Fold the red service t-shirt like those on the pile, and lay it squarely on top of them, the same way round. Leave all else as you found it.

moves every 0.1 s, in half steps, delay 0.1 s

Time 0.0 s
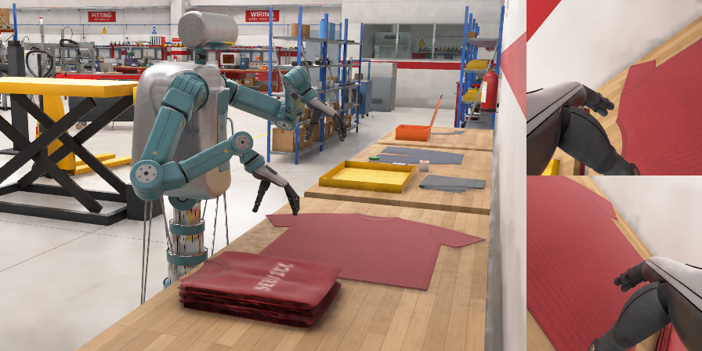C511 R511610692500600500600500492096t515488623i521606624m504606625e423585670 L554566771500600500400500508096t515512623i521394624m504394625e524555836

hold
B500500494
B500500480
B500500462
B500500448
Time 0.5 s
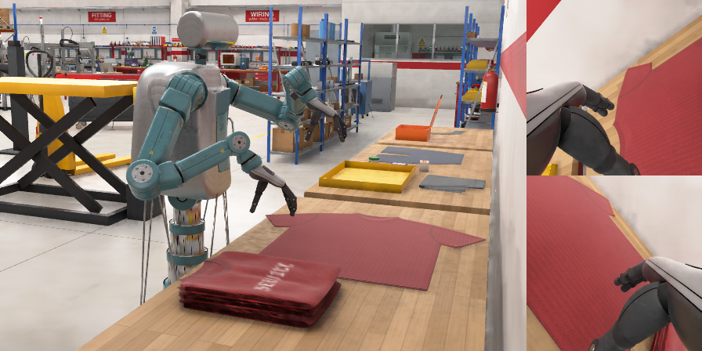C511 R508610689500600500599500488096t515488623i521606624m504606625e420585670 L554566767500600500401500512096t515512623i521394624m504394625e526555834

B500500440
B500500441
B500500449
B500500464
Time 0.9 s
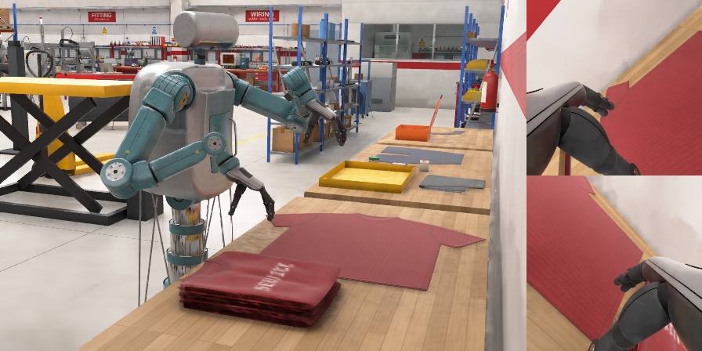C511 R492610677500600500596500471096t515488623i521606624m504606625e402585674 L550566746500600500404500529096t515512623i521394624m504394625e534555818

B500500483
hold
hold
hold
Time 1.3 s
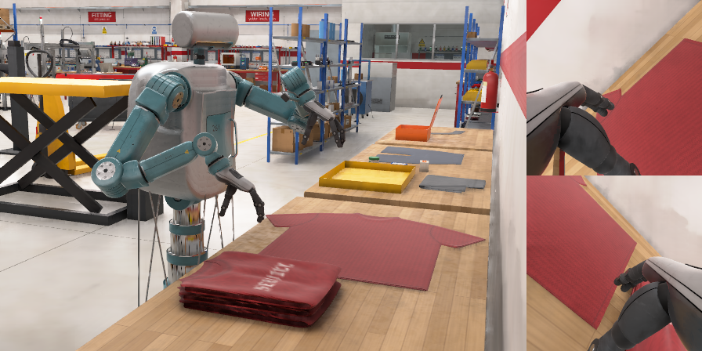C511 R487610675500600500594500466096t515488623i521606624m504606625e395585677 L549566741500600500406500534096t515512623i521394624m504394625e537555811

hold
R494478470496498502500
R487456441490498505500
R480442427486496505500
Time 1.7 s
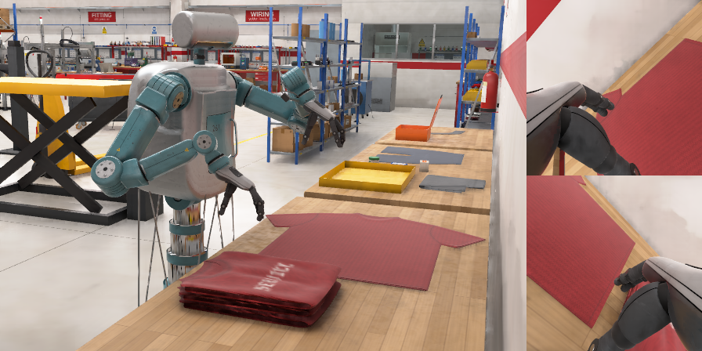C511 R487607671499600498594500467096t515488623i521606624m504606625e396584675 L549566741500600500406500534096t515512623i521394624m504394625e537555811

R476440431486496503500
R478440431486496503500
R480442429486498505500
R482442427486498505500
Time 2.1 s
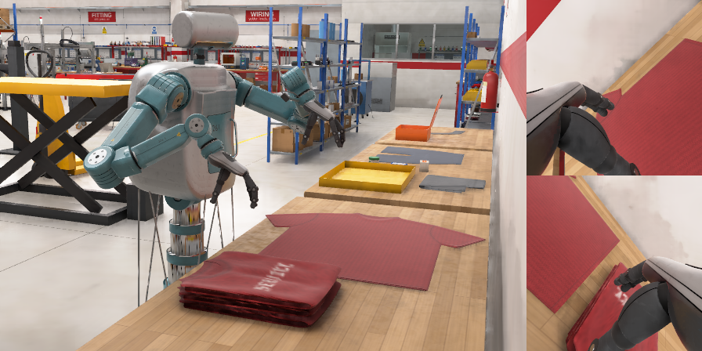C511 R482594656497599488595499469096t515488623i521606624m504606625e394576667 L549566741500600500406500534096t515512623i521394624m504394625e537555811

R482442429486496505500
R480444429486496505500
R480444429486498505500
R480442429486498505500
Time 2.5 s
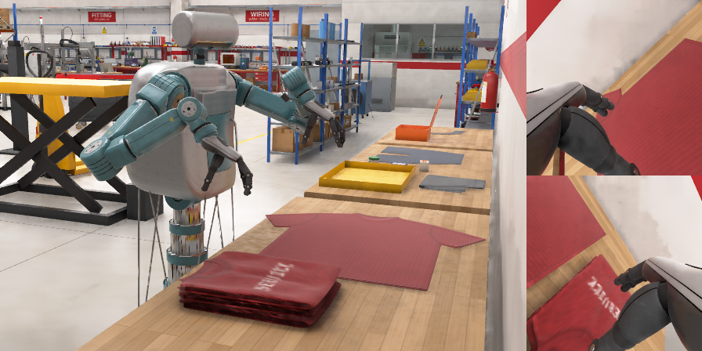C511 R478582641494598479596500472096t515488623i521606624m504606625e394569661 L549566741500600500406500534096t515512623i521394624m504394625e537555811

R480442429486496505500
R482442431486496505500
R483446437486498505500
R488466459
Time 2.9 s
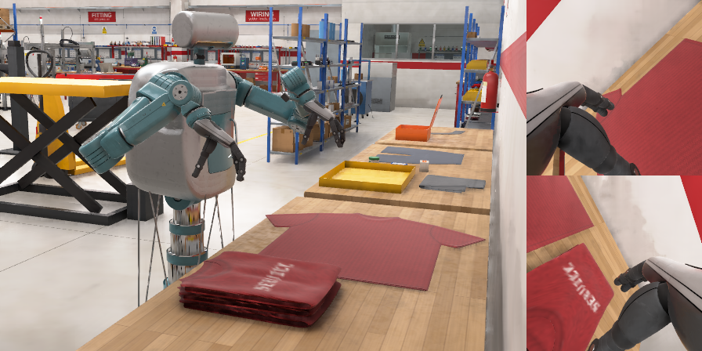C511 R474570626492595469597500474096t515488623i521606624m504606625e395563656 L549566741500600500406500534096t515512623i521394624m504394625e537555811

R495488484496500500500
R500498498
hold
hold
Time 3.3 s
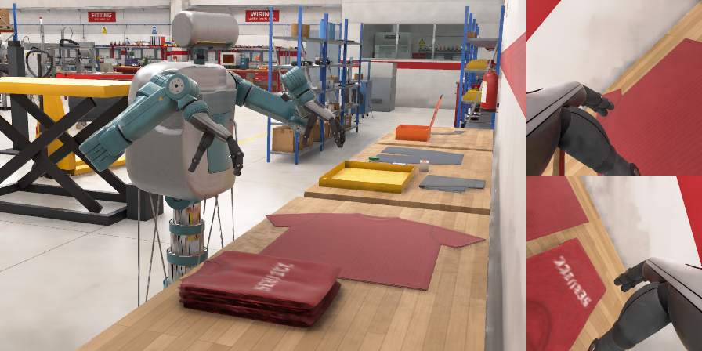C511 R473567622491594467597500474096t515488623i521606624m504606625e395561654 L549566741500600500406500534096t515512623i521394624m504394625e537555811

B497499500
B488495500
B475490500
B463485500
B453481500
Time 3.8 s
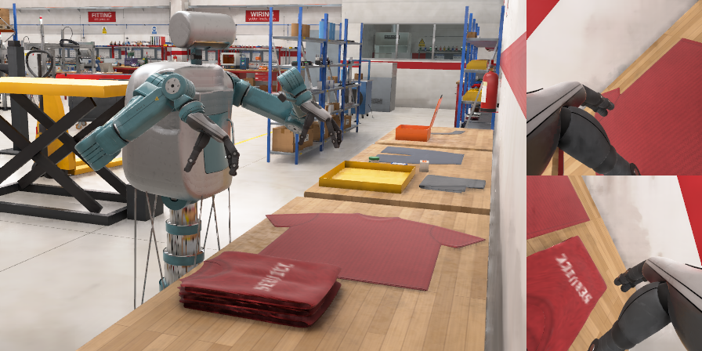C511 R468567622491594467597500474096t515488623i521606624m504606625e390561654 L544567741499600500406499534096t515512623i521394624m504394625e531555811

B447479500
B444478500
B445478500
B448479500
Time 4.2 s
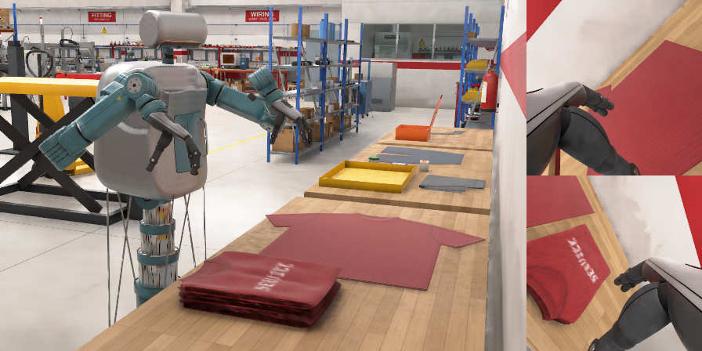C511 R443567621491594467597500474096t515488623i521606624m504606625e366561653 L519566740500600500406500534096t515512623i521394624m504394625e508555810

B456482500
B466486500
B478491500
B490496500
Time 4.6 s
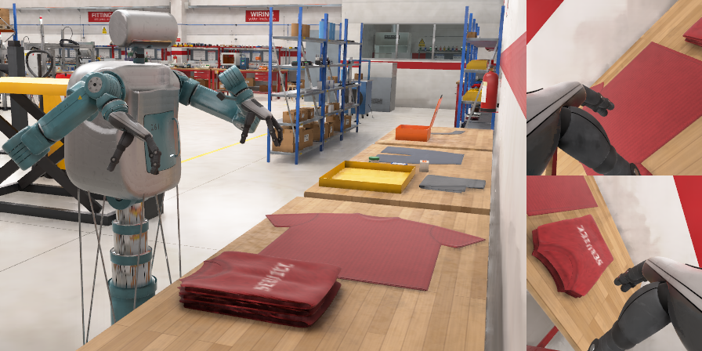C511 R421567620492594467597500474096t515488623i521606624m504606625e345561653 L497566739500600500406500534096t515512623i521394624m504394625e486555810

hold
hold
hold
hold
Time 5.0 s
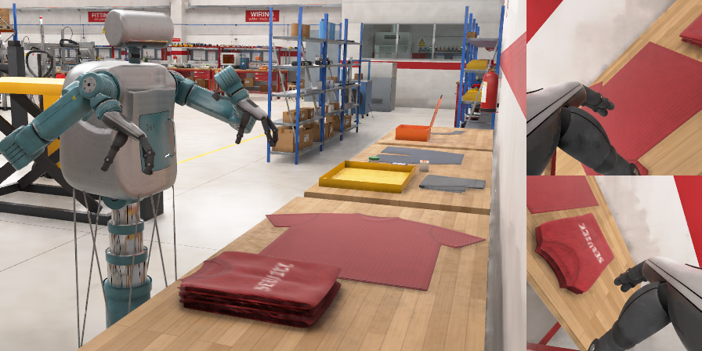C511 R419567620491594467597500474096t515488623i521606624m504606625e342561653 L495566739500600500406500534096t515512623i521394624m504394625e484555809

hold
R500500500
hold
hold
hold
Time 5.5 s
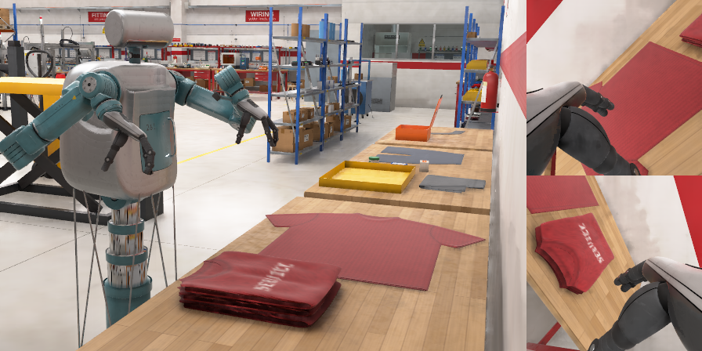C511 R419567620491594467597500474096t515488623i521606624m504606625e342561653 L495566739500600500406500534096t515512623i521394624m504394625e484555809

R500508500e506514502 L500508500e502508500
R502524500e512534501 L502524500e506520500
R502540500e516554503 L502540500e510534501
R502552500e514564505 L502552500e514540503
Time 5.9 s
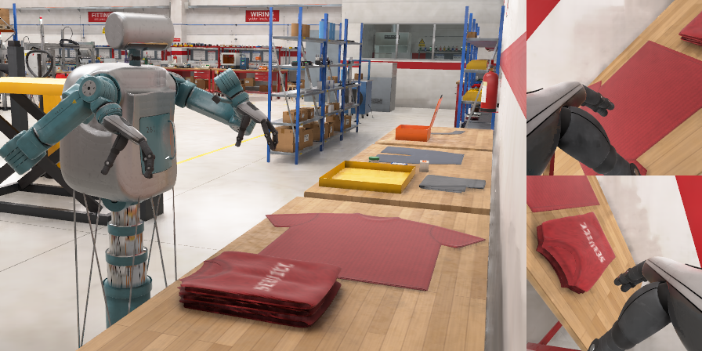C511 R419571620491594467597500474096t515488623i521606624m504606625e343564653 L495570739500600500406500534096t515512623i521394624m504394625e484557810

R502556500e514566507 L502556500e516540505
R500552500e512562505 L500554500e516538503
R500546498500500502500e512556503 L500548500500500502500e516536501
R500544500e512554503 L500542500e516532501
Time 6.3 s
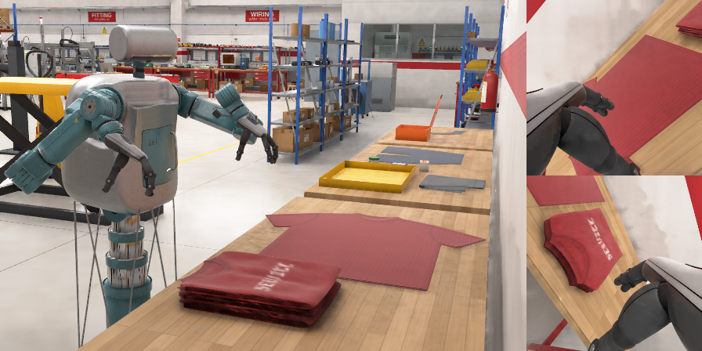C511 R419582620491594467597500474096t515488623i521606624m504606625e346578654 L495581739500600500406500534096t515512623i521394624m504394625e487565811

R500542500500500500500e510552503 L500542500e516530501
R498540500e510552503 L500540500e518528501
R498534500e512550499 L498534500e518526499
R500522500e514540495 L498520500500500498500e518520495
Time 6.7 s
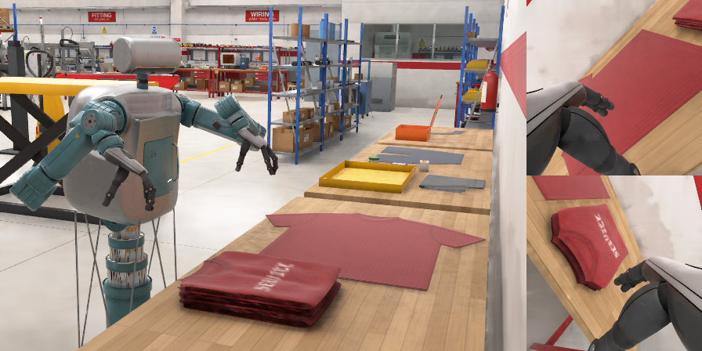C511 R419591620491594467597500474096t515488623i521606624m504606625e348589655 L495590739499600500406499534096t515512623i521394624m504394625e490572811

R498508500 L498506500
hold
hold
R500502500500500500500
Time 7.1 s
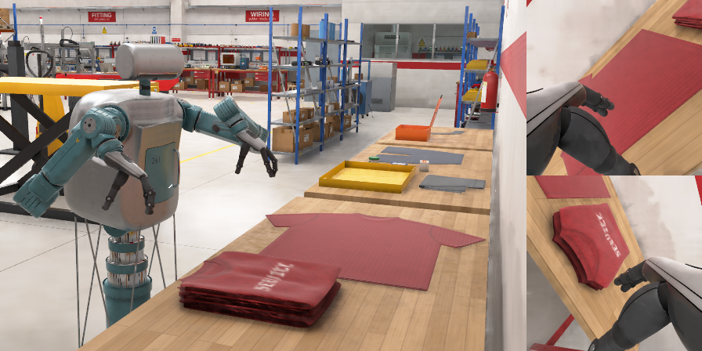C511 R419592620491594467597500474096t515488623i521606624m504606625e350594654 L495591739500600500406500534096t515512623i521394624m504394625e493574810

R502502500
R502502502t500501500i500499500m500498500 L502502502t500499500i500501500m500502500
R519502513502496500500t500504501i500498501m500499500 L507504514t500497501i500502501m500501500e505494520
R543500524506492500500t500501500i500497501m500499500 L513510527500502500500t500499500i500503501m500501500e510486542
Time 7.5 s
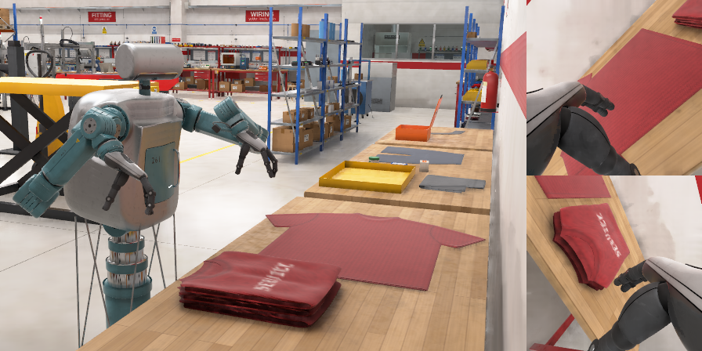C511 R419592620491594467597500475096t515489623i521605625m504605625e350594655 L495591739500600500406500534096t515511623i521395624m504395625e493574810

R562500533508490500500t500502501m500497500 L518514537500504500500t500497501i500503501m500504500e511480557
R566502539510488499500t500503501i500497501m500498500 L518516541t500496501i500503501m500502500e509480564
R570506540512486497500t500504501m500499500 L518518545500504500500t500495501i500504500m500505500e506480568
R574508542512486497500t500509502i500496501m500499500 L521520547500504502500t500494501i500503501m500501500e504482570
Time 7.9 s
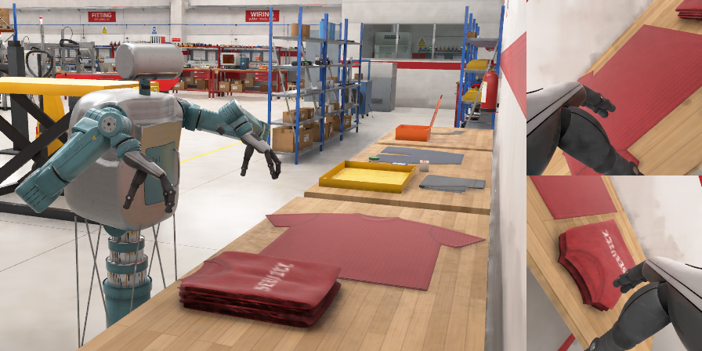C511 R432593628494596472598501482095t515492624i521602626m504603625e354589649 L499594747500600500407500536095t515508624i521399626m504397625e495570821

R576512544512486499500t500503500i500498500m500496500 L523522549500504502500t499500500i500499500m500501500e498490570
R579514546512484499500t500503499i500497499m500495500 L523524549500504500500t500497499i500503499m500505500
R579518546514484497500t500501499i500498499m500495500 L523528549500506500500i500503499
R578522544514484497500t500503499i500497499m500495500e545460476 L523532549i500503499m500506500
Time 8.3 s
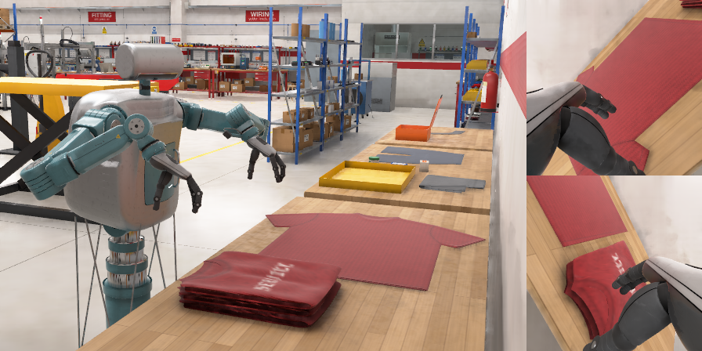C511 R448595637496598480600503493085t515498625i521597626m504599625e360579642 L504599757500600500408500539086t515503625i521403626m504402625e494569835

R578524542514484497500t500504500i500495500m500495500e561498487 L523534551500504500500t500495500i500504500m500505500
R582524542516482497500t500505500i500494500m500495500 L523534551500504500500t500493500i500506500m500505500
R582528542516482497500t500505500i500494500m500495500 L523534549500506500500t500493500m500505500
R580528540514482497500t500505500i500495500m500495500 L521536547t500494500i500505500m500505500
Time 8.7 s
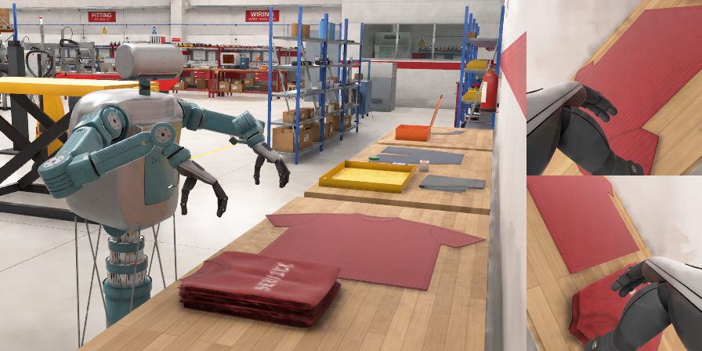C511 R464600646498599490600502505075t515502624i521591625m504593625e373577639 L508606767500600500409500542074t516497624i521408625m504408625e490571848

R576530538512482497500t500505500i500495500m500495500 L520536545500504500500t500495500i500505500m500505500
R572530536512484497500t500505500i500495500m500495500 L520536545500504500500t500495500i500505500m500505500
R566536533510484497500t500504500i500496500m500495500 L520538543500504500500t500496500i500505500m500505500
R562542531504486498500t500504500m500499500 L518540541500504500500t500495500m500502500
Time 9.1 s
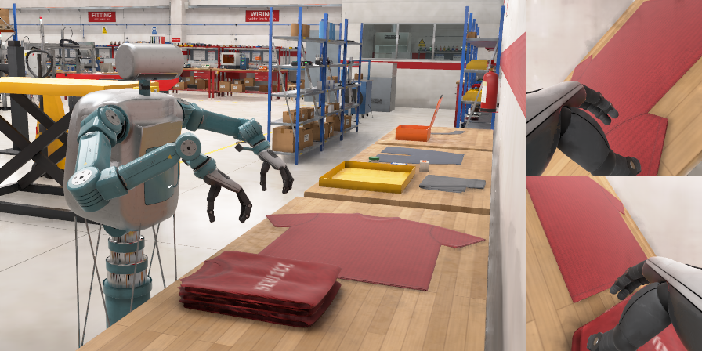C511 R480607654500600499599500517063t515508624i521585625m504587625e390586643 L513613777500600500411500545062t516491624i521414625m504414625e485573860

R558550529500486498500t500514500i500491500m500496500 L516540537500504500500t500485499i500510500m500505500
R554554527500486500500t500503500i500496500 L514542535500504500500t500497500i500503500
R549558523500488500500t500502500i500497500m500495500 L514540531500504500500t499500500i500503500m500505500
R545560520500488498500t499500500i500499500m500499500 L514538529t500497500i500503500
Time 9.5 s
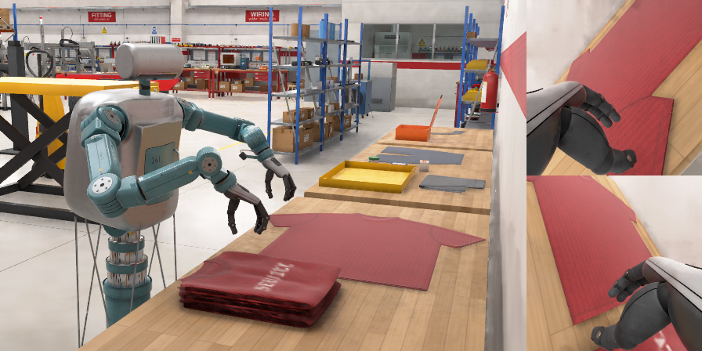C511 R491616659500600500597500526049t515517624i521579625m504583625e401591648 L515621784500600500412500547046t516481624i521421625m504419625e479573867

R541558518500490498500t500508499i500494499m500498499 L511536527498502500500t500501500i500501500m500501500
R537554516498490498500t500501500i500498500m500496500 L511534525498502500500t500498500i500502500m500501500
R525536513t500504500i500497500m500497500 L507522516500502500500t500502500m500502500
R510514505500498500500t500497501i500502501m500497501 L502508506
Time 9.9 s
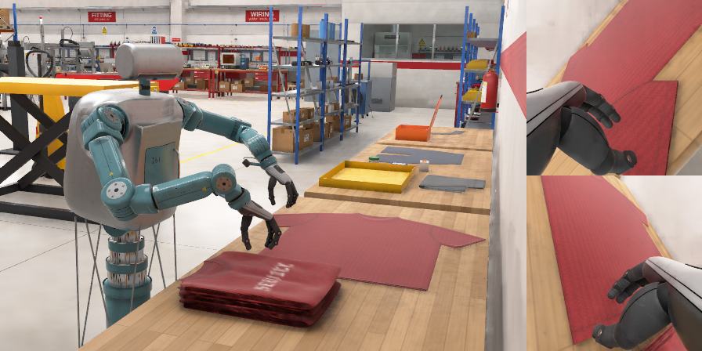C511 R500629664500600500594500534043t515519624i521576625m504579625e408595654 L518629790500600500413500549045t515482624i521423625m504421625e475574872

R500502500m500499500 L500500500m500501500
Rt500497500
hold
R500502500 L500502500
R500508500 L500508500
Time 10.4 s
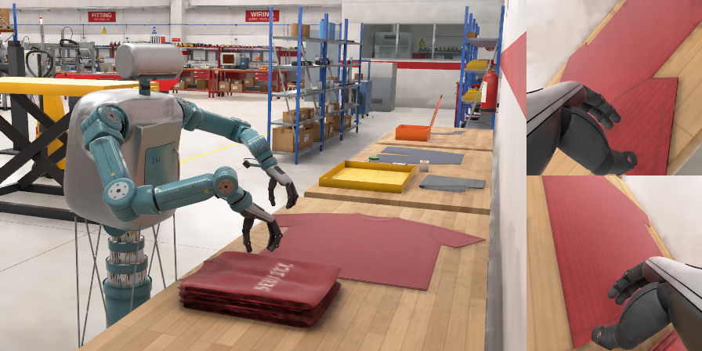C511 R501630664500600500594500535046t515517625i521577626m504577625e409596655 L518630790500600500413500549046t515483624i521423625m504423625e475574872

R500514502500500498500 L498514500e500498500
R500518502 L498520500
R500518500 L498520502498500498500
R500520500 L498522502
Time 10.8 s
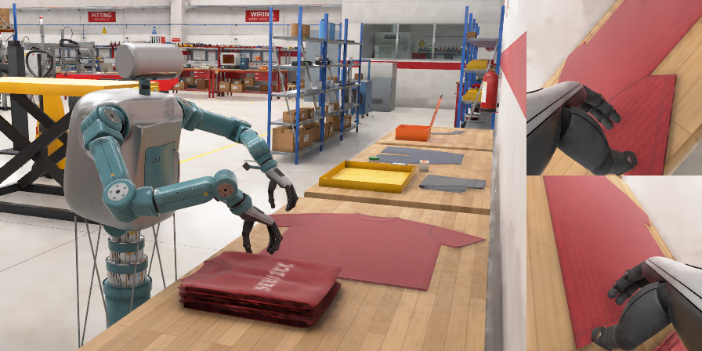C511 R501632664501600500594499534046t515516624i521577626m504577625e408597655 L518632790500600500413500549046t515484624i521423625m504423625e475574872

R500522500500500498500 L498520502500500498500
R500522500 L498520500
R500520500502500498500 L498520500500500498500
R500516502 L498520500
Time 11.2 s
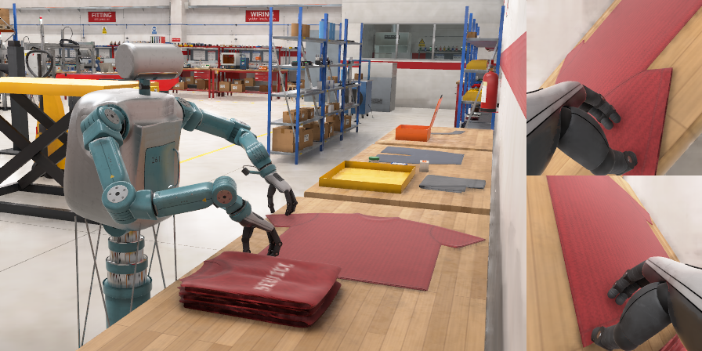C511 R501637664502600500594498534046t515516624i521577626m504577625e407598656 L518637790501600499413501549046t515484624i521423625m504423625e474576872

R500514502 L498514500
L500506500
L500506500i500499500
Lt500500501
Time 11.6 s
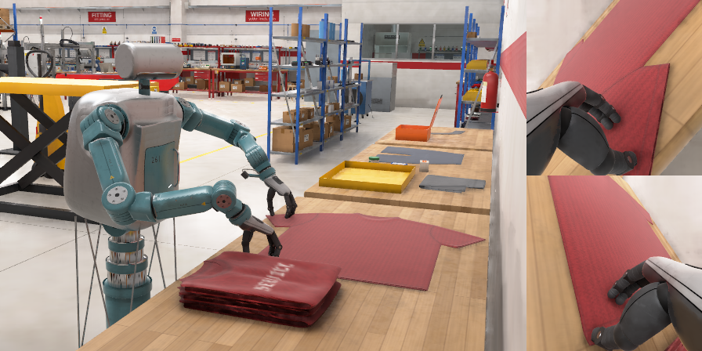C511 R501639664503600501594497535046t515516624i521577626m504577625e407599657 L518639790501600499413502549046t515484624i521423625m504423625e474577872

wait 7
Rt501500500 Lt501501500
Li501500500
Rt501503500i500498499m500498500 Lt501498500i500502500m500502500
Rt500504500i500497499m500499500 Lt501494500i500503500
Rt501511499i500493499m500497500 Lt501487498i500507499m500504499
Rt501517497i500489498m500495499 Lt501481496i500511498m500505498
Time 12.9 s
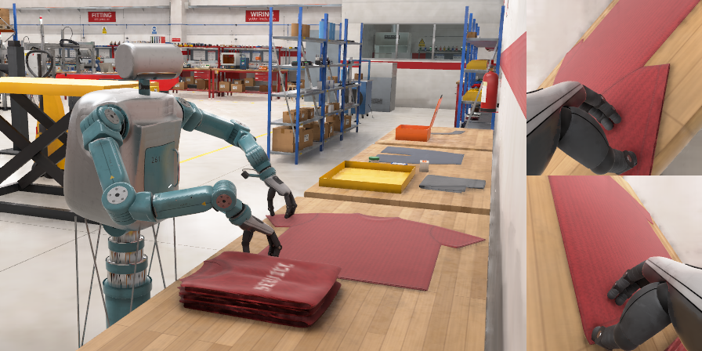C511 R501639664502600500594498535043t515518624i521575625m504576625e407599657 L518639790501600499413501549043t515482625i521425625m504424625e474577872

Rt502520496i500488498m500493499 Lt501483496i500511498m500506499
Rt501518496i500488498m500492499 Lt501489498i500508499m500506500
Rt500507498i500494499 Lt500497500i500504500
Rt499499501i500499501 Lt500502501i500501500
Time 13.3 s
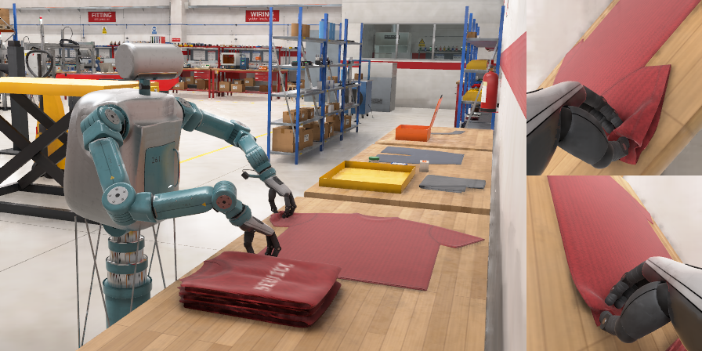C511 R501639664503600501594497535011t517539620i521560623m504569624e407599657 L518639790501600499413502549015t516464621i521436624m504431624e474577872

Rt499495502m500498500 Lt499504502
Rt500494502i500503501 Lt499505502i500499501
Rt500491503i500506502m500501501 Lt499507502i500497501m500499501
Rt499489503i500508502m500502501 Lt499509502i500495501m500498501
Rt499489502i500507501 Lt500509502i500495501
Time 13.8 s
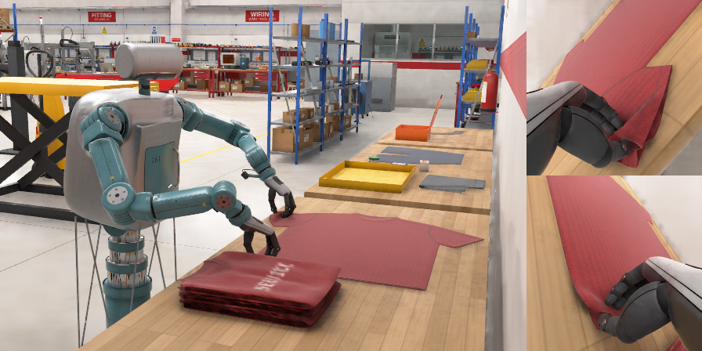C511 R501639665503600501594497535018t516533623i521564625m504568625e407599657 L518639790502600499413502549020t515468623i521434625m504432625e474577872

Rt499490501i500506500m500502500 Lt500509502i500496501
Rt500492501i500504500 Lt500509501i500497501m500499501
Rt500493501
Rt500499501i500499500m500498500 Lt500503500i500502500m500502500
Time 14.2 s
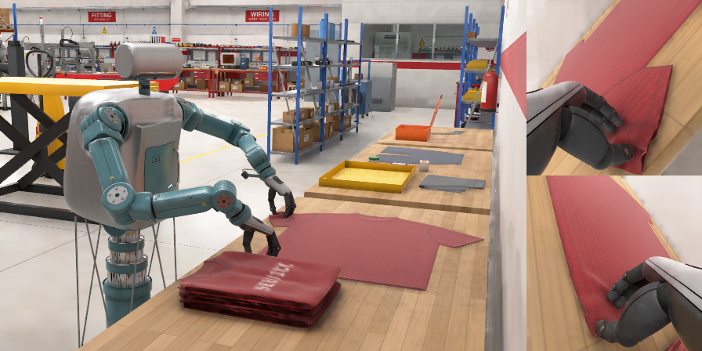C511 R501639664503600501594497535031t515525624i521570625m504570625e407599657 L518639790502600499413502549029t515474624i521430626m504430625e474577872

Rt500503500m500499500 Lt500496499m500501499
Rt501513497i500493498m500497499 Lt501490499i500506499m500503499
Rt502522494i500487497m500494498 Lt501484497i500509498m500504499
Rt502524492i500485496m500492498 Lt502482495i499511496m500505498
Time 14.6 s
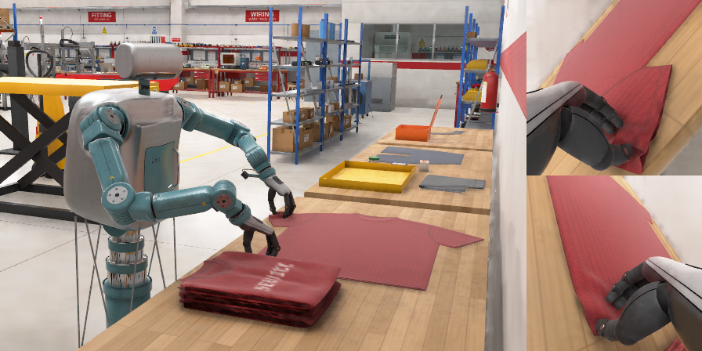C511 R501639664502600501594498534021t515531623i521566624m504568624e407599657 L518639790502600499413502549022t515470623i521434625m504432625e474577872

Rt502522491i499486495m500491497 Lt502480493i499513496m500508498
Rt501512495i499491497m500493498 Lt501488496i500509498m500506499
Rt501511496m500495499 Lt501492497i500507498
Ri500490497 Lt501490496i500509497m500504499
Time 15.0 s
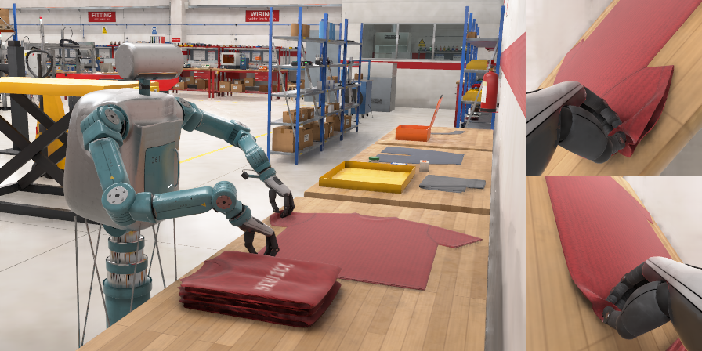C511 R501639665502600501594497535001t516544620i520559623m504561623e407599657 L518639790501600499413502549000t516456620i521442623m504439623e474577872

Rt502514494i500487496m500494499 Lt501488496i499510497m500505499
Rt502516493i500486495m500493498 Lt501487495i499512496m500505499
Rt502518492i500484494m500492498 Lt502484493i499514495m500506498
Rt503520490i499482493m500491497 Lt502481490i500517493m500507497
Rt502521489 Lt503480490i500518493
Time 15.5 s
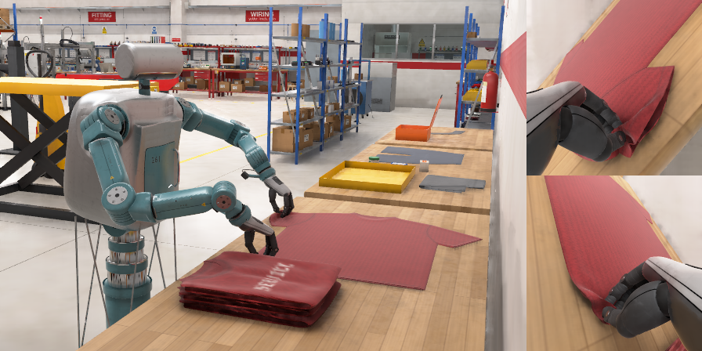C511 R501639664503600501594497534000t517544621i521559624m504560624e407599657 L518639790501600499413502549000t516455621i520442624m504443623e474577872

Rt502522489i499481492m501491496 Lt503478489i499519492m500506498
Rt503523489i501480492m501491496 Lm500506498
L500502500500500500500t503477489i498519492m500507498
Rt502524488m500490496 Lt504477488i500520491
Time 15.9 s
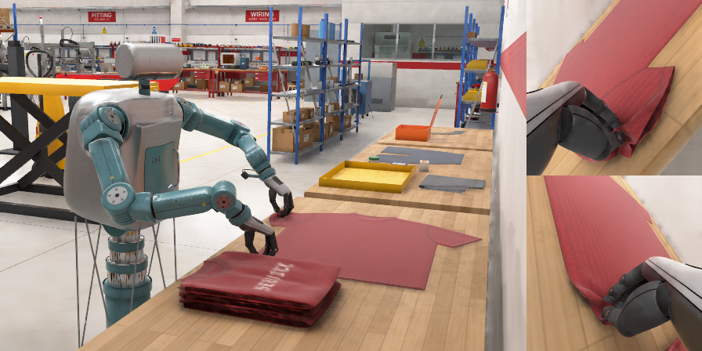C511 R501639664503600501594497535000t517544621i522559624m504559624e407599657 L518639790501600499413502549000t515455621i519442624m504444623e474577872

Rm500490496 Li502521491
Rt503523488 L500504502t505476488m501508497
Rt503523488m501490496 Lt503476487m501507497
Li498521491
Li498522490
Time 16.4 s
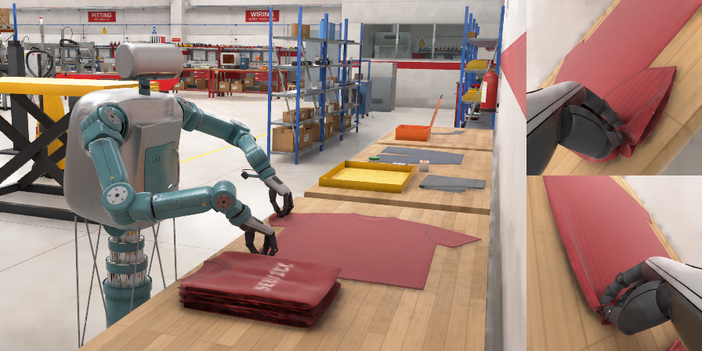C511 R501639665503600501594497535000t516546621i527554624m504557624e407599657 L518639790502600499413502550000t516454621i521443625m504446623e474577872

Lm501507497
hold
Lt503475487m501508496
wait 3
Li497523490
Lt503475486m500509496
hold
Lt504474486i498523489
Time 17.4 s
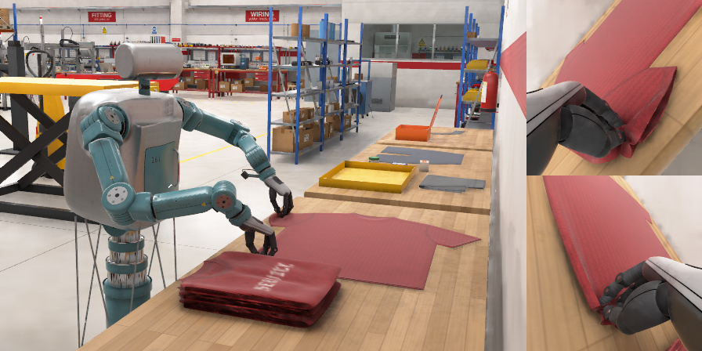C511 R501639664503600501594497534000t516546621i527554624m505557624e407599657 L518639790502600499413502549000t515454622i521443626m504446624e474577872

hold
hold
Li497523489m501509496
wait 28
R498498502 L496502502
R494494504 L492498504
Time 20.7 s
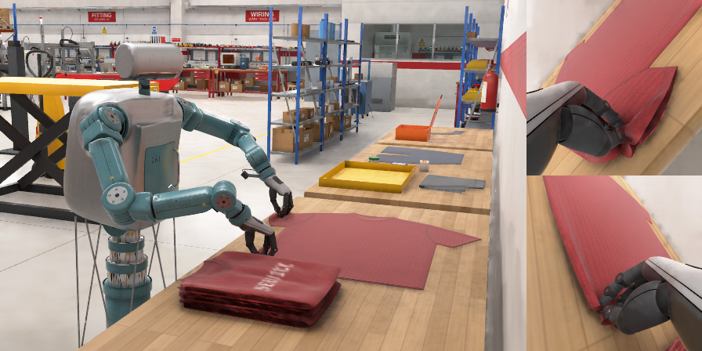C511 R501639665503600501594497534000t516546621i527554624m505557624e407599657 L518639790502600499413502549000t516453622i523443626m503447624e474577872

R492490506498500502500i492484493 L490494505502500504500t504474486
R490488509t503523488 L488490505
R488490509500500502500i495482492 L488490507i497524489
R486494507500500502500i501480491 L488492509500500502500
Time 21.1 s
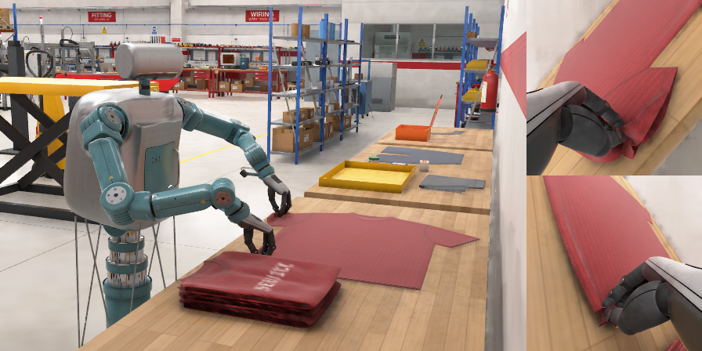C511 R499637666502600500594499534000t512546621i519556624m504557624e406599656 L516638791500600500413500549000t516453622i523443626m503447624e473576873

R486494509t507524487m501489495 L487494511502500504500
R485496511 L484496509504500506500i498525488
R483498511 L482498509504500508500m502510495
R483500511 L483498511504500508500
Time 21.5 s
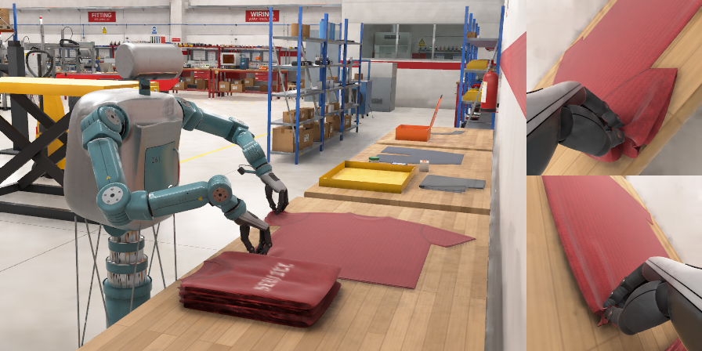C511 R496636668501600500594499534000t512546621i519556625m504557625e404599655 L513636793498600501413498549000t515453622i521443626m503447624e472575875

R481498513 L483498511504500508500
R479500513 L481498511504500508500t504474485
R479500513 L481498513504500508500
R477500513 L479498513504500508500
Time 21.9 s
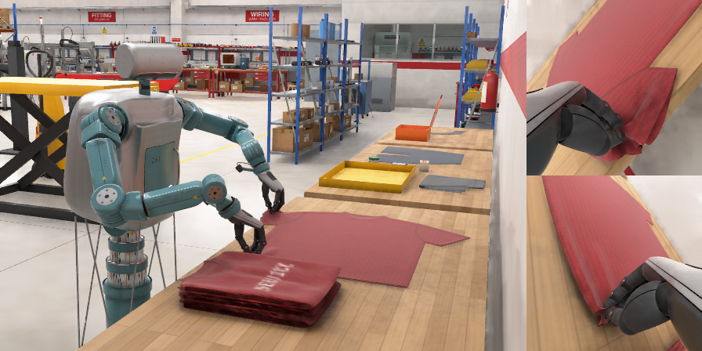C511 R492636670501600500594499534000t512546621i519556625m504557625e400600654 L509636796492600504413491549000t516453622i522443626m504446625e472574876

R477498515 L477498513504500508500
R477498515 L475500513505500510500
R475500515 L475500515505500510500
R473500513 L475500513504500508500
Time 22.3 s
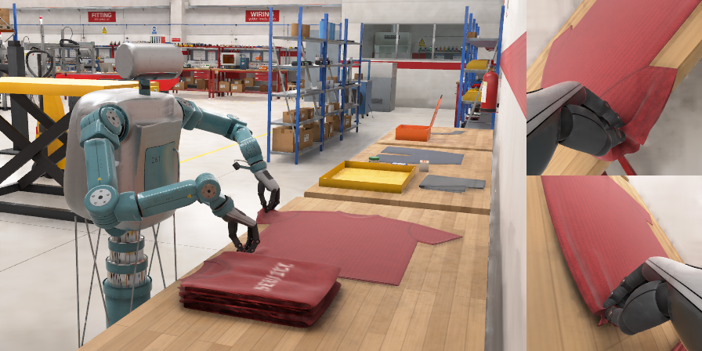C511 R488636673501600500594499534000t512546621i519556625m504557625e396601653 L504636799487599507414485549000t516453622i522443626m504446625e470572877

R473500515 L475500515506500508500
R473498517 L473500515506500508500
R471498518 L473500515504500508500
R471500518500500502500 L471500516504500508500
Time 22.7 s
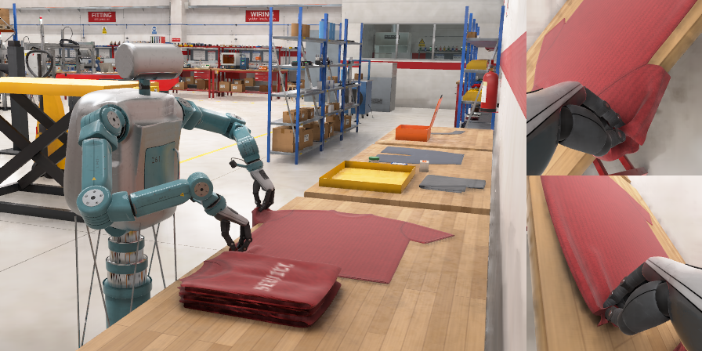C511 R482635677501600500594499534000t512546621i519556625m504557625e391601653 L498635802481598511415478548000t516453622i522443626m504446625e469571879

R471500516 L471500516505500510500
R469500516 L473502515505500510500
R469500516 L473502515504500508500
R471500516 L471500516504500506500
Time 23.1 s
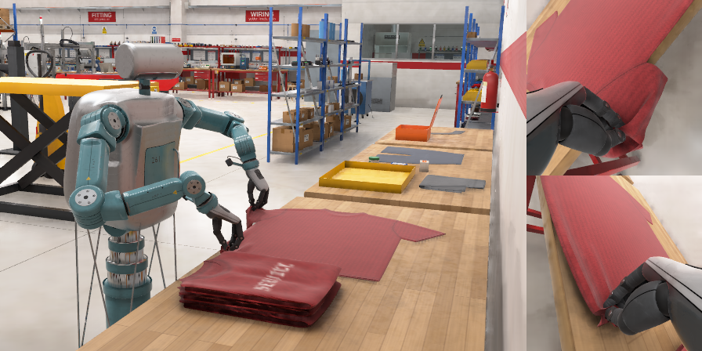C511 R476635680500600500594500534000t512546621i519556625m504557625e385600652 L492636805475596514416472547000t516453622i522443626m504446625e467569881

R473500515 L471498516504500506500
R473500515 L473500515504500508500
R473500515 L473502515502500508500
R473500513 L475500515502500506500
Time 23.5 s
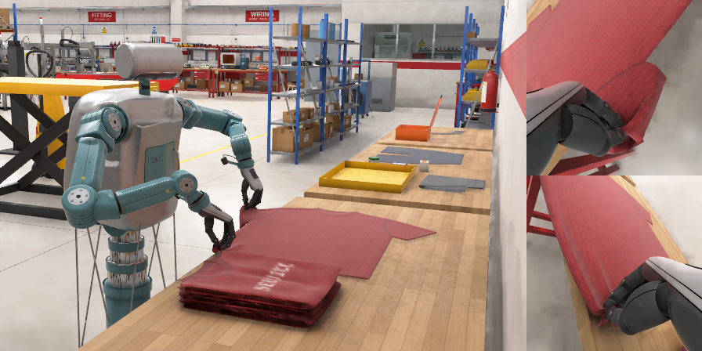C511 R470635683500600500594500534000t512546621i519556625m504557625e380600651 L486635808471594516418467546000t516452622i522443626m504446625e465568883

R475500513 L477500513502500506500
R479502511 L479500511504500506500
R488500509 L486500507
R494500504
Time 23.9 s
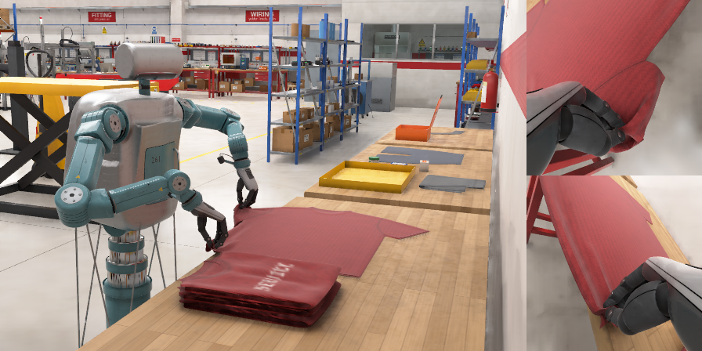C511 R465635686500600500594500534000t512546621i519556625m504557625e376599650 L482635811468593518419463546000t516452622i522443626m504446625e463566885

hold
L500500500
hold
Lt504475486
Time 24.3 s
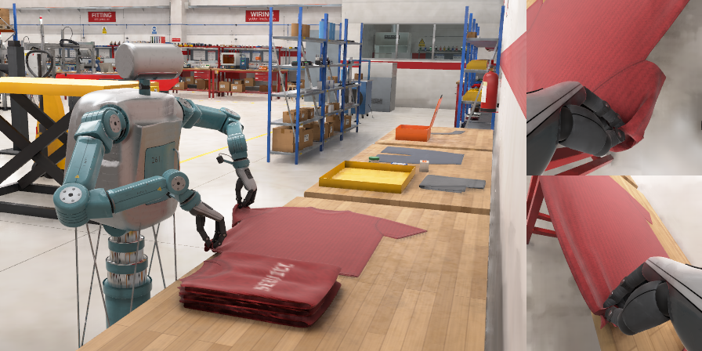C511 R464635687500600500594500534000t512546621i519556625m504557625e376599650 L480635812467592519420462546000t515452622i522443626m504446625e463566885

hold
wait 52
R504496500500500502500 L506486498498500500500
R506490498502500504500 L510470497
R508486498502502504500 L514462495498500500500
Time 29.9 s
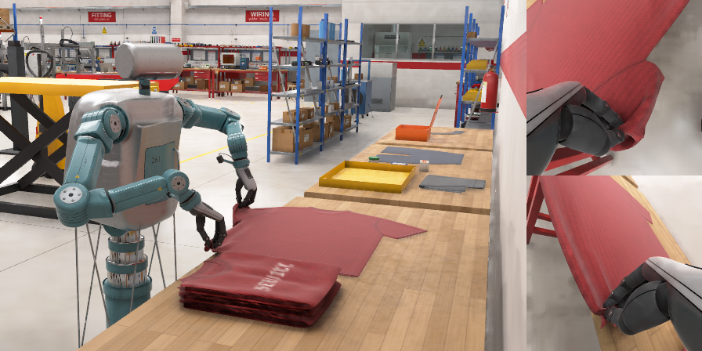C511 R464635687500600500594500534000t512546621i519556625m504557625e376599650 L481634811467592518420462546000t515452621i522443626m504446625e463566885

R508486498502502506500 L516462495498500502500
R510488497502502506500 L520460493496500502500
R512488495502502506500 L522460493
R512486495502502506500 L524460491498498500500
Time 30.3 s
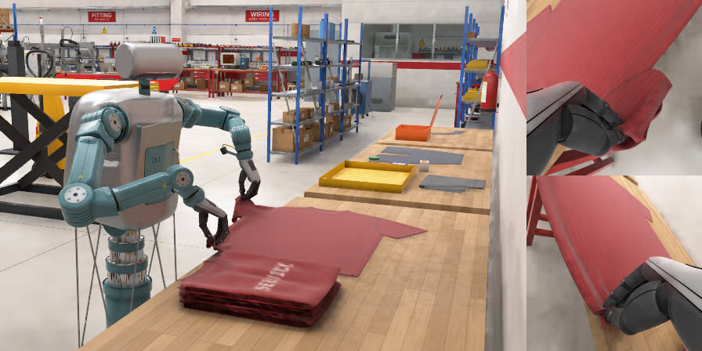C511 R466632686496600502594503533000t512546621i519556625m504557625e380599650 L484626810466593516420462547000t515452621i522443626m504446625e464564885

R512486495502502508500 L527460489496498502500
R512490495502502508500 L529462488e516488493
R514490495502502508500 L533464488496500502500
R516490495502502508500 L533468486
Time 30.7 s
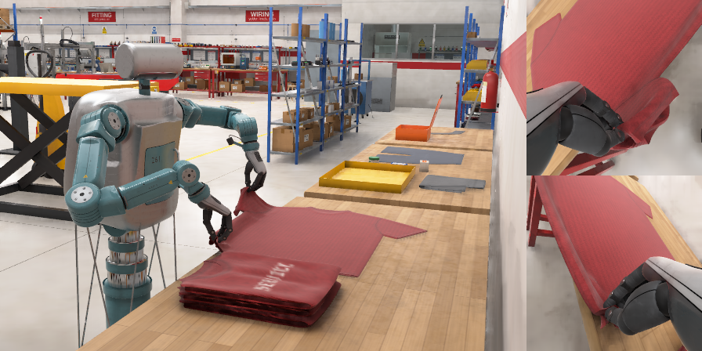C511 R468630685491600504594507532000t512546621i519556625m504557625e385599650 L489618808465592514420462547000t515452621i522443626m504446625e466562883

R516490495502502508500 L535470486
R518492493500502508500 L541470484
R518492493502504508500 L547470483500498502500
R520494493503504510500 L551472481
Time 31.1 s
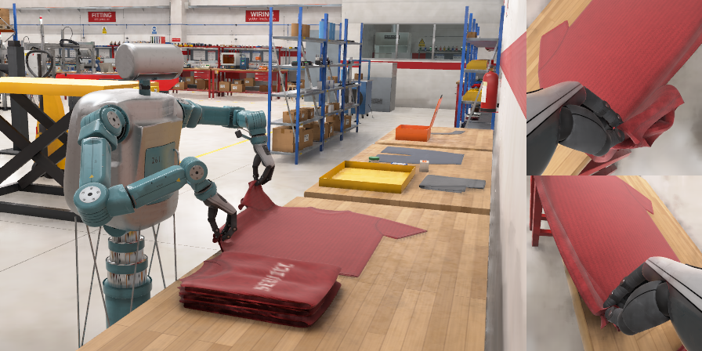C511 R470628684486599505594512531000t512546621i519556625m504557625e391598650 L496612805464592513420462547000t515452621i522443626m504446625e471562880

R522494491503504510500 L555474479500500502500
R524494491503502510500 L559476479
R524494491503502510500 L561480479500500502500
R524496493502504508500 L559486477
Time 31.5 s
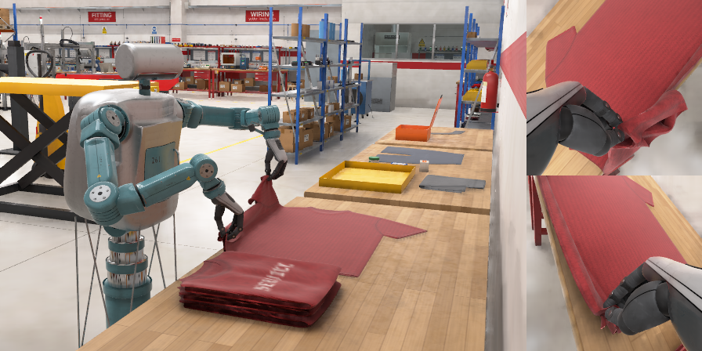C511 R475626683478597508594518529000t512546621i519556625m504557625e398598652 L508606801462592513421461547000t515452621i522443626m504446625e478563872

R522498493502504508500 L559492477502500502500
R522502493503504510500 L559500479
R522502493501502510500 L559506479502500502500
R522504493501502510500 L559514479
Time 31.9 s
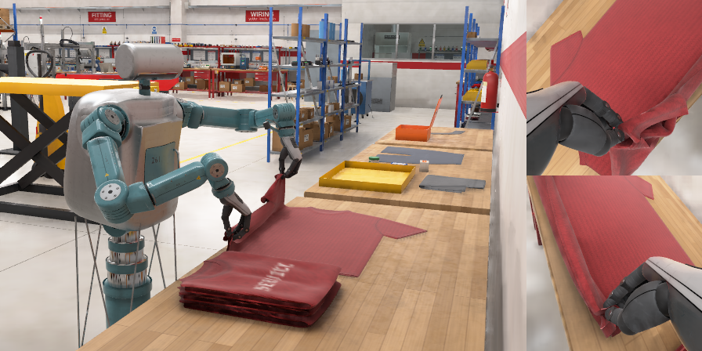C511 R479626681472595510593524527000t512546621i519556625m504557625e404597653 L521604796460591514422459546000t515452621i522443626m504446625e485563863

R522506491503504510500 L559518477500500502500
R522508491503504510500 L557524477500500502500
R520510493500504508500 L555526479502500502500e521500451
R520510493500502508500 L551530481
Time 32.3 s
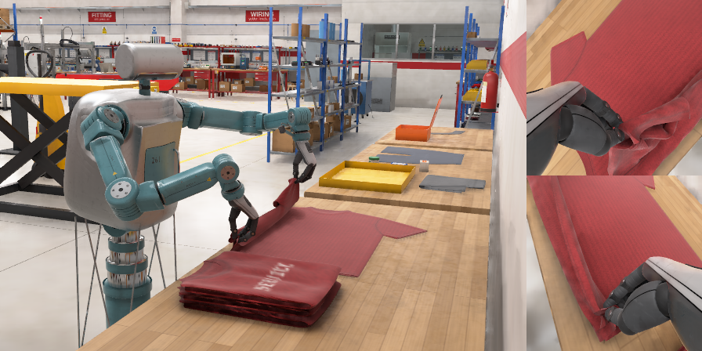C511 R484627679465593513592531526000t512546621i519556625m504557625e411595655 L533607791458590514423457546000t515452621i522443626m504446625e490565852

R518508495502502508500 L545530484500500500500
R516508495502504508500 L539530484500500502500
R512508495500504508500 L535530486
R510510495500502508500 L533532486
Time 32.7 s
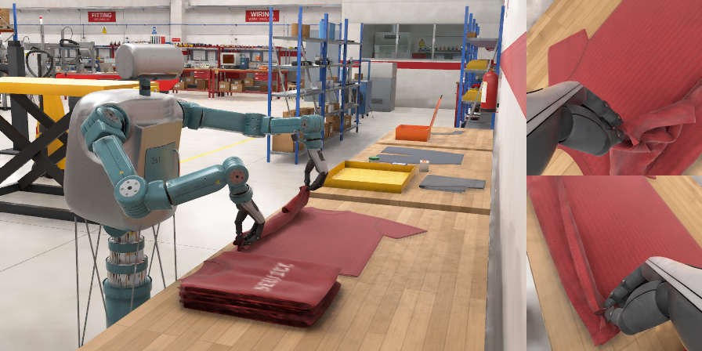C511 R487629678460590515590536524000t512546621i519556625m504557625e416594657 L542614788456589515424455546000t515451621i522443626m504446625e493566842

R510510497500500508500 L529536488
R512510495502502506500 L527536489502500500500
R510510495502502506500 L524538491
R508512498500502506500 L522538491
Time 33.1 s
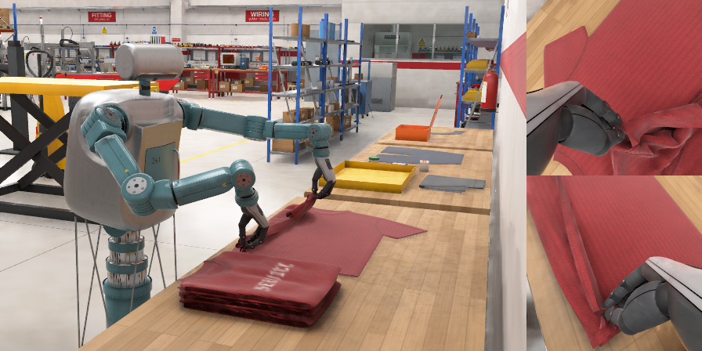C511 R489631678455588516588541523000t512546621i519556625m504557625e420593659 L549621785456588515424454546000t515451621i522443626m504446625e495568834

R508510498500502506500 L520538493500500500500
R508510498500502506500 L518538493
R506512498 L516538493
R506510498500500504500 L514536495
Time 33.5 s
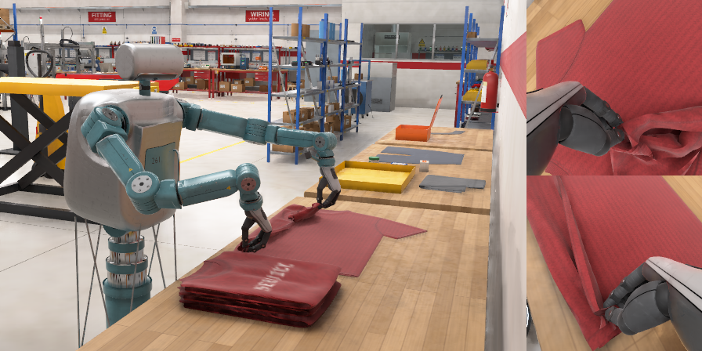C511 R491633677452586517587544523000t512546621i519556625m504557625e423592661 L552627784455588516424453546000t515451621i522443626m504446625e495570825

R504508498500500504500 L512532495500500500500
L506522498
R500504500
R500502500500502500500
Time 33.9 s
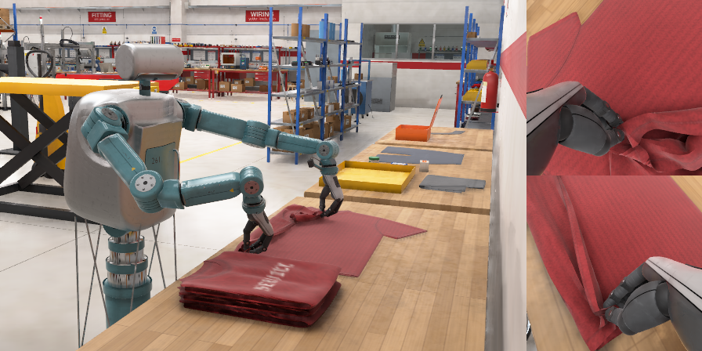C511 R492635677449584518586547523000t512546621i519556625m504557625e425592662 L555635783455588516424453546000t515451621i522443626m504445625e495571817

hold
hold
hold
L508500498498500494500
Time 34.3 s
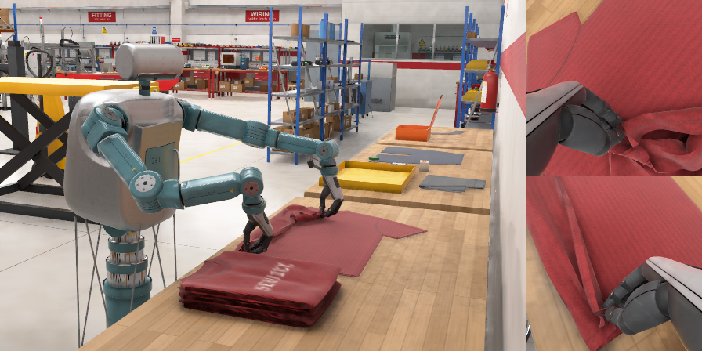C511 R492635677450584518586547522000t512546621i519556625m504557625e425592662 L555635783455588516424453546000t515451621i522443626m504445625e495571817

R500502500 L514502495495500488500
R500504500 L516502495495500484500
R500504500 L514502497495500484500
R500504500 L514500495495500484500
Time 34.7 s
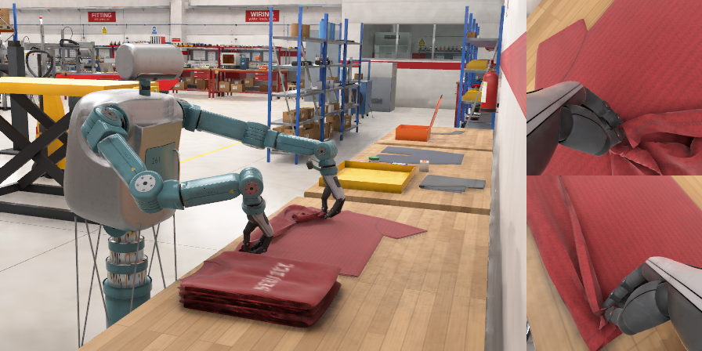C511 R492635677450584518586547522000t512546621i519556625m504557625e425592662 L558636782463592513421461547000t515451621i522443626m504445625e494572821

L512502495493500486500i497524488
R500502500498500494500t506517492i501485493m501491496 L510502495493500488500t503484492i497519492m500508496
R502500500495502488500t504501500i501496498m500498499 L510500495495500490500t501499499i498508496m500502498
R502500500493502484500t503486503i501506500m500505500 L508498496497500490500t501516503i500496499m500493500
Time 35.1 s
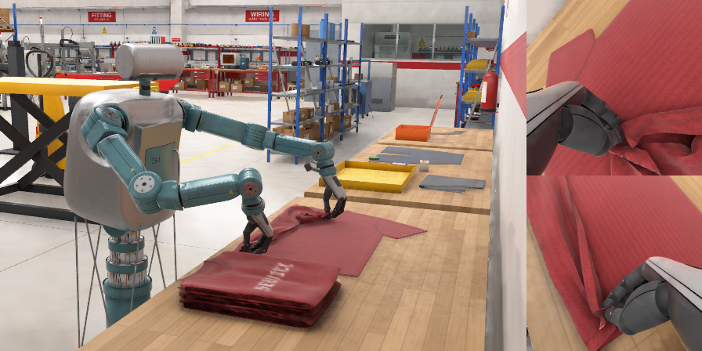C511 R492636677452586517587544521000t513546621i521556625m504557625e424592662 L560636781472595510417471548000t513452621i519443626m504445626e494574826

R504500500493502482500t502488503i500504500m500502500 L506500498497500490500t502512503i502501499m501498500
R506500500493502482500t502482503i500510501m500508501 L506500498495500490500t501517503i501495500m501493500e499498518
R508500500493502484500t500493501i500504501m500503500 L506500496495500490500t500507501i501497500m500498500
R510498499493502484500t500492500i500507500m500507500 L508498496497500490500t500509500i500492500m500493500
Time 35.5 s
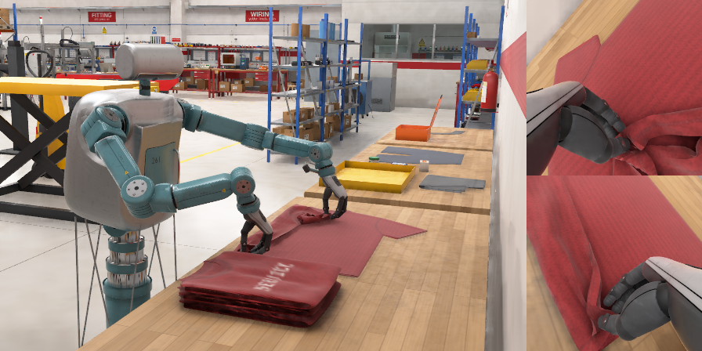C511 R493636677463592513592534518018t515530625i521563625m504563625e419595660 L562636780479597507416478549012t515467624i521440625m504439625e494575829

R512500499493502484500t500493500i500507500m500508500 L508502494498500492500t500509500i500490500m500490500
R514500499493506484500 L512500493495498488500
R516500497493510486500m500504500 L516500491495496486500
R520500495493512488500 L520498491495496484500i500498500
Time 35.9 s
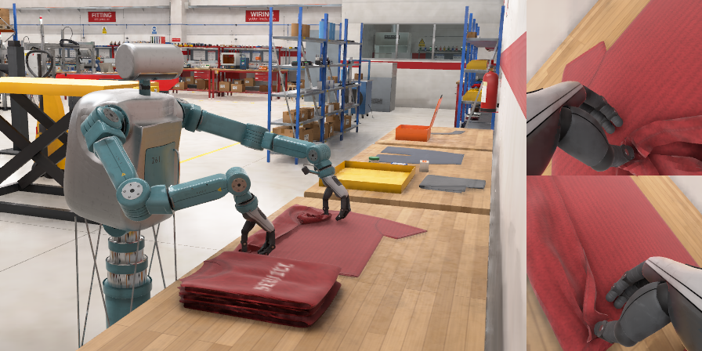C511 R496636676474596510596525513033t515523625i521570625m504571625e416596660 L564636778486599505414486549031t515476624i521430625m504430625e493575831

R526500491493512490500 L523498487493496482500
R528500491493512490500 L525500485493496482500
R530500490493512488500 L527502485493496484500
R531502488493512488500 L529500484495496484500
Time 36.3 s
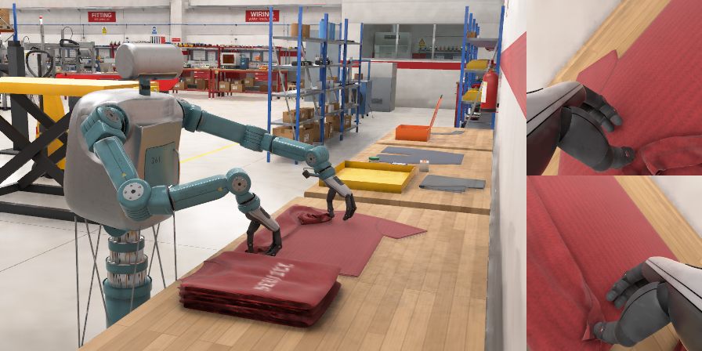C511 R502636674482598507598518504034t515522625i521571625m504571625e416597660 L570636776498600500411498546034t515477624i521429625m504429625e493576831

R531502488493512488500 L527500485495496482500
R529500488493514488500 L523500487493496482500
R526498491493514488500t500499500i500501500m500501500 L522500491493496484500t500501500i500499500m500499500
R524494491495514490500 L518496493495496488500
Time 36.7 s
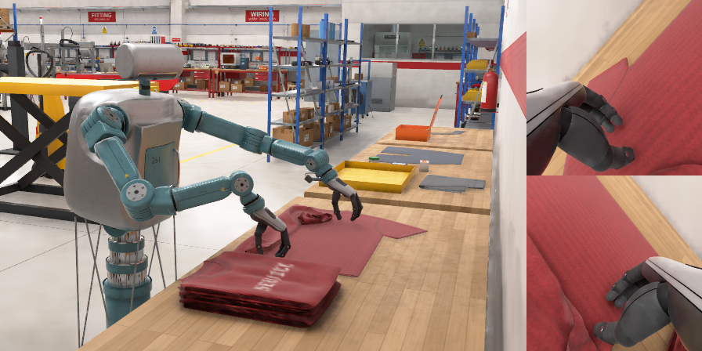C511 R508636672490599504599510494034t515522625i521571625m504571625e418598662 L576636773509599496411510543034t515477624i521429625m504429625e492578828

R524490491496514492500t500498500i500502500m500502500 L514492493498496494500t500502500i500498500m500498500
R524478491496516492500t500497500i500503500m500502500 L512482493498496496500t500503500i500497500m500497500
R522470493496516492500t500498500i500502500 L512472495498496496500i500498500m500498500
R520464495496516492500t500496500i500504500m500504500 L510466497500494496500t500505500i500496500m500496500
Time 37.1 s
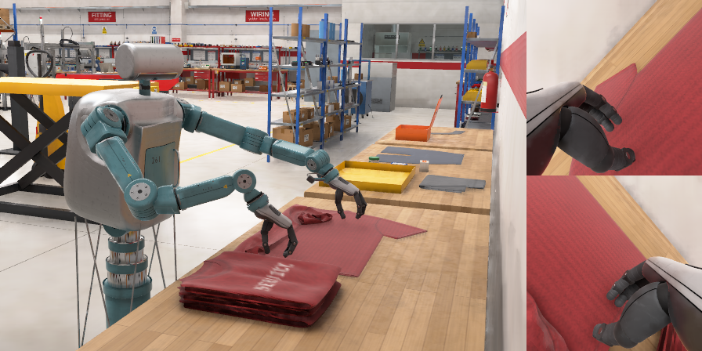C511 R513633670496600502598504483039t515520625i521574625m504574625e420598664 L579633771514599494410515541039t515480624i521426625m504426626e493578827

R518464495498514492500 L508466500500494498500
R512476495498510496500 L504478498
L502492500
R502498500500500500500
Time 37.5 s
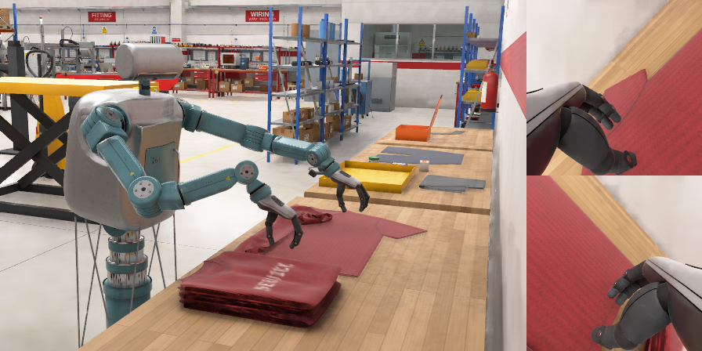C511 R517627669500600500597500474045t515517625i521577625m504577625e423596664 L580627771516599494409517538046t515484624i521423625m504423626e493576827

R500500500
hold
L490496505500502500500t501498500i500502500m500502500
L473492513500504502500
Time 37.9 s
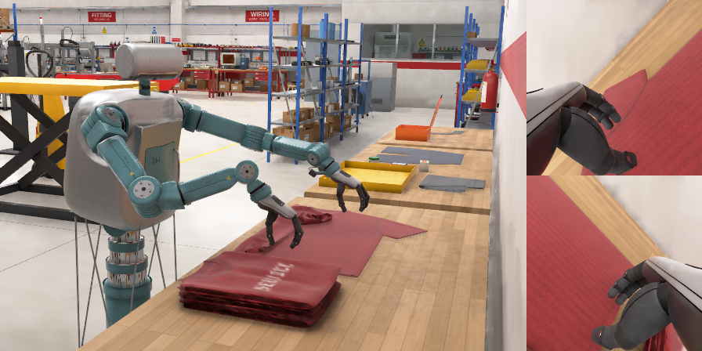C511 R517627669500600500597500474045t515517625i521577625m504577625e423596665 L580627771516599494409517538046t515484624i521423625m504423626e493576827

L457488520502506504500t500497500i500501500m500501500
L449488523502508506500t500493499i500503499m500502499e491492565
L447490523502508506500t500498500i500502500m500503500
L445492523502508506500t500496500i500503500m500502500
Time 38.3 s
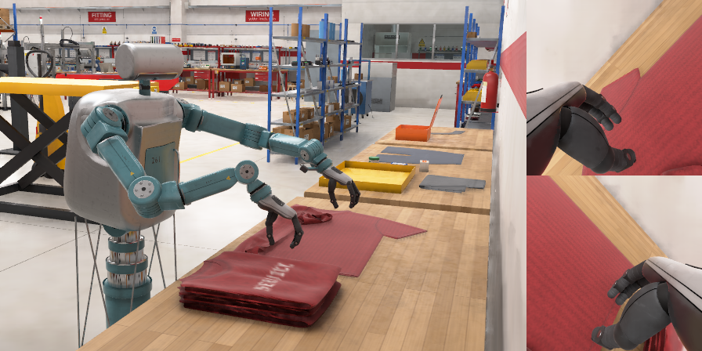C511 R517627669500600500597500475045t515517625i521577625m504577625e423596665 L571625775513599495410514542038t515479624i521426625m504425625e492575837

L443494523504510508500t501489498i499508499m500504499
L441496521504510508500t500497500i500504500m500504500
L439498521502510508500t500498500i500504500m500504500
L435502521502510508500m500504501
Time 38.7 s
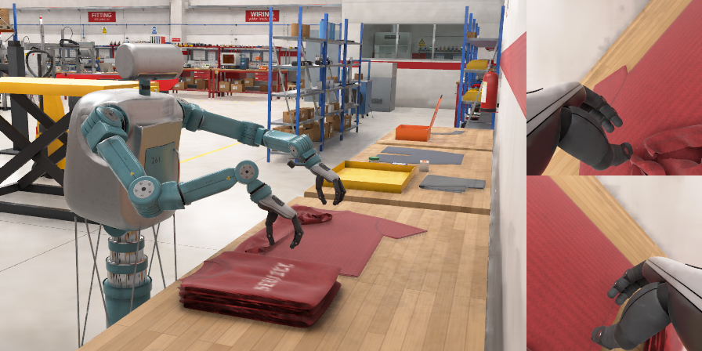C511 R517627669500600500597500475045t515517625i521577625m504577625e423596665 L559624780509600497413509548027t516473624i521431625m504430625e489574849

L433504520502510508500t500498500i500504500m500505500
L429510518502510508500m500505500
L433512518502510508500t500497501i500504501m500505500e480490539
L439514515503512510500t500497500i500503500
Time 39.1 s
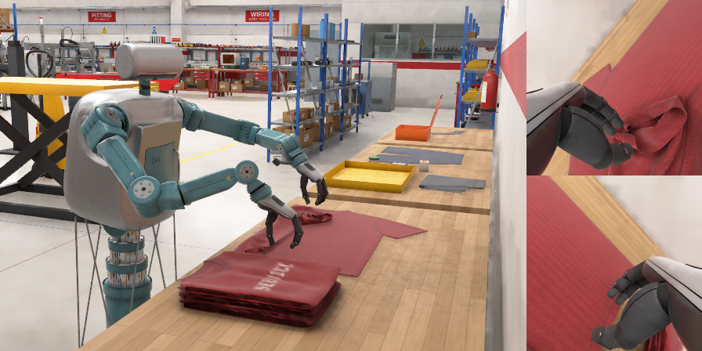C511 R517627669500600500597500475045t515517625i521577625m504577625e423596665 L545625784504600498416504555022t516472624i521435625m504435625e484574859

L447520511502510508500t500499500i500501500m500501500
L456532506502508506500t500494498i500505498m500503499
L472538501t499499500i500501500m499500500
L486538499500504502500t500498500i500501500m500501500
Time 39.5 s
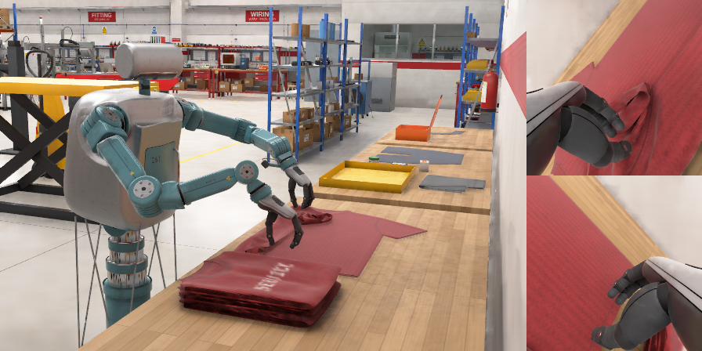C511 R517627669500600500597500475045t515517625i521577625m504577625e423596665 L534630786500600500420500560014t516468623i521439625m504438625e481574865

L502532492t500495499i500503499m500502499
L519522483t500501500i500499500m500499500
L531512474500500498500t500502501
L535504474i500497501
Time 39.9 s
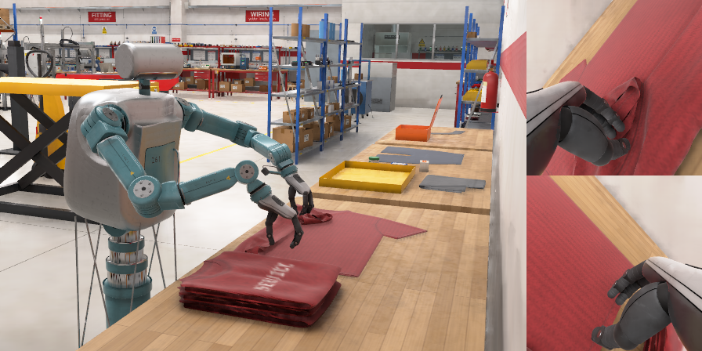C511 R517627669500600500597500475045t515517625i521577625m504577625e423596665 L536636784499600500421499561012t515466623i521440624m504439625e481577863

L533502474500500496500
L533500474498500496500
L535500474498500494500
L535500476
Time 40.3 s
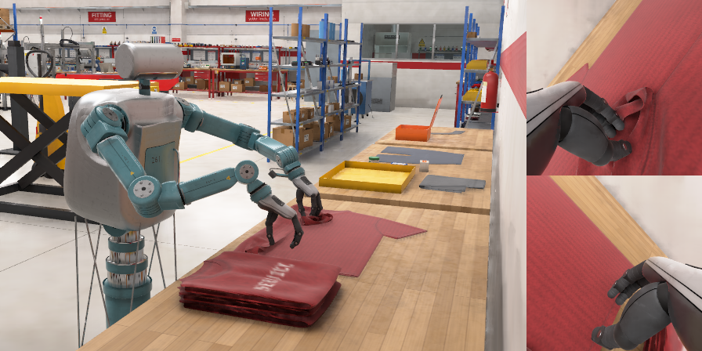C511 R517627669500600500597500475045t515517625i521577625m504577625e423596665 L542637779501600499421501561016t515469625i521438625m504437625e484578856

L535500476500500496500
L535500476498500496500
L535500474498500494500
L533500474e514498467
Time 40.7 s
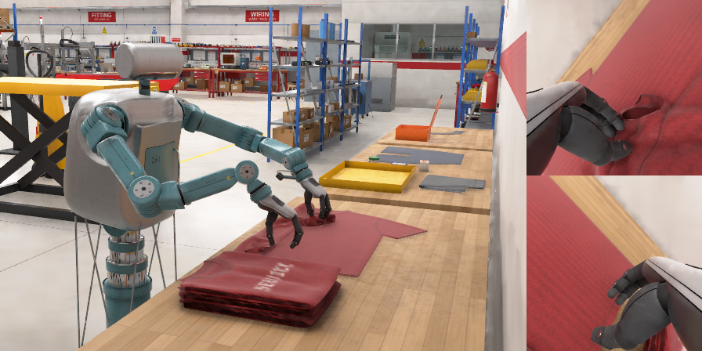C511 R517627669500600500597500475045t515517625i521577625m504577625e423596665 L550637773504600498421504561017t515469625i521438625m504437625e487579849

L531498476500498494500e512496467
L531498474498498494500e510500467
L531498472498498492500
L531502472498496492500
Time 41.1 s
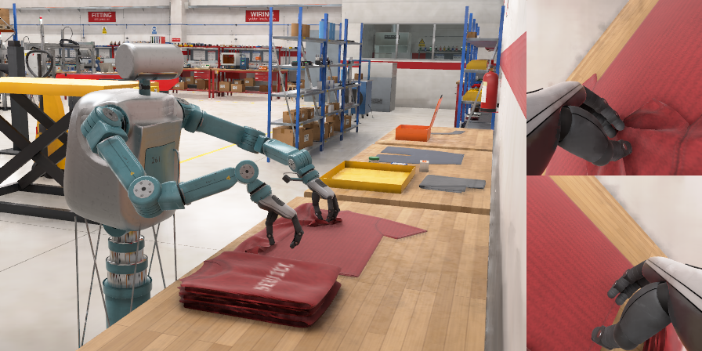C511 R517627669500600500597500474045t515517625i521577625m504577625e423596665 L557636767508600497421508560016t515469625i521438625m504437625e490579842

L531500474498496494500
L531500476498496494500
L529498478498496494500
L527500483498498494500
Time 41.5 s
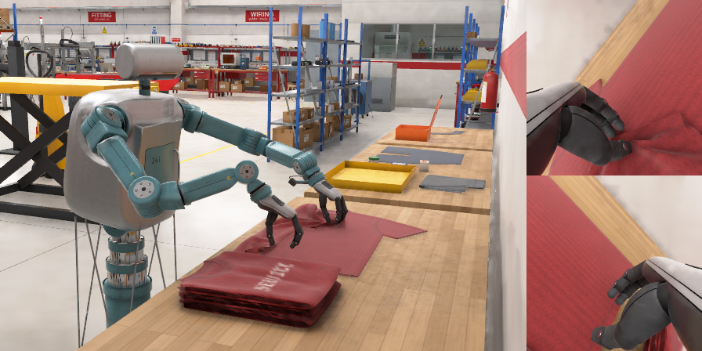C511 R517627669500600500597500475045t515517625i521577625m504577625e423596664 L563636762512599496419512558017t515469625i521438625m504437625e491580834

L527500487498498494500
L528500493498494494500
L526494497496492496500t500502499i500498500m500498500
L524486497496492496500
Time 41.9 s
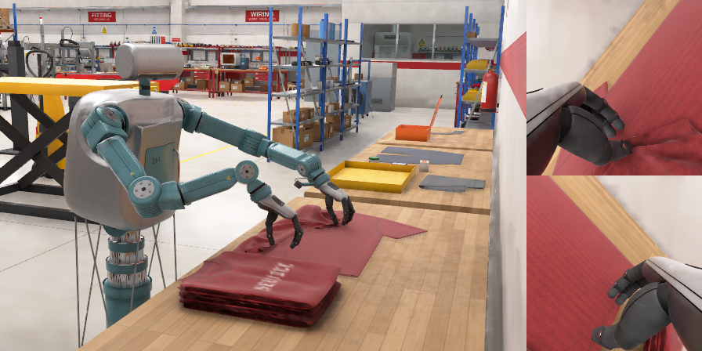C511 R517627669500600500597500475045t515517625i521577625m504577625e423596665 L569636760516599495418516555017t515469625i521438625m504437625e492580828

L522478499498490496500t499505499i500496500m500496500
L522472499498490496500t499504500
L520470499498490498500t500506500i500495500m500495500
L518470499498492498500t500503500m500497500
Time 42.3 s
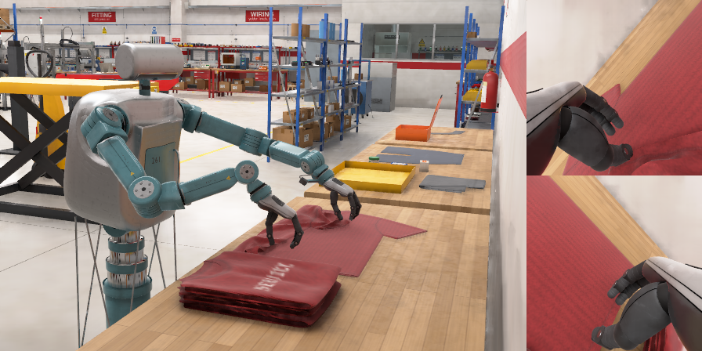C511 R517627669500600500597500475045t515517625i521577625m504577625e423596665 L574631759518598493415519549025t515474624i521434625m504433625e492579825

L514476499498494498500i500498500
L508488500
L502498500500498500500
Lt500499501
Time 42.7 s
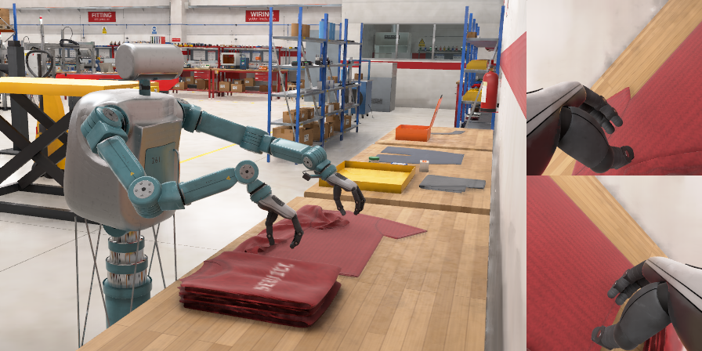C511 R517627669500600500597500475045t515517625i521577625m504577625e423596664 L576627759519598493413520546030t515476624i521431625m504431625e493577823

hold
L498500502500502500500t500500501i500499500m500499500
L489498517502510502500
L482494533504518504500t500501500m500499500
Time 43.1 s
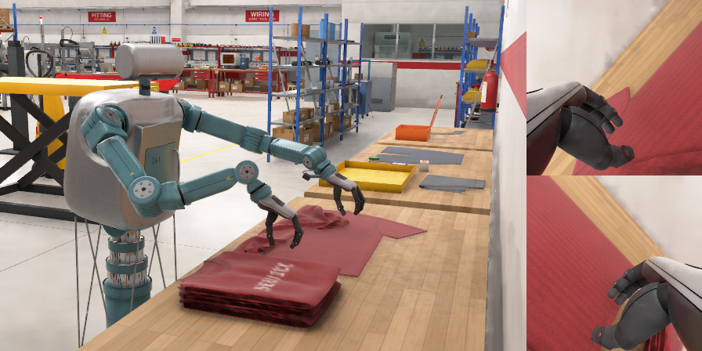C511 R517627669500600500597500475045t515517625i521577625m504577625e423596664 L576627759519598493414520547031t515476625i521430625m504430625e493577823

L476492545504524504500
L475492549504528504500t500501499i500499500m500499500e495486564
L473494550506530506500t500501500
L473494552506532506500t500502500i500499500m500498500
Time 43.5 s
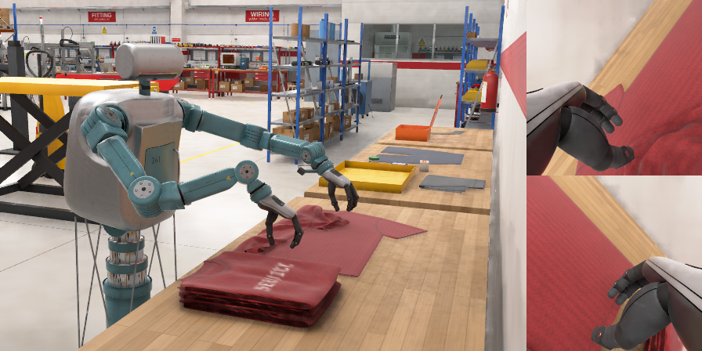C511 R517627669500600500597500475045t515517625i521577625m504577625e423596665 L571626769516599494423516562032t515477624i521429625m504429625e492576835

L471496552506532506500i500499500m500499500
L471498552506534506500i500499500m500499500
L473500552506536508500
L475498549506536508500
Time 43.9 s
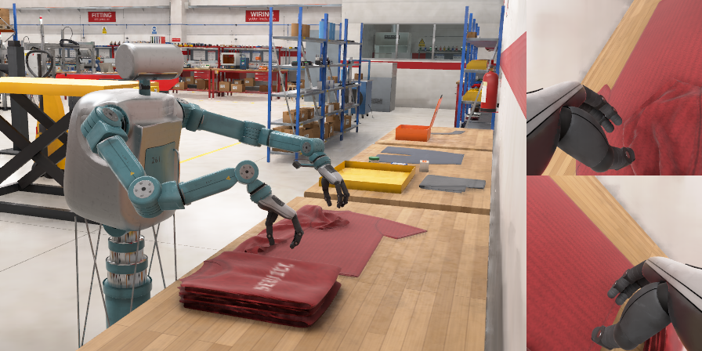C511 R517627669500600500597500475045t515517625i521577625m504577625e423596665 L564625779511599495439510579035t515478624i521428625m504428625e490574845

L474500545506534506500
L472500544506534506500
L472504544504532504500
L472504544502530504500
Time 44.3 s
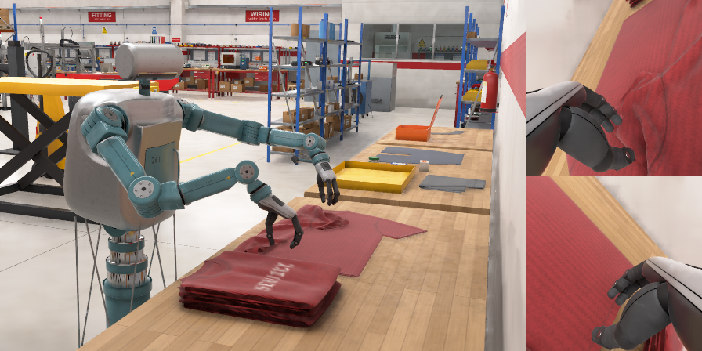C511 R517627669500600500597500475045t515517625i521577625m504577625e423596665 L559625789506600498461505592035t515478625i521428625m504428625e489574850

L472508542500528504500
L472512542500528504500
L474516537502528504500
L478516533502528504500
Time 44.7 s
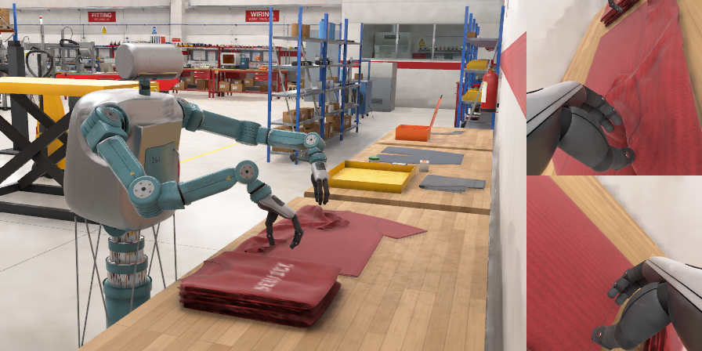C511 R517627669500600500597500475045t515517625i521577625m504577625e423596665 L553627798503600497480504598035t515478625i521428625m504428625e487574855

L481518525500528504500
L487518519500526504500
L491516513502520504500
L494514506502514502500
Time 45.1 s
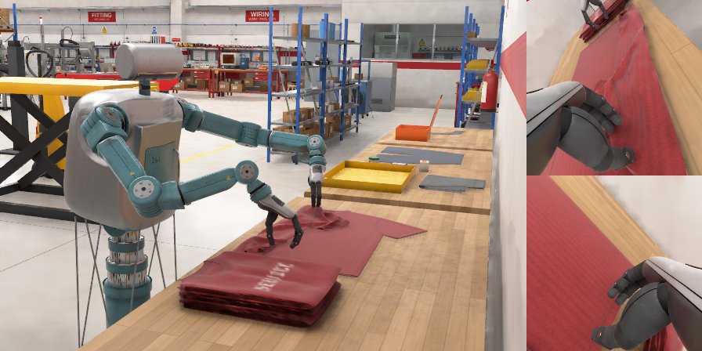C511 R517627669500600500597500475045t515517625i521577625m504577625e423596665 L549631803500600497499503600035t515478625i521428625m504428625e487576854

L498518502502510500500
L498520502500506500500
L498520502500504500500
L500520502
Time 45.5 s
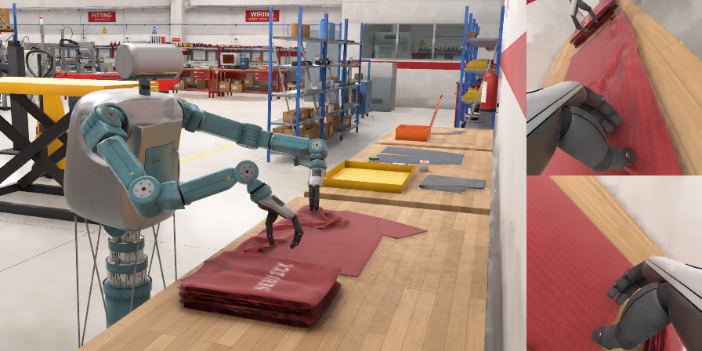C511 R517627669500600500597500475045t515517625i521577625m504577625e423596665 L548634804500600498506502600035t515478625i521428625m504428625e487577851

L500520502500504500500
L500518502
hold
L500504500
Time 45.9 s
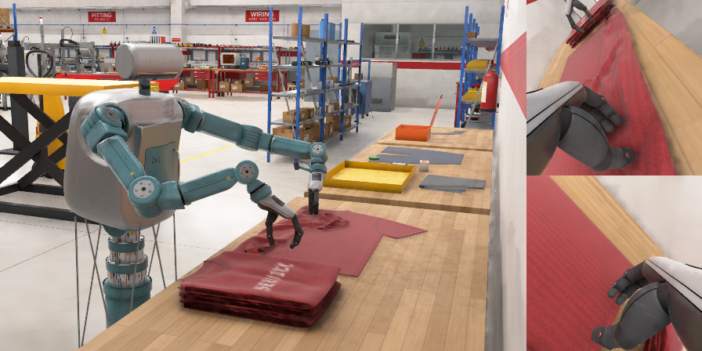C511 R517627669500600500597500475045t515517625i521577625m504577625e423596665 L548638804500600497508503600035t515478624i521428625m504428625e488578849

hold
hold
L494502504t501501500
L488502509
L487502511e491496524
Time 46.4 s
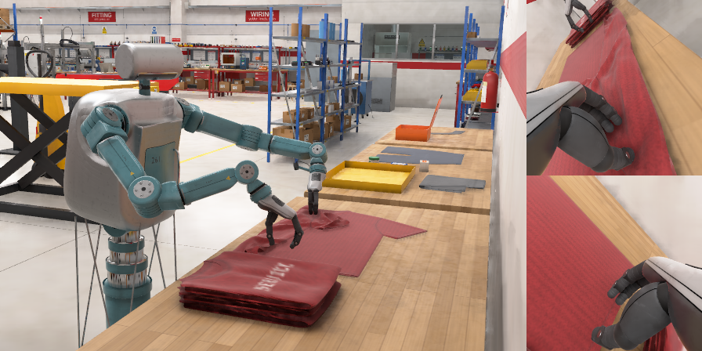C511 R517627669500600500597500475045t515517625i521577625m504577625e423596665 L548638804500600498508502600035t515478624i521428625m504428625e487578849

L487502511
L487502511
L487502511
L485502511
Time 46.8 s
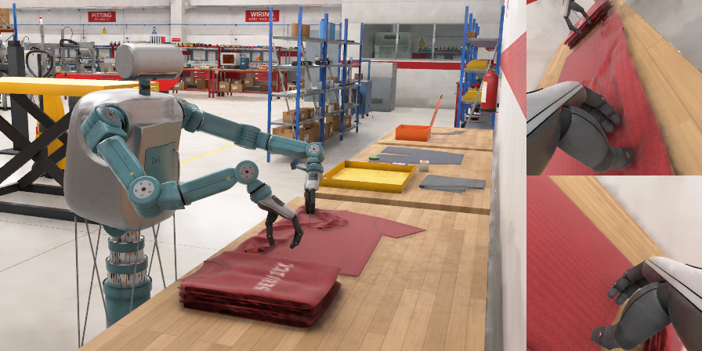C511 R517627669500600500597500475045t515517625i521577625m504577625e423596665 L545638806500600498508502600035t515478624i521428625m504428625e486578854

L485502511t501502500
L485502511
L486502509
L492502506
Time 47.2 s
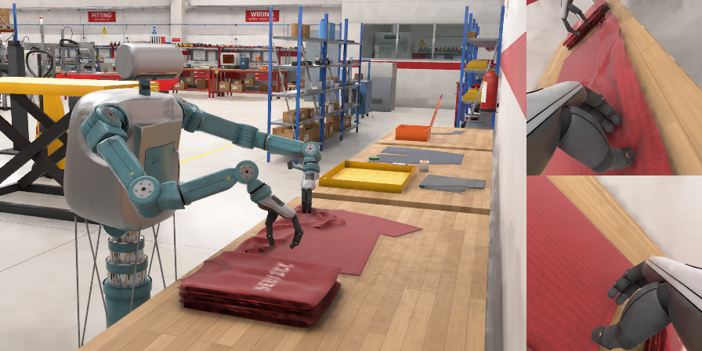C511 R517627669500600500597500475045t515517625i521577625m504577625e423596665 L542638808500600498508502600035t515478624i521428625m504428625e483578858

hold
hold
L500498500
L500496500t501499500i500502500m500502500
L500496502t501496500i500503500
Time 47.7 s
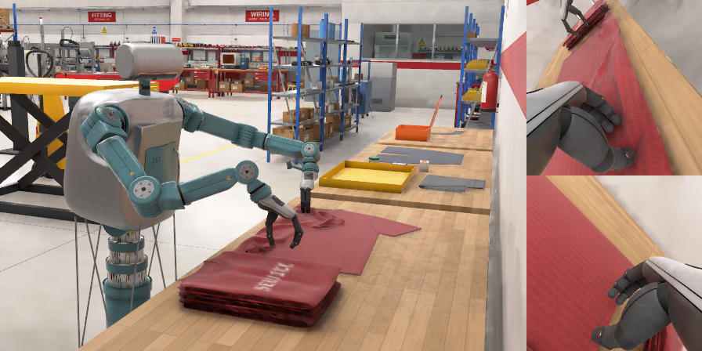C511 R517627669500600500597500475045t515517625i521577625m504577625e423596665 L541638809500600498508502600035t515478624i521428625m504428625e483578860

Lt501486497i499509498m500505499
Lt502477494i499514496m501508498
Lt502475492i499516495m501509497
Lt501482494i500512497m500508498
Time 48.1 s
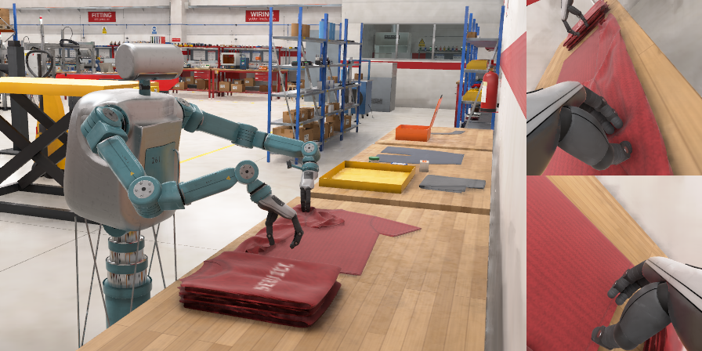C511 R517627669500600500597500475045t515517625i521577625m504577625e423596665 L541638809500600498508502600016t516466622i520437623m504433624e483578860

Lt501488495i500509497m500507498
Lt501489496i500510497
Lt501486494i500512496m500506499
Lt501485494i499514496m500506499
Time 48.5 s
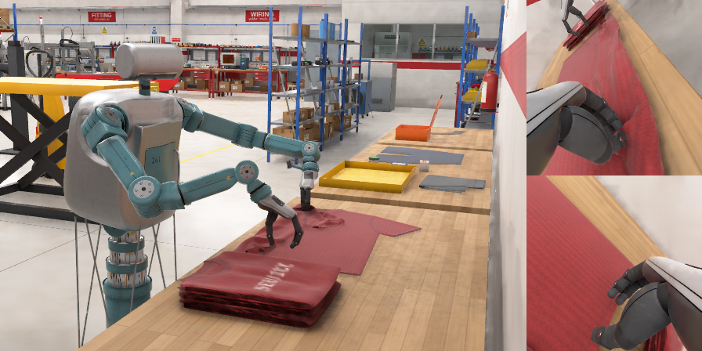C511 R517627669500600500597500475045t515517625i521577625m504577625e423596665 L541638809500600498508502600000t517456619i521442623m504441622e483578860

Lt502483492i499516494m500507498
Lt502481491i499517493m500508497
Lt502480490i500518492
Lt502479490m501508497
Li498519492
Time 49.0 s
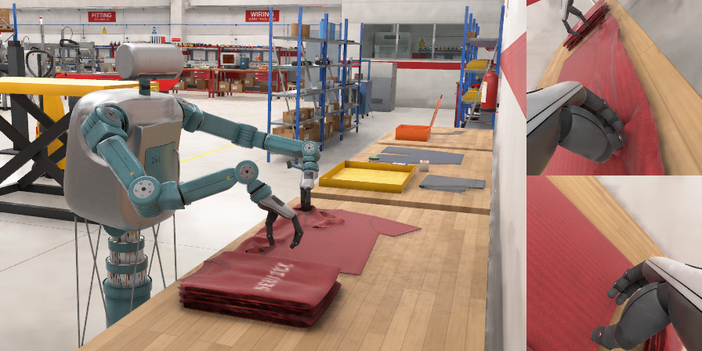C511 R517627669500600500597500475045t515517625i521577625m504577625e423596665 L541637809500600498508502600000t517456620i522443624m504443623e483578860

Lt502478489
Li496519492m500509496
L496494500502500500500i499520491
L492486502t504478489
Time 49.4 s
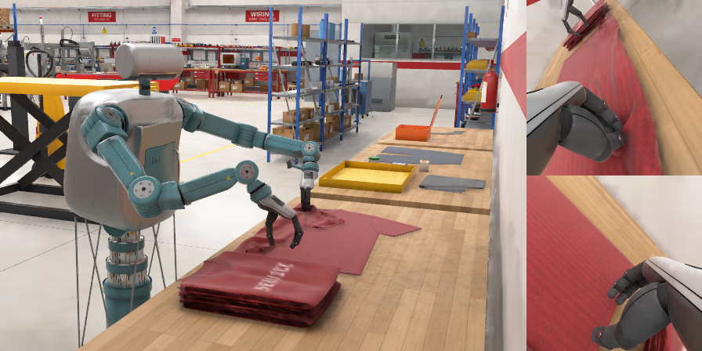C511 R517627669500600500597500475045t515517625i521577625m504577625e423596665 L541637809500600498508502600000t515455621i519443624m505444623e483578860

L492482504502500500500i502521491m501508497
L492482506502500500500t502477488
L492482506m500509496
L492482504502500500500t504476488i503522490
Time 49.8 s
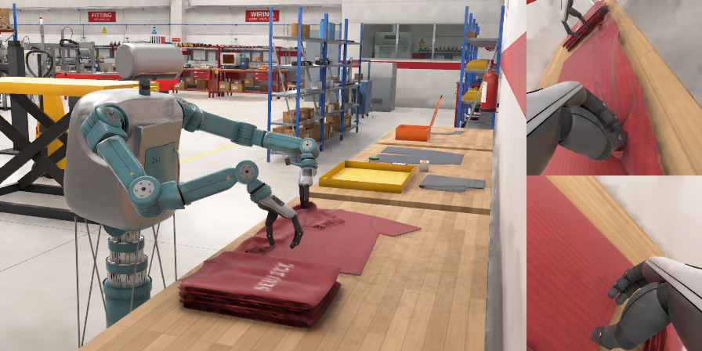C511 R517627669500600500597500475045t515517625i521577625m504577625e423596665 L540634810500600499508501600000t515456621i517443625m505446623e482576862

L494488502
hold
L500500500
Lm501509496
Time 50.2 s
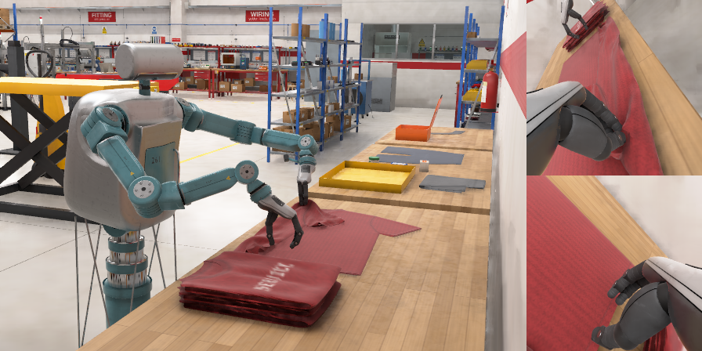C511 R517627669500600500597500475045t515517625i521577625m504577625e423596665 L539632811500600500508500600000t515455621i518442625m503445624e481575864

Lt504476487
L496500502
L490500507i501523490
L487500511
L483502513t503475487
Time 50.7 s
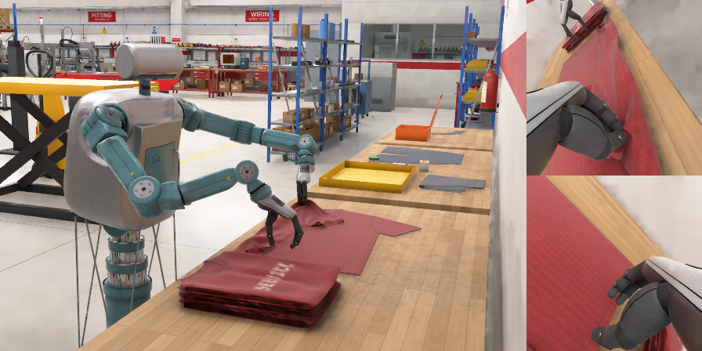C511 R517627669500600500597500475045t515517625i521577625m504577625e423596665 L538632811500600500508500600000t517455621i521443625m503446624e480575865

L481502513m502509496
L481502513
L483502513
L485504513
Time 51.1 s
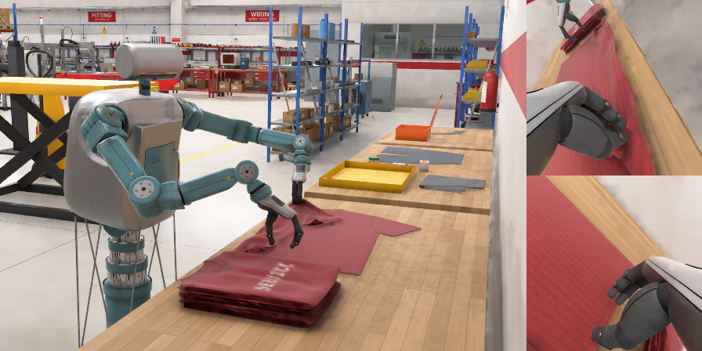C511 R517627669500600500597500475045t515517625i521577625m504577625e423596665 L534632814500600500508500600000t518455622i524444625m505447624e477574869

L487504511t501474486
L486504509
L488506509
L490512509
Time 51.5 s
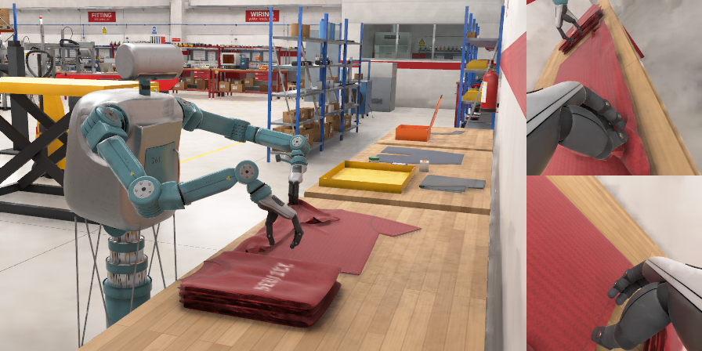C511 R517627669500600500597500475045t515517625i521577625m504577625e423596665 L531633816500600500508500600000t518455622i524443625m505447624e475574872

L492516506i496523489
L492516506
L494512504
Li499524489
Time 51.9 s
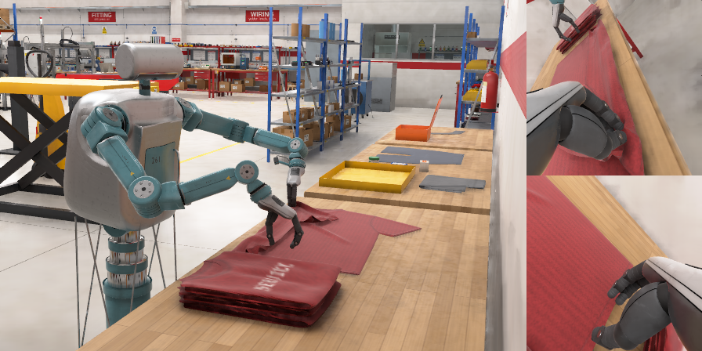C511 R517627669500600500597500475045t515517625i521577625m504577625e423596665 L529636817500600500508500600000t516455622i520443625m505448624e473574874

hold
L500502500
hold
Lm500509495
hold
Lt502477488i498521490m500507496
L498502500t500490496i499512495m499501499
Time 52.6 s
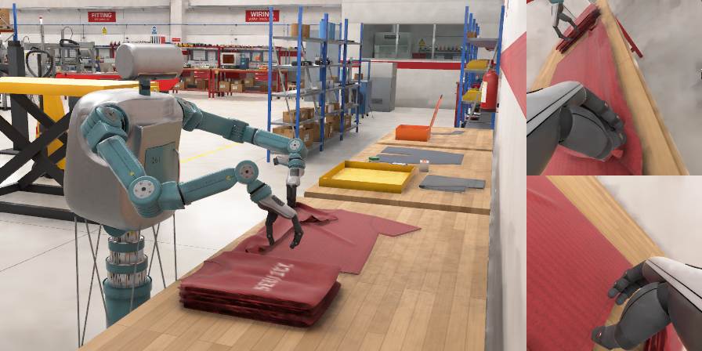C511 R517627669500600500597500475045t515517625i521577625m504577625e423596665 L529637817500600500508500600000t517455622i521443626m505448624e473575874

Lt498506502i498500499m499494501
L498504500t497517503i497490500m499487501
L498502498t498513503i498496500m500493501
L498502498t498515501i499490500m500491500
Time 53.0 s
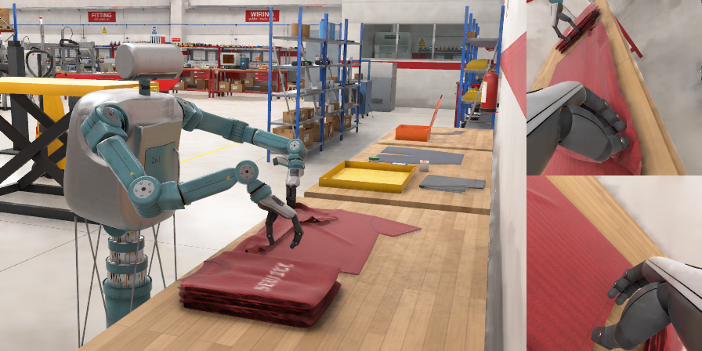C511 R517627669500600500597500475045t515517625i521577625m504577625e423596665 L529637818500600500508500600011t516465624i522439625m504438625e473575874

Lt499510500i499489500m500493500
Lt500507500i499488500
Lt500503500i500491500
Li500497500
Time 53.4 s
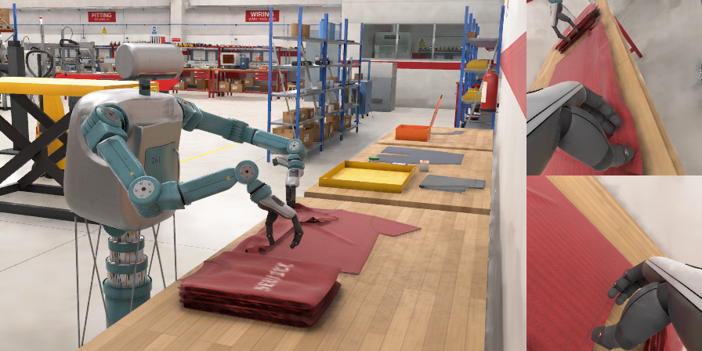C511 R517627669500600500597500475045t515517625i521577625m504577625e423596665 L528637817500600500508500600032t515476625i520427625m504431625e473575874

Lt500502500i501501500m500497500
hold
L500498498i501502500m500498500
L500496498
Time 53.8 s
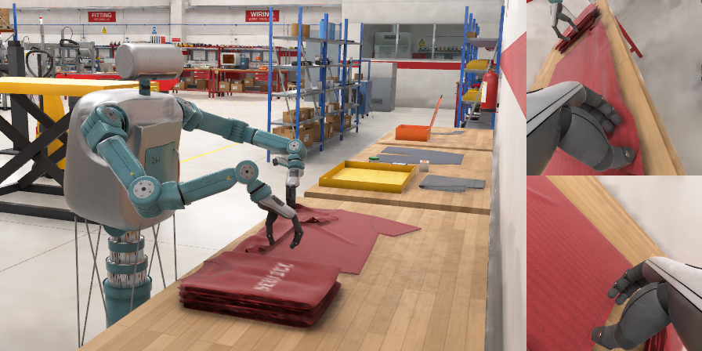C511 R517627669500600500597500475045t515517625i521577625m504577625e423596665 L528637817500600500508500600035t515478625i521427625m504428625e473575874

L500490500
L500480500
L502470500e502482504
L502466500
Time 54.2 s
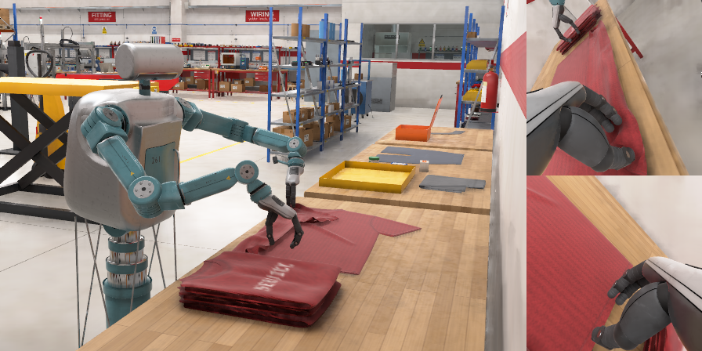C511 R517627669500600500597500475045t515517625i521577625m504577625e423596665 L528634817500600500508500600035t515478625i521428625m504428625e473574874

L502466500
L502468500500496500500
L506468498500490500500t500501500i500499500m500499500
L512470491500484500500
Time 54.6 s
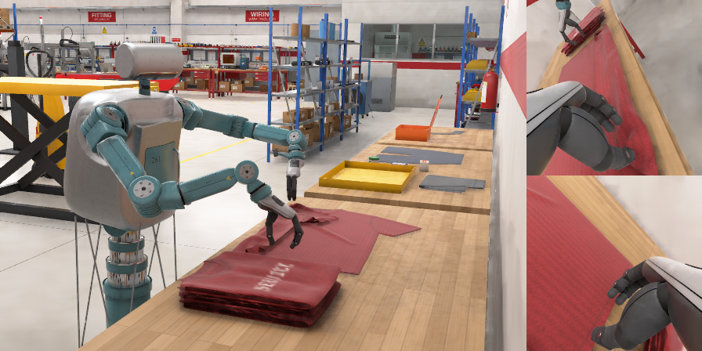C511 R517627669500600500597500475045t515517625i521577625m504577625e423596665 L529627817500600500506500600035t515478625i521428625m504428625e473571875

L519472487500478500500t500502500i500498500m500498500
L525472481500478500500
L531472476500478500500t500503500i500498500m500498500
L537472474500478500500
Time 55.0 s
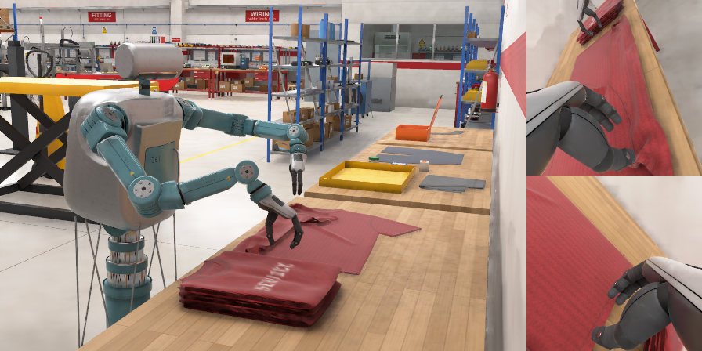C511 R517627669500600500597500475045t515517625i521577625m504577625e423596665 L533621814500600500491500600039t515480625i521426625m504426625e474569875

L541474472500478500500t501504500i500497500m500497500
L542474468500478500500
L535478474500482500500
L517488487
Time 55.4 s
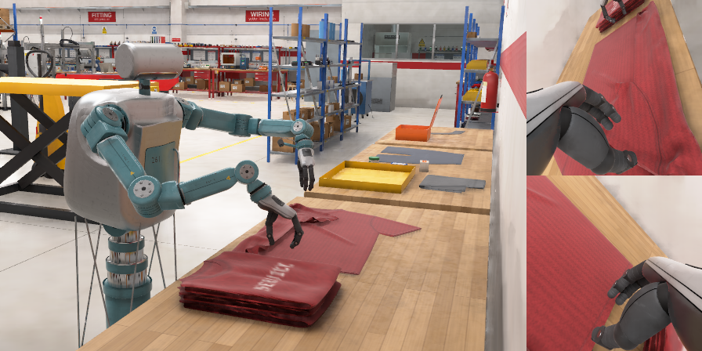C511 R517627669500600500597500474045t515517625i521577625m504577625e423596665 L541616808499600500476499597045t515483625i521423625m504423625e478569870

hold
L500502500
hold
R500500500 L502500500500498500500
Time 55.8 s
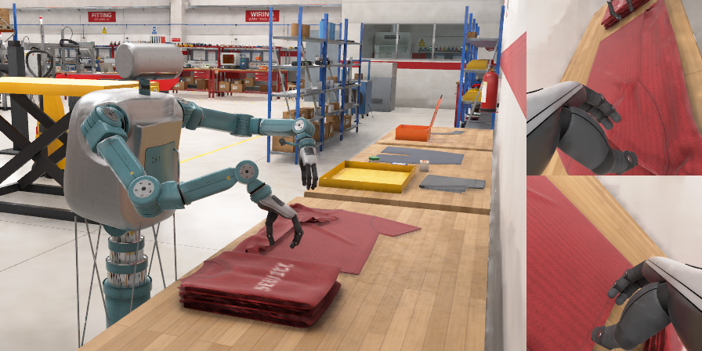C511 R517627669500600500597500475045t515517625i521577625m504577625e423596665 L543615807499600500473499596046t515484625i521423625m504423625e479569869

R502496506500506500500 L510500495500490500500
R505492510500512500500 L518500491500482500500t500499500
R505490514500516500500 L523500489500476500500
R505488514500518500500i500499500m500499500 L527500489500472498500i500501500m500501500
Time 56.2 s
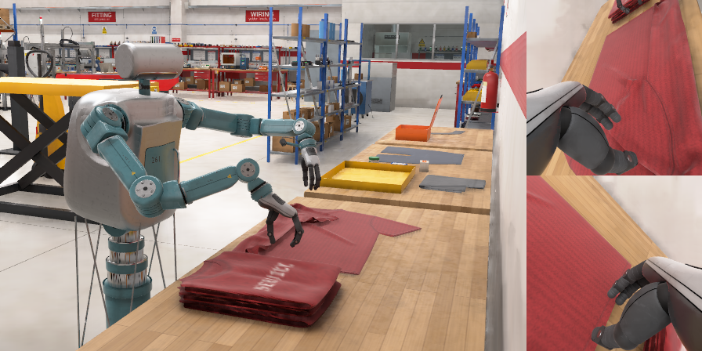C511 R517626670500600500595500469045t515517625i521577625m504577625e424596666 L545615806499600500465499594046t515483625i521423625m504423625e480569868

R507488516500518500500 L531500486500470498500
R507488518500518500500t500501500 L533500486500468500500t500499500i499500500e511494487
R507488518500520500500 L533500486500466500500i500501500
R507488518500522500500 L533500484500466500500
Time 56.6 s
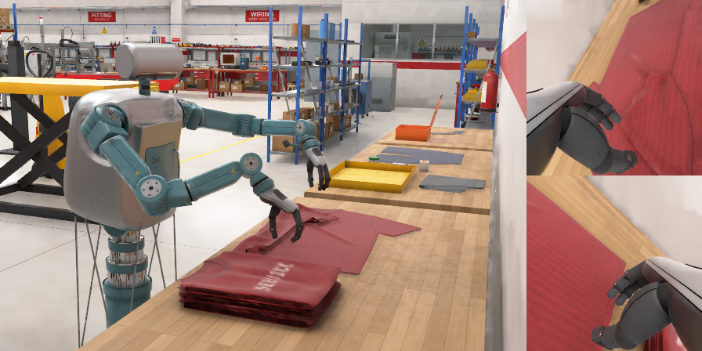C511 R519624673500600500590500457044t515517625i521576625m504576625e427596669 L552615803499600500445499584044t516483625i521423625m504424625e482568866

R507486518498522500500 L533500484500466498500i500501500
R509486518498522500500i500499500m500499500 L535500484500464498500t500499500m500501500
R509486520500522500500 L535500484500464500500
R509486520500522500500t500501500 L537500484500464500500
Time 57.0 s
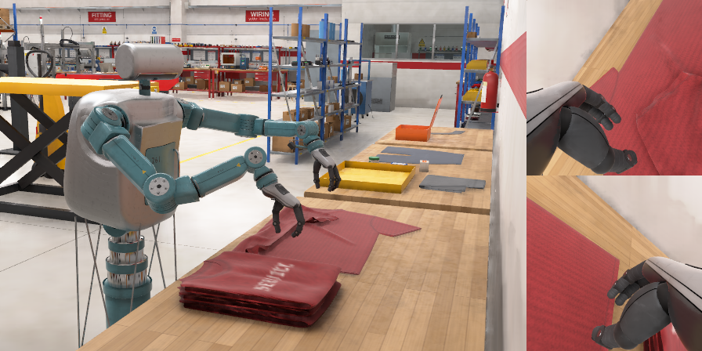C511 R520621677501600500582499443043t515518625i521576625m504576625e431595673 L559615800499600500426499567043t516482625i521424625m504424625e485568861

R509486520500522500500 L537500484500464498500
R507486518500522500500 L535500484500464498500
R507486518500522500500m500499500 L533500486500466500500i500501500m500501500
R509488518500520500500t500501500m500499500 L531500486502466500500i500499500
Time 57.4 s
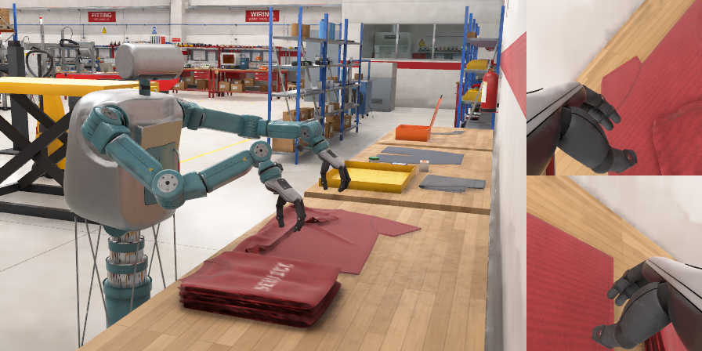C511 R522618681501600500572499430042t515518625i521575625m504575625e436593678 L566615796499600499411500546042t516482625i521424625m504424625e488568854

R507490518500518500500i500499500 L529500486502468500500i500501500
R507490516500518500500 L527500487500472498500
R505490514500516500500 L525498489500474498500
R505492512500514500500 L524500491500476500500
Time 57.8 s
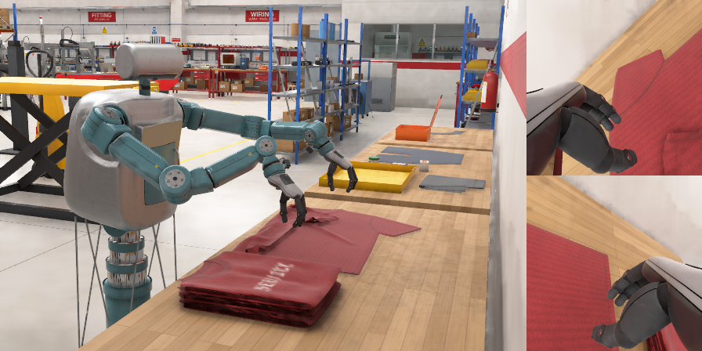C511 R523616684501600500562500421041t515519625i521575625m504575625e440591684 L572615794499600499403500525041t516482625i521425625m504425625e492568846

R502494506 L514500493500486500500
hold
hold
hold
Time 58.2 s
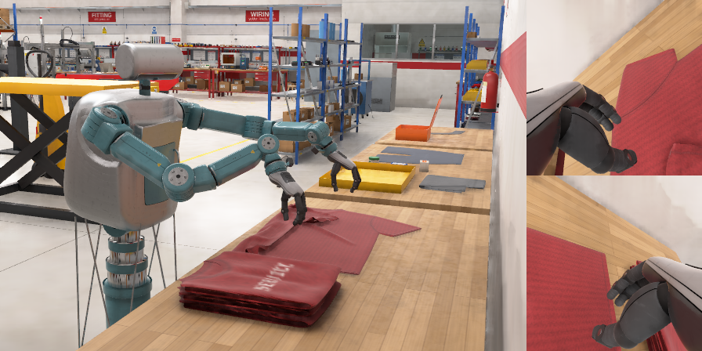C511 R524615685501600500558499418041t515519625i521575625m504575625e442590686 L575615793499600499401499517041t516482625i521425625m504425625e493568842

hold
B504499500
B513495500
B526491500
B539486500
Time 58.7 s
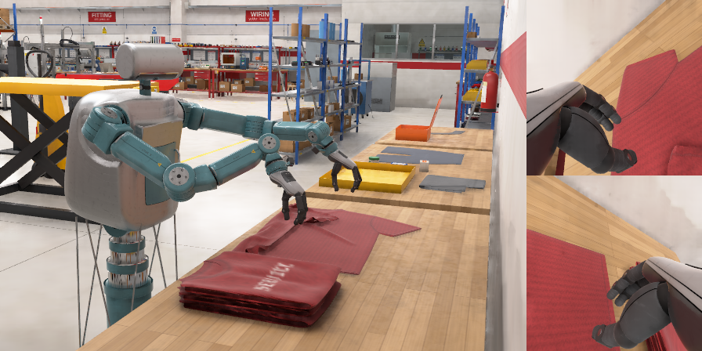C511 R525614684501600500558499419041t515519625i521574625m504575625e444590684 L576614792500600499401500517041t516482625i521425625m504425625e495568840

B548482500
B554480500
B556480500
L502500500 B554481500
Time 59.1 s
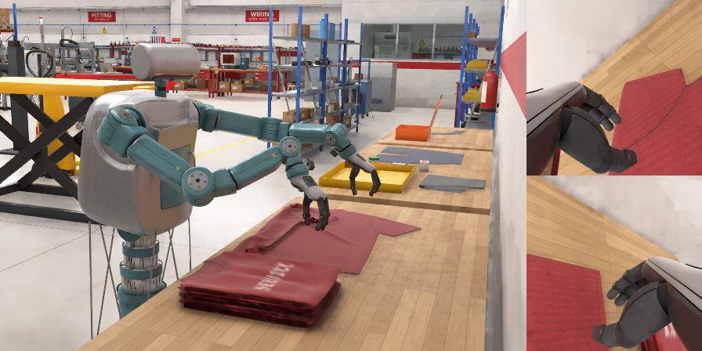C511 R542615670501600500558499419041t515519625i521574625m504575625e460590671 L593615778499600500401500517041t516482625i521425625m504425625e511568827

B548482501
B539485501
R498498502 B528490500
B514495499
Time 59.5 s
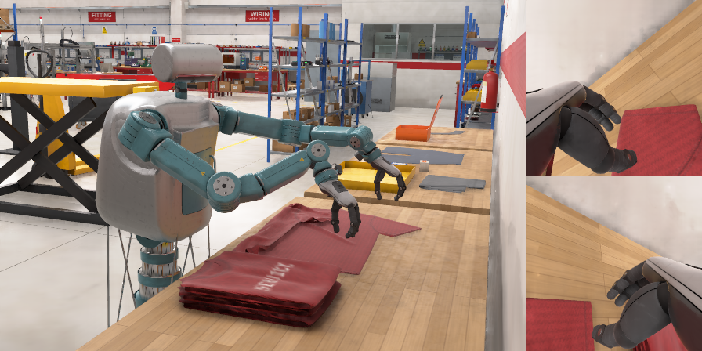C511 R560615656501600500558500419041t515519625i521574625m504575625e477590656 L610615763499600500401499517041t516482625i521425625m504425625e528568812

hold
hold
hold
hold
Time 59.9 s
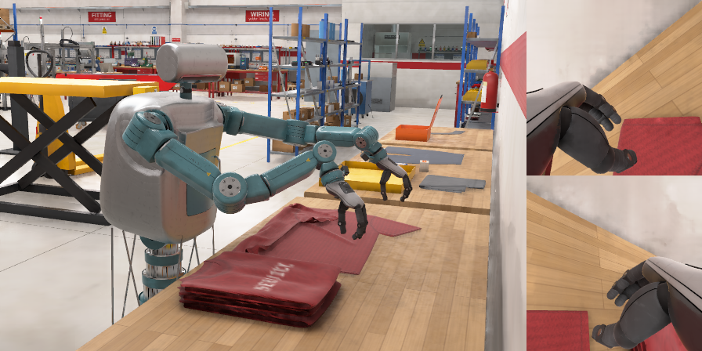C511 R562614654501600500558499419041t515519625i521574625m504575625e480590654 L613615761499600500401500517041t516482625i521425625m504425625e531568810

hold
hold
hold
hold
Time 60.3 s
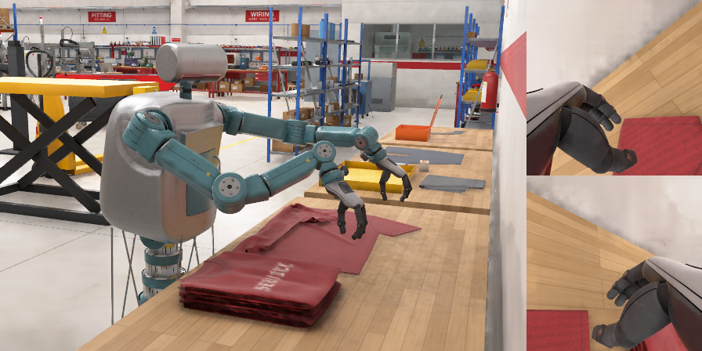C511 R562615654501600500558499419041t515519625i521574625m504575625e480590654 L613615761499600500401500517041t516482625i521425625m504425625e531568810

R500502500 L500502500
R500514500e501526516 L500514500e500534494
R502534500e503556528 L500534498e499572490
R502550500500500502500e506574532 L502552498500500502500e501594488
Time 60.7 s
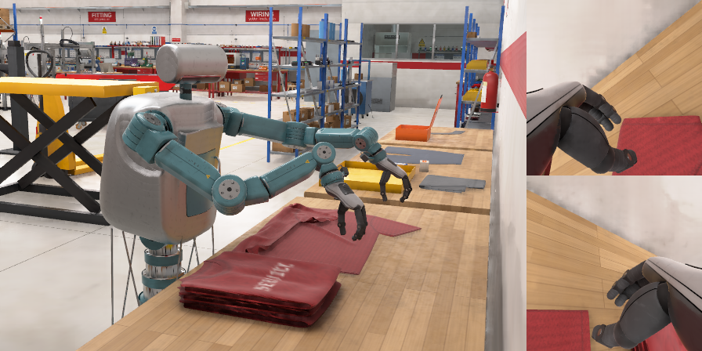C511 R562617654501600500558500419041t515519625i521574625m504575625e480591655 L613617761499600500401499517041t516482625i521425625m504425625e531570809

R502552500e506576530 L502552500e501592490
R500544500e506572532 L500542502e501586490
R498528502e508562532 L498528500e501576490
Re506538530 L500510500500500498500e499552488
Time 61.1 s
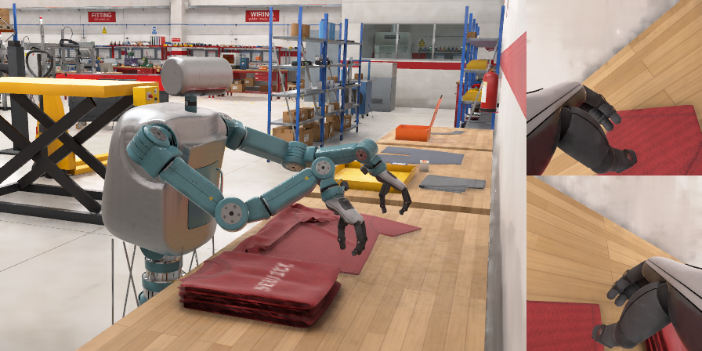C511 R562626654500600500558500419041t515519625i521574625m504575625e481607662 L613626761499600499401499517041t516482625i521425625m504425625e531589807

R500500500 L500500500e497524490
hold
hold
hold
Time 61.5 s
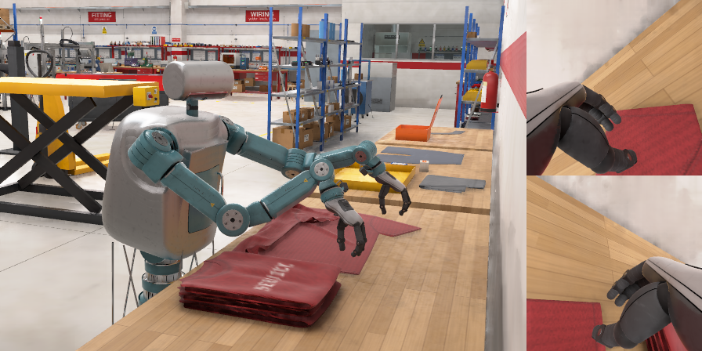C511 R562627654500600500558500419041t515519625i521574625m504575625e482611665 L613627761500600499401500517041t516482625i521425625m504425625e531596806

hold
R500504500500502498500 L512504499500498500500
R502506500 L526508499500494500500
R502510502500504500500e500500492 L536510498500494500500
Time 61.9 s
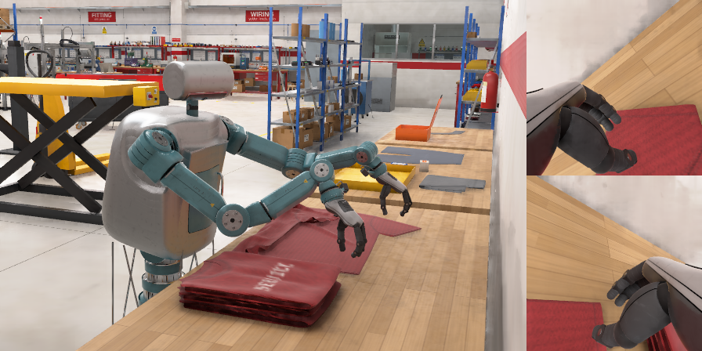C511 R562627654501600500557499418041t515519625i521574625m504575625e482611665 L615628761499600499401500516041t516482625i521425625m504425625e531596805

R502512502498504500500e501496490 L536512498500492498500
R502512502498506500500e499496490 L536512500502492498500
R504514502500506500500e500496494 L536514500502492498500
R504516500500506500500e500498494 L532516498500492498500
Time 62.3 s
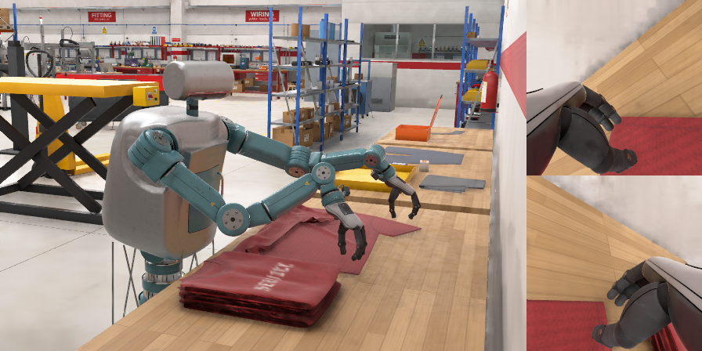C511 R563630654501600499555499416041t515519625i521574625m504575625e482611664 L622630761500600500401500510041t516482625i521425625m504425625e534592798

R504516500498506498500e500500494 L526516499500490498500
R502516500e498500492 L520516499500492498500
R500516500500504500500e498500492 L514516499502492498500
R500516500e498500492 L508516500
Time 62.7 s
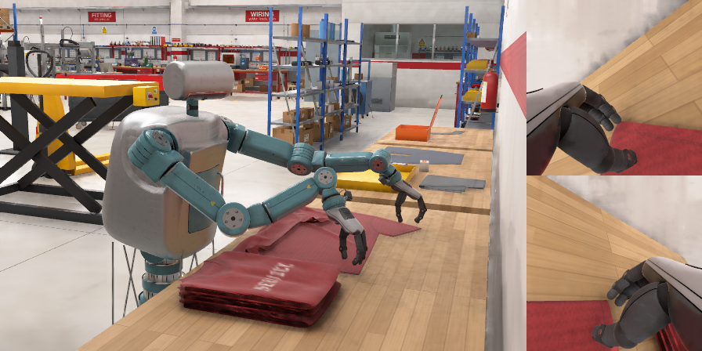C511 R563633654502600498552497414041t515519625i521574625m504575625e482611663 L627634760500600500400500505041t516482625i521425625m504425625e536589790

R500516502500502500500e498502492 L504518500500498498500
R500516502 L504518500
R498518500 L502518502
R500516498 L502514500
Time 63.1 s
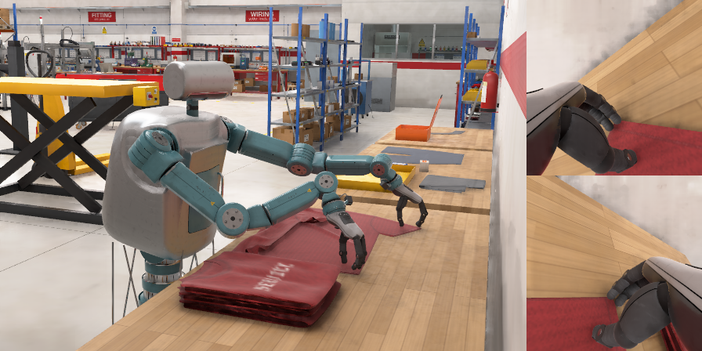C511 R563637654502600498550498414041t515519625i521574625m504575625e482611661 L628637760501600500400501503041t516482625i521425625m504425625e536589788

R500514498 L500514500
R500508500 L500508500
hold
Lt499499500
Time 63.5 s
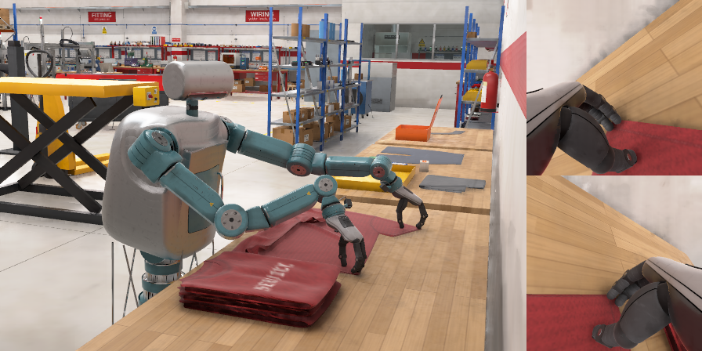C511 R563639654502600498550498414040t515519625i521574625m504575625e481612662 L629639760502600500400502503041t516481625i521425625m504425625e535589787

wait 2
R500504502t500503499i500498500m500499500 L498506500m500501500
R498504504t501511498i500494499m500497499 L494506500t500490498i500506499m500504499
R496504506t502521495i499487497m500493498 L494506502t502478495i500514497m500508498
R496504506t503530490i499481494m500490497 L494506502t503468490i499521495m500511497
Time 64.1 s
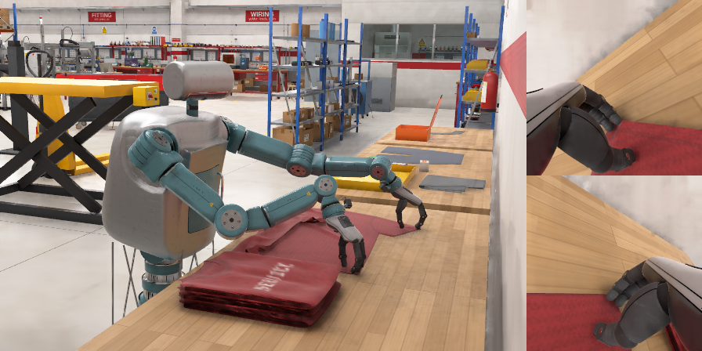C511 R563639655502600498550498414032t516525624i521570625m504573625e481612662 L628639760502600500400502503033t515477624i521429625m504428625e535590788

R496502506t503528489i499482494m500489497 L494504500t503471490i499519495m501511497
R496500506t502518493i500487496m500491498 L492502500i500513496m501510498
R496500506t500508498i500492499m500494500 L492500500t501492498i500508498
Rt500504500i500493499 L494500500t501496500i500507498m500504500
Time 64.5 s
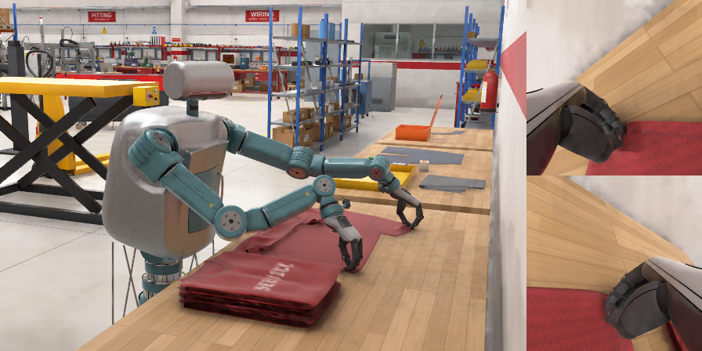C511 R562639656502600498550498414000t517548617i521557621m504560621e480613662 L626639760502600500400502503000t517451617i521443622m505441622e535592790

R498500504t498482507i500506503m500503503 L494500500t501499501i499507499m500502501
R496500506t499489505i500505502 L494502500t500500501i500506499
R496500508t499487505i500505502 L494502500t500501501
R496502506t500499501 L492502500m500501501
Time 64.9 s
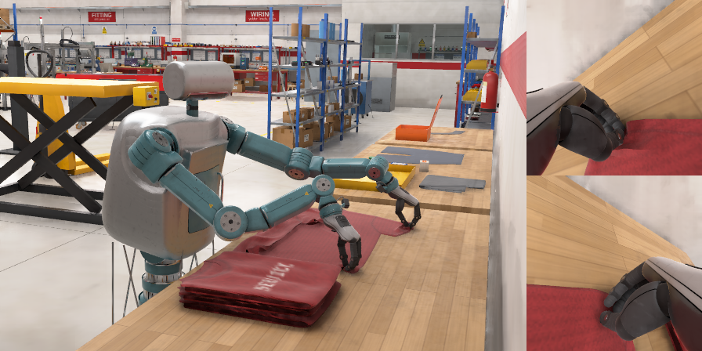C511 R561639657502600498550497414009t516537623i521561624m504562624e480613662 L625639761502600500400502503000t516452619i521444623m505443623e534593792

R498502506t501509498i500495499m500498500 L492502500
R496502506t502519493i500489496m500494498 L494502500t501496499i499507498m500502500
R496502506t503527487i499482492m500490496 L494502500t502488495i499512495m500505498
R496502504t503523488i499485493m500491496 L494502500t502484493i499515494m500506497
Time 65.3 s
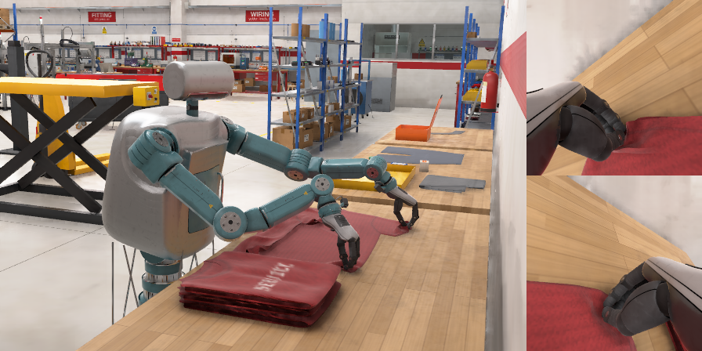C511 R561639658502600498550498414000t516544621i521557623m504560624e480614663 L624639761502600500400502503000t516453620i521444624m505444623e533595794

R498500506t503519490 L494502500t503482491i499517492m500507497
R498500506i500484494e500496492 L494504500t503483491i499518492
Rt504518490m501496499 Lt503483491i498518492m500506498
R498498500t504518490i500483493 L498502500m500506497
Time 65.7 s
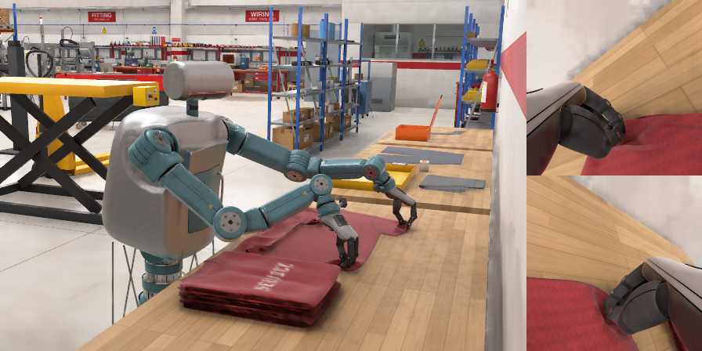C511 R560639659502600498550497414000t515550619i519557624m504554622e479614663 L623639761502600500400502503000t516448618i525449623m505447622e533596795

R498494498500496500500t504519490i500482492m501495499 L498494500500502502500t503486493i495509496m500507498
R496488498502494502500m500495498e499496482 L496486500
R494486498502492502500t501492505i503499502m499501503 L496480502500502502500t499515508i497493505m500499503
R496484500502492502500t501493505m500500503 L498480502500504502500t499514509i497494505m500500503
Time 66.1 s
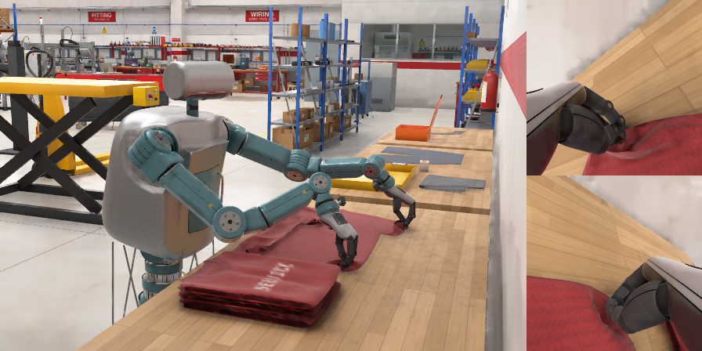C511 R560637659501600499553498415000t514550620i517557624m504554623e479613661 L622638761501600500400501504000t516442616i524454621m504450623e533596796

R496486500502492502500t501495504i504497501m500499502 L498480502500504502500i497497503m500501502
R496486498502492500500t500501501i501493499m500496500 L498482502t501510506i498503500m500503501
R496492498t500504500i500493499m500495500 L498488502500502502500t501508504m500502500
R498498500i500493499m500495500 Lt502499499i498511496m501505497
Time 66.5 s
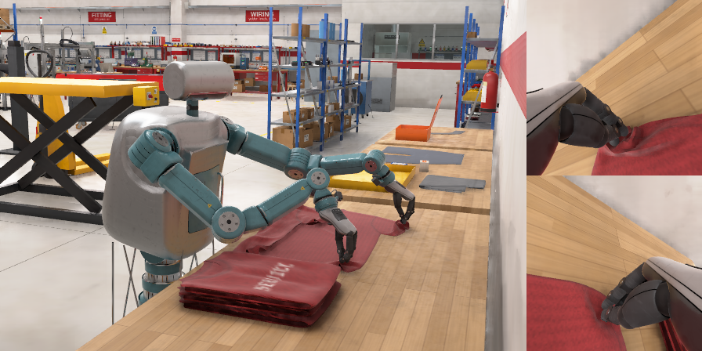C511 R559635659501600500558500418000t515543625i521554626m504552625e479613658 L621634761499600500400499506000t514445621i522448626m503451626e533594797

Ri500493499m500495500 Lt504486492i497520491m502510494
Rt501511496i499492497m500496498 Lt505478487i496525487m502512493
Rt501503499i500497499m500500499 Lt505479487
Rt501501499i500499499m500501499
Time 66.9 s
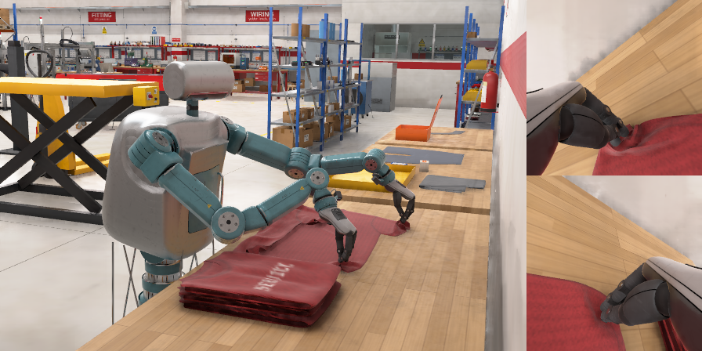C511 R559634659501600500558500418000t514543625i521552626m504549626e479613658 L621634761499600500400499506000t514444620i522451625m504452625e533594797

Rt501506497i499494498m501499499
Rt502513495i499490497m501496498 Lt506480488i497520489
Rt503524489i498484493m501493496
Rt503520492i498486494m500494497
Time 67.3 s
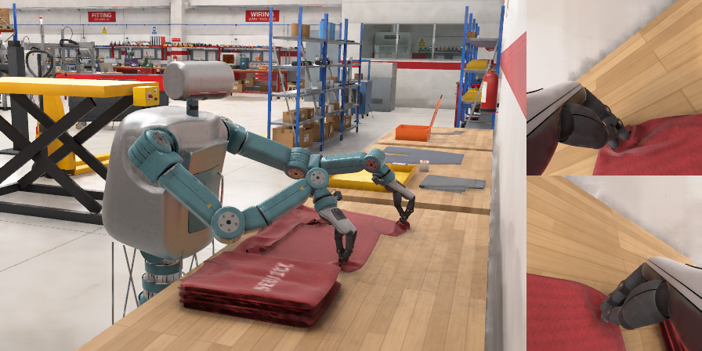C511 R559634659501600500558500418000t514543624i522551626m505550625e479613658 L621634761499600500400499506000t513443620i521453624m503454624e533594797

Rt502506498i499497498m500499499
Rt503508497i499496498m500498499
Rt504518493i500488495m500495497
Rt504527487i498481491m501491495
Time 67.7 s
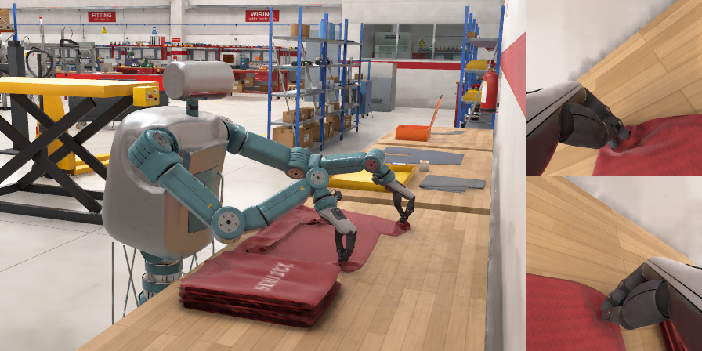C511 R559634659501600500558500418000t514544624i521551626m504550625e479613658 L621634761499600500400499506000t513443620i521453624m503454624e533594797

Rt504525488i498482492m501492496
Rt504520490i497485493m500493496
Rt504521490i497484492
Rt504519491i497485493m500493496
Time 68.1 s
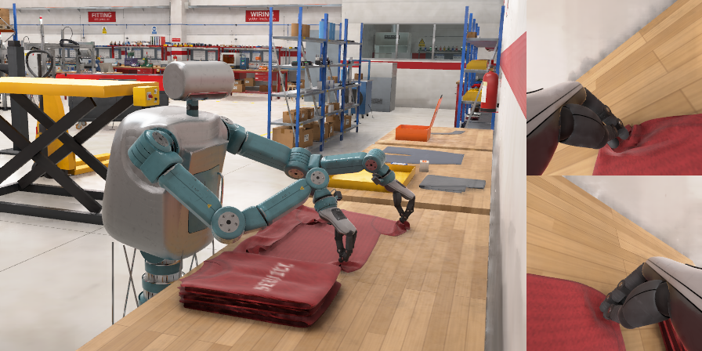C511 R559634659501600500558500418000t514547623i523550625m504550625e479613658 L621634761499600500400499506000t513443620i521453624m503454624e533594797

hold
Rt503516492i495490495
Rt503516492m501493497
Rt503517491m501493496
Rt503516492
Rt503513493i495492496
Rt503514493
Rt503515492i495491495
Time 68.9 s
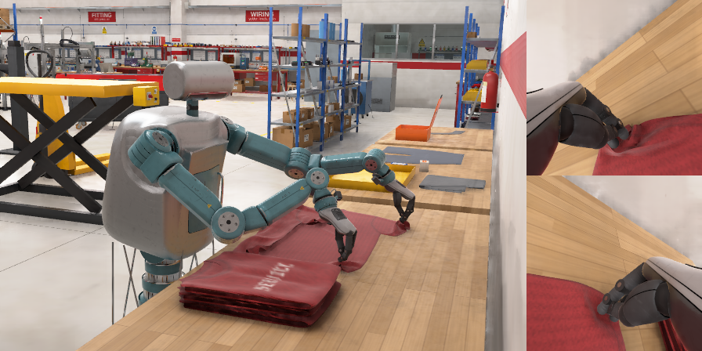C511 R559634659501600500558500418000t515553621i524545623m504549624e479613658 L621634761499600500400499506000t513443619i521453624m503454624e533594797

Ri496489494
hold
Rt504517491i496487493m501492496
Rt505518490i498485492
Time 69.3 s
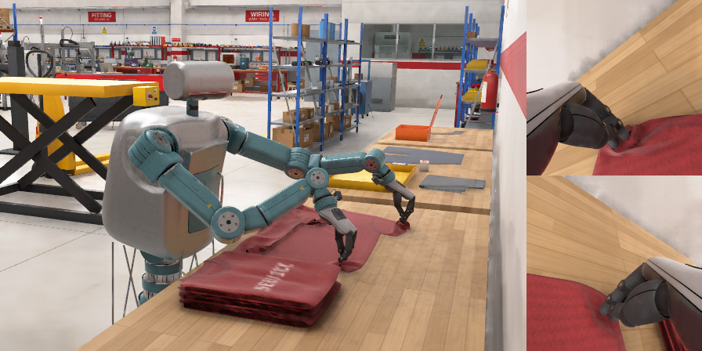C511 R559634659501600500558500418000t513554620i522546624m503549624e479613658 L621634761499600500400499506000t513443619i521453624m503454624e533594797

Rt505517491i498486493
Rt504514492i498488494m502493496
Rt505513493i498488494
Rt505514493m502493496
Rt505517490i498485492m502491495
Rt504518490i497485492
Ri497484492m501490495
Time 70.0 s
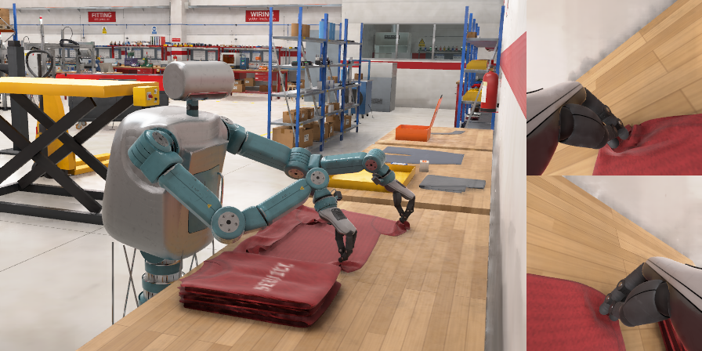C511 R559634659501600500558500418000t515555620i522546624m505550625e479613658 L621634761499600500400499506000t513443619i521453624m503454624e533594797

Rt504520488i497483491
Rt504519489i497483491
Rt503518490i497484491m499491495
hold
Rt504516491i497485492
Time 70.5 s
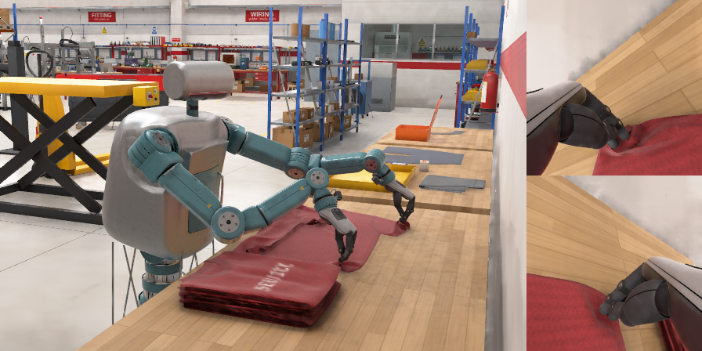C511 R559634659501600500558500418000t514555620i522546624m504549624e479613658 L621634761499600500400499506000t513443619i521453624m503454624e533594797

R498498500t504514493i498488494m502493496 L498498500
R494494502500494500500t504513493 L496488500500502500500
R490488505500490500500t504513493 L492480502500504500500
R488484505500490500500t504516491i498485492m501491495 L490474503500504500500
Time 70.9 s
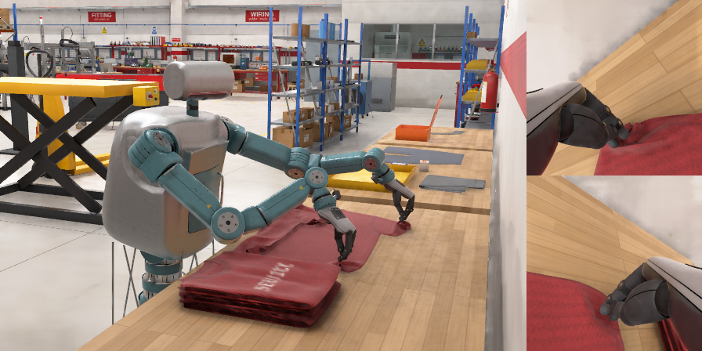C511 R558634660501600500560500420000t514556620i521546624m504550625e478613658 L621632761499600500400499507000t513443619i521453624m503454624e533594797

R490484505500490500500t505517490i498484492m500490495 L490476503500504500500
R490484503500488502500t504518489i498484491 L492476502500504500500
R490486503500490502500t504515491i498486492m501491495 L494478502500506500500t502513505i500497501m501496501
R492492502500494500500t504508497i499491496m503496498 L496486502
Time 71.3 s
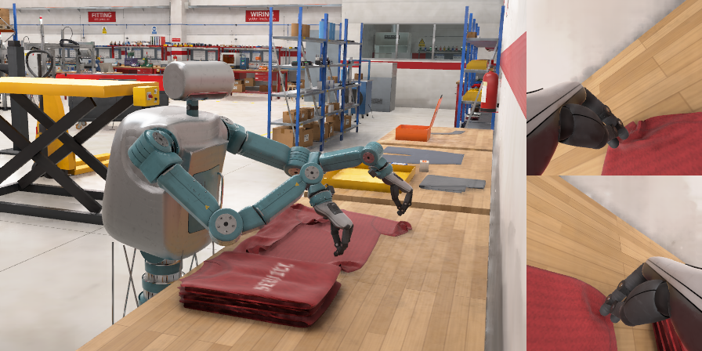C511 R556630660500600500566500425000t513556619i521545623m502548624e477614656 L619627762499600500401499511000t513443620i521453624m503453624e533593800

Rt505511494i499490495m502494497 Lt502510504i499500500m501498500
Rt504515492i498487494m501492496 Lt503498499i498510496m501503498
Rt503511494i497490495m501494496 Lt503495498i498512495m501504498
Rt504508496m502495497 Lm501504498
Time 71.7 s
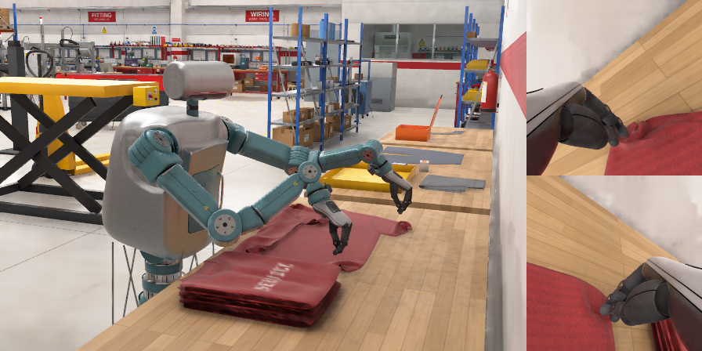C511 R555630661501600500567500426000t513556619i520546624m503549625e477614655 L619626762499600500401499512000t514444620i522450625m503452625e533593801

Ri500490495 Lt503496498
Rt506516491i500485492m502490494 Lt503499499i498509496m501503498
Rt506518489i499484491m502489494
Rt504516491i497486493m501491495 Lt503494497i498511495m501504497
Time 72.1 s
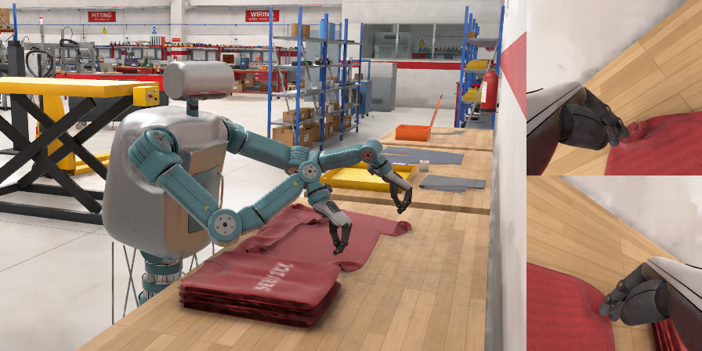C511 R555630661501600500567500426000t514556619i522545623m504549624e477614655 L619626762499600500401499512000t514444620i522451625m504452624e533593801

Rt504517490i497485492 Lt504489494i497515493m501506496
Rt504519489i498485492m499490495 Lt504487493
Rt504515491i498487493m500492495
Rt504510495i498490495m501494497 Lt503488494
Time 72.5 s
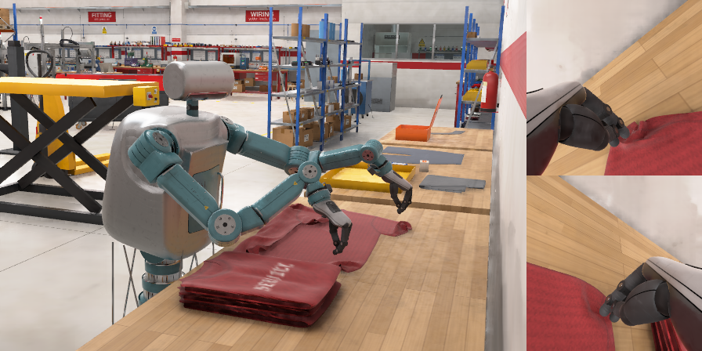C511 R555630661501600500567500426000t513557619i521544623m503547624e477614655 L619626762499600500401499512000t514444619i523453624m504452624e533593801

Rt504504498i499494497m502497498 Lt503489494
Rt504507497i499493497m502496498 Lt503490495i496513494
Rt504508496i498491496 Li496512494m501505497
Rt504511494i498489494m502494496 Lt503491495
Rt504508496i499490495m502495497 Lt502492496i495510495
Rt505511494i499488494m502493496 Lt502489494i495509495
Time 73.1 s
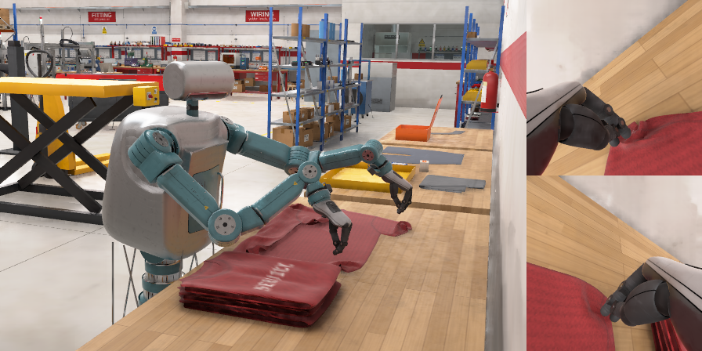C511 R555630661501600500567500426000t513556619i520546624m503549625e477614655 L619626762499600500401499512000t516443619i525455623m504452624e533593801

Rt504516490i497486492m501492495 Lt503487493i496512494m500506497
Lt505486492i499516492m501507496
Rt504517490i497485492m500491495
Rt504518489i497485492 Lt505489494i499514493m502506497
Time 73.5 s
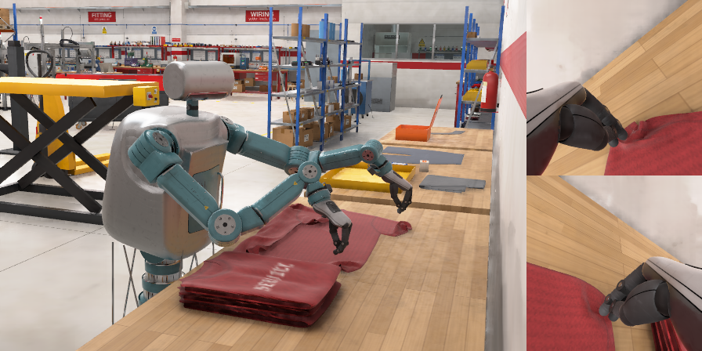C511 R555630661501600500567500426000t515557619i522544623m505548624e477614655 L619626762499600500401499512000t513443619i520453624m503452624e533593801

Ri497485492
R502498500t505510494i499491495m501496497 L502500496500502500500t503495497i498508496m501502498
R506498502500502500500t503497501i500500499m501500499 L504502494500506500500t502506502i499501499m500499500
R506496504t503480505i501513502m501509501 L504502492500510500500t501520505i500489502m500491501
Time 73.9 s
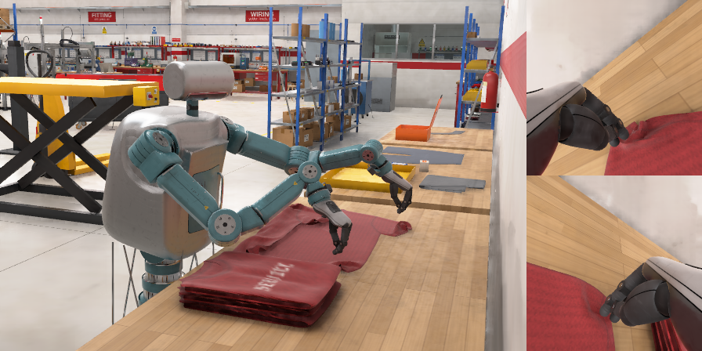C511 R555630661501600500567500426000t513557619i520544623m503548624e477614655 L619626762499600500401499512000t514443619i521454624m504452624e533593801

R506496504500502500500t503483506i501511503m501506501 L504504494500510500500t501517506i500493502m500494502
R506496504500502500500t502478507i501515504m500509502 L504502494500510500500t501522506i500488502m500490502
R506496504500502500500t502480507i501513505m500506502 L504504492500510500500t501519506i500491502m500493502
R504498504500502500500t502474507i501518505m500511502 L504504492500510500500t501525507i500486503m500489502
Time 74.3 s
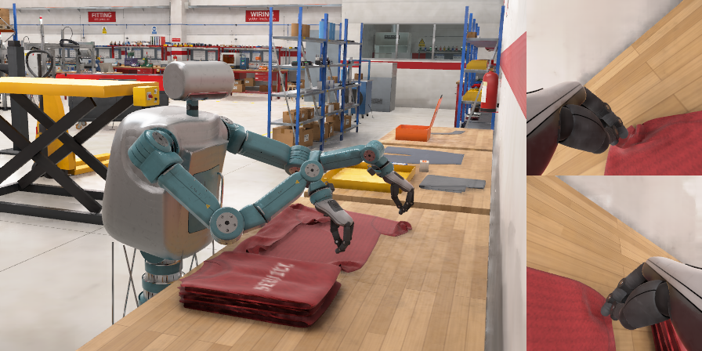C511 R556629661500600500566500425000t513557617i521545621m503551623e478613656 L619627760499600501402499519000t514444618i521452623m504450623e534592800

R504498502500502500500t502470507i502523505m500513502 L502502492498508500500t501528507i501483503m500487502
R502498502500502500500t501463508i502527505m499521503 L502500496498506500500t502532508i501480503m500481503
Ri502534506m500521503 Lt501539508i500472504m500477503
R500500500t500463509i501532507m500522503 Lt500540509i501472505m499473504
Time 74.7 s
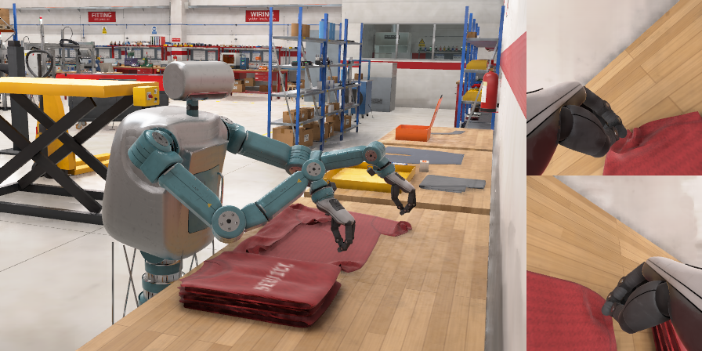C511 R557628662500600500565500424000t513556615i521545618m503556622e479612657 L620627759499600500403499525000t514444615i521452620m504447621e534592799

Rt502475502i499520501m502515500 Lt503535506i499473504m501482502
Li499488500m501490500
Ri499505500m501505500 Lm501496500
hold
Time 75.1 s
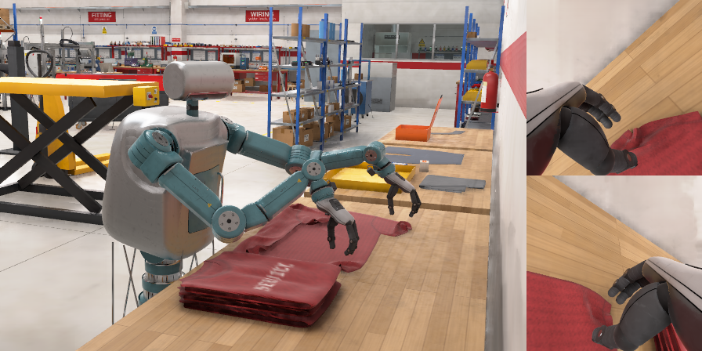C511 R557628662500600500565500424051t514515624i521580625m504581625e479612657 L620627759499600500403499525052t515486625i521420626m504419625e534592799

hold
R506504492500510500500t501500500i500499500 L504506506500498500500t500499499i500501500m500501500
R511508485498518500500t501501500i500498500m500498500 L511512509500496498500t500498499i500502500m500502500
R515512481498524498500t501505500i500498500m500499500 L513518511500496498500t500495500i500503500m500501500
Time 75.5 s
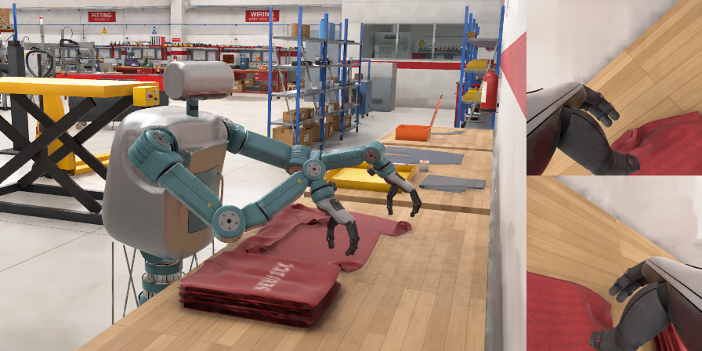C511 R557629661500600500563500422056t515512624i521582625m504582625e479612658 L620628759499600500403499525056t515488625i521418625m504418625e534592799

R515512481498528498500t500502500i500498500m500498500 L513518511500496498500t500498500m500502500
R511514483498530498500t500503500i500498500 L511518511500496498500t500497500i500502500
R509516487498530498500t500507500i500495500m500497500e515482509 L509518510500494498500t500494500i500504500m500503500
R506516494498520500500t500501500i500499500m500499500e510486503 L504520506500496498500t500499500i500501500m500501500
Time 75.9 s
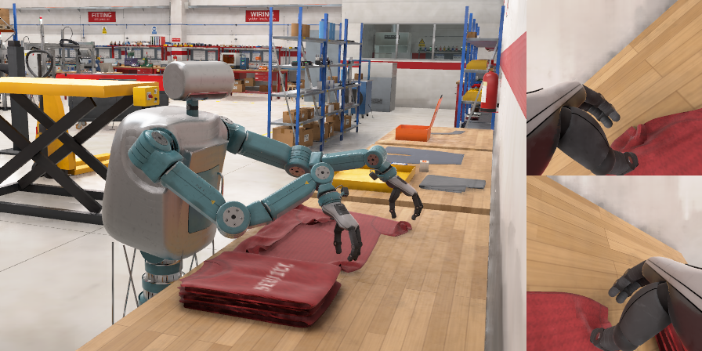C511 R560631657501600499547498412051t515515624i521580625m504580625e482610661 L623631762501600500402501522050t516485624i521421625m504420625e534592798

R502516498500510500500t500505500i500496500m500498500 L502520502t500496500i500503500m500502500
R500518500t500498500i501500500 L500520500t499502500i501500500
R500518500i500499500m500498500 L502518500t499501500i501500500m499500500
R500518500 L500516500i500500501m500501500
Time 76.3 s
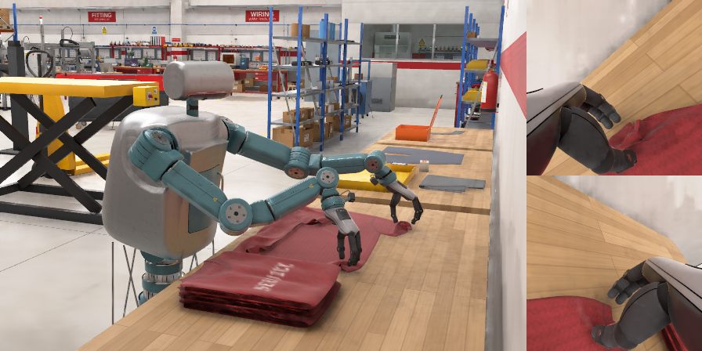C511 R561635657501600498538498407043t516519624i521576625m504578625e483608661 L624635763501600500402501520044t516481624i521423625m504422625e533594798

R500516500t499500500m499500500 L500516500i499500500m499500500
R500514500t500501500m500499500 L500514500i499501500m500501500
R500512500 L500512500m500501500
R500508500 L500508500
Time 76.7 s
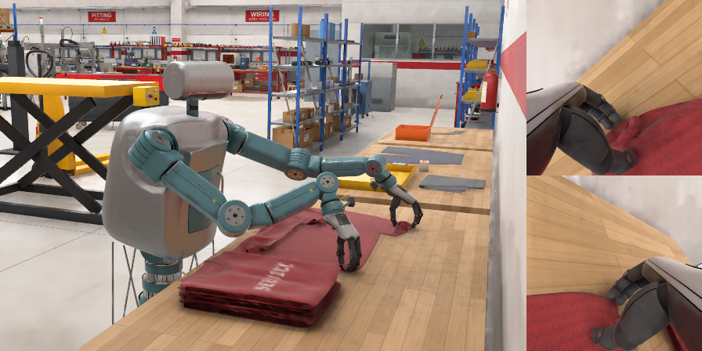C511 R561638656501600498538498407045t515517624i521577625m504577625e482610662 L624639763501600500402501520045t515483624i521423626m504423625e533595797

hold
Lt501500500
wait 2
R500504500502500502500t500502500i500498500 L498506500500500504500t501498500i500502500m500501500
R500504500504500502500t500508499i500495499m500498499 L498506500502500506500t501492499i500506499m500503499
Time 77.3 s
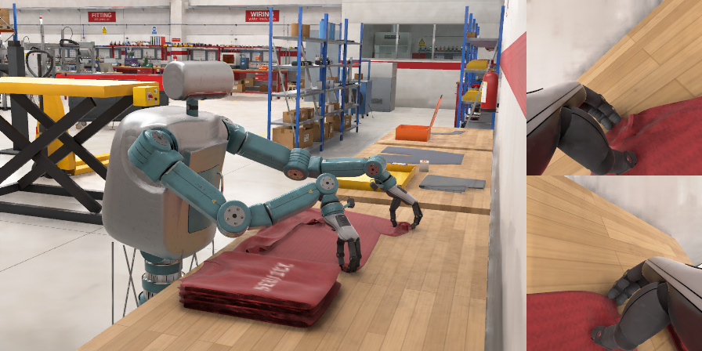C511 R561639657501600498538498407044t515517624i521576625m504576625e482610662 L624639762502600500402502520044t515483624i521424626m504423625e533595797

R500504500504500502500t501514498i500491499m500495499 Lt501486498i500510498m500505499
R500504500t501516497i500490498m500494499 L500504500500500502500t501485497i500510498m500505499
Rt501513498i500492499m500495500 Lt501488498i500508499m500505500
Ri500495499m500495500 Lm500504500
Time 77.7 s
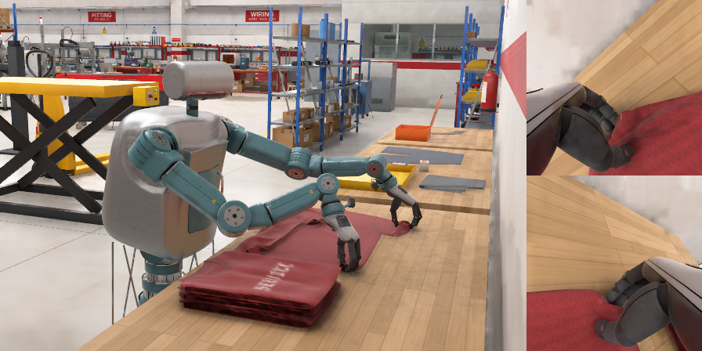C511 R561639657500600501538501407027t516528623i521568624m504572624e482610662 L623639762499600500402499520026t515472623i521433624m504428624e534594795

Rt500501500i500498500 Lt500498500i500502500m500503500
Rt500499501 Lm500503500
R500502502t499497501i500501501m500499501 L498502502t500502502i500499501
Rt500500501i500499501m500498501 Lt500499500i500501500m500502500
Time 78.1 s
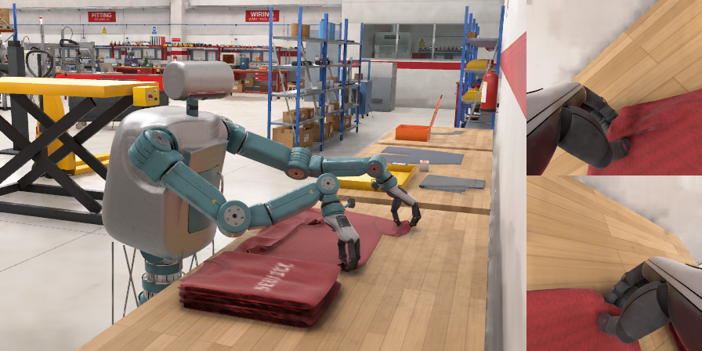C511 R561639657500600501538501407016t516534622i521564624m504567624e482610662 L623639762498600500402498520017t516466622i521437624m504432624e534594795

Lt500499500i500502500m500502500
R500502502t500499500i500499500 L498504500t500501500
Rt500502500i500497500m500497500 Lt500497500i500503500m500502500
R498502502t500501500i500498500m500498500 Lt500496499i500503499m500502500
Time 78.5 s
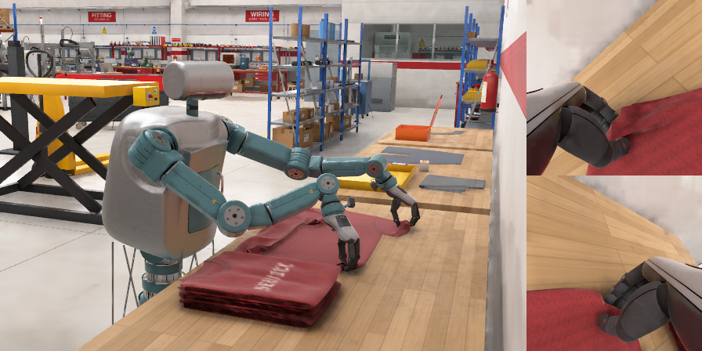C511 R561639657500600501538501407016t516534623i521563625m504565625e482610662 L623639763499600500402499520014t516465622i521438624m504435624e533594796

Rt500500501i500499500 Lm500502500
R500502502t500504499i500497499m500498500 L498502500t500493498i500505499m500503500
Rt500506499i500496499m500497500 Lm500503499
R500502502t500509497i500493498m500496499 Lt501494499i500504500
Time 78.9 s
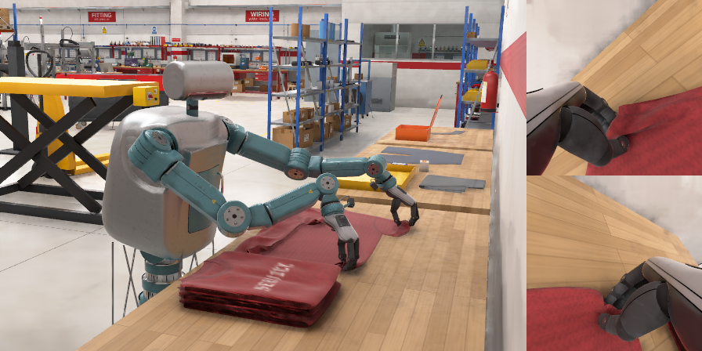C511 R561639657500600501538501407012t516535623i521561624m505563624e482610662 L622639763498600500402498520008t516462621i521442623m504437624e533594796

R500502502t501509497i500494498m500496499 L498502502t501495499i500504500m500503500
R500502502i500495498m500497499 Lt500494499i500504499
R500502502t501506498i500496499 Li500505498m500503500
Rm500498500 Lt500493498i500506498m500503499
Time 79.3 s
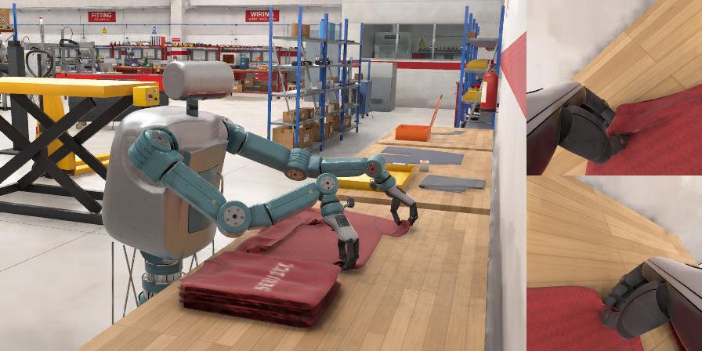C511 R561639658500600501538501407002t516541621i521556623m505559623e482610662 L622639763499600500402499520003t516459622i521443624m504440624e533595797

L498502500m500503499
R500500502t500507498i499495499m500498500
Lt500493498i499507498
R500502502m500498500 L498502500m500502500
Rt501508497i500494498m500497499 Lm500503500
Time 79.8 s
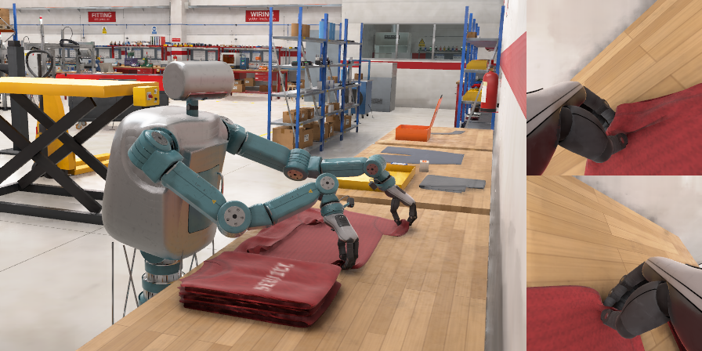C511 R560639658500600501538501407001t516541622i521556624m505557624e482610662 L622639763499600500402499520001t516459622i521443624m504442624e533595798

Lt500492497i500508497
Ri500493498
Lt501491497m501503499
Rt501509497
L500502500
R500498500500496500500 L500494500500500502500t500491497
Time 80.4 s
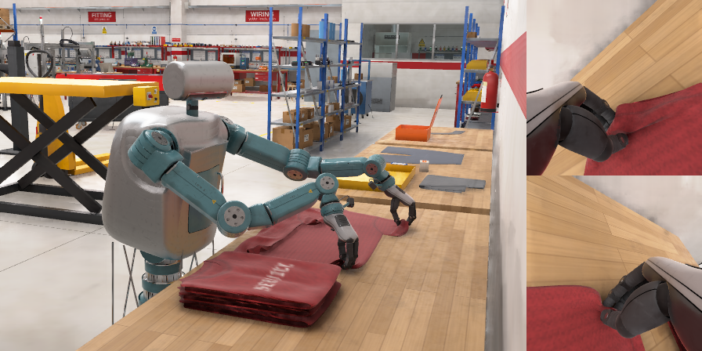C511 R560639658500600501538501407000t516541622i521556624m504556624e482610662 L622639763499600500402499520001t517459622i521443624m505443624e533595798

R498492500500494500500m500497500 L498484500502502504500
R498488500500492500500 L496476500
R496486500500490500500i499493497m500497499 L492472500500504504500
R496486502498490500500t501510497 L492470502500504504500
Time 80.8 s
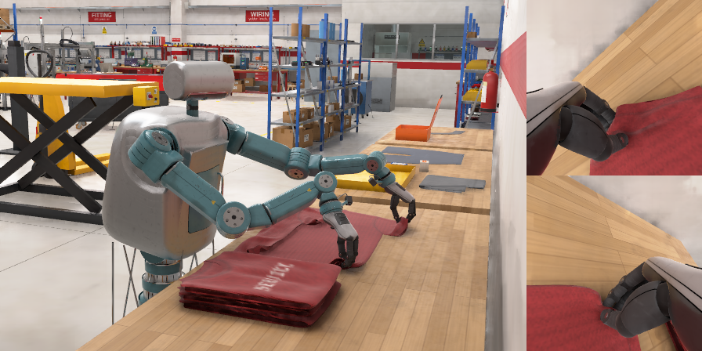C511 R560637658500600501542500409000t516541622i521556624m504556624e482611662 L621636763497600501402496521001t517459623i521443624m505443624e533594798

R496486502498490500500 L492468502502504504500
R496486502498488498500i500492497 L488466505502504502500
R494484502500484498500 L484460505500504502500
R492484502500484498500t501510496m500497499 L478454507498504502500
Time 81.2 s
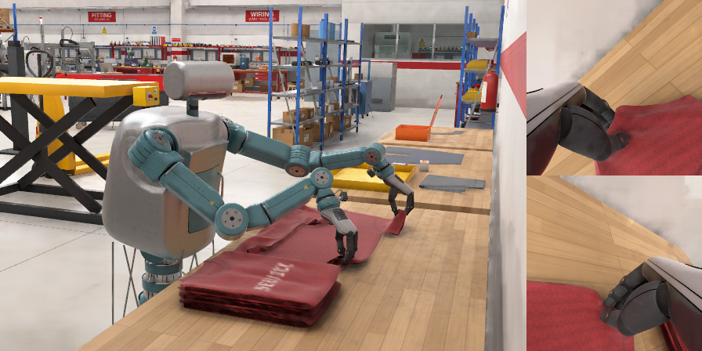C511 R559634659501600499550499413000t516541623i521556624m504556624e481611660 L618629764495600502403494524001t517459623i521443624m505443624e534592800

R490482503498484498500 L476450507500504500500e498488532
R490482505498482496500 L474450509500506500500
R490484505498482496500 L473448511
R488488505500482496500 L469452512498506502500
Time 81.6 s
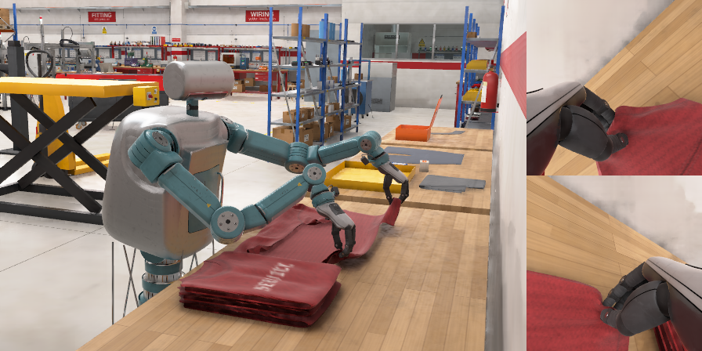C511 R557630659504600499560497420000t516541623i521556624m504556624e478613656 L613619766495600502404494528001t517459623i521443624m505443624e533590806

R486488505498482496500 L465458514500506500500
R486490505498480496500 L461464514500508498500
R486492507496478496500e481508473 L457468514498510494500
R484492507496478494500e480504465 L455472514496510494500
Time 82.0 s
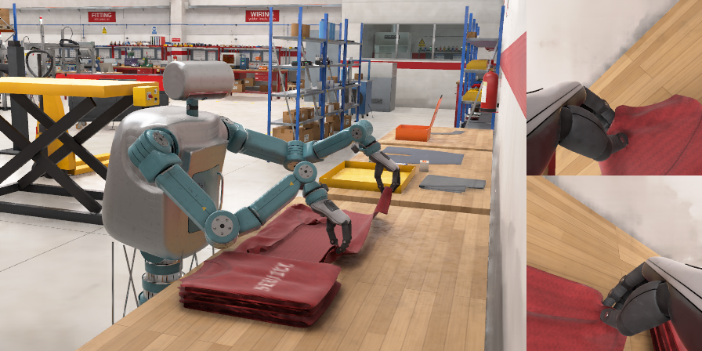C511 R555628661507600498571494430000t516541623i521556624m504556624e475615653 L606610768496600502405496532001t517459623i521443624m505443624e531590813

R482492507496478494500e478504465 L451474519498510494500
R480494507496476494500 L449474519498510492500
R480494507496476494500 L447478517498512492500
R480496507496476494500 L447484517496512494500
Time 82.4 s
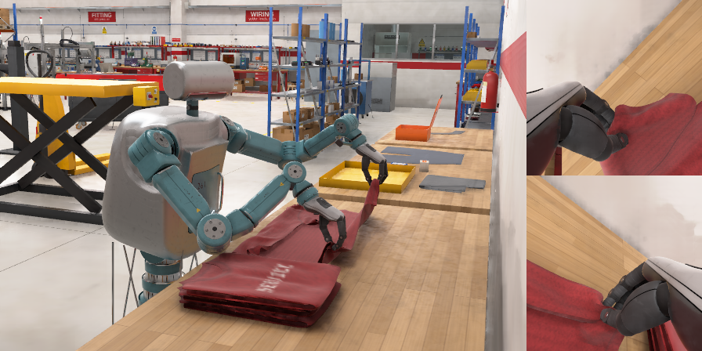C511 R551627662512599495581488443000t516541623i521556624m504556624e470616646 L596605772503600500408502539001t517459623i521443624m505443624e526592823

R480496507496478494500 L447488519496510494500
R480500505494478494500 L447492521498510492500
R480500505494478494500 L445498519498512492500
R480502507494478494500 L443506519498512494500
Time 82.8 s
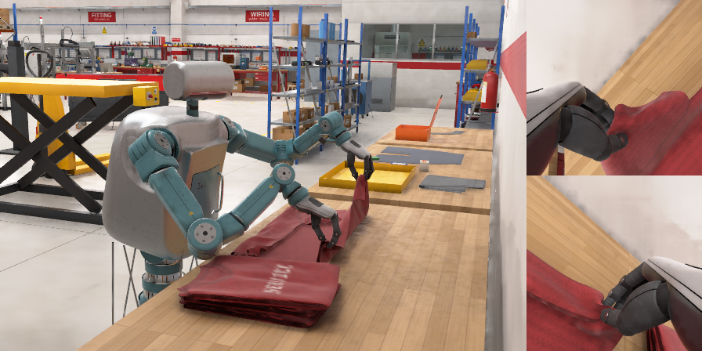C511 R547626663517598494589482457000t516542623i521556624m504556624e465618642 L585602776508600497412509546001t517459623i521443624m505443624e519592834

R482504507492478494500 L443512521500510494500
R482508507492478494500 L443516521500510492500
R482508505494478494500 L443518519498510492500
R482508503494480496500 L447520517498510494500i499509497
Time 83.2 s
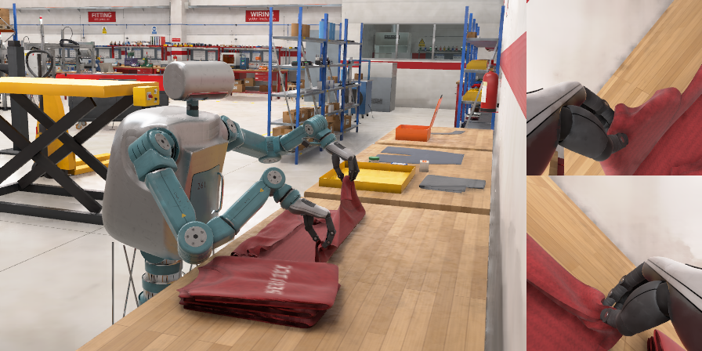C511 R544627665523597491593476473000t517542623i521556624m504556624e459620637 L573605780514599496416514553000t517459623i521443624m505443624e507590847

R484508503494482496500 L453520513500510494500
R486506505494482494500 L456522510500510494500e447504525
R486508505494480494500 L459526514500510494500m500503499e448546509
R488508505492482494500 L461528516498508494500e444568499
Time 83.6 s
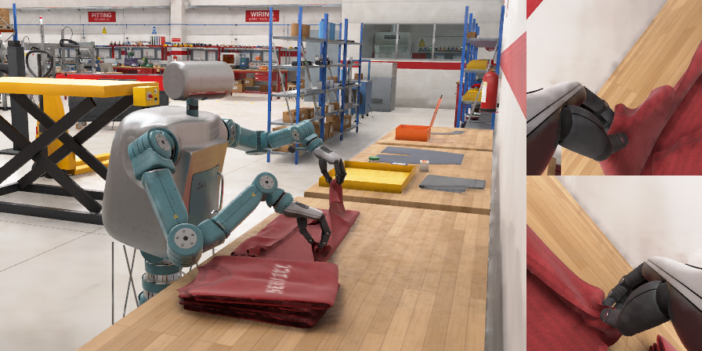C511 R541628666527596490595471488000t517542623i521556624m504556624e452620633 L563609783519598493421519559000t517459623i521443625m505444624e495584856

R490508505492484496500 L465530516500508494500t500490497
R490508503492484496500 L469532514500506494500
R490510503494484496500 L471534512500506494500t500490496
R492510502494486494500 L472534509500506494500t500490496i499510497m500504499
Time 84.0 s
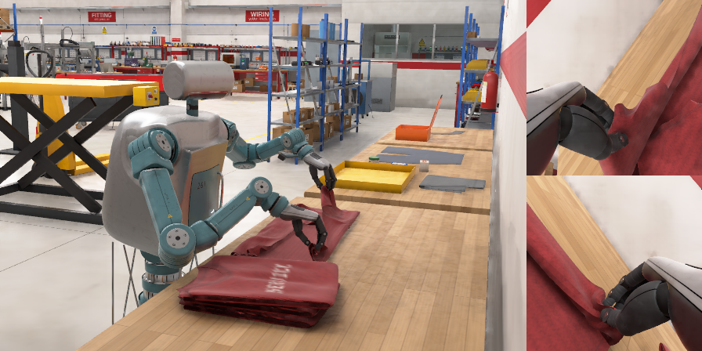C511 R539630667532594488595468501000t517542623i521556624m504556624e448619630 L556615786523597491425524562000t517458623i521443625m505444624e483598856

R492510504494486494500 L474536509502506494500
R492512502494486496500 L478538509502504494500
R494512500494488496500 L480538507500504494500t500489496i500511496
R494512500494488496500 L482536505500506496500
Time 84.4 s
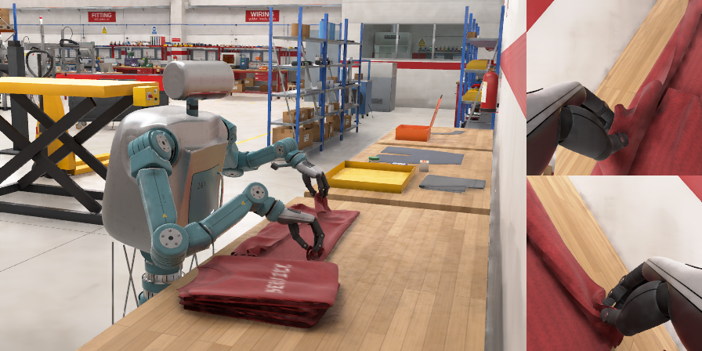C511 R537632667536592487593465512000t517542623i521556624m504556624e443619627 L551623788528596491429527565000t517459623i520443625m505445625e472605854

R494510502494488496500 L482536505500506496500
R494510502494488498500 L486538505500504496500
R496510500494490498500 L488536505500504496500
R498508500496492498500 L492526504500504496500
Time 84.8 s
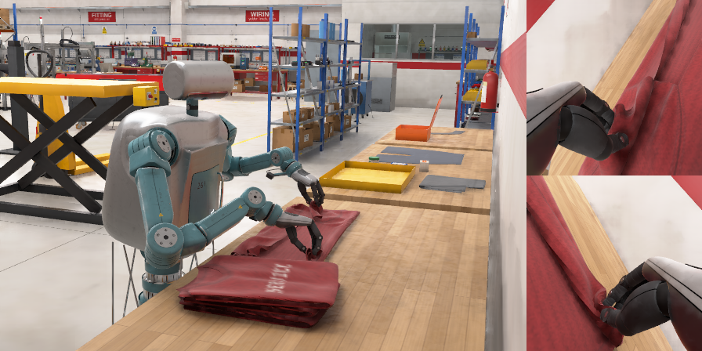C511 R536634668539591486591464521000t517542623i521556624m504556624e440618625 L548630788530595489432529568000t517459623i521444625m505445625e463609852

hold
L498504500
hold
L500500500
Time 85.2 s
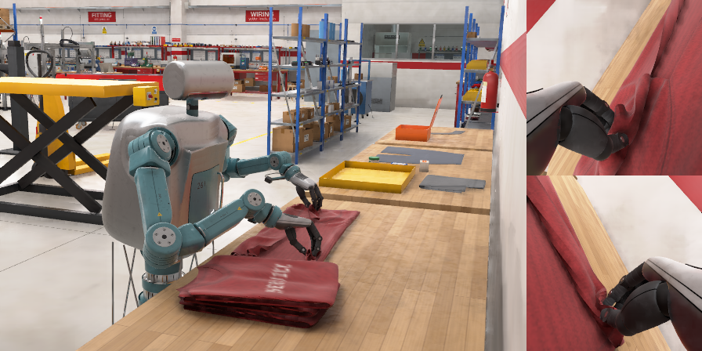C511 R536635668540591486590464524000t517542623i521556624m504556624e439618624 L547633789531594489434530569000t517459623i521444625m505445625e459609851

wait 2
R502502500 L508502498
R504504500 L514502495
L514502495
R502502500 L510502497t500490496i499509496
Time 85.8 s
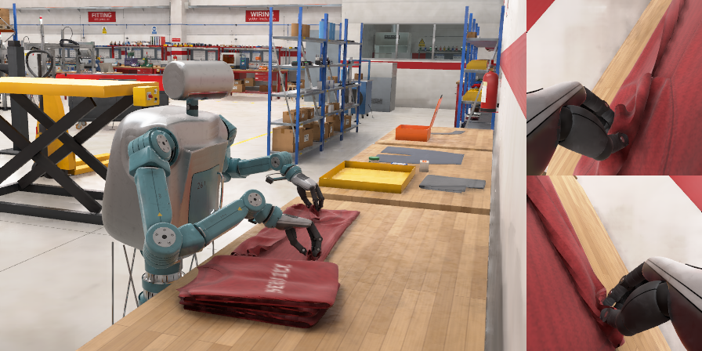C511 R536635668540591486590464524000t517542623i521556624m504556624e439618624 L549633788531594489434530569000t517459623i521444625m505445625e461610851

R500502498500500504500t500509497 L504502498500500502500t499492498i499508498m500502499
R500502498502500508500t500508497i499492498 L502500500502502506500t499493498i500507498
R498500498505500510500t499504498i500495498m500500499 L498500502504502508500t499497499i500504498m500500499
R494500498505500512500t499497501i500501500m500503501 L496500504504502508500t499502500i500501499m500498500
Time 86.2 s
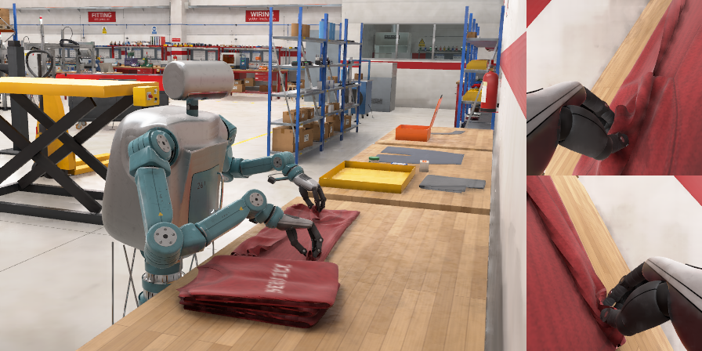C511 R536636667538592487591466524000t517542623i521556625m504555624e440617624 L550634788530595489434528569000t517460624i521444626m504445625e464609852

R492500498505500512500t498487501i500510500m500510501 L494498504502502508500t499511501i500492500m500492501
R492500498503500512500t498491502i500505501m500505501 L492498504502502508500t499506501i500497500m500496501
R492500498503500512500t499488501i500509501m500508501e511488489 L490500507505502510500t499510500i500492500m500493500
R490500499505500512500t500496500i500503500m500502500e509488489 L490500507505502510500t499503500i500498500m500498500
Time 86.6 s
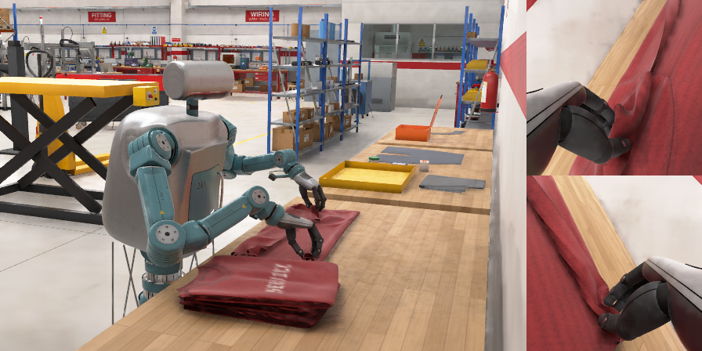C511 R535636667530595490593473523015t515533624i521562625m504562625e442616623 L549633789524597491433523571013t516467624i521439625m504439625e466607853

R490500501505500512500t500493500i500507500m500507500e506490494 L490500507505504510500t500507500i500493500m500493500
R488500501505500512500t500494500i500506500m500506500 L490500507505506510500t500508500i500492500m500492500
R486500503503498510500 L488500507505506512500
R482500503503498510500 L486500507505508512500
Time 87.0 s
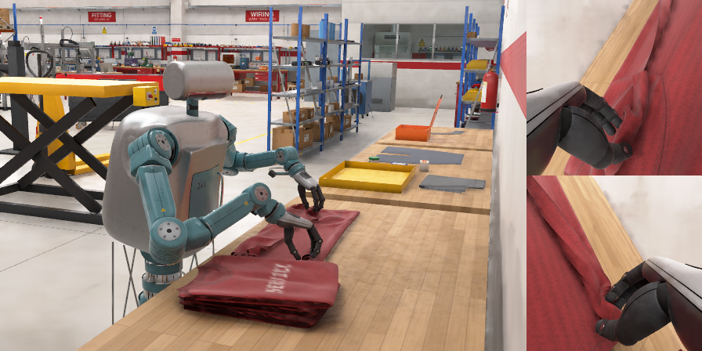C511 R532636667522597492595480522029t515525624i521569625m504569625e443613622 L546633791517598494434516573026t515474624i521433625m504432625e468604855

R478500505505498510500 L482500509505508514500
R474500505505498510500 L481500511505508514500
R472502507503498510500 L479502511505508514500
R472502509503498510500 L477500511505508512500
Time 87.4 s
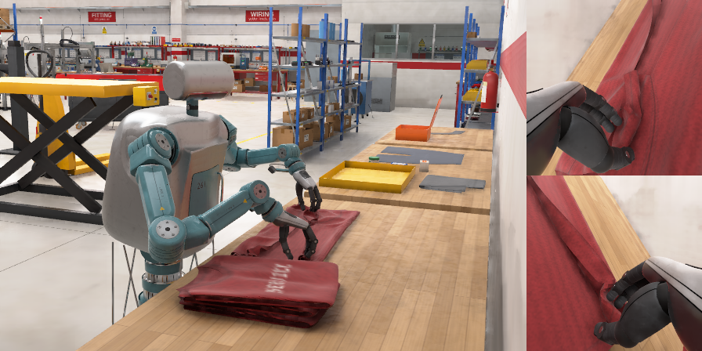C511 R527636668515599495596486523034t515523624i521571625m504571626e443612621 L542634792508600497437507577034t515478624i521429625m504429625e469600857

R472500509503498512500 L477500511505508512500
R472500507505498512500 L477500511505510512500
R476500507505498510500 L478500509505510514500
R478502507503496510500 L478500509505508514500
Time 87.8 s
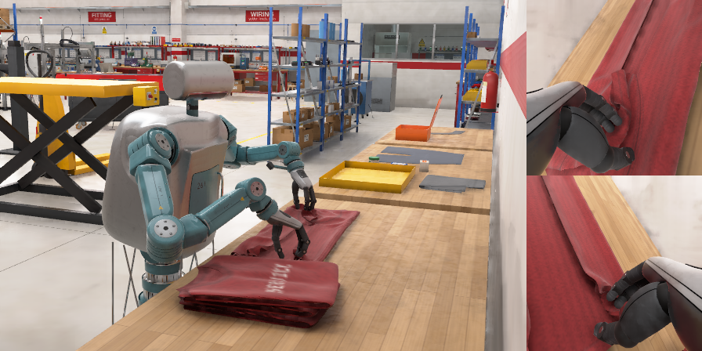C511 R522636670509600497597492524034t515523624i521571625m504571626e442612620 L538634795500600500441500580034t515478624i521429625m504429625e469598858

R480500507503496510500 L480500509505508514500
R482498505503496510500t500498500i500501500m500501500 L482498507505508512500t500501500i500499500m500499500
R486490505502494508500 L486490505504506508500
R488480505502490506500t500498500i500502500m500502500 L486482505502506506500t500503500i500497500m500497500
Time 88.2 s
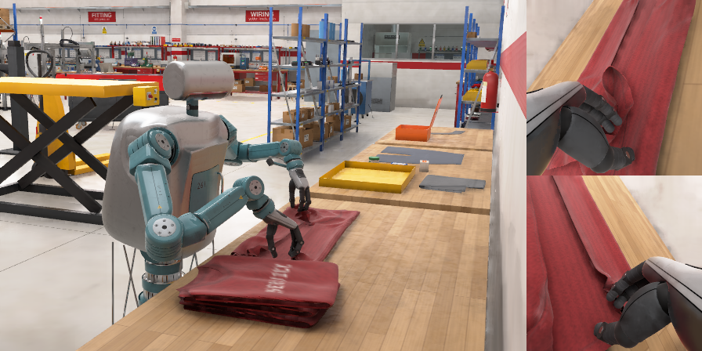C511 R517636672501600500596499527034t515522624i521571625m504571626e441611619 L533633797490599503447492584035t515478624i521428625m504428625e471595859

R488468503502490504500t500497500i500503500m500503500 L486472505500506508500
R490458503502490504500 L488464505500506508500t500503500i500497500m500497500
R492452502502490504500t501496500i500504500m500504500 L488456505502506506500t500504500i500497500m500497500
R494452502502490504500 L488456505502506506500
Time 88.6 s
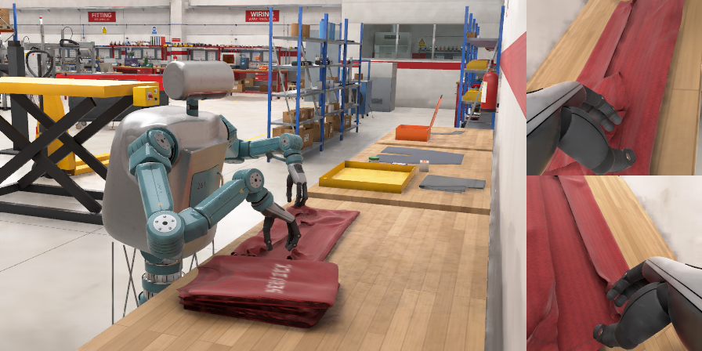C511 R514630673498600501594502533040t515519624i521574625m504574626e443608617 L530628798485599505451488586040t515481624i521425625m504425625e472593860

R496470502 L492472502
R498490500500498502500t500499500 L498490500i500499500m500499500
hold
R500500500
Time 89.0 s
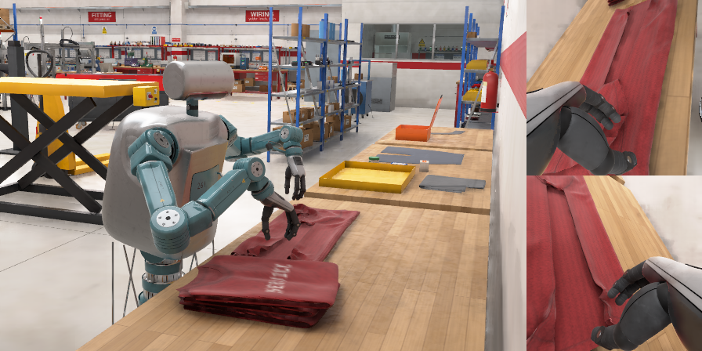C511 R513624673496600502593503538045t515517624i521577625m504577626e446605616 L528622798483598507454486588046t515484624i521423625m504423625e474592860

hold
R504492492500498498500t500498500i500502500m500502500 L500496498
R511478475498496496500 L502490496500498498500
R518466459498494496500t500496500i500503500m500504500 L504484492498498496500t500501500i500499500m500499500
R525462451498492494500 L504480492498496496500
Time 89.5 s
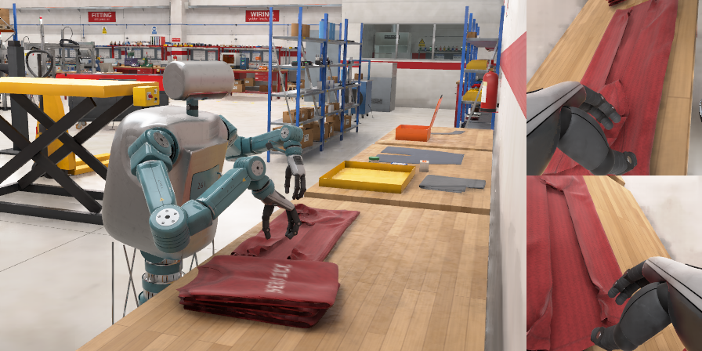C511 R514622672496600502592503539047t515516624i521578625m504578626e446604615 L528621798483598507454486587046t515484624i521423625m504423625e474591860

R529466446500490494500i500502500 L503478490500496496500t500502500i500498500m500498500
R535474442500490496500 L501478488500496496500
R541482440500490498500 L503478488498496496500t501502500i500498500m500498500
R547488439498492500500 L503478490498496496500
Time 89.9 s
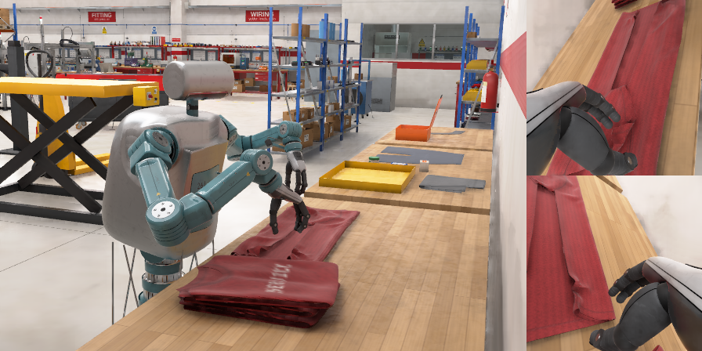C511 R519615661500600501590500544053t515513624i521581625m504581626e445598612 L529617796486599505451488586049t515485624i521421625m504421625e476590860

R549492443498492500500 L503478490500498496500t500502500
R551494445500492498500 L501478490500498496500i500499500m500499500
R551494449500492498500 L502480492498496496500i500499500m500499500
R548496455500492500500 L502482492498496496500
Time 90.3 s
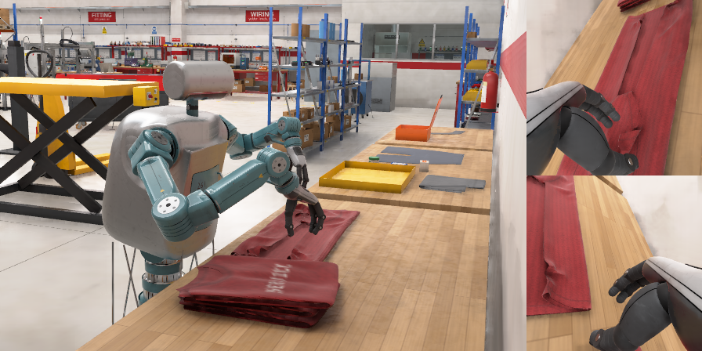C511 R529613649500600500587500550054t515512624i521581625m504581626e450596613 L530613794489599504449490585052t515487624i521420625m504420625e478589860

R536500468 L502488494
hold
R504500496 L500498500
hold
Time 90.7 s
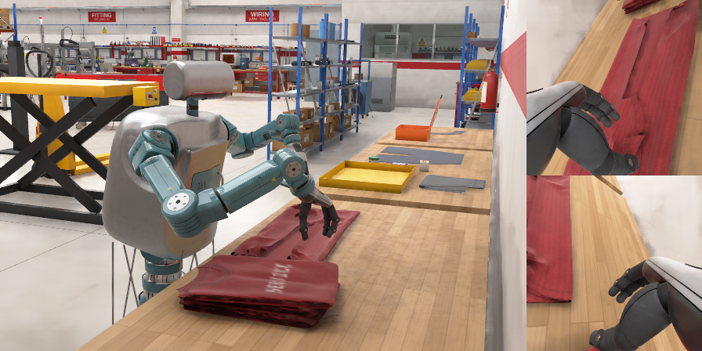C511 R538612641500600501584500554054t515512624i521581625m504581626e455594614 L530609792491600503447492584053t515487624i521419625m504419625e479588860

hold
hold
B498496505
B494488515
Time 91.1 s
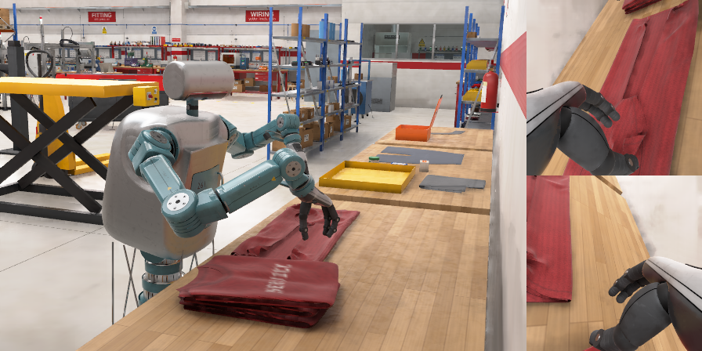C511 R538612641500600500584500554054t515512624i521581625m504581626e455594614 L530609792491600503447492584053t515487624i521419625m504419625e479588860

B491478527
B488470537
B485462546
B482455554
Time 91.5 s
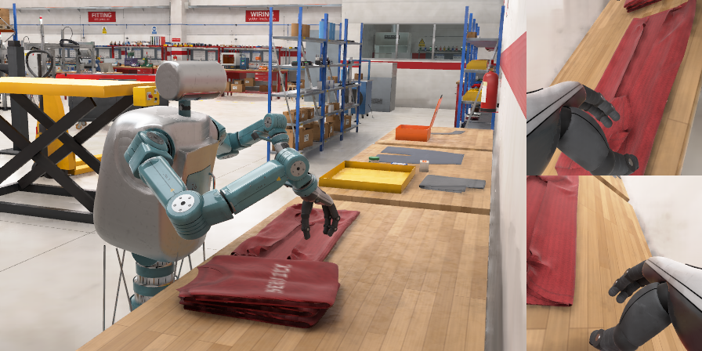C511 R539612643500600500579500561054t515512624i521581625m504581626e458594610 L517609794490600502439492579053t515487624i521419625m504419625e464588858

B480449561
B478444568
B478440573
B477437576
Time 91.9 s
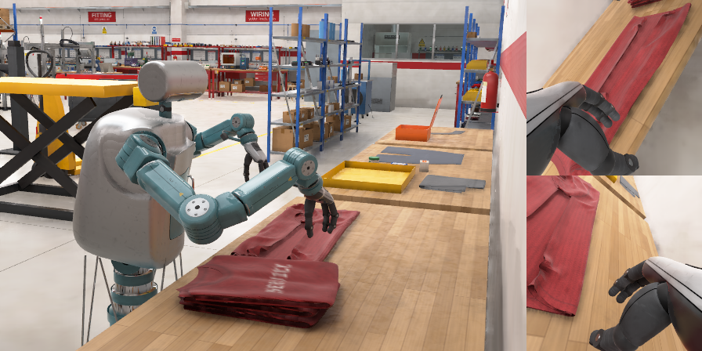C511 R540612649500600500566500575054t515512624i521581625m504581626e467594601 L490609792490600500425492566053t515487624i521419625m504419625e427588846

B477436577
B477436577
B477437575
B477440572
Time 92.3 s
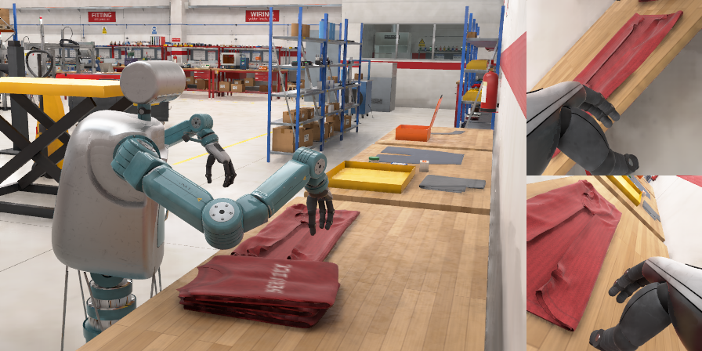C511 R540612656500600500547500588054t515512624i521581625m504581626e480594593 L458609783491600498412493547053t515487624i521419625m504419625e385588821

R500500500 B479444568
B481448563
B483454555
B485462546
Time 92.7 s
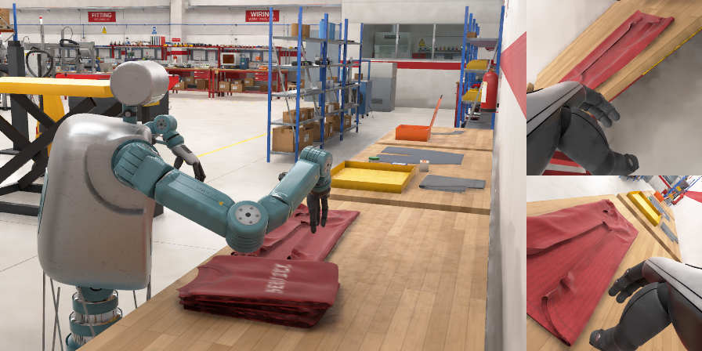C511 R539612661500600500530500595054t515512624i521581625m504581626e493594587 L436609771491600496405493530053t515487624i521419625m504419625e353588791

B488470537
B491478528
B494487517
hold
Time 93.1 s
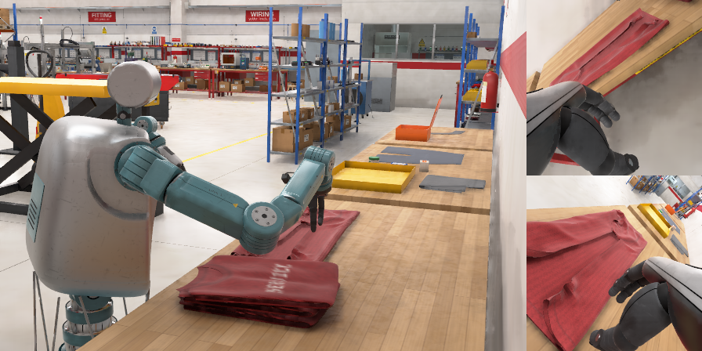C511 R539612664500600500518500598054t515512624i521581625m504581626e501594585 L422609761491600495402492518053t515487624i521419625m504419625e338588771

hold
hold
hold
hold
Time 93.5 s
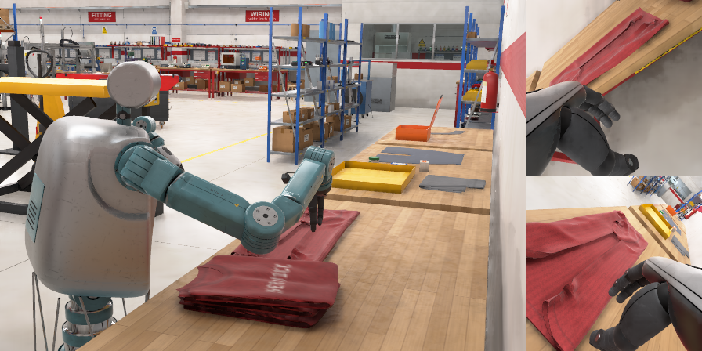C511 R538612664500600500517500598054t515512624i521581625m504581626e502594585 L421609761491600495402492518053t515487624i521419625m504419625e337588769

hold
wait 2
L500502500498498500500
L502504498494494500500
L504508496490490501500e506518496
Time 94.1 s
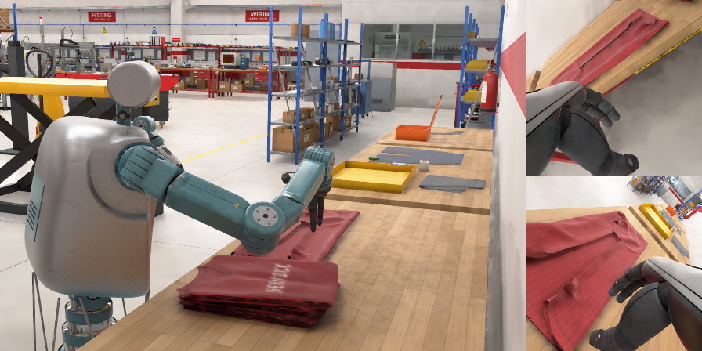C511 R538612664500600500517500598054t515512624i521581625m504581626e502594585 L421609761491599495402492517053t515487624i521419625m504419625e337588769

L508512496484486501500e512526495
L512516493480482501500e512532493
L513518489476478503500e514536493
L517518483474476503500e520542491
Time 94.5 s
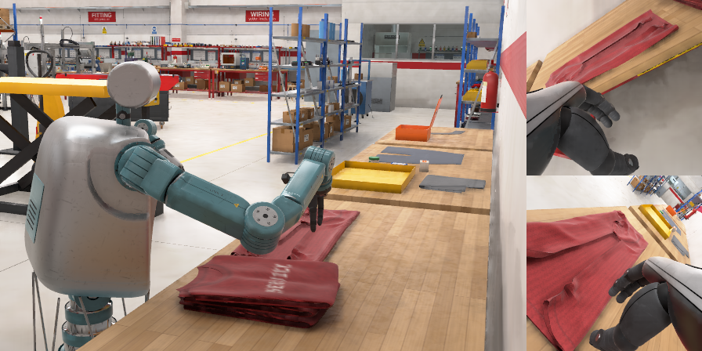C511 R538612664500600500517500598054t515512624i521581625m504581626e502594585 L423612759492598484401493508053t515487624i521419625m504419625e338593768

L525520479470476504500e526546491
L535522474466476506500e534548492
L540522466462476508500e544554490
L550518459460476508500e553558489
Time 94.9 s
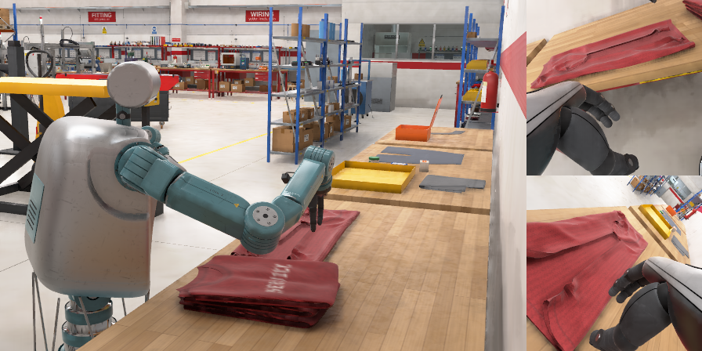C511 R538612664500600500517500598054t515512624i521581625m504581626e502594585 L428616754493592462401489493053t515487624i521419625m504419625e343602767

L557516449460478510500e563558489
L565512440461480514500e576554490
L572504428461486516500e588548491
L576498420463490518500e598540491
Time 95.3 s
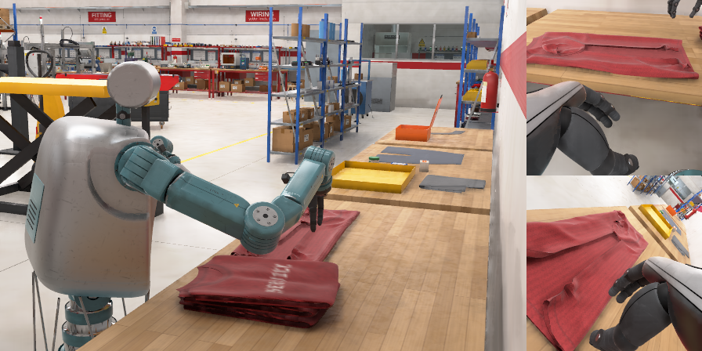C511 R538612664500600500517500598054t515512624i521581625m504581626e502594585 L440619743494577436404477482053t515487624i521419625m504419625e357613765

L577492410467492522500e606530490
L577486400473494525500
L574480394481498527500
L568476388487500527500e626492487
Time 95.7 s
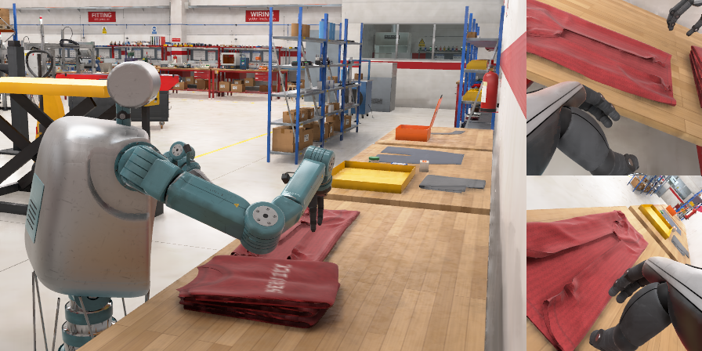C511 R538612664500600500517500598054t515512624i521581625m504581626e502594585 L455616724487558419411458484053t515487624i521419625m504419625e379620763

L560474385497500528500e625478485
L550478383507500528500e623464483
L540482388515498525500e621452480
L531488396523496523500e613440476
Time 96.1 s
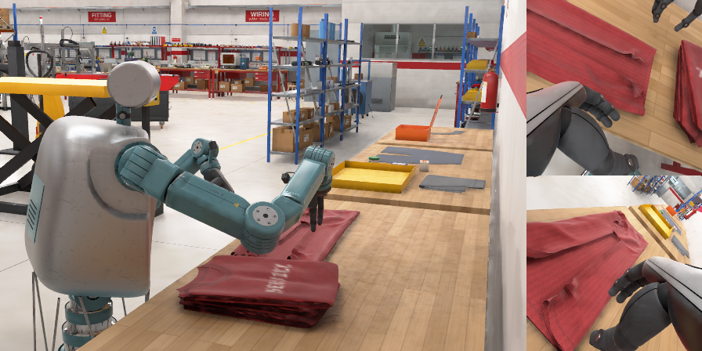C511 R538612664500600500517500598054t515512624i521581625m504581626e502594585 L468611700475552418421440486053t515487624i521419625m504419625e406616760

L523496407531492518500e607430472
L518504417537488514500e597422471
L514510433542484508500e586418467
L513514451544482502500e574414464
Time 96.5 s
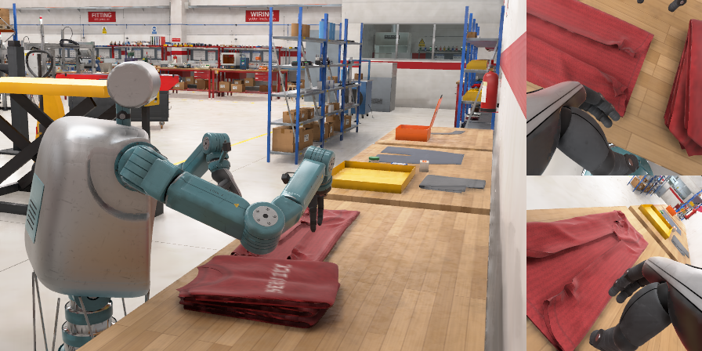C511 R538612664500600500517500598054t515512624i521581625m504581626e502594585 L473611680470564429431434469053t515487624i521419625m504419625e429602754

L514518467546480498500e564414463
L517520483546478492500e554414461
L520518495545476486500e544418462
L520514507541478482500e534424462
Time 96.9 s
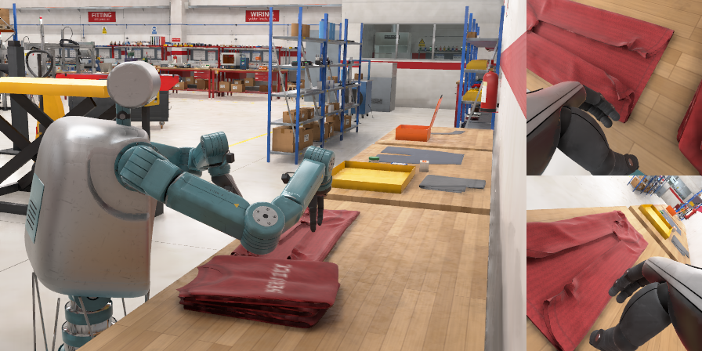C511 R538612664500600500517500598054t515512624i521581625m504581626e502594585 L476615673480584450437450440053t515487624i521419625m504419625e443584746

L523510515539478480500e526430463
L523504521535480480500e520436465
L523500523531482478500e516444467
L521498521525486479500e511454473
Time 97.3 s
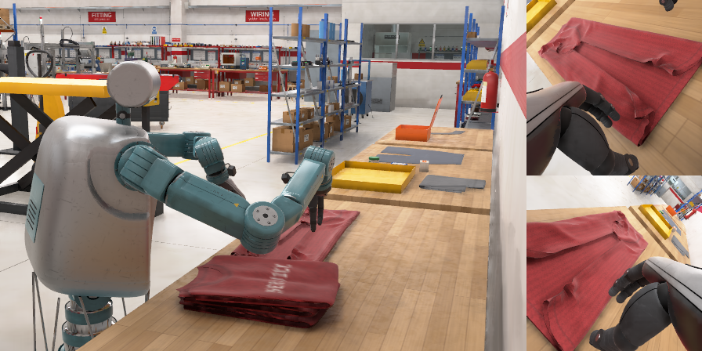C511 R538612664500600500517500598054t515512624i521581625m504581626e502594585 L482618677499597474444478420053t515487624i521419625m504419625e448569738

L519496521521488483500e507462478
L515494517517490485500e505470480
L511496513511492489500e503480486
L508498508506496494500e502488492
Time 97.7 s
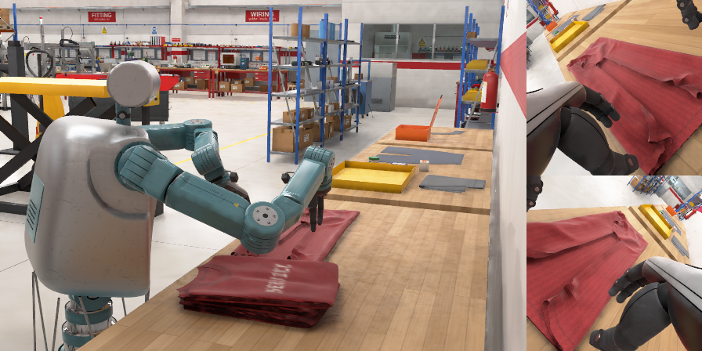C511 R538612664500600500517500598054t515512624i521581625m504581626e502594585 L486617682513599491450499413053t515487624i521419625m504419625e450561733

hold
hold
hold
R498514504t500499500i500501500m500501500 L502510500502500500500t500501500i500499500m500499500
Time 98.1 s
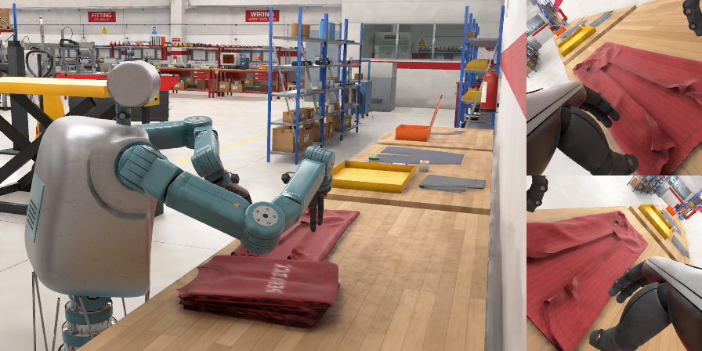C511 R538612664500600500517500598054t515512624i521581625m504581626e502594585 L487617683516598494452502412053t515487624i521419625m504419625e450559732

R496530506t500498500i500502500 L504522500502498502500t500502500i500498500m500498500e504526496
R496542508500502500500m500501500 L506530500e504544496
R496544508t500498500i500502500m500502500 L508530502502496502500t500502500i500498500m500498500e502548498
R496542508502502500500 L506530502502496502500e502540494
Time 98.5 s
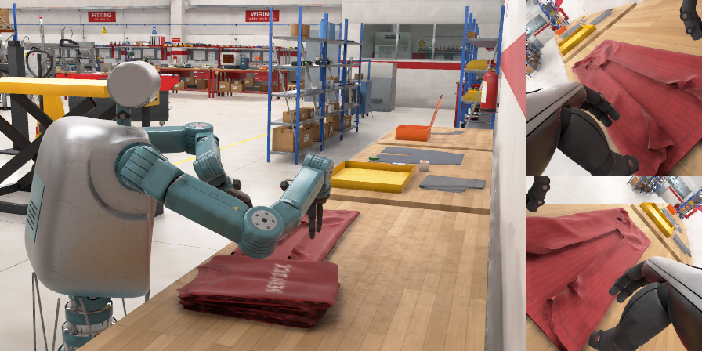C511 R538619666500600500518500598057t515511624i521583625m504582626e501596585 L488622683515599495453503412057t515489624i521418625m504417625e451564732

R496542508502502500500 L506532500502496502500e500536494
R496540506502502498500 L506532500502498502500i500499500e500532492
R496540506502502498500 L506530502502498502500e500534492
R498536504 L504528500502496502500e498534494
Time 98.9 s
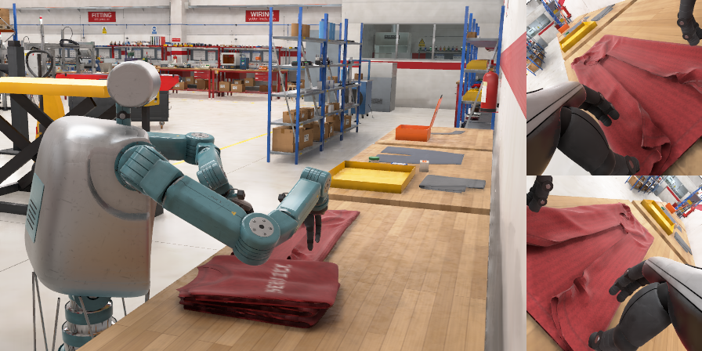C511 R537627667501600502519498598059t515510624i521584625m504584626e499600585 L490628683514599497455503411059t515490624i521416625m504416625e451572730

R498532504500502500500 L502528500502496502500e498532492
R498528500500502500500 L502524500e498528492
R500526498 L500522500e496528498
R502522498 L500520500e494526500
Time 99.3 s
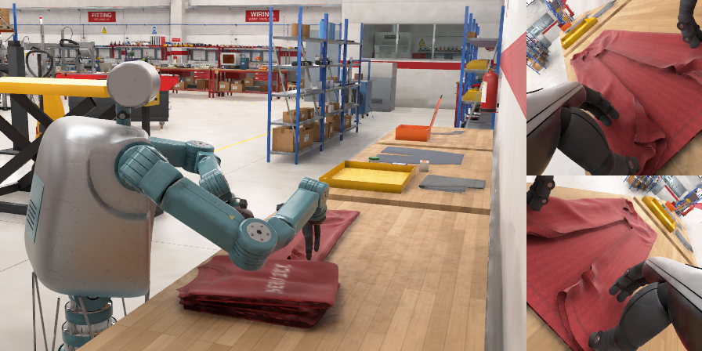C511 R537633668501600502521498598059t515510624i521584625m504584626e497603584 L490633683513599498456504410059t515490624i521416625m504416625e451578729

R500518500 L500518500e494524500
R498514502 L500516500
R498514500 L500514500
R500510500 L500510500
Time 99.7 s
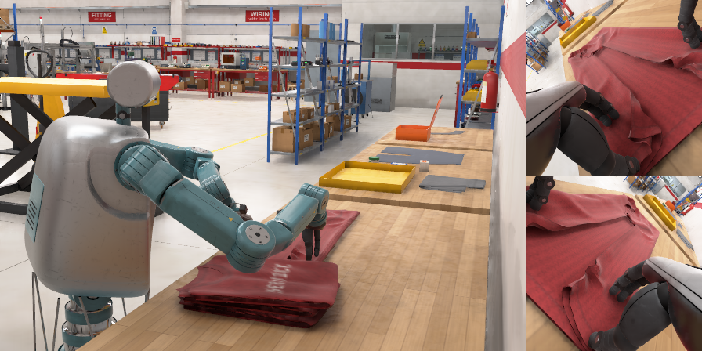C511 R537637668501600502521498598059t515510624i521584625m504584626e496605584 L490637683513599498456504410059t515490624i521416625m504416625e450583729

R500508500 L500508500
L500508500
Lt501501500
L500506500500500502500
Lt501501501
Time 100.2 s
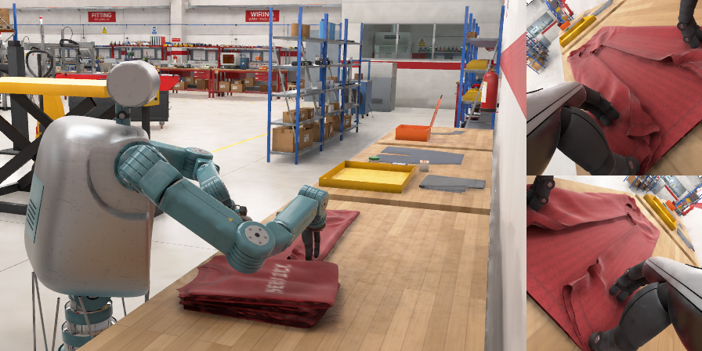C511 R537638668501600502521498598059t515510624i521584625m504584626e496605584 L490638683513599498456504410059t515490624i521416625m504416625e449584729

Rm500501499 Lm500499500
Rt500503500i500499500m500499500 L500504500500500500500t500497500i500502500m500501500
R502504500498500502500t500508500i500496500m500497500 L500506500498500500500t501492500i500505500m500503500
Rt501514499i500492499m500495499 Lt501486499i500509500m500505500
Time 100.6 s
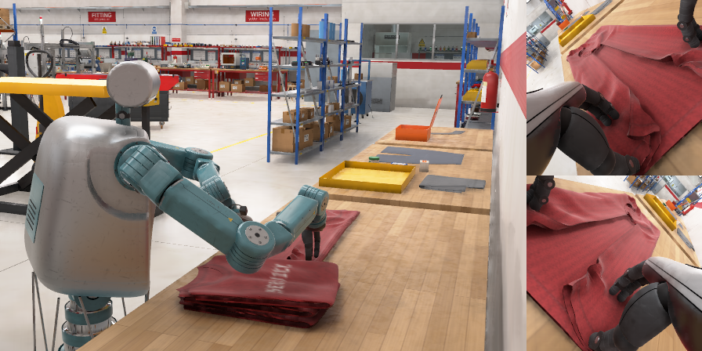C511 R537638668501600502521498598058t515510624i521583625m504584625e496605584 L490638683512599497456503410058t515489624i521417625m504416625e449584729

Rt501520498i500488499m500493499 L500504502t501480497i499512499m500507499
Rt501517498i500489499m500493499 Lt501482497i499511499m500508499
Rt501513498i500490499m500492500 Lt500487498i500509499m500509499
Rt500505499m500494500 Lt500496500i500504500
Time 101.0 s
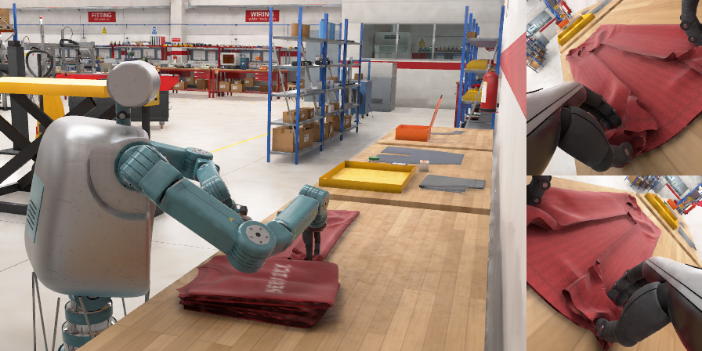C511 R537638668500600501521499598033t516527623i521573625m504577624e496605585 L490638683512599497456502410032t516472622i521429624m504422625e449584729

Rt500501500i500497500m500496500 Lt500500501m500505500
Rt500496501i500500501m500499500 Lt499504501i500499500m500502500
Rt499491502i500504501m500502501 Lt499509502i500496501m500500501
Rt499489502i500506501m500503501 Lt499512502i500494501m500499501
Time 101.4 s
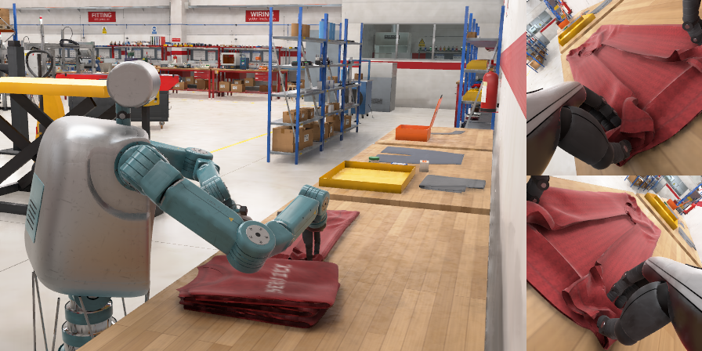C511 R537638668500600501521499598025t516530623i521569625m504571624e496605585 L490638684512599497456503410025t516470623i521432624m504427624e449584729

Rt499490502m500503501 Lt499511502m500499501
Rt500491501i500505500 Lt500509501i500497500m500499500
Rt500492500 Lt500507500m500499500
Rm500501500 Lt500506500
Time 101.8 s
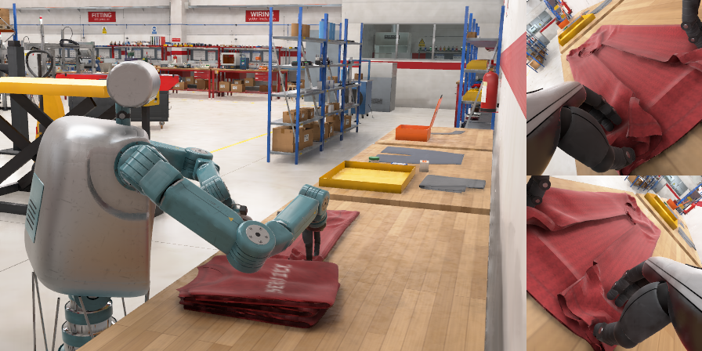C511 R537638668500600501521499598039t515521624i521574625m504574625e496605585 L490638683512599497456503410038t515479624i521426625m504426625e449584729

Rt500500501i500498500m500498500 Lt500501500i500502500m500502500
Rt500507500i500497500 Lt500494500i500503500m500501500
Rt501514498i500493499m500496499 Lt500486498i500507499m500503499
Rt501520495i500489498m500494498 Lt501481496i500510498m500505499
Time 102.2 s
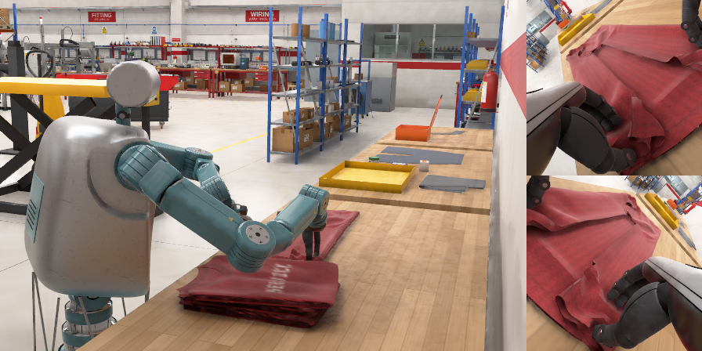C511 R537638668500600501521499598037t515521625i521573625m504573625e496605585 L490638683512599497456503410037t516479624i521428625m504427625e449584729

R500504500t501517496i499490498m500494499 Lt501483496i500509498m500506499
Rt501512497i499492498m500494499 Lt501489497i500507498m500506499
Rt500505500 Lt500495499i500504499m500505499
Rt500503500i500496500m500496500 Li500503500m500504500
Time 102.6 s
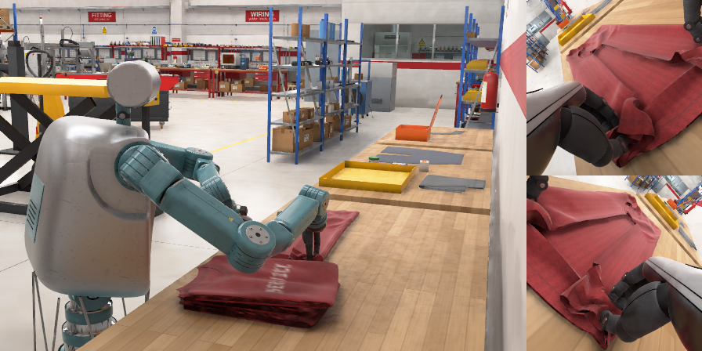C511 R537638668500600501521499598011t516539621i520563623m504566624e496605585 L490638683512599497456503410011t517461620i521438623m504432624e449584729

Lt500498500i500503500m500504500
Rt500505499i500495500m500496500 Lt500496500i500504500m500504500
Ri500494499m500496499 Lt500493499i500506499m500505499
Rt500507498i500494498m500496499 Lt500493498m500505499
Rt501508497i500492498m500495499 Lt500492497i500506498m500506499
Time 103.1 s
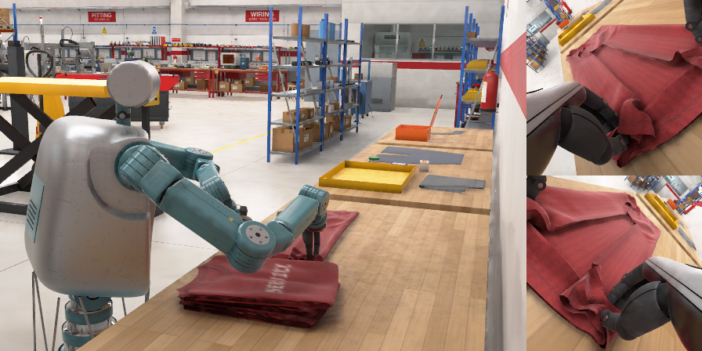C511 R537638668500600501521499598008t516539621i520561624m504563624e496605585 L490638683512599497456503410008t517460621i521440624m504435624e449584729

Rt501509497 Lt500492497i500507498
Lm500505499
Rt501509497i500492498m500496499 Lt500492497m500505499
Rt501510497m500495499 Lt500491497i499507498
hold
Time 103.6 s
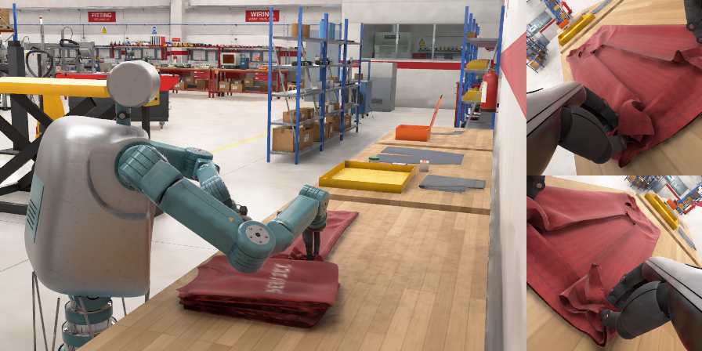C511 R537638668500600501521499598005t516540622i521560624m504561624e496605585 L490638683512599497456503410005t517459622i521441624m504438624e449584729

Ri499491497 Li499508498m500505499
Rt501511496m501495498 Lt500490496m500506498
Li500508497
Li500508497
Rm500495498
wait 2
R502492500 L500492502
R502480502502500498500 L500480504502500500500
R502470506504500498500 L500472504504500498500
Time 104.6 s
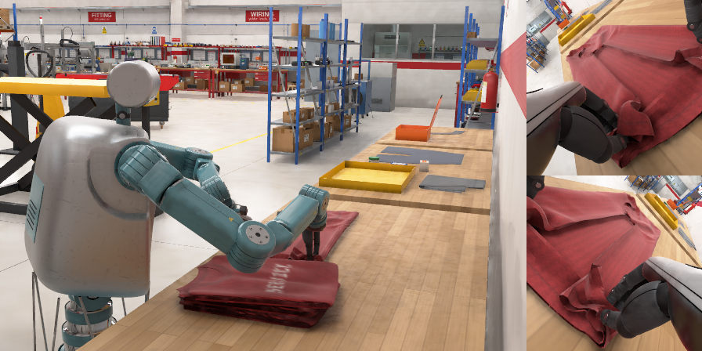C511 R537638668500600501521499598004t516540622i520560625m504560625e496605585 L490638683512599497456503410004t517459622i521442624m504439624e449584730

R502466506506500498500 L500468504506500496500t500489496
R502464508506500498500 L500464506e506470502
R502464506506500498500i500490497 L502462508504500498500e508458502
R500460506506500498500 L502460508506500496500i500509497e506454502
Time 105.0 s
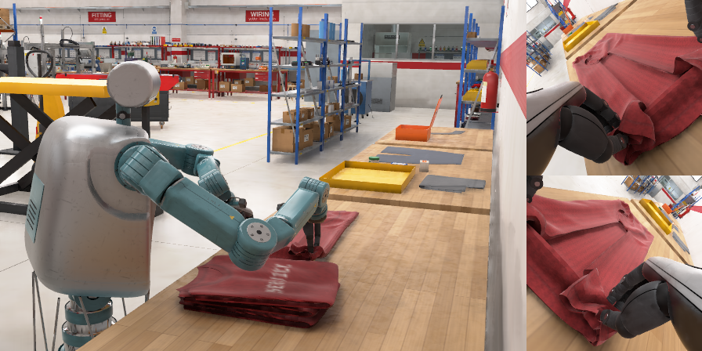C511 R537631669502600504521495598004t516540622i520560625m504559624e497603585 L490631685514599500456506410003t517459622i521442624m504440624e450580730

R502458506506500498500 L500460508506500496500m500504499e506454500
R502456508506500498500t501512496 L500460506506500496500e504452502
R502458508506500500500 L500458508506500496500e502452502
R503456510506500498500m500495498 L500456508506500496500t500489496e500452502
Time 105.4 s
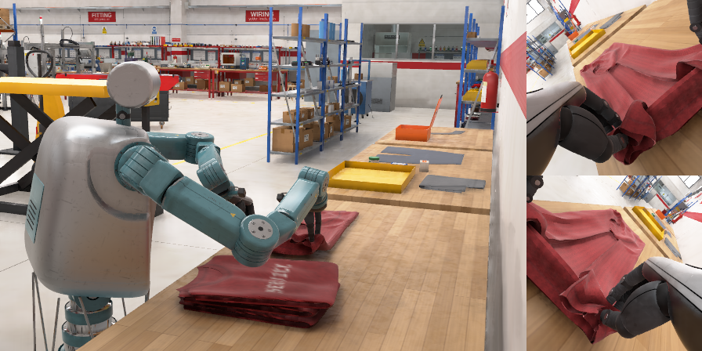C511 R538623670503600508521491597004t516540622i521559625m504559624e499601585 L491623686517598504457511411003t517459622i521442625m504440625e451570730

R500458508506500498500i500490496 L498454508506500496500e498452502
R501458510506500498500m500494498 L500456508504502496500m500505498e496452504
R501456510508500498500 L501456510504502496500e496458502
R501458510508500498500 L501458512506500496500e494458504
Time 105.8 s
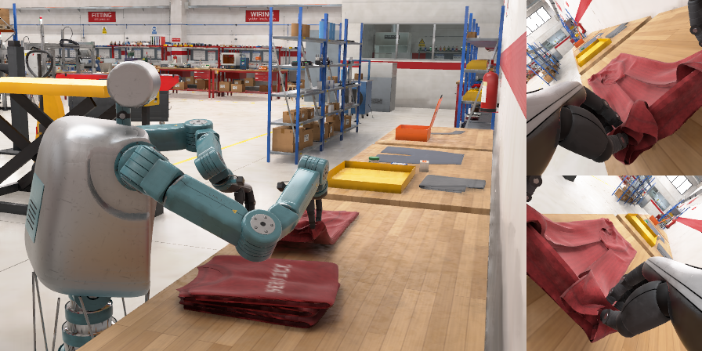C511 R538614672505599513521487597004t516541623i521559625m504559625e500598586 L491613688521598507457516411003t517459622i521442625m504441625e451560731

R503458510506500498500t501512495 L503458512506500496500e494460500
R503460512506500498500 L503458512506500496500e492462504
R503460514506500498500 L503460512506500496500e492466504
R505462514506500498500i499489496 L503464514506500496500e490466507
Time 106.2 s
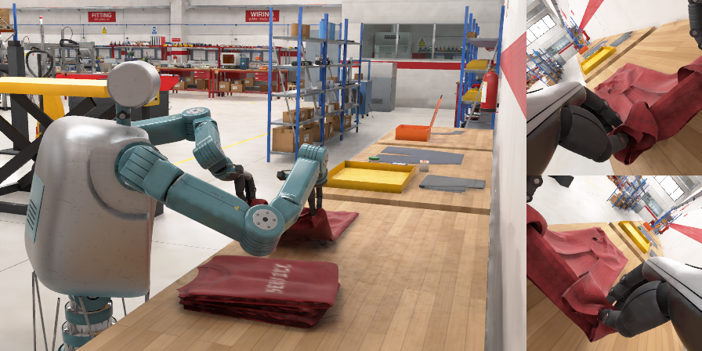C511 R539605675507598518520481596004t516541622i521559625m504559625e502596588 L491605691524596511457521412003t517459622i521442625m504441625e450552731

R505464514506500498500 L503466514506500496500e490470507
R503468514506500498500 L503466514504500496500e490472507
R503470512506500498500 L503468514504500496500t500489496e490476509
R503472512 L503472512504500496500e490476507
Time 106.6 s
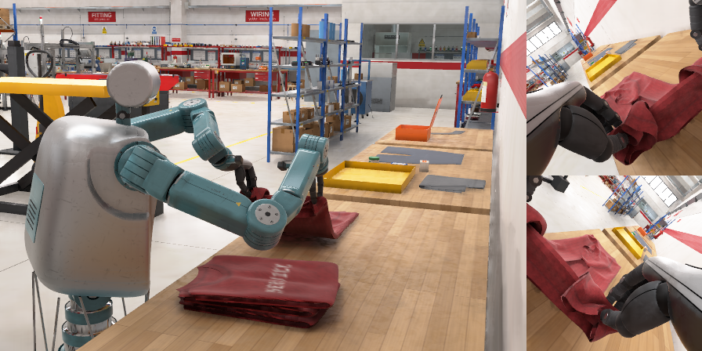C511 R539597678508597522520477595004t516541622i521559625m504559625e503593591 L492597694527595514457525413003t517459622i521441625m504441625e448545732

R501474512504500500500 L503476510504500496500
R500484508 L500486506i499510497
hold
Lt500488496
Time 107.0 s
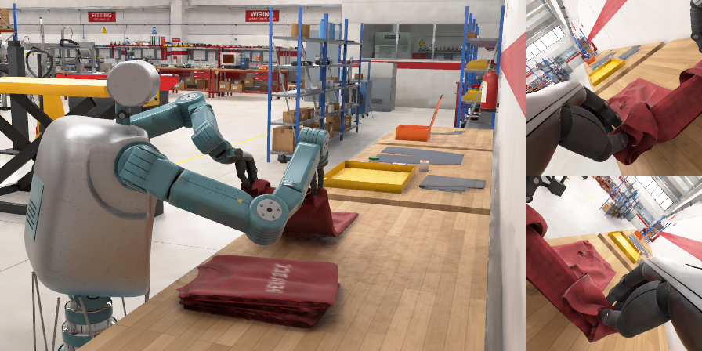C511 R540592680508597524520475595004t516541622i521559625m504559625e504591593 L492592696529594516458528414003t517459622i521441625m504441625e446541734

Li499510496
L500498500m501505498
Li500511496
Li500511496m500506498
hold
Lt500487495
B502502500
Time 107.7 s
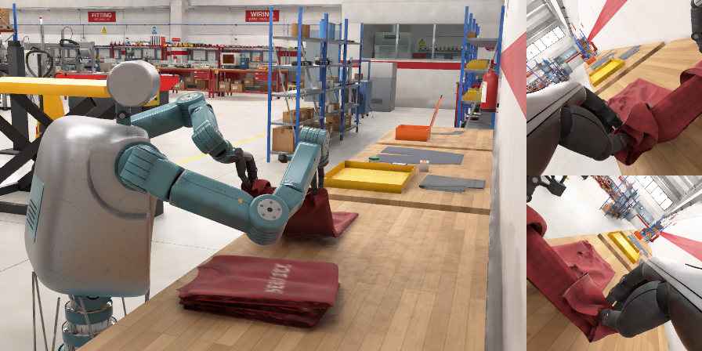C511 R540592680508597524520475595004t516541622i521559625m504559625e504591593 L492592696529594516458528414002t517459623i521442625m504441625e446541734

B506506500
B514513500
B522520500
B529527500
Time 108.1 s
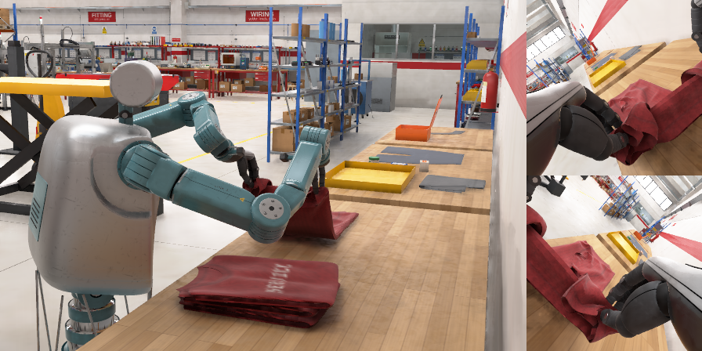C511 R541592685508597524520474595004t516541622i521559625m504559625e506591597 L494592701530594517458528414002t517459623i521442625m504441625e447541737

B535533500
B540537500
R500500502 B544541500
B547544500
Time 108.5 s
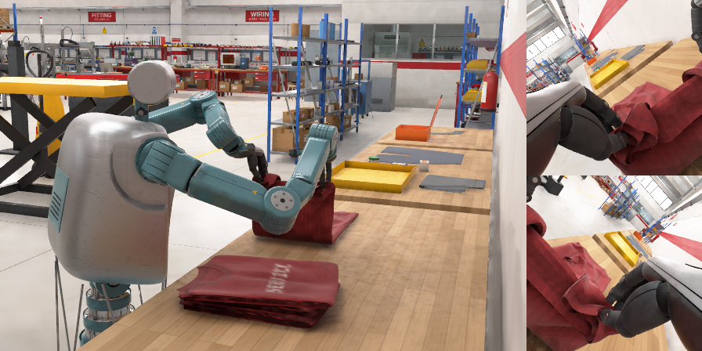C511 R549592706508597524520475595003t516541622i521559625m504559625e512591616 L501592722529594516458528414002t517459623i521442625m504441625e454541756

B548546500
B549546500
B548545500
B546543500
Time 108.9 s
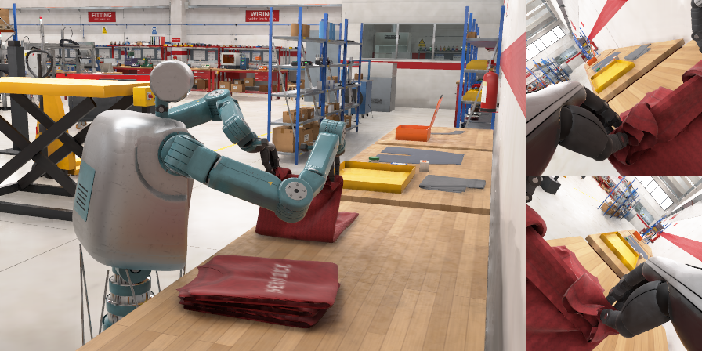C511 R558592734508597524520475595003t516541622i521560625m504559625e522591643 L511592749529594516458528414002t517459623i521442625m504441625e463541783

B543540500
B539536500
B534532500
B528526500
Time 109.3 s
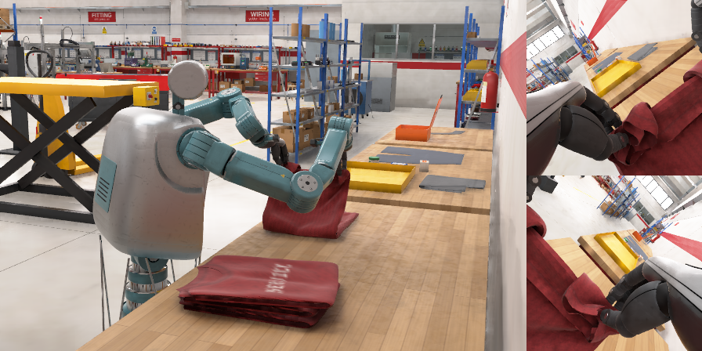C511 R567592757508597524520475595003t516541622i521560625m504559625e530591668 L519592773529594516458528414002t517459623i521442625m504441625e472541808

B520519500
B513512500
hold
hold
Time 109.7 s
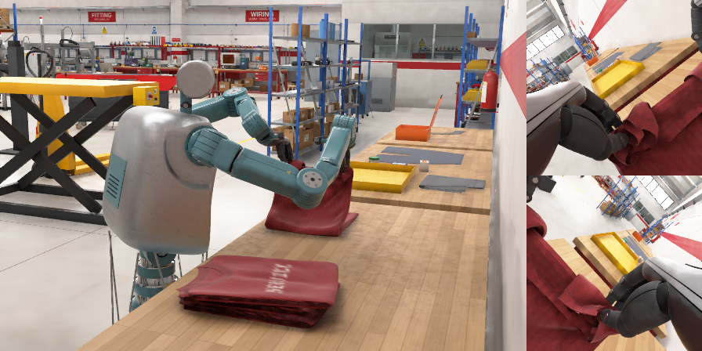C511 R570592768508597524520475595003t516541622i521560625m504559625e535591680 L523592784529594516458528414002t517459623i521442625m504441625e476541821

hold
hold
hold
hold
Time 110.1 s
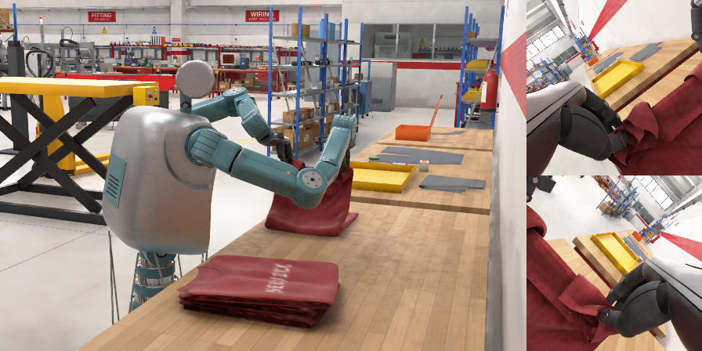C511 R570592767508597524520475595003t516541622i521560625m504559625e535591680 L523592783529594516458528414002t517459623i521442625m504441625e476541820

hold
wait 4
R500502502 L500502502
R502510508496500500500 L502508508496500502500
R503518516494502502500 L505518516494498502500e493498518
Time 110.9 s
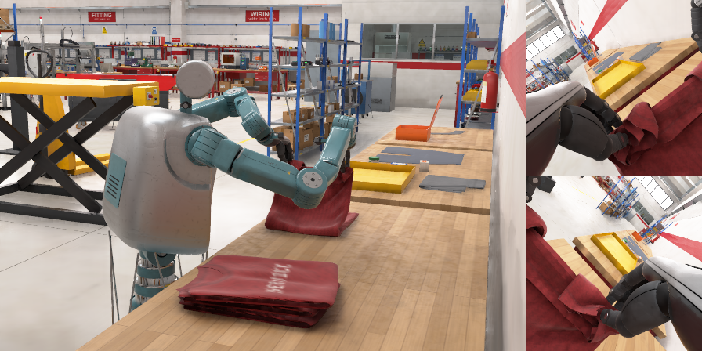C511 R570593767508597524520475595003t516541622i521560625m504559625e535591680 L523592783529594516458528414002t517459623i521442625m504441625e477541821

R503524522492502502500 L505524522492498504500e489488519
R503526522492502502500 L505528524490498505500e487484519
R505530522490502505500 L505530524490498505500e489488519
R505530526490502505500 L507532526490498505500e489498523
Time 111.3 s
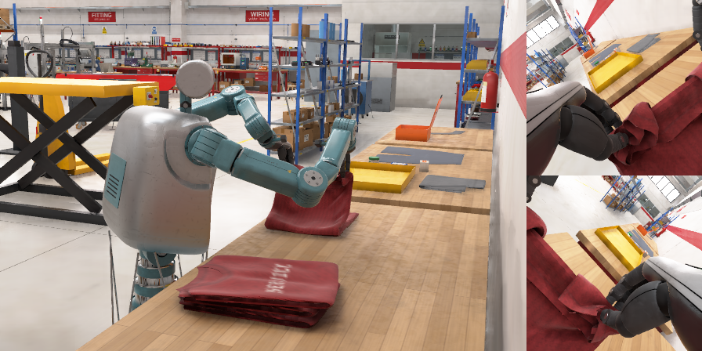C511 R571597771507598519521480596004t516541622i521559625m504559625e535591684 L524597787527596511458522412002t517459623i521442625m504441625e475540824

R505534526488502503500 L505534526488498507500
R505534524488502503500 L505534526488498507500
R505536522488502505500 L505536524486498507500
R505538522488502505500 L505538522486498507500
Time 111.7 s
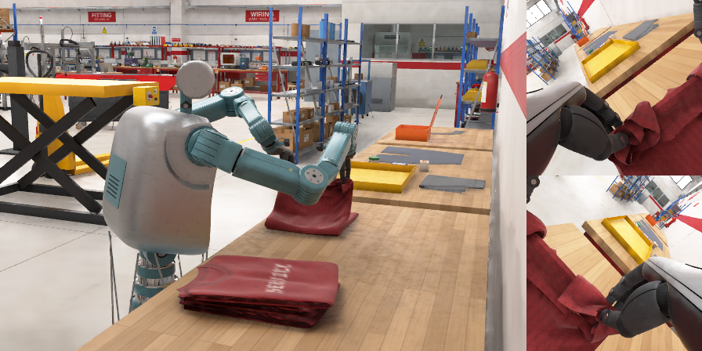C511 R572605776504599510523490597004t516540622i521559625m504559625e536591691 L525605792522597503459512410002t517459623i521442625m504441625e473542829

R505538522486502505500 L505540522486498507500i499511496
R505540522484502505500 L507540522486498507500
R505540520484502505500 L505540520486500507500
R503540520484500505500 L503540520484500507500
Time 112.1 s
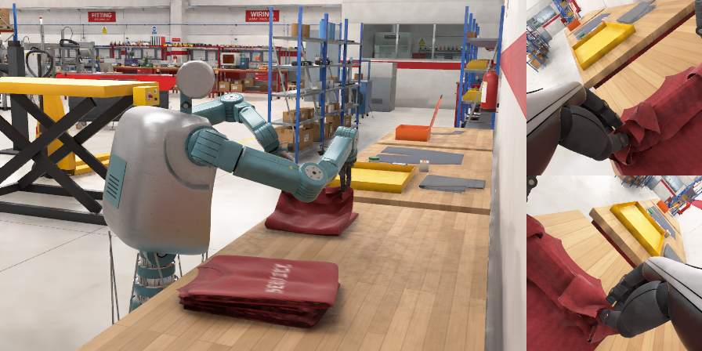C511 R573613780500600499525501597004t516540623i521559625m504558625e536590698 L526613797517598494460501408002t517459623i521442625m504441625e472548835

R503538518484500503500 L503540518484500507500
R503538518486500503500 L503540518484500509500
R503538516486502505500 L503538516486500509500
R503536514486502505500 L503536514486498507500
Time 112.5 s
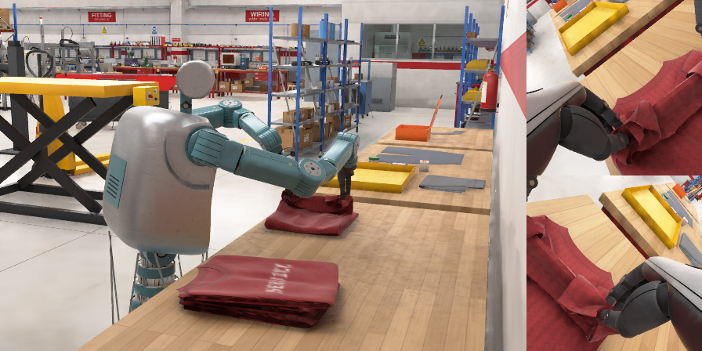C511 R573621784496599489525512596004t516540623i521559625m504558625e535589706 L527622800511598483460488409002t517459623i521442625m504442625e469554841

R503534512486500505500t501513495 L503534512488498507500
R503534512488500505500 L503532512488500507500
R503532510488502503500 L503530510488500505500
R502526508490502503500 L500526508490500505500
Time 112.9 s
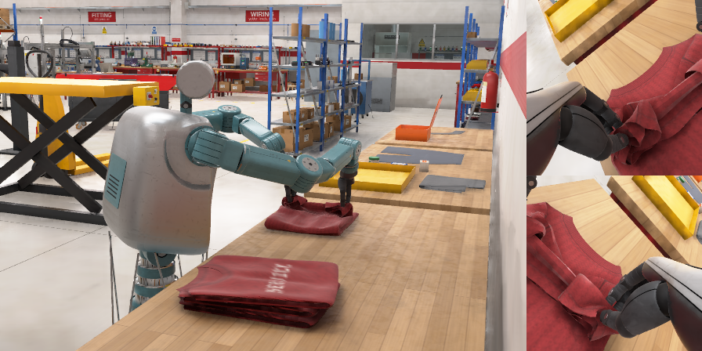C511 R574629786492598479525522594004t516540623i521558625m504558625e533587714 L527629802506596474462479410002t517459623i521442625m504442625e468560844

R500514504494500500500 L500516504494500502500
R500506502
hold
hold
hold
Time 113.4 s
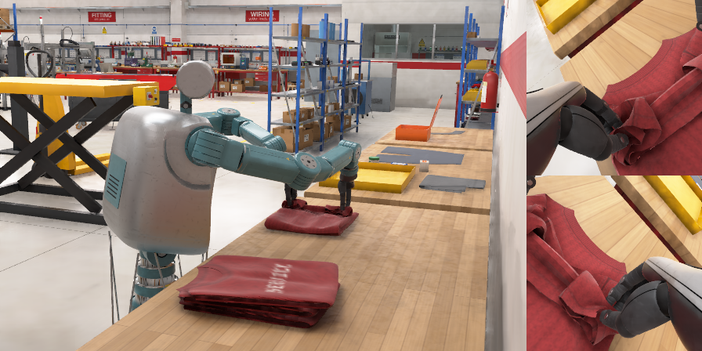C511 R574631787492597476525525593004t516540623i521558625m504558625e532586718 L527632803505595471462475411002t516459623i521442625m504442625e467562846

R506502498 L508500498500498500500
R512502495500502500500 L514502495
R514502497 L514504495500498502500
R510502497500502500500 L512502497
R506502500502502498500 L508502500504498500500
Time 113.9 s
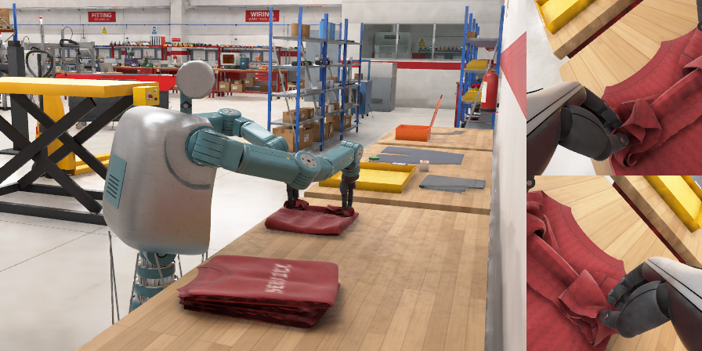C511 R575632786492597476526525593004t516540623i521558625m504558625e532585719 L529632802505595471463475411002t516459623i521442625m504442625e468563844

R506502500506502498500 L506502500506498498500
R504502502508502498500t500509497i500493498m500497499 L504502502508498498500t500491497i500508498m501504499
R502502504508502498500t500499500i500499500m500501500 L502502504508500498500t499501500i500501500m501500500
R502502506508500496500t499490502i500506501m500507501 L502502506508500498500t499511501i500493500m500493500
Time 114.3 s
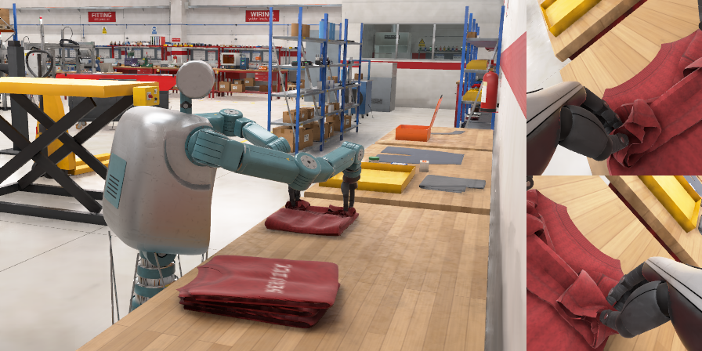C511 R577632786493598479527522594004t516539623i521558625m504558625e532586718 L531632802506596474464478409003t516460623i521442625m504442625e469563842

R502502508508500496500t499492501i500504500m500504500 L502502506508498496500t499507501i500497500m500498500
R502502508508500498500t499487501i500509500m500508500 L502500508510498495500t499512501i500492500m500493500
R502502508508502498500t500495500i500502500m500501500 L503500510510500497500t499505500i500497500m500498500
R503502510510502497500t500494500i500506500m500506500 L503502512508500498500t500508500i500493500m500493500
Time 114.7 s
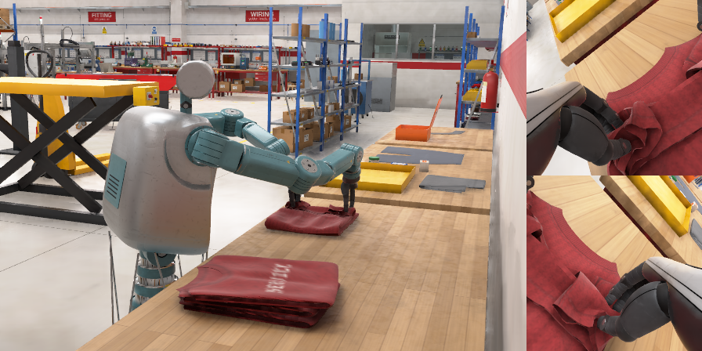C511 R577632788495599485528516595019t515530624i521564625m504564625e532589716 L531633804508598480464484408016t515469624i521437625m504437625e470563841

R503502512510500497500t500495500i500505500m500506500 L503502512508498498500t500506500i500494500m500493500
R503502514510500497500 L503502514508498498500
R505502516512500495500 L507500516510500497500i500497500
R507502522512500495500t500499500 L507502520510500497500
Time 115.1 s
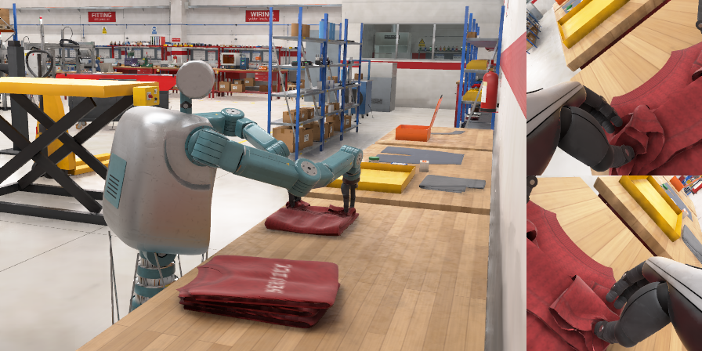C511 R578633790497600491529509595033t515523624i521570625m504571625e532590715 L532633806510598486465490407032t515477624i521430625m504429625e470562841

R509502524512500495500 L507504524510500497500
R510502530512500495500 L510504530510500495500
R510502532512500495500 L510502534510500495500
R510502532512500495500 L510502534510500497500e496496504
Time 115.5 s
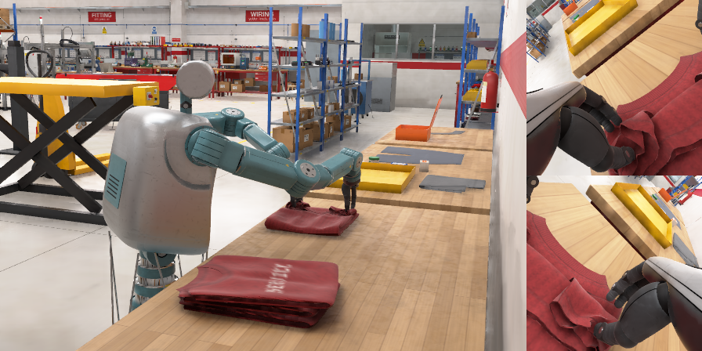C511 R580633796500600500529500596034t515522624i521571625m504572625e531591717 L534633812512599493465498407034t515478624i521429625m504428625e470562841

R510502532514500495500 L510502532508500498500e498492502
R512502531514500495500 L510502530508500498500
R512502529512500495500 L510502530510500495500
R509502526512500495500 L509502528510500495500
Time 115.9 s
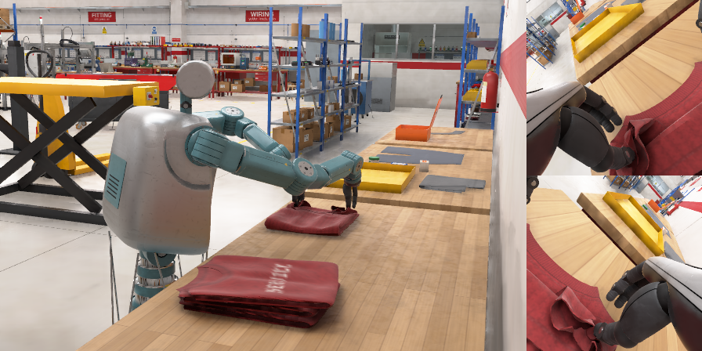C511 R582634803503600509529491595034t515522624i521571625m504572625e529591721 L536634818514599499465504407034t515478624i521429625m504428625e470561842

R507502522512500495500 L507502524510500497500
R507502516512502495500 L505500518510500497500
R505500512510500497500t500499500i500502500m500501500 L505498512508500498500t500502500i500499500m500499500
R500494508508500498500 L502494506506500498500
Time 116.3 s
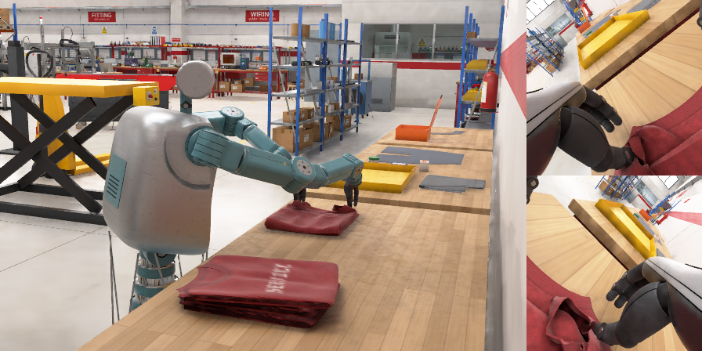C511 R584634808506598517529482594034t515522624i521571625m504572625e528590724 L537634824517598506465512407034t515478624i521429625m504428625e470562842

R500486506t500497500i500503500m500503500 L502488504504500498500t500502500i500498500m500498500
R502480502502500498500t500496500i500503500m500504500 L502480504504500498500t500503500i500496500m500496500
R502472502504500500500t500497500m500502500 L502472504i500497500m500498500
R500468502504500500500t500495500i500505500m500505500 L500470502502500500500t500506500i500494500m500495500
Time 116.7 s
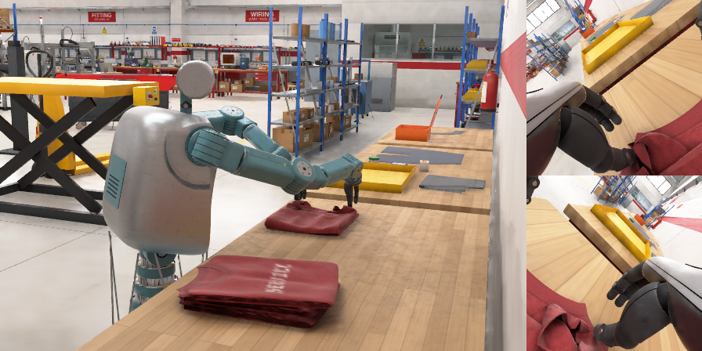C511 R584632809508598521528478593040t515520624i521574625m504575625e528591723 L538632825518598510465516408039t515480624i521426625m504426625e470561842

R500470502 L500470502502500500500i500496500m500496500
R502480502 L500480500502500500500
L500492500
R500500500
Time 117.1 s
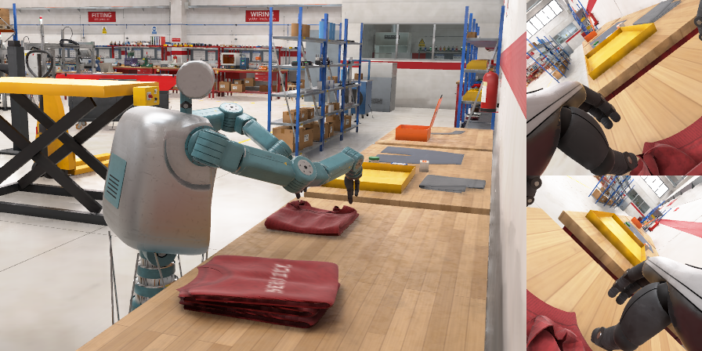C511 R585626809508597522528476593048t515516624i521578625m504579625e529589723 L538626826519598511465517408049t515485624i521421625m504422625e469558842

hold
hold
R497486490496500500500 L498486492498500500500
R495472482492498502500 L493472482496502502500e498478498
R493464474490498503500 L491466474494502502500e496472498
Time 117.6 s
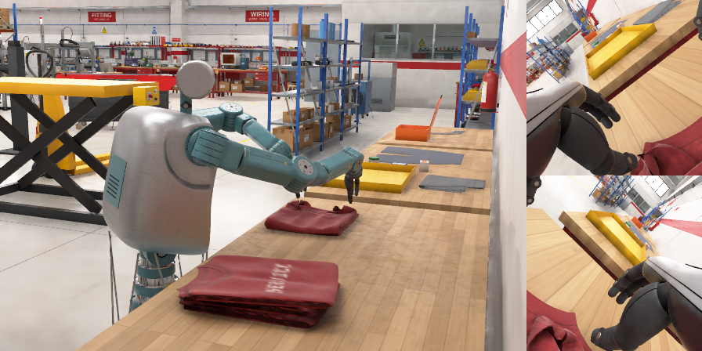C511 R584625809507597521528477593049t515515624i521579625m504579625e529589722 L538625825518598511465517408050t515486624i521421625m504421625e469557842

R490468470488498503500 L490470470492502502500
R490480466488498505500 L490480466490502505500
R488490463488498505500 L488490463490502505500
R486496459488498505500 L486496457492502502500
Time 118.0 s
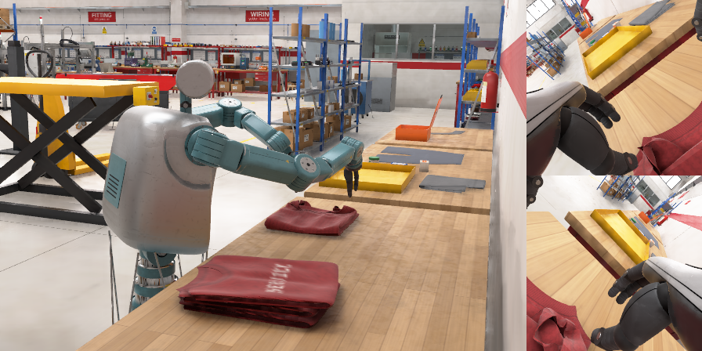C511 R583619802505599514527485595049t515515624i521579625m504580625e532587718 L536619819517598505463511408050t515486624i521421625m504421625e469553842

R486500457488498505500e512502463 L484500455492502502500
R486500457488498505500 L486500455492502502500
R486500457488498505500 L486500455492500504500
R484500457490498505500 L486500457492500504500
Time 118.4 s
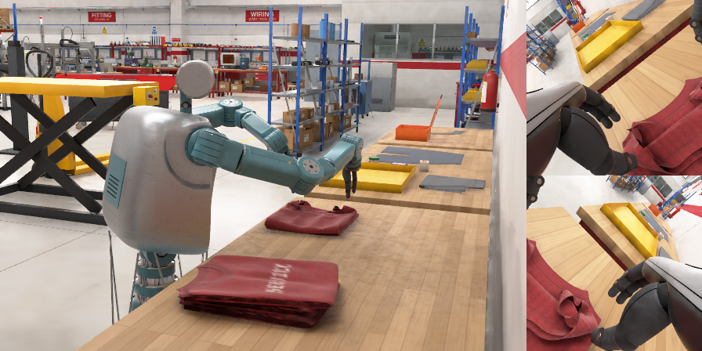C511 R580618793502600506527494596049t515515624i521579625m504580625e534588710 L533619810515599499462505408050t515486624i521421625m504421625e470553840

R486500463492498502500 L486500463
R493500476 L491500478496502500500
R498500492498500502500 L498500492
hold
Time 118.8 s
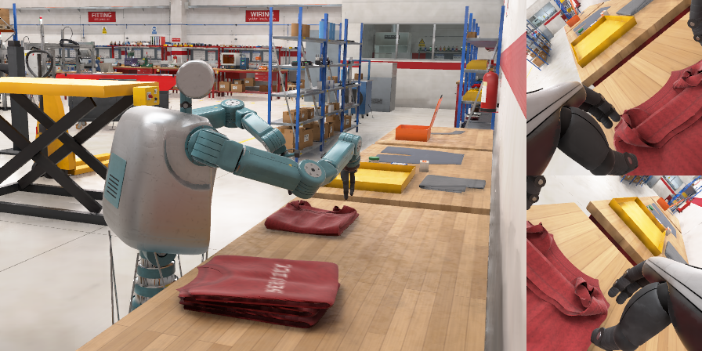C511 R577618786501600500525500597049t515515624i521579625m504580625e535590704 L530618802513599495461501408050t515486624i521421625m504421625e472554837

R500500502
hold
R498502500500496500500t501503500i500499500m500499500 L502502500502502500500t501496500i500501500m500501500
R492506500500490502500t501508500i500496500m500498500 L504504498502510500500t501492500i500504500m500502500e500492498
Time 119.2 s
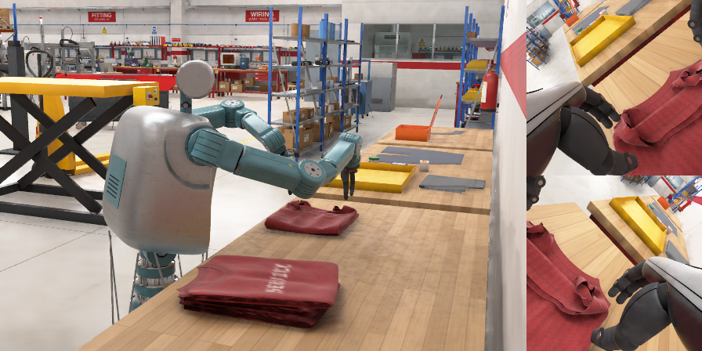C511 R577618786500600500525500597049t515515624i521579625m504579625e535589705 L530619802513599495461500408050t515486624i521421625m504421625e472554838

R488508501502484502500t500504500m500495500 L506508494502516498500t500496500m500504500
R486510503502480502500t500505500m500498500 L508510494502520498500t500495500i500504500m500502500
R486512503502478504500t500501500m500498500 L508512494502522498500t500499500i500502500m500502500
R486514503502478504500 L508514494502522496500t500498500
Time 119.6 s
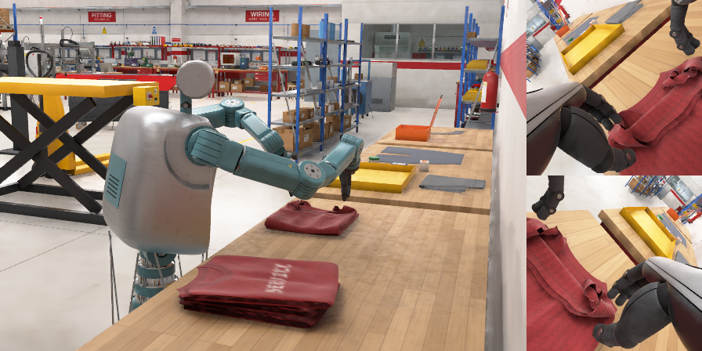C511 R574620786499600501514499599040t515521624i521575625m504576625e535590705 L531620801514599495450502413040t515479624i521425625m504424625e471553838

R488516501502476504500t500505499i500496500m500497500 L508516496504524496500t500494499i500505500m500503500
R488518501502474504500t500501500i500498500m500498500 L508518496504526496500t500498500i500503500m500505500
R492518500502476504500t500499500 L506518496502524496500t500497500m500502500
R494520500502476504500t500504500i500498500m500498500 L502520498502522498500t500492499i500505499m500503499
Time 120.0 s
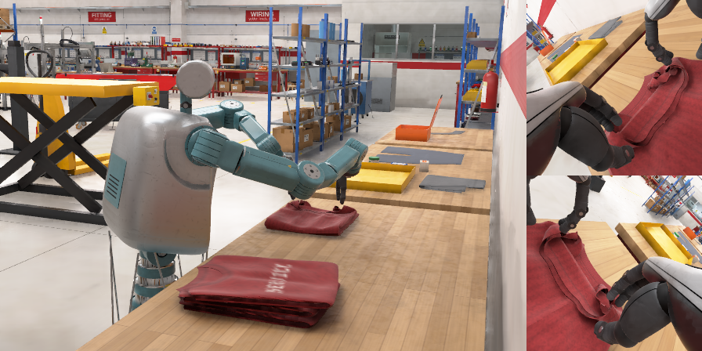C511 R572624786495600502496498600035t515524624i521573625m504574625e534591707 L533624800515599495436506423033t515476624i521429625m504428625e470555840

R496520500500482502500t500500501 L502520500502518498500t500501500i500501500m500501500
R498520502500490502500t500503500 L502522500
R500522500t500510498i500493499m500496499 L500522500500504498500
R500522500500498500500t500499500i500499500m500498500 L500522498500502500500e504506496
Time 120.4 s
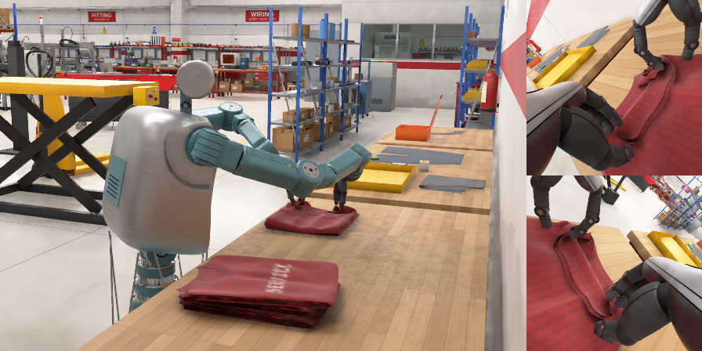C511 R571628786493600502485497599031t515525624i521571625m504572625e533590711 L533628800516599494429507430031t515475624i521430625m504429625e469557842

R500522500 L500520500500502500500
R500520500 L502518500
R500516500 L500516500
hold
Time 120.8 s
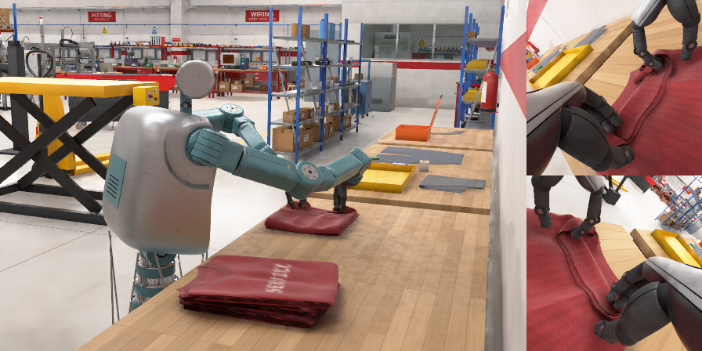C511 R571632786494600502485497599031t515524624i521570625m504570625e532592711 L534632799516598494428508431032t515477624i521430625m504429625e470559841

hold
L500500500
hold
Rt500502500i500498500m500498500 Lt500498500i500502500m500503500
R500500500t500504499m500499500 L502500502t500497500m500501500
R500502502t500502500i500499500m500498500 Lt500499500m500502500
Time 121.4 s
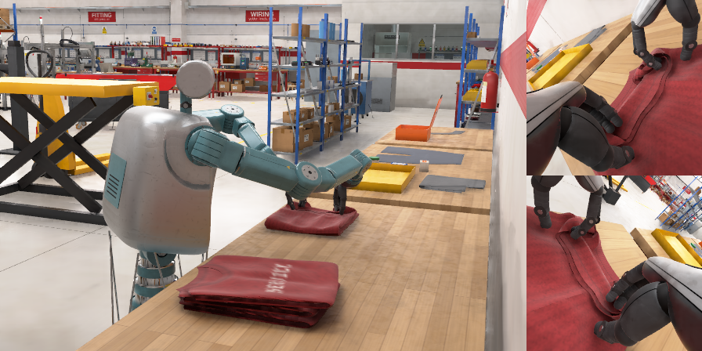C511 R571633786494600502485497599030t515525625i521569625m504569625e532592711 L534633799516598494428508431030t515476624i521431625m504430625e470560841

R500502504t500502500m500499500 L502502502t500499500i500501500
Rt500505499i500497499m500498499 L502502502t500495499i500504499m500502499
R498500502t500503500i500496500m500496500 Lt500496500i500504500m500504500
R498502502i500499500m500499500 L502500502t500498500i500502500m500501500
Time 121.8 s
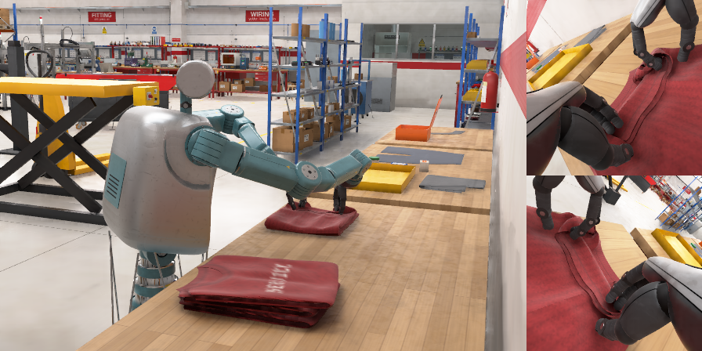C511 R571633787494600502485497599023t515529624i521567625m504567625e532592712 L534633800516598494428508431024t515472624i521434625m504432625e470560841

R498502504t500499501i500501501m500500501 Lt500501501m500501501
Rt500503500i500497500m500496500 L502500502t500497500i500504500m500504500
R500500502t500504500i500496500 L502500502m500505500
R500500502t500505500i500495500m500495500 L502502502t500495500i500504500m500505500
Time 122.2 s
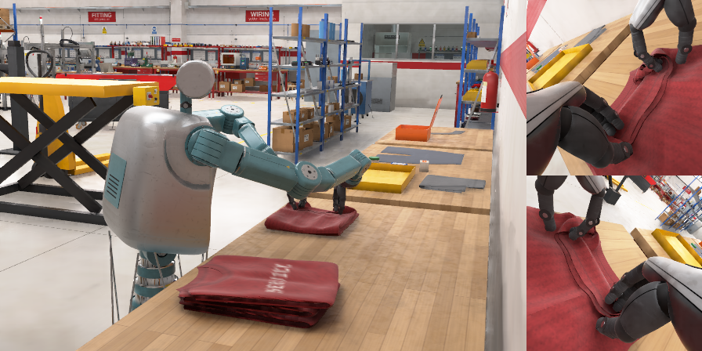C511 R570633788494600502485497599019t515530624i521565625m504564625e532592712 L534633800516598494428508431019t515471624i521437625m504436625e470560841

R500500504t500504500i500496500m500495500 L502502502i500504500m500505500
Rt500504500i500496500m500495500 Lt500497500i500504500m500505500
R500502502t500504500i500495500m500496500 L502500502t500496500i500504500m500504500
R500502502t500503499i500498499m500499499 L502500502t500498500i500501500m500501500
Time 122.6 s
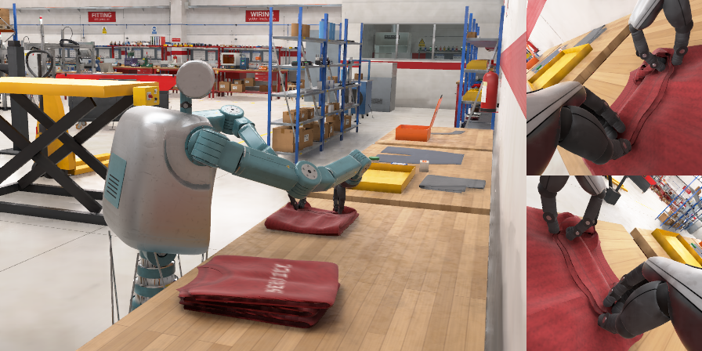C511 R571633788494600502485497599008t516535624i521559625m504558625e532592713 L535633801516598494428508431009t516466624i521442625m504442625e470560841

R500502504t500507498i500495499m500498499 Lt500494498i500504499m500502499
Rt501511496i499493497m500496498 L500500502t500490497i500507498m500504499
R500500502i499494498 Lt501489496i500507497m500504498
hold
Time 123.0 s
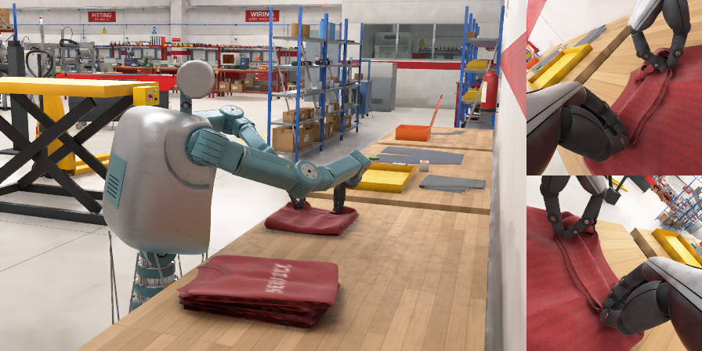C511 R571633789494600502485497599000t516542623i521555624m504555624e532591714 L535633801516598494428508431000t516459622i521447624m504445625e470560842

Lt501495498
Rt500506498 Li499504499m500501500
hold
R500496502 L500498502
R500490504500502500500 L502492504500498500500
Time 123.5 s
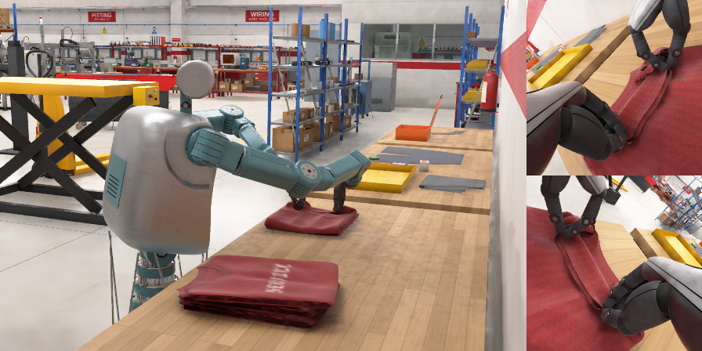C511 R571633789494600502485497599000t516542623i520555624m504555624e532591714 L535633801516598494428508431000t516457622i521447624m504447624e470560842

R502486504 L502486506
R504484504500504500500 L500486506500496500500
R504484504500504500500 L498486506500496500500
R504486506500504500500 L500486506498496500500
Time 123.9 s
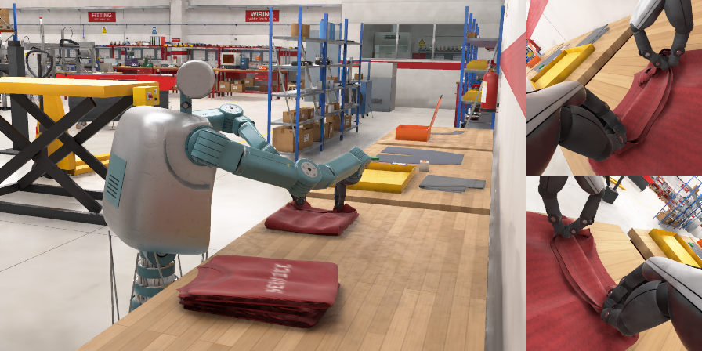C511 R571630790493600502487497599000t516542622i520555624m504555624e532590714 L535631802516598494429508430000t515457622i521447624m504447624e469559842

R502486506500504500500 L502484506498496500500
R502486506500504500500 L502484506500496502500
R504484504500504500500 L500484506500496502500t500505503i501499501m500499502
R504484504500504500500 L500486506500496500500t500503503i501502501m500502502
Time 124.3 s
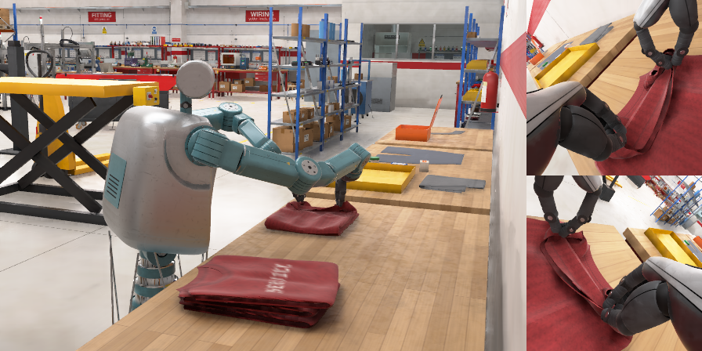C511 R572628791494600502490497599000t516542622i520555624m504555624e532589715 L536627803516599494431507428000t515457622i521447624m504447624e469558843

R502488504 L500490504t500501502
L500494502t500496500i500503500
Lt500495499i499503499m500502499
Lt501491497i499506498m500503499
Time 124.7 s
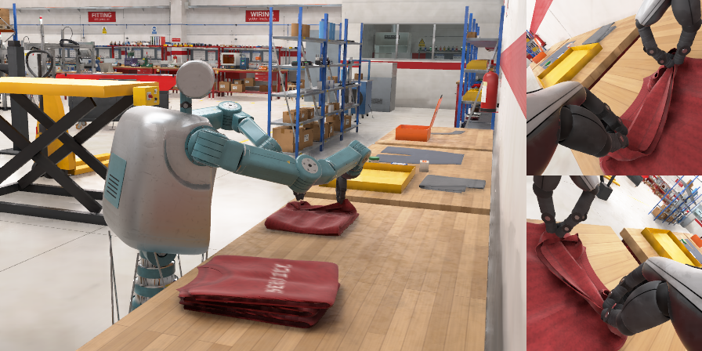C511 R572625791494600503491497600000t516542622i520555624m504555624e532587715 L535626804516598494432507427000t515459625i522448626m504449626e468556843

Lt501488496i499509497m500504498
R500500500 Li499508497
L500502494t501494497i499504498m500500499e504494494
L499502486500502500500t501499499i500501499m500498500
L497504484500504500500t501508500i500492500m500491500
L497506486500506500500t501504501i500497500m500495501
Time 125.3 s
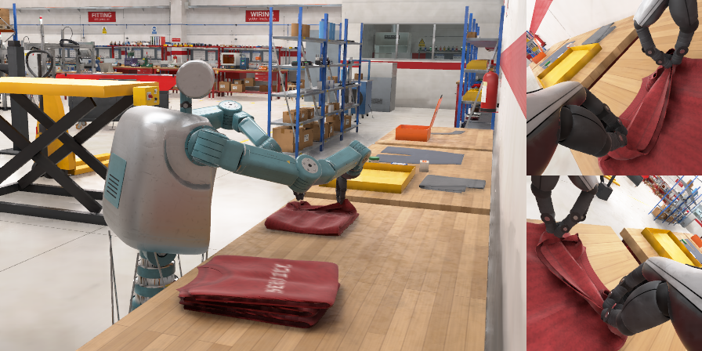C511 R572626791494600502491497600000t516542622i520555624m504555624e532587715 L535626803516598494432507427000t514458624i521449625m504450625e469556842

L497508488t500508501i500492500m500492501
L497508488502504500500t500503500i500497500m500497500
L497510490502504500500t500508500i500492500m500492500
L500510492500504500500t500502500i500498500m500498500
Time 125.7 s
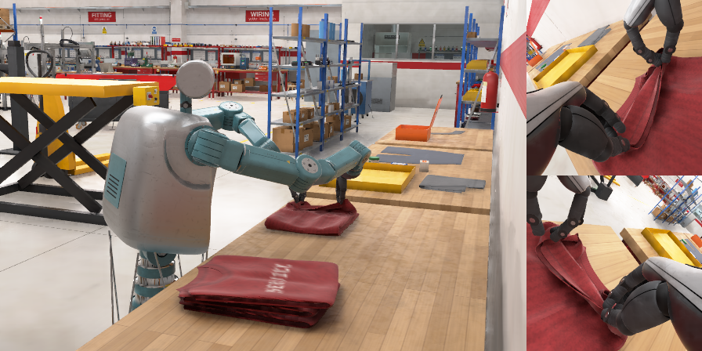C511 R572626791494600503491497600000t516542622i520555624m504555624e532587715 L535627800516598494430507429008t515465624i521441625m504441625e470557841

L500510494500504500500t500506500i500494500m500494500
L500510496t500510500i500490500m500491500
L500512496m500490500
L500516498
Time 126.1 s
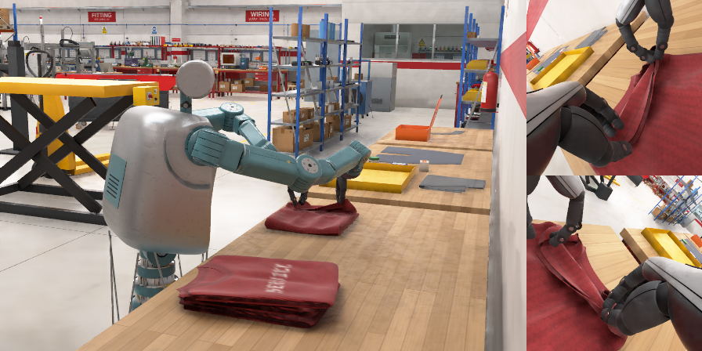C511 R572625791494600503491497600000t516542622i520555624m504555624e532587715 L535629799516599494428508431022t515472624i521434625m504435625e470558841

L500518498
L500518498
L500520498
L500520500t500498500i500502500m500502500
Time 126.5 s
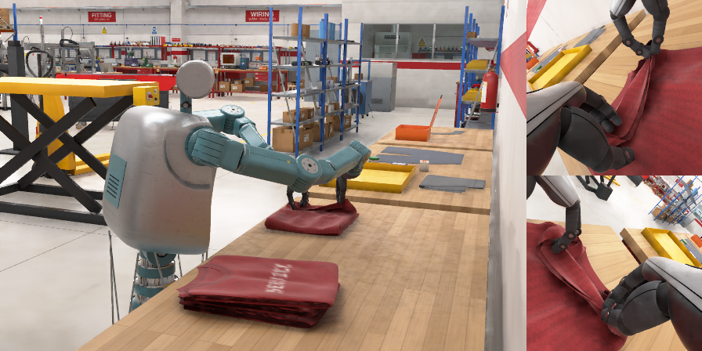C511 R572625791494600503491497600000t516542622i520555624m504555624e532587715 L535633798516599494428508431035t515478624i521428625m504428625e471560840

L500514502t500495500
Lt501491498i500505499m500503499
L502502502t501487497i500507498m500504498
L502500504i500507499m500504499
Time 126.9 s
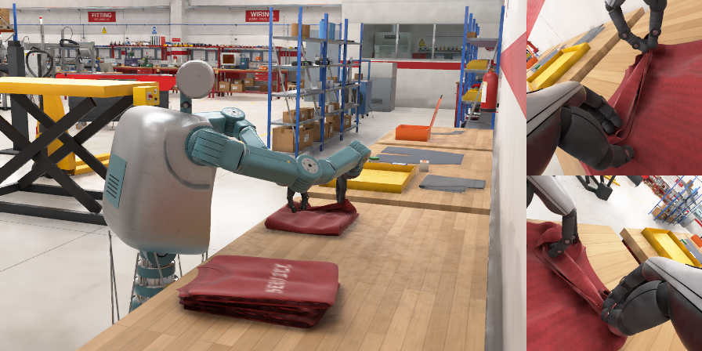C511 R572625791494600503491497600000t516542622i520555624m504555624e532587715 L535635798516599494428508431028t515474624i521431625m504430625e471562840

hold
L500500502t500497500m500502500
L502500500t500497500i500502500m500502500e502494498
L502500502t500497500i500503500m500503500e502494498
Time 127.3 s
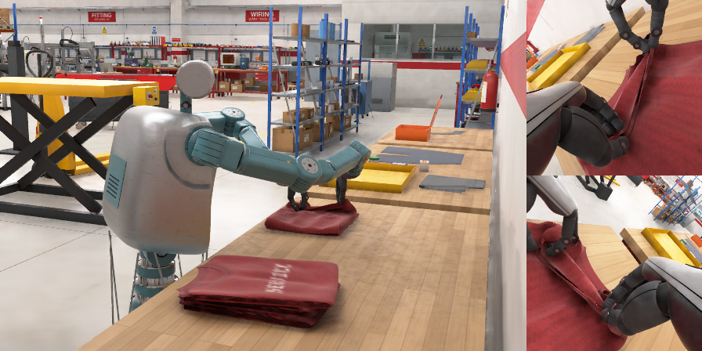C511 R572626791494600503491497600000t516542622i520555624m504555624e532587715 L535636799516599494428508431013t516464622i521437624m504433624e471562840

L502500502t500497499i500503499m500503500
L502500502t500497500m500503500
L502500502i500502500m500503500
L502500502t500498500
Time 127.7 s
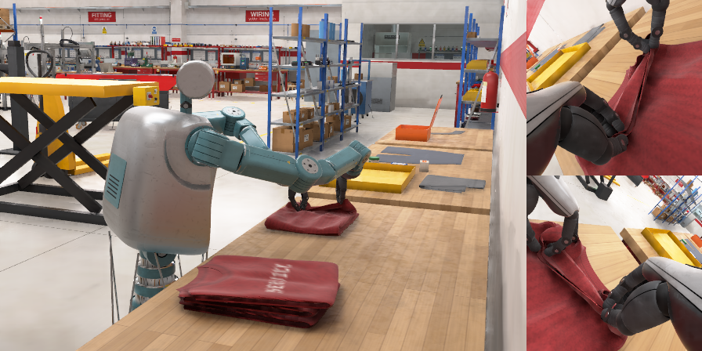C511 R572625791494600503491497600000t516542622i520555624m504555624e533588715 L535636799516599494428508431007t516460621i521441623m504436624e471562840

Lt500498500i500502500m500503500
L502502502t500497499i500503499
L502502502i500503499m500503499
L502500502t500497499
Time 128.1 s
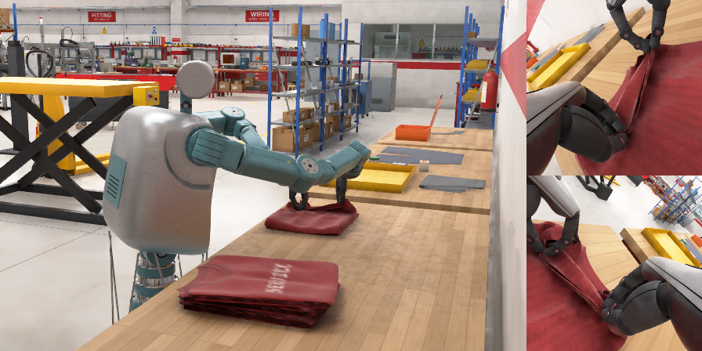C511 R572625791494600503491497600000t516542622i520555624m504555624e533588715 L536636800516599494428508431003t516459622i521442624m504439624e471562840

Li500503500
Lm500501500
hold
Lt500496499m500502500
Li499503499
hold
R500500500500502500500 L500498502t500495499i500504499m500502500
L500490504500496500500
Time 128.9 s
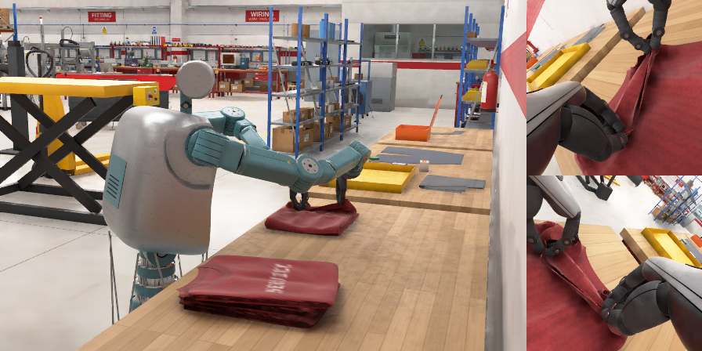C511 R572625791494600503491497600000t516542622i520555624m504555624e533588715 L536636800516599494428508431001t516459622i521443624m504441624e471562840

R500498500500504500500 L500484506498494500500
R500496500 L500480508498492500500t500494498i500505498m500503499
R500496500498504500500 L498478508498490500500
R502494500498504500500 L498476508498490500500
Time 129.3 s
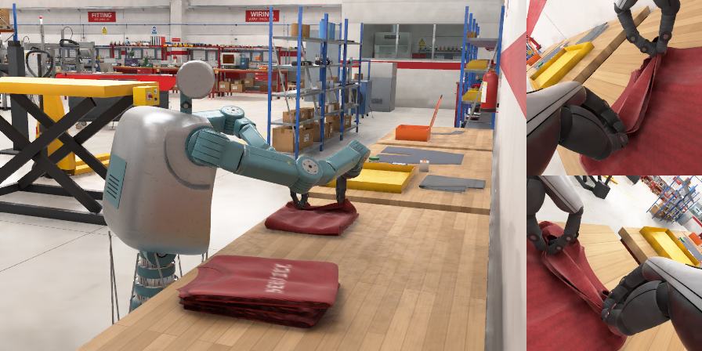C511 R572625791494600503493497600000t516542622i520555624m504555624e533588715 L536633801516598494430507428001t516458623i521443625m504442625e470560841

R502492500500504500500 L500476508498490502500
R502490500500506500500 L500474508500490502500
R502490500500506500500 L500472506500490500500e498478498
R500488500500506500500 L500472506498490500500
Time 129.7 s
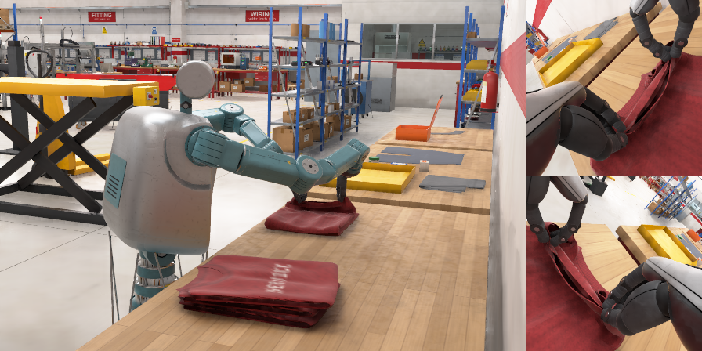C511 R572624791494600502496498600000t516542622i520555624m504555624e533588714 L536628803516599494436506423000t516458622i521443624m504443624e470558841

R500486502500508500500 L498472506498492500500
R502486502500510500500 L498474508498492500500
R502482502500510500500 L498474508498492500500
R502478502500508500500 L500474506498490500500
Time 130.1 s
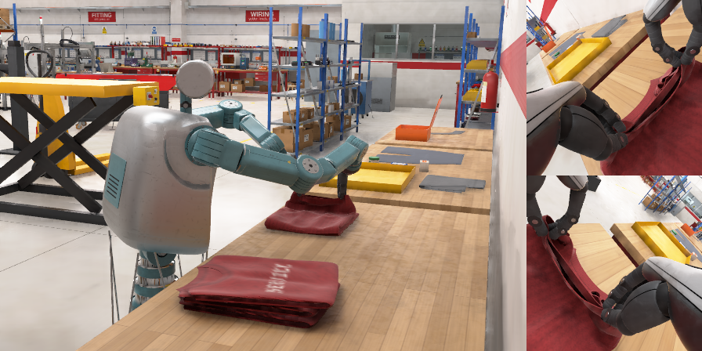C511 R573621792494600502502498600000t516542622i520555624m504555624e533587713 L536622804517598494441505419000t516458622i521443624m504443624e469554841

R502478502498508500500 L500474504498490500500
R502478502498508500500 L498476502500492500500
R502478502500508500500 L498478502500494498500
R502478502500508500500 L498480502498494498500
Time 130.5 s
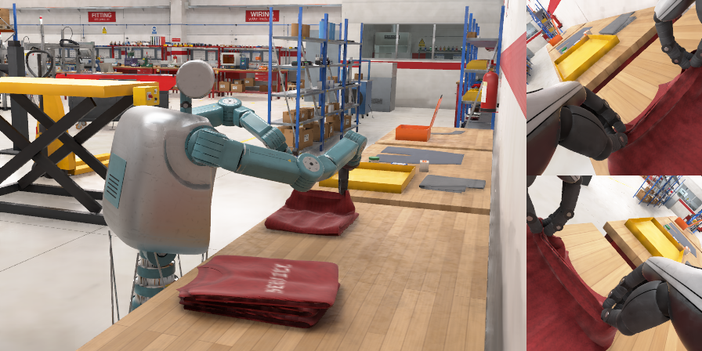C511 R573617792494600502508499600000t516542622i520555624m504555624e534586713 L536617805517598493446504416000t516458622i521444624m504444624e469552841

R502484500 L500486502
L500492502
hold
hold
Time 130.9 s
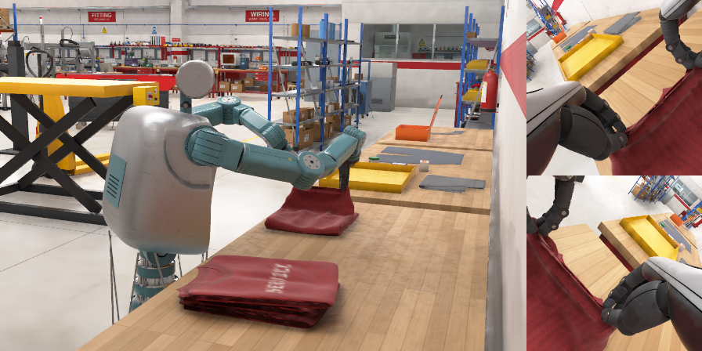C511 R573613792494600502512499599000t516542622i520555624m504555624e534584713 L536613805518598493449503414000t516458622i521444624m504444624e468551842

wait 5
R505506510500504500500 L505506510498496502500
R507512518500506498500 L509514518
R509516522500506496500 L511518521496496502500e496504506
R509518520500506496500 L509518522496496500500
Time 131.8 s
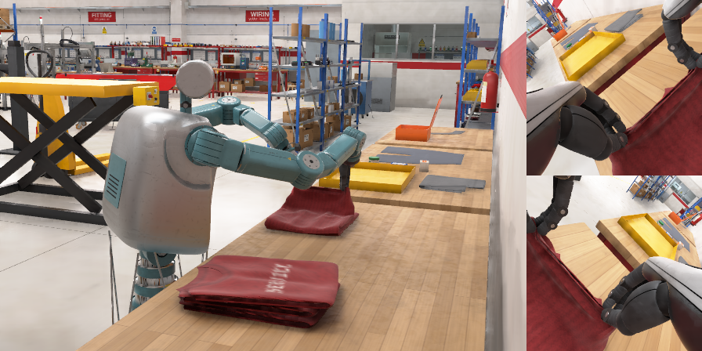C511 R574615794494600502514499599000t516542622i520555624m504555624e534584714 L537615807517598493450502413000t516458622i521444624m504444624e468552842

R509518518500508496500 L509518520496494500500
R509518520500508496500 L507520518496494500500
R507520520500506496500 L507520518496496502500
R507522518500506496500 L507520518496496502500
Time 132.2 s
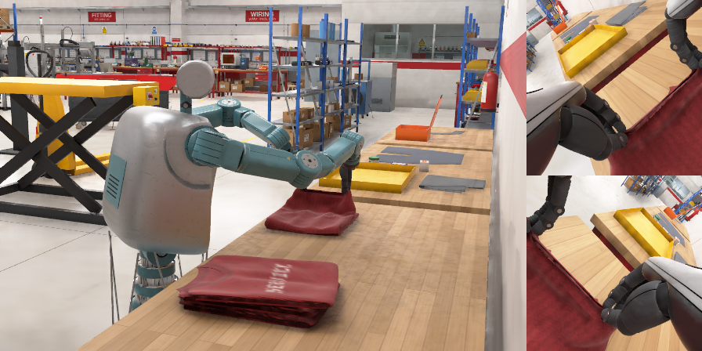C511 R576618798497600502519498598000t516542622i520555624m504555624e532584718 L538619811517598490453499412000t516458622i521444624m504444624e468554843

R505524516500506496500 L507524516496496500500
R507526514500506496500 L507528516496496500500i499505499
R507530514498506496500 L507530514496498500500
R505534512498506496500 L507534514496498500500
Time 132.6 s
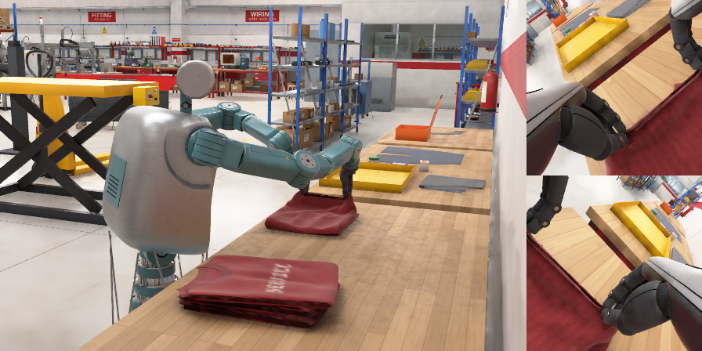C511 R578623801500600502523498597000t516542622i520555624m504555624e531585721 L540623814516598488456496410000t516458622i521444624m504444624e467557844

R505536512498504496500 L505534512496498500500
R505534512498504496500 L505534512496498500500t501494498
R505528512498504496500 L505530512496498500500i500505498
R505522510498504496500 L503524512e498506502
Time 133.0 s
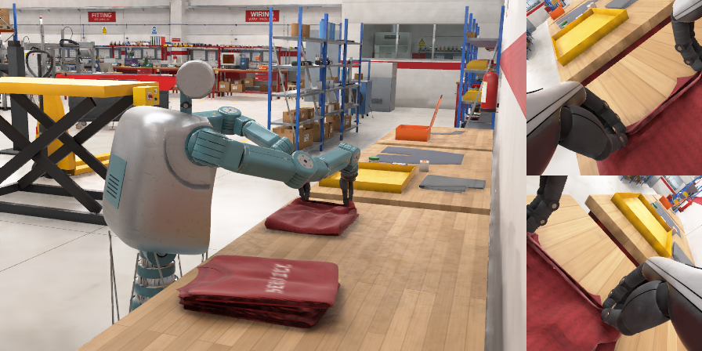C511 R579630804502600500526499596000t516542622i520555624m504555624e529586725 L541630817516598485457493410000t516458623i521444625m504444624e467562845

R505516510500504498500 L503514510498498498500
R502508508502504498500m501499500 L504506508500498498500
R502504508504502498500t500503499i500497499m501500500 L502504506t500497499i499503499
R502502506506500498500t500496501i501502501m500503501 L502502506504500500500t500504501i500498500m500497501
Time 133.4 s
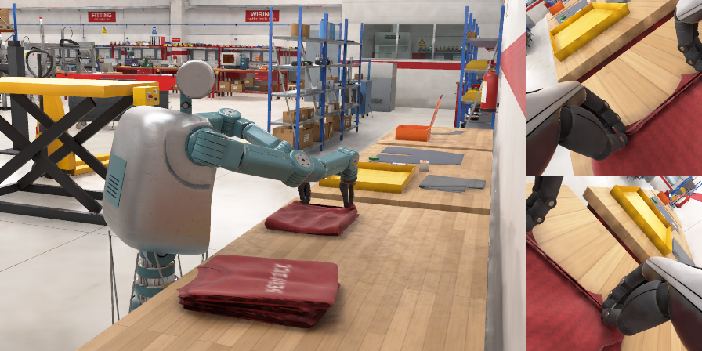C511 R580634806504600500529499596000t516542622i520555624m504555624e527586728 L542634819517597484458492409000t516458623i521444624m504444624e467563845

R502502506508500498500t499489502i501508501m500508501 L502500506506500500500t499511502i500493501m500493502
R502500504508500498500t499491502i500505501m500505501 L502500506506500498500t500509502i500495501m500496501
R502500506506500498500t500489501i500509501m500508501 L502500504504500498500t500511501i500492501m500492501
R502500506506500498500t500496500i500502500m500502500 L502502506504500498500t500503500i500498500m500498500
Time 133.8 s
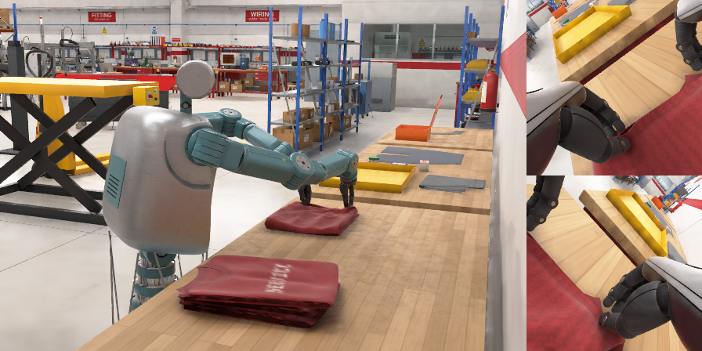C511 R580634807505600505529494595011t515535624i521560625m504561625e527588726 L542634820517598487458495409012t515466624i521439625m504439625e467563845

R502502508508500498500t500494500i500506500m500506500 L502502508506500498500t500506500i500495500m500495500
R502502508508500498500i500503500 L502500508506500498500
R505500512510500497500i500503500m500503500 L505498512508500498500
R505498514510500495500 L505498516510500497500
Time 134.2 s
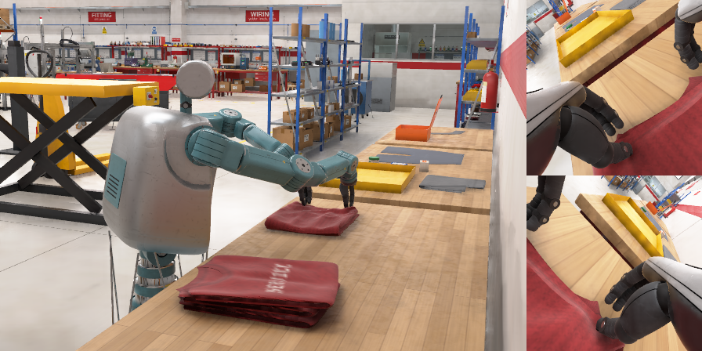C511 R581634809507599509529489595023t515528624i521566625m504566625e527589726 L543635822519598490458499409024t515472624i521434625m504434625e468564845

R505500516512500495500 L507500518512500495500
R505500518512500495500 L507500518512500495500
R505500518512500497500 L505500518512500497500
R505498516510500497500 L505498516510500497500
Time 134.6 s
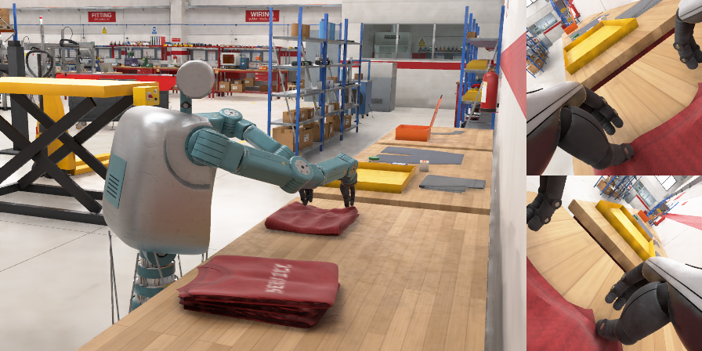C511 R582634812510598517529481594025t515527624i521567625m504567625e526591726 L544634826522598498458507409026t515474625i521433625m504433625e468564844

R505498510510500495500 L505498510510500495500
R504498506510500495500t500499500i500501500m500501500 L502496506510500495500m500499500
R504494502 L500494502
R502488502t500498500i500502500m500502500 L500488502504500500500t500502500i500498500m500498500
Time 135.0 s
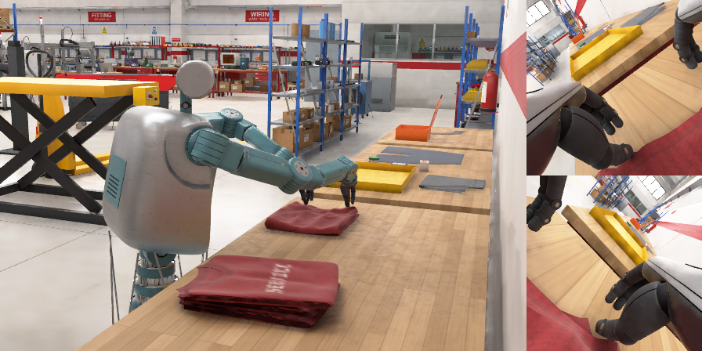C511 R583634815512596524528473592026t515527624i521567625m504567625e526592727 L545634828524597505458515410026t515474625i521433625m504433625e469564843

R502482502 L498482500
R502478500502500500500t500497500i500502500m500502500 L498476498502500500500t500502500i500498500m500498500
R502470498 L498472500t500502500i500498500m500498500
R502468498t500498500i500502500m500502500e511488487 L498468500502500498500t500502500i500498500m500498500e498476500
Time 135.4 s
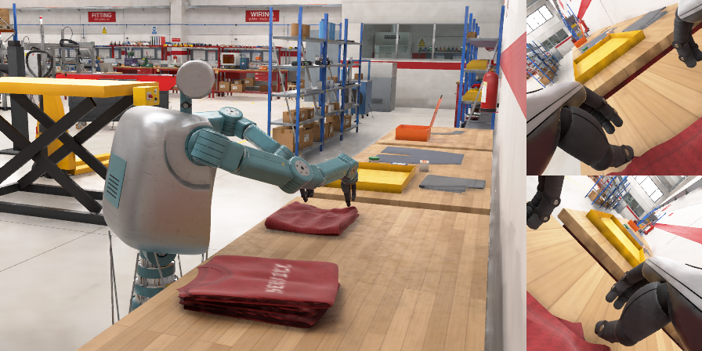C511 R583631815513596525528472592029t515525624i521569625m504569625e526591726 L545631828524597507458517411029t515475625i521431625m504431625e468562843

R500464500t500498500i500503500m500502500 L498464500t500503500i500497500m500498500
R500464496m500502500 L496464498502500500500i500498500m500498500
R495466486496498502500t501495500i500504500m500504500 L491468488500498502500t500504500i500496500m500496500
R493470474492498504500t501497500i500502500m500502500 L487472475496498504500t500502500i500498500m500498500
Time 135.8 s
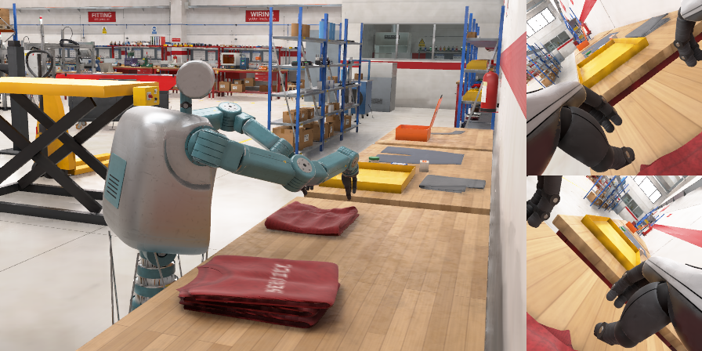C511 R584623815513596526528472592035t515522624i521572625m504572625e528589724 L544623828525596508459518411035t515478624i521428626m504428625e467557844

R490474462490496507500t500493500i500506500m500506500 L480472465494498506500t500506500i500494500m500494500
R488474457488496507500t500498500i500502500m500502500 L478474461494498508500t500502500i500499500m500498500
R485476453486496507500t500494500i500506500m500506500 L476476457494498508500t500507500i500494500m500494500
R485480451484496509500t500498500i500501500m500502500 L475480451492498508500t500502500i500499500m500499500e507482486
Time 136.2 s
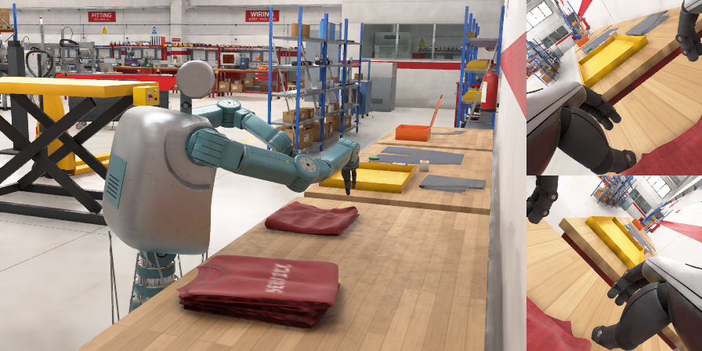C511 R581617808509598520527478594045t515517624i521577625m504577625e531588718 L540617822521598506459514410044t515483624i521423626m504423626e468554843

R485486447486496509500t500495500i500505500m500505500 L477484447492498506500t501506500i500494500m500495500e509486483
R485488445488498507500t500498500i500502500m500502500 L479488445494500506500t501501500i500499500m500499500e511490481
R485490443488498505500t500496500i500504500m500504500 L477490447494500504500t500504500i500496500m500496500e511492481
R483492445488498503500t500498500i500502500m500502500 L477490447494500504500t500502500i500498500m500498500e511492481
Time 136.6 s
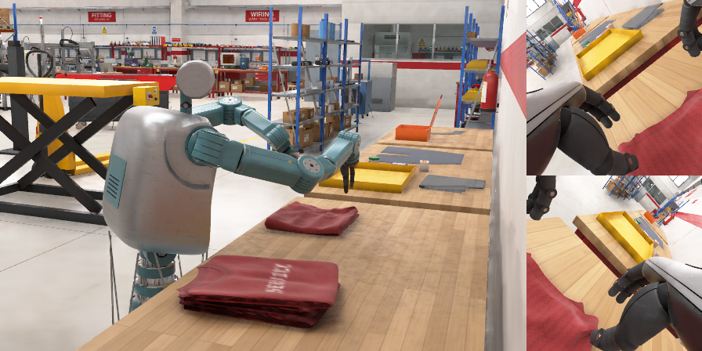C511 R578614796504599511525489596053t515513624i521581625m504581625e534587710 L535614811517599501460508409053t515487625i521419626m504419626e469551840

R483494447490498503500t500497500i500503500m500503500 L479492449494500504500t500503500i500497500m500497500e511496481
R485494449490498505500 L481494449494500504500e513500479
R489494452492498504500i500501500m500501500 L481498453494500502500e511498481
R490498460492500504500 L484500459496500502500
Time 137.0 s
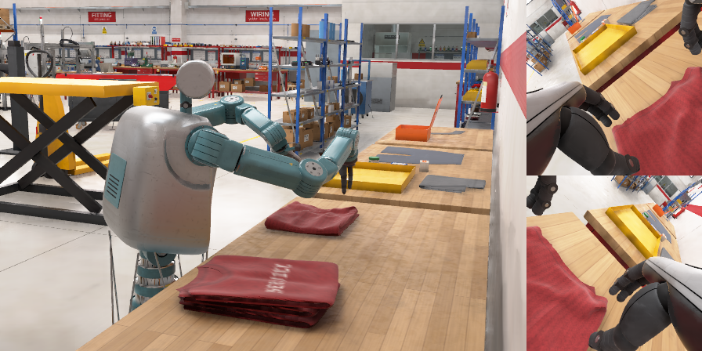C511 R575612785502600503524496597059t515510624i521584625m504584625e536588701 L531612800514599497460503409058t515490625i521416626m504417626e472550836

R493500476 L493500476
L497500490498500502500
L500500500
hold
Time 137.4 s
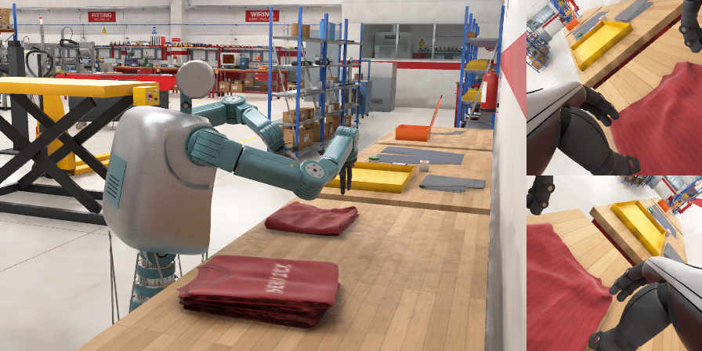C511 R573612779500600500525500597060t515510624i521584625m504584625e536589697 L529612794513599495460501409059t515490625i521416626m504416626e473550833

hold
B497497500
B490490500
R500500498 B479480500
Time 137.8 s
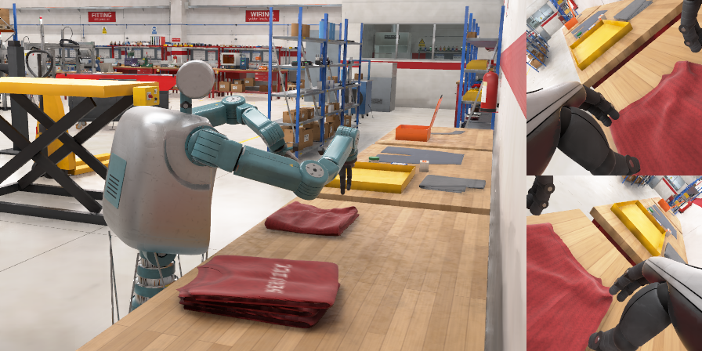C511 R573612779500600500525500597060t515510624i521584625m504584625e536588697 L529612795513599495460500409059t515490625i521416626m504416626e473550833

B469471500
B462464500
B459461500
B458461499
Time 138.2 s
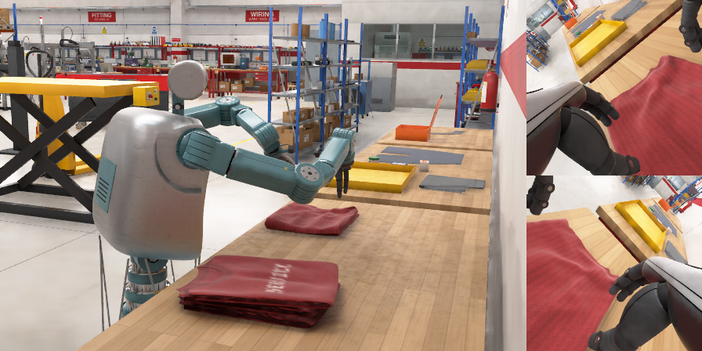C511 R568612763500600500525500597060t515510624i521584625m504584625e531588681 L523612778513599495460500409059t515490625i521416626m504416626e468550817

B461463499
B467468500
B475476500
B486487500
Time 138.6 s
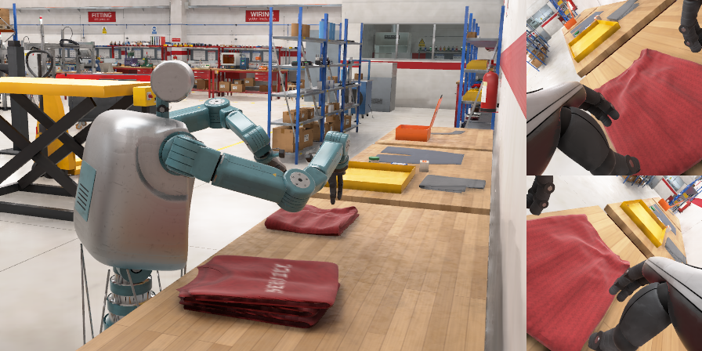C511 R560612740500600500525500597060t515510624i521584625m504584625e523589659 L516612756513599495459501409059t515490625i521416626m504416626e460550795

hold
hold
hold
hold
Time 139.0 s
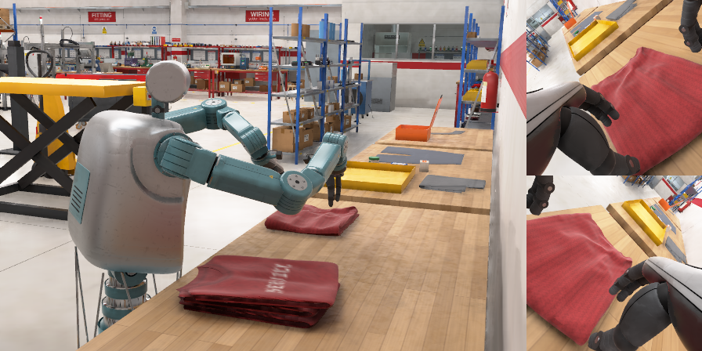C511 R558612736500600500525500597060t515510624i521584625m504584625e521589654 L514612752513599495460500409059t515490625i521416626m504416626e459550790

hold
R500500500
hold
hold
R498512498504500500500t500501500i500499500m500499500 L498510498504500500500
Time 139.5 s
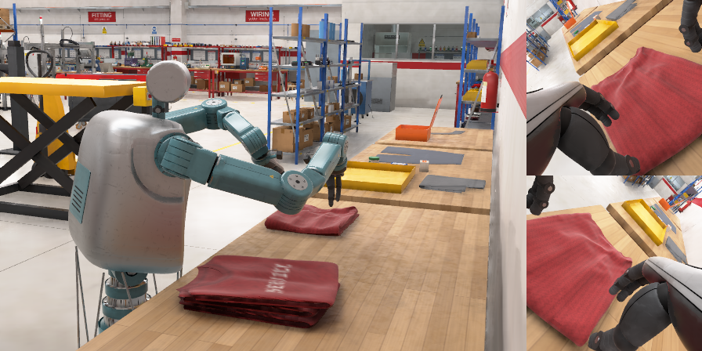C511 R558612736500600500525500597060t515510624i521584625m504584625e522589654 L514612752513599495459500409059t515490625i521416626m504416626e459550790

R496524498506500500500i499500500 L496522496506498500500t500499500
R496530496508502500500t500505500i500497500m500498500 L496530494508498498500i500501500m500501500
R496530496510502497500t500502500i500498500 L498530494510498497500t500498500i500502500m500502500
R494532494510502497500t500503500i500498500 L496534494510498497500t500496500
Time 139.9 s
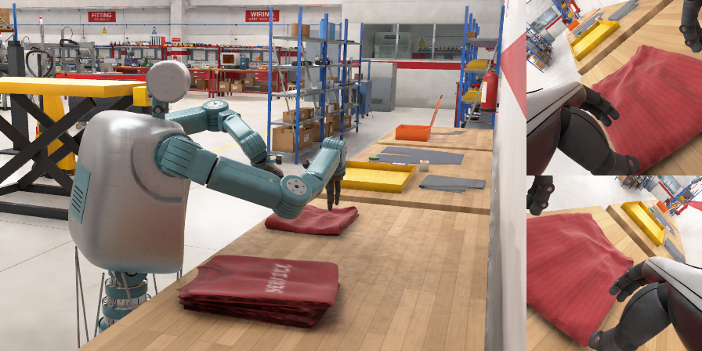C511 R558616736500600504525496597057t515511624i521583625m504583625e521592652 L514616751514599498460504408058t515490625i521416626m504416626e460552788

R494534494512500499500t501500500i500499500m500499500 L496534494510498497500t500498500m500502500
R494534496512502499500t501500500m500499500 L496534494512498497500t500497500i500502500
R496534498512502497500t500501500 L496532494512498499500t500501500i500501500
R496532498512502497500t499500500m500499500 L498532494512496499500t500501500
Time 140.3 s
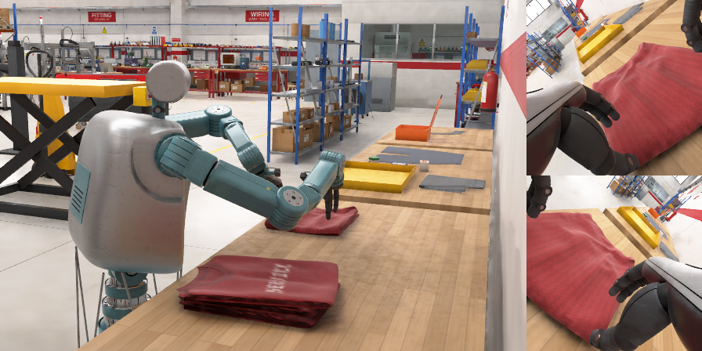C511 R557623735501599512526488596054t516513624i521581625m504582625e518598646 L513623750515599506462512408053t515487625i521418626m504419626e463556784

R498530496512500499500 L500530496512496497500t500501500
R498528498508500500500 L500530498e507530488
R500528500 L500526500e502534500
R500526502 L500526502e500534504
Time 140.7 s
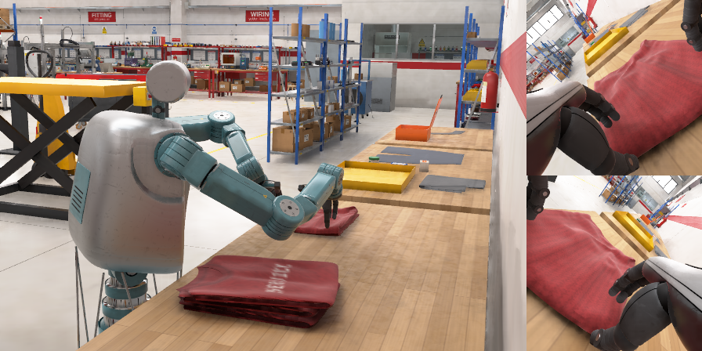C511 R556628735503598519527481595053t515513624i521581625m504581625e515604643 L513628750516598514464519409054t515487625i521419626m504419626e465561779

R500524500 L500524500e498530504
R500520500 L500522500e498528504
R500518502 L500518502e498526504
R498518502 L500516502e498524504
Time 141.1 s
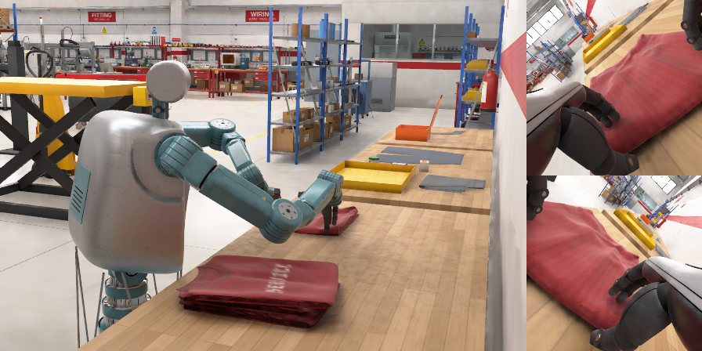C511 R556634735503598520527480594053t515513624i521581625m504581625e514605643 L513634750516598514464519409054t515487625i521419626m504419626e465567780

R500516502 L500514502e496522504
R500512500 L500514502
R500510500 L500510502
hold
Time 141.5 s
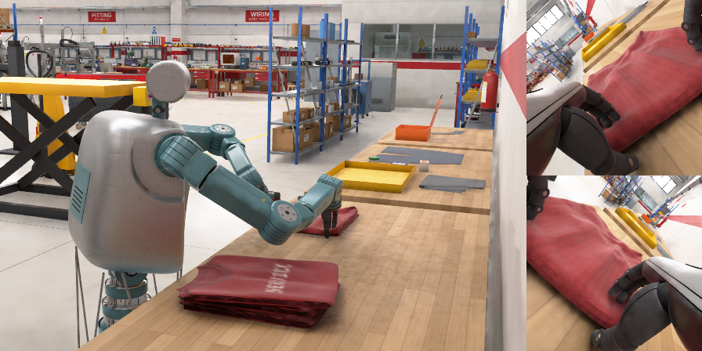C511 R556637735503598519527481594053t515513624i521581625m504581625e513607643 L513637750516598514464519409054t515487625i521419626m504419626e465572781

L500504500
hold
hold
Rt501500500e506490496
R500504502e515474487
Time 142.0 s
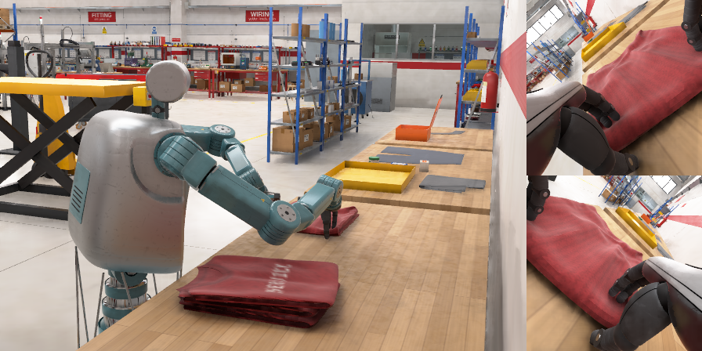C511 R556637735503598519527481594053t515513624i521581625m504581625e513607643 L513637750516598514464519409053t515487624i521419626m504419625e465572781

Re521462483
Rt501500500e523458483
Re521458485
Re519456487 Lm501501499
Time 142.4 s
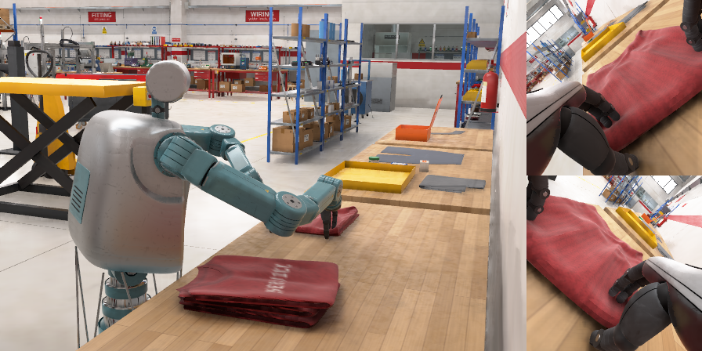C511 R556637736503598519527481594054t515513624i521581625m504581625e517600640 L513637750516598514464519409053t515487624i521419626m504419625e465572781

Re517456489
Re516456493
Re512466495
Rm500500499
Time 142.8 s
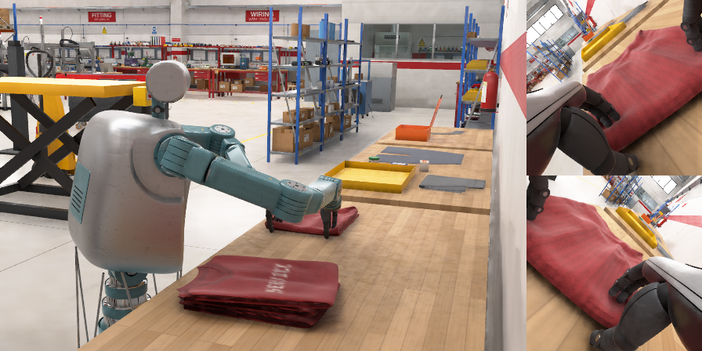C511 R556637736503598519527481594054t515513624i521581625m504581625e521591638 L513637750516598514464519409053t515487624i521419626m505419625e465572781

R502504498
Lm499500501
hold
R500504500m500500501
hold
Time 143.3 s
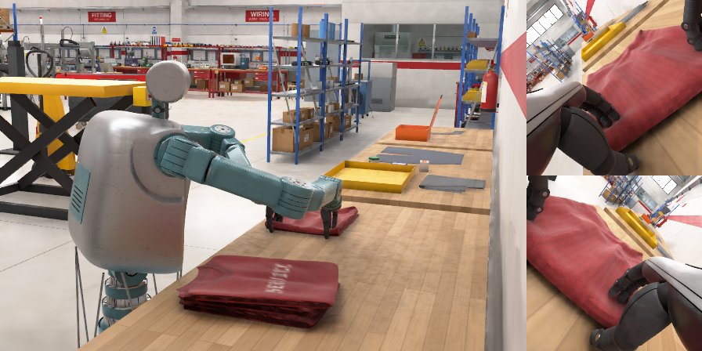C511 R556637736503598519527481594053t515513624i521581625m504581625e521588638 L513637750516598514464519409053t515487624i521419626m504419625e465572781

hold
R500504500504500500500t500502500i500498500m500498500 L500504502504500500500t500498500i500502500m500502500
R500504502508500498500t500504500m500499500 L500504502508500498500t500496500e502514492
R502506502508500498500t500511499i500494499m500497499 L500504502508500498500t500490499i500506499m500503499e500520494
R502506504t500514499i500492499m500496499 L502504504506500498500t501487498i500508499m500504499e498520498
R502506506504500498500t501518497i500489498m500493499 L502504506506500498500t501483497i500511498m500507499e498518500
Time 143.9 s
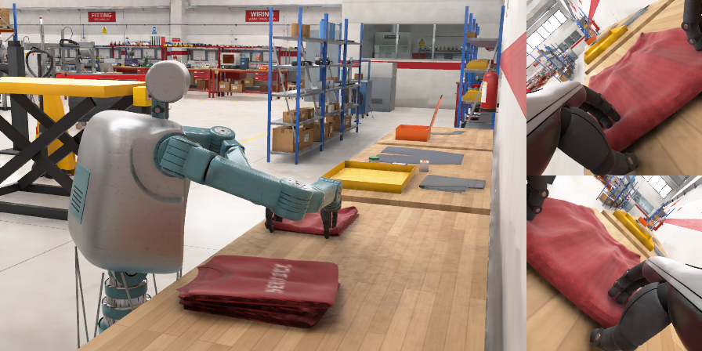C511 R556637736504597523526477594048t516516624i521579625m504580625e521589637 L513637750517597517464522409048t515484624i521421625m504421625e465574780

R500502504504500498500t501517496i500489498m500492499 Li500509499m500507499e498516500
R500500502504500498500t501513497i500490499m500492499 L500500502504500500500t500488498i500510499m500507499
R500500502504500500500m500493499 L500500502504500500500t500491498i500508499m500507499e498514500
R500500504504500500500t500502500m500495500 L502502502504500498500t500494499m500506500e496518500
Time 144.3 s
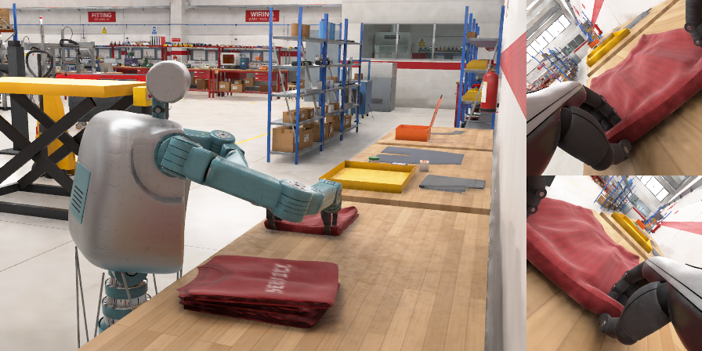C511 R557638737505597525526475593018t517535621i521566623m504572624e521590637 L513638751518596520464526410022t516468622i521432624m504428624e464577780

R502500502504500498500t499499501 L502502502504500498500t500498500e496518500
R502500502506500498500t499497502i500500501 L502502504504500498500t500501501i500502500e498514498
R502502502m500498500 L500502502504500498500m500502500e498514498
R502502504504500500500 L500502504504500500500t500501501e498510498
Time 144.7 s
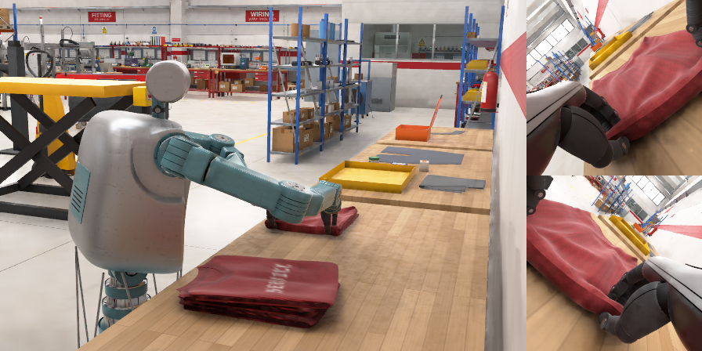C511 R557638737506596528526471592016t516535622i521564624m504568624e520591636 L513638752519595523465529411015t516465622i521436624m504433624e464580780

R500500504506500498500t500502500i500498500m500497500 L500502504506500500500t500499500i500502500m500503500e500504496
R500502502506500498500t500504499i500497499m500497500 L502502502506500498500t500495499i500504499m500504500e504498494
R502502502506500498500t500505499i500496499m500496500 L502500502506500498500t500492498i499506499e504496494
R502500504506500498500t501511497i500493498m500495499 L500500504506500498500t501488497i499508498m500505499e504494494
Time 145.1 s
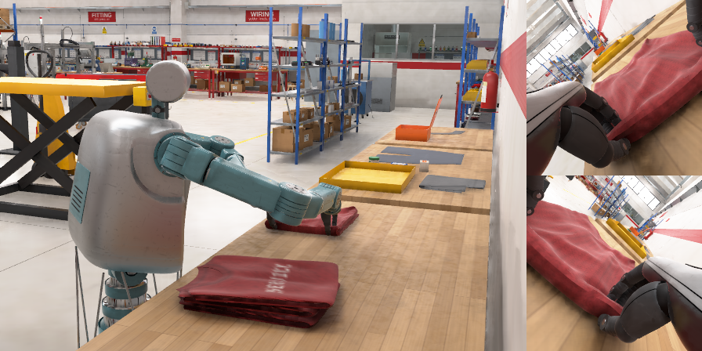C511 R557638738507595532525468591015t516534623i521563624m504566624e520592636 L513638753520594527465532412015t516466622i521437624m504435624e464581779

R502500504506500498500t501512496i500493498m500495498 L500502504506500498500t501488497i499508498m500505499e504492492
R500502502506500498500t501512496i499493498m500495499 L500502502506500498500t501489497i500508498m500505499e505492490
R500504502508502498500i499493498m500495499 L502502502508500498500i500509497m500505498e505490490
R500504502508500498500 L502502502508500498500t501490496i500510497m500506498e507490488
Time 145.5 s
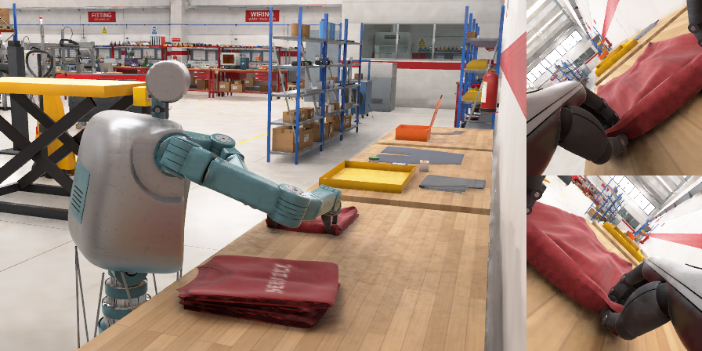C511 R557637739509593536525463590006t517540621i521559623m504562624e519593635 L514638753522593531466537414007t516460622i521439624m504438625e465579778

R502502502508500498500t500510497i500492498m500495499 L502502504508500498500e505490488
R502504500508500498500 L500504502508500498500e507490484
R502504500510500497500t501511496i500492497 L500502502510500497500i499510497e507488482
R502504502508500498500t501512496i500491497m500494498 L502502502508500498500m500506498
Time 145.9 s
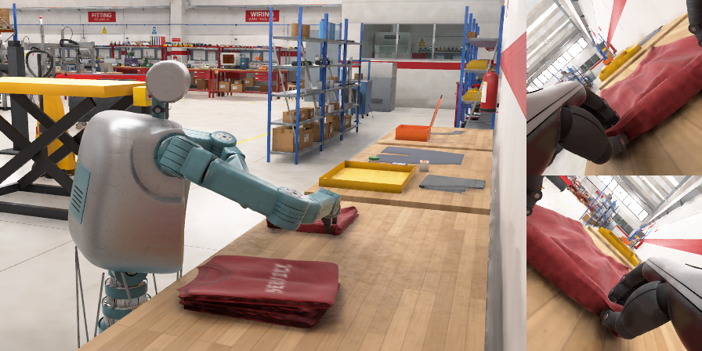C511 R557637739510590541524457587005t516540622i521559624m504561625e518595634 L514638754524590536466543416006t516460621i521440624m504439625e466577775

R504502504506500498500 L502502504506500498500
R502504504i499491497 Lt501489496i500511496
R502504504i499490497 L502502504
Rt500512495
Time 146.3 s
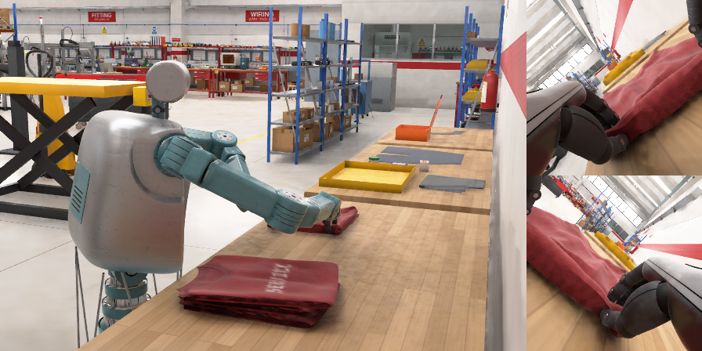C511 R558637740512588545523453585004t517540622i521559624m504560625e517596633 L514638754525588540467547418005t516460622i521440625m504439625e467576773

hold
Rt500513495 L500502502
hold
Rm501494498
Ri499490496
R500498502 L500496502e502490498
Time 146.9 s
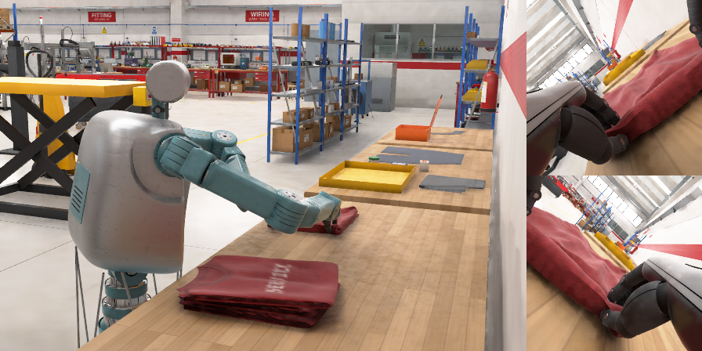C511 R558637740512588546523453585004t517540622i521558625m504560625e517596634 L514637755525588540467547418005t516460622i521440625m504439625e466576773

R500490502 L500488504e502484502
R502482502 L502482504e502480504
R502478502498502500500 L502478504498500502500m501506498e500480506
R502474504 L500474502e498478508
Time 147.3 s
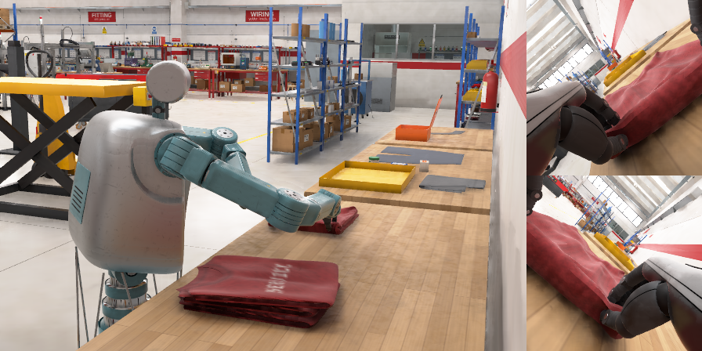C511 R558635740512588545523453585004t516540622i520558624m505559625e518595633 L514635755525588540467547418005t516460622i521440624m504440625e467574774

R500472504498500500500 L500472502498500500500e498478508
R500472506 L502472504498500500500t501488496e499478510
R504470506498500502500 L502470506e499476510
R502470506496500502500 L500470506498500502500e497474514
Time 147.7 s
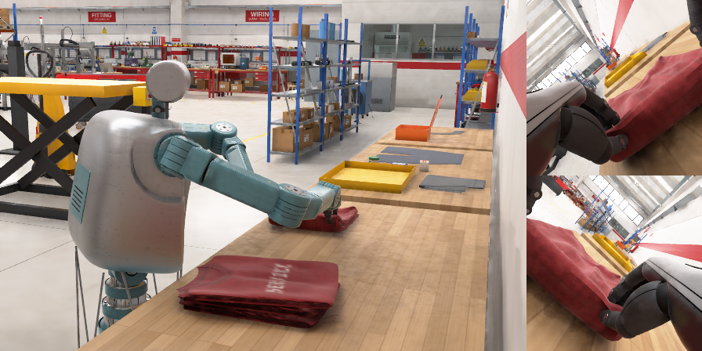C511 R558629741512589544524455586004t516540622i520558624m505559625e519592634 L515629756524589539466545417005t516460622i521440624m504440625e467569775

R502466506 L502466506e497474512
R502464508498500500500 L502464508498500500500e497474512
R502462508498500500500 L505462510498500500500i499511496e495472514
R503462510 L505462510496500502500e493472516
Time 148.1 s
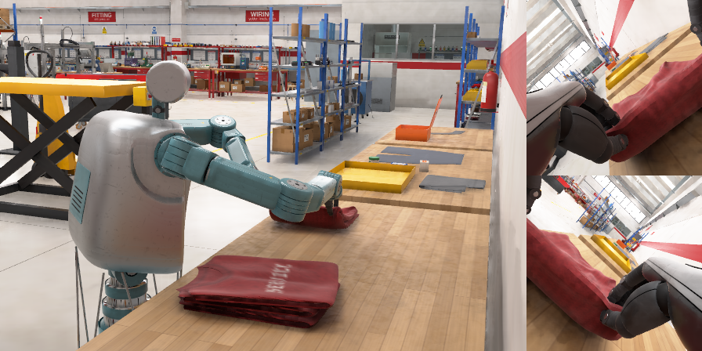C511 R559622743511590542524457587004t516540622i520558624m505559625e521589635 L515622757524590537466544417005t516460622i521440624m504440625e466564778

R505458512498500500500 L503460510e493472514
R505456514496500502500 L503456512498500500500e491464515
R505454516 L505456516498500500500e491456511
R505454516498500500500 L507454516e488444507
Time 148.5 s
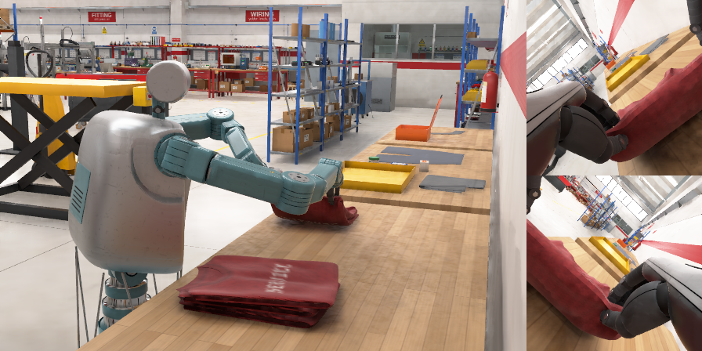C511 R559613745510591540525459588004t516540622i520558624m505559625e522585638 L516613760523591535466542416005t516460622i521440624m504440625e464558781

R505454514498500500500 L507454516498498502500e486438503
R505452516498500500500 L505450516496498502500e484438501
R505452516496500500500 L505450516e482444503
R507452516 L505452514498500500500e482448507
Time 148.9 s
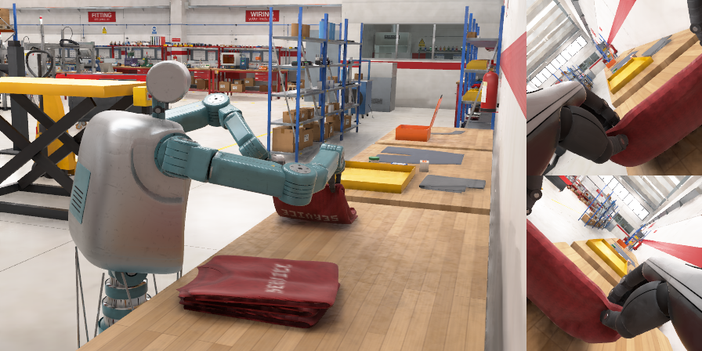C511 R560604748510592539525460588004t516540622i520558624m505559625e524580642 L517604763522592534466540415005t516460622i521441624m504440625e462546782

R507452514498500502500 L505452514498500500500e480458507
R505464510498500502500 L503462512498500500500
R502480506 L500480506
hold
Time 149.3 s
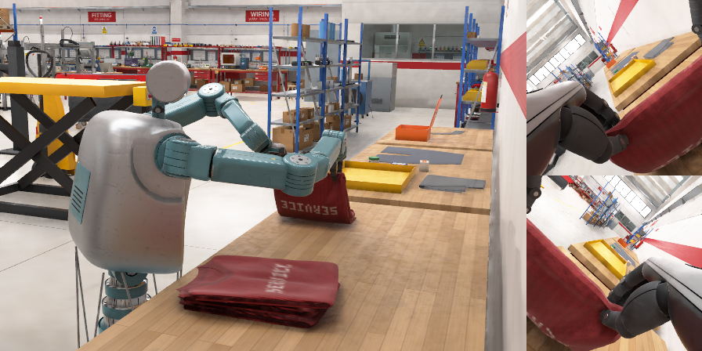C511 R561595751509592537525462589004t516540622i520558624m505559625e525575646 L518595766522592532466538414005t516460622i521441624m504440625e458537783

hold
hold
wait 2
R500482504 L502480504
R502462508 L504462508
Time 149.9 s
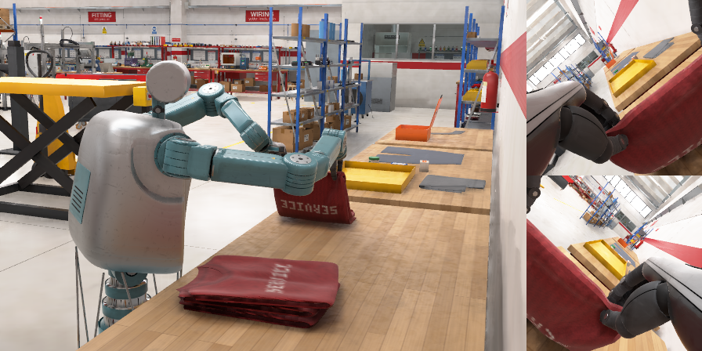C511 R561595751509592537525462589004t516540623i520558624m505559625e525574647 L518595766522592532466538414005t516460622i521441624m504440625e458537783

R503448510 L503450512
R503450510 L503450512
R505450510 L505450510
R505450510502500498500 L505450510502500500500
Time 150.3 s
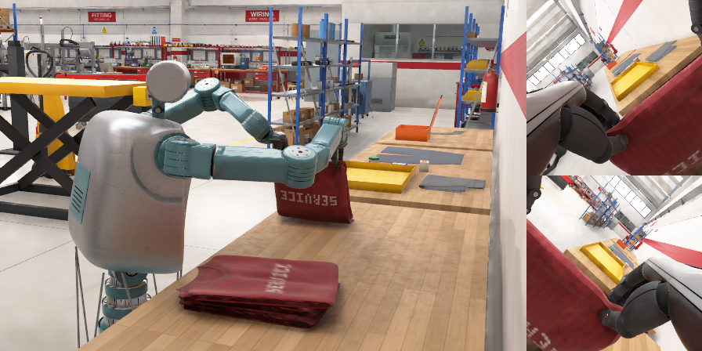C511 R562585753509592537525462589004t516540623i520558624m505559625e525570650 L518585768522592532466538414005t516460622i521441624m504440625e455533785

R503450510 L503450510e484472499
R502452508 L501452510502500500500e480462493
R502452508502500500500 L500454508e477458489
R502452508 L502454506502500500500e481466489
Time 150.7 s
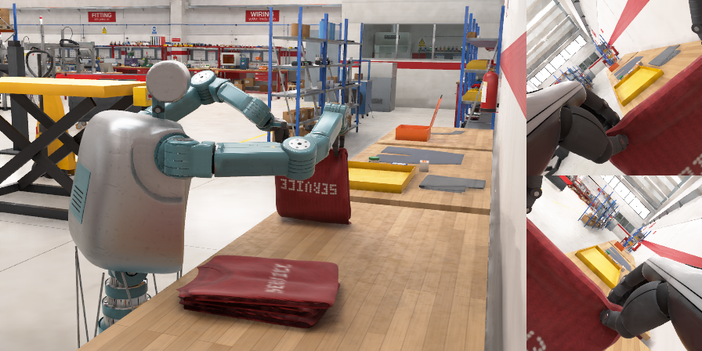C511 R563575755509592538525461589004t516540623i520558624m505559625e525565653 L519575770522592533466539415005t516460622i521441624m504440625e452527785

R500456506 L502454504e486476493
R500456504502500498500 L502458504502500498500e488482497
R502458502 L500460504502500498500
R502460502 L500462500
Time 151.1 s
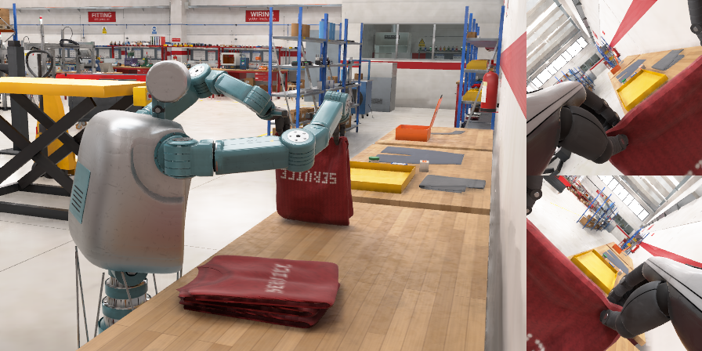C511 R563565756510591539524460588004t516540623i520558624m505559625e525560656 L520565771523591534466540415005t516460622i521441624m504440625e448521783

R500464502502500500500 L500462500502500500500
R500466500 L500464500
R500466498 L500466500502500500500
R500468500502500500500 L500468500502500498500
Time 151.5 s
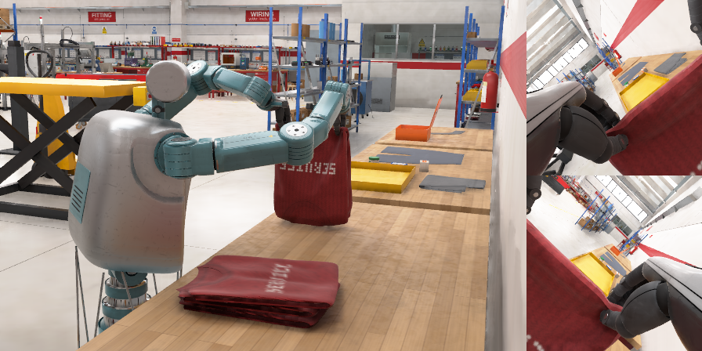C511 R563558756510591540524459588004t516540622i520558624m505559625e524556659 L519558771523591535466541415005t516460622i521441624m504440625e447519782

R500470500 L500470498
R500472500502500498500 L500470498502500500500
R500472498 L500472498502500500500
R500474498e496480502 L500474500
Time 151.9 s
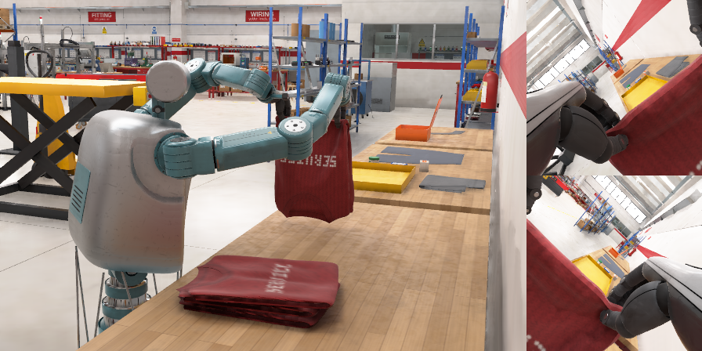C511 R563552756510591541524457587004t516540622i520558624m505559625e523553660 L520551771523590536466542416005t516460622i521441624m504440625e445517781

R500476500502500500500e496482502 L500476500502500498500
R500476500 L500478500
R500480500 L500480500502500500500
R498482500502500500500 L498482500
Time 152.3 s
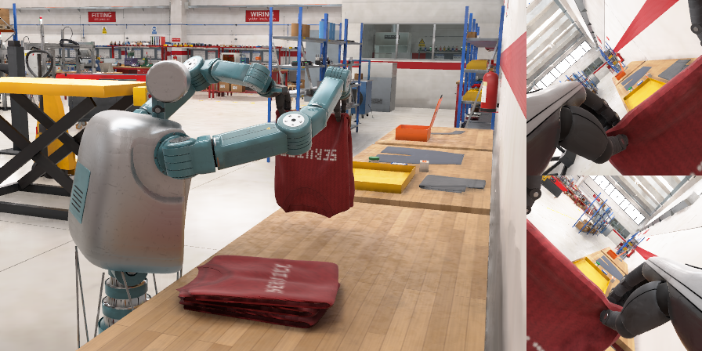C511 R563547756511590542524457587004t516540622i520558624m505559625e523549661 L520547771524590537466543416005t516460622i521441624m504440625e444515780

R500488500 L498488500502500500500
hold
hold
hold
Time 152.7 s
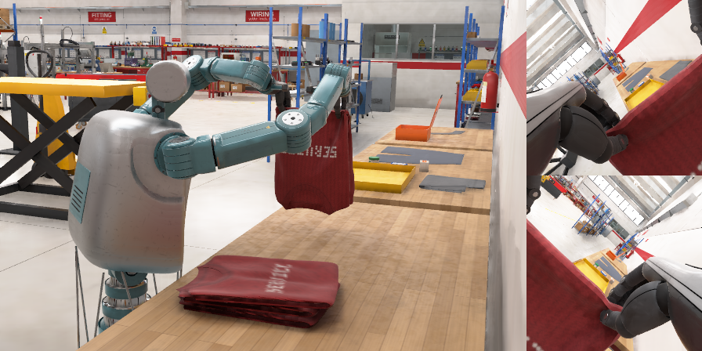C511 R563545756511590543524456587004t516540622i520558624m505559625e522548661 L519545771524590538466544417005t516460622i521441624m504440625e444514779

L500500500
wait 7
R498500500500502500500
R490498495500504500500 L494498498500504500500e488492505
R479498487498508500500 L488496499500508500500
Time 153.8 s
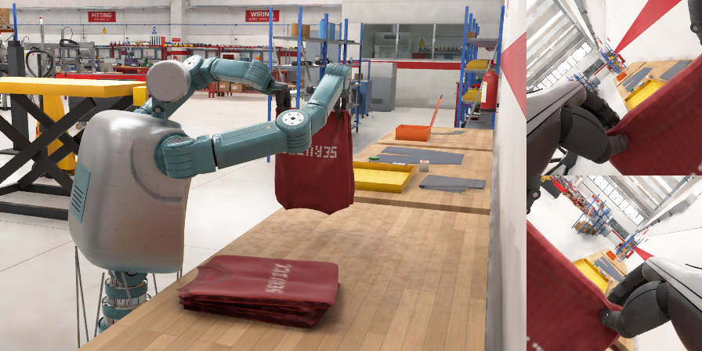C511 R563545756511590543524456586004t516540622i520558624m505559625e522548661 L520545771524589538466544417005t516460622i521441624m504440625e444514779

R473496483498512500500 L484496497500512500500
R471496482500512502500 L484496497498512502500
R471496480500512502500 L484496497498514502500
R469498480500514502500 L484496497500514502500
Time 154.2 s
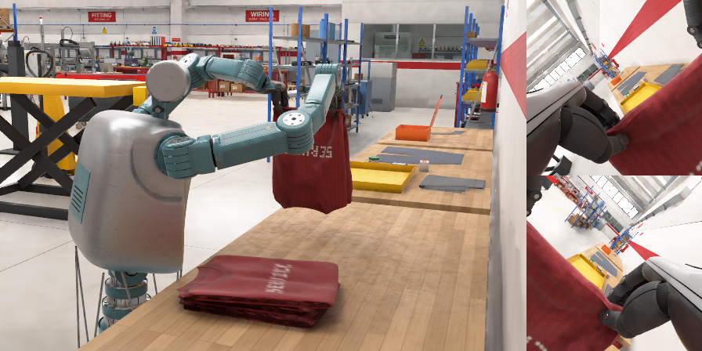C511 R558544753513590541531456585004t516540622i520558624m505559625e523548655 L517544770526590536460544419005t516460622i521441624m504440625e440513783

R465496480498514502500 L482496497500514502500
R463494478498514502500e496484466 L480496497498514502500
R463494478500516502500 L480496497498516502500
R463494478500516502500 L480496495500516500500
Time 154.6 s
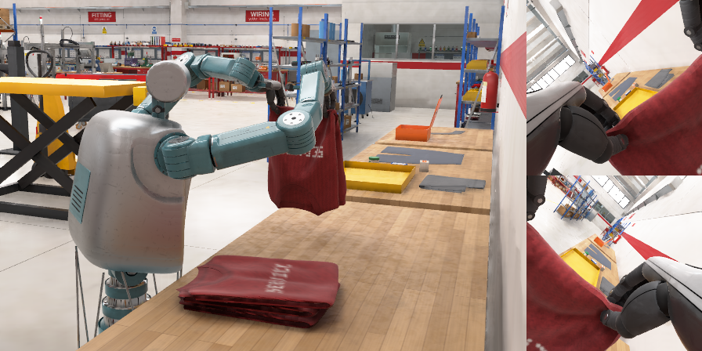C511 R552544749517590539540457581004t516540622i520558624m505559625e523546648 L513544770528590532451543424005t516460622i521441624m504440625e436512787

R463496476498516502500 L478496497500516500500
R463496476498516502500 L478496497498516502500
R461496476498516502500 L478494497498518502500
R461496476498516502500 L480494497500518502500
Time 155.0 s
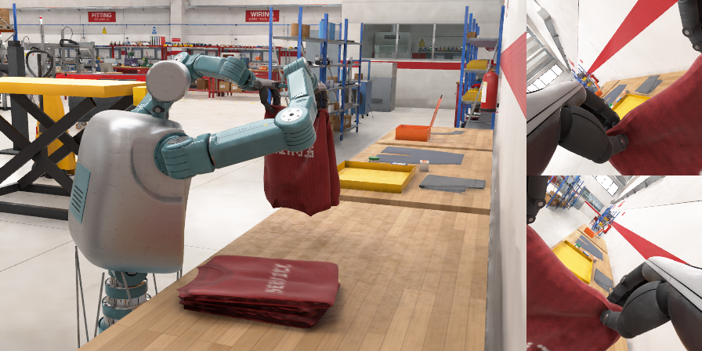C511 R544543744520591537550458576004t515540622i520558624m505559625e522544643 L509543769531591528443542430005t517460622i521441624m504440625e431512793

R461494476498516502500 L480496497500516502500
R459494476498516502500 L478496497498516502500t500487495
R461496476498518502500e489476491 L478496497498518502500e469502522
R461496476498518500500 L478496497500518502500
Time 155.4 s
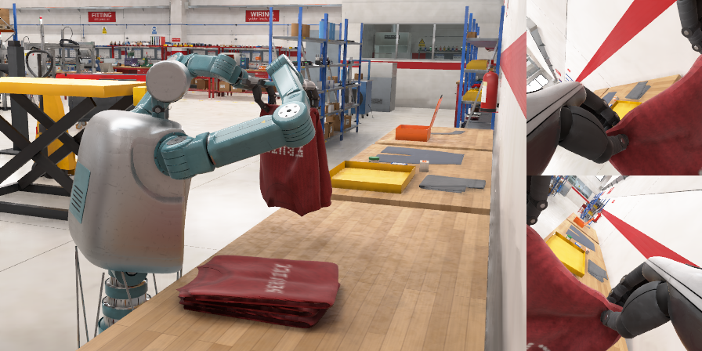C511 R536542739523591534559459570004t515540622i520558624m505559625e521541640 L505542768534591524434541437005t517460622i521441624m504440625e426513798

R463494476498516500500 L478494497500516502500
R463494476500516502500 L480494497498516502500
R463496478498516502500 L480496497498516502500
R463496480498516502500 L482498497498516502500
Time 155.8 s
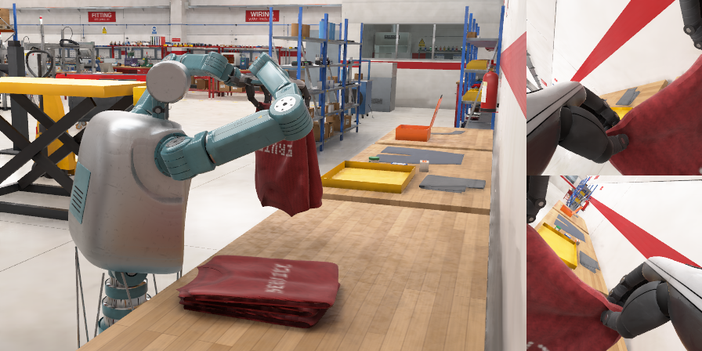C511 R528541733527591530568460562004t515540622i520558624m505559625e519536639 L500541767535592519426540446005t517460622i521441624m504440625e420514803

R465496480498514502500 L482496497500514502500
R467496480498514502500 L482496497500514502500
R469498480498512502500 L482496497500514502500
R471498484500512502500 L484498499498512502500
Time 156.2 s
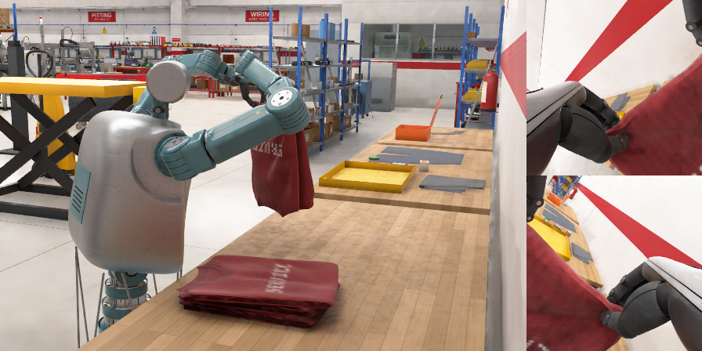C511 R522540729528592527573461555004t515540622i520558624m505559625e517532640 L497540766536592516421539453005t517460622i521441624m504440625e416516807

R473496485500512502500 L486498499498512502500
R477496485498510500500e488478505 L488496497500510500500
R485498491498506500500e490482501 L492496498500506500500
hold
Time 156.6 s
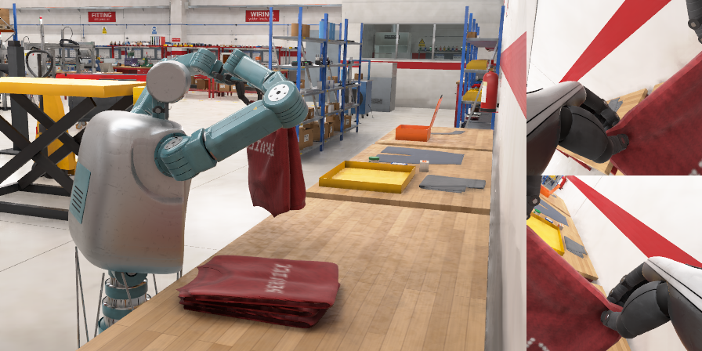C511 R515540726530592524579462548004t515540622i520558624m505559625e515528641 L493540766536593511416538461005t517460622i521441624m504441625e413518810

hold
hold
hold
L500500500
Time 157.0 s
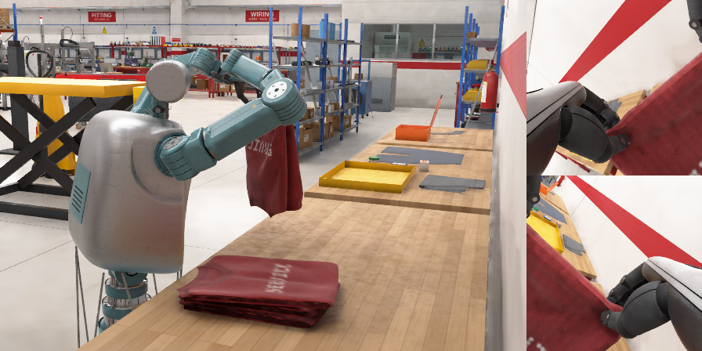C511 R515540725530592524579462548004t515540622i520558624m505559625e515527641 L493540766536593511416537461005t517460622i521441624m504441625e413518810

hold
hold
hold
hold
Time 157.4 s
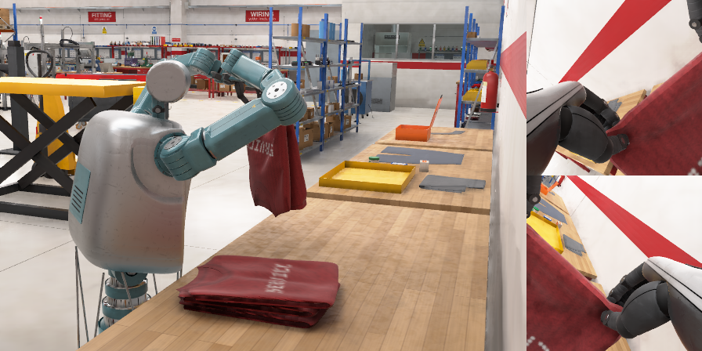C511 R515540725530592524579462548004t515540622i520558624m505559625e515527641 L493540766536593511416537461005t517460622i521441624m504441625e413518810

hold
hold
hold
B498499496
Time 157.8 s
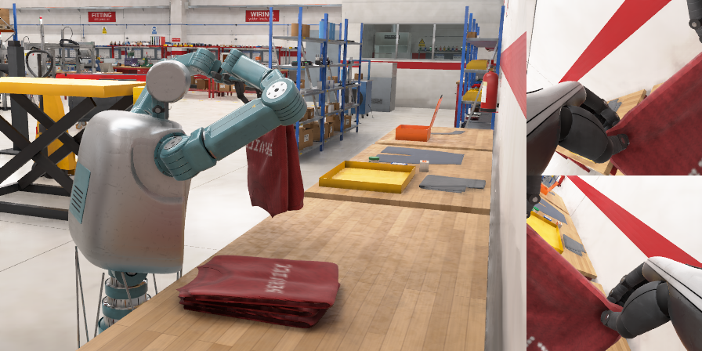C511 R515540725530592524579462548004t515540622i520558624m505559625e515527641 L493540766536593511416537461005t517460622i521441624m504441625e413518810

B493497487
B487495475
B482493464
B476490454
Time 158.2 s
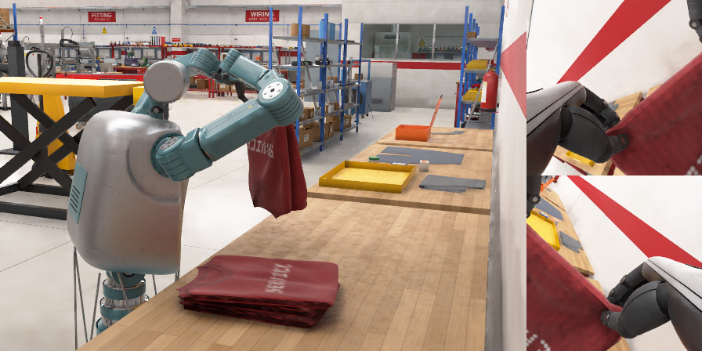C511 R514540719531593522581462545004t515540622i520558624m505559625e511527634 L494540760536593510414537465005t517460622i521441624m504441625e415518807

B471488445
B467487438
B464487431
B462486427
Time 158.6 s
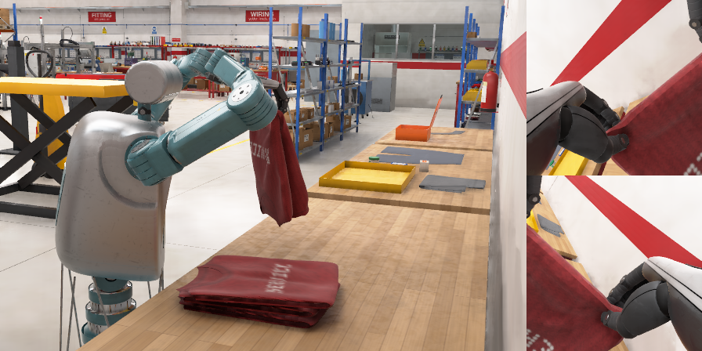C511 R509540690534592517587462531004t514540622i520558624m505559625e492527607 L495540734537593504410537479005t517460622i521441624m504441625e425518794

B460485423
B459485422
B459485422
B460486424
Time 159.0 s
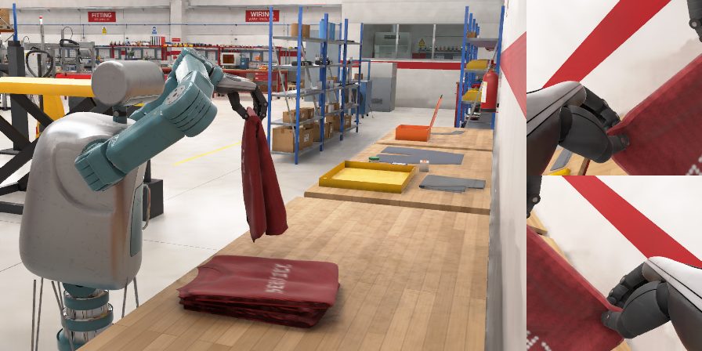C511 R495540657537592510592462513004t514540622i520558624m505559625e457527575 L491540703537593496407537497005t517460622i521441624m504441625e435518772

B462486427
Ri500490497 B465487432
B468488438
Rt503514495 B472489446
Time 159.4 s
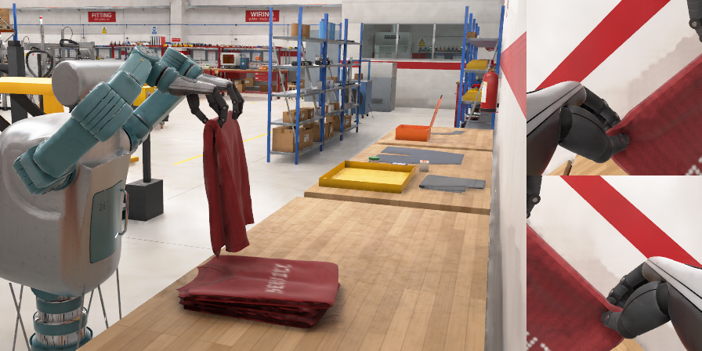C511 R469540620538592501592462490004t514540622i521557624m505559625e418527553 L477540665535593487410537521005t518460622i521441624m504441625e440518750

Rm500494498 B477491456
Ri499490496 Lm500505498 B482493466
Rm500493497 B488495476
Rt503515494 B494497487
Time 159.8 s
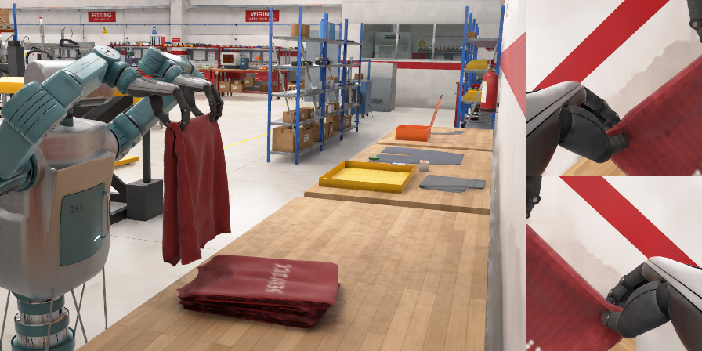C511 R451540603538592495590462477004t514539623i521557625m505559625e391527544 L465540647533593482413537533005t518460622i521441624m504441625e441518735

hold
Lm500505498
hold
hold
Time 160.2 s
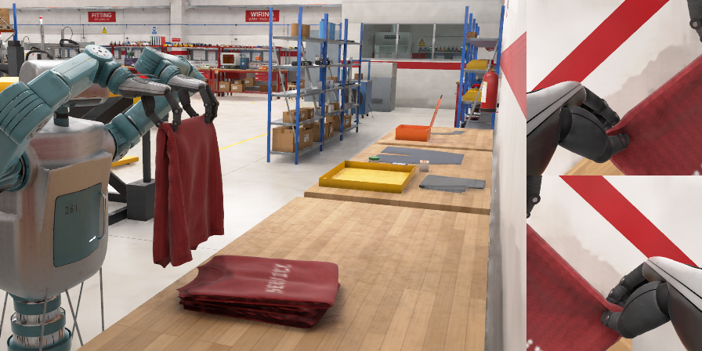C511 R449540601538592494589462475004t514539623i520557624m505559625e387527543 L464540644533593481414537535004t518460622i521441624m504441625e441518733

hold
R500500500
hold
hold
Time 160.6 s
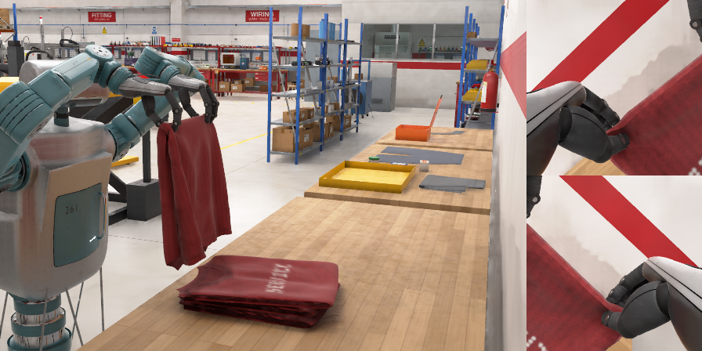C511 R449540601538592494589462475004t514539623i520557624m505559625e387527543 L463540644533593481414537535004t518460622i521441624m504441625e441518733

hold
L500500500
hold
hold
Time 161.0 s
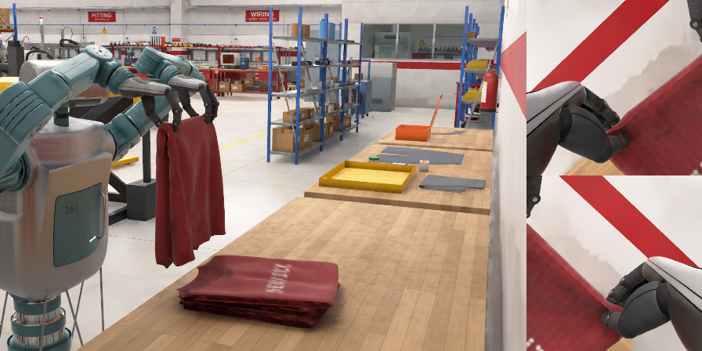C511 R448540601538592494589462475004t514539623i520557624m505559625e387527543 L463540644533593481414537535004t518460622i521441624m504441625e441518733

hold
hold
hold
hold
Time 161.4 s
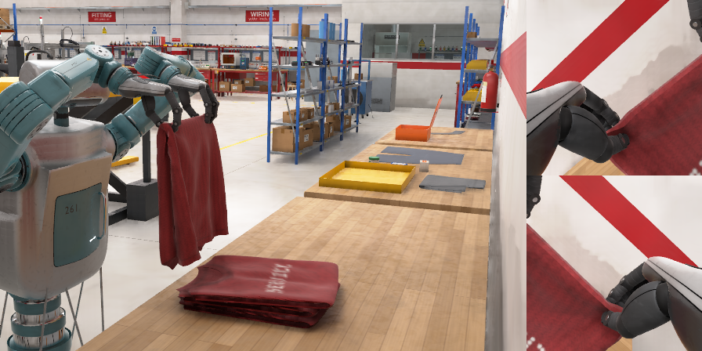C511 R449540601538592494589462475004t514539623i520557624m505559625e387527543 L463540644533593481414537535004t518460622i521441624m504441625e441518733

hold
hold
hold
hold
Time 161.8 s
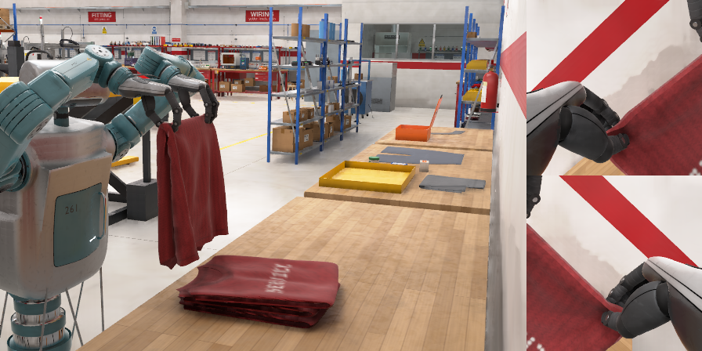C511 R449540601538592494589462475004t514539623i520557624m505559625e387527543 L463540644533593481414537535004t518460622i521441624m504441625e441518733

hold
hold
hold
hold
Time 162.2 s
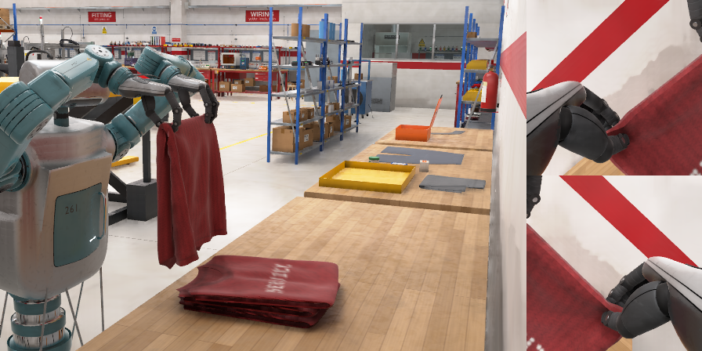C511 R448540601538592494589462475004t514539623i520557624m505559625e387527543 L463540644533593481414537535004t518460622i521441624m504441625e441518733

hold
hold
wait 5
R490504503 L490504503
R482510505500500502500 L482510505500500502500
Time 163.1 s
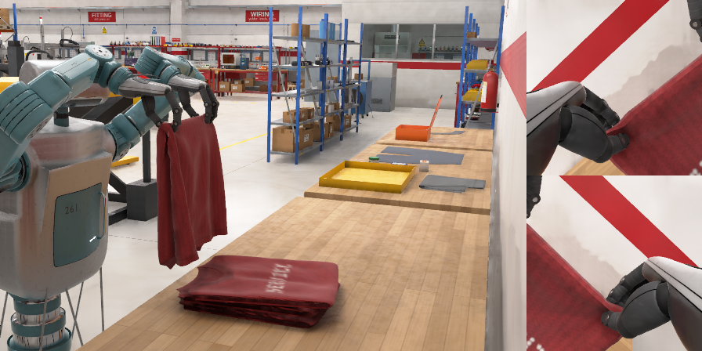C511 R448540601538592494589462475004t514539623i520557624m505559625e387527543 L463540644533593481414537535004t518460622i521441624m504441625e441518733

R476514505 L476514505
R476518505502500502500 L476516505500500502500
R476522505502498504500 L476518505502500504500
R476524505 L476522505
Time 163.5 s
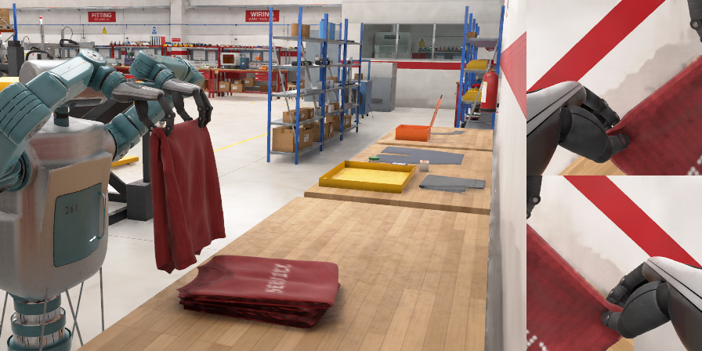C511 R444543602537593495590463475004t514539623i520557624m505559625e386527542 L459543645531593482414536535004t518460622i521441624m504441625e440518733

R478524505500500504500 L478524505502500504500
R482524505 L480526505
R484526505500500504500 L482528505500500504500
R486528503502500504500 L484530503
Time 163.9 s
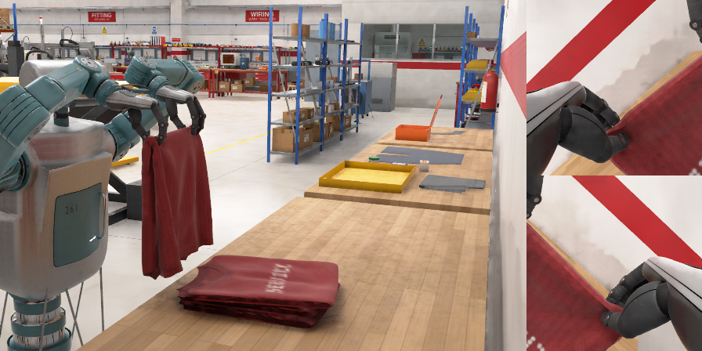C511 R439548603535594496590465475004t514539623i520557624m505559625e386528541 L454548646529594483413534535004t518460622i521441624m504441625e440518733

R486530503502500504500 L488530503500500504500
R488530503 L490530501
R492528502500500504500 L492528500502500502500e500498498
R494524500 L492524500502500502500
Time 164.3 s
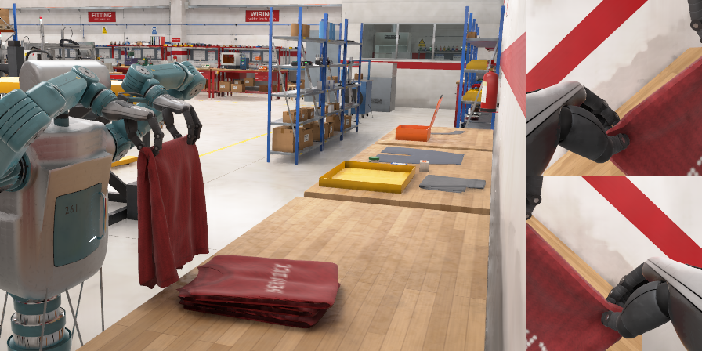C511 R437555604533594497591468475004t514539623i520557624m505559625e386530540 L451555647527595483412532535004t518460622i521441624m504441625e442519733

R496514500 L494514500
hold
hold
hold
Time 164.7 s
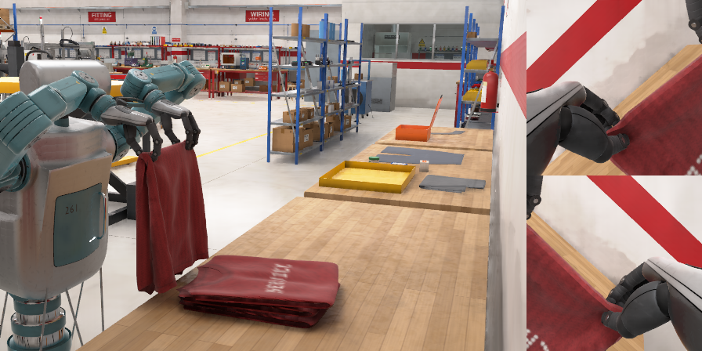C511 R436557604532595497592469475004t514539623i520557624m505559625e387532540 L451557647527595483412531535004t518460622i521441624m504441625e441518733

hold
hold
hold
hold
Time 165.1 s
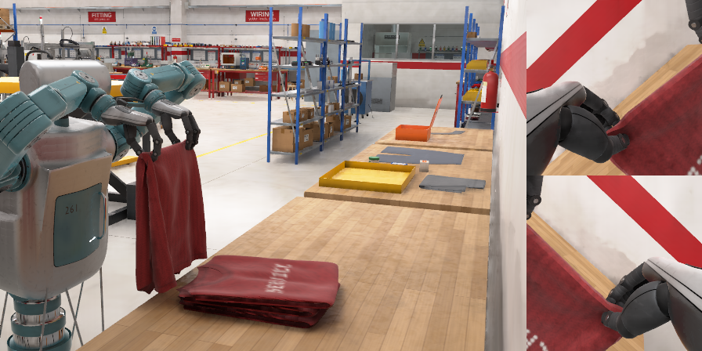C511 R436557604531595497592469475004t514539623i520557624m505559625e387532540 L451557647527595483412531535004t518460622i521441624m504441625e441518733

hold
hold
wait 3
B502500500
B511500500
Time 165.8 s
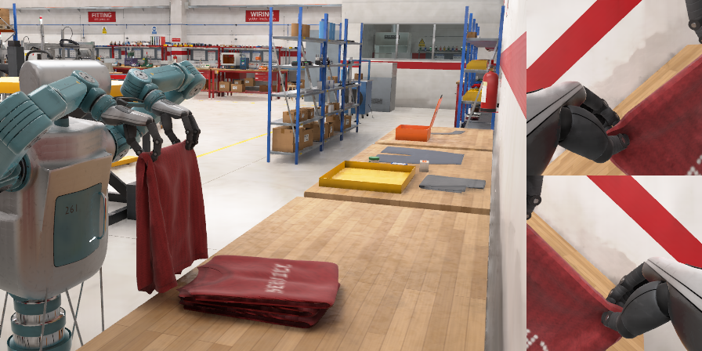C511 R436557604532595497592469475004t514539623i520557624m505559625e387532540 L451557647527595483412531535004t518460622i521441624m504441625e441518733

B526500500
B541500500
B551500500
B555500499
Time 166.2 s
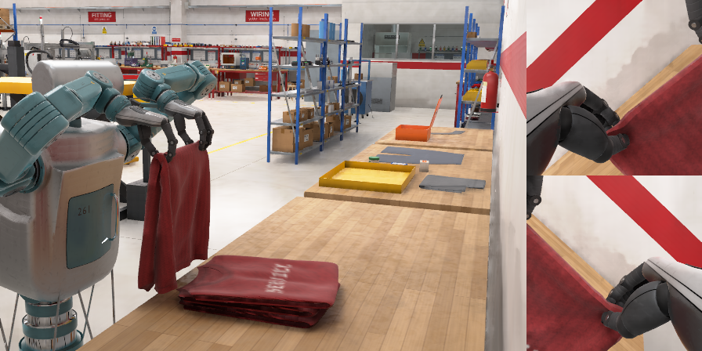C511 R448557599532595497591469475004t514539623i520557624m505559625e396532536 L463557643527595483412531535004t518460622i521441624m504441625e451518729

B553500499
B546499500
B535499500
B520500500
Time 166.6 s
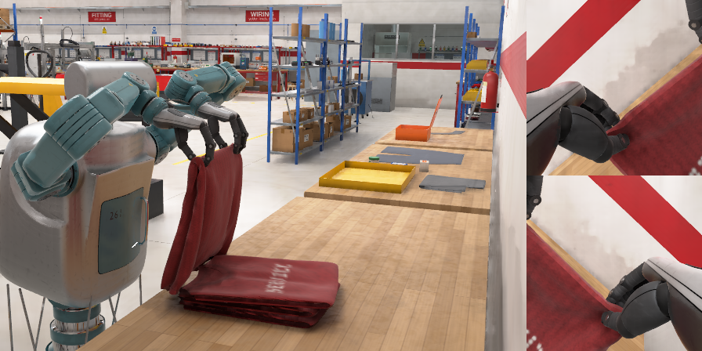C511 R469557592531595497592469475004t514539623i520557624m505559625e418532529 L484558635527595483412531536004t518460622i521441624m504441625e473518721

hold
hold
L496498502
hold
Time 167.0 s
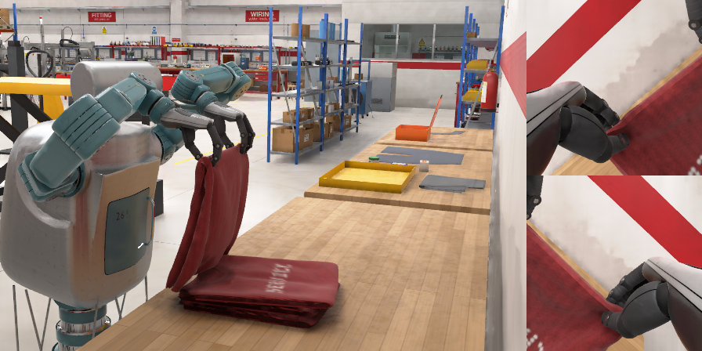C511 R471557591532595497591469475004t514539623i520557624m505559625e423532527 L486557634527595483412531536004t518460622i521441624m504441625e477518720

hold
hold
hold
hold
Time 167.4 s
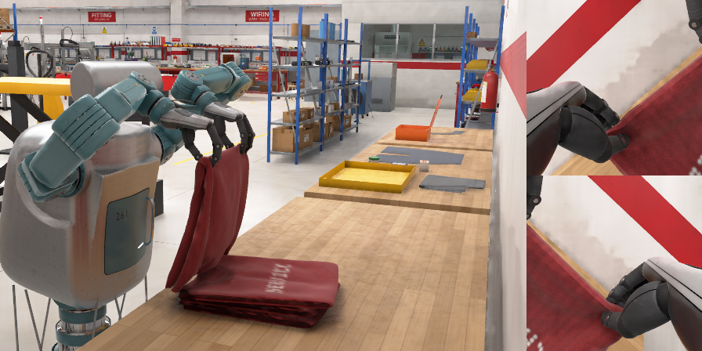C511 R471557591532595497592469475004t514539623i520557624m505559625e422532527 L486557634527595483412531536004t518460622i521441624m504441625e477519720

hold
hold
hold
hold
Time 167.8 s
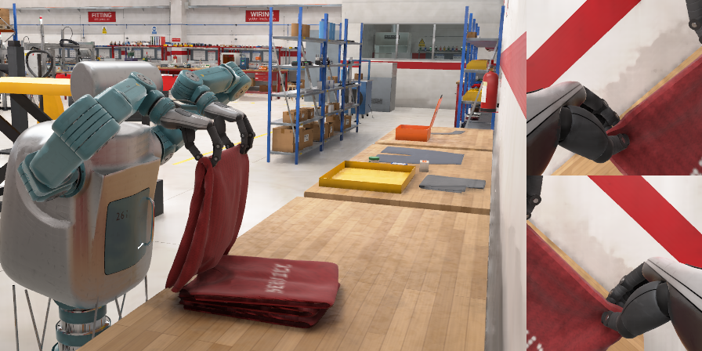C511 R472557591531595497592469475004t514539623i520557624m505559625e422532527 L486557634527595483412531536004t518460622i521441624m504441625e477519720

hold
hold
hold
hold
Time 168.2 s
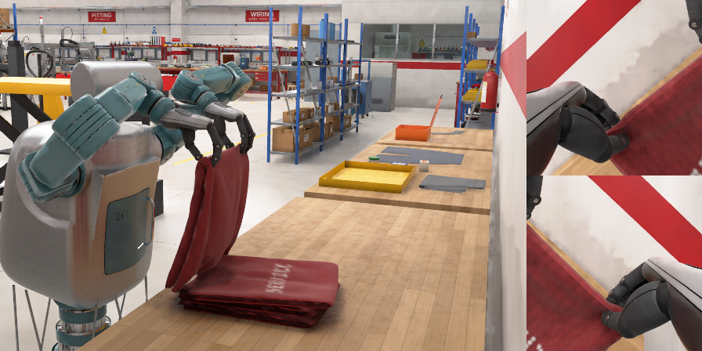C511 R472557591531595497592469475004t514539623i520557624m505559625e422532527 L486557634527595483412531536004t518460622i521441624m504441625e477519720

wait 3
R500502500 L500502500
R506510498500500502500 L506508498500500502500
R512518495500500504500 L514518497502500504500
R518522493502500504500 L520522495502500504500
R520524493502500504500 L520524493502500506500
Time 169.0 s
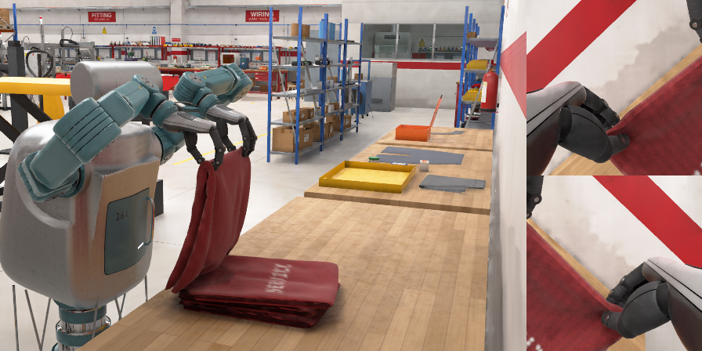C511 R473560590530595497592470475004t514539623i520557624m505559625e423533527 L488560634525595484411529536004t518460622i521441624m504441625e478520720

R520528493502500506500 L520526493500500506500
R520528493502500506500 L522528493500500506500
R522530491502500506500 L524528495502500506500
R524530491502502506500 L526528493502500506500
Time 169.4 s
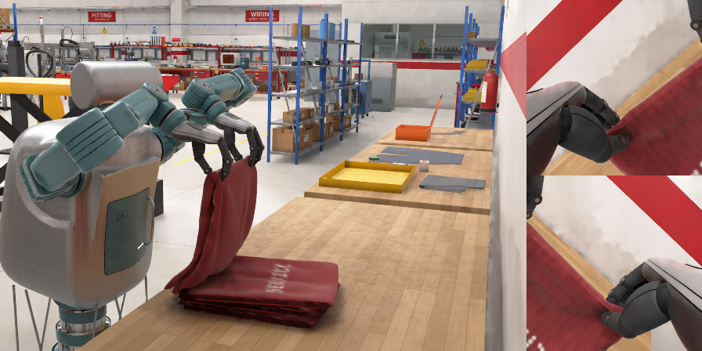C511 R477565589526597499593475474004t514539623i520557624m505559625e425537525 L492565632521597485410525536004t518460622i521441624m504441625e481523719

R526530491502502506500 L526530493502502506500
R528530493502500506500 L526532493502502506500
R528532491502500506500 L528532493502500506500
R528532491502500506500 L528532491502500506500
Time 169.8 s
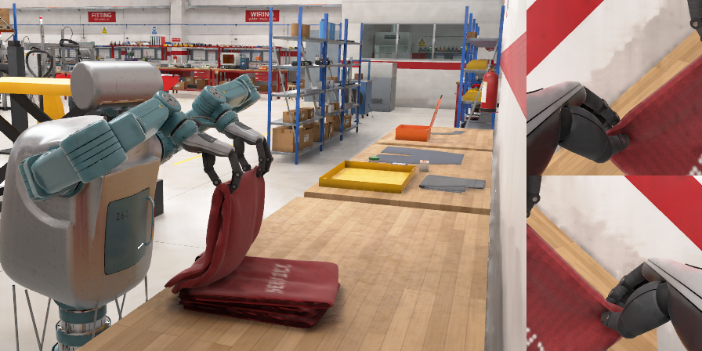C511 R483572587521598500594479473004t514539623i520557624m505559625e426542525 L497572631516598487409520537004t518460622i521441624m504441625e485527718

R528534491502500508500 L528532491502500508500e510514493
R528534491502500508500 L528532491502500508500
R530532490502500508500e506516500 L530532490502500508500
R530532490502500508500e506516500 L532532490502500508500
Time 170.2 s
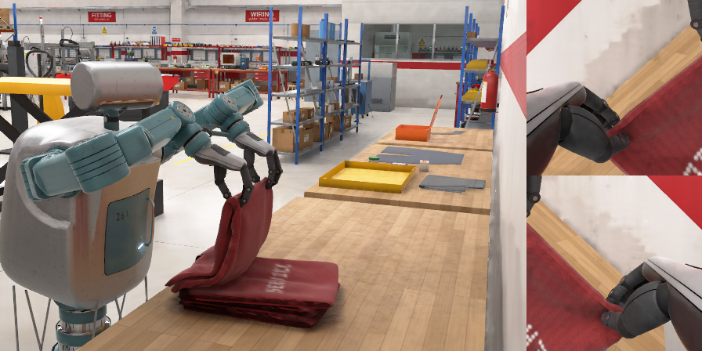C511 R488579585516599502595485473004t514539623i520557624m505559625e428547524 L503579629511599489408514537004t518461622i521441624m504441625e487531716

R532532490502500508500e506514500 L532532490502500508500
R531534488502500508500 L532532490500500508500
R531532488502500508500 L532534490502500508500
R532532490502500508500 L532534490502500508500
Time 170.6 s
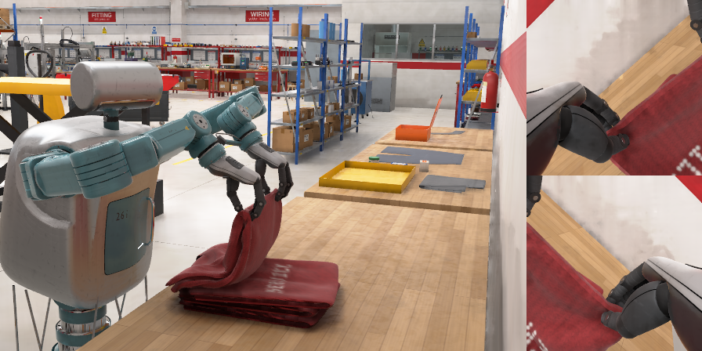C511 R495586583510599504596492473004t514539623i520557624m505559625e429550524 L510586627505599491408508537004t518461622i521441624m504441625e490535714

R532532490504500506500 L529532488502500508500
R530532490504500506500 L529530488502500508500
R530530490502500508500 L530530490502500508500
R530530490502500508500 L530530490502500506500
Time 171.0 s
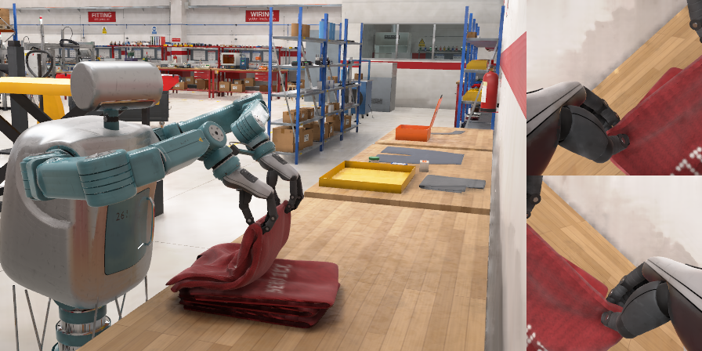C511 R501593581504600506596497473004t514539623i520557624m505559625e432554525 L516592624499600493407502538004t518461622i521441624m504441625e492539711

R528528491502500508500 L530530490502500506500
R526528491502500508500 L528528491502500508500
R526528491502500508500 L526526493502500508500
R528526491502500506500 L526526493502500508500e505510486
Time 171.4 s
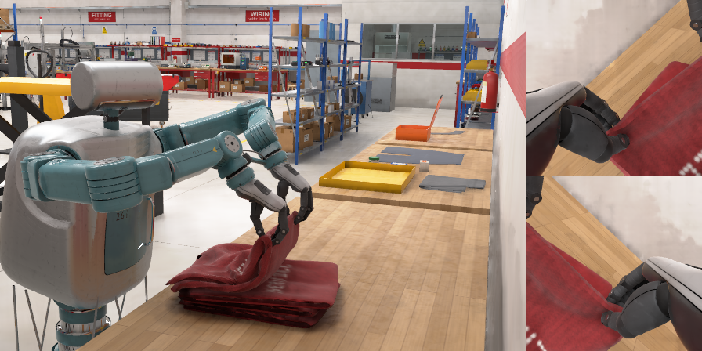C511 R506599579498600508596504473004t514539623i520557624m505559625e434557527 L521598623493600495407496537004t518461622i521441624m504441625e494543708

R526524491502500506500 L524524493502500508500
R522524493502500506500 L522522491500500508500
R520524493502500508500 L522522493500500506500
R518520493502500506500 L520520495502500504500
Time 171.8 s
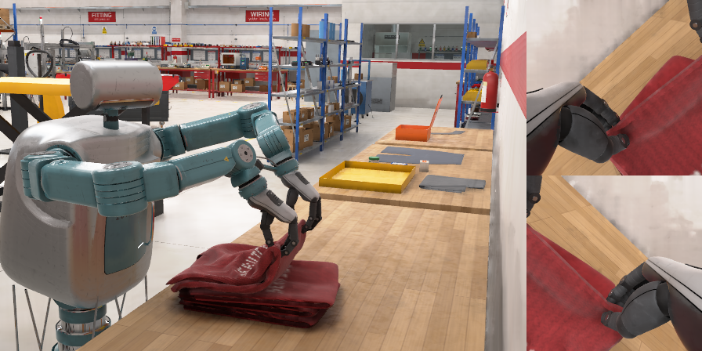C511 R511604577493599510596509473004t514539623i520557624m505559625e437560529 L526604621488599497408490537004t518461623i521441624m504442625e495546705

R512510495 L512512497
L504504500500500502500
R500500500
hold
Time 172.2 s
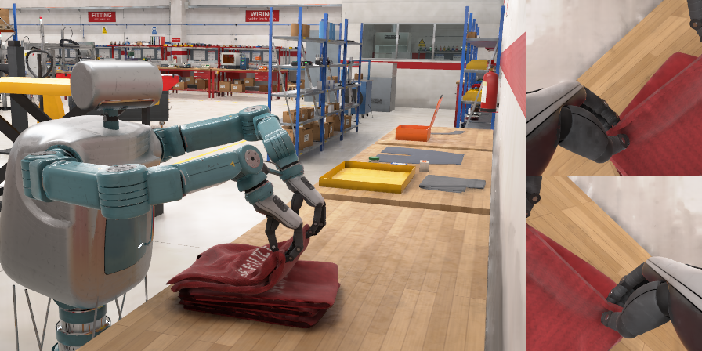C511 R513606577491599510596511473004t514539623i520557624m505559625e438561530 L528606620486599497408488537004t518461623i521441624m504442625e496548703

hold
R494492502502500504500 L494492502502500502500
R488486505502500508500 L486484505502500506500
R484480505503500510500 L482480505502500508500
R482478505503500510500 L482480505503500510500
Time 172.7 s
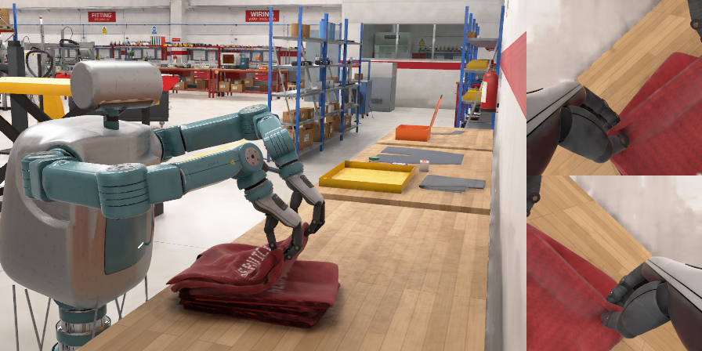C511 R512605577489599511595514473004t514539623i520557624m505559625e438561530 L527604621484599498408486537004t518461623i521441624m504442625e496547703

R480476507505500510500 L482478505505500512500
R480478507505500512500 L480476507505500512500
R478476507503500512500 L478474507505500512500
R478474507503500512500e498476502 L478474507505500512500
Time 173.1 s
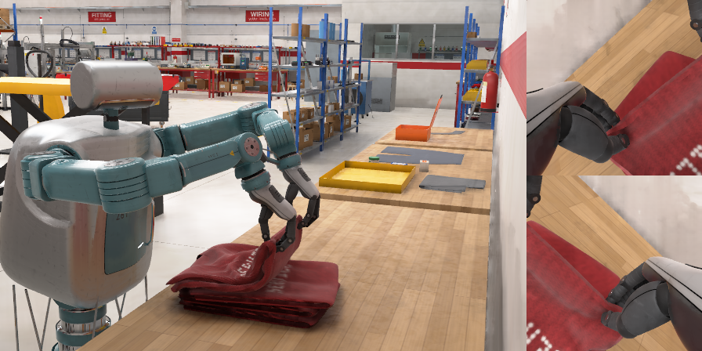C511 R508601578483598514594520473004t514539623i520557624m505558625e438558531 L523600622478597500409479537004t518461623i521441624m504442625e495545703

R476472507505500512500e498476502 L478474507505500512500
R476472507505500512500e500486502 L476472507503500512500
R476472507503500512500e502490504 L476472509503500512500e494482502
R476474509503500512500e500486504 L476474509505500510500i500511497
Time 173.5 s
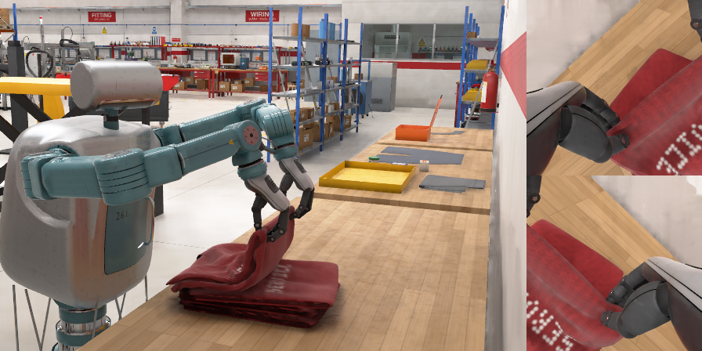C511 R502594580474595517592530474004t514539623i520556624m505558625e438554531 L518594624469595503412470536004t518461623i521441624m504442625e495542703

R478472509503500510500 L476472509505500510500
R476472507505500510500 L474472507503500510500m500505498
R476474507505500510500 L476474507503500510500t500486495i499511496
R478474507503500510500 L478474507503500510500t500485495
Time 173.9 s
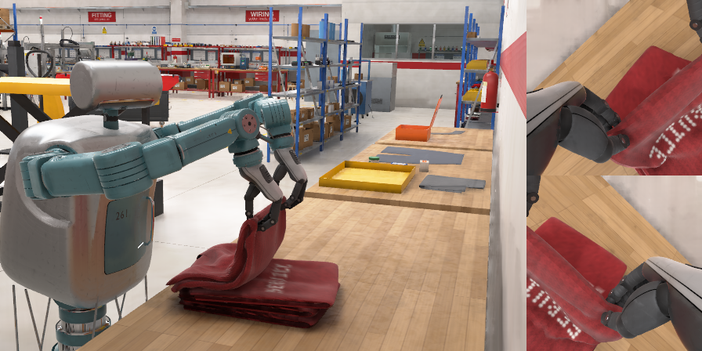C511 R498589582468593518590536475004t514539623i520556624m505558625e438551532 L513589626463593505414464535004t518461623i521442625m504442625e493539704

R478474507503500510500 L478474507505500510500m501505498
R480476507502500508500 L478476507504500508500i500511496
R480478507502500508500 L480478505502500508500t500484494i500512496m501506498
R480478507502500508500 L482478505502500508500m500506498
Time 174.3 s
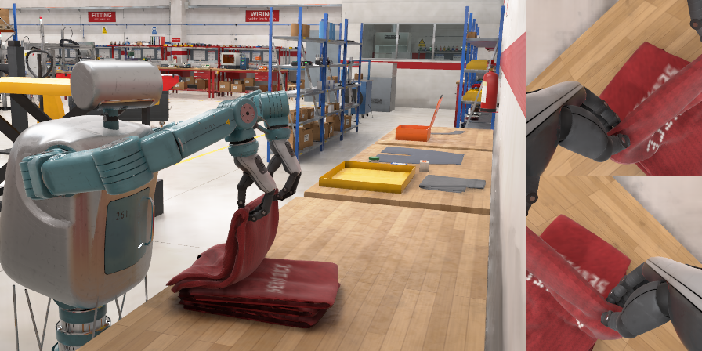C511 R493583584461590521587543476004t514539623i520556624m505558625e437549532 L507583627456590508417457534004t518461623i521442625m504442624e493537704

R482480507502500508500 L484480507502500508500
R486482505502500506500 L486482505502502506500
R492488502 L490490503
R496496500500500502500
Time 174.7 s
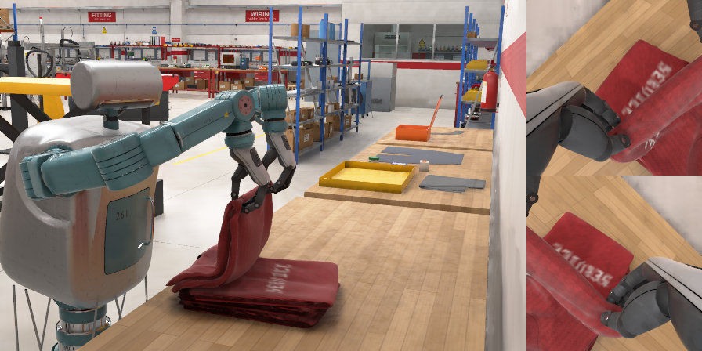C511 R489579585457588522585548476004t514539623i520556624m505558625e437547533 L504579629452587509419452534004t518462624i521442625m504443625e492535704

hold
hold
hold
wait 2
R496492502500498498500 L496492502500498500500
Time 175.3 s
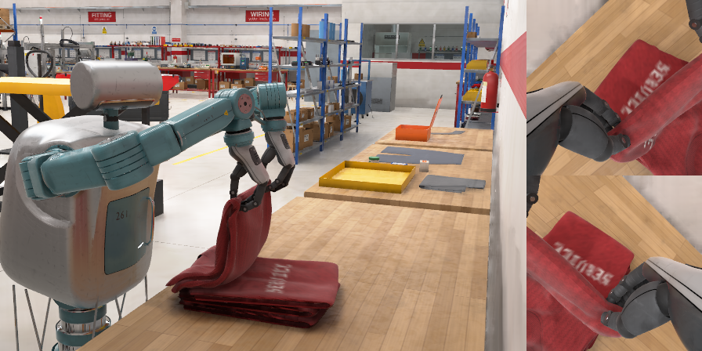C511 R488579585456587522584548476004t514539623i520556624m505558625e437547533 L503578629452587509419452534004t518462624i521442625m504443625e492535704

R490484503500498496500 L492484504500498498500
R486478503498498496500 L486478505498498496500
R486476503498498496500 L486478505498498494500
R486476503498498494500 L486478505498498494500
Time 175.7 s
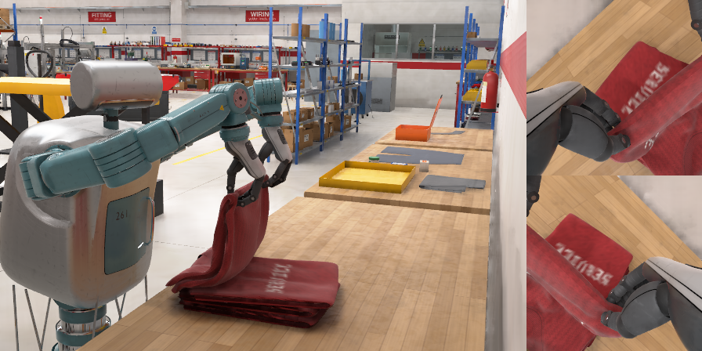C511 R487576585458588521586546477004t514539623i520556624m505558625e436546532 L502576629453588508418453533004t518462624i521442625m504443625e491534705

R486476503500498494500 L486478505500496496500
R486476503500496494500 L484476503500496496500
R488476501498496494500 L482476503498498494500
R492476500 L482476503498498494500
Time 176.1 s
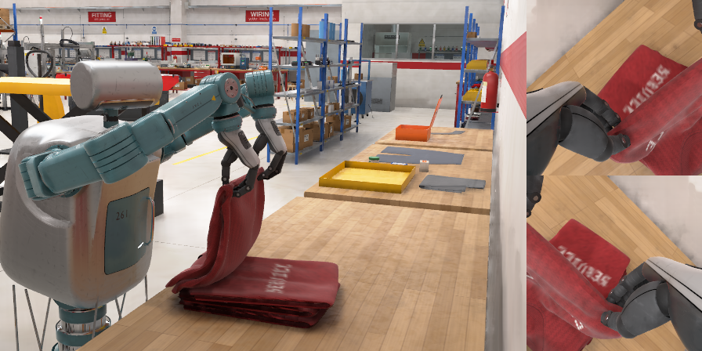C511 R484570586462590519588542479004t514539623i520556624m505558625e435543531 L498570630457590506415457531004t518462624i521442625m504442625e490531707

R494476500498498496500 L484478503498496494500e486478507
R496478500498494494500 L484480501500496494500
R498480498498492494500e490488497 L484480501500494494500
R500482494500490494500e490486497 L484480497498492494500
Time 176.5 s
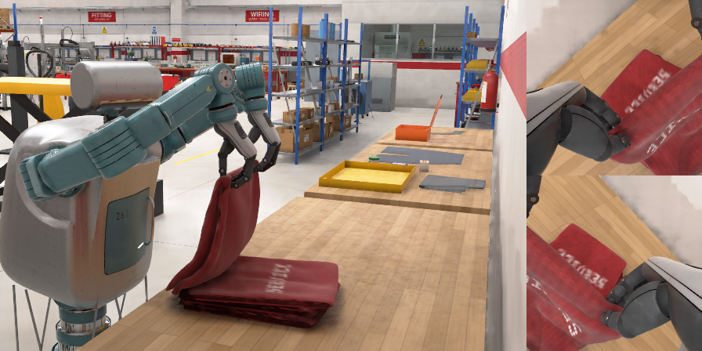C511 R483566586465592517590538481004t514539623i520556624m505558625e434541531 L495566631461592504413462530004t518462624i521442625m504442625e487527708

R499484490500492494500e490490495 L486482495498490496500
R499484488500492494500e492500492 L486482493500492496500
R499486488500492496500e494500494 L485486491500492494500
R501488488498492496500 L487488489500492494500m500506497
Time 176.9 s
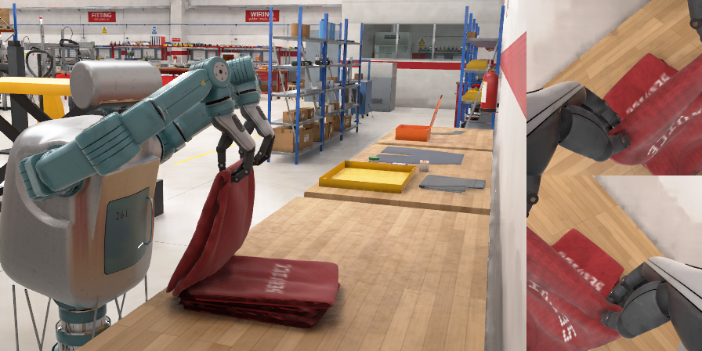C511 R483563584468594514593534485003t514539623i520557624m505559625e432539530 L492563630464593501410465525004t518462624i521442625m504442625e485524707

R501486488498492494500 L487486489498492496500
R499490486500494496500 L487490491498494496500i499512495
R501494486500494498500 L491492490500494496500
L496494494500496498500
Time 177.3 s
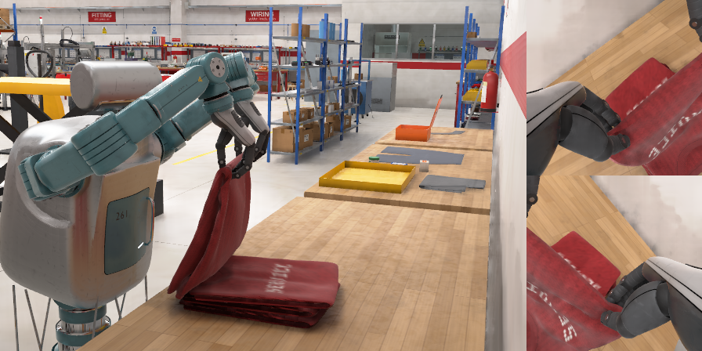C511 R483560581470595512595531491003t514539623i520557624m505559625e430539529 L490560627468595498407469520004t517462624i521442625m504443625e484521706

R500498498
hold
hold
R500500500500500498500
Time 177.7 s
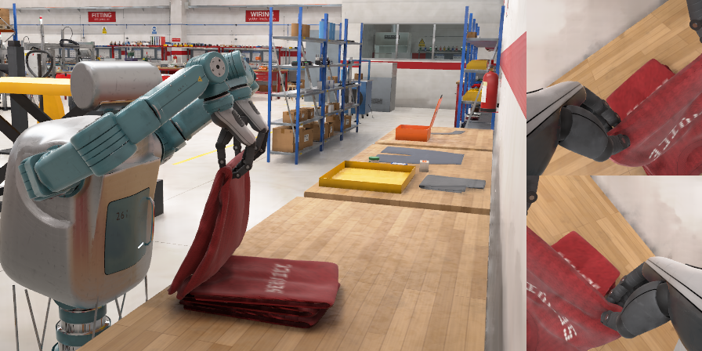C511 R483560581470595511595531492003t514539623i520557624m505559625e430539529 L489559627468595497407469519004t517462623i521442625m504443625e483520705

hold
hold
hold
R506500498500500502500 L506500498
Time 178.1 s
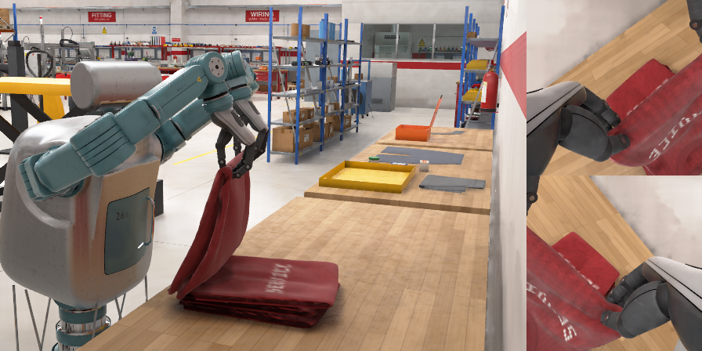C511 R483560581471595511595530492003t514539623i520557624m505559625e430539528 L489560626468595497407469519004t517462623i521442625m504443625e483520705

R512500495 L510500495500498502500
R516500495500498504500 L514502495
R518500495 L516502495500498504500
R520500495500498504500 L516500493500498504500
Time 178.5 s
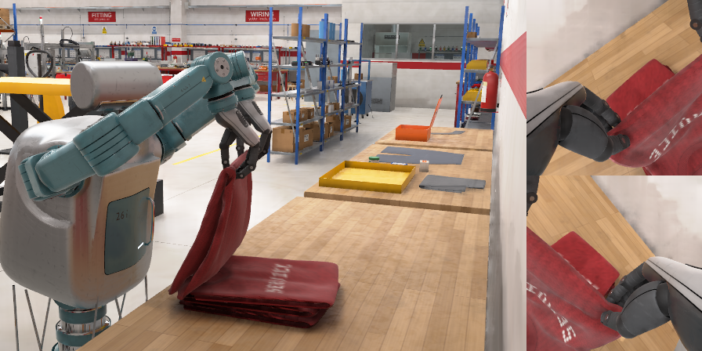C511 R485560580469594511594532493003t514539623i520557624m505559625e431539529 L491560626467594497407468518004t517462624i521442625m504443625e484521704

R520500493500498504500 L518498493500498504500
R522500493500496504500 L518498495500498502500
R522500493 L518500495500498502500
R520500493500498502500 L516500495500498504500
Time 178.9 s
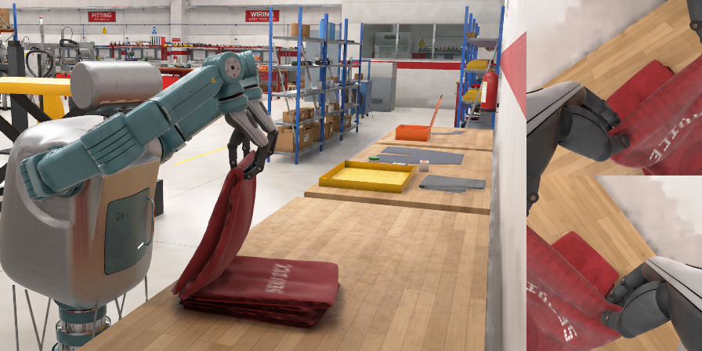C511 R490560578466593511594535495004t514539623i520557624m505559625e433539532 L495560624464593497408465517004t517462624i521442625m504443625e484522702

R518500495500498502500 L516500493500498504500
R518500495500498502500 L514500493500498502500
R516500495500498502500 L512500495500498502500
hold
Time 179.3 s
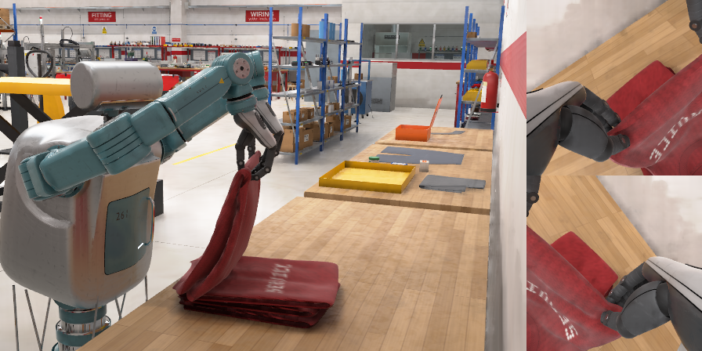C511 R493560577464593511593536496004t514539623i520557624m505559625e435540534 L498560623462593497408463515004t517462624i521442625m504443625e485523700

hold
L500500500
hold
hold
hold
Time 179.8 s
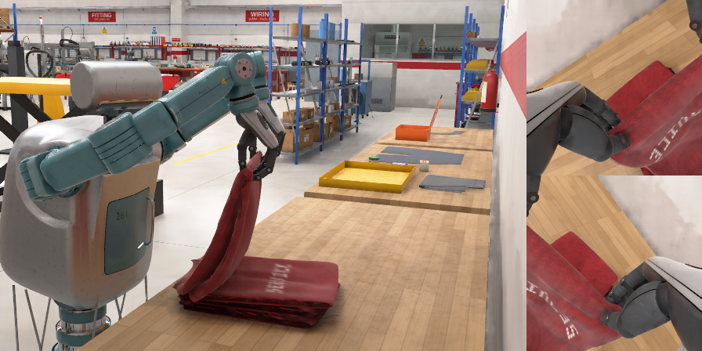C511 R494560577464593511593537496004t514539623i520557624m505559625e436540535 L499560623462592496408463515004t517462624i521442625m504443625e485523699

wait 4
R500510502 L502510502500500498500
R500522506500502496500 L502522506500500496500
R502530508500502494500 L504530508500500494500
R502532508500502494500 L504530508500502494500
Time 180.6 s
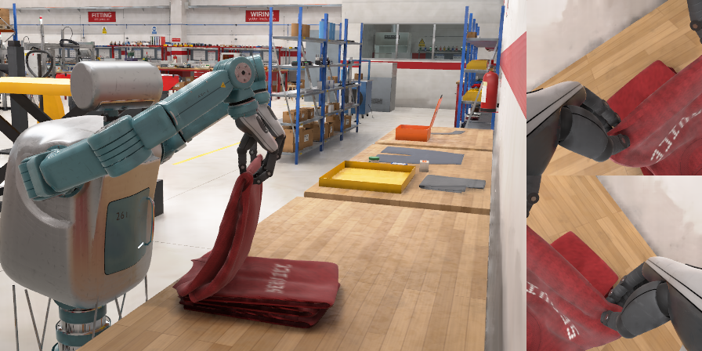C511 R494563578466593511594535495003t514539623i520557624m505558625e436541534 L499563624464593496408464515004t517462624i521442625m504443625e486524700

R504532506500502494500 L506530506500502492500
R504532506500502492500 L508532506500502492500e501504514
R506534506498502492500 L508534506500502492500e503506512
R508534506498502492500 L510534505500502492500
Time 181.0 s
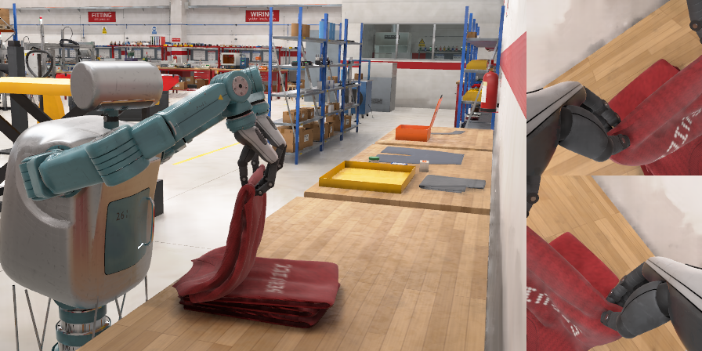C511 R495570579471595511595530494003t514539623i520557624m505558625e435545531 L501569625469595497406470516004t517462623i521442625m504443625e487526703

R508534504500502492500 L510534503500502492500
R510536501499502490500 L512534501500502492500
R512534499500500492500 L514534501500502492500
R514534499500500494500e498512494 L516534499498502494500
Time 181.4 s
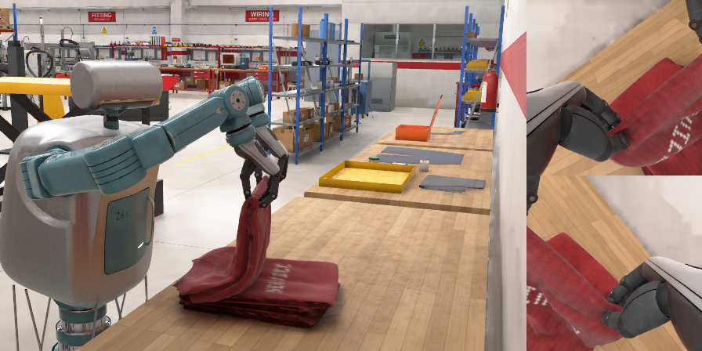C511 R497577580477597510597524492003t514539623i520557624m505559625e435548529 L503577625474597497405475518004t517462623i521442625m504442625e488528705

R518534497500502496500 L520534499498500496500
R522534497500502496500 L524534497500500496500
R526534497500500496500 L528534497500500494500
R530534496500500494500 L530534496
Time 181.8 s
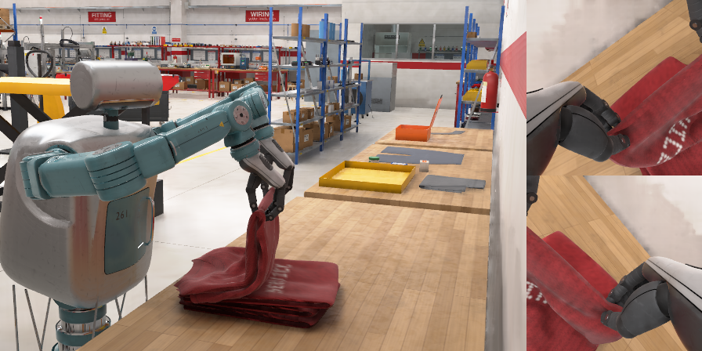C511 R502585579480597510597521492003t514539623i520557624m505559625e435552529 L508584625477597496404478519004t517461623i521442625m504442625e490532705

R530534496500500494500 L532534498500500496500
R532532496 L532534496500500496500e506512496
R530532496500500496500 L532532496498500496500
R530532496 L530532496
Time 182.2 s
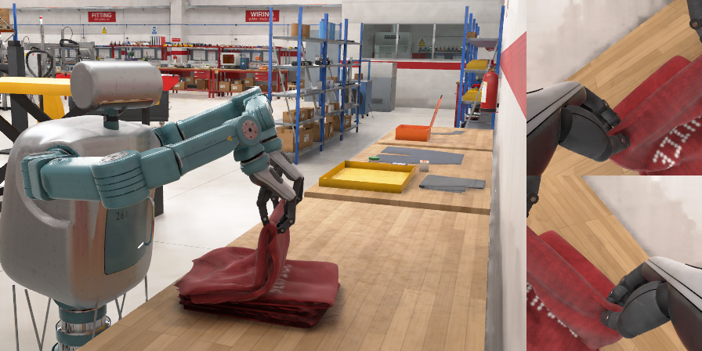C511 R508591578482598510598518492003t514539623i520557624m505559625e437556530 L514591624480598496404481519004t517461623i521442625m504442625e492535704

R530532496 L530532496500500498500
R530532496 L532534496
R530532494 L532532496
R530532494500500502500 L530532496500500500500
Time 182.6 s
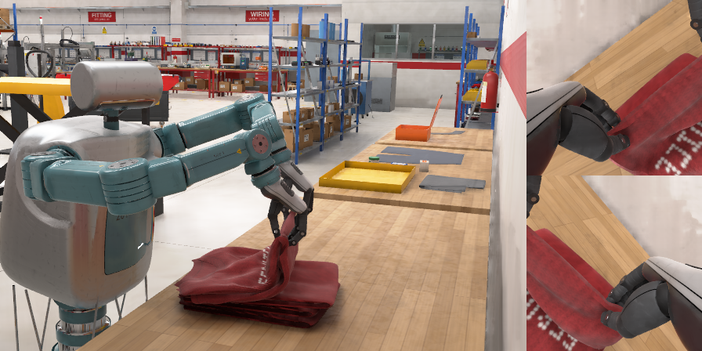C511 R514598578483598510598517492003t514539623i520557624m505559625e439559532 L521598623481598496403482519004t517461623i521442625m504442625e494539703

R530532496 L530530496500500502500
R530530496 L530530496
R530530496 L530530494
R528528497500502500500 L528528495500500500500
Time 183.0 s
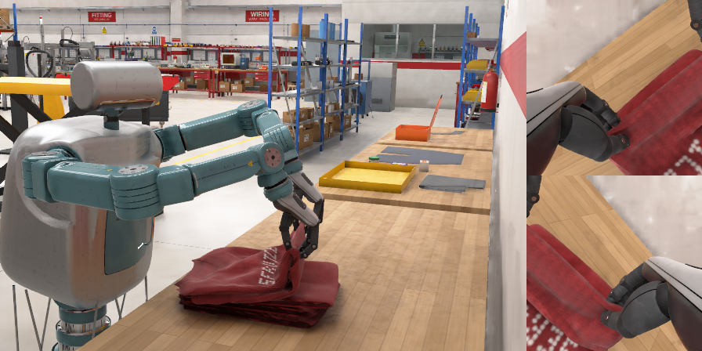C511 R521605577482598510598519492003t514539623i520557624m505559625e443563536 L527604623480598496404481519004t517461623i521442625m504442625e495544701

R526528497500502502500e515506521 L526528495500500502500
R526528497500500504500e515504523 L526528497500500504500
R526526497 L524526497
R524526497500500502500 L524524497500500502500
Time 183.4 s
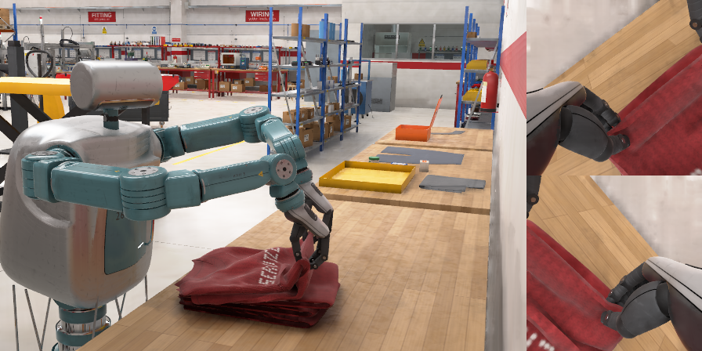C511 R526611576480597510597521491003t514539623i520557624m505559625e446564540 L533610622477597496404479519004t517461623i521442625m504442625e497548698

R522522495500500502500 L522524497500500502500
R522522497500500502500 L522524497500500502500
R520522497500500502500 L520522497500500502500
R518520497500500502500 L518520497500500502500
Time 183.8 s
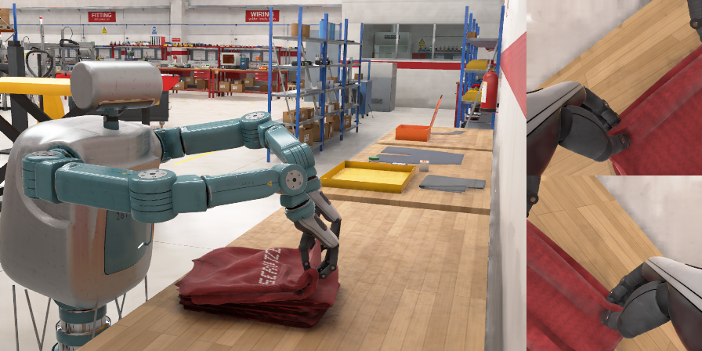C511 R531615575478597511597523492003t514539623i520557624m505559625e449567545 L537615621476597497405477519004t517461623i521442625m504442625e497552695

R510512497 L510512497
R504504500
hold
hold
hold
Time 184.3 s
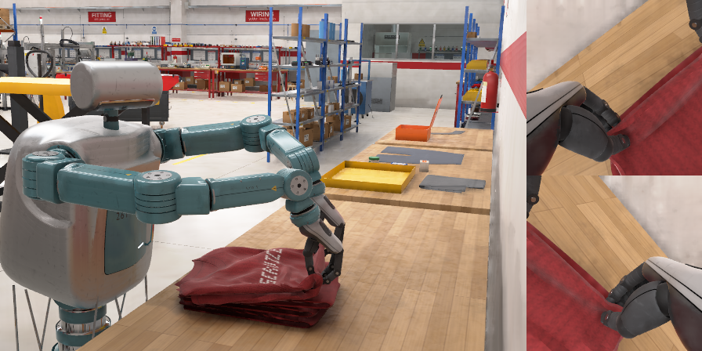C511 R533618575478597511597523492003t514539623i520557624m505559625e451568548 L539617620475597497405476519004t517461623i521442625m504442625e498554693

R502504500 L504504500e500496496
R506506498500500502500 L506506500
R508510498 L508508498500500502500
R510510497 L510512499
R510512497 L510512497
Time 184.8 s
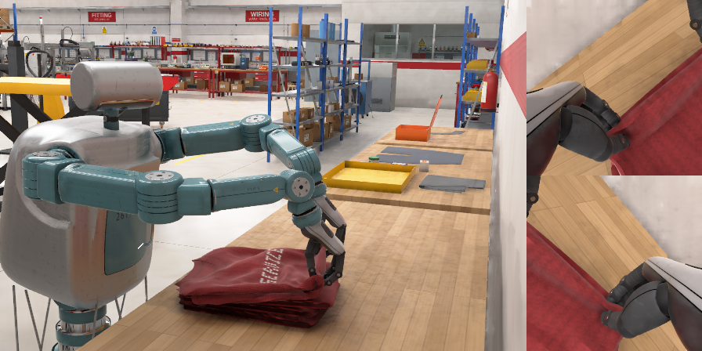C511 R534619575477597511597524492003t514539623i520557624m505559625e452568550 L540618620474597497405476519004t517461623i521442625m504442625e498554693

R510514499 L510512497
R510514497 L512512497
R510512497500500502500 L512514497500500502500
R510512497 L510512497
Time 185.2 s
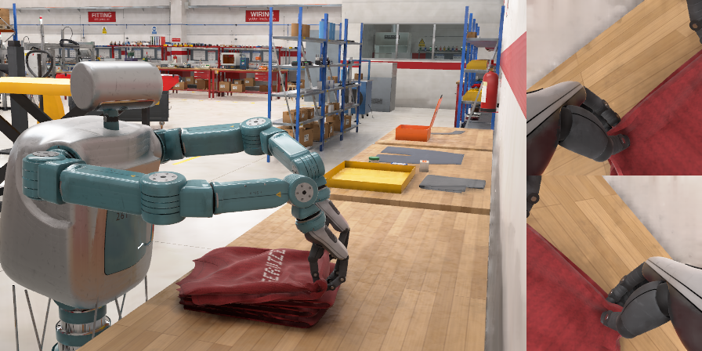C511 R536621574477597511597524492003t514539623i520557624m505559625e453570553 L542620620474597497405475519004t517461623i521442625m504442625e498556691

R510510497 L508510500
R506506498 L504508500
hold
hold
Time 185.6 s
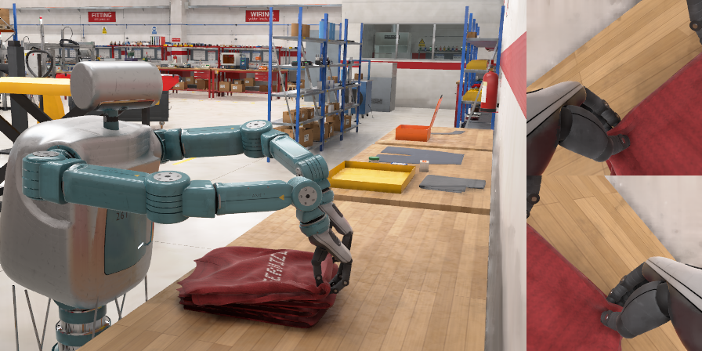C511 R537622574476596511596525492004t515539623i520557625m505559625e454570557 L544622620473596497405474519004t517462623i521442625m504442625e498557689

hold
R504504498498500498500 L504504500500500498500
R508502498498500496500t502512496i500492497m500495498 L506504500500500496500t500486495i499510496m501505498
R512502497500500494500t501500499i500501499m500502499 L510504499500500494500t499498499i500501499m500498500
R516500497500500492500t500495501i500503501m500502500 L514502499499500490500t498504501i500498500m500498500
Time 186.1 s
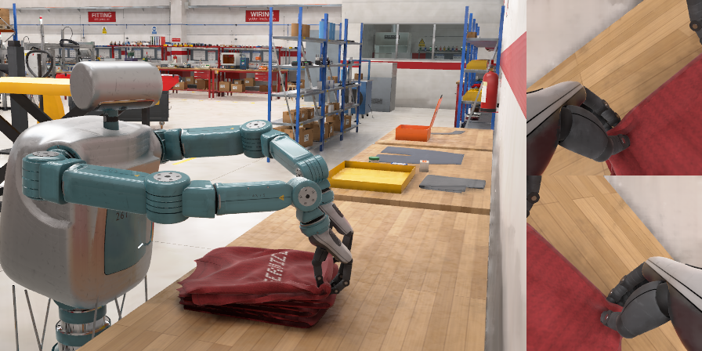C511 R538623574477597510597524492004t515539623i521557625m505559625e454570557 L544622619474597497405475519005t517462623i521442625m504442625e498558689

R518500497497500490500t500487502i500510501m500508500 L518500497499500490500t498511501i500492500m500492500
R518496499497500488500t500491502i501506501m500504501 L518496497497500490500t498506501i500497501m500497500
R516494497499500490500t500487501i500509500m500507500 L516496499497500490500t498510500i500493500m500493500
R514494497499500490500t500494500i500501500m500501500 L514496499497500490500t498505500i500499500m500499500
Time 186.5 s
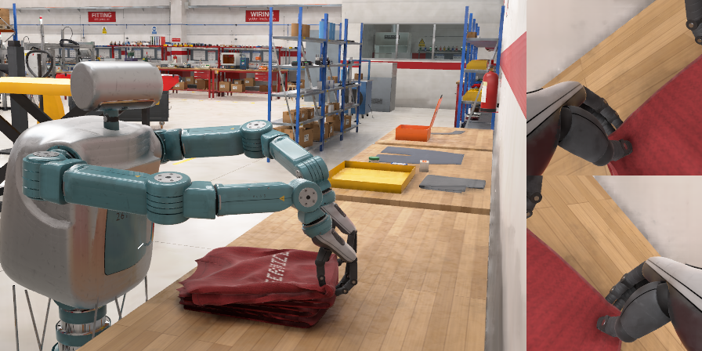C511 R541622573482598509598519491018t515531624i521564626m504564625e454570557 L547622619479598496404480519018t516469625i521437625m504436625e498558689

R512496499500500492500t500492500i500505500m500506500 L512494497500500492500t498510499i500494500m500494500
R508496500500500494500t500492500i500509500m500510500 L508496498500500494500t499514499i500490500m500490500
Rt500489500i500514500m500514500 L506498500t500519498i500485500m500485500
R502498500 L502500500t500513499
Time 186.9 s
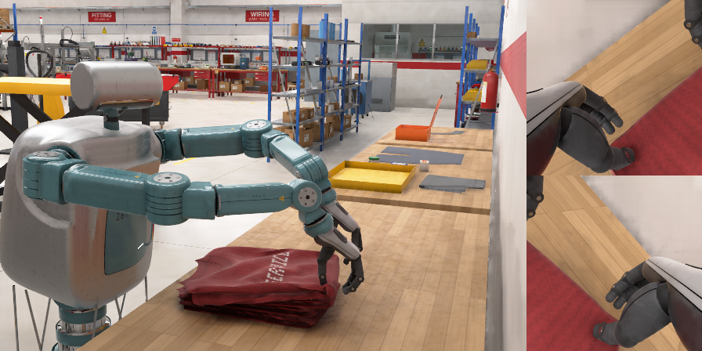C511 R544621573488599509599512491037t515520625i521571626m504572626e454571556 L550621619486599495403487519037t514481624i521430626m504429626e498557689

Lt501503500
Lt501497501
Lt501496501
hold
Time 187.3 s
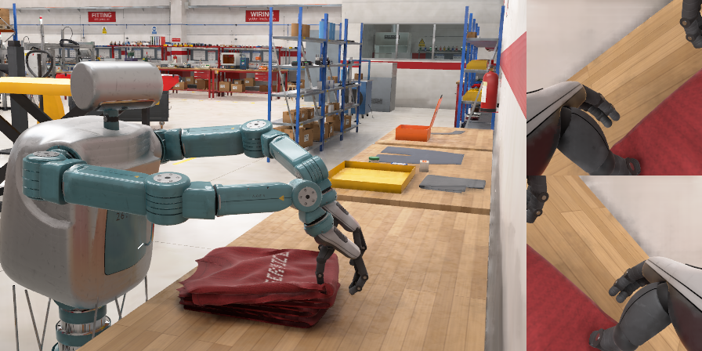C511 R544621573489599509599512491055t515512625i521582626m504582626e454570556 L550621619486599495403488519059t515492624i521419626m504418626e498557689

hold
Lt500499500
R498494498 L498492502
R492474496500502500500 L496474504500502500500
R484454495500504502500 L492458506500504500500e497470512
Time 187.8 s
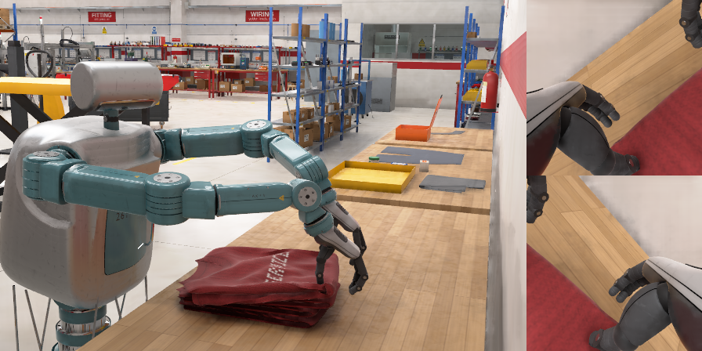C511 R544621573489599509599512491055t515512625i521582626m504582626e454570556 L550620619486599495403487519056t515489624i521419626m504418626e498557690

R478444497500506502500 L488450509500504502500
R474444495500506502500 L485448513500504502500
R470446494500504504500e484466467 L483448517500504504500
R462448492500504506500t500502500m500499500 L479450519502506504500t500499500i500501500m500501500
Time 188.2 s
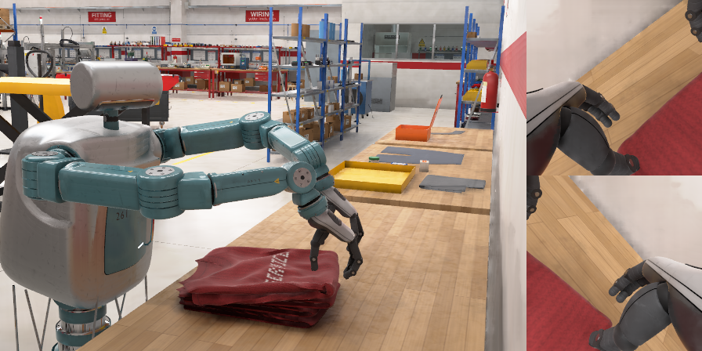C511 R540610572489599509598513488055t515512625i521582626m504582626e452565550 L548611620486599495403487522055t515489624i521418626m504418626e497551693

R455448486502504506500t500507500i500497500m500498500 L477450525502506506500t500494500i500504500m500502500
R449450481502504508500t500505500i500496500m500496500 L474450531502504508500t500496500m500504500
R443450475502504508500t500504500i500495500m500495500 L470450540502504508500i500502500m500502500
R438452473502504508500t500505500i500495500m500495500 L468450544502504508500t500493499i500505499m500504499
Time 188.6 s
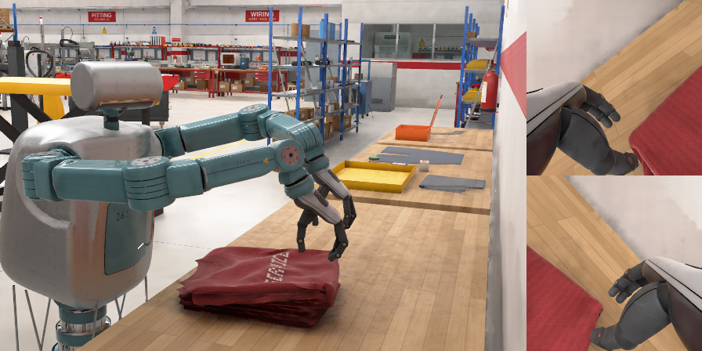C511 R531600569485598510597517485049t515516625i521580626m504580626e447559541 L543600626482598497405483525049t515485624i521421626m504420626e496546700

R432454472502504508500i500495500m500495500 L465452548502504508500t500497500i500504500m500504500
R428458472502504508500t500504500i500494500m500495500 L463456550500504508500t500496500i500505500m500505500e483474549
R429462474502504508500t500505500i500494500m500495500 L463460550500504508500t500497500i500504500m500505500
R429464474501504510500t500505500i500494500m500495500e456478462 L461464550502504508500t500492500i500505500m500505500
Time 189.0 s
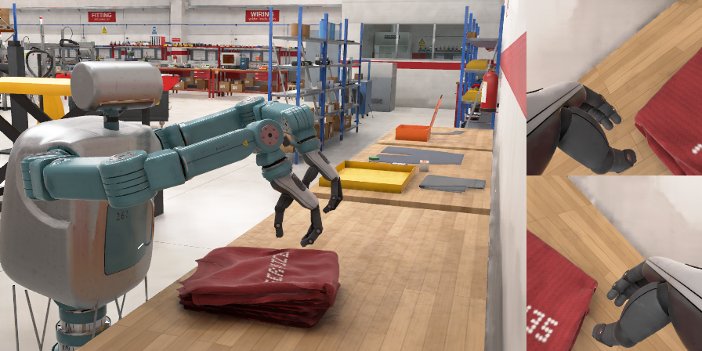C511 R517590564481597512596521482038t515521625i521573626m504574626e438555531 L536590635477597498406478528041t516481624i521426625m504425625e493541710

R429470476501504510500t500505500i500494500m500495500 L461468548502504508500t499497500i500505500m500505500
R431474478503504510500t500506500i500494500m500495500 L460472546502504508500t499494500i500504500m500505500
R431478478503504510500t500506500i500495500m500494500 L458476544505504510500t500497500i500505500m500505500
R433478478503504510500t500506500i500495500m500494500 L456478542505506510500t500496500i500505500m500505500
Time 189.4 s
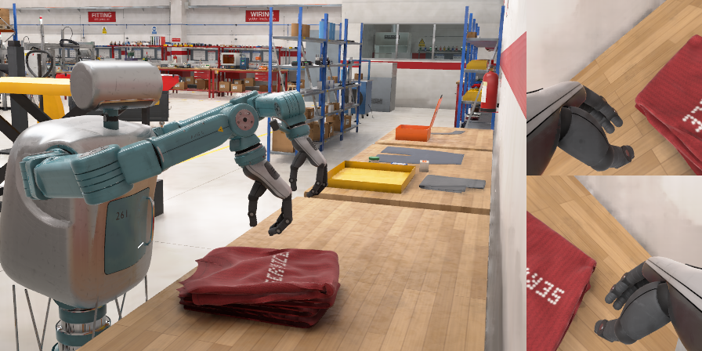C511 R501583559476596514594527479025t515526625i521566626m505567626e429552523 L527583646472596500408474530029t515475624i521432625m504431625e489538721

R433482482502504508500t500501499i500498499m500499499 L456480542502506508500t500496500i500505500m500505500
R433486484502504508500t500506498i500495499m500498499 L458482540502504508500t500496500i500505500m500505500
R437488485502504508500t500504500i500497500m500496500 L458486538502504508500t500496500i500505500m500505500
R439490485502504508500t500504499i500498500m500498500 L460488534502504508500t500496500i500505500m500505500
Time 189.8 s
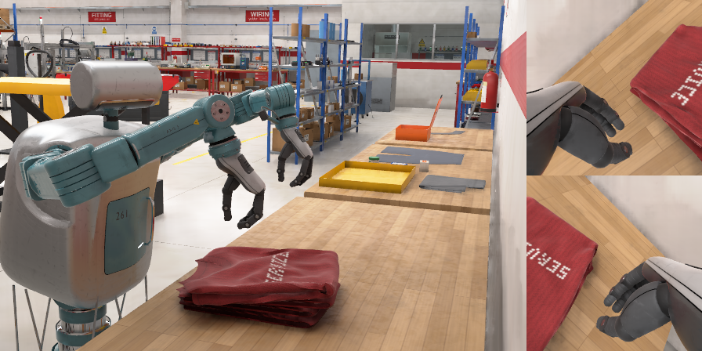C511 R487579555471594516592532477015t516532624i521561625m505563625e419552517 L518579655467594503411468533018t515470624i521438625m504437625e485538729

R445492487502502508500t499498500 L462492532502504508500t500496500i500504500m500504500
R457494490502502506500t499500500m500499500e469494488 L469494528502502506500t500496500m500503500e485498521
R476498495t500506499i500496499m500497500 L483496515t500498499i500502499e489494513
Rt500499500i500500501m499500500 Lt500493498i500505498m500503499
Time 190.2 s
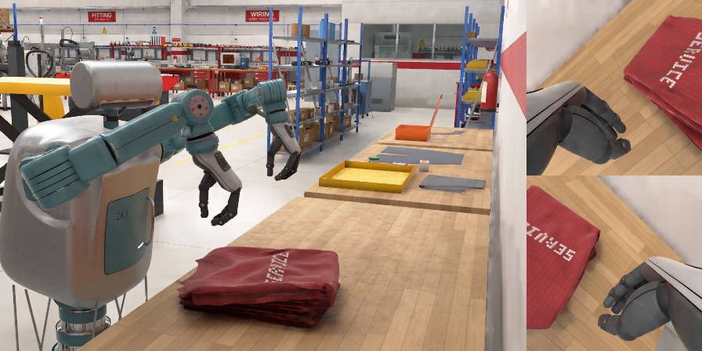C511 R476578552468593518590536475011t515534624i521559625m505561625e412552513 L510577661463593505414463535008t515466624i521443625m504442625e482539735

R500500500t500499500i500501500m499500500 Lt499500500i500499500m500501500
Rt501505499i500497499m500498499 Lt500497500i500502500m500501500
Rt500502501i500499500m500497500 Lt501494498i500504499m500502499
Rt500503499i500497499m500499499 Lt501490497i500507498m500503498
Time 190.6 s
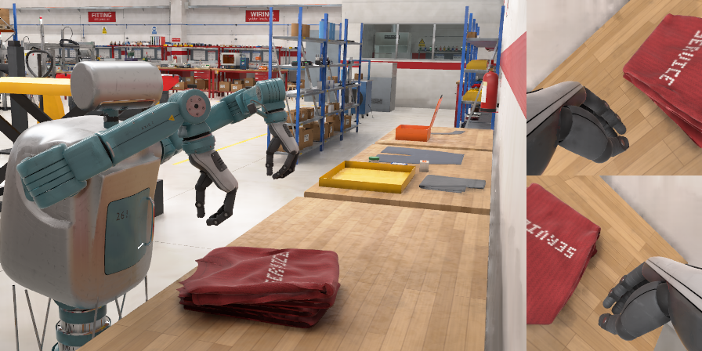C511 R475578552467593519590537475008t515536624i521558625m504559625e411551513 L509577662462592505414463534004t515463624i521445625m504444625e481538736

Rt501509497i500492498m500497499 Lt500503501i500497501m500498500
R500506500502500498500t500501500i500499500m500500501 L506506500498500500500m500497501
R500516500506500496500t500505499i500498500m500498500 L520514497496498496500t500505502i500496501
R498526498508502492500t499495502i500504501m500501501 L530522494494494494500
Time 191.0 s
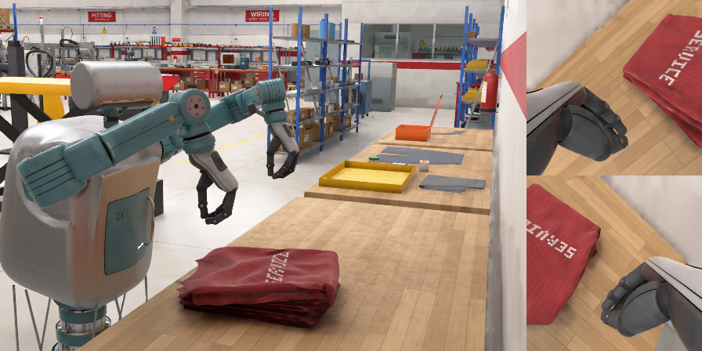C511 R475578552467593519590537476000t516542622i521553624m504556624e410551513 L510577662462592505414463535002t515461623i521445625m504444625e481539736

R496530498509502489500 L536528490492494492500
R494532498511502487500 L538530490492494492500
R494536500511502487500 L538532490489492491500
R494540500511502487500 L538534490489492491500
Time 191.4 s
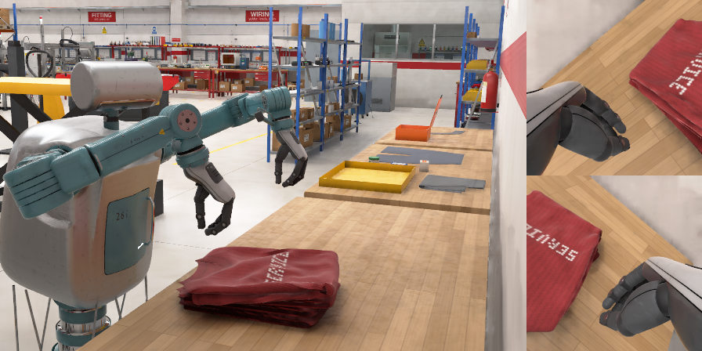C511 R474584552474593525592532477004t515537624i521557625m504557625e405556510 L517583660466594499411469533005t515464624i521443625m504443625e483542736

R494540500511502487500 L537536488489492491500
R494542498513502487500 L539538486489492491500
R492544498513502485500 L537542484487490489500
R492546500513502485500 L535544484487490489500
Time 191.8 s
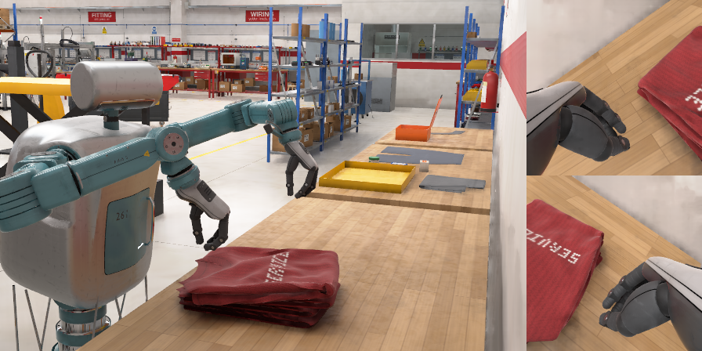C511 R473592552483593533594525478005t515537624i521557625m504557625e396562508 L525590657473596490407477530005t515464624i521443625m504443625e484546736

R492546500513502485500 L533544484487492489500e506514500
R492548498515502485500 L533544484487492489500
R492550500515500487500 L533546482487492489500
R492550502515498487500 L533548482487492489500
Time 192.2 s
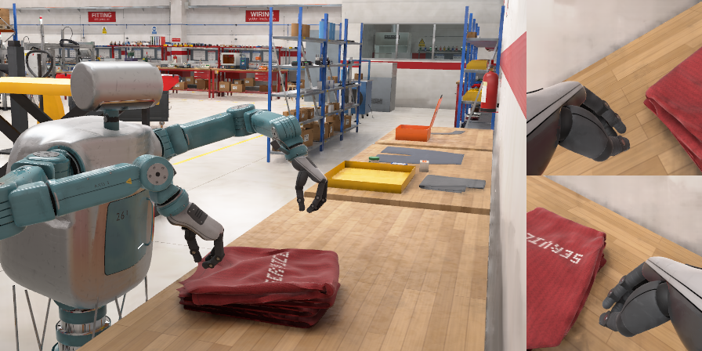C511 R472602553493590543596517479005t515537624i521557625m504557625e386566506 L533599653481596480404487525005t515464624i521443625m504443625e485550736

R492552502515498487500 L533550480487492489500
R490554503515498487500 L533550478485492491500
R490554505517498487500 L531548476485494491500
R490552507517498487500 L527548475487494491500
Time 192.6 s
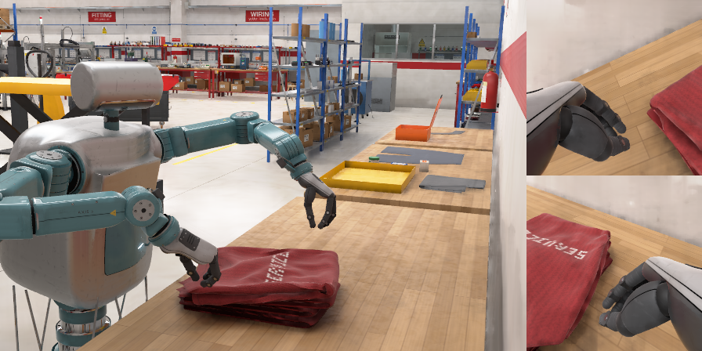C511 R471613554501585552598510482005t515537624i521557625m504557625e378569507 L540609649489595470402496521005t515464624i521443625m504443625e488555734

R492550506515498489500 L523550475487494489500
R492548506513496489500 L517548477487494491500
R496544508513496489500 L511548479487494491500
R499540510512498491500 L507546482492496492500e507528486
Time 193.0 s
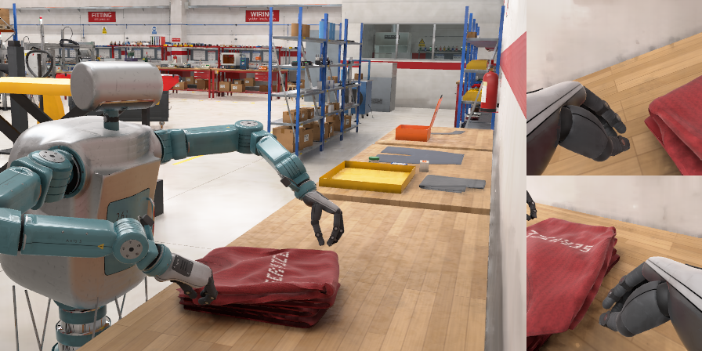C511 R469623556506578562599504485005t515537624i521557625m504557625e374572507 L545620643497592461402504517005t515464624i521443625m504443625e490562731

R501536514508500494500 L501546482494498494500
R501532516 L499542484
R501530522 L497540484
R503520518 L497528488
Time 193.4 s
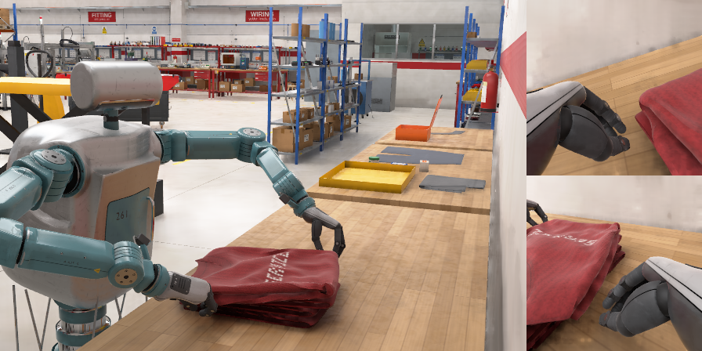C511 R469630558510574566599500485005t515537624i521557625m504557625e375574507 L546629639501590457401509515005t515464624i521443625m504443625e491568728

R501510510 L498514494
hold
hold
hold
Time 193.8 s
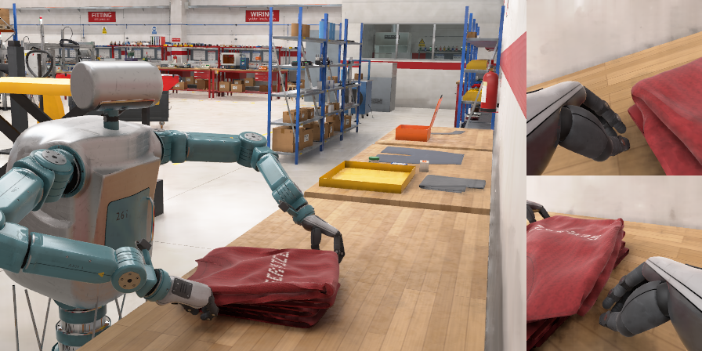C511 R469633561510574566599500485005t515537624i521557625m504557625e377576507 L545633638501590457401509515005t515464624i521443625m504443625e492571726

R502506504 L498496500
R504512508 L496492500
R505516514 L496492498
R505514520e516504499 L498496496
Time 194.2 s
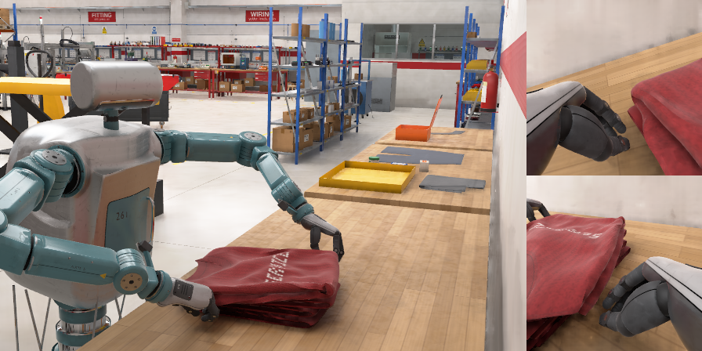C511 R470634562510574566599500486005t515537624i521557625m504557625e378576507 L545632638501590457401509515005t515464624i521443625m504443625e492571727

R503506524 L500500494
R503498522 L500500492
R503490516 L500500492
R503484512 L498500494
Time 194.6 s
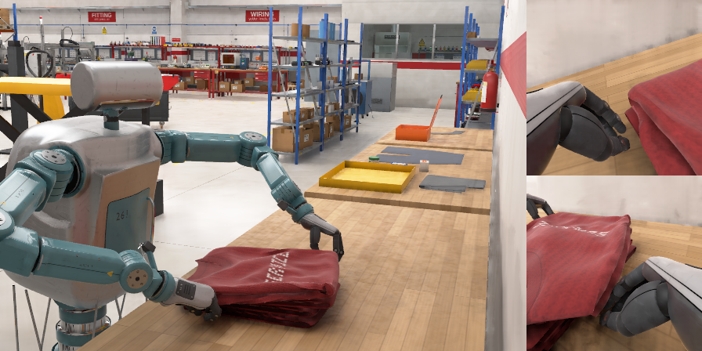C511 R471636566510574566599500485005t515537624i521557625m504557625e380577507 L544631636501590457401509515005t515464624i521443625m504443625e492571726

R500484508 L500500496
R498488506 L500500496
R498492506 L500500496
R496496506500502500500 L502500496500502500500
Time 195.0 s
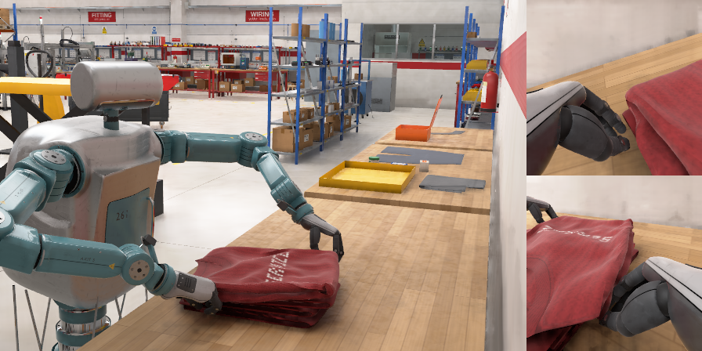C511 R471633568510574566599500485005t515537624i521557625m504557625e380577507 L544631635501590457401509515005t515464624i521443625m504443625e492571725

R492500506500504500500 L502500496500504500500
R490500507500504500500 L502500496500504500500
R490500509500504500500 L502500494500506500500
R491500511500506500500 L504500494500506500500
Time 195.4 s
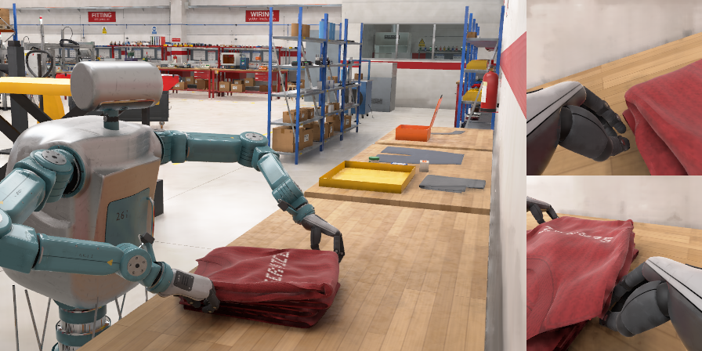C511 R469632569511575566599500483005t515537624i521557625m504557625e379577507 L545632635500590457402509517005t515464624i521443625m504443625e493571725

R489500511500506500500 L504500494500506500500
R489500511500506500500 L502500494500506500500
R489500513500506500500i500500501 L502500496500506500500
R491500513500506500500 L504500496500506500500
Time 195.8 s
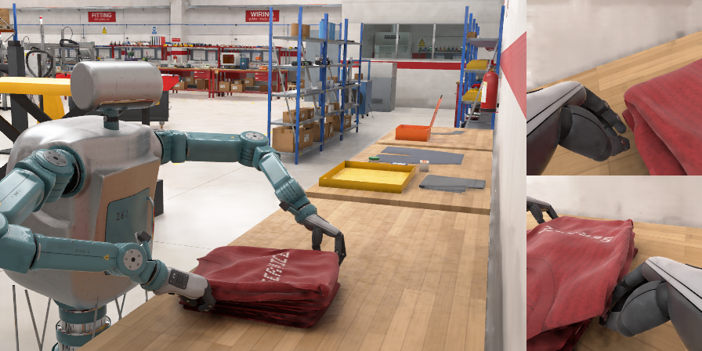C511 R467633571514575565598500479005t515537624i521557625m504557625e378578508 L545632633498590457403508521006t515464624i521443625m504443625e493570724

R489500513500506500500 L504500496500506500500
R489500513500506500500 L502500494500506500500e504488492
R489500513500506500500 L502500494500506500500e504488492
R489500511502506500500i500499499 L504498494500506500500
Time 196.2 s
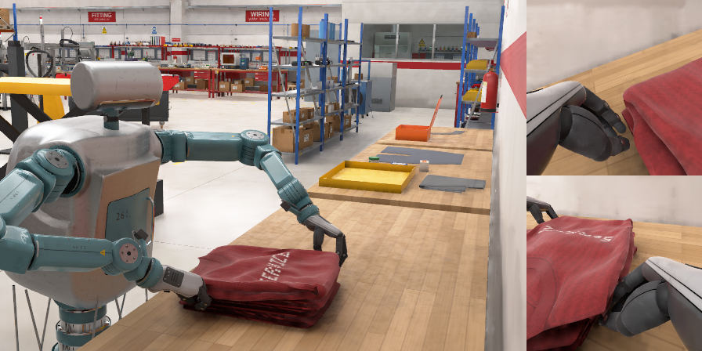C511 R465633574517575564597500474005t515537624i521557626m504557625e376579508 L546631632497590457404509526006t515464624i521443625m504443625e494569722

R491500511500506500500 L504500496500506500500
R491500511500504500500 L502498496500506500500
R491500511500504500500 L502500494
R492500508500504500500 L502500494500504500500
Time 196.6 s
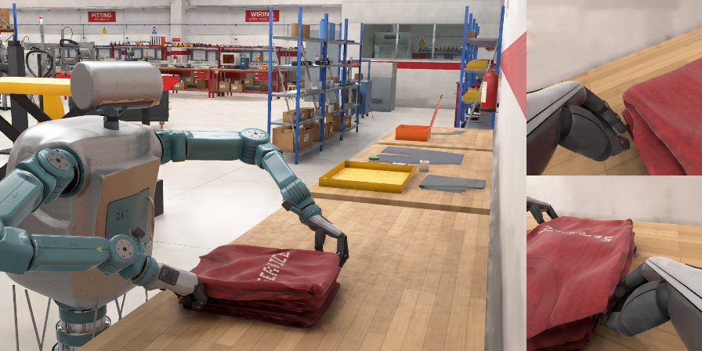C511 R463633576520574564596500471005t515537624i521557625m504557625e375580508 L546631631495590457405508530006t515464624i521443625m504443625e494568721

R494500508500504500500 L500500496500504500500
R496500508500504500500 L500500496500504500500
hold
hold
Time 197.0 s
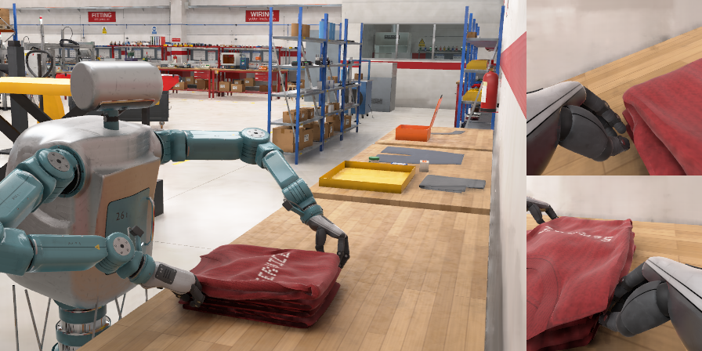C511 R462632578522574563595500468005t515537624i521556625m504557625e375580508 L547631630494590457406509532005t515464624i521443625m504443625e494567720

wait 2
R500500500i500501500
hold
R496502496 L502500504
R493504490 L506500508
R491506484 L507500510
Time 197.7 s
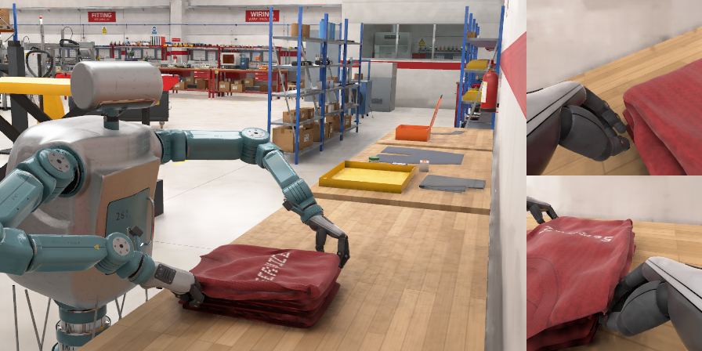C511 R462633577521574563595500468005t515537624i521557625m504557625e375580508 L547631631493590457406508532005t515464624i521443625m504443625e494567720

R493506484 L507498512
R493504484 L505498512
R493502482 L505498514
R495500478 L503496514
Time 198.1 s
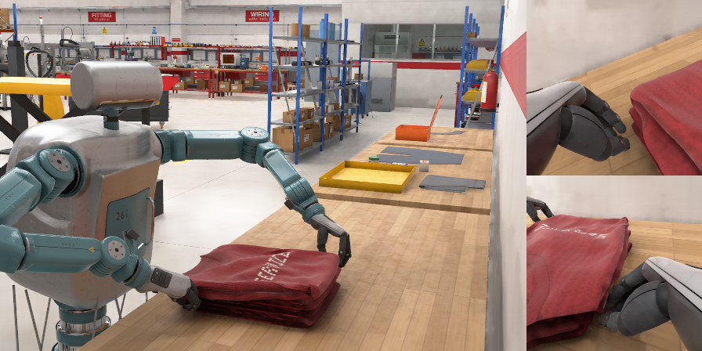C511 R460634574522574563595500468005t515537624i521557625m504557625e372578508 L548631633493590457406508532005t515464624i521443625m504443625e494567721

R499498478 L501494516t500501500i500499500m500499500
R501492476496500504500 L497486516504500502500
R501482474490498509500t500498500i500502500m500502500 L493476518508502502500t500502500i500497500m500497500
R502466470489498511500 L487460519510502501500t500503500
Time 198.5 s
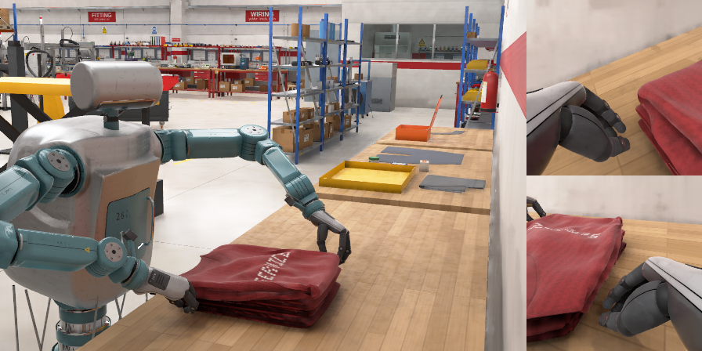C511 R460633569520576562595501468005t515537624i521557625m504557625e369575508 L548629636493591459406507532007t515464624i521442625m504442625e493565724

R504452470489498513500t500497500i500503500m500503500 L481446519510500501500i500497500
R505444474489498513500t500497500i500503500m500503500 L473436519510500503500t500504500i500496500m500496500e487456521
R505440480489498513500 L469432520510502503500t500502500i500498500m500498500e485456521
R507438488489496513500t501495500i500505500m500505500 L467434518512502503500t500507500i500494500m500493500e485456517
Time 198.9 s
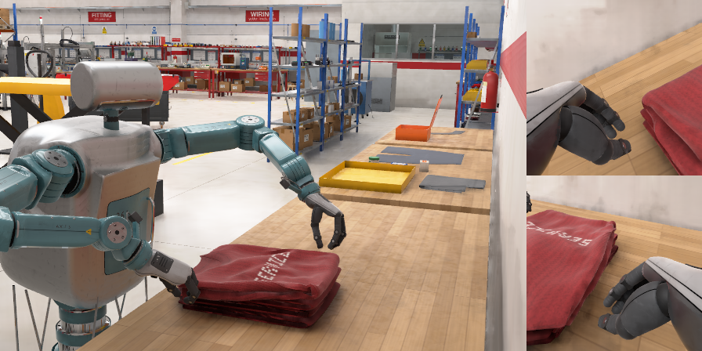C511 R460623563512582555595507469012t515533624i521560625m504561625e368570508 L543618641492594466406504533015t515468624i521438625m504438625e491558728

R508436498487496515500t501497500i500502500m500502500 L463436516512502505500t500502500i500498500m500498500
R508434504485496515500t500493500i500507500m500507500 L457436516514502507500t500507500i500493500m500493500
R508428508483496515500t500498500i500502500m500502500 L451432517514502507500t500502500i500498500m500498500
R509424510483494515500t500493500i500507500m500507500e568492494 L445428517514502507500t500507500i500493500m500493500
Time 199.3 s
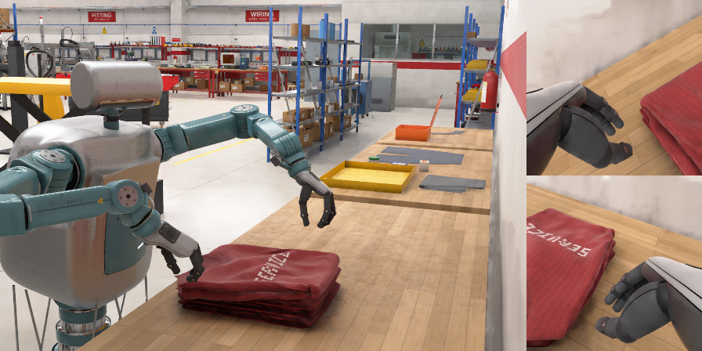C511 R461609562502588547595513470023t515528624i521566625m504566625e373569507 L535604645488596474406498534025t515473625i521433625m504433625e488550732

R509424512483494515500t500498500i500502500m500502500 L441428515514502507500t500502500i500498500m500499500
R509426514483496513500t500493500i500507500m500507500 L441430511514502507500t500507500i500493500m500494500
R509428516485496513500t500498500i500502500m500502500 L440434507515502509500t500502500i500498500m500498500e484456499
R509434514485496513500t500493500i500507500m500507500 L440438505513502509500t500507500i500494500m500493500e484456495
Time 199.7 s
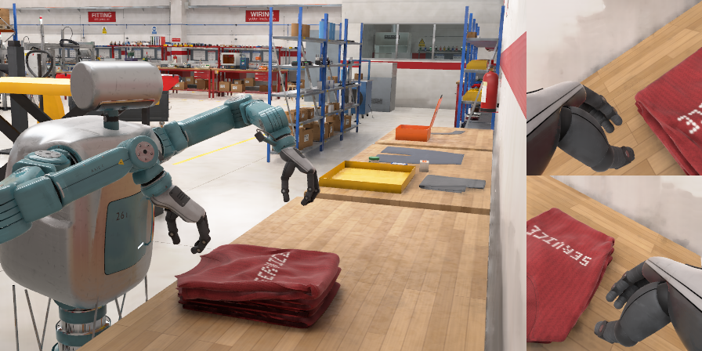C511 R463594564492593536594519472033t515523624i521571625m504571625e389567507 L522589648483597484407490535036t515478624i521427625m504428625e484542734

R509438516487496511500t500498500i500502500m500502500 L442444503512502507500t500502500i500499500m500498500
R509442520489496511500t500493500i500506500m500506500 L444450501510504507500t500507500i500494500m500494500
R509444522490494509500t500498500i500501500m500501500 L446450499511504509500t501502500i500498500m500499500
R509448524490494509500t500493500i500506500m500506500 L446454501509502510500t501507500i500493500m500494500
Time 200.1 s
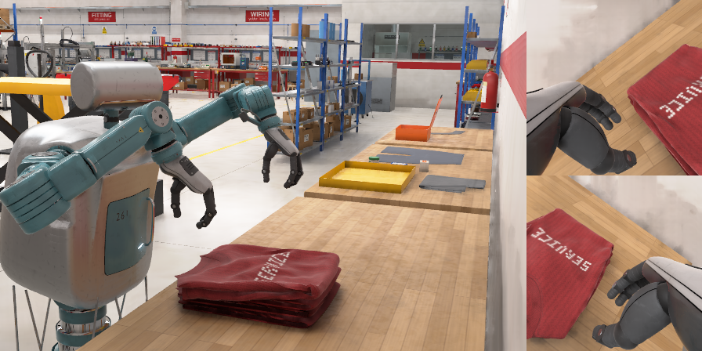C511 R464582567485595528593523472041t515519624i521575625m504575625e404561510 L512579649479597491408483535044t515482625i521424625m504424625e481534733

R509450526490496507500t500498500i500502500m500502500e549454525 L446456499508502508500t500502500i500498500m500498500
R509454526490496507500t500493500i500507500m500507500e537448524 L448462501508502508500t500507500i500494500m500493500
R507458526492496506500t501498500i500502500m500501500e531446526 L450464501508502508500t500502500i500499500m500498500
R507462526492496506500t501493500i500506500m500506500e527448525 L454468498508502506500t500507500i500493500m500493500
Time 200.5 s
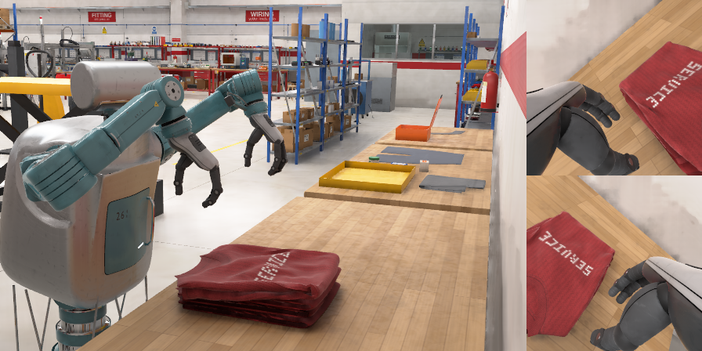C511 R466572572479596521593526474051t515514625i521580625m504580625e415552515 L500570649473596498410476535054t515488625i521419625m504419625e479528731

R507466524494498506500t500490500i500510500m500510500e517450525 L460472498506502506500t500510500i500489500m500490500
R505478514t500485500i500515500m500515500 L474482499504502504500t500515500i500485500m500485500
R502492504498500500500t500483499i500515500m500517500 Lt500517499i500487500m500483500
Rt500485498i500511500m500515500 Lt500513498i500490499m500486500
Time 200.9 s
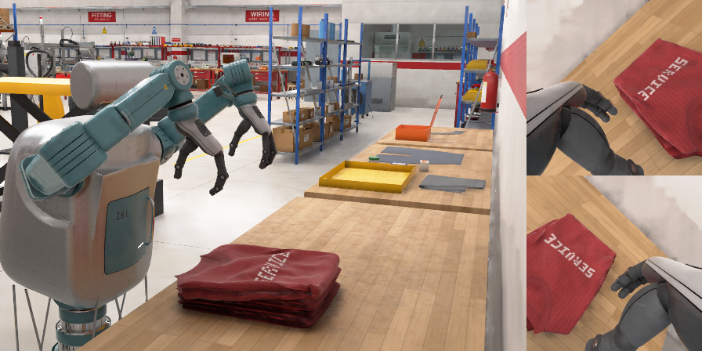C511 R467565576474595516592529474080t515500625i521595625m504594626e419543519 L492564650470595503411471536083t515502625i522404626m504404625e477524729

R500500500i500506500 Li500493499
Ri500504499 Lt500503499i500495499
hold
Ri500503499
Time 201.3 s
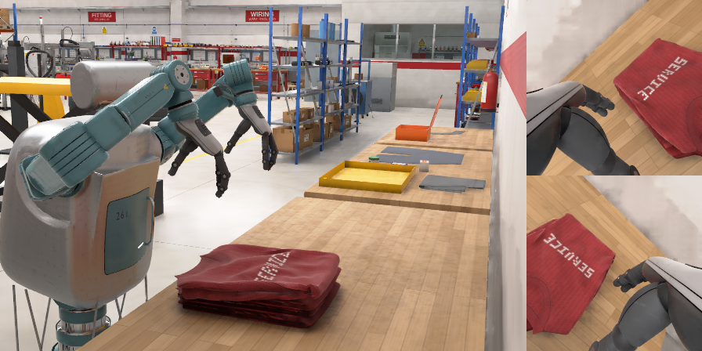C511 R467565576475595516592529474096t515488623i521603625m504606626e419543519 L492564650470595503411471536096t515512623i522394624m504394625e477524729

hold
hold
hold
hold
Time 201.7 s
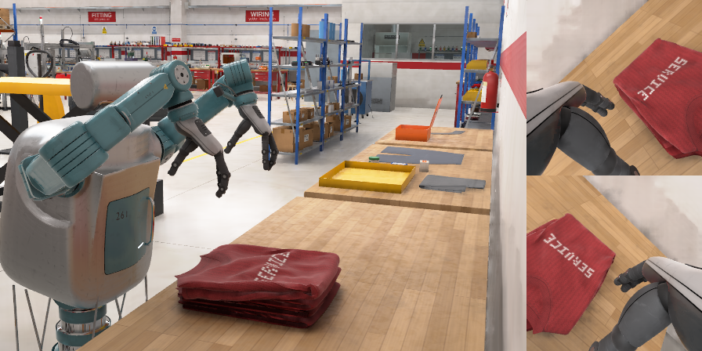C511 R467565576475595516592529474096t515488623i521606624m504606626e419543519 L492564650470595503411471536096t515512623i522394624m504393625e477524729

hold
hold
hold
hold
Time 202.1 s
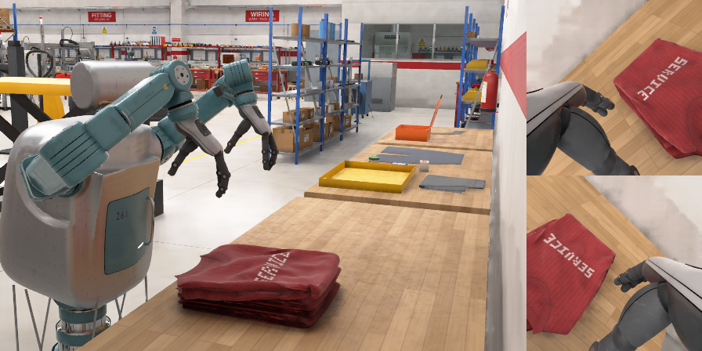C511 R467565576475595516592529474096t515488623i521606624m504606626e419543519 L492564650470595503411471536096t515512623i522394624m504393625e477524729

hold
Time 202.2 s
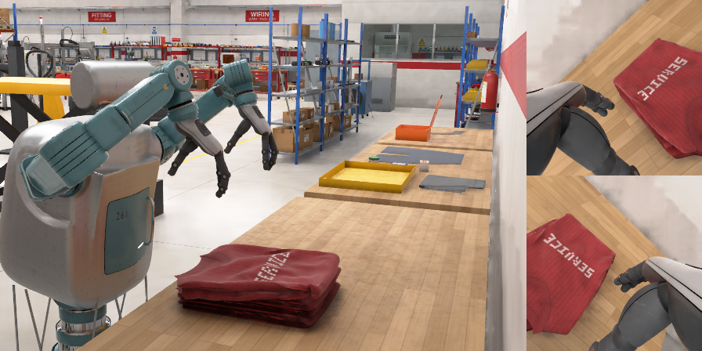C511 R467565576475595516592529474096t515488623i521606624m504606626e419543519 L492564650470595503411471536096t515512623i522394624m504393625e477524729

hold
hold
hold
hold
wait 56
done
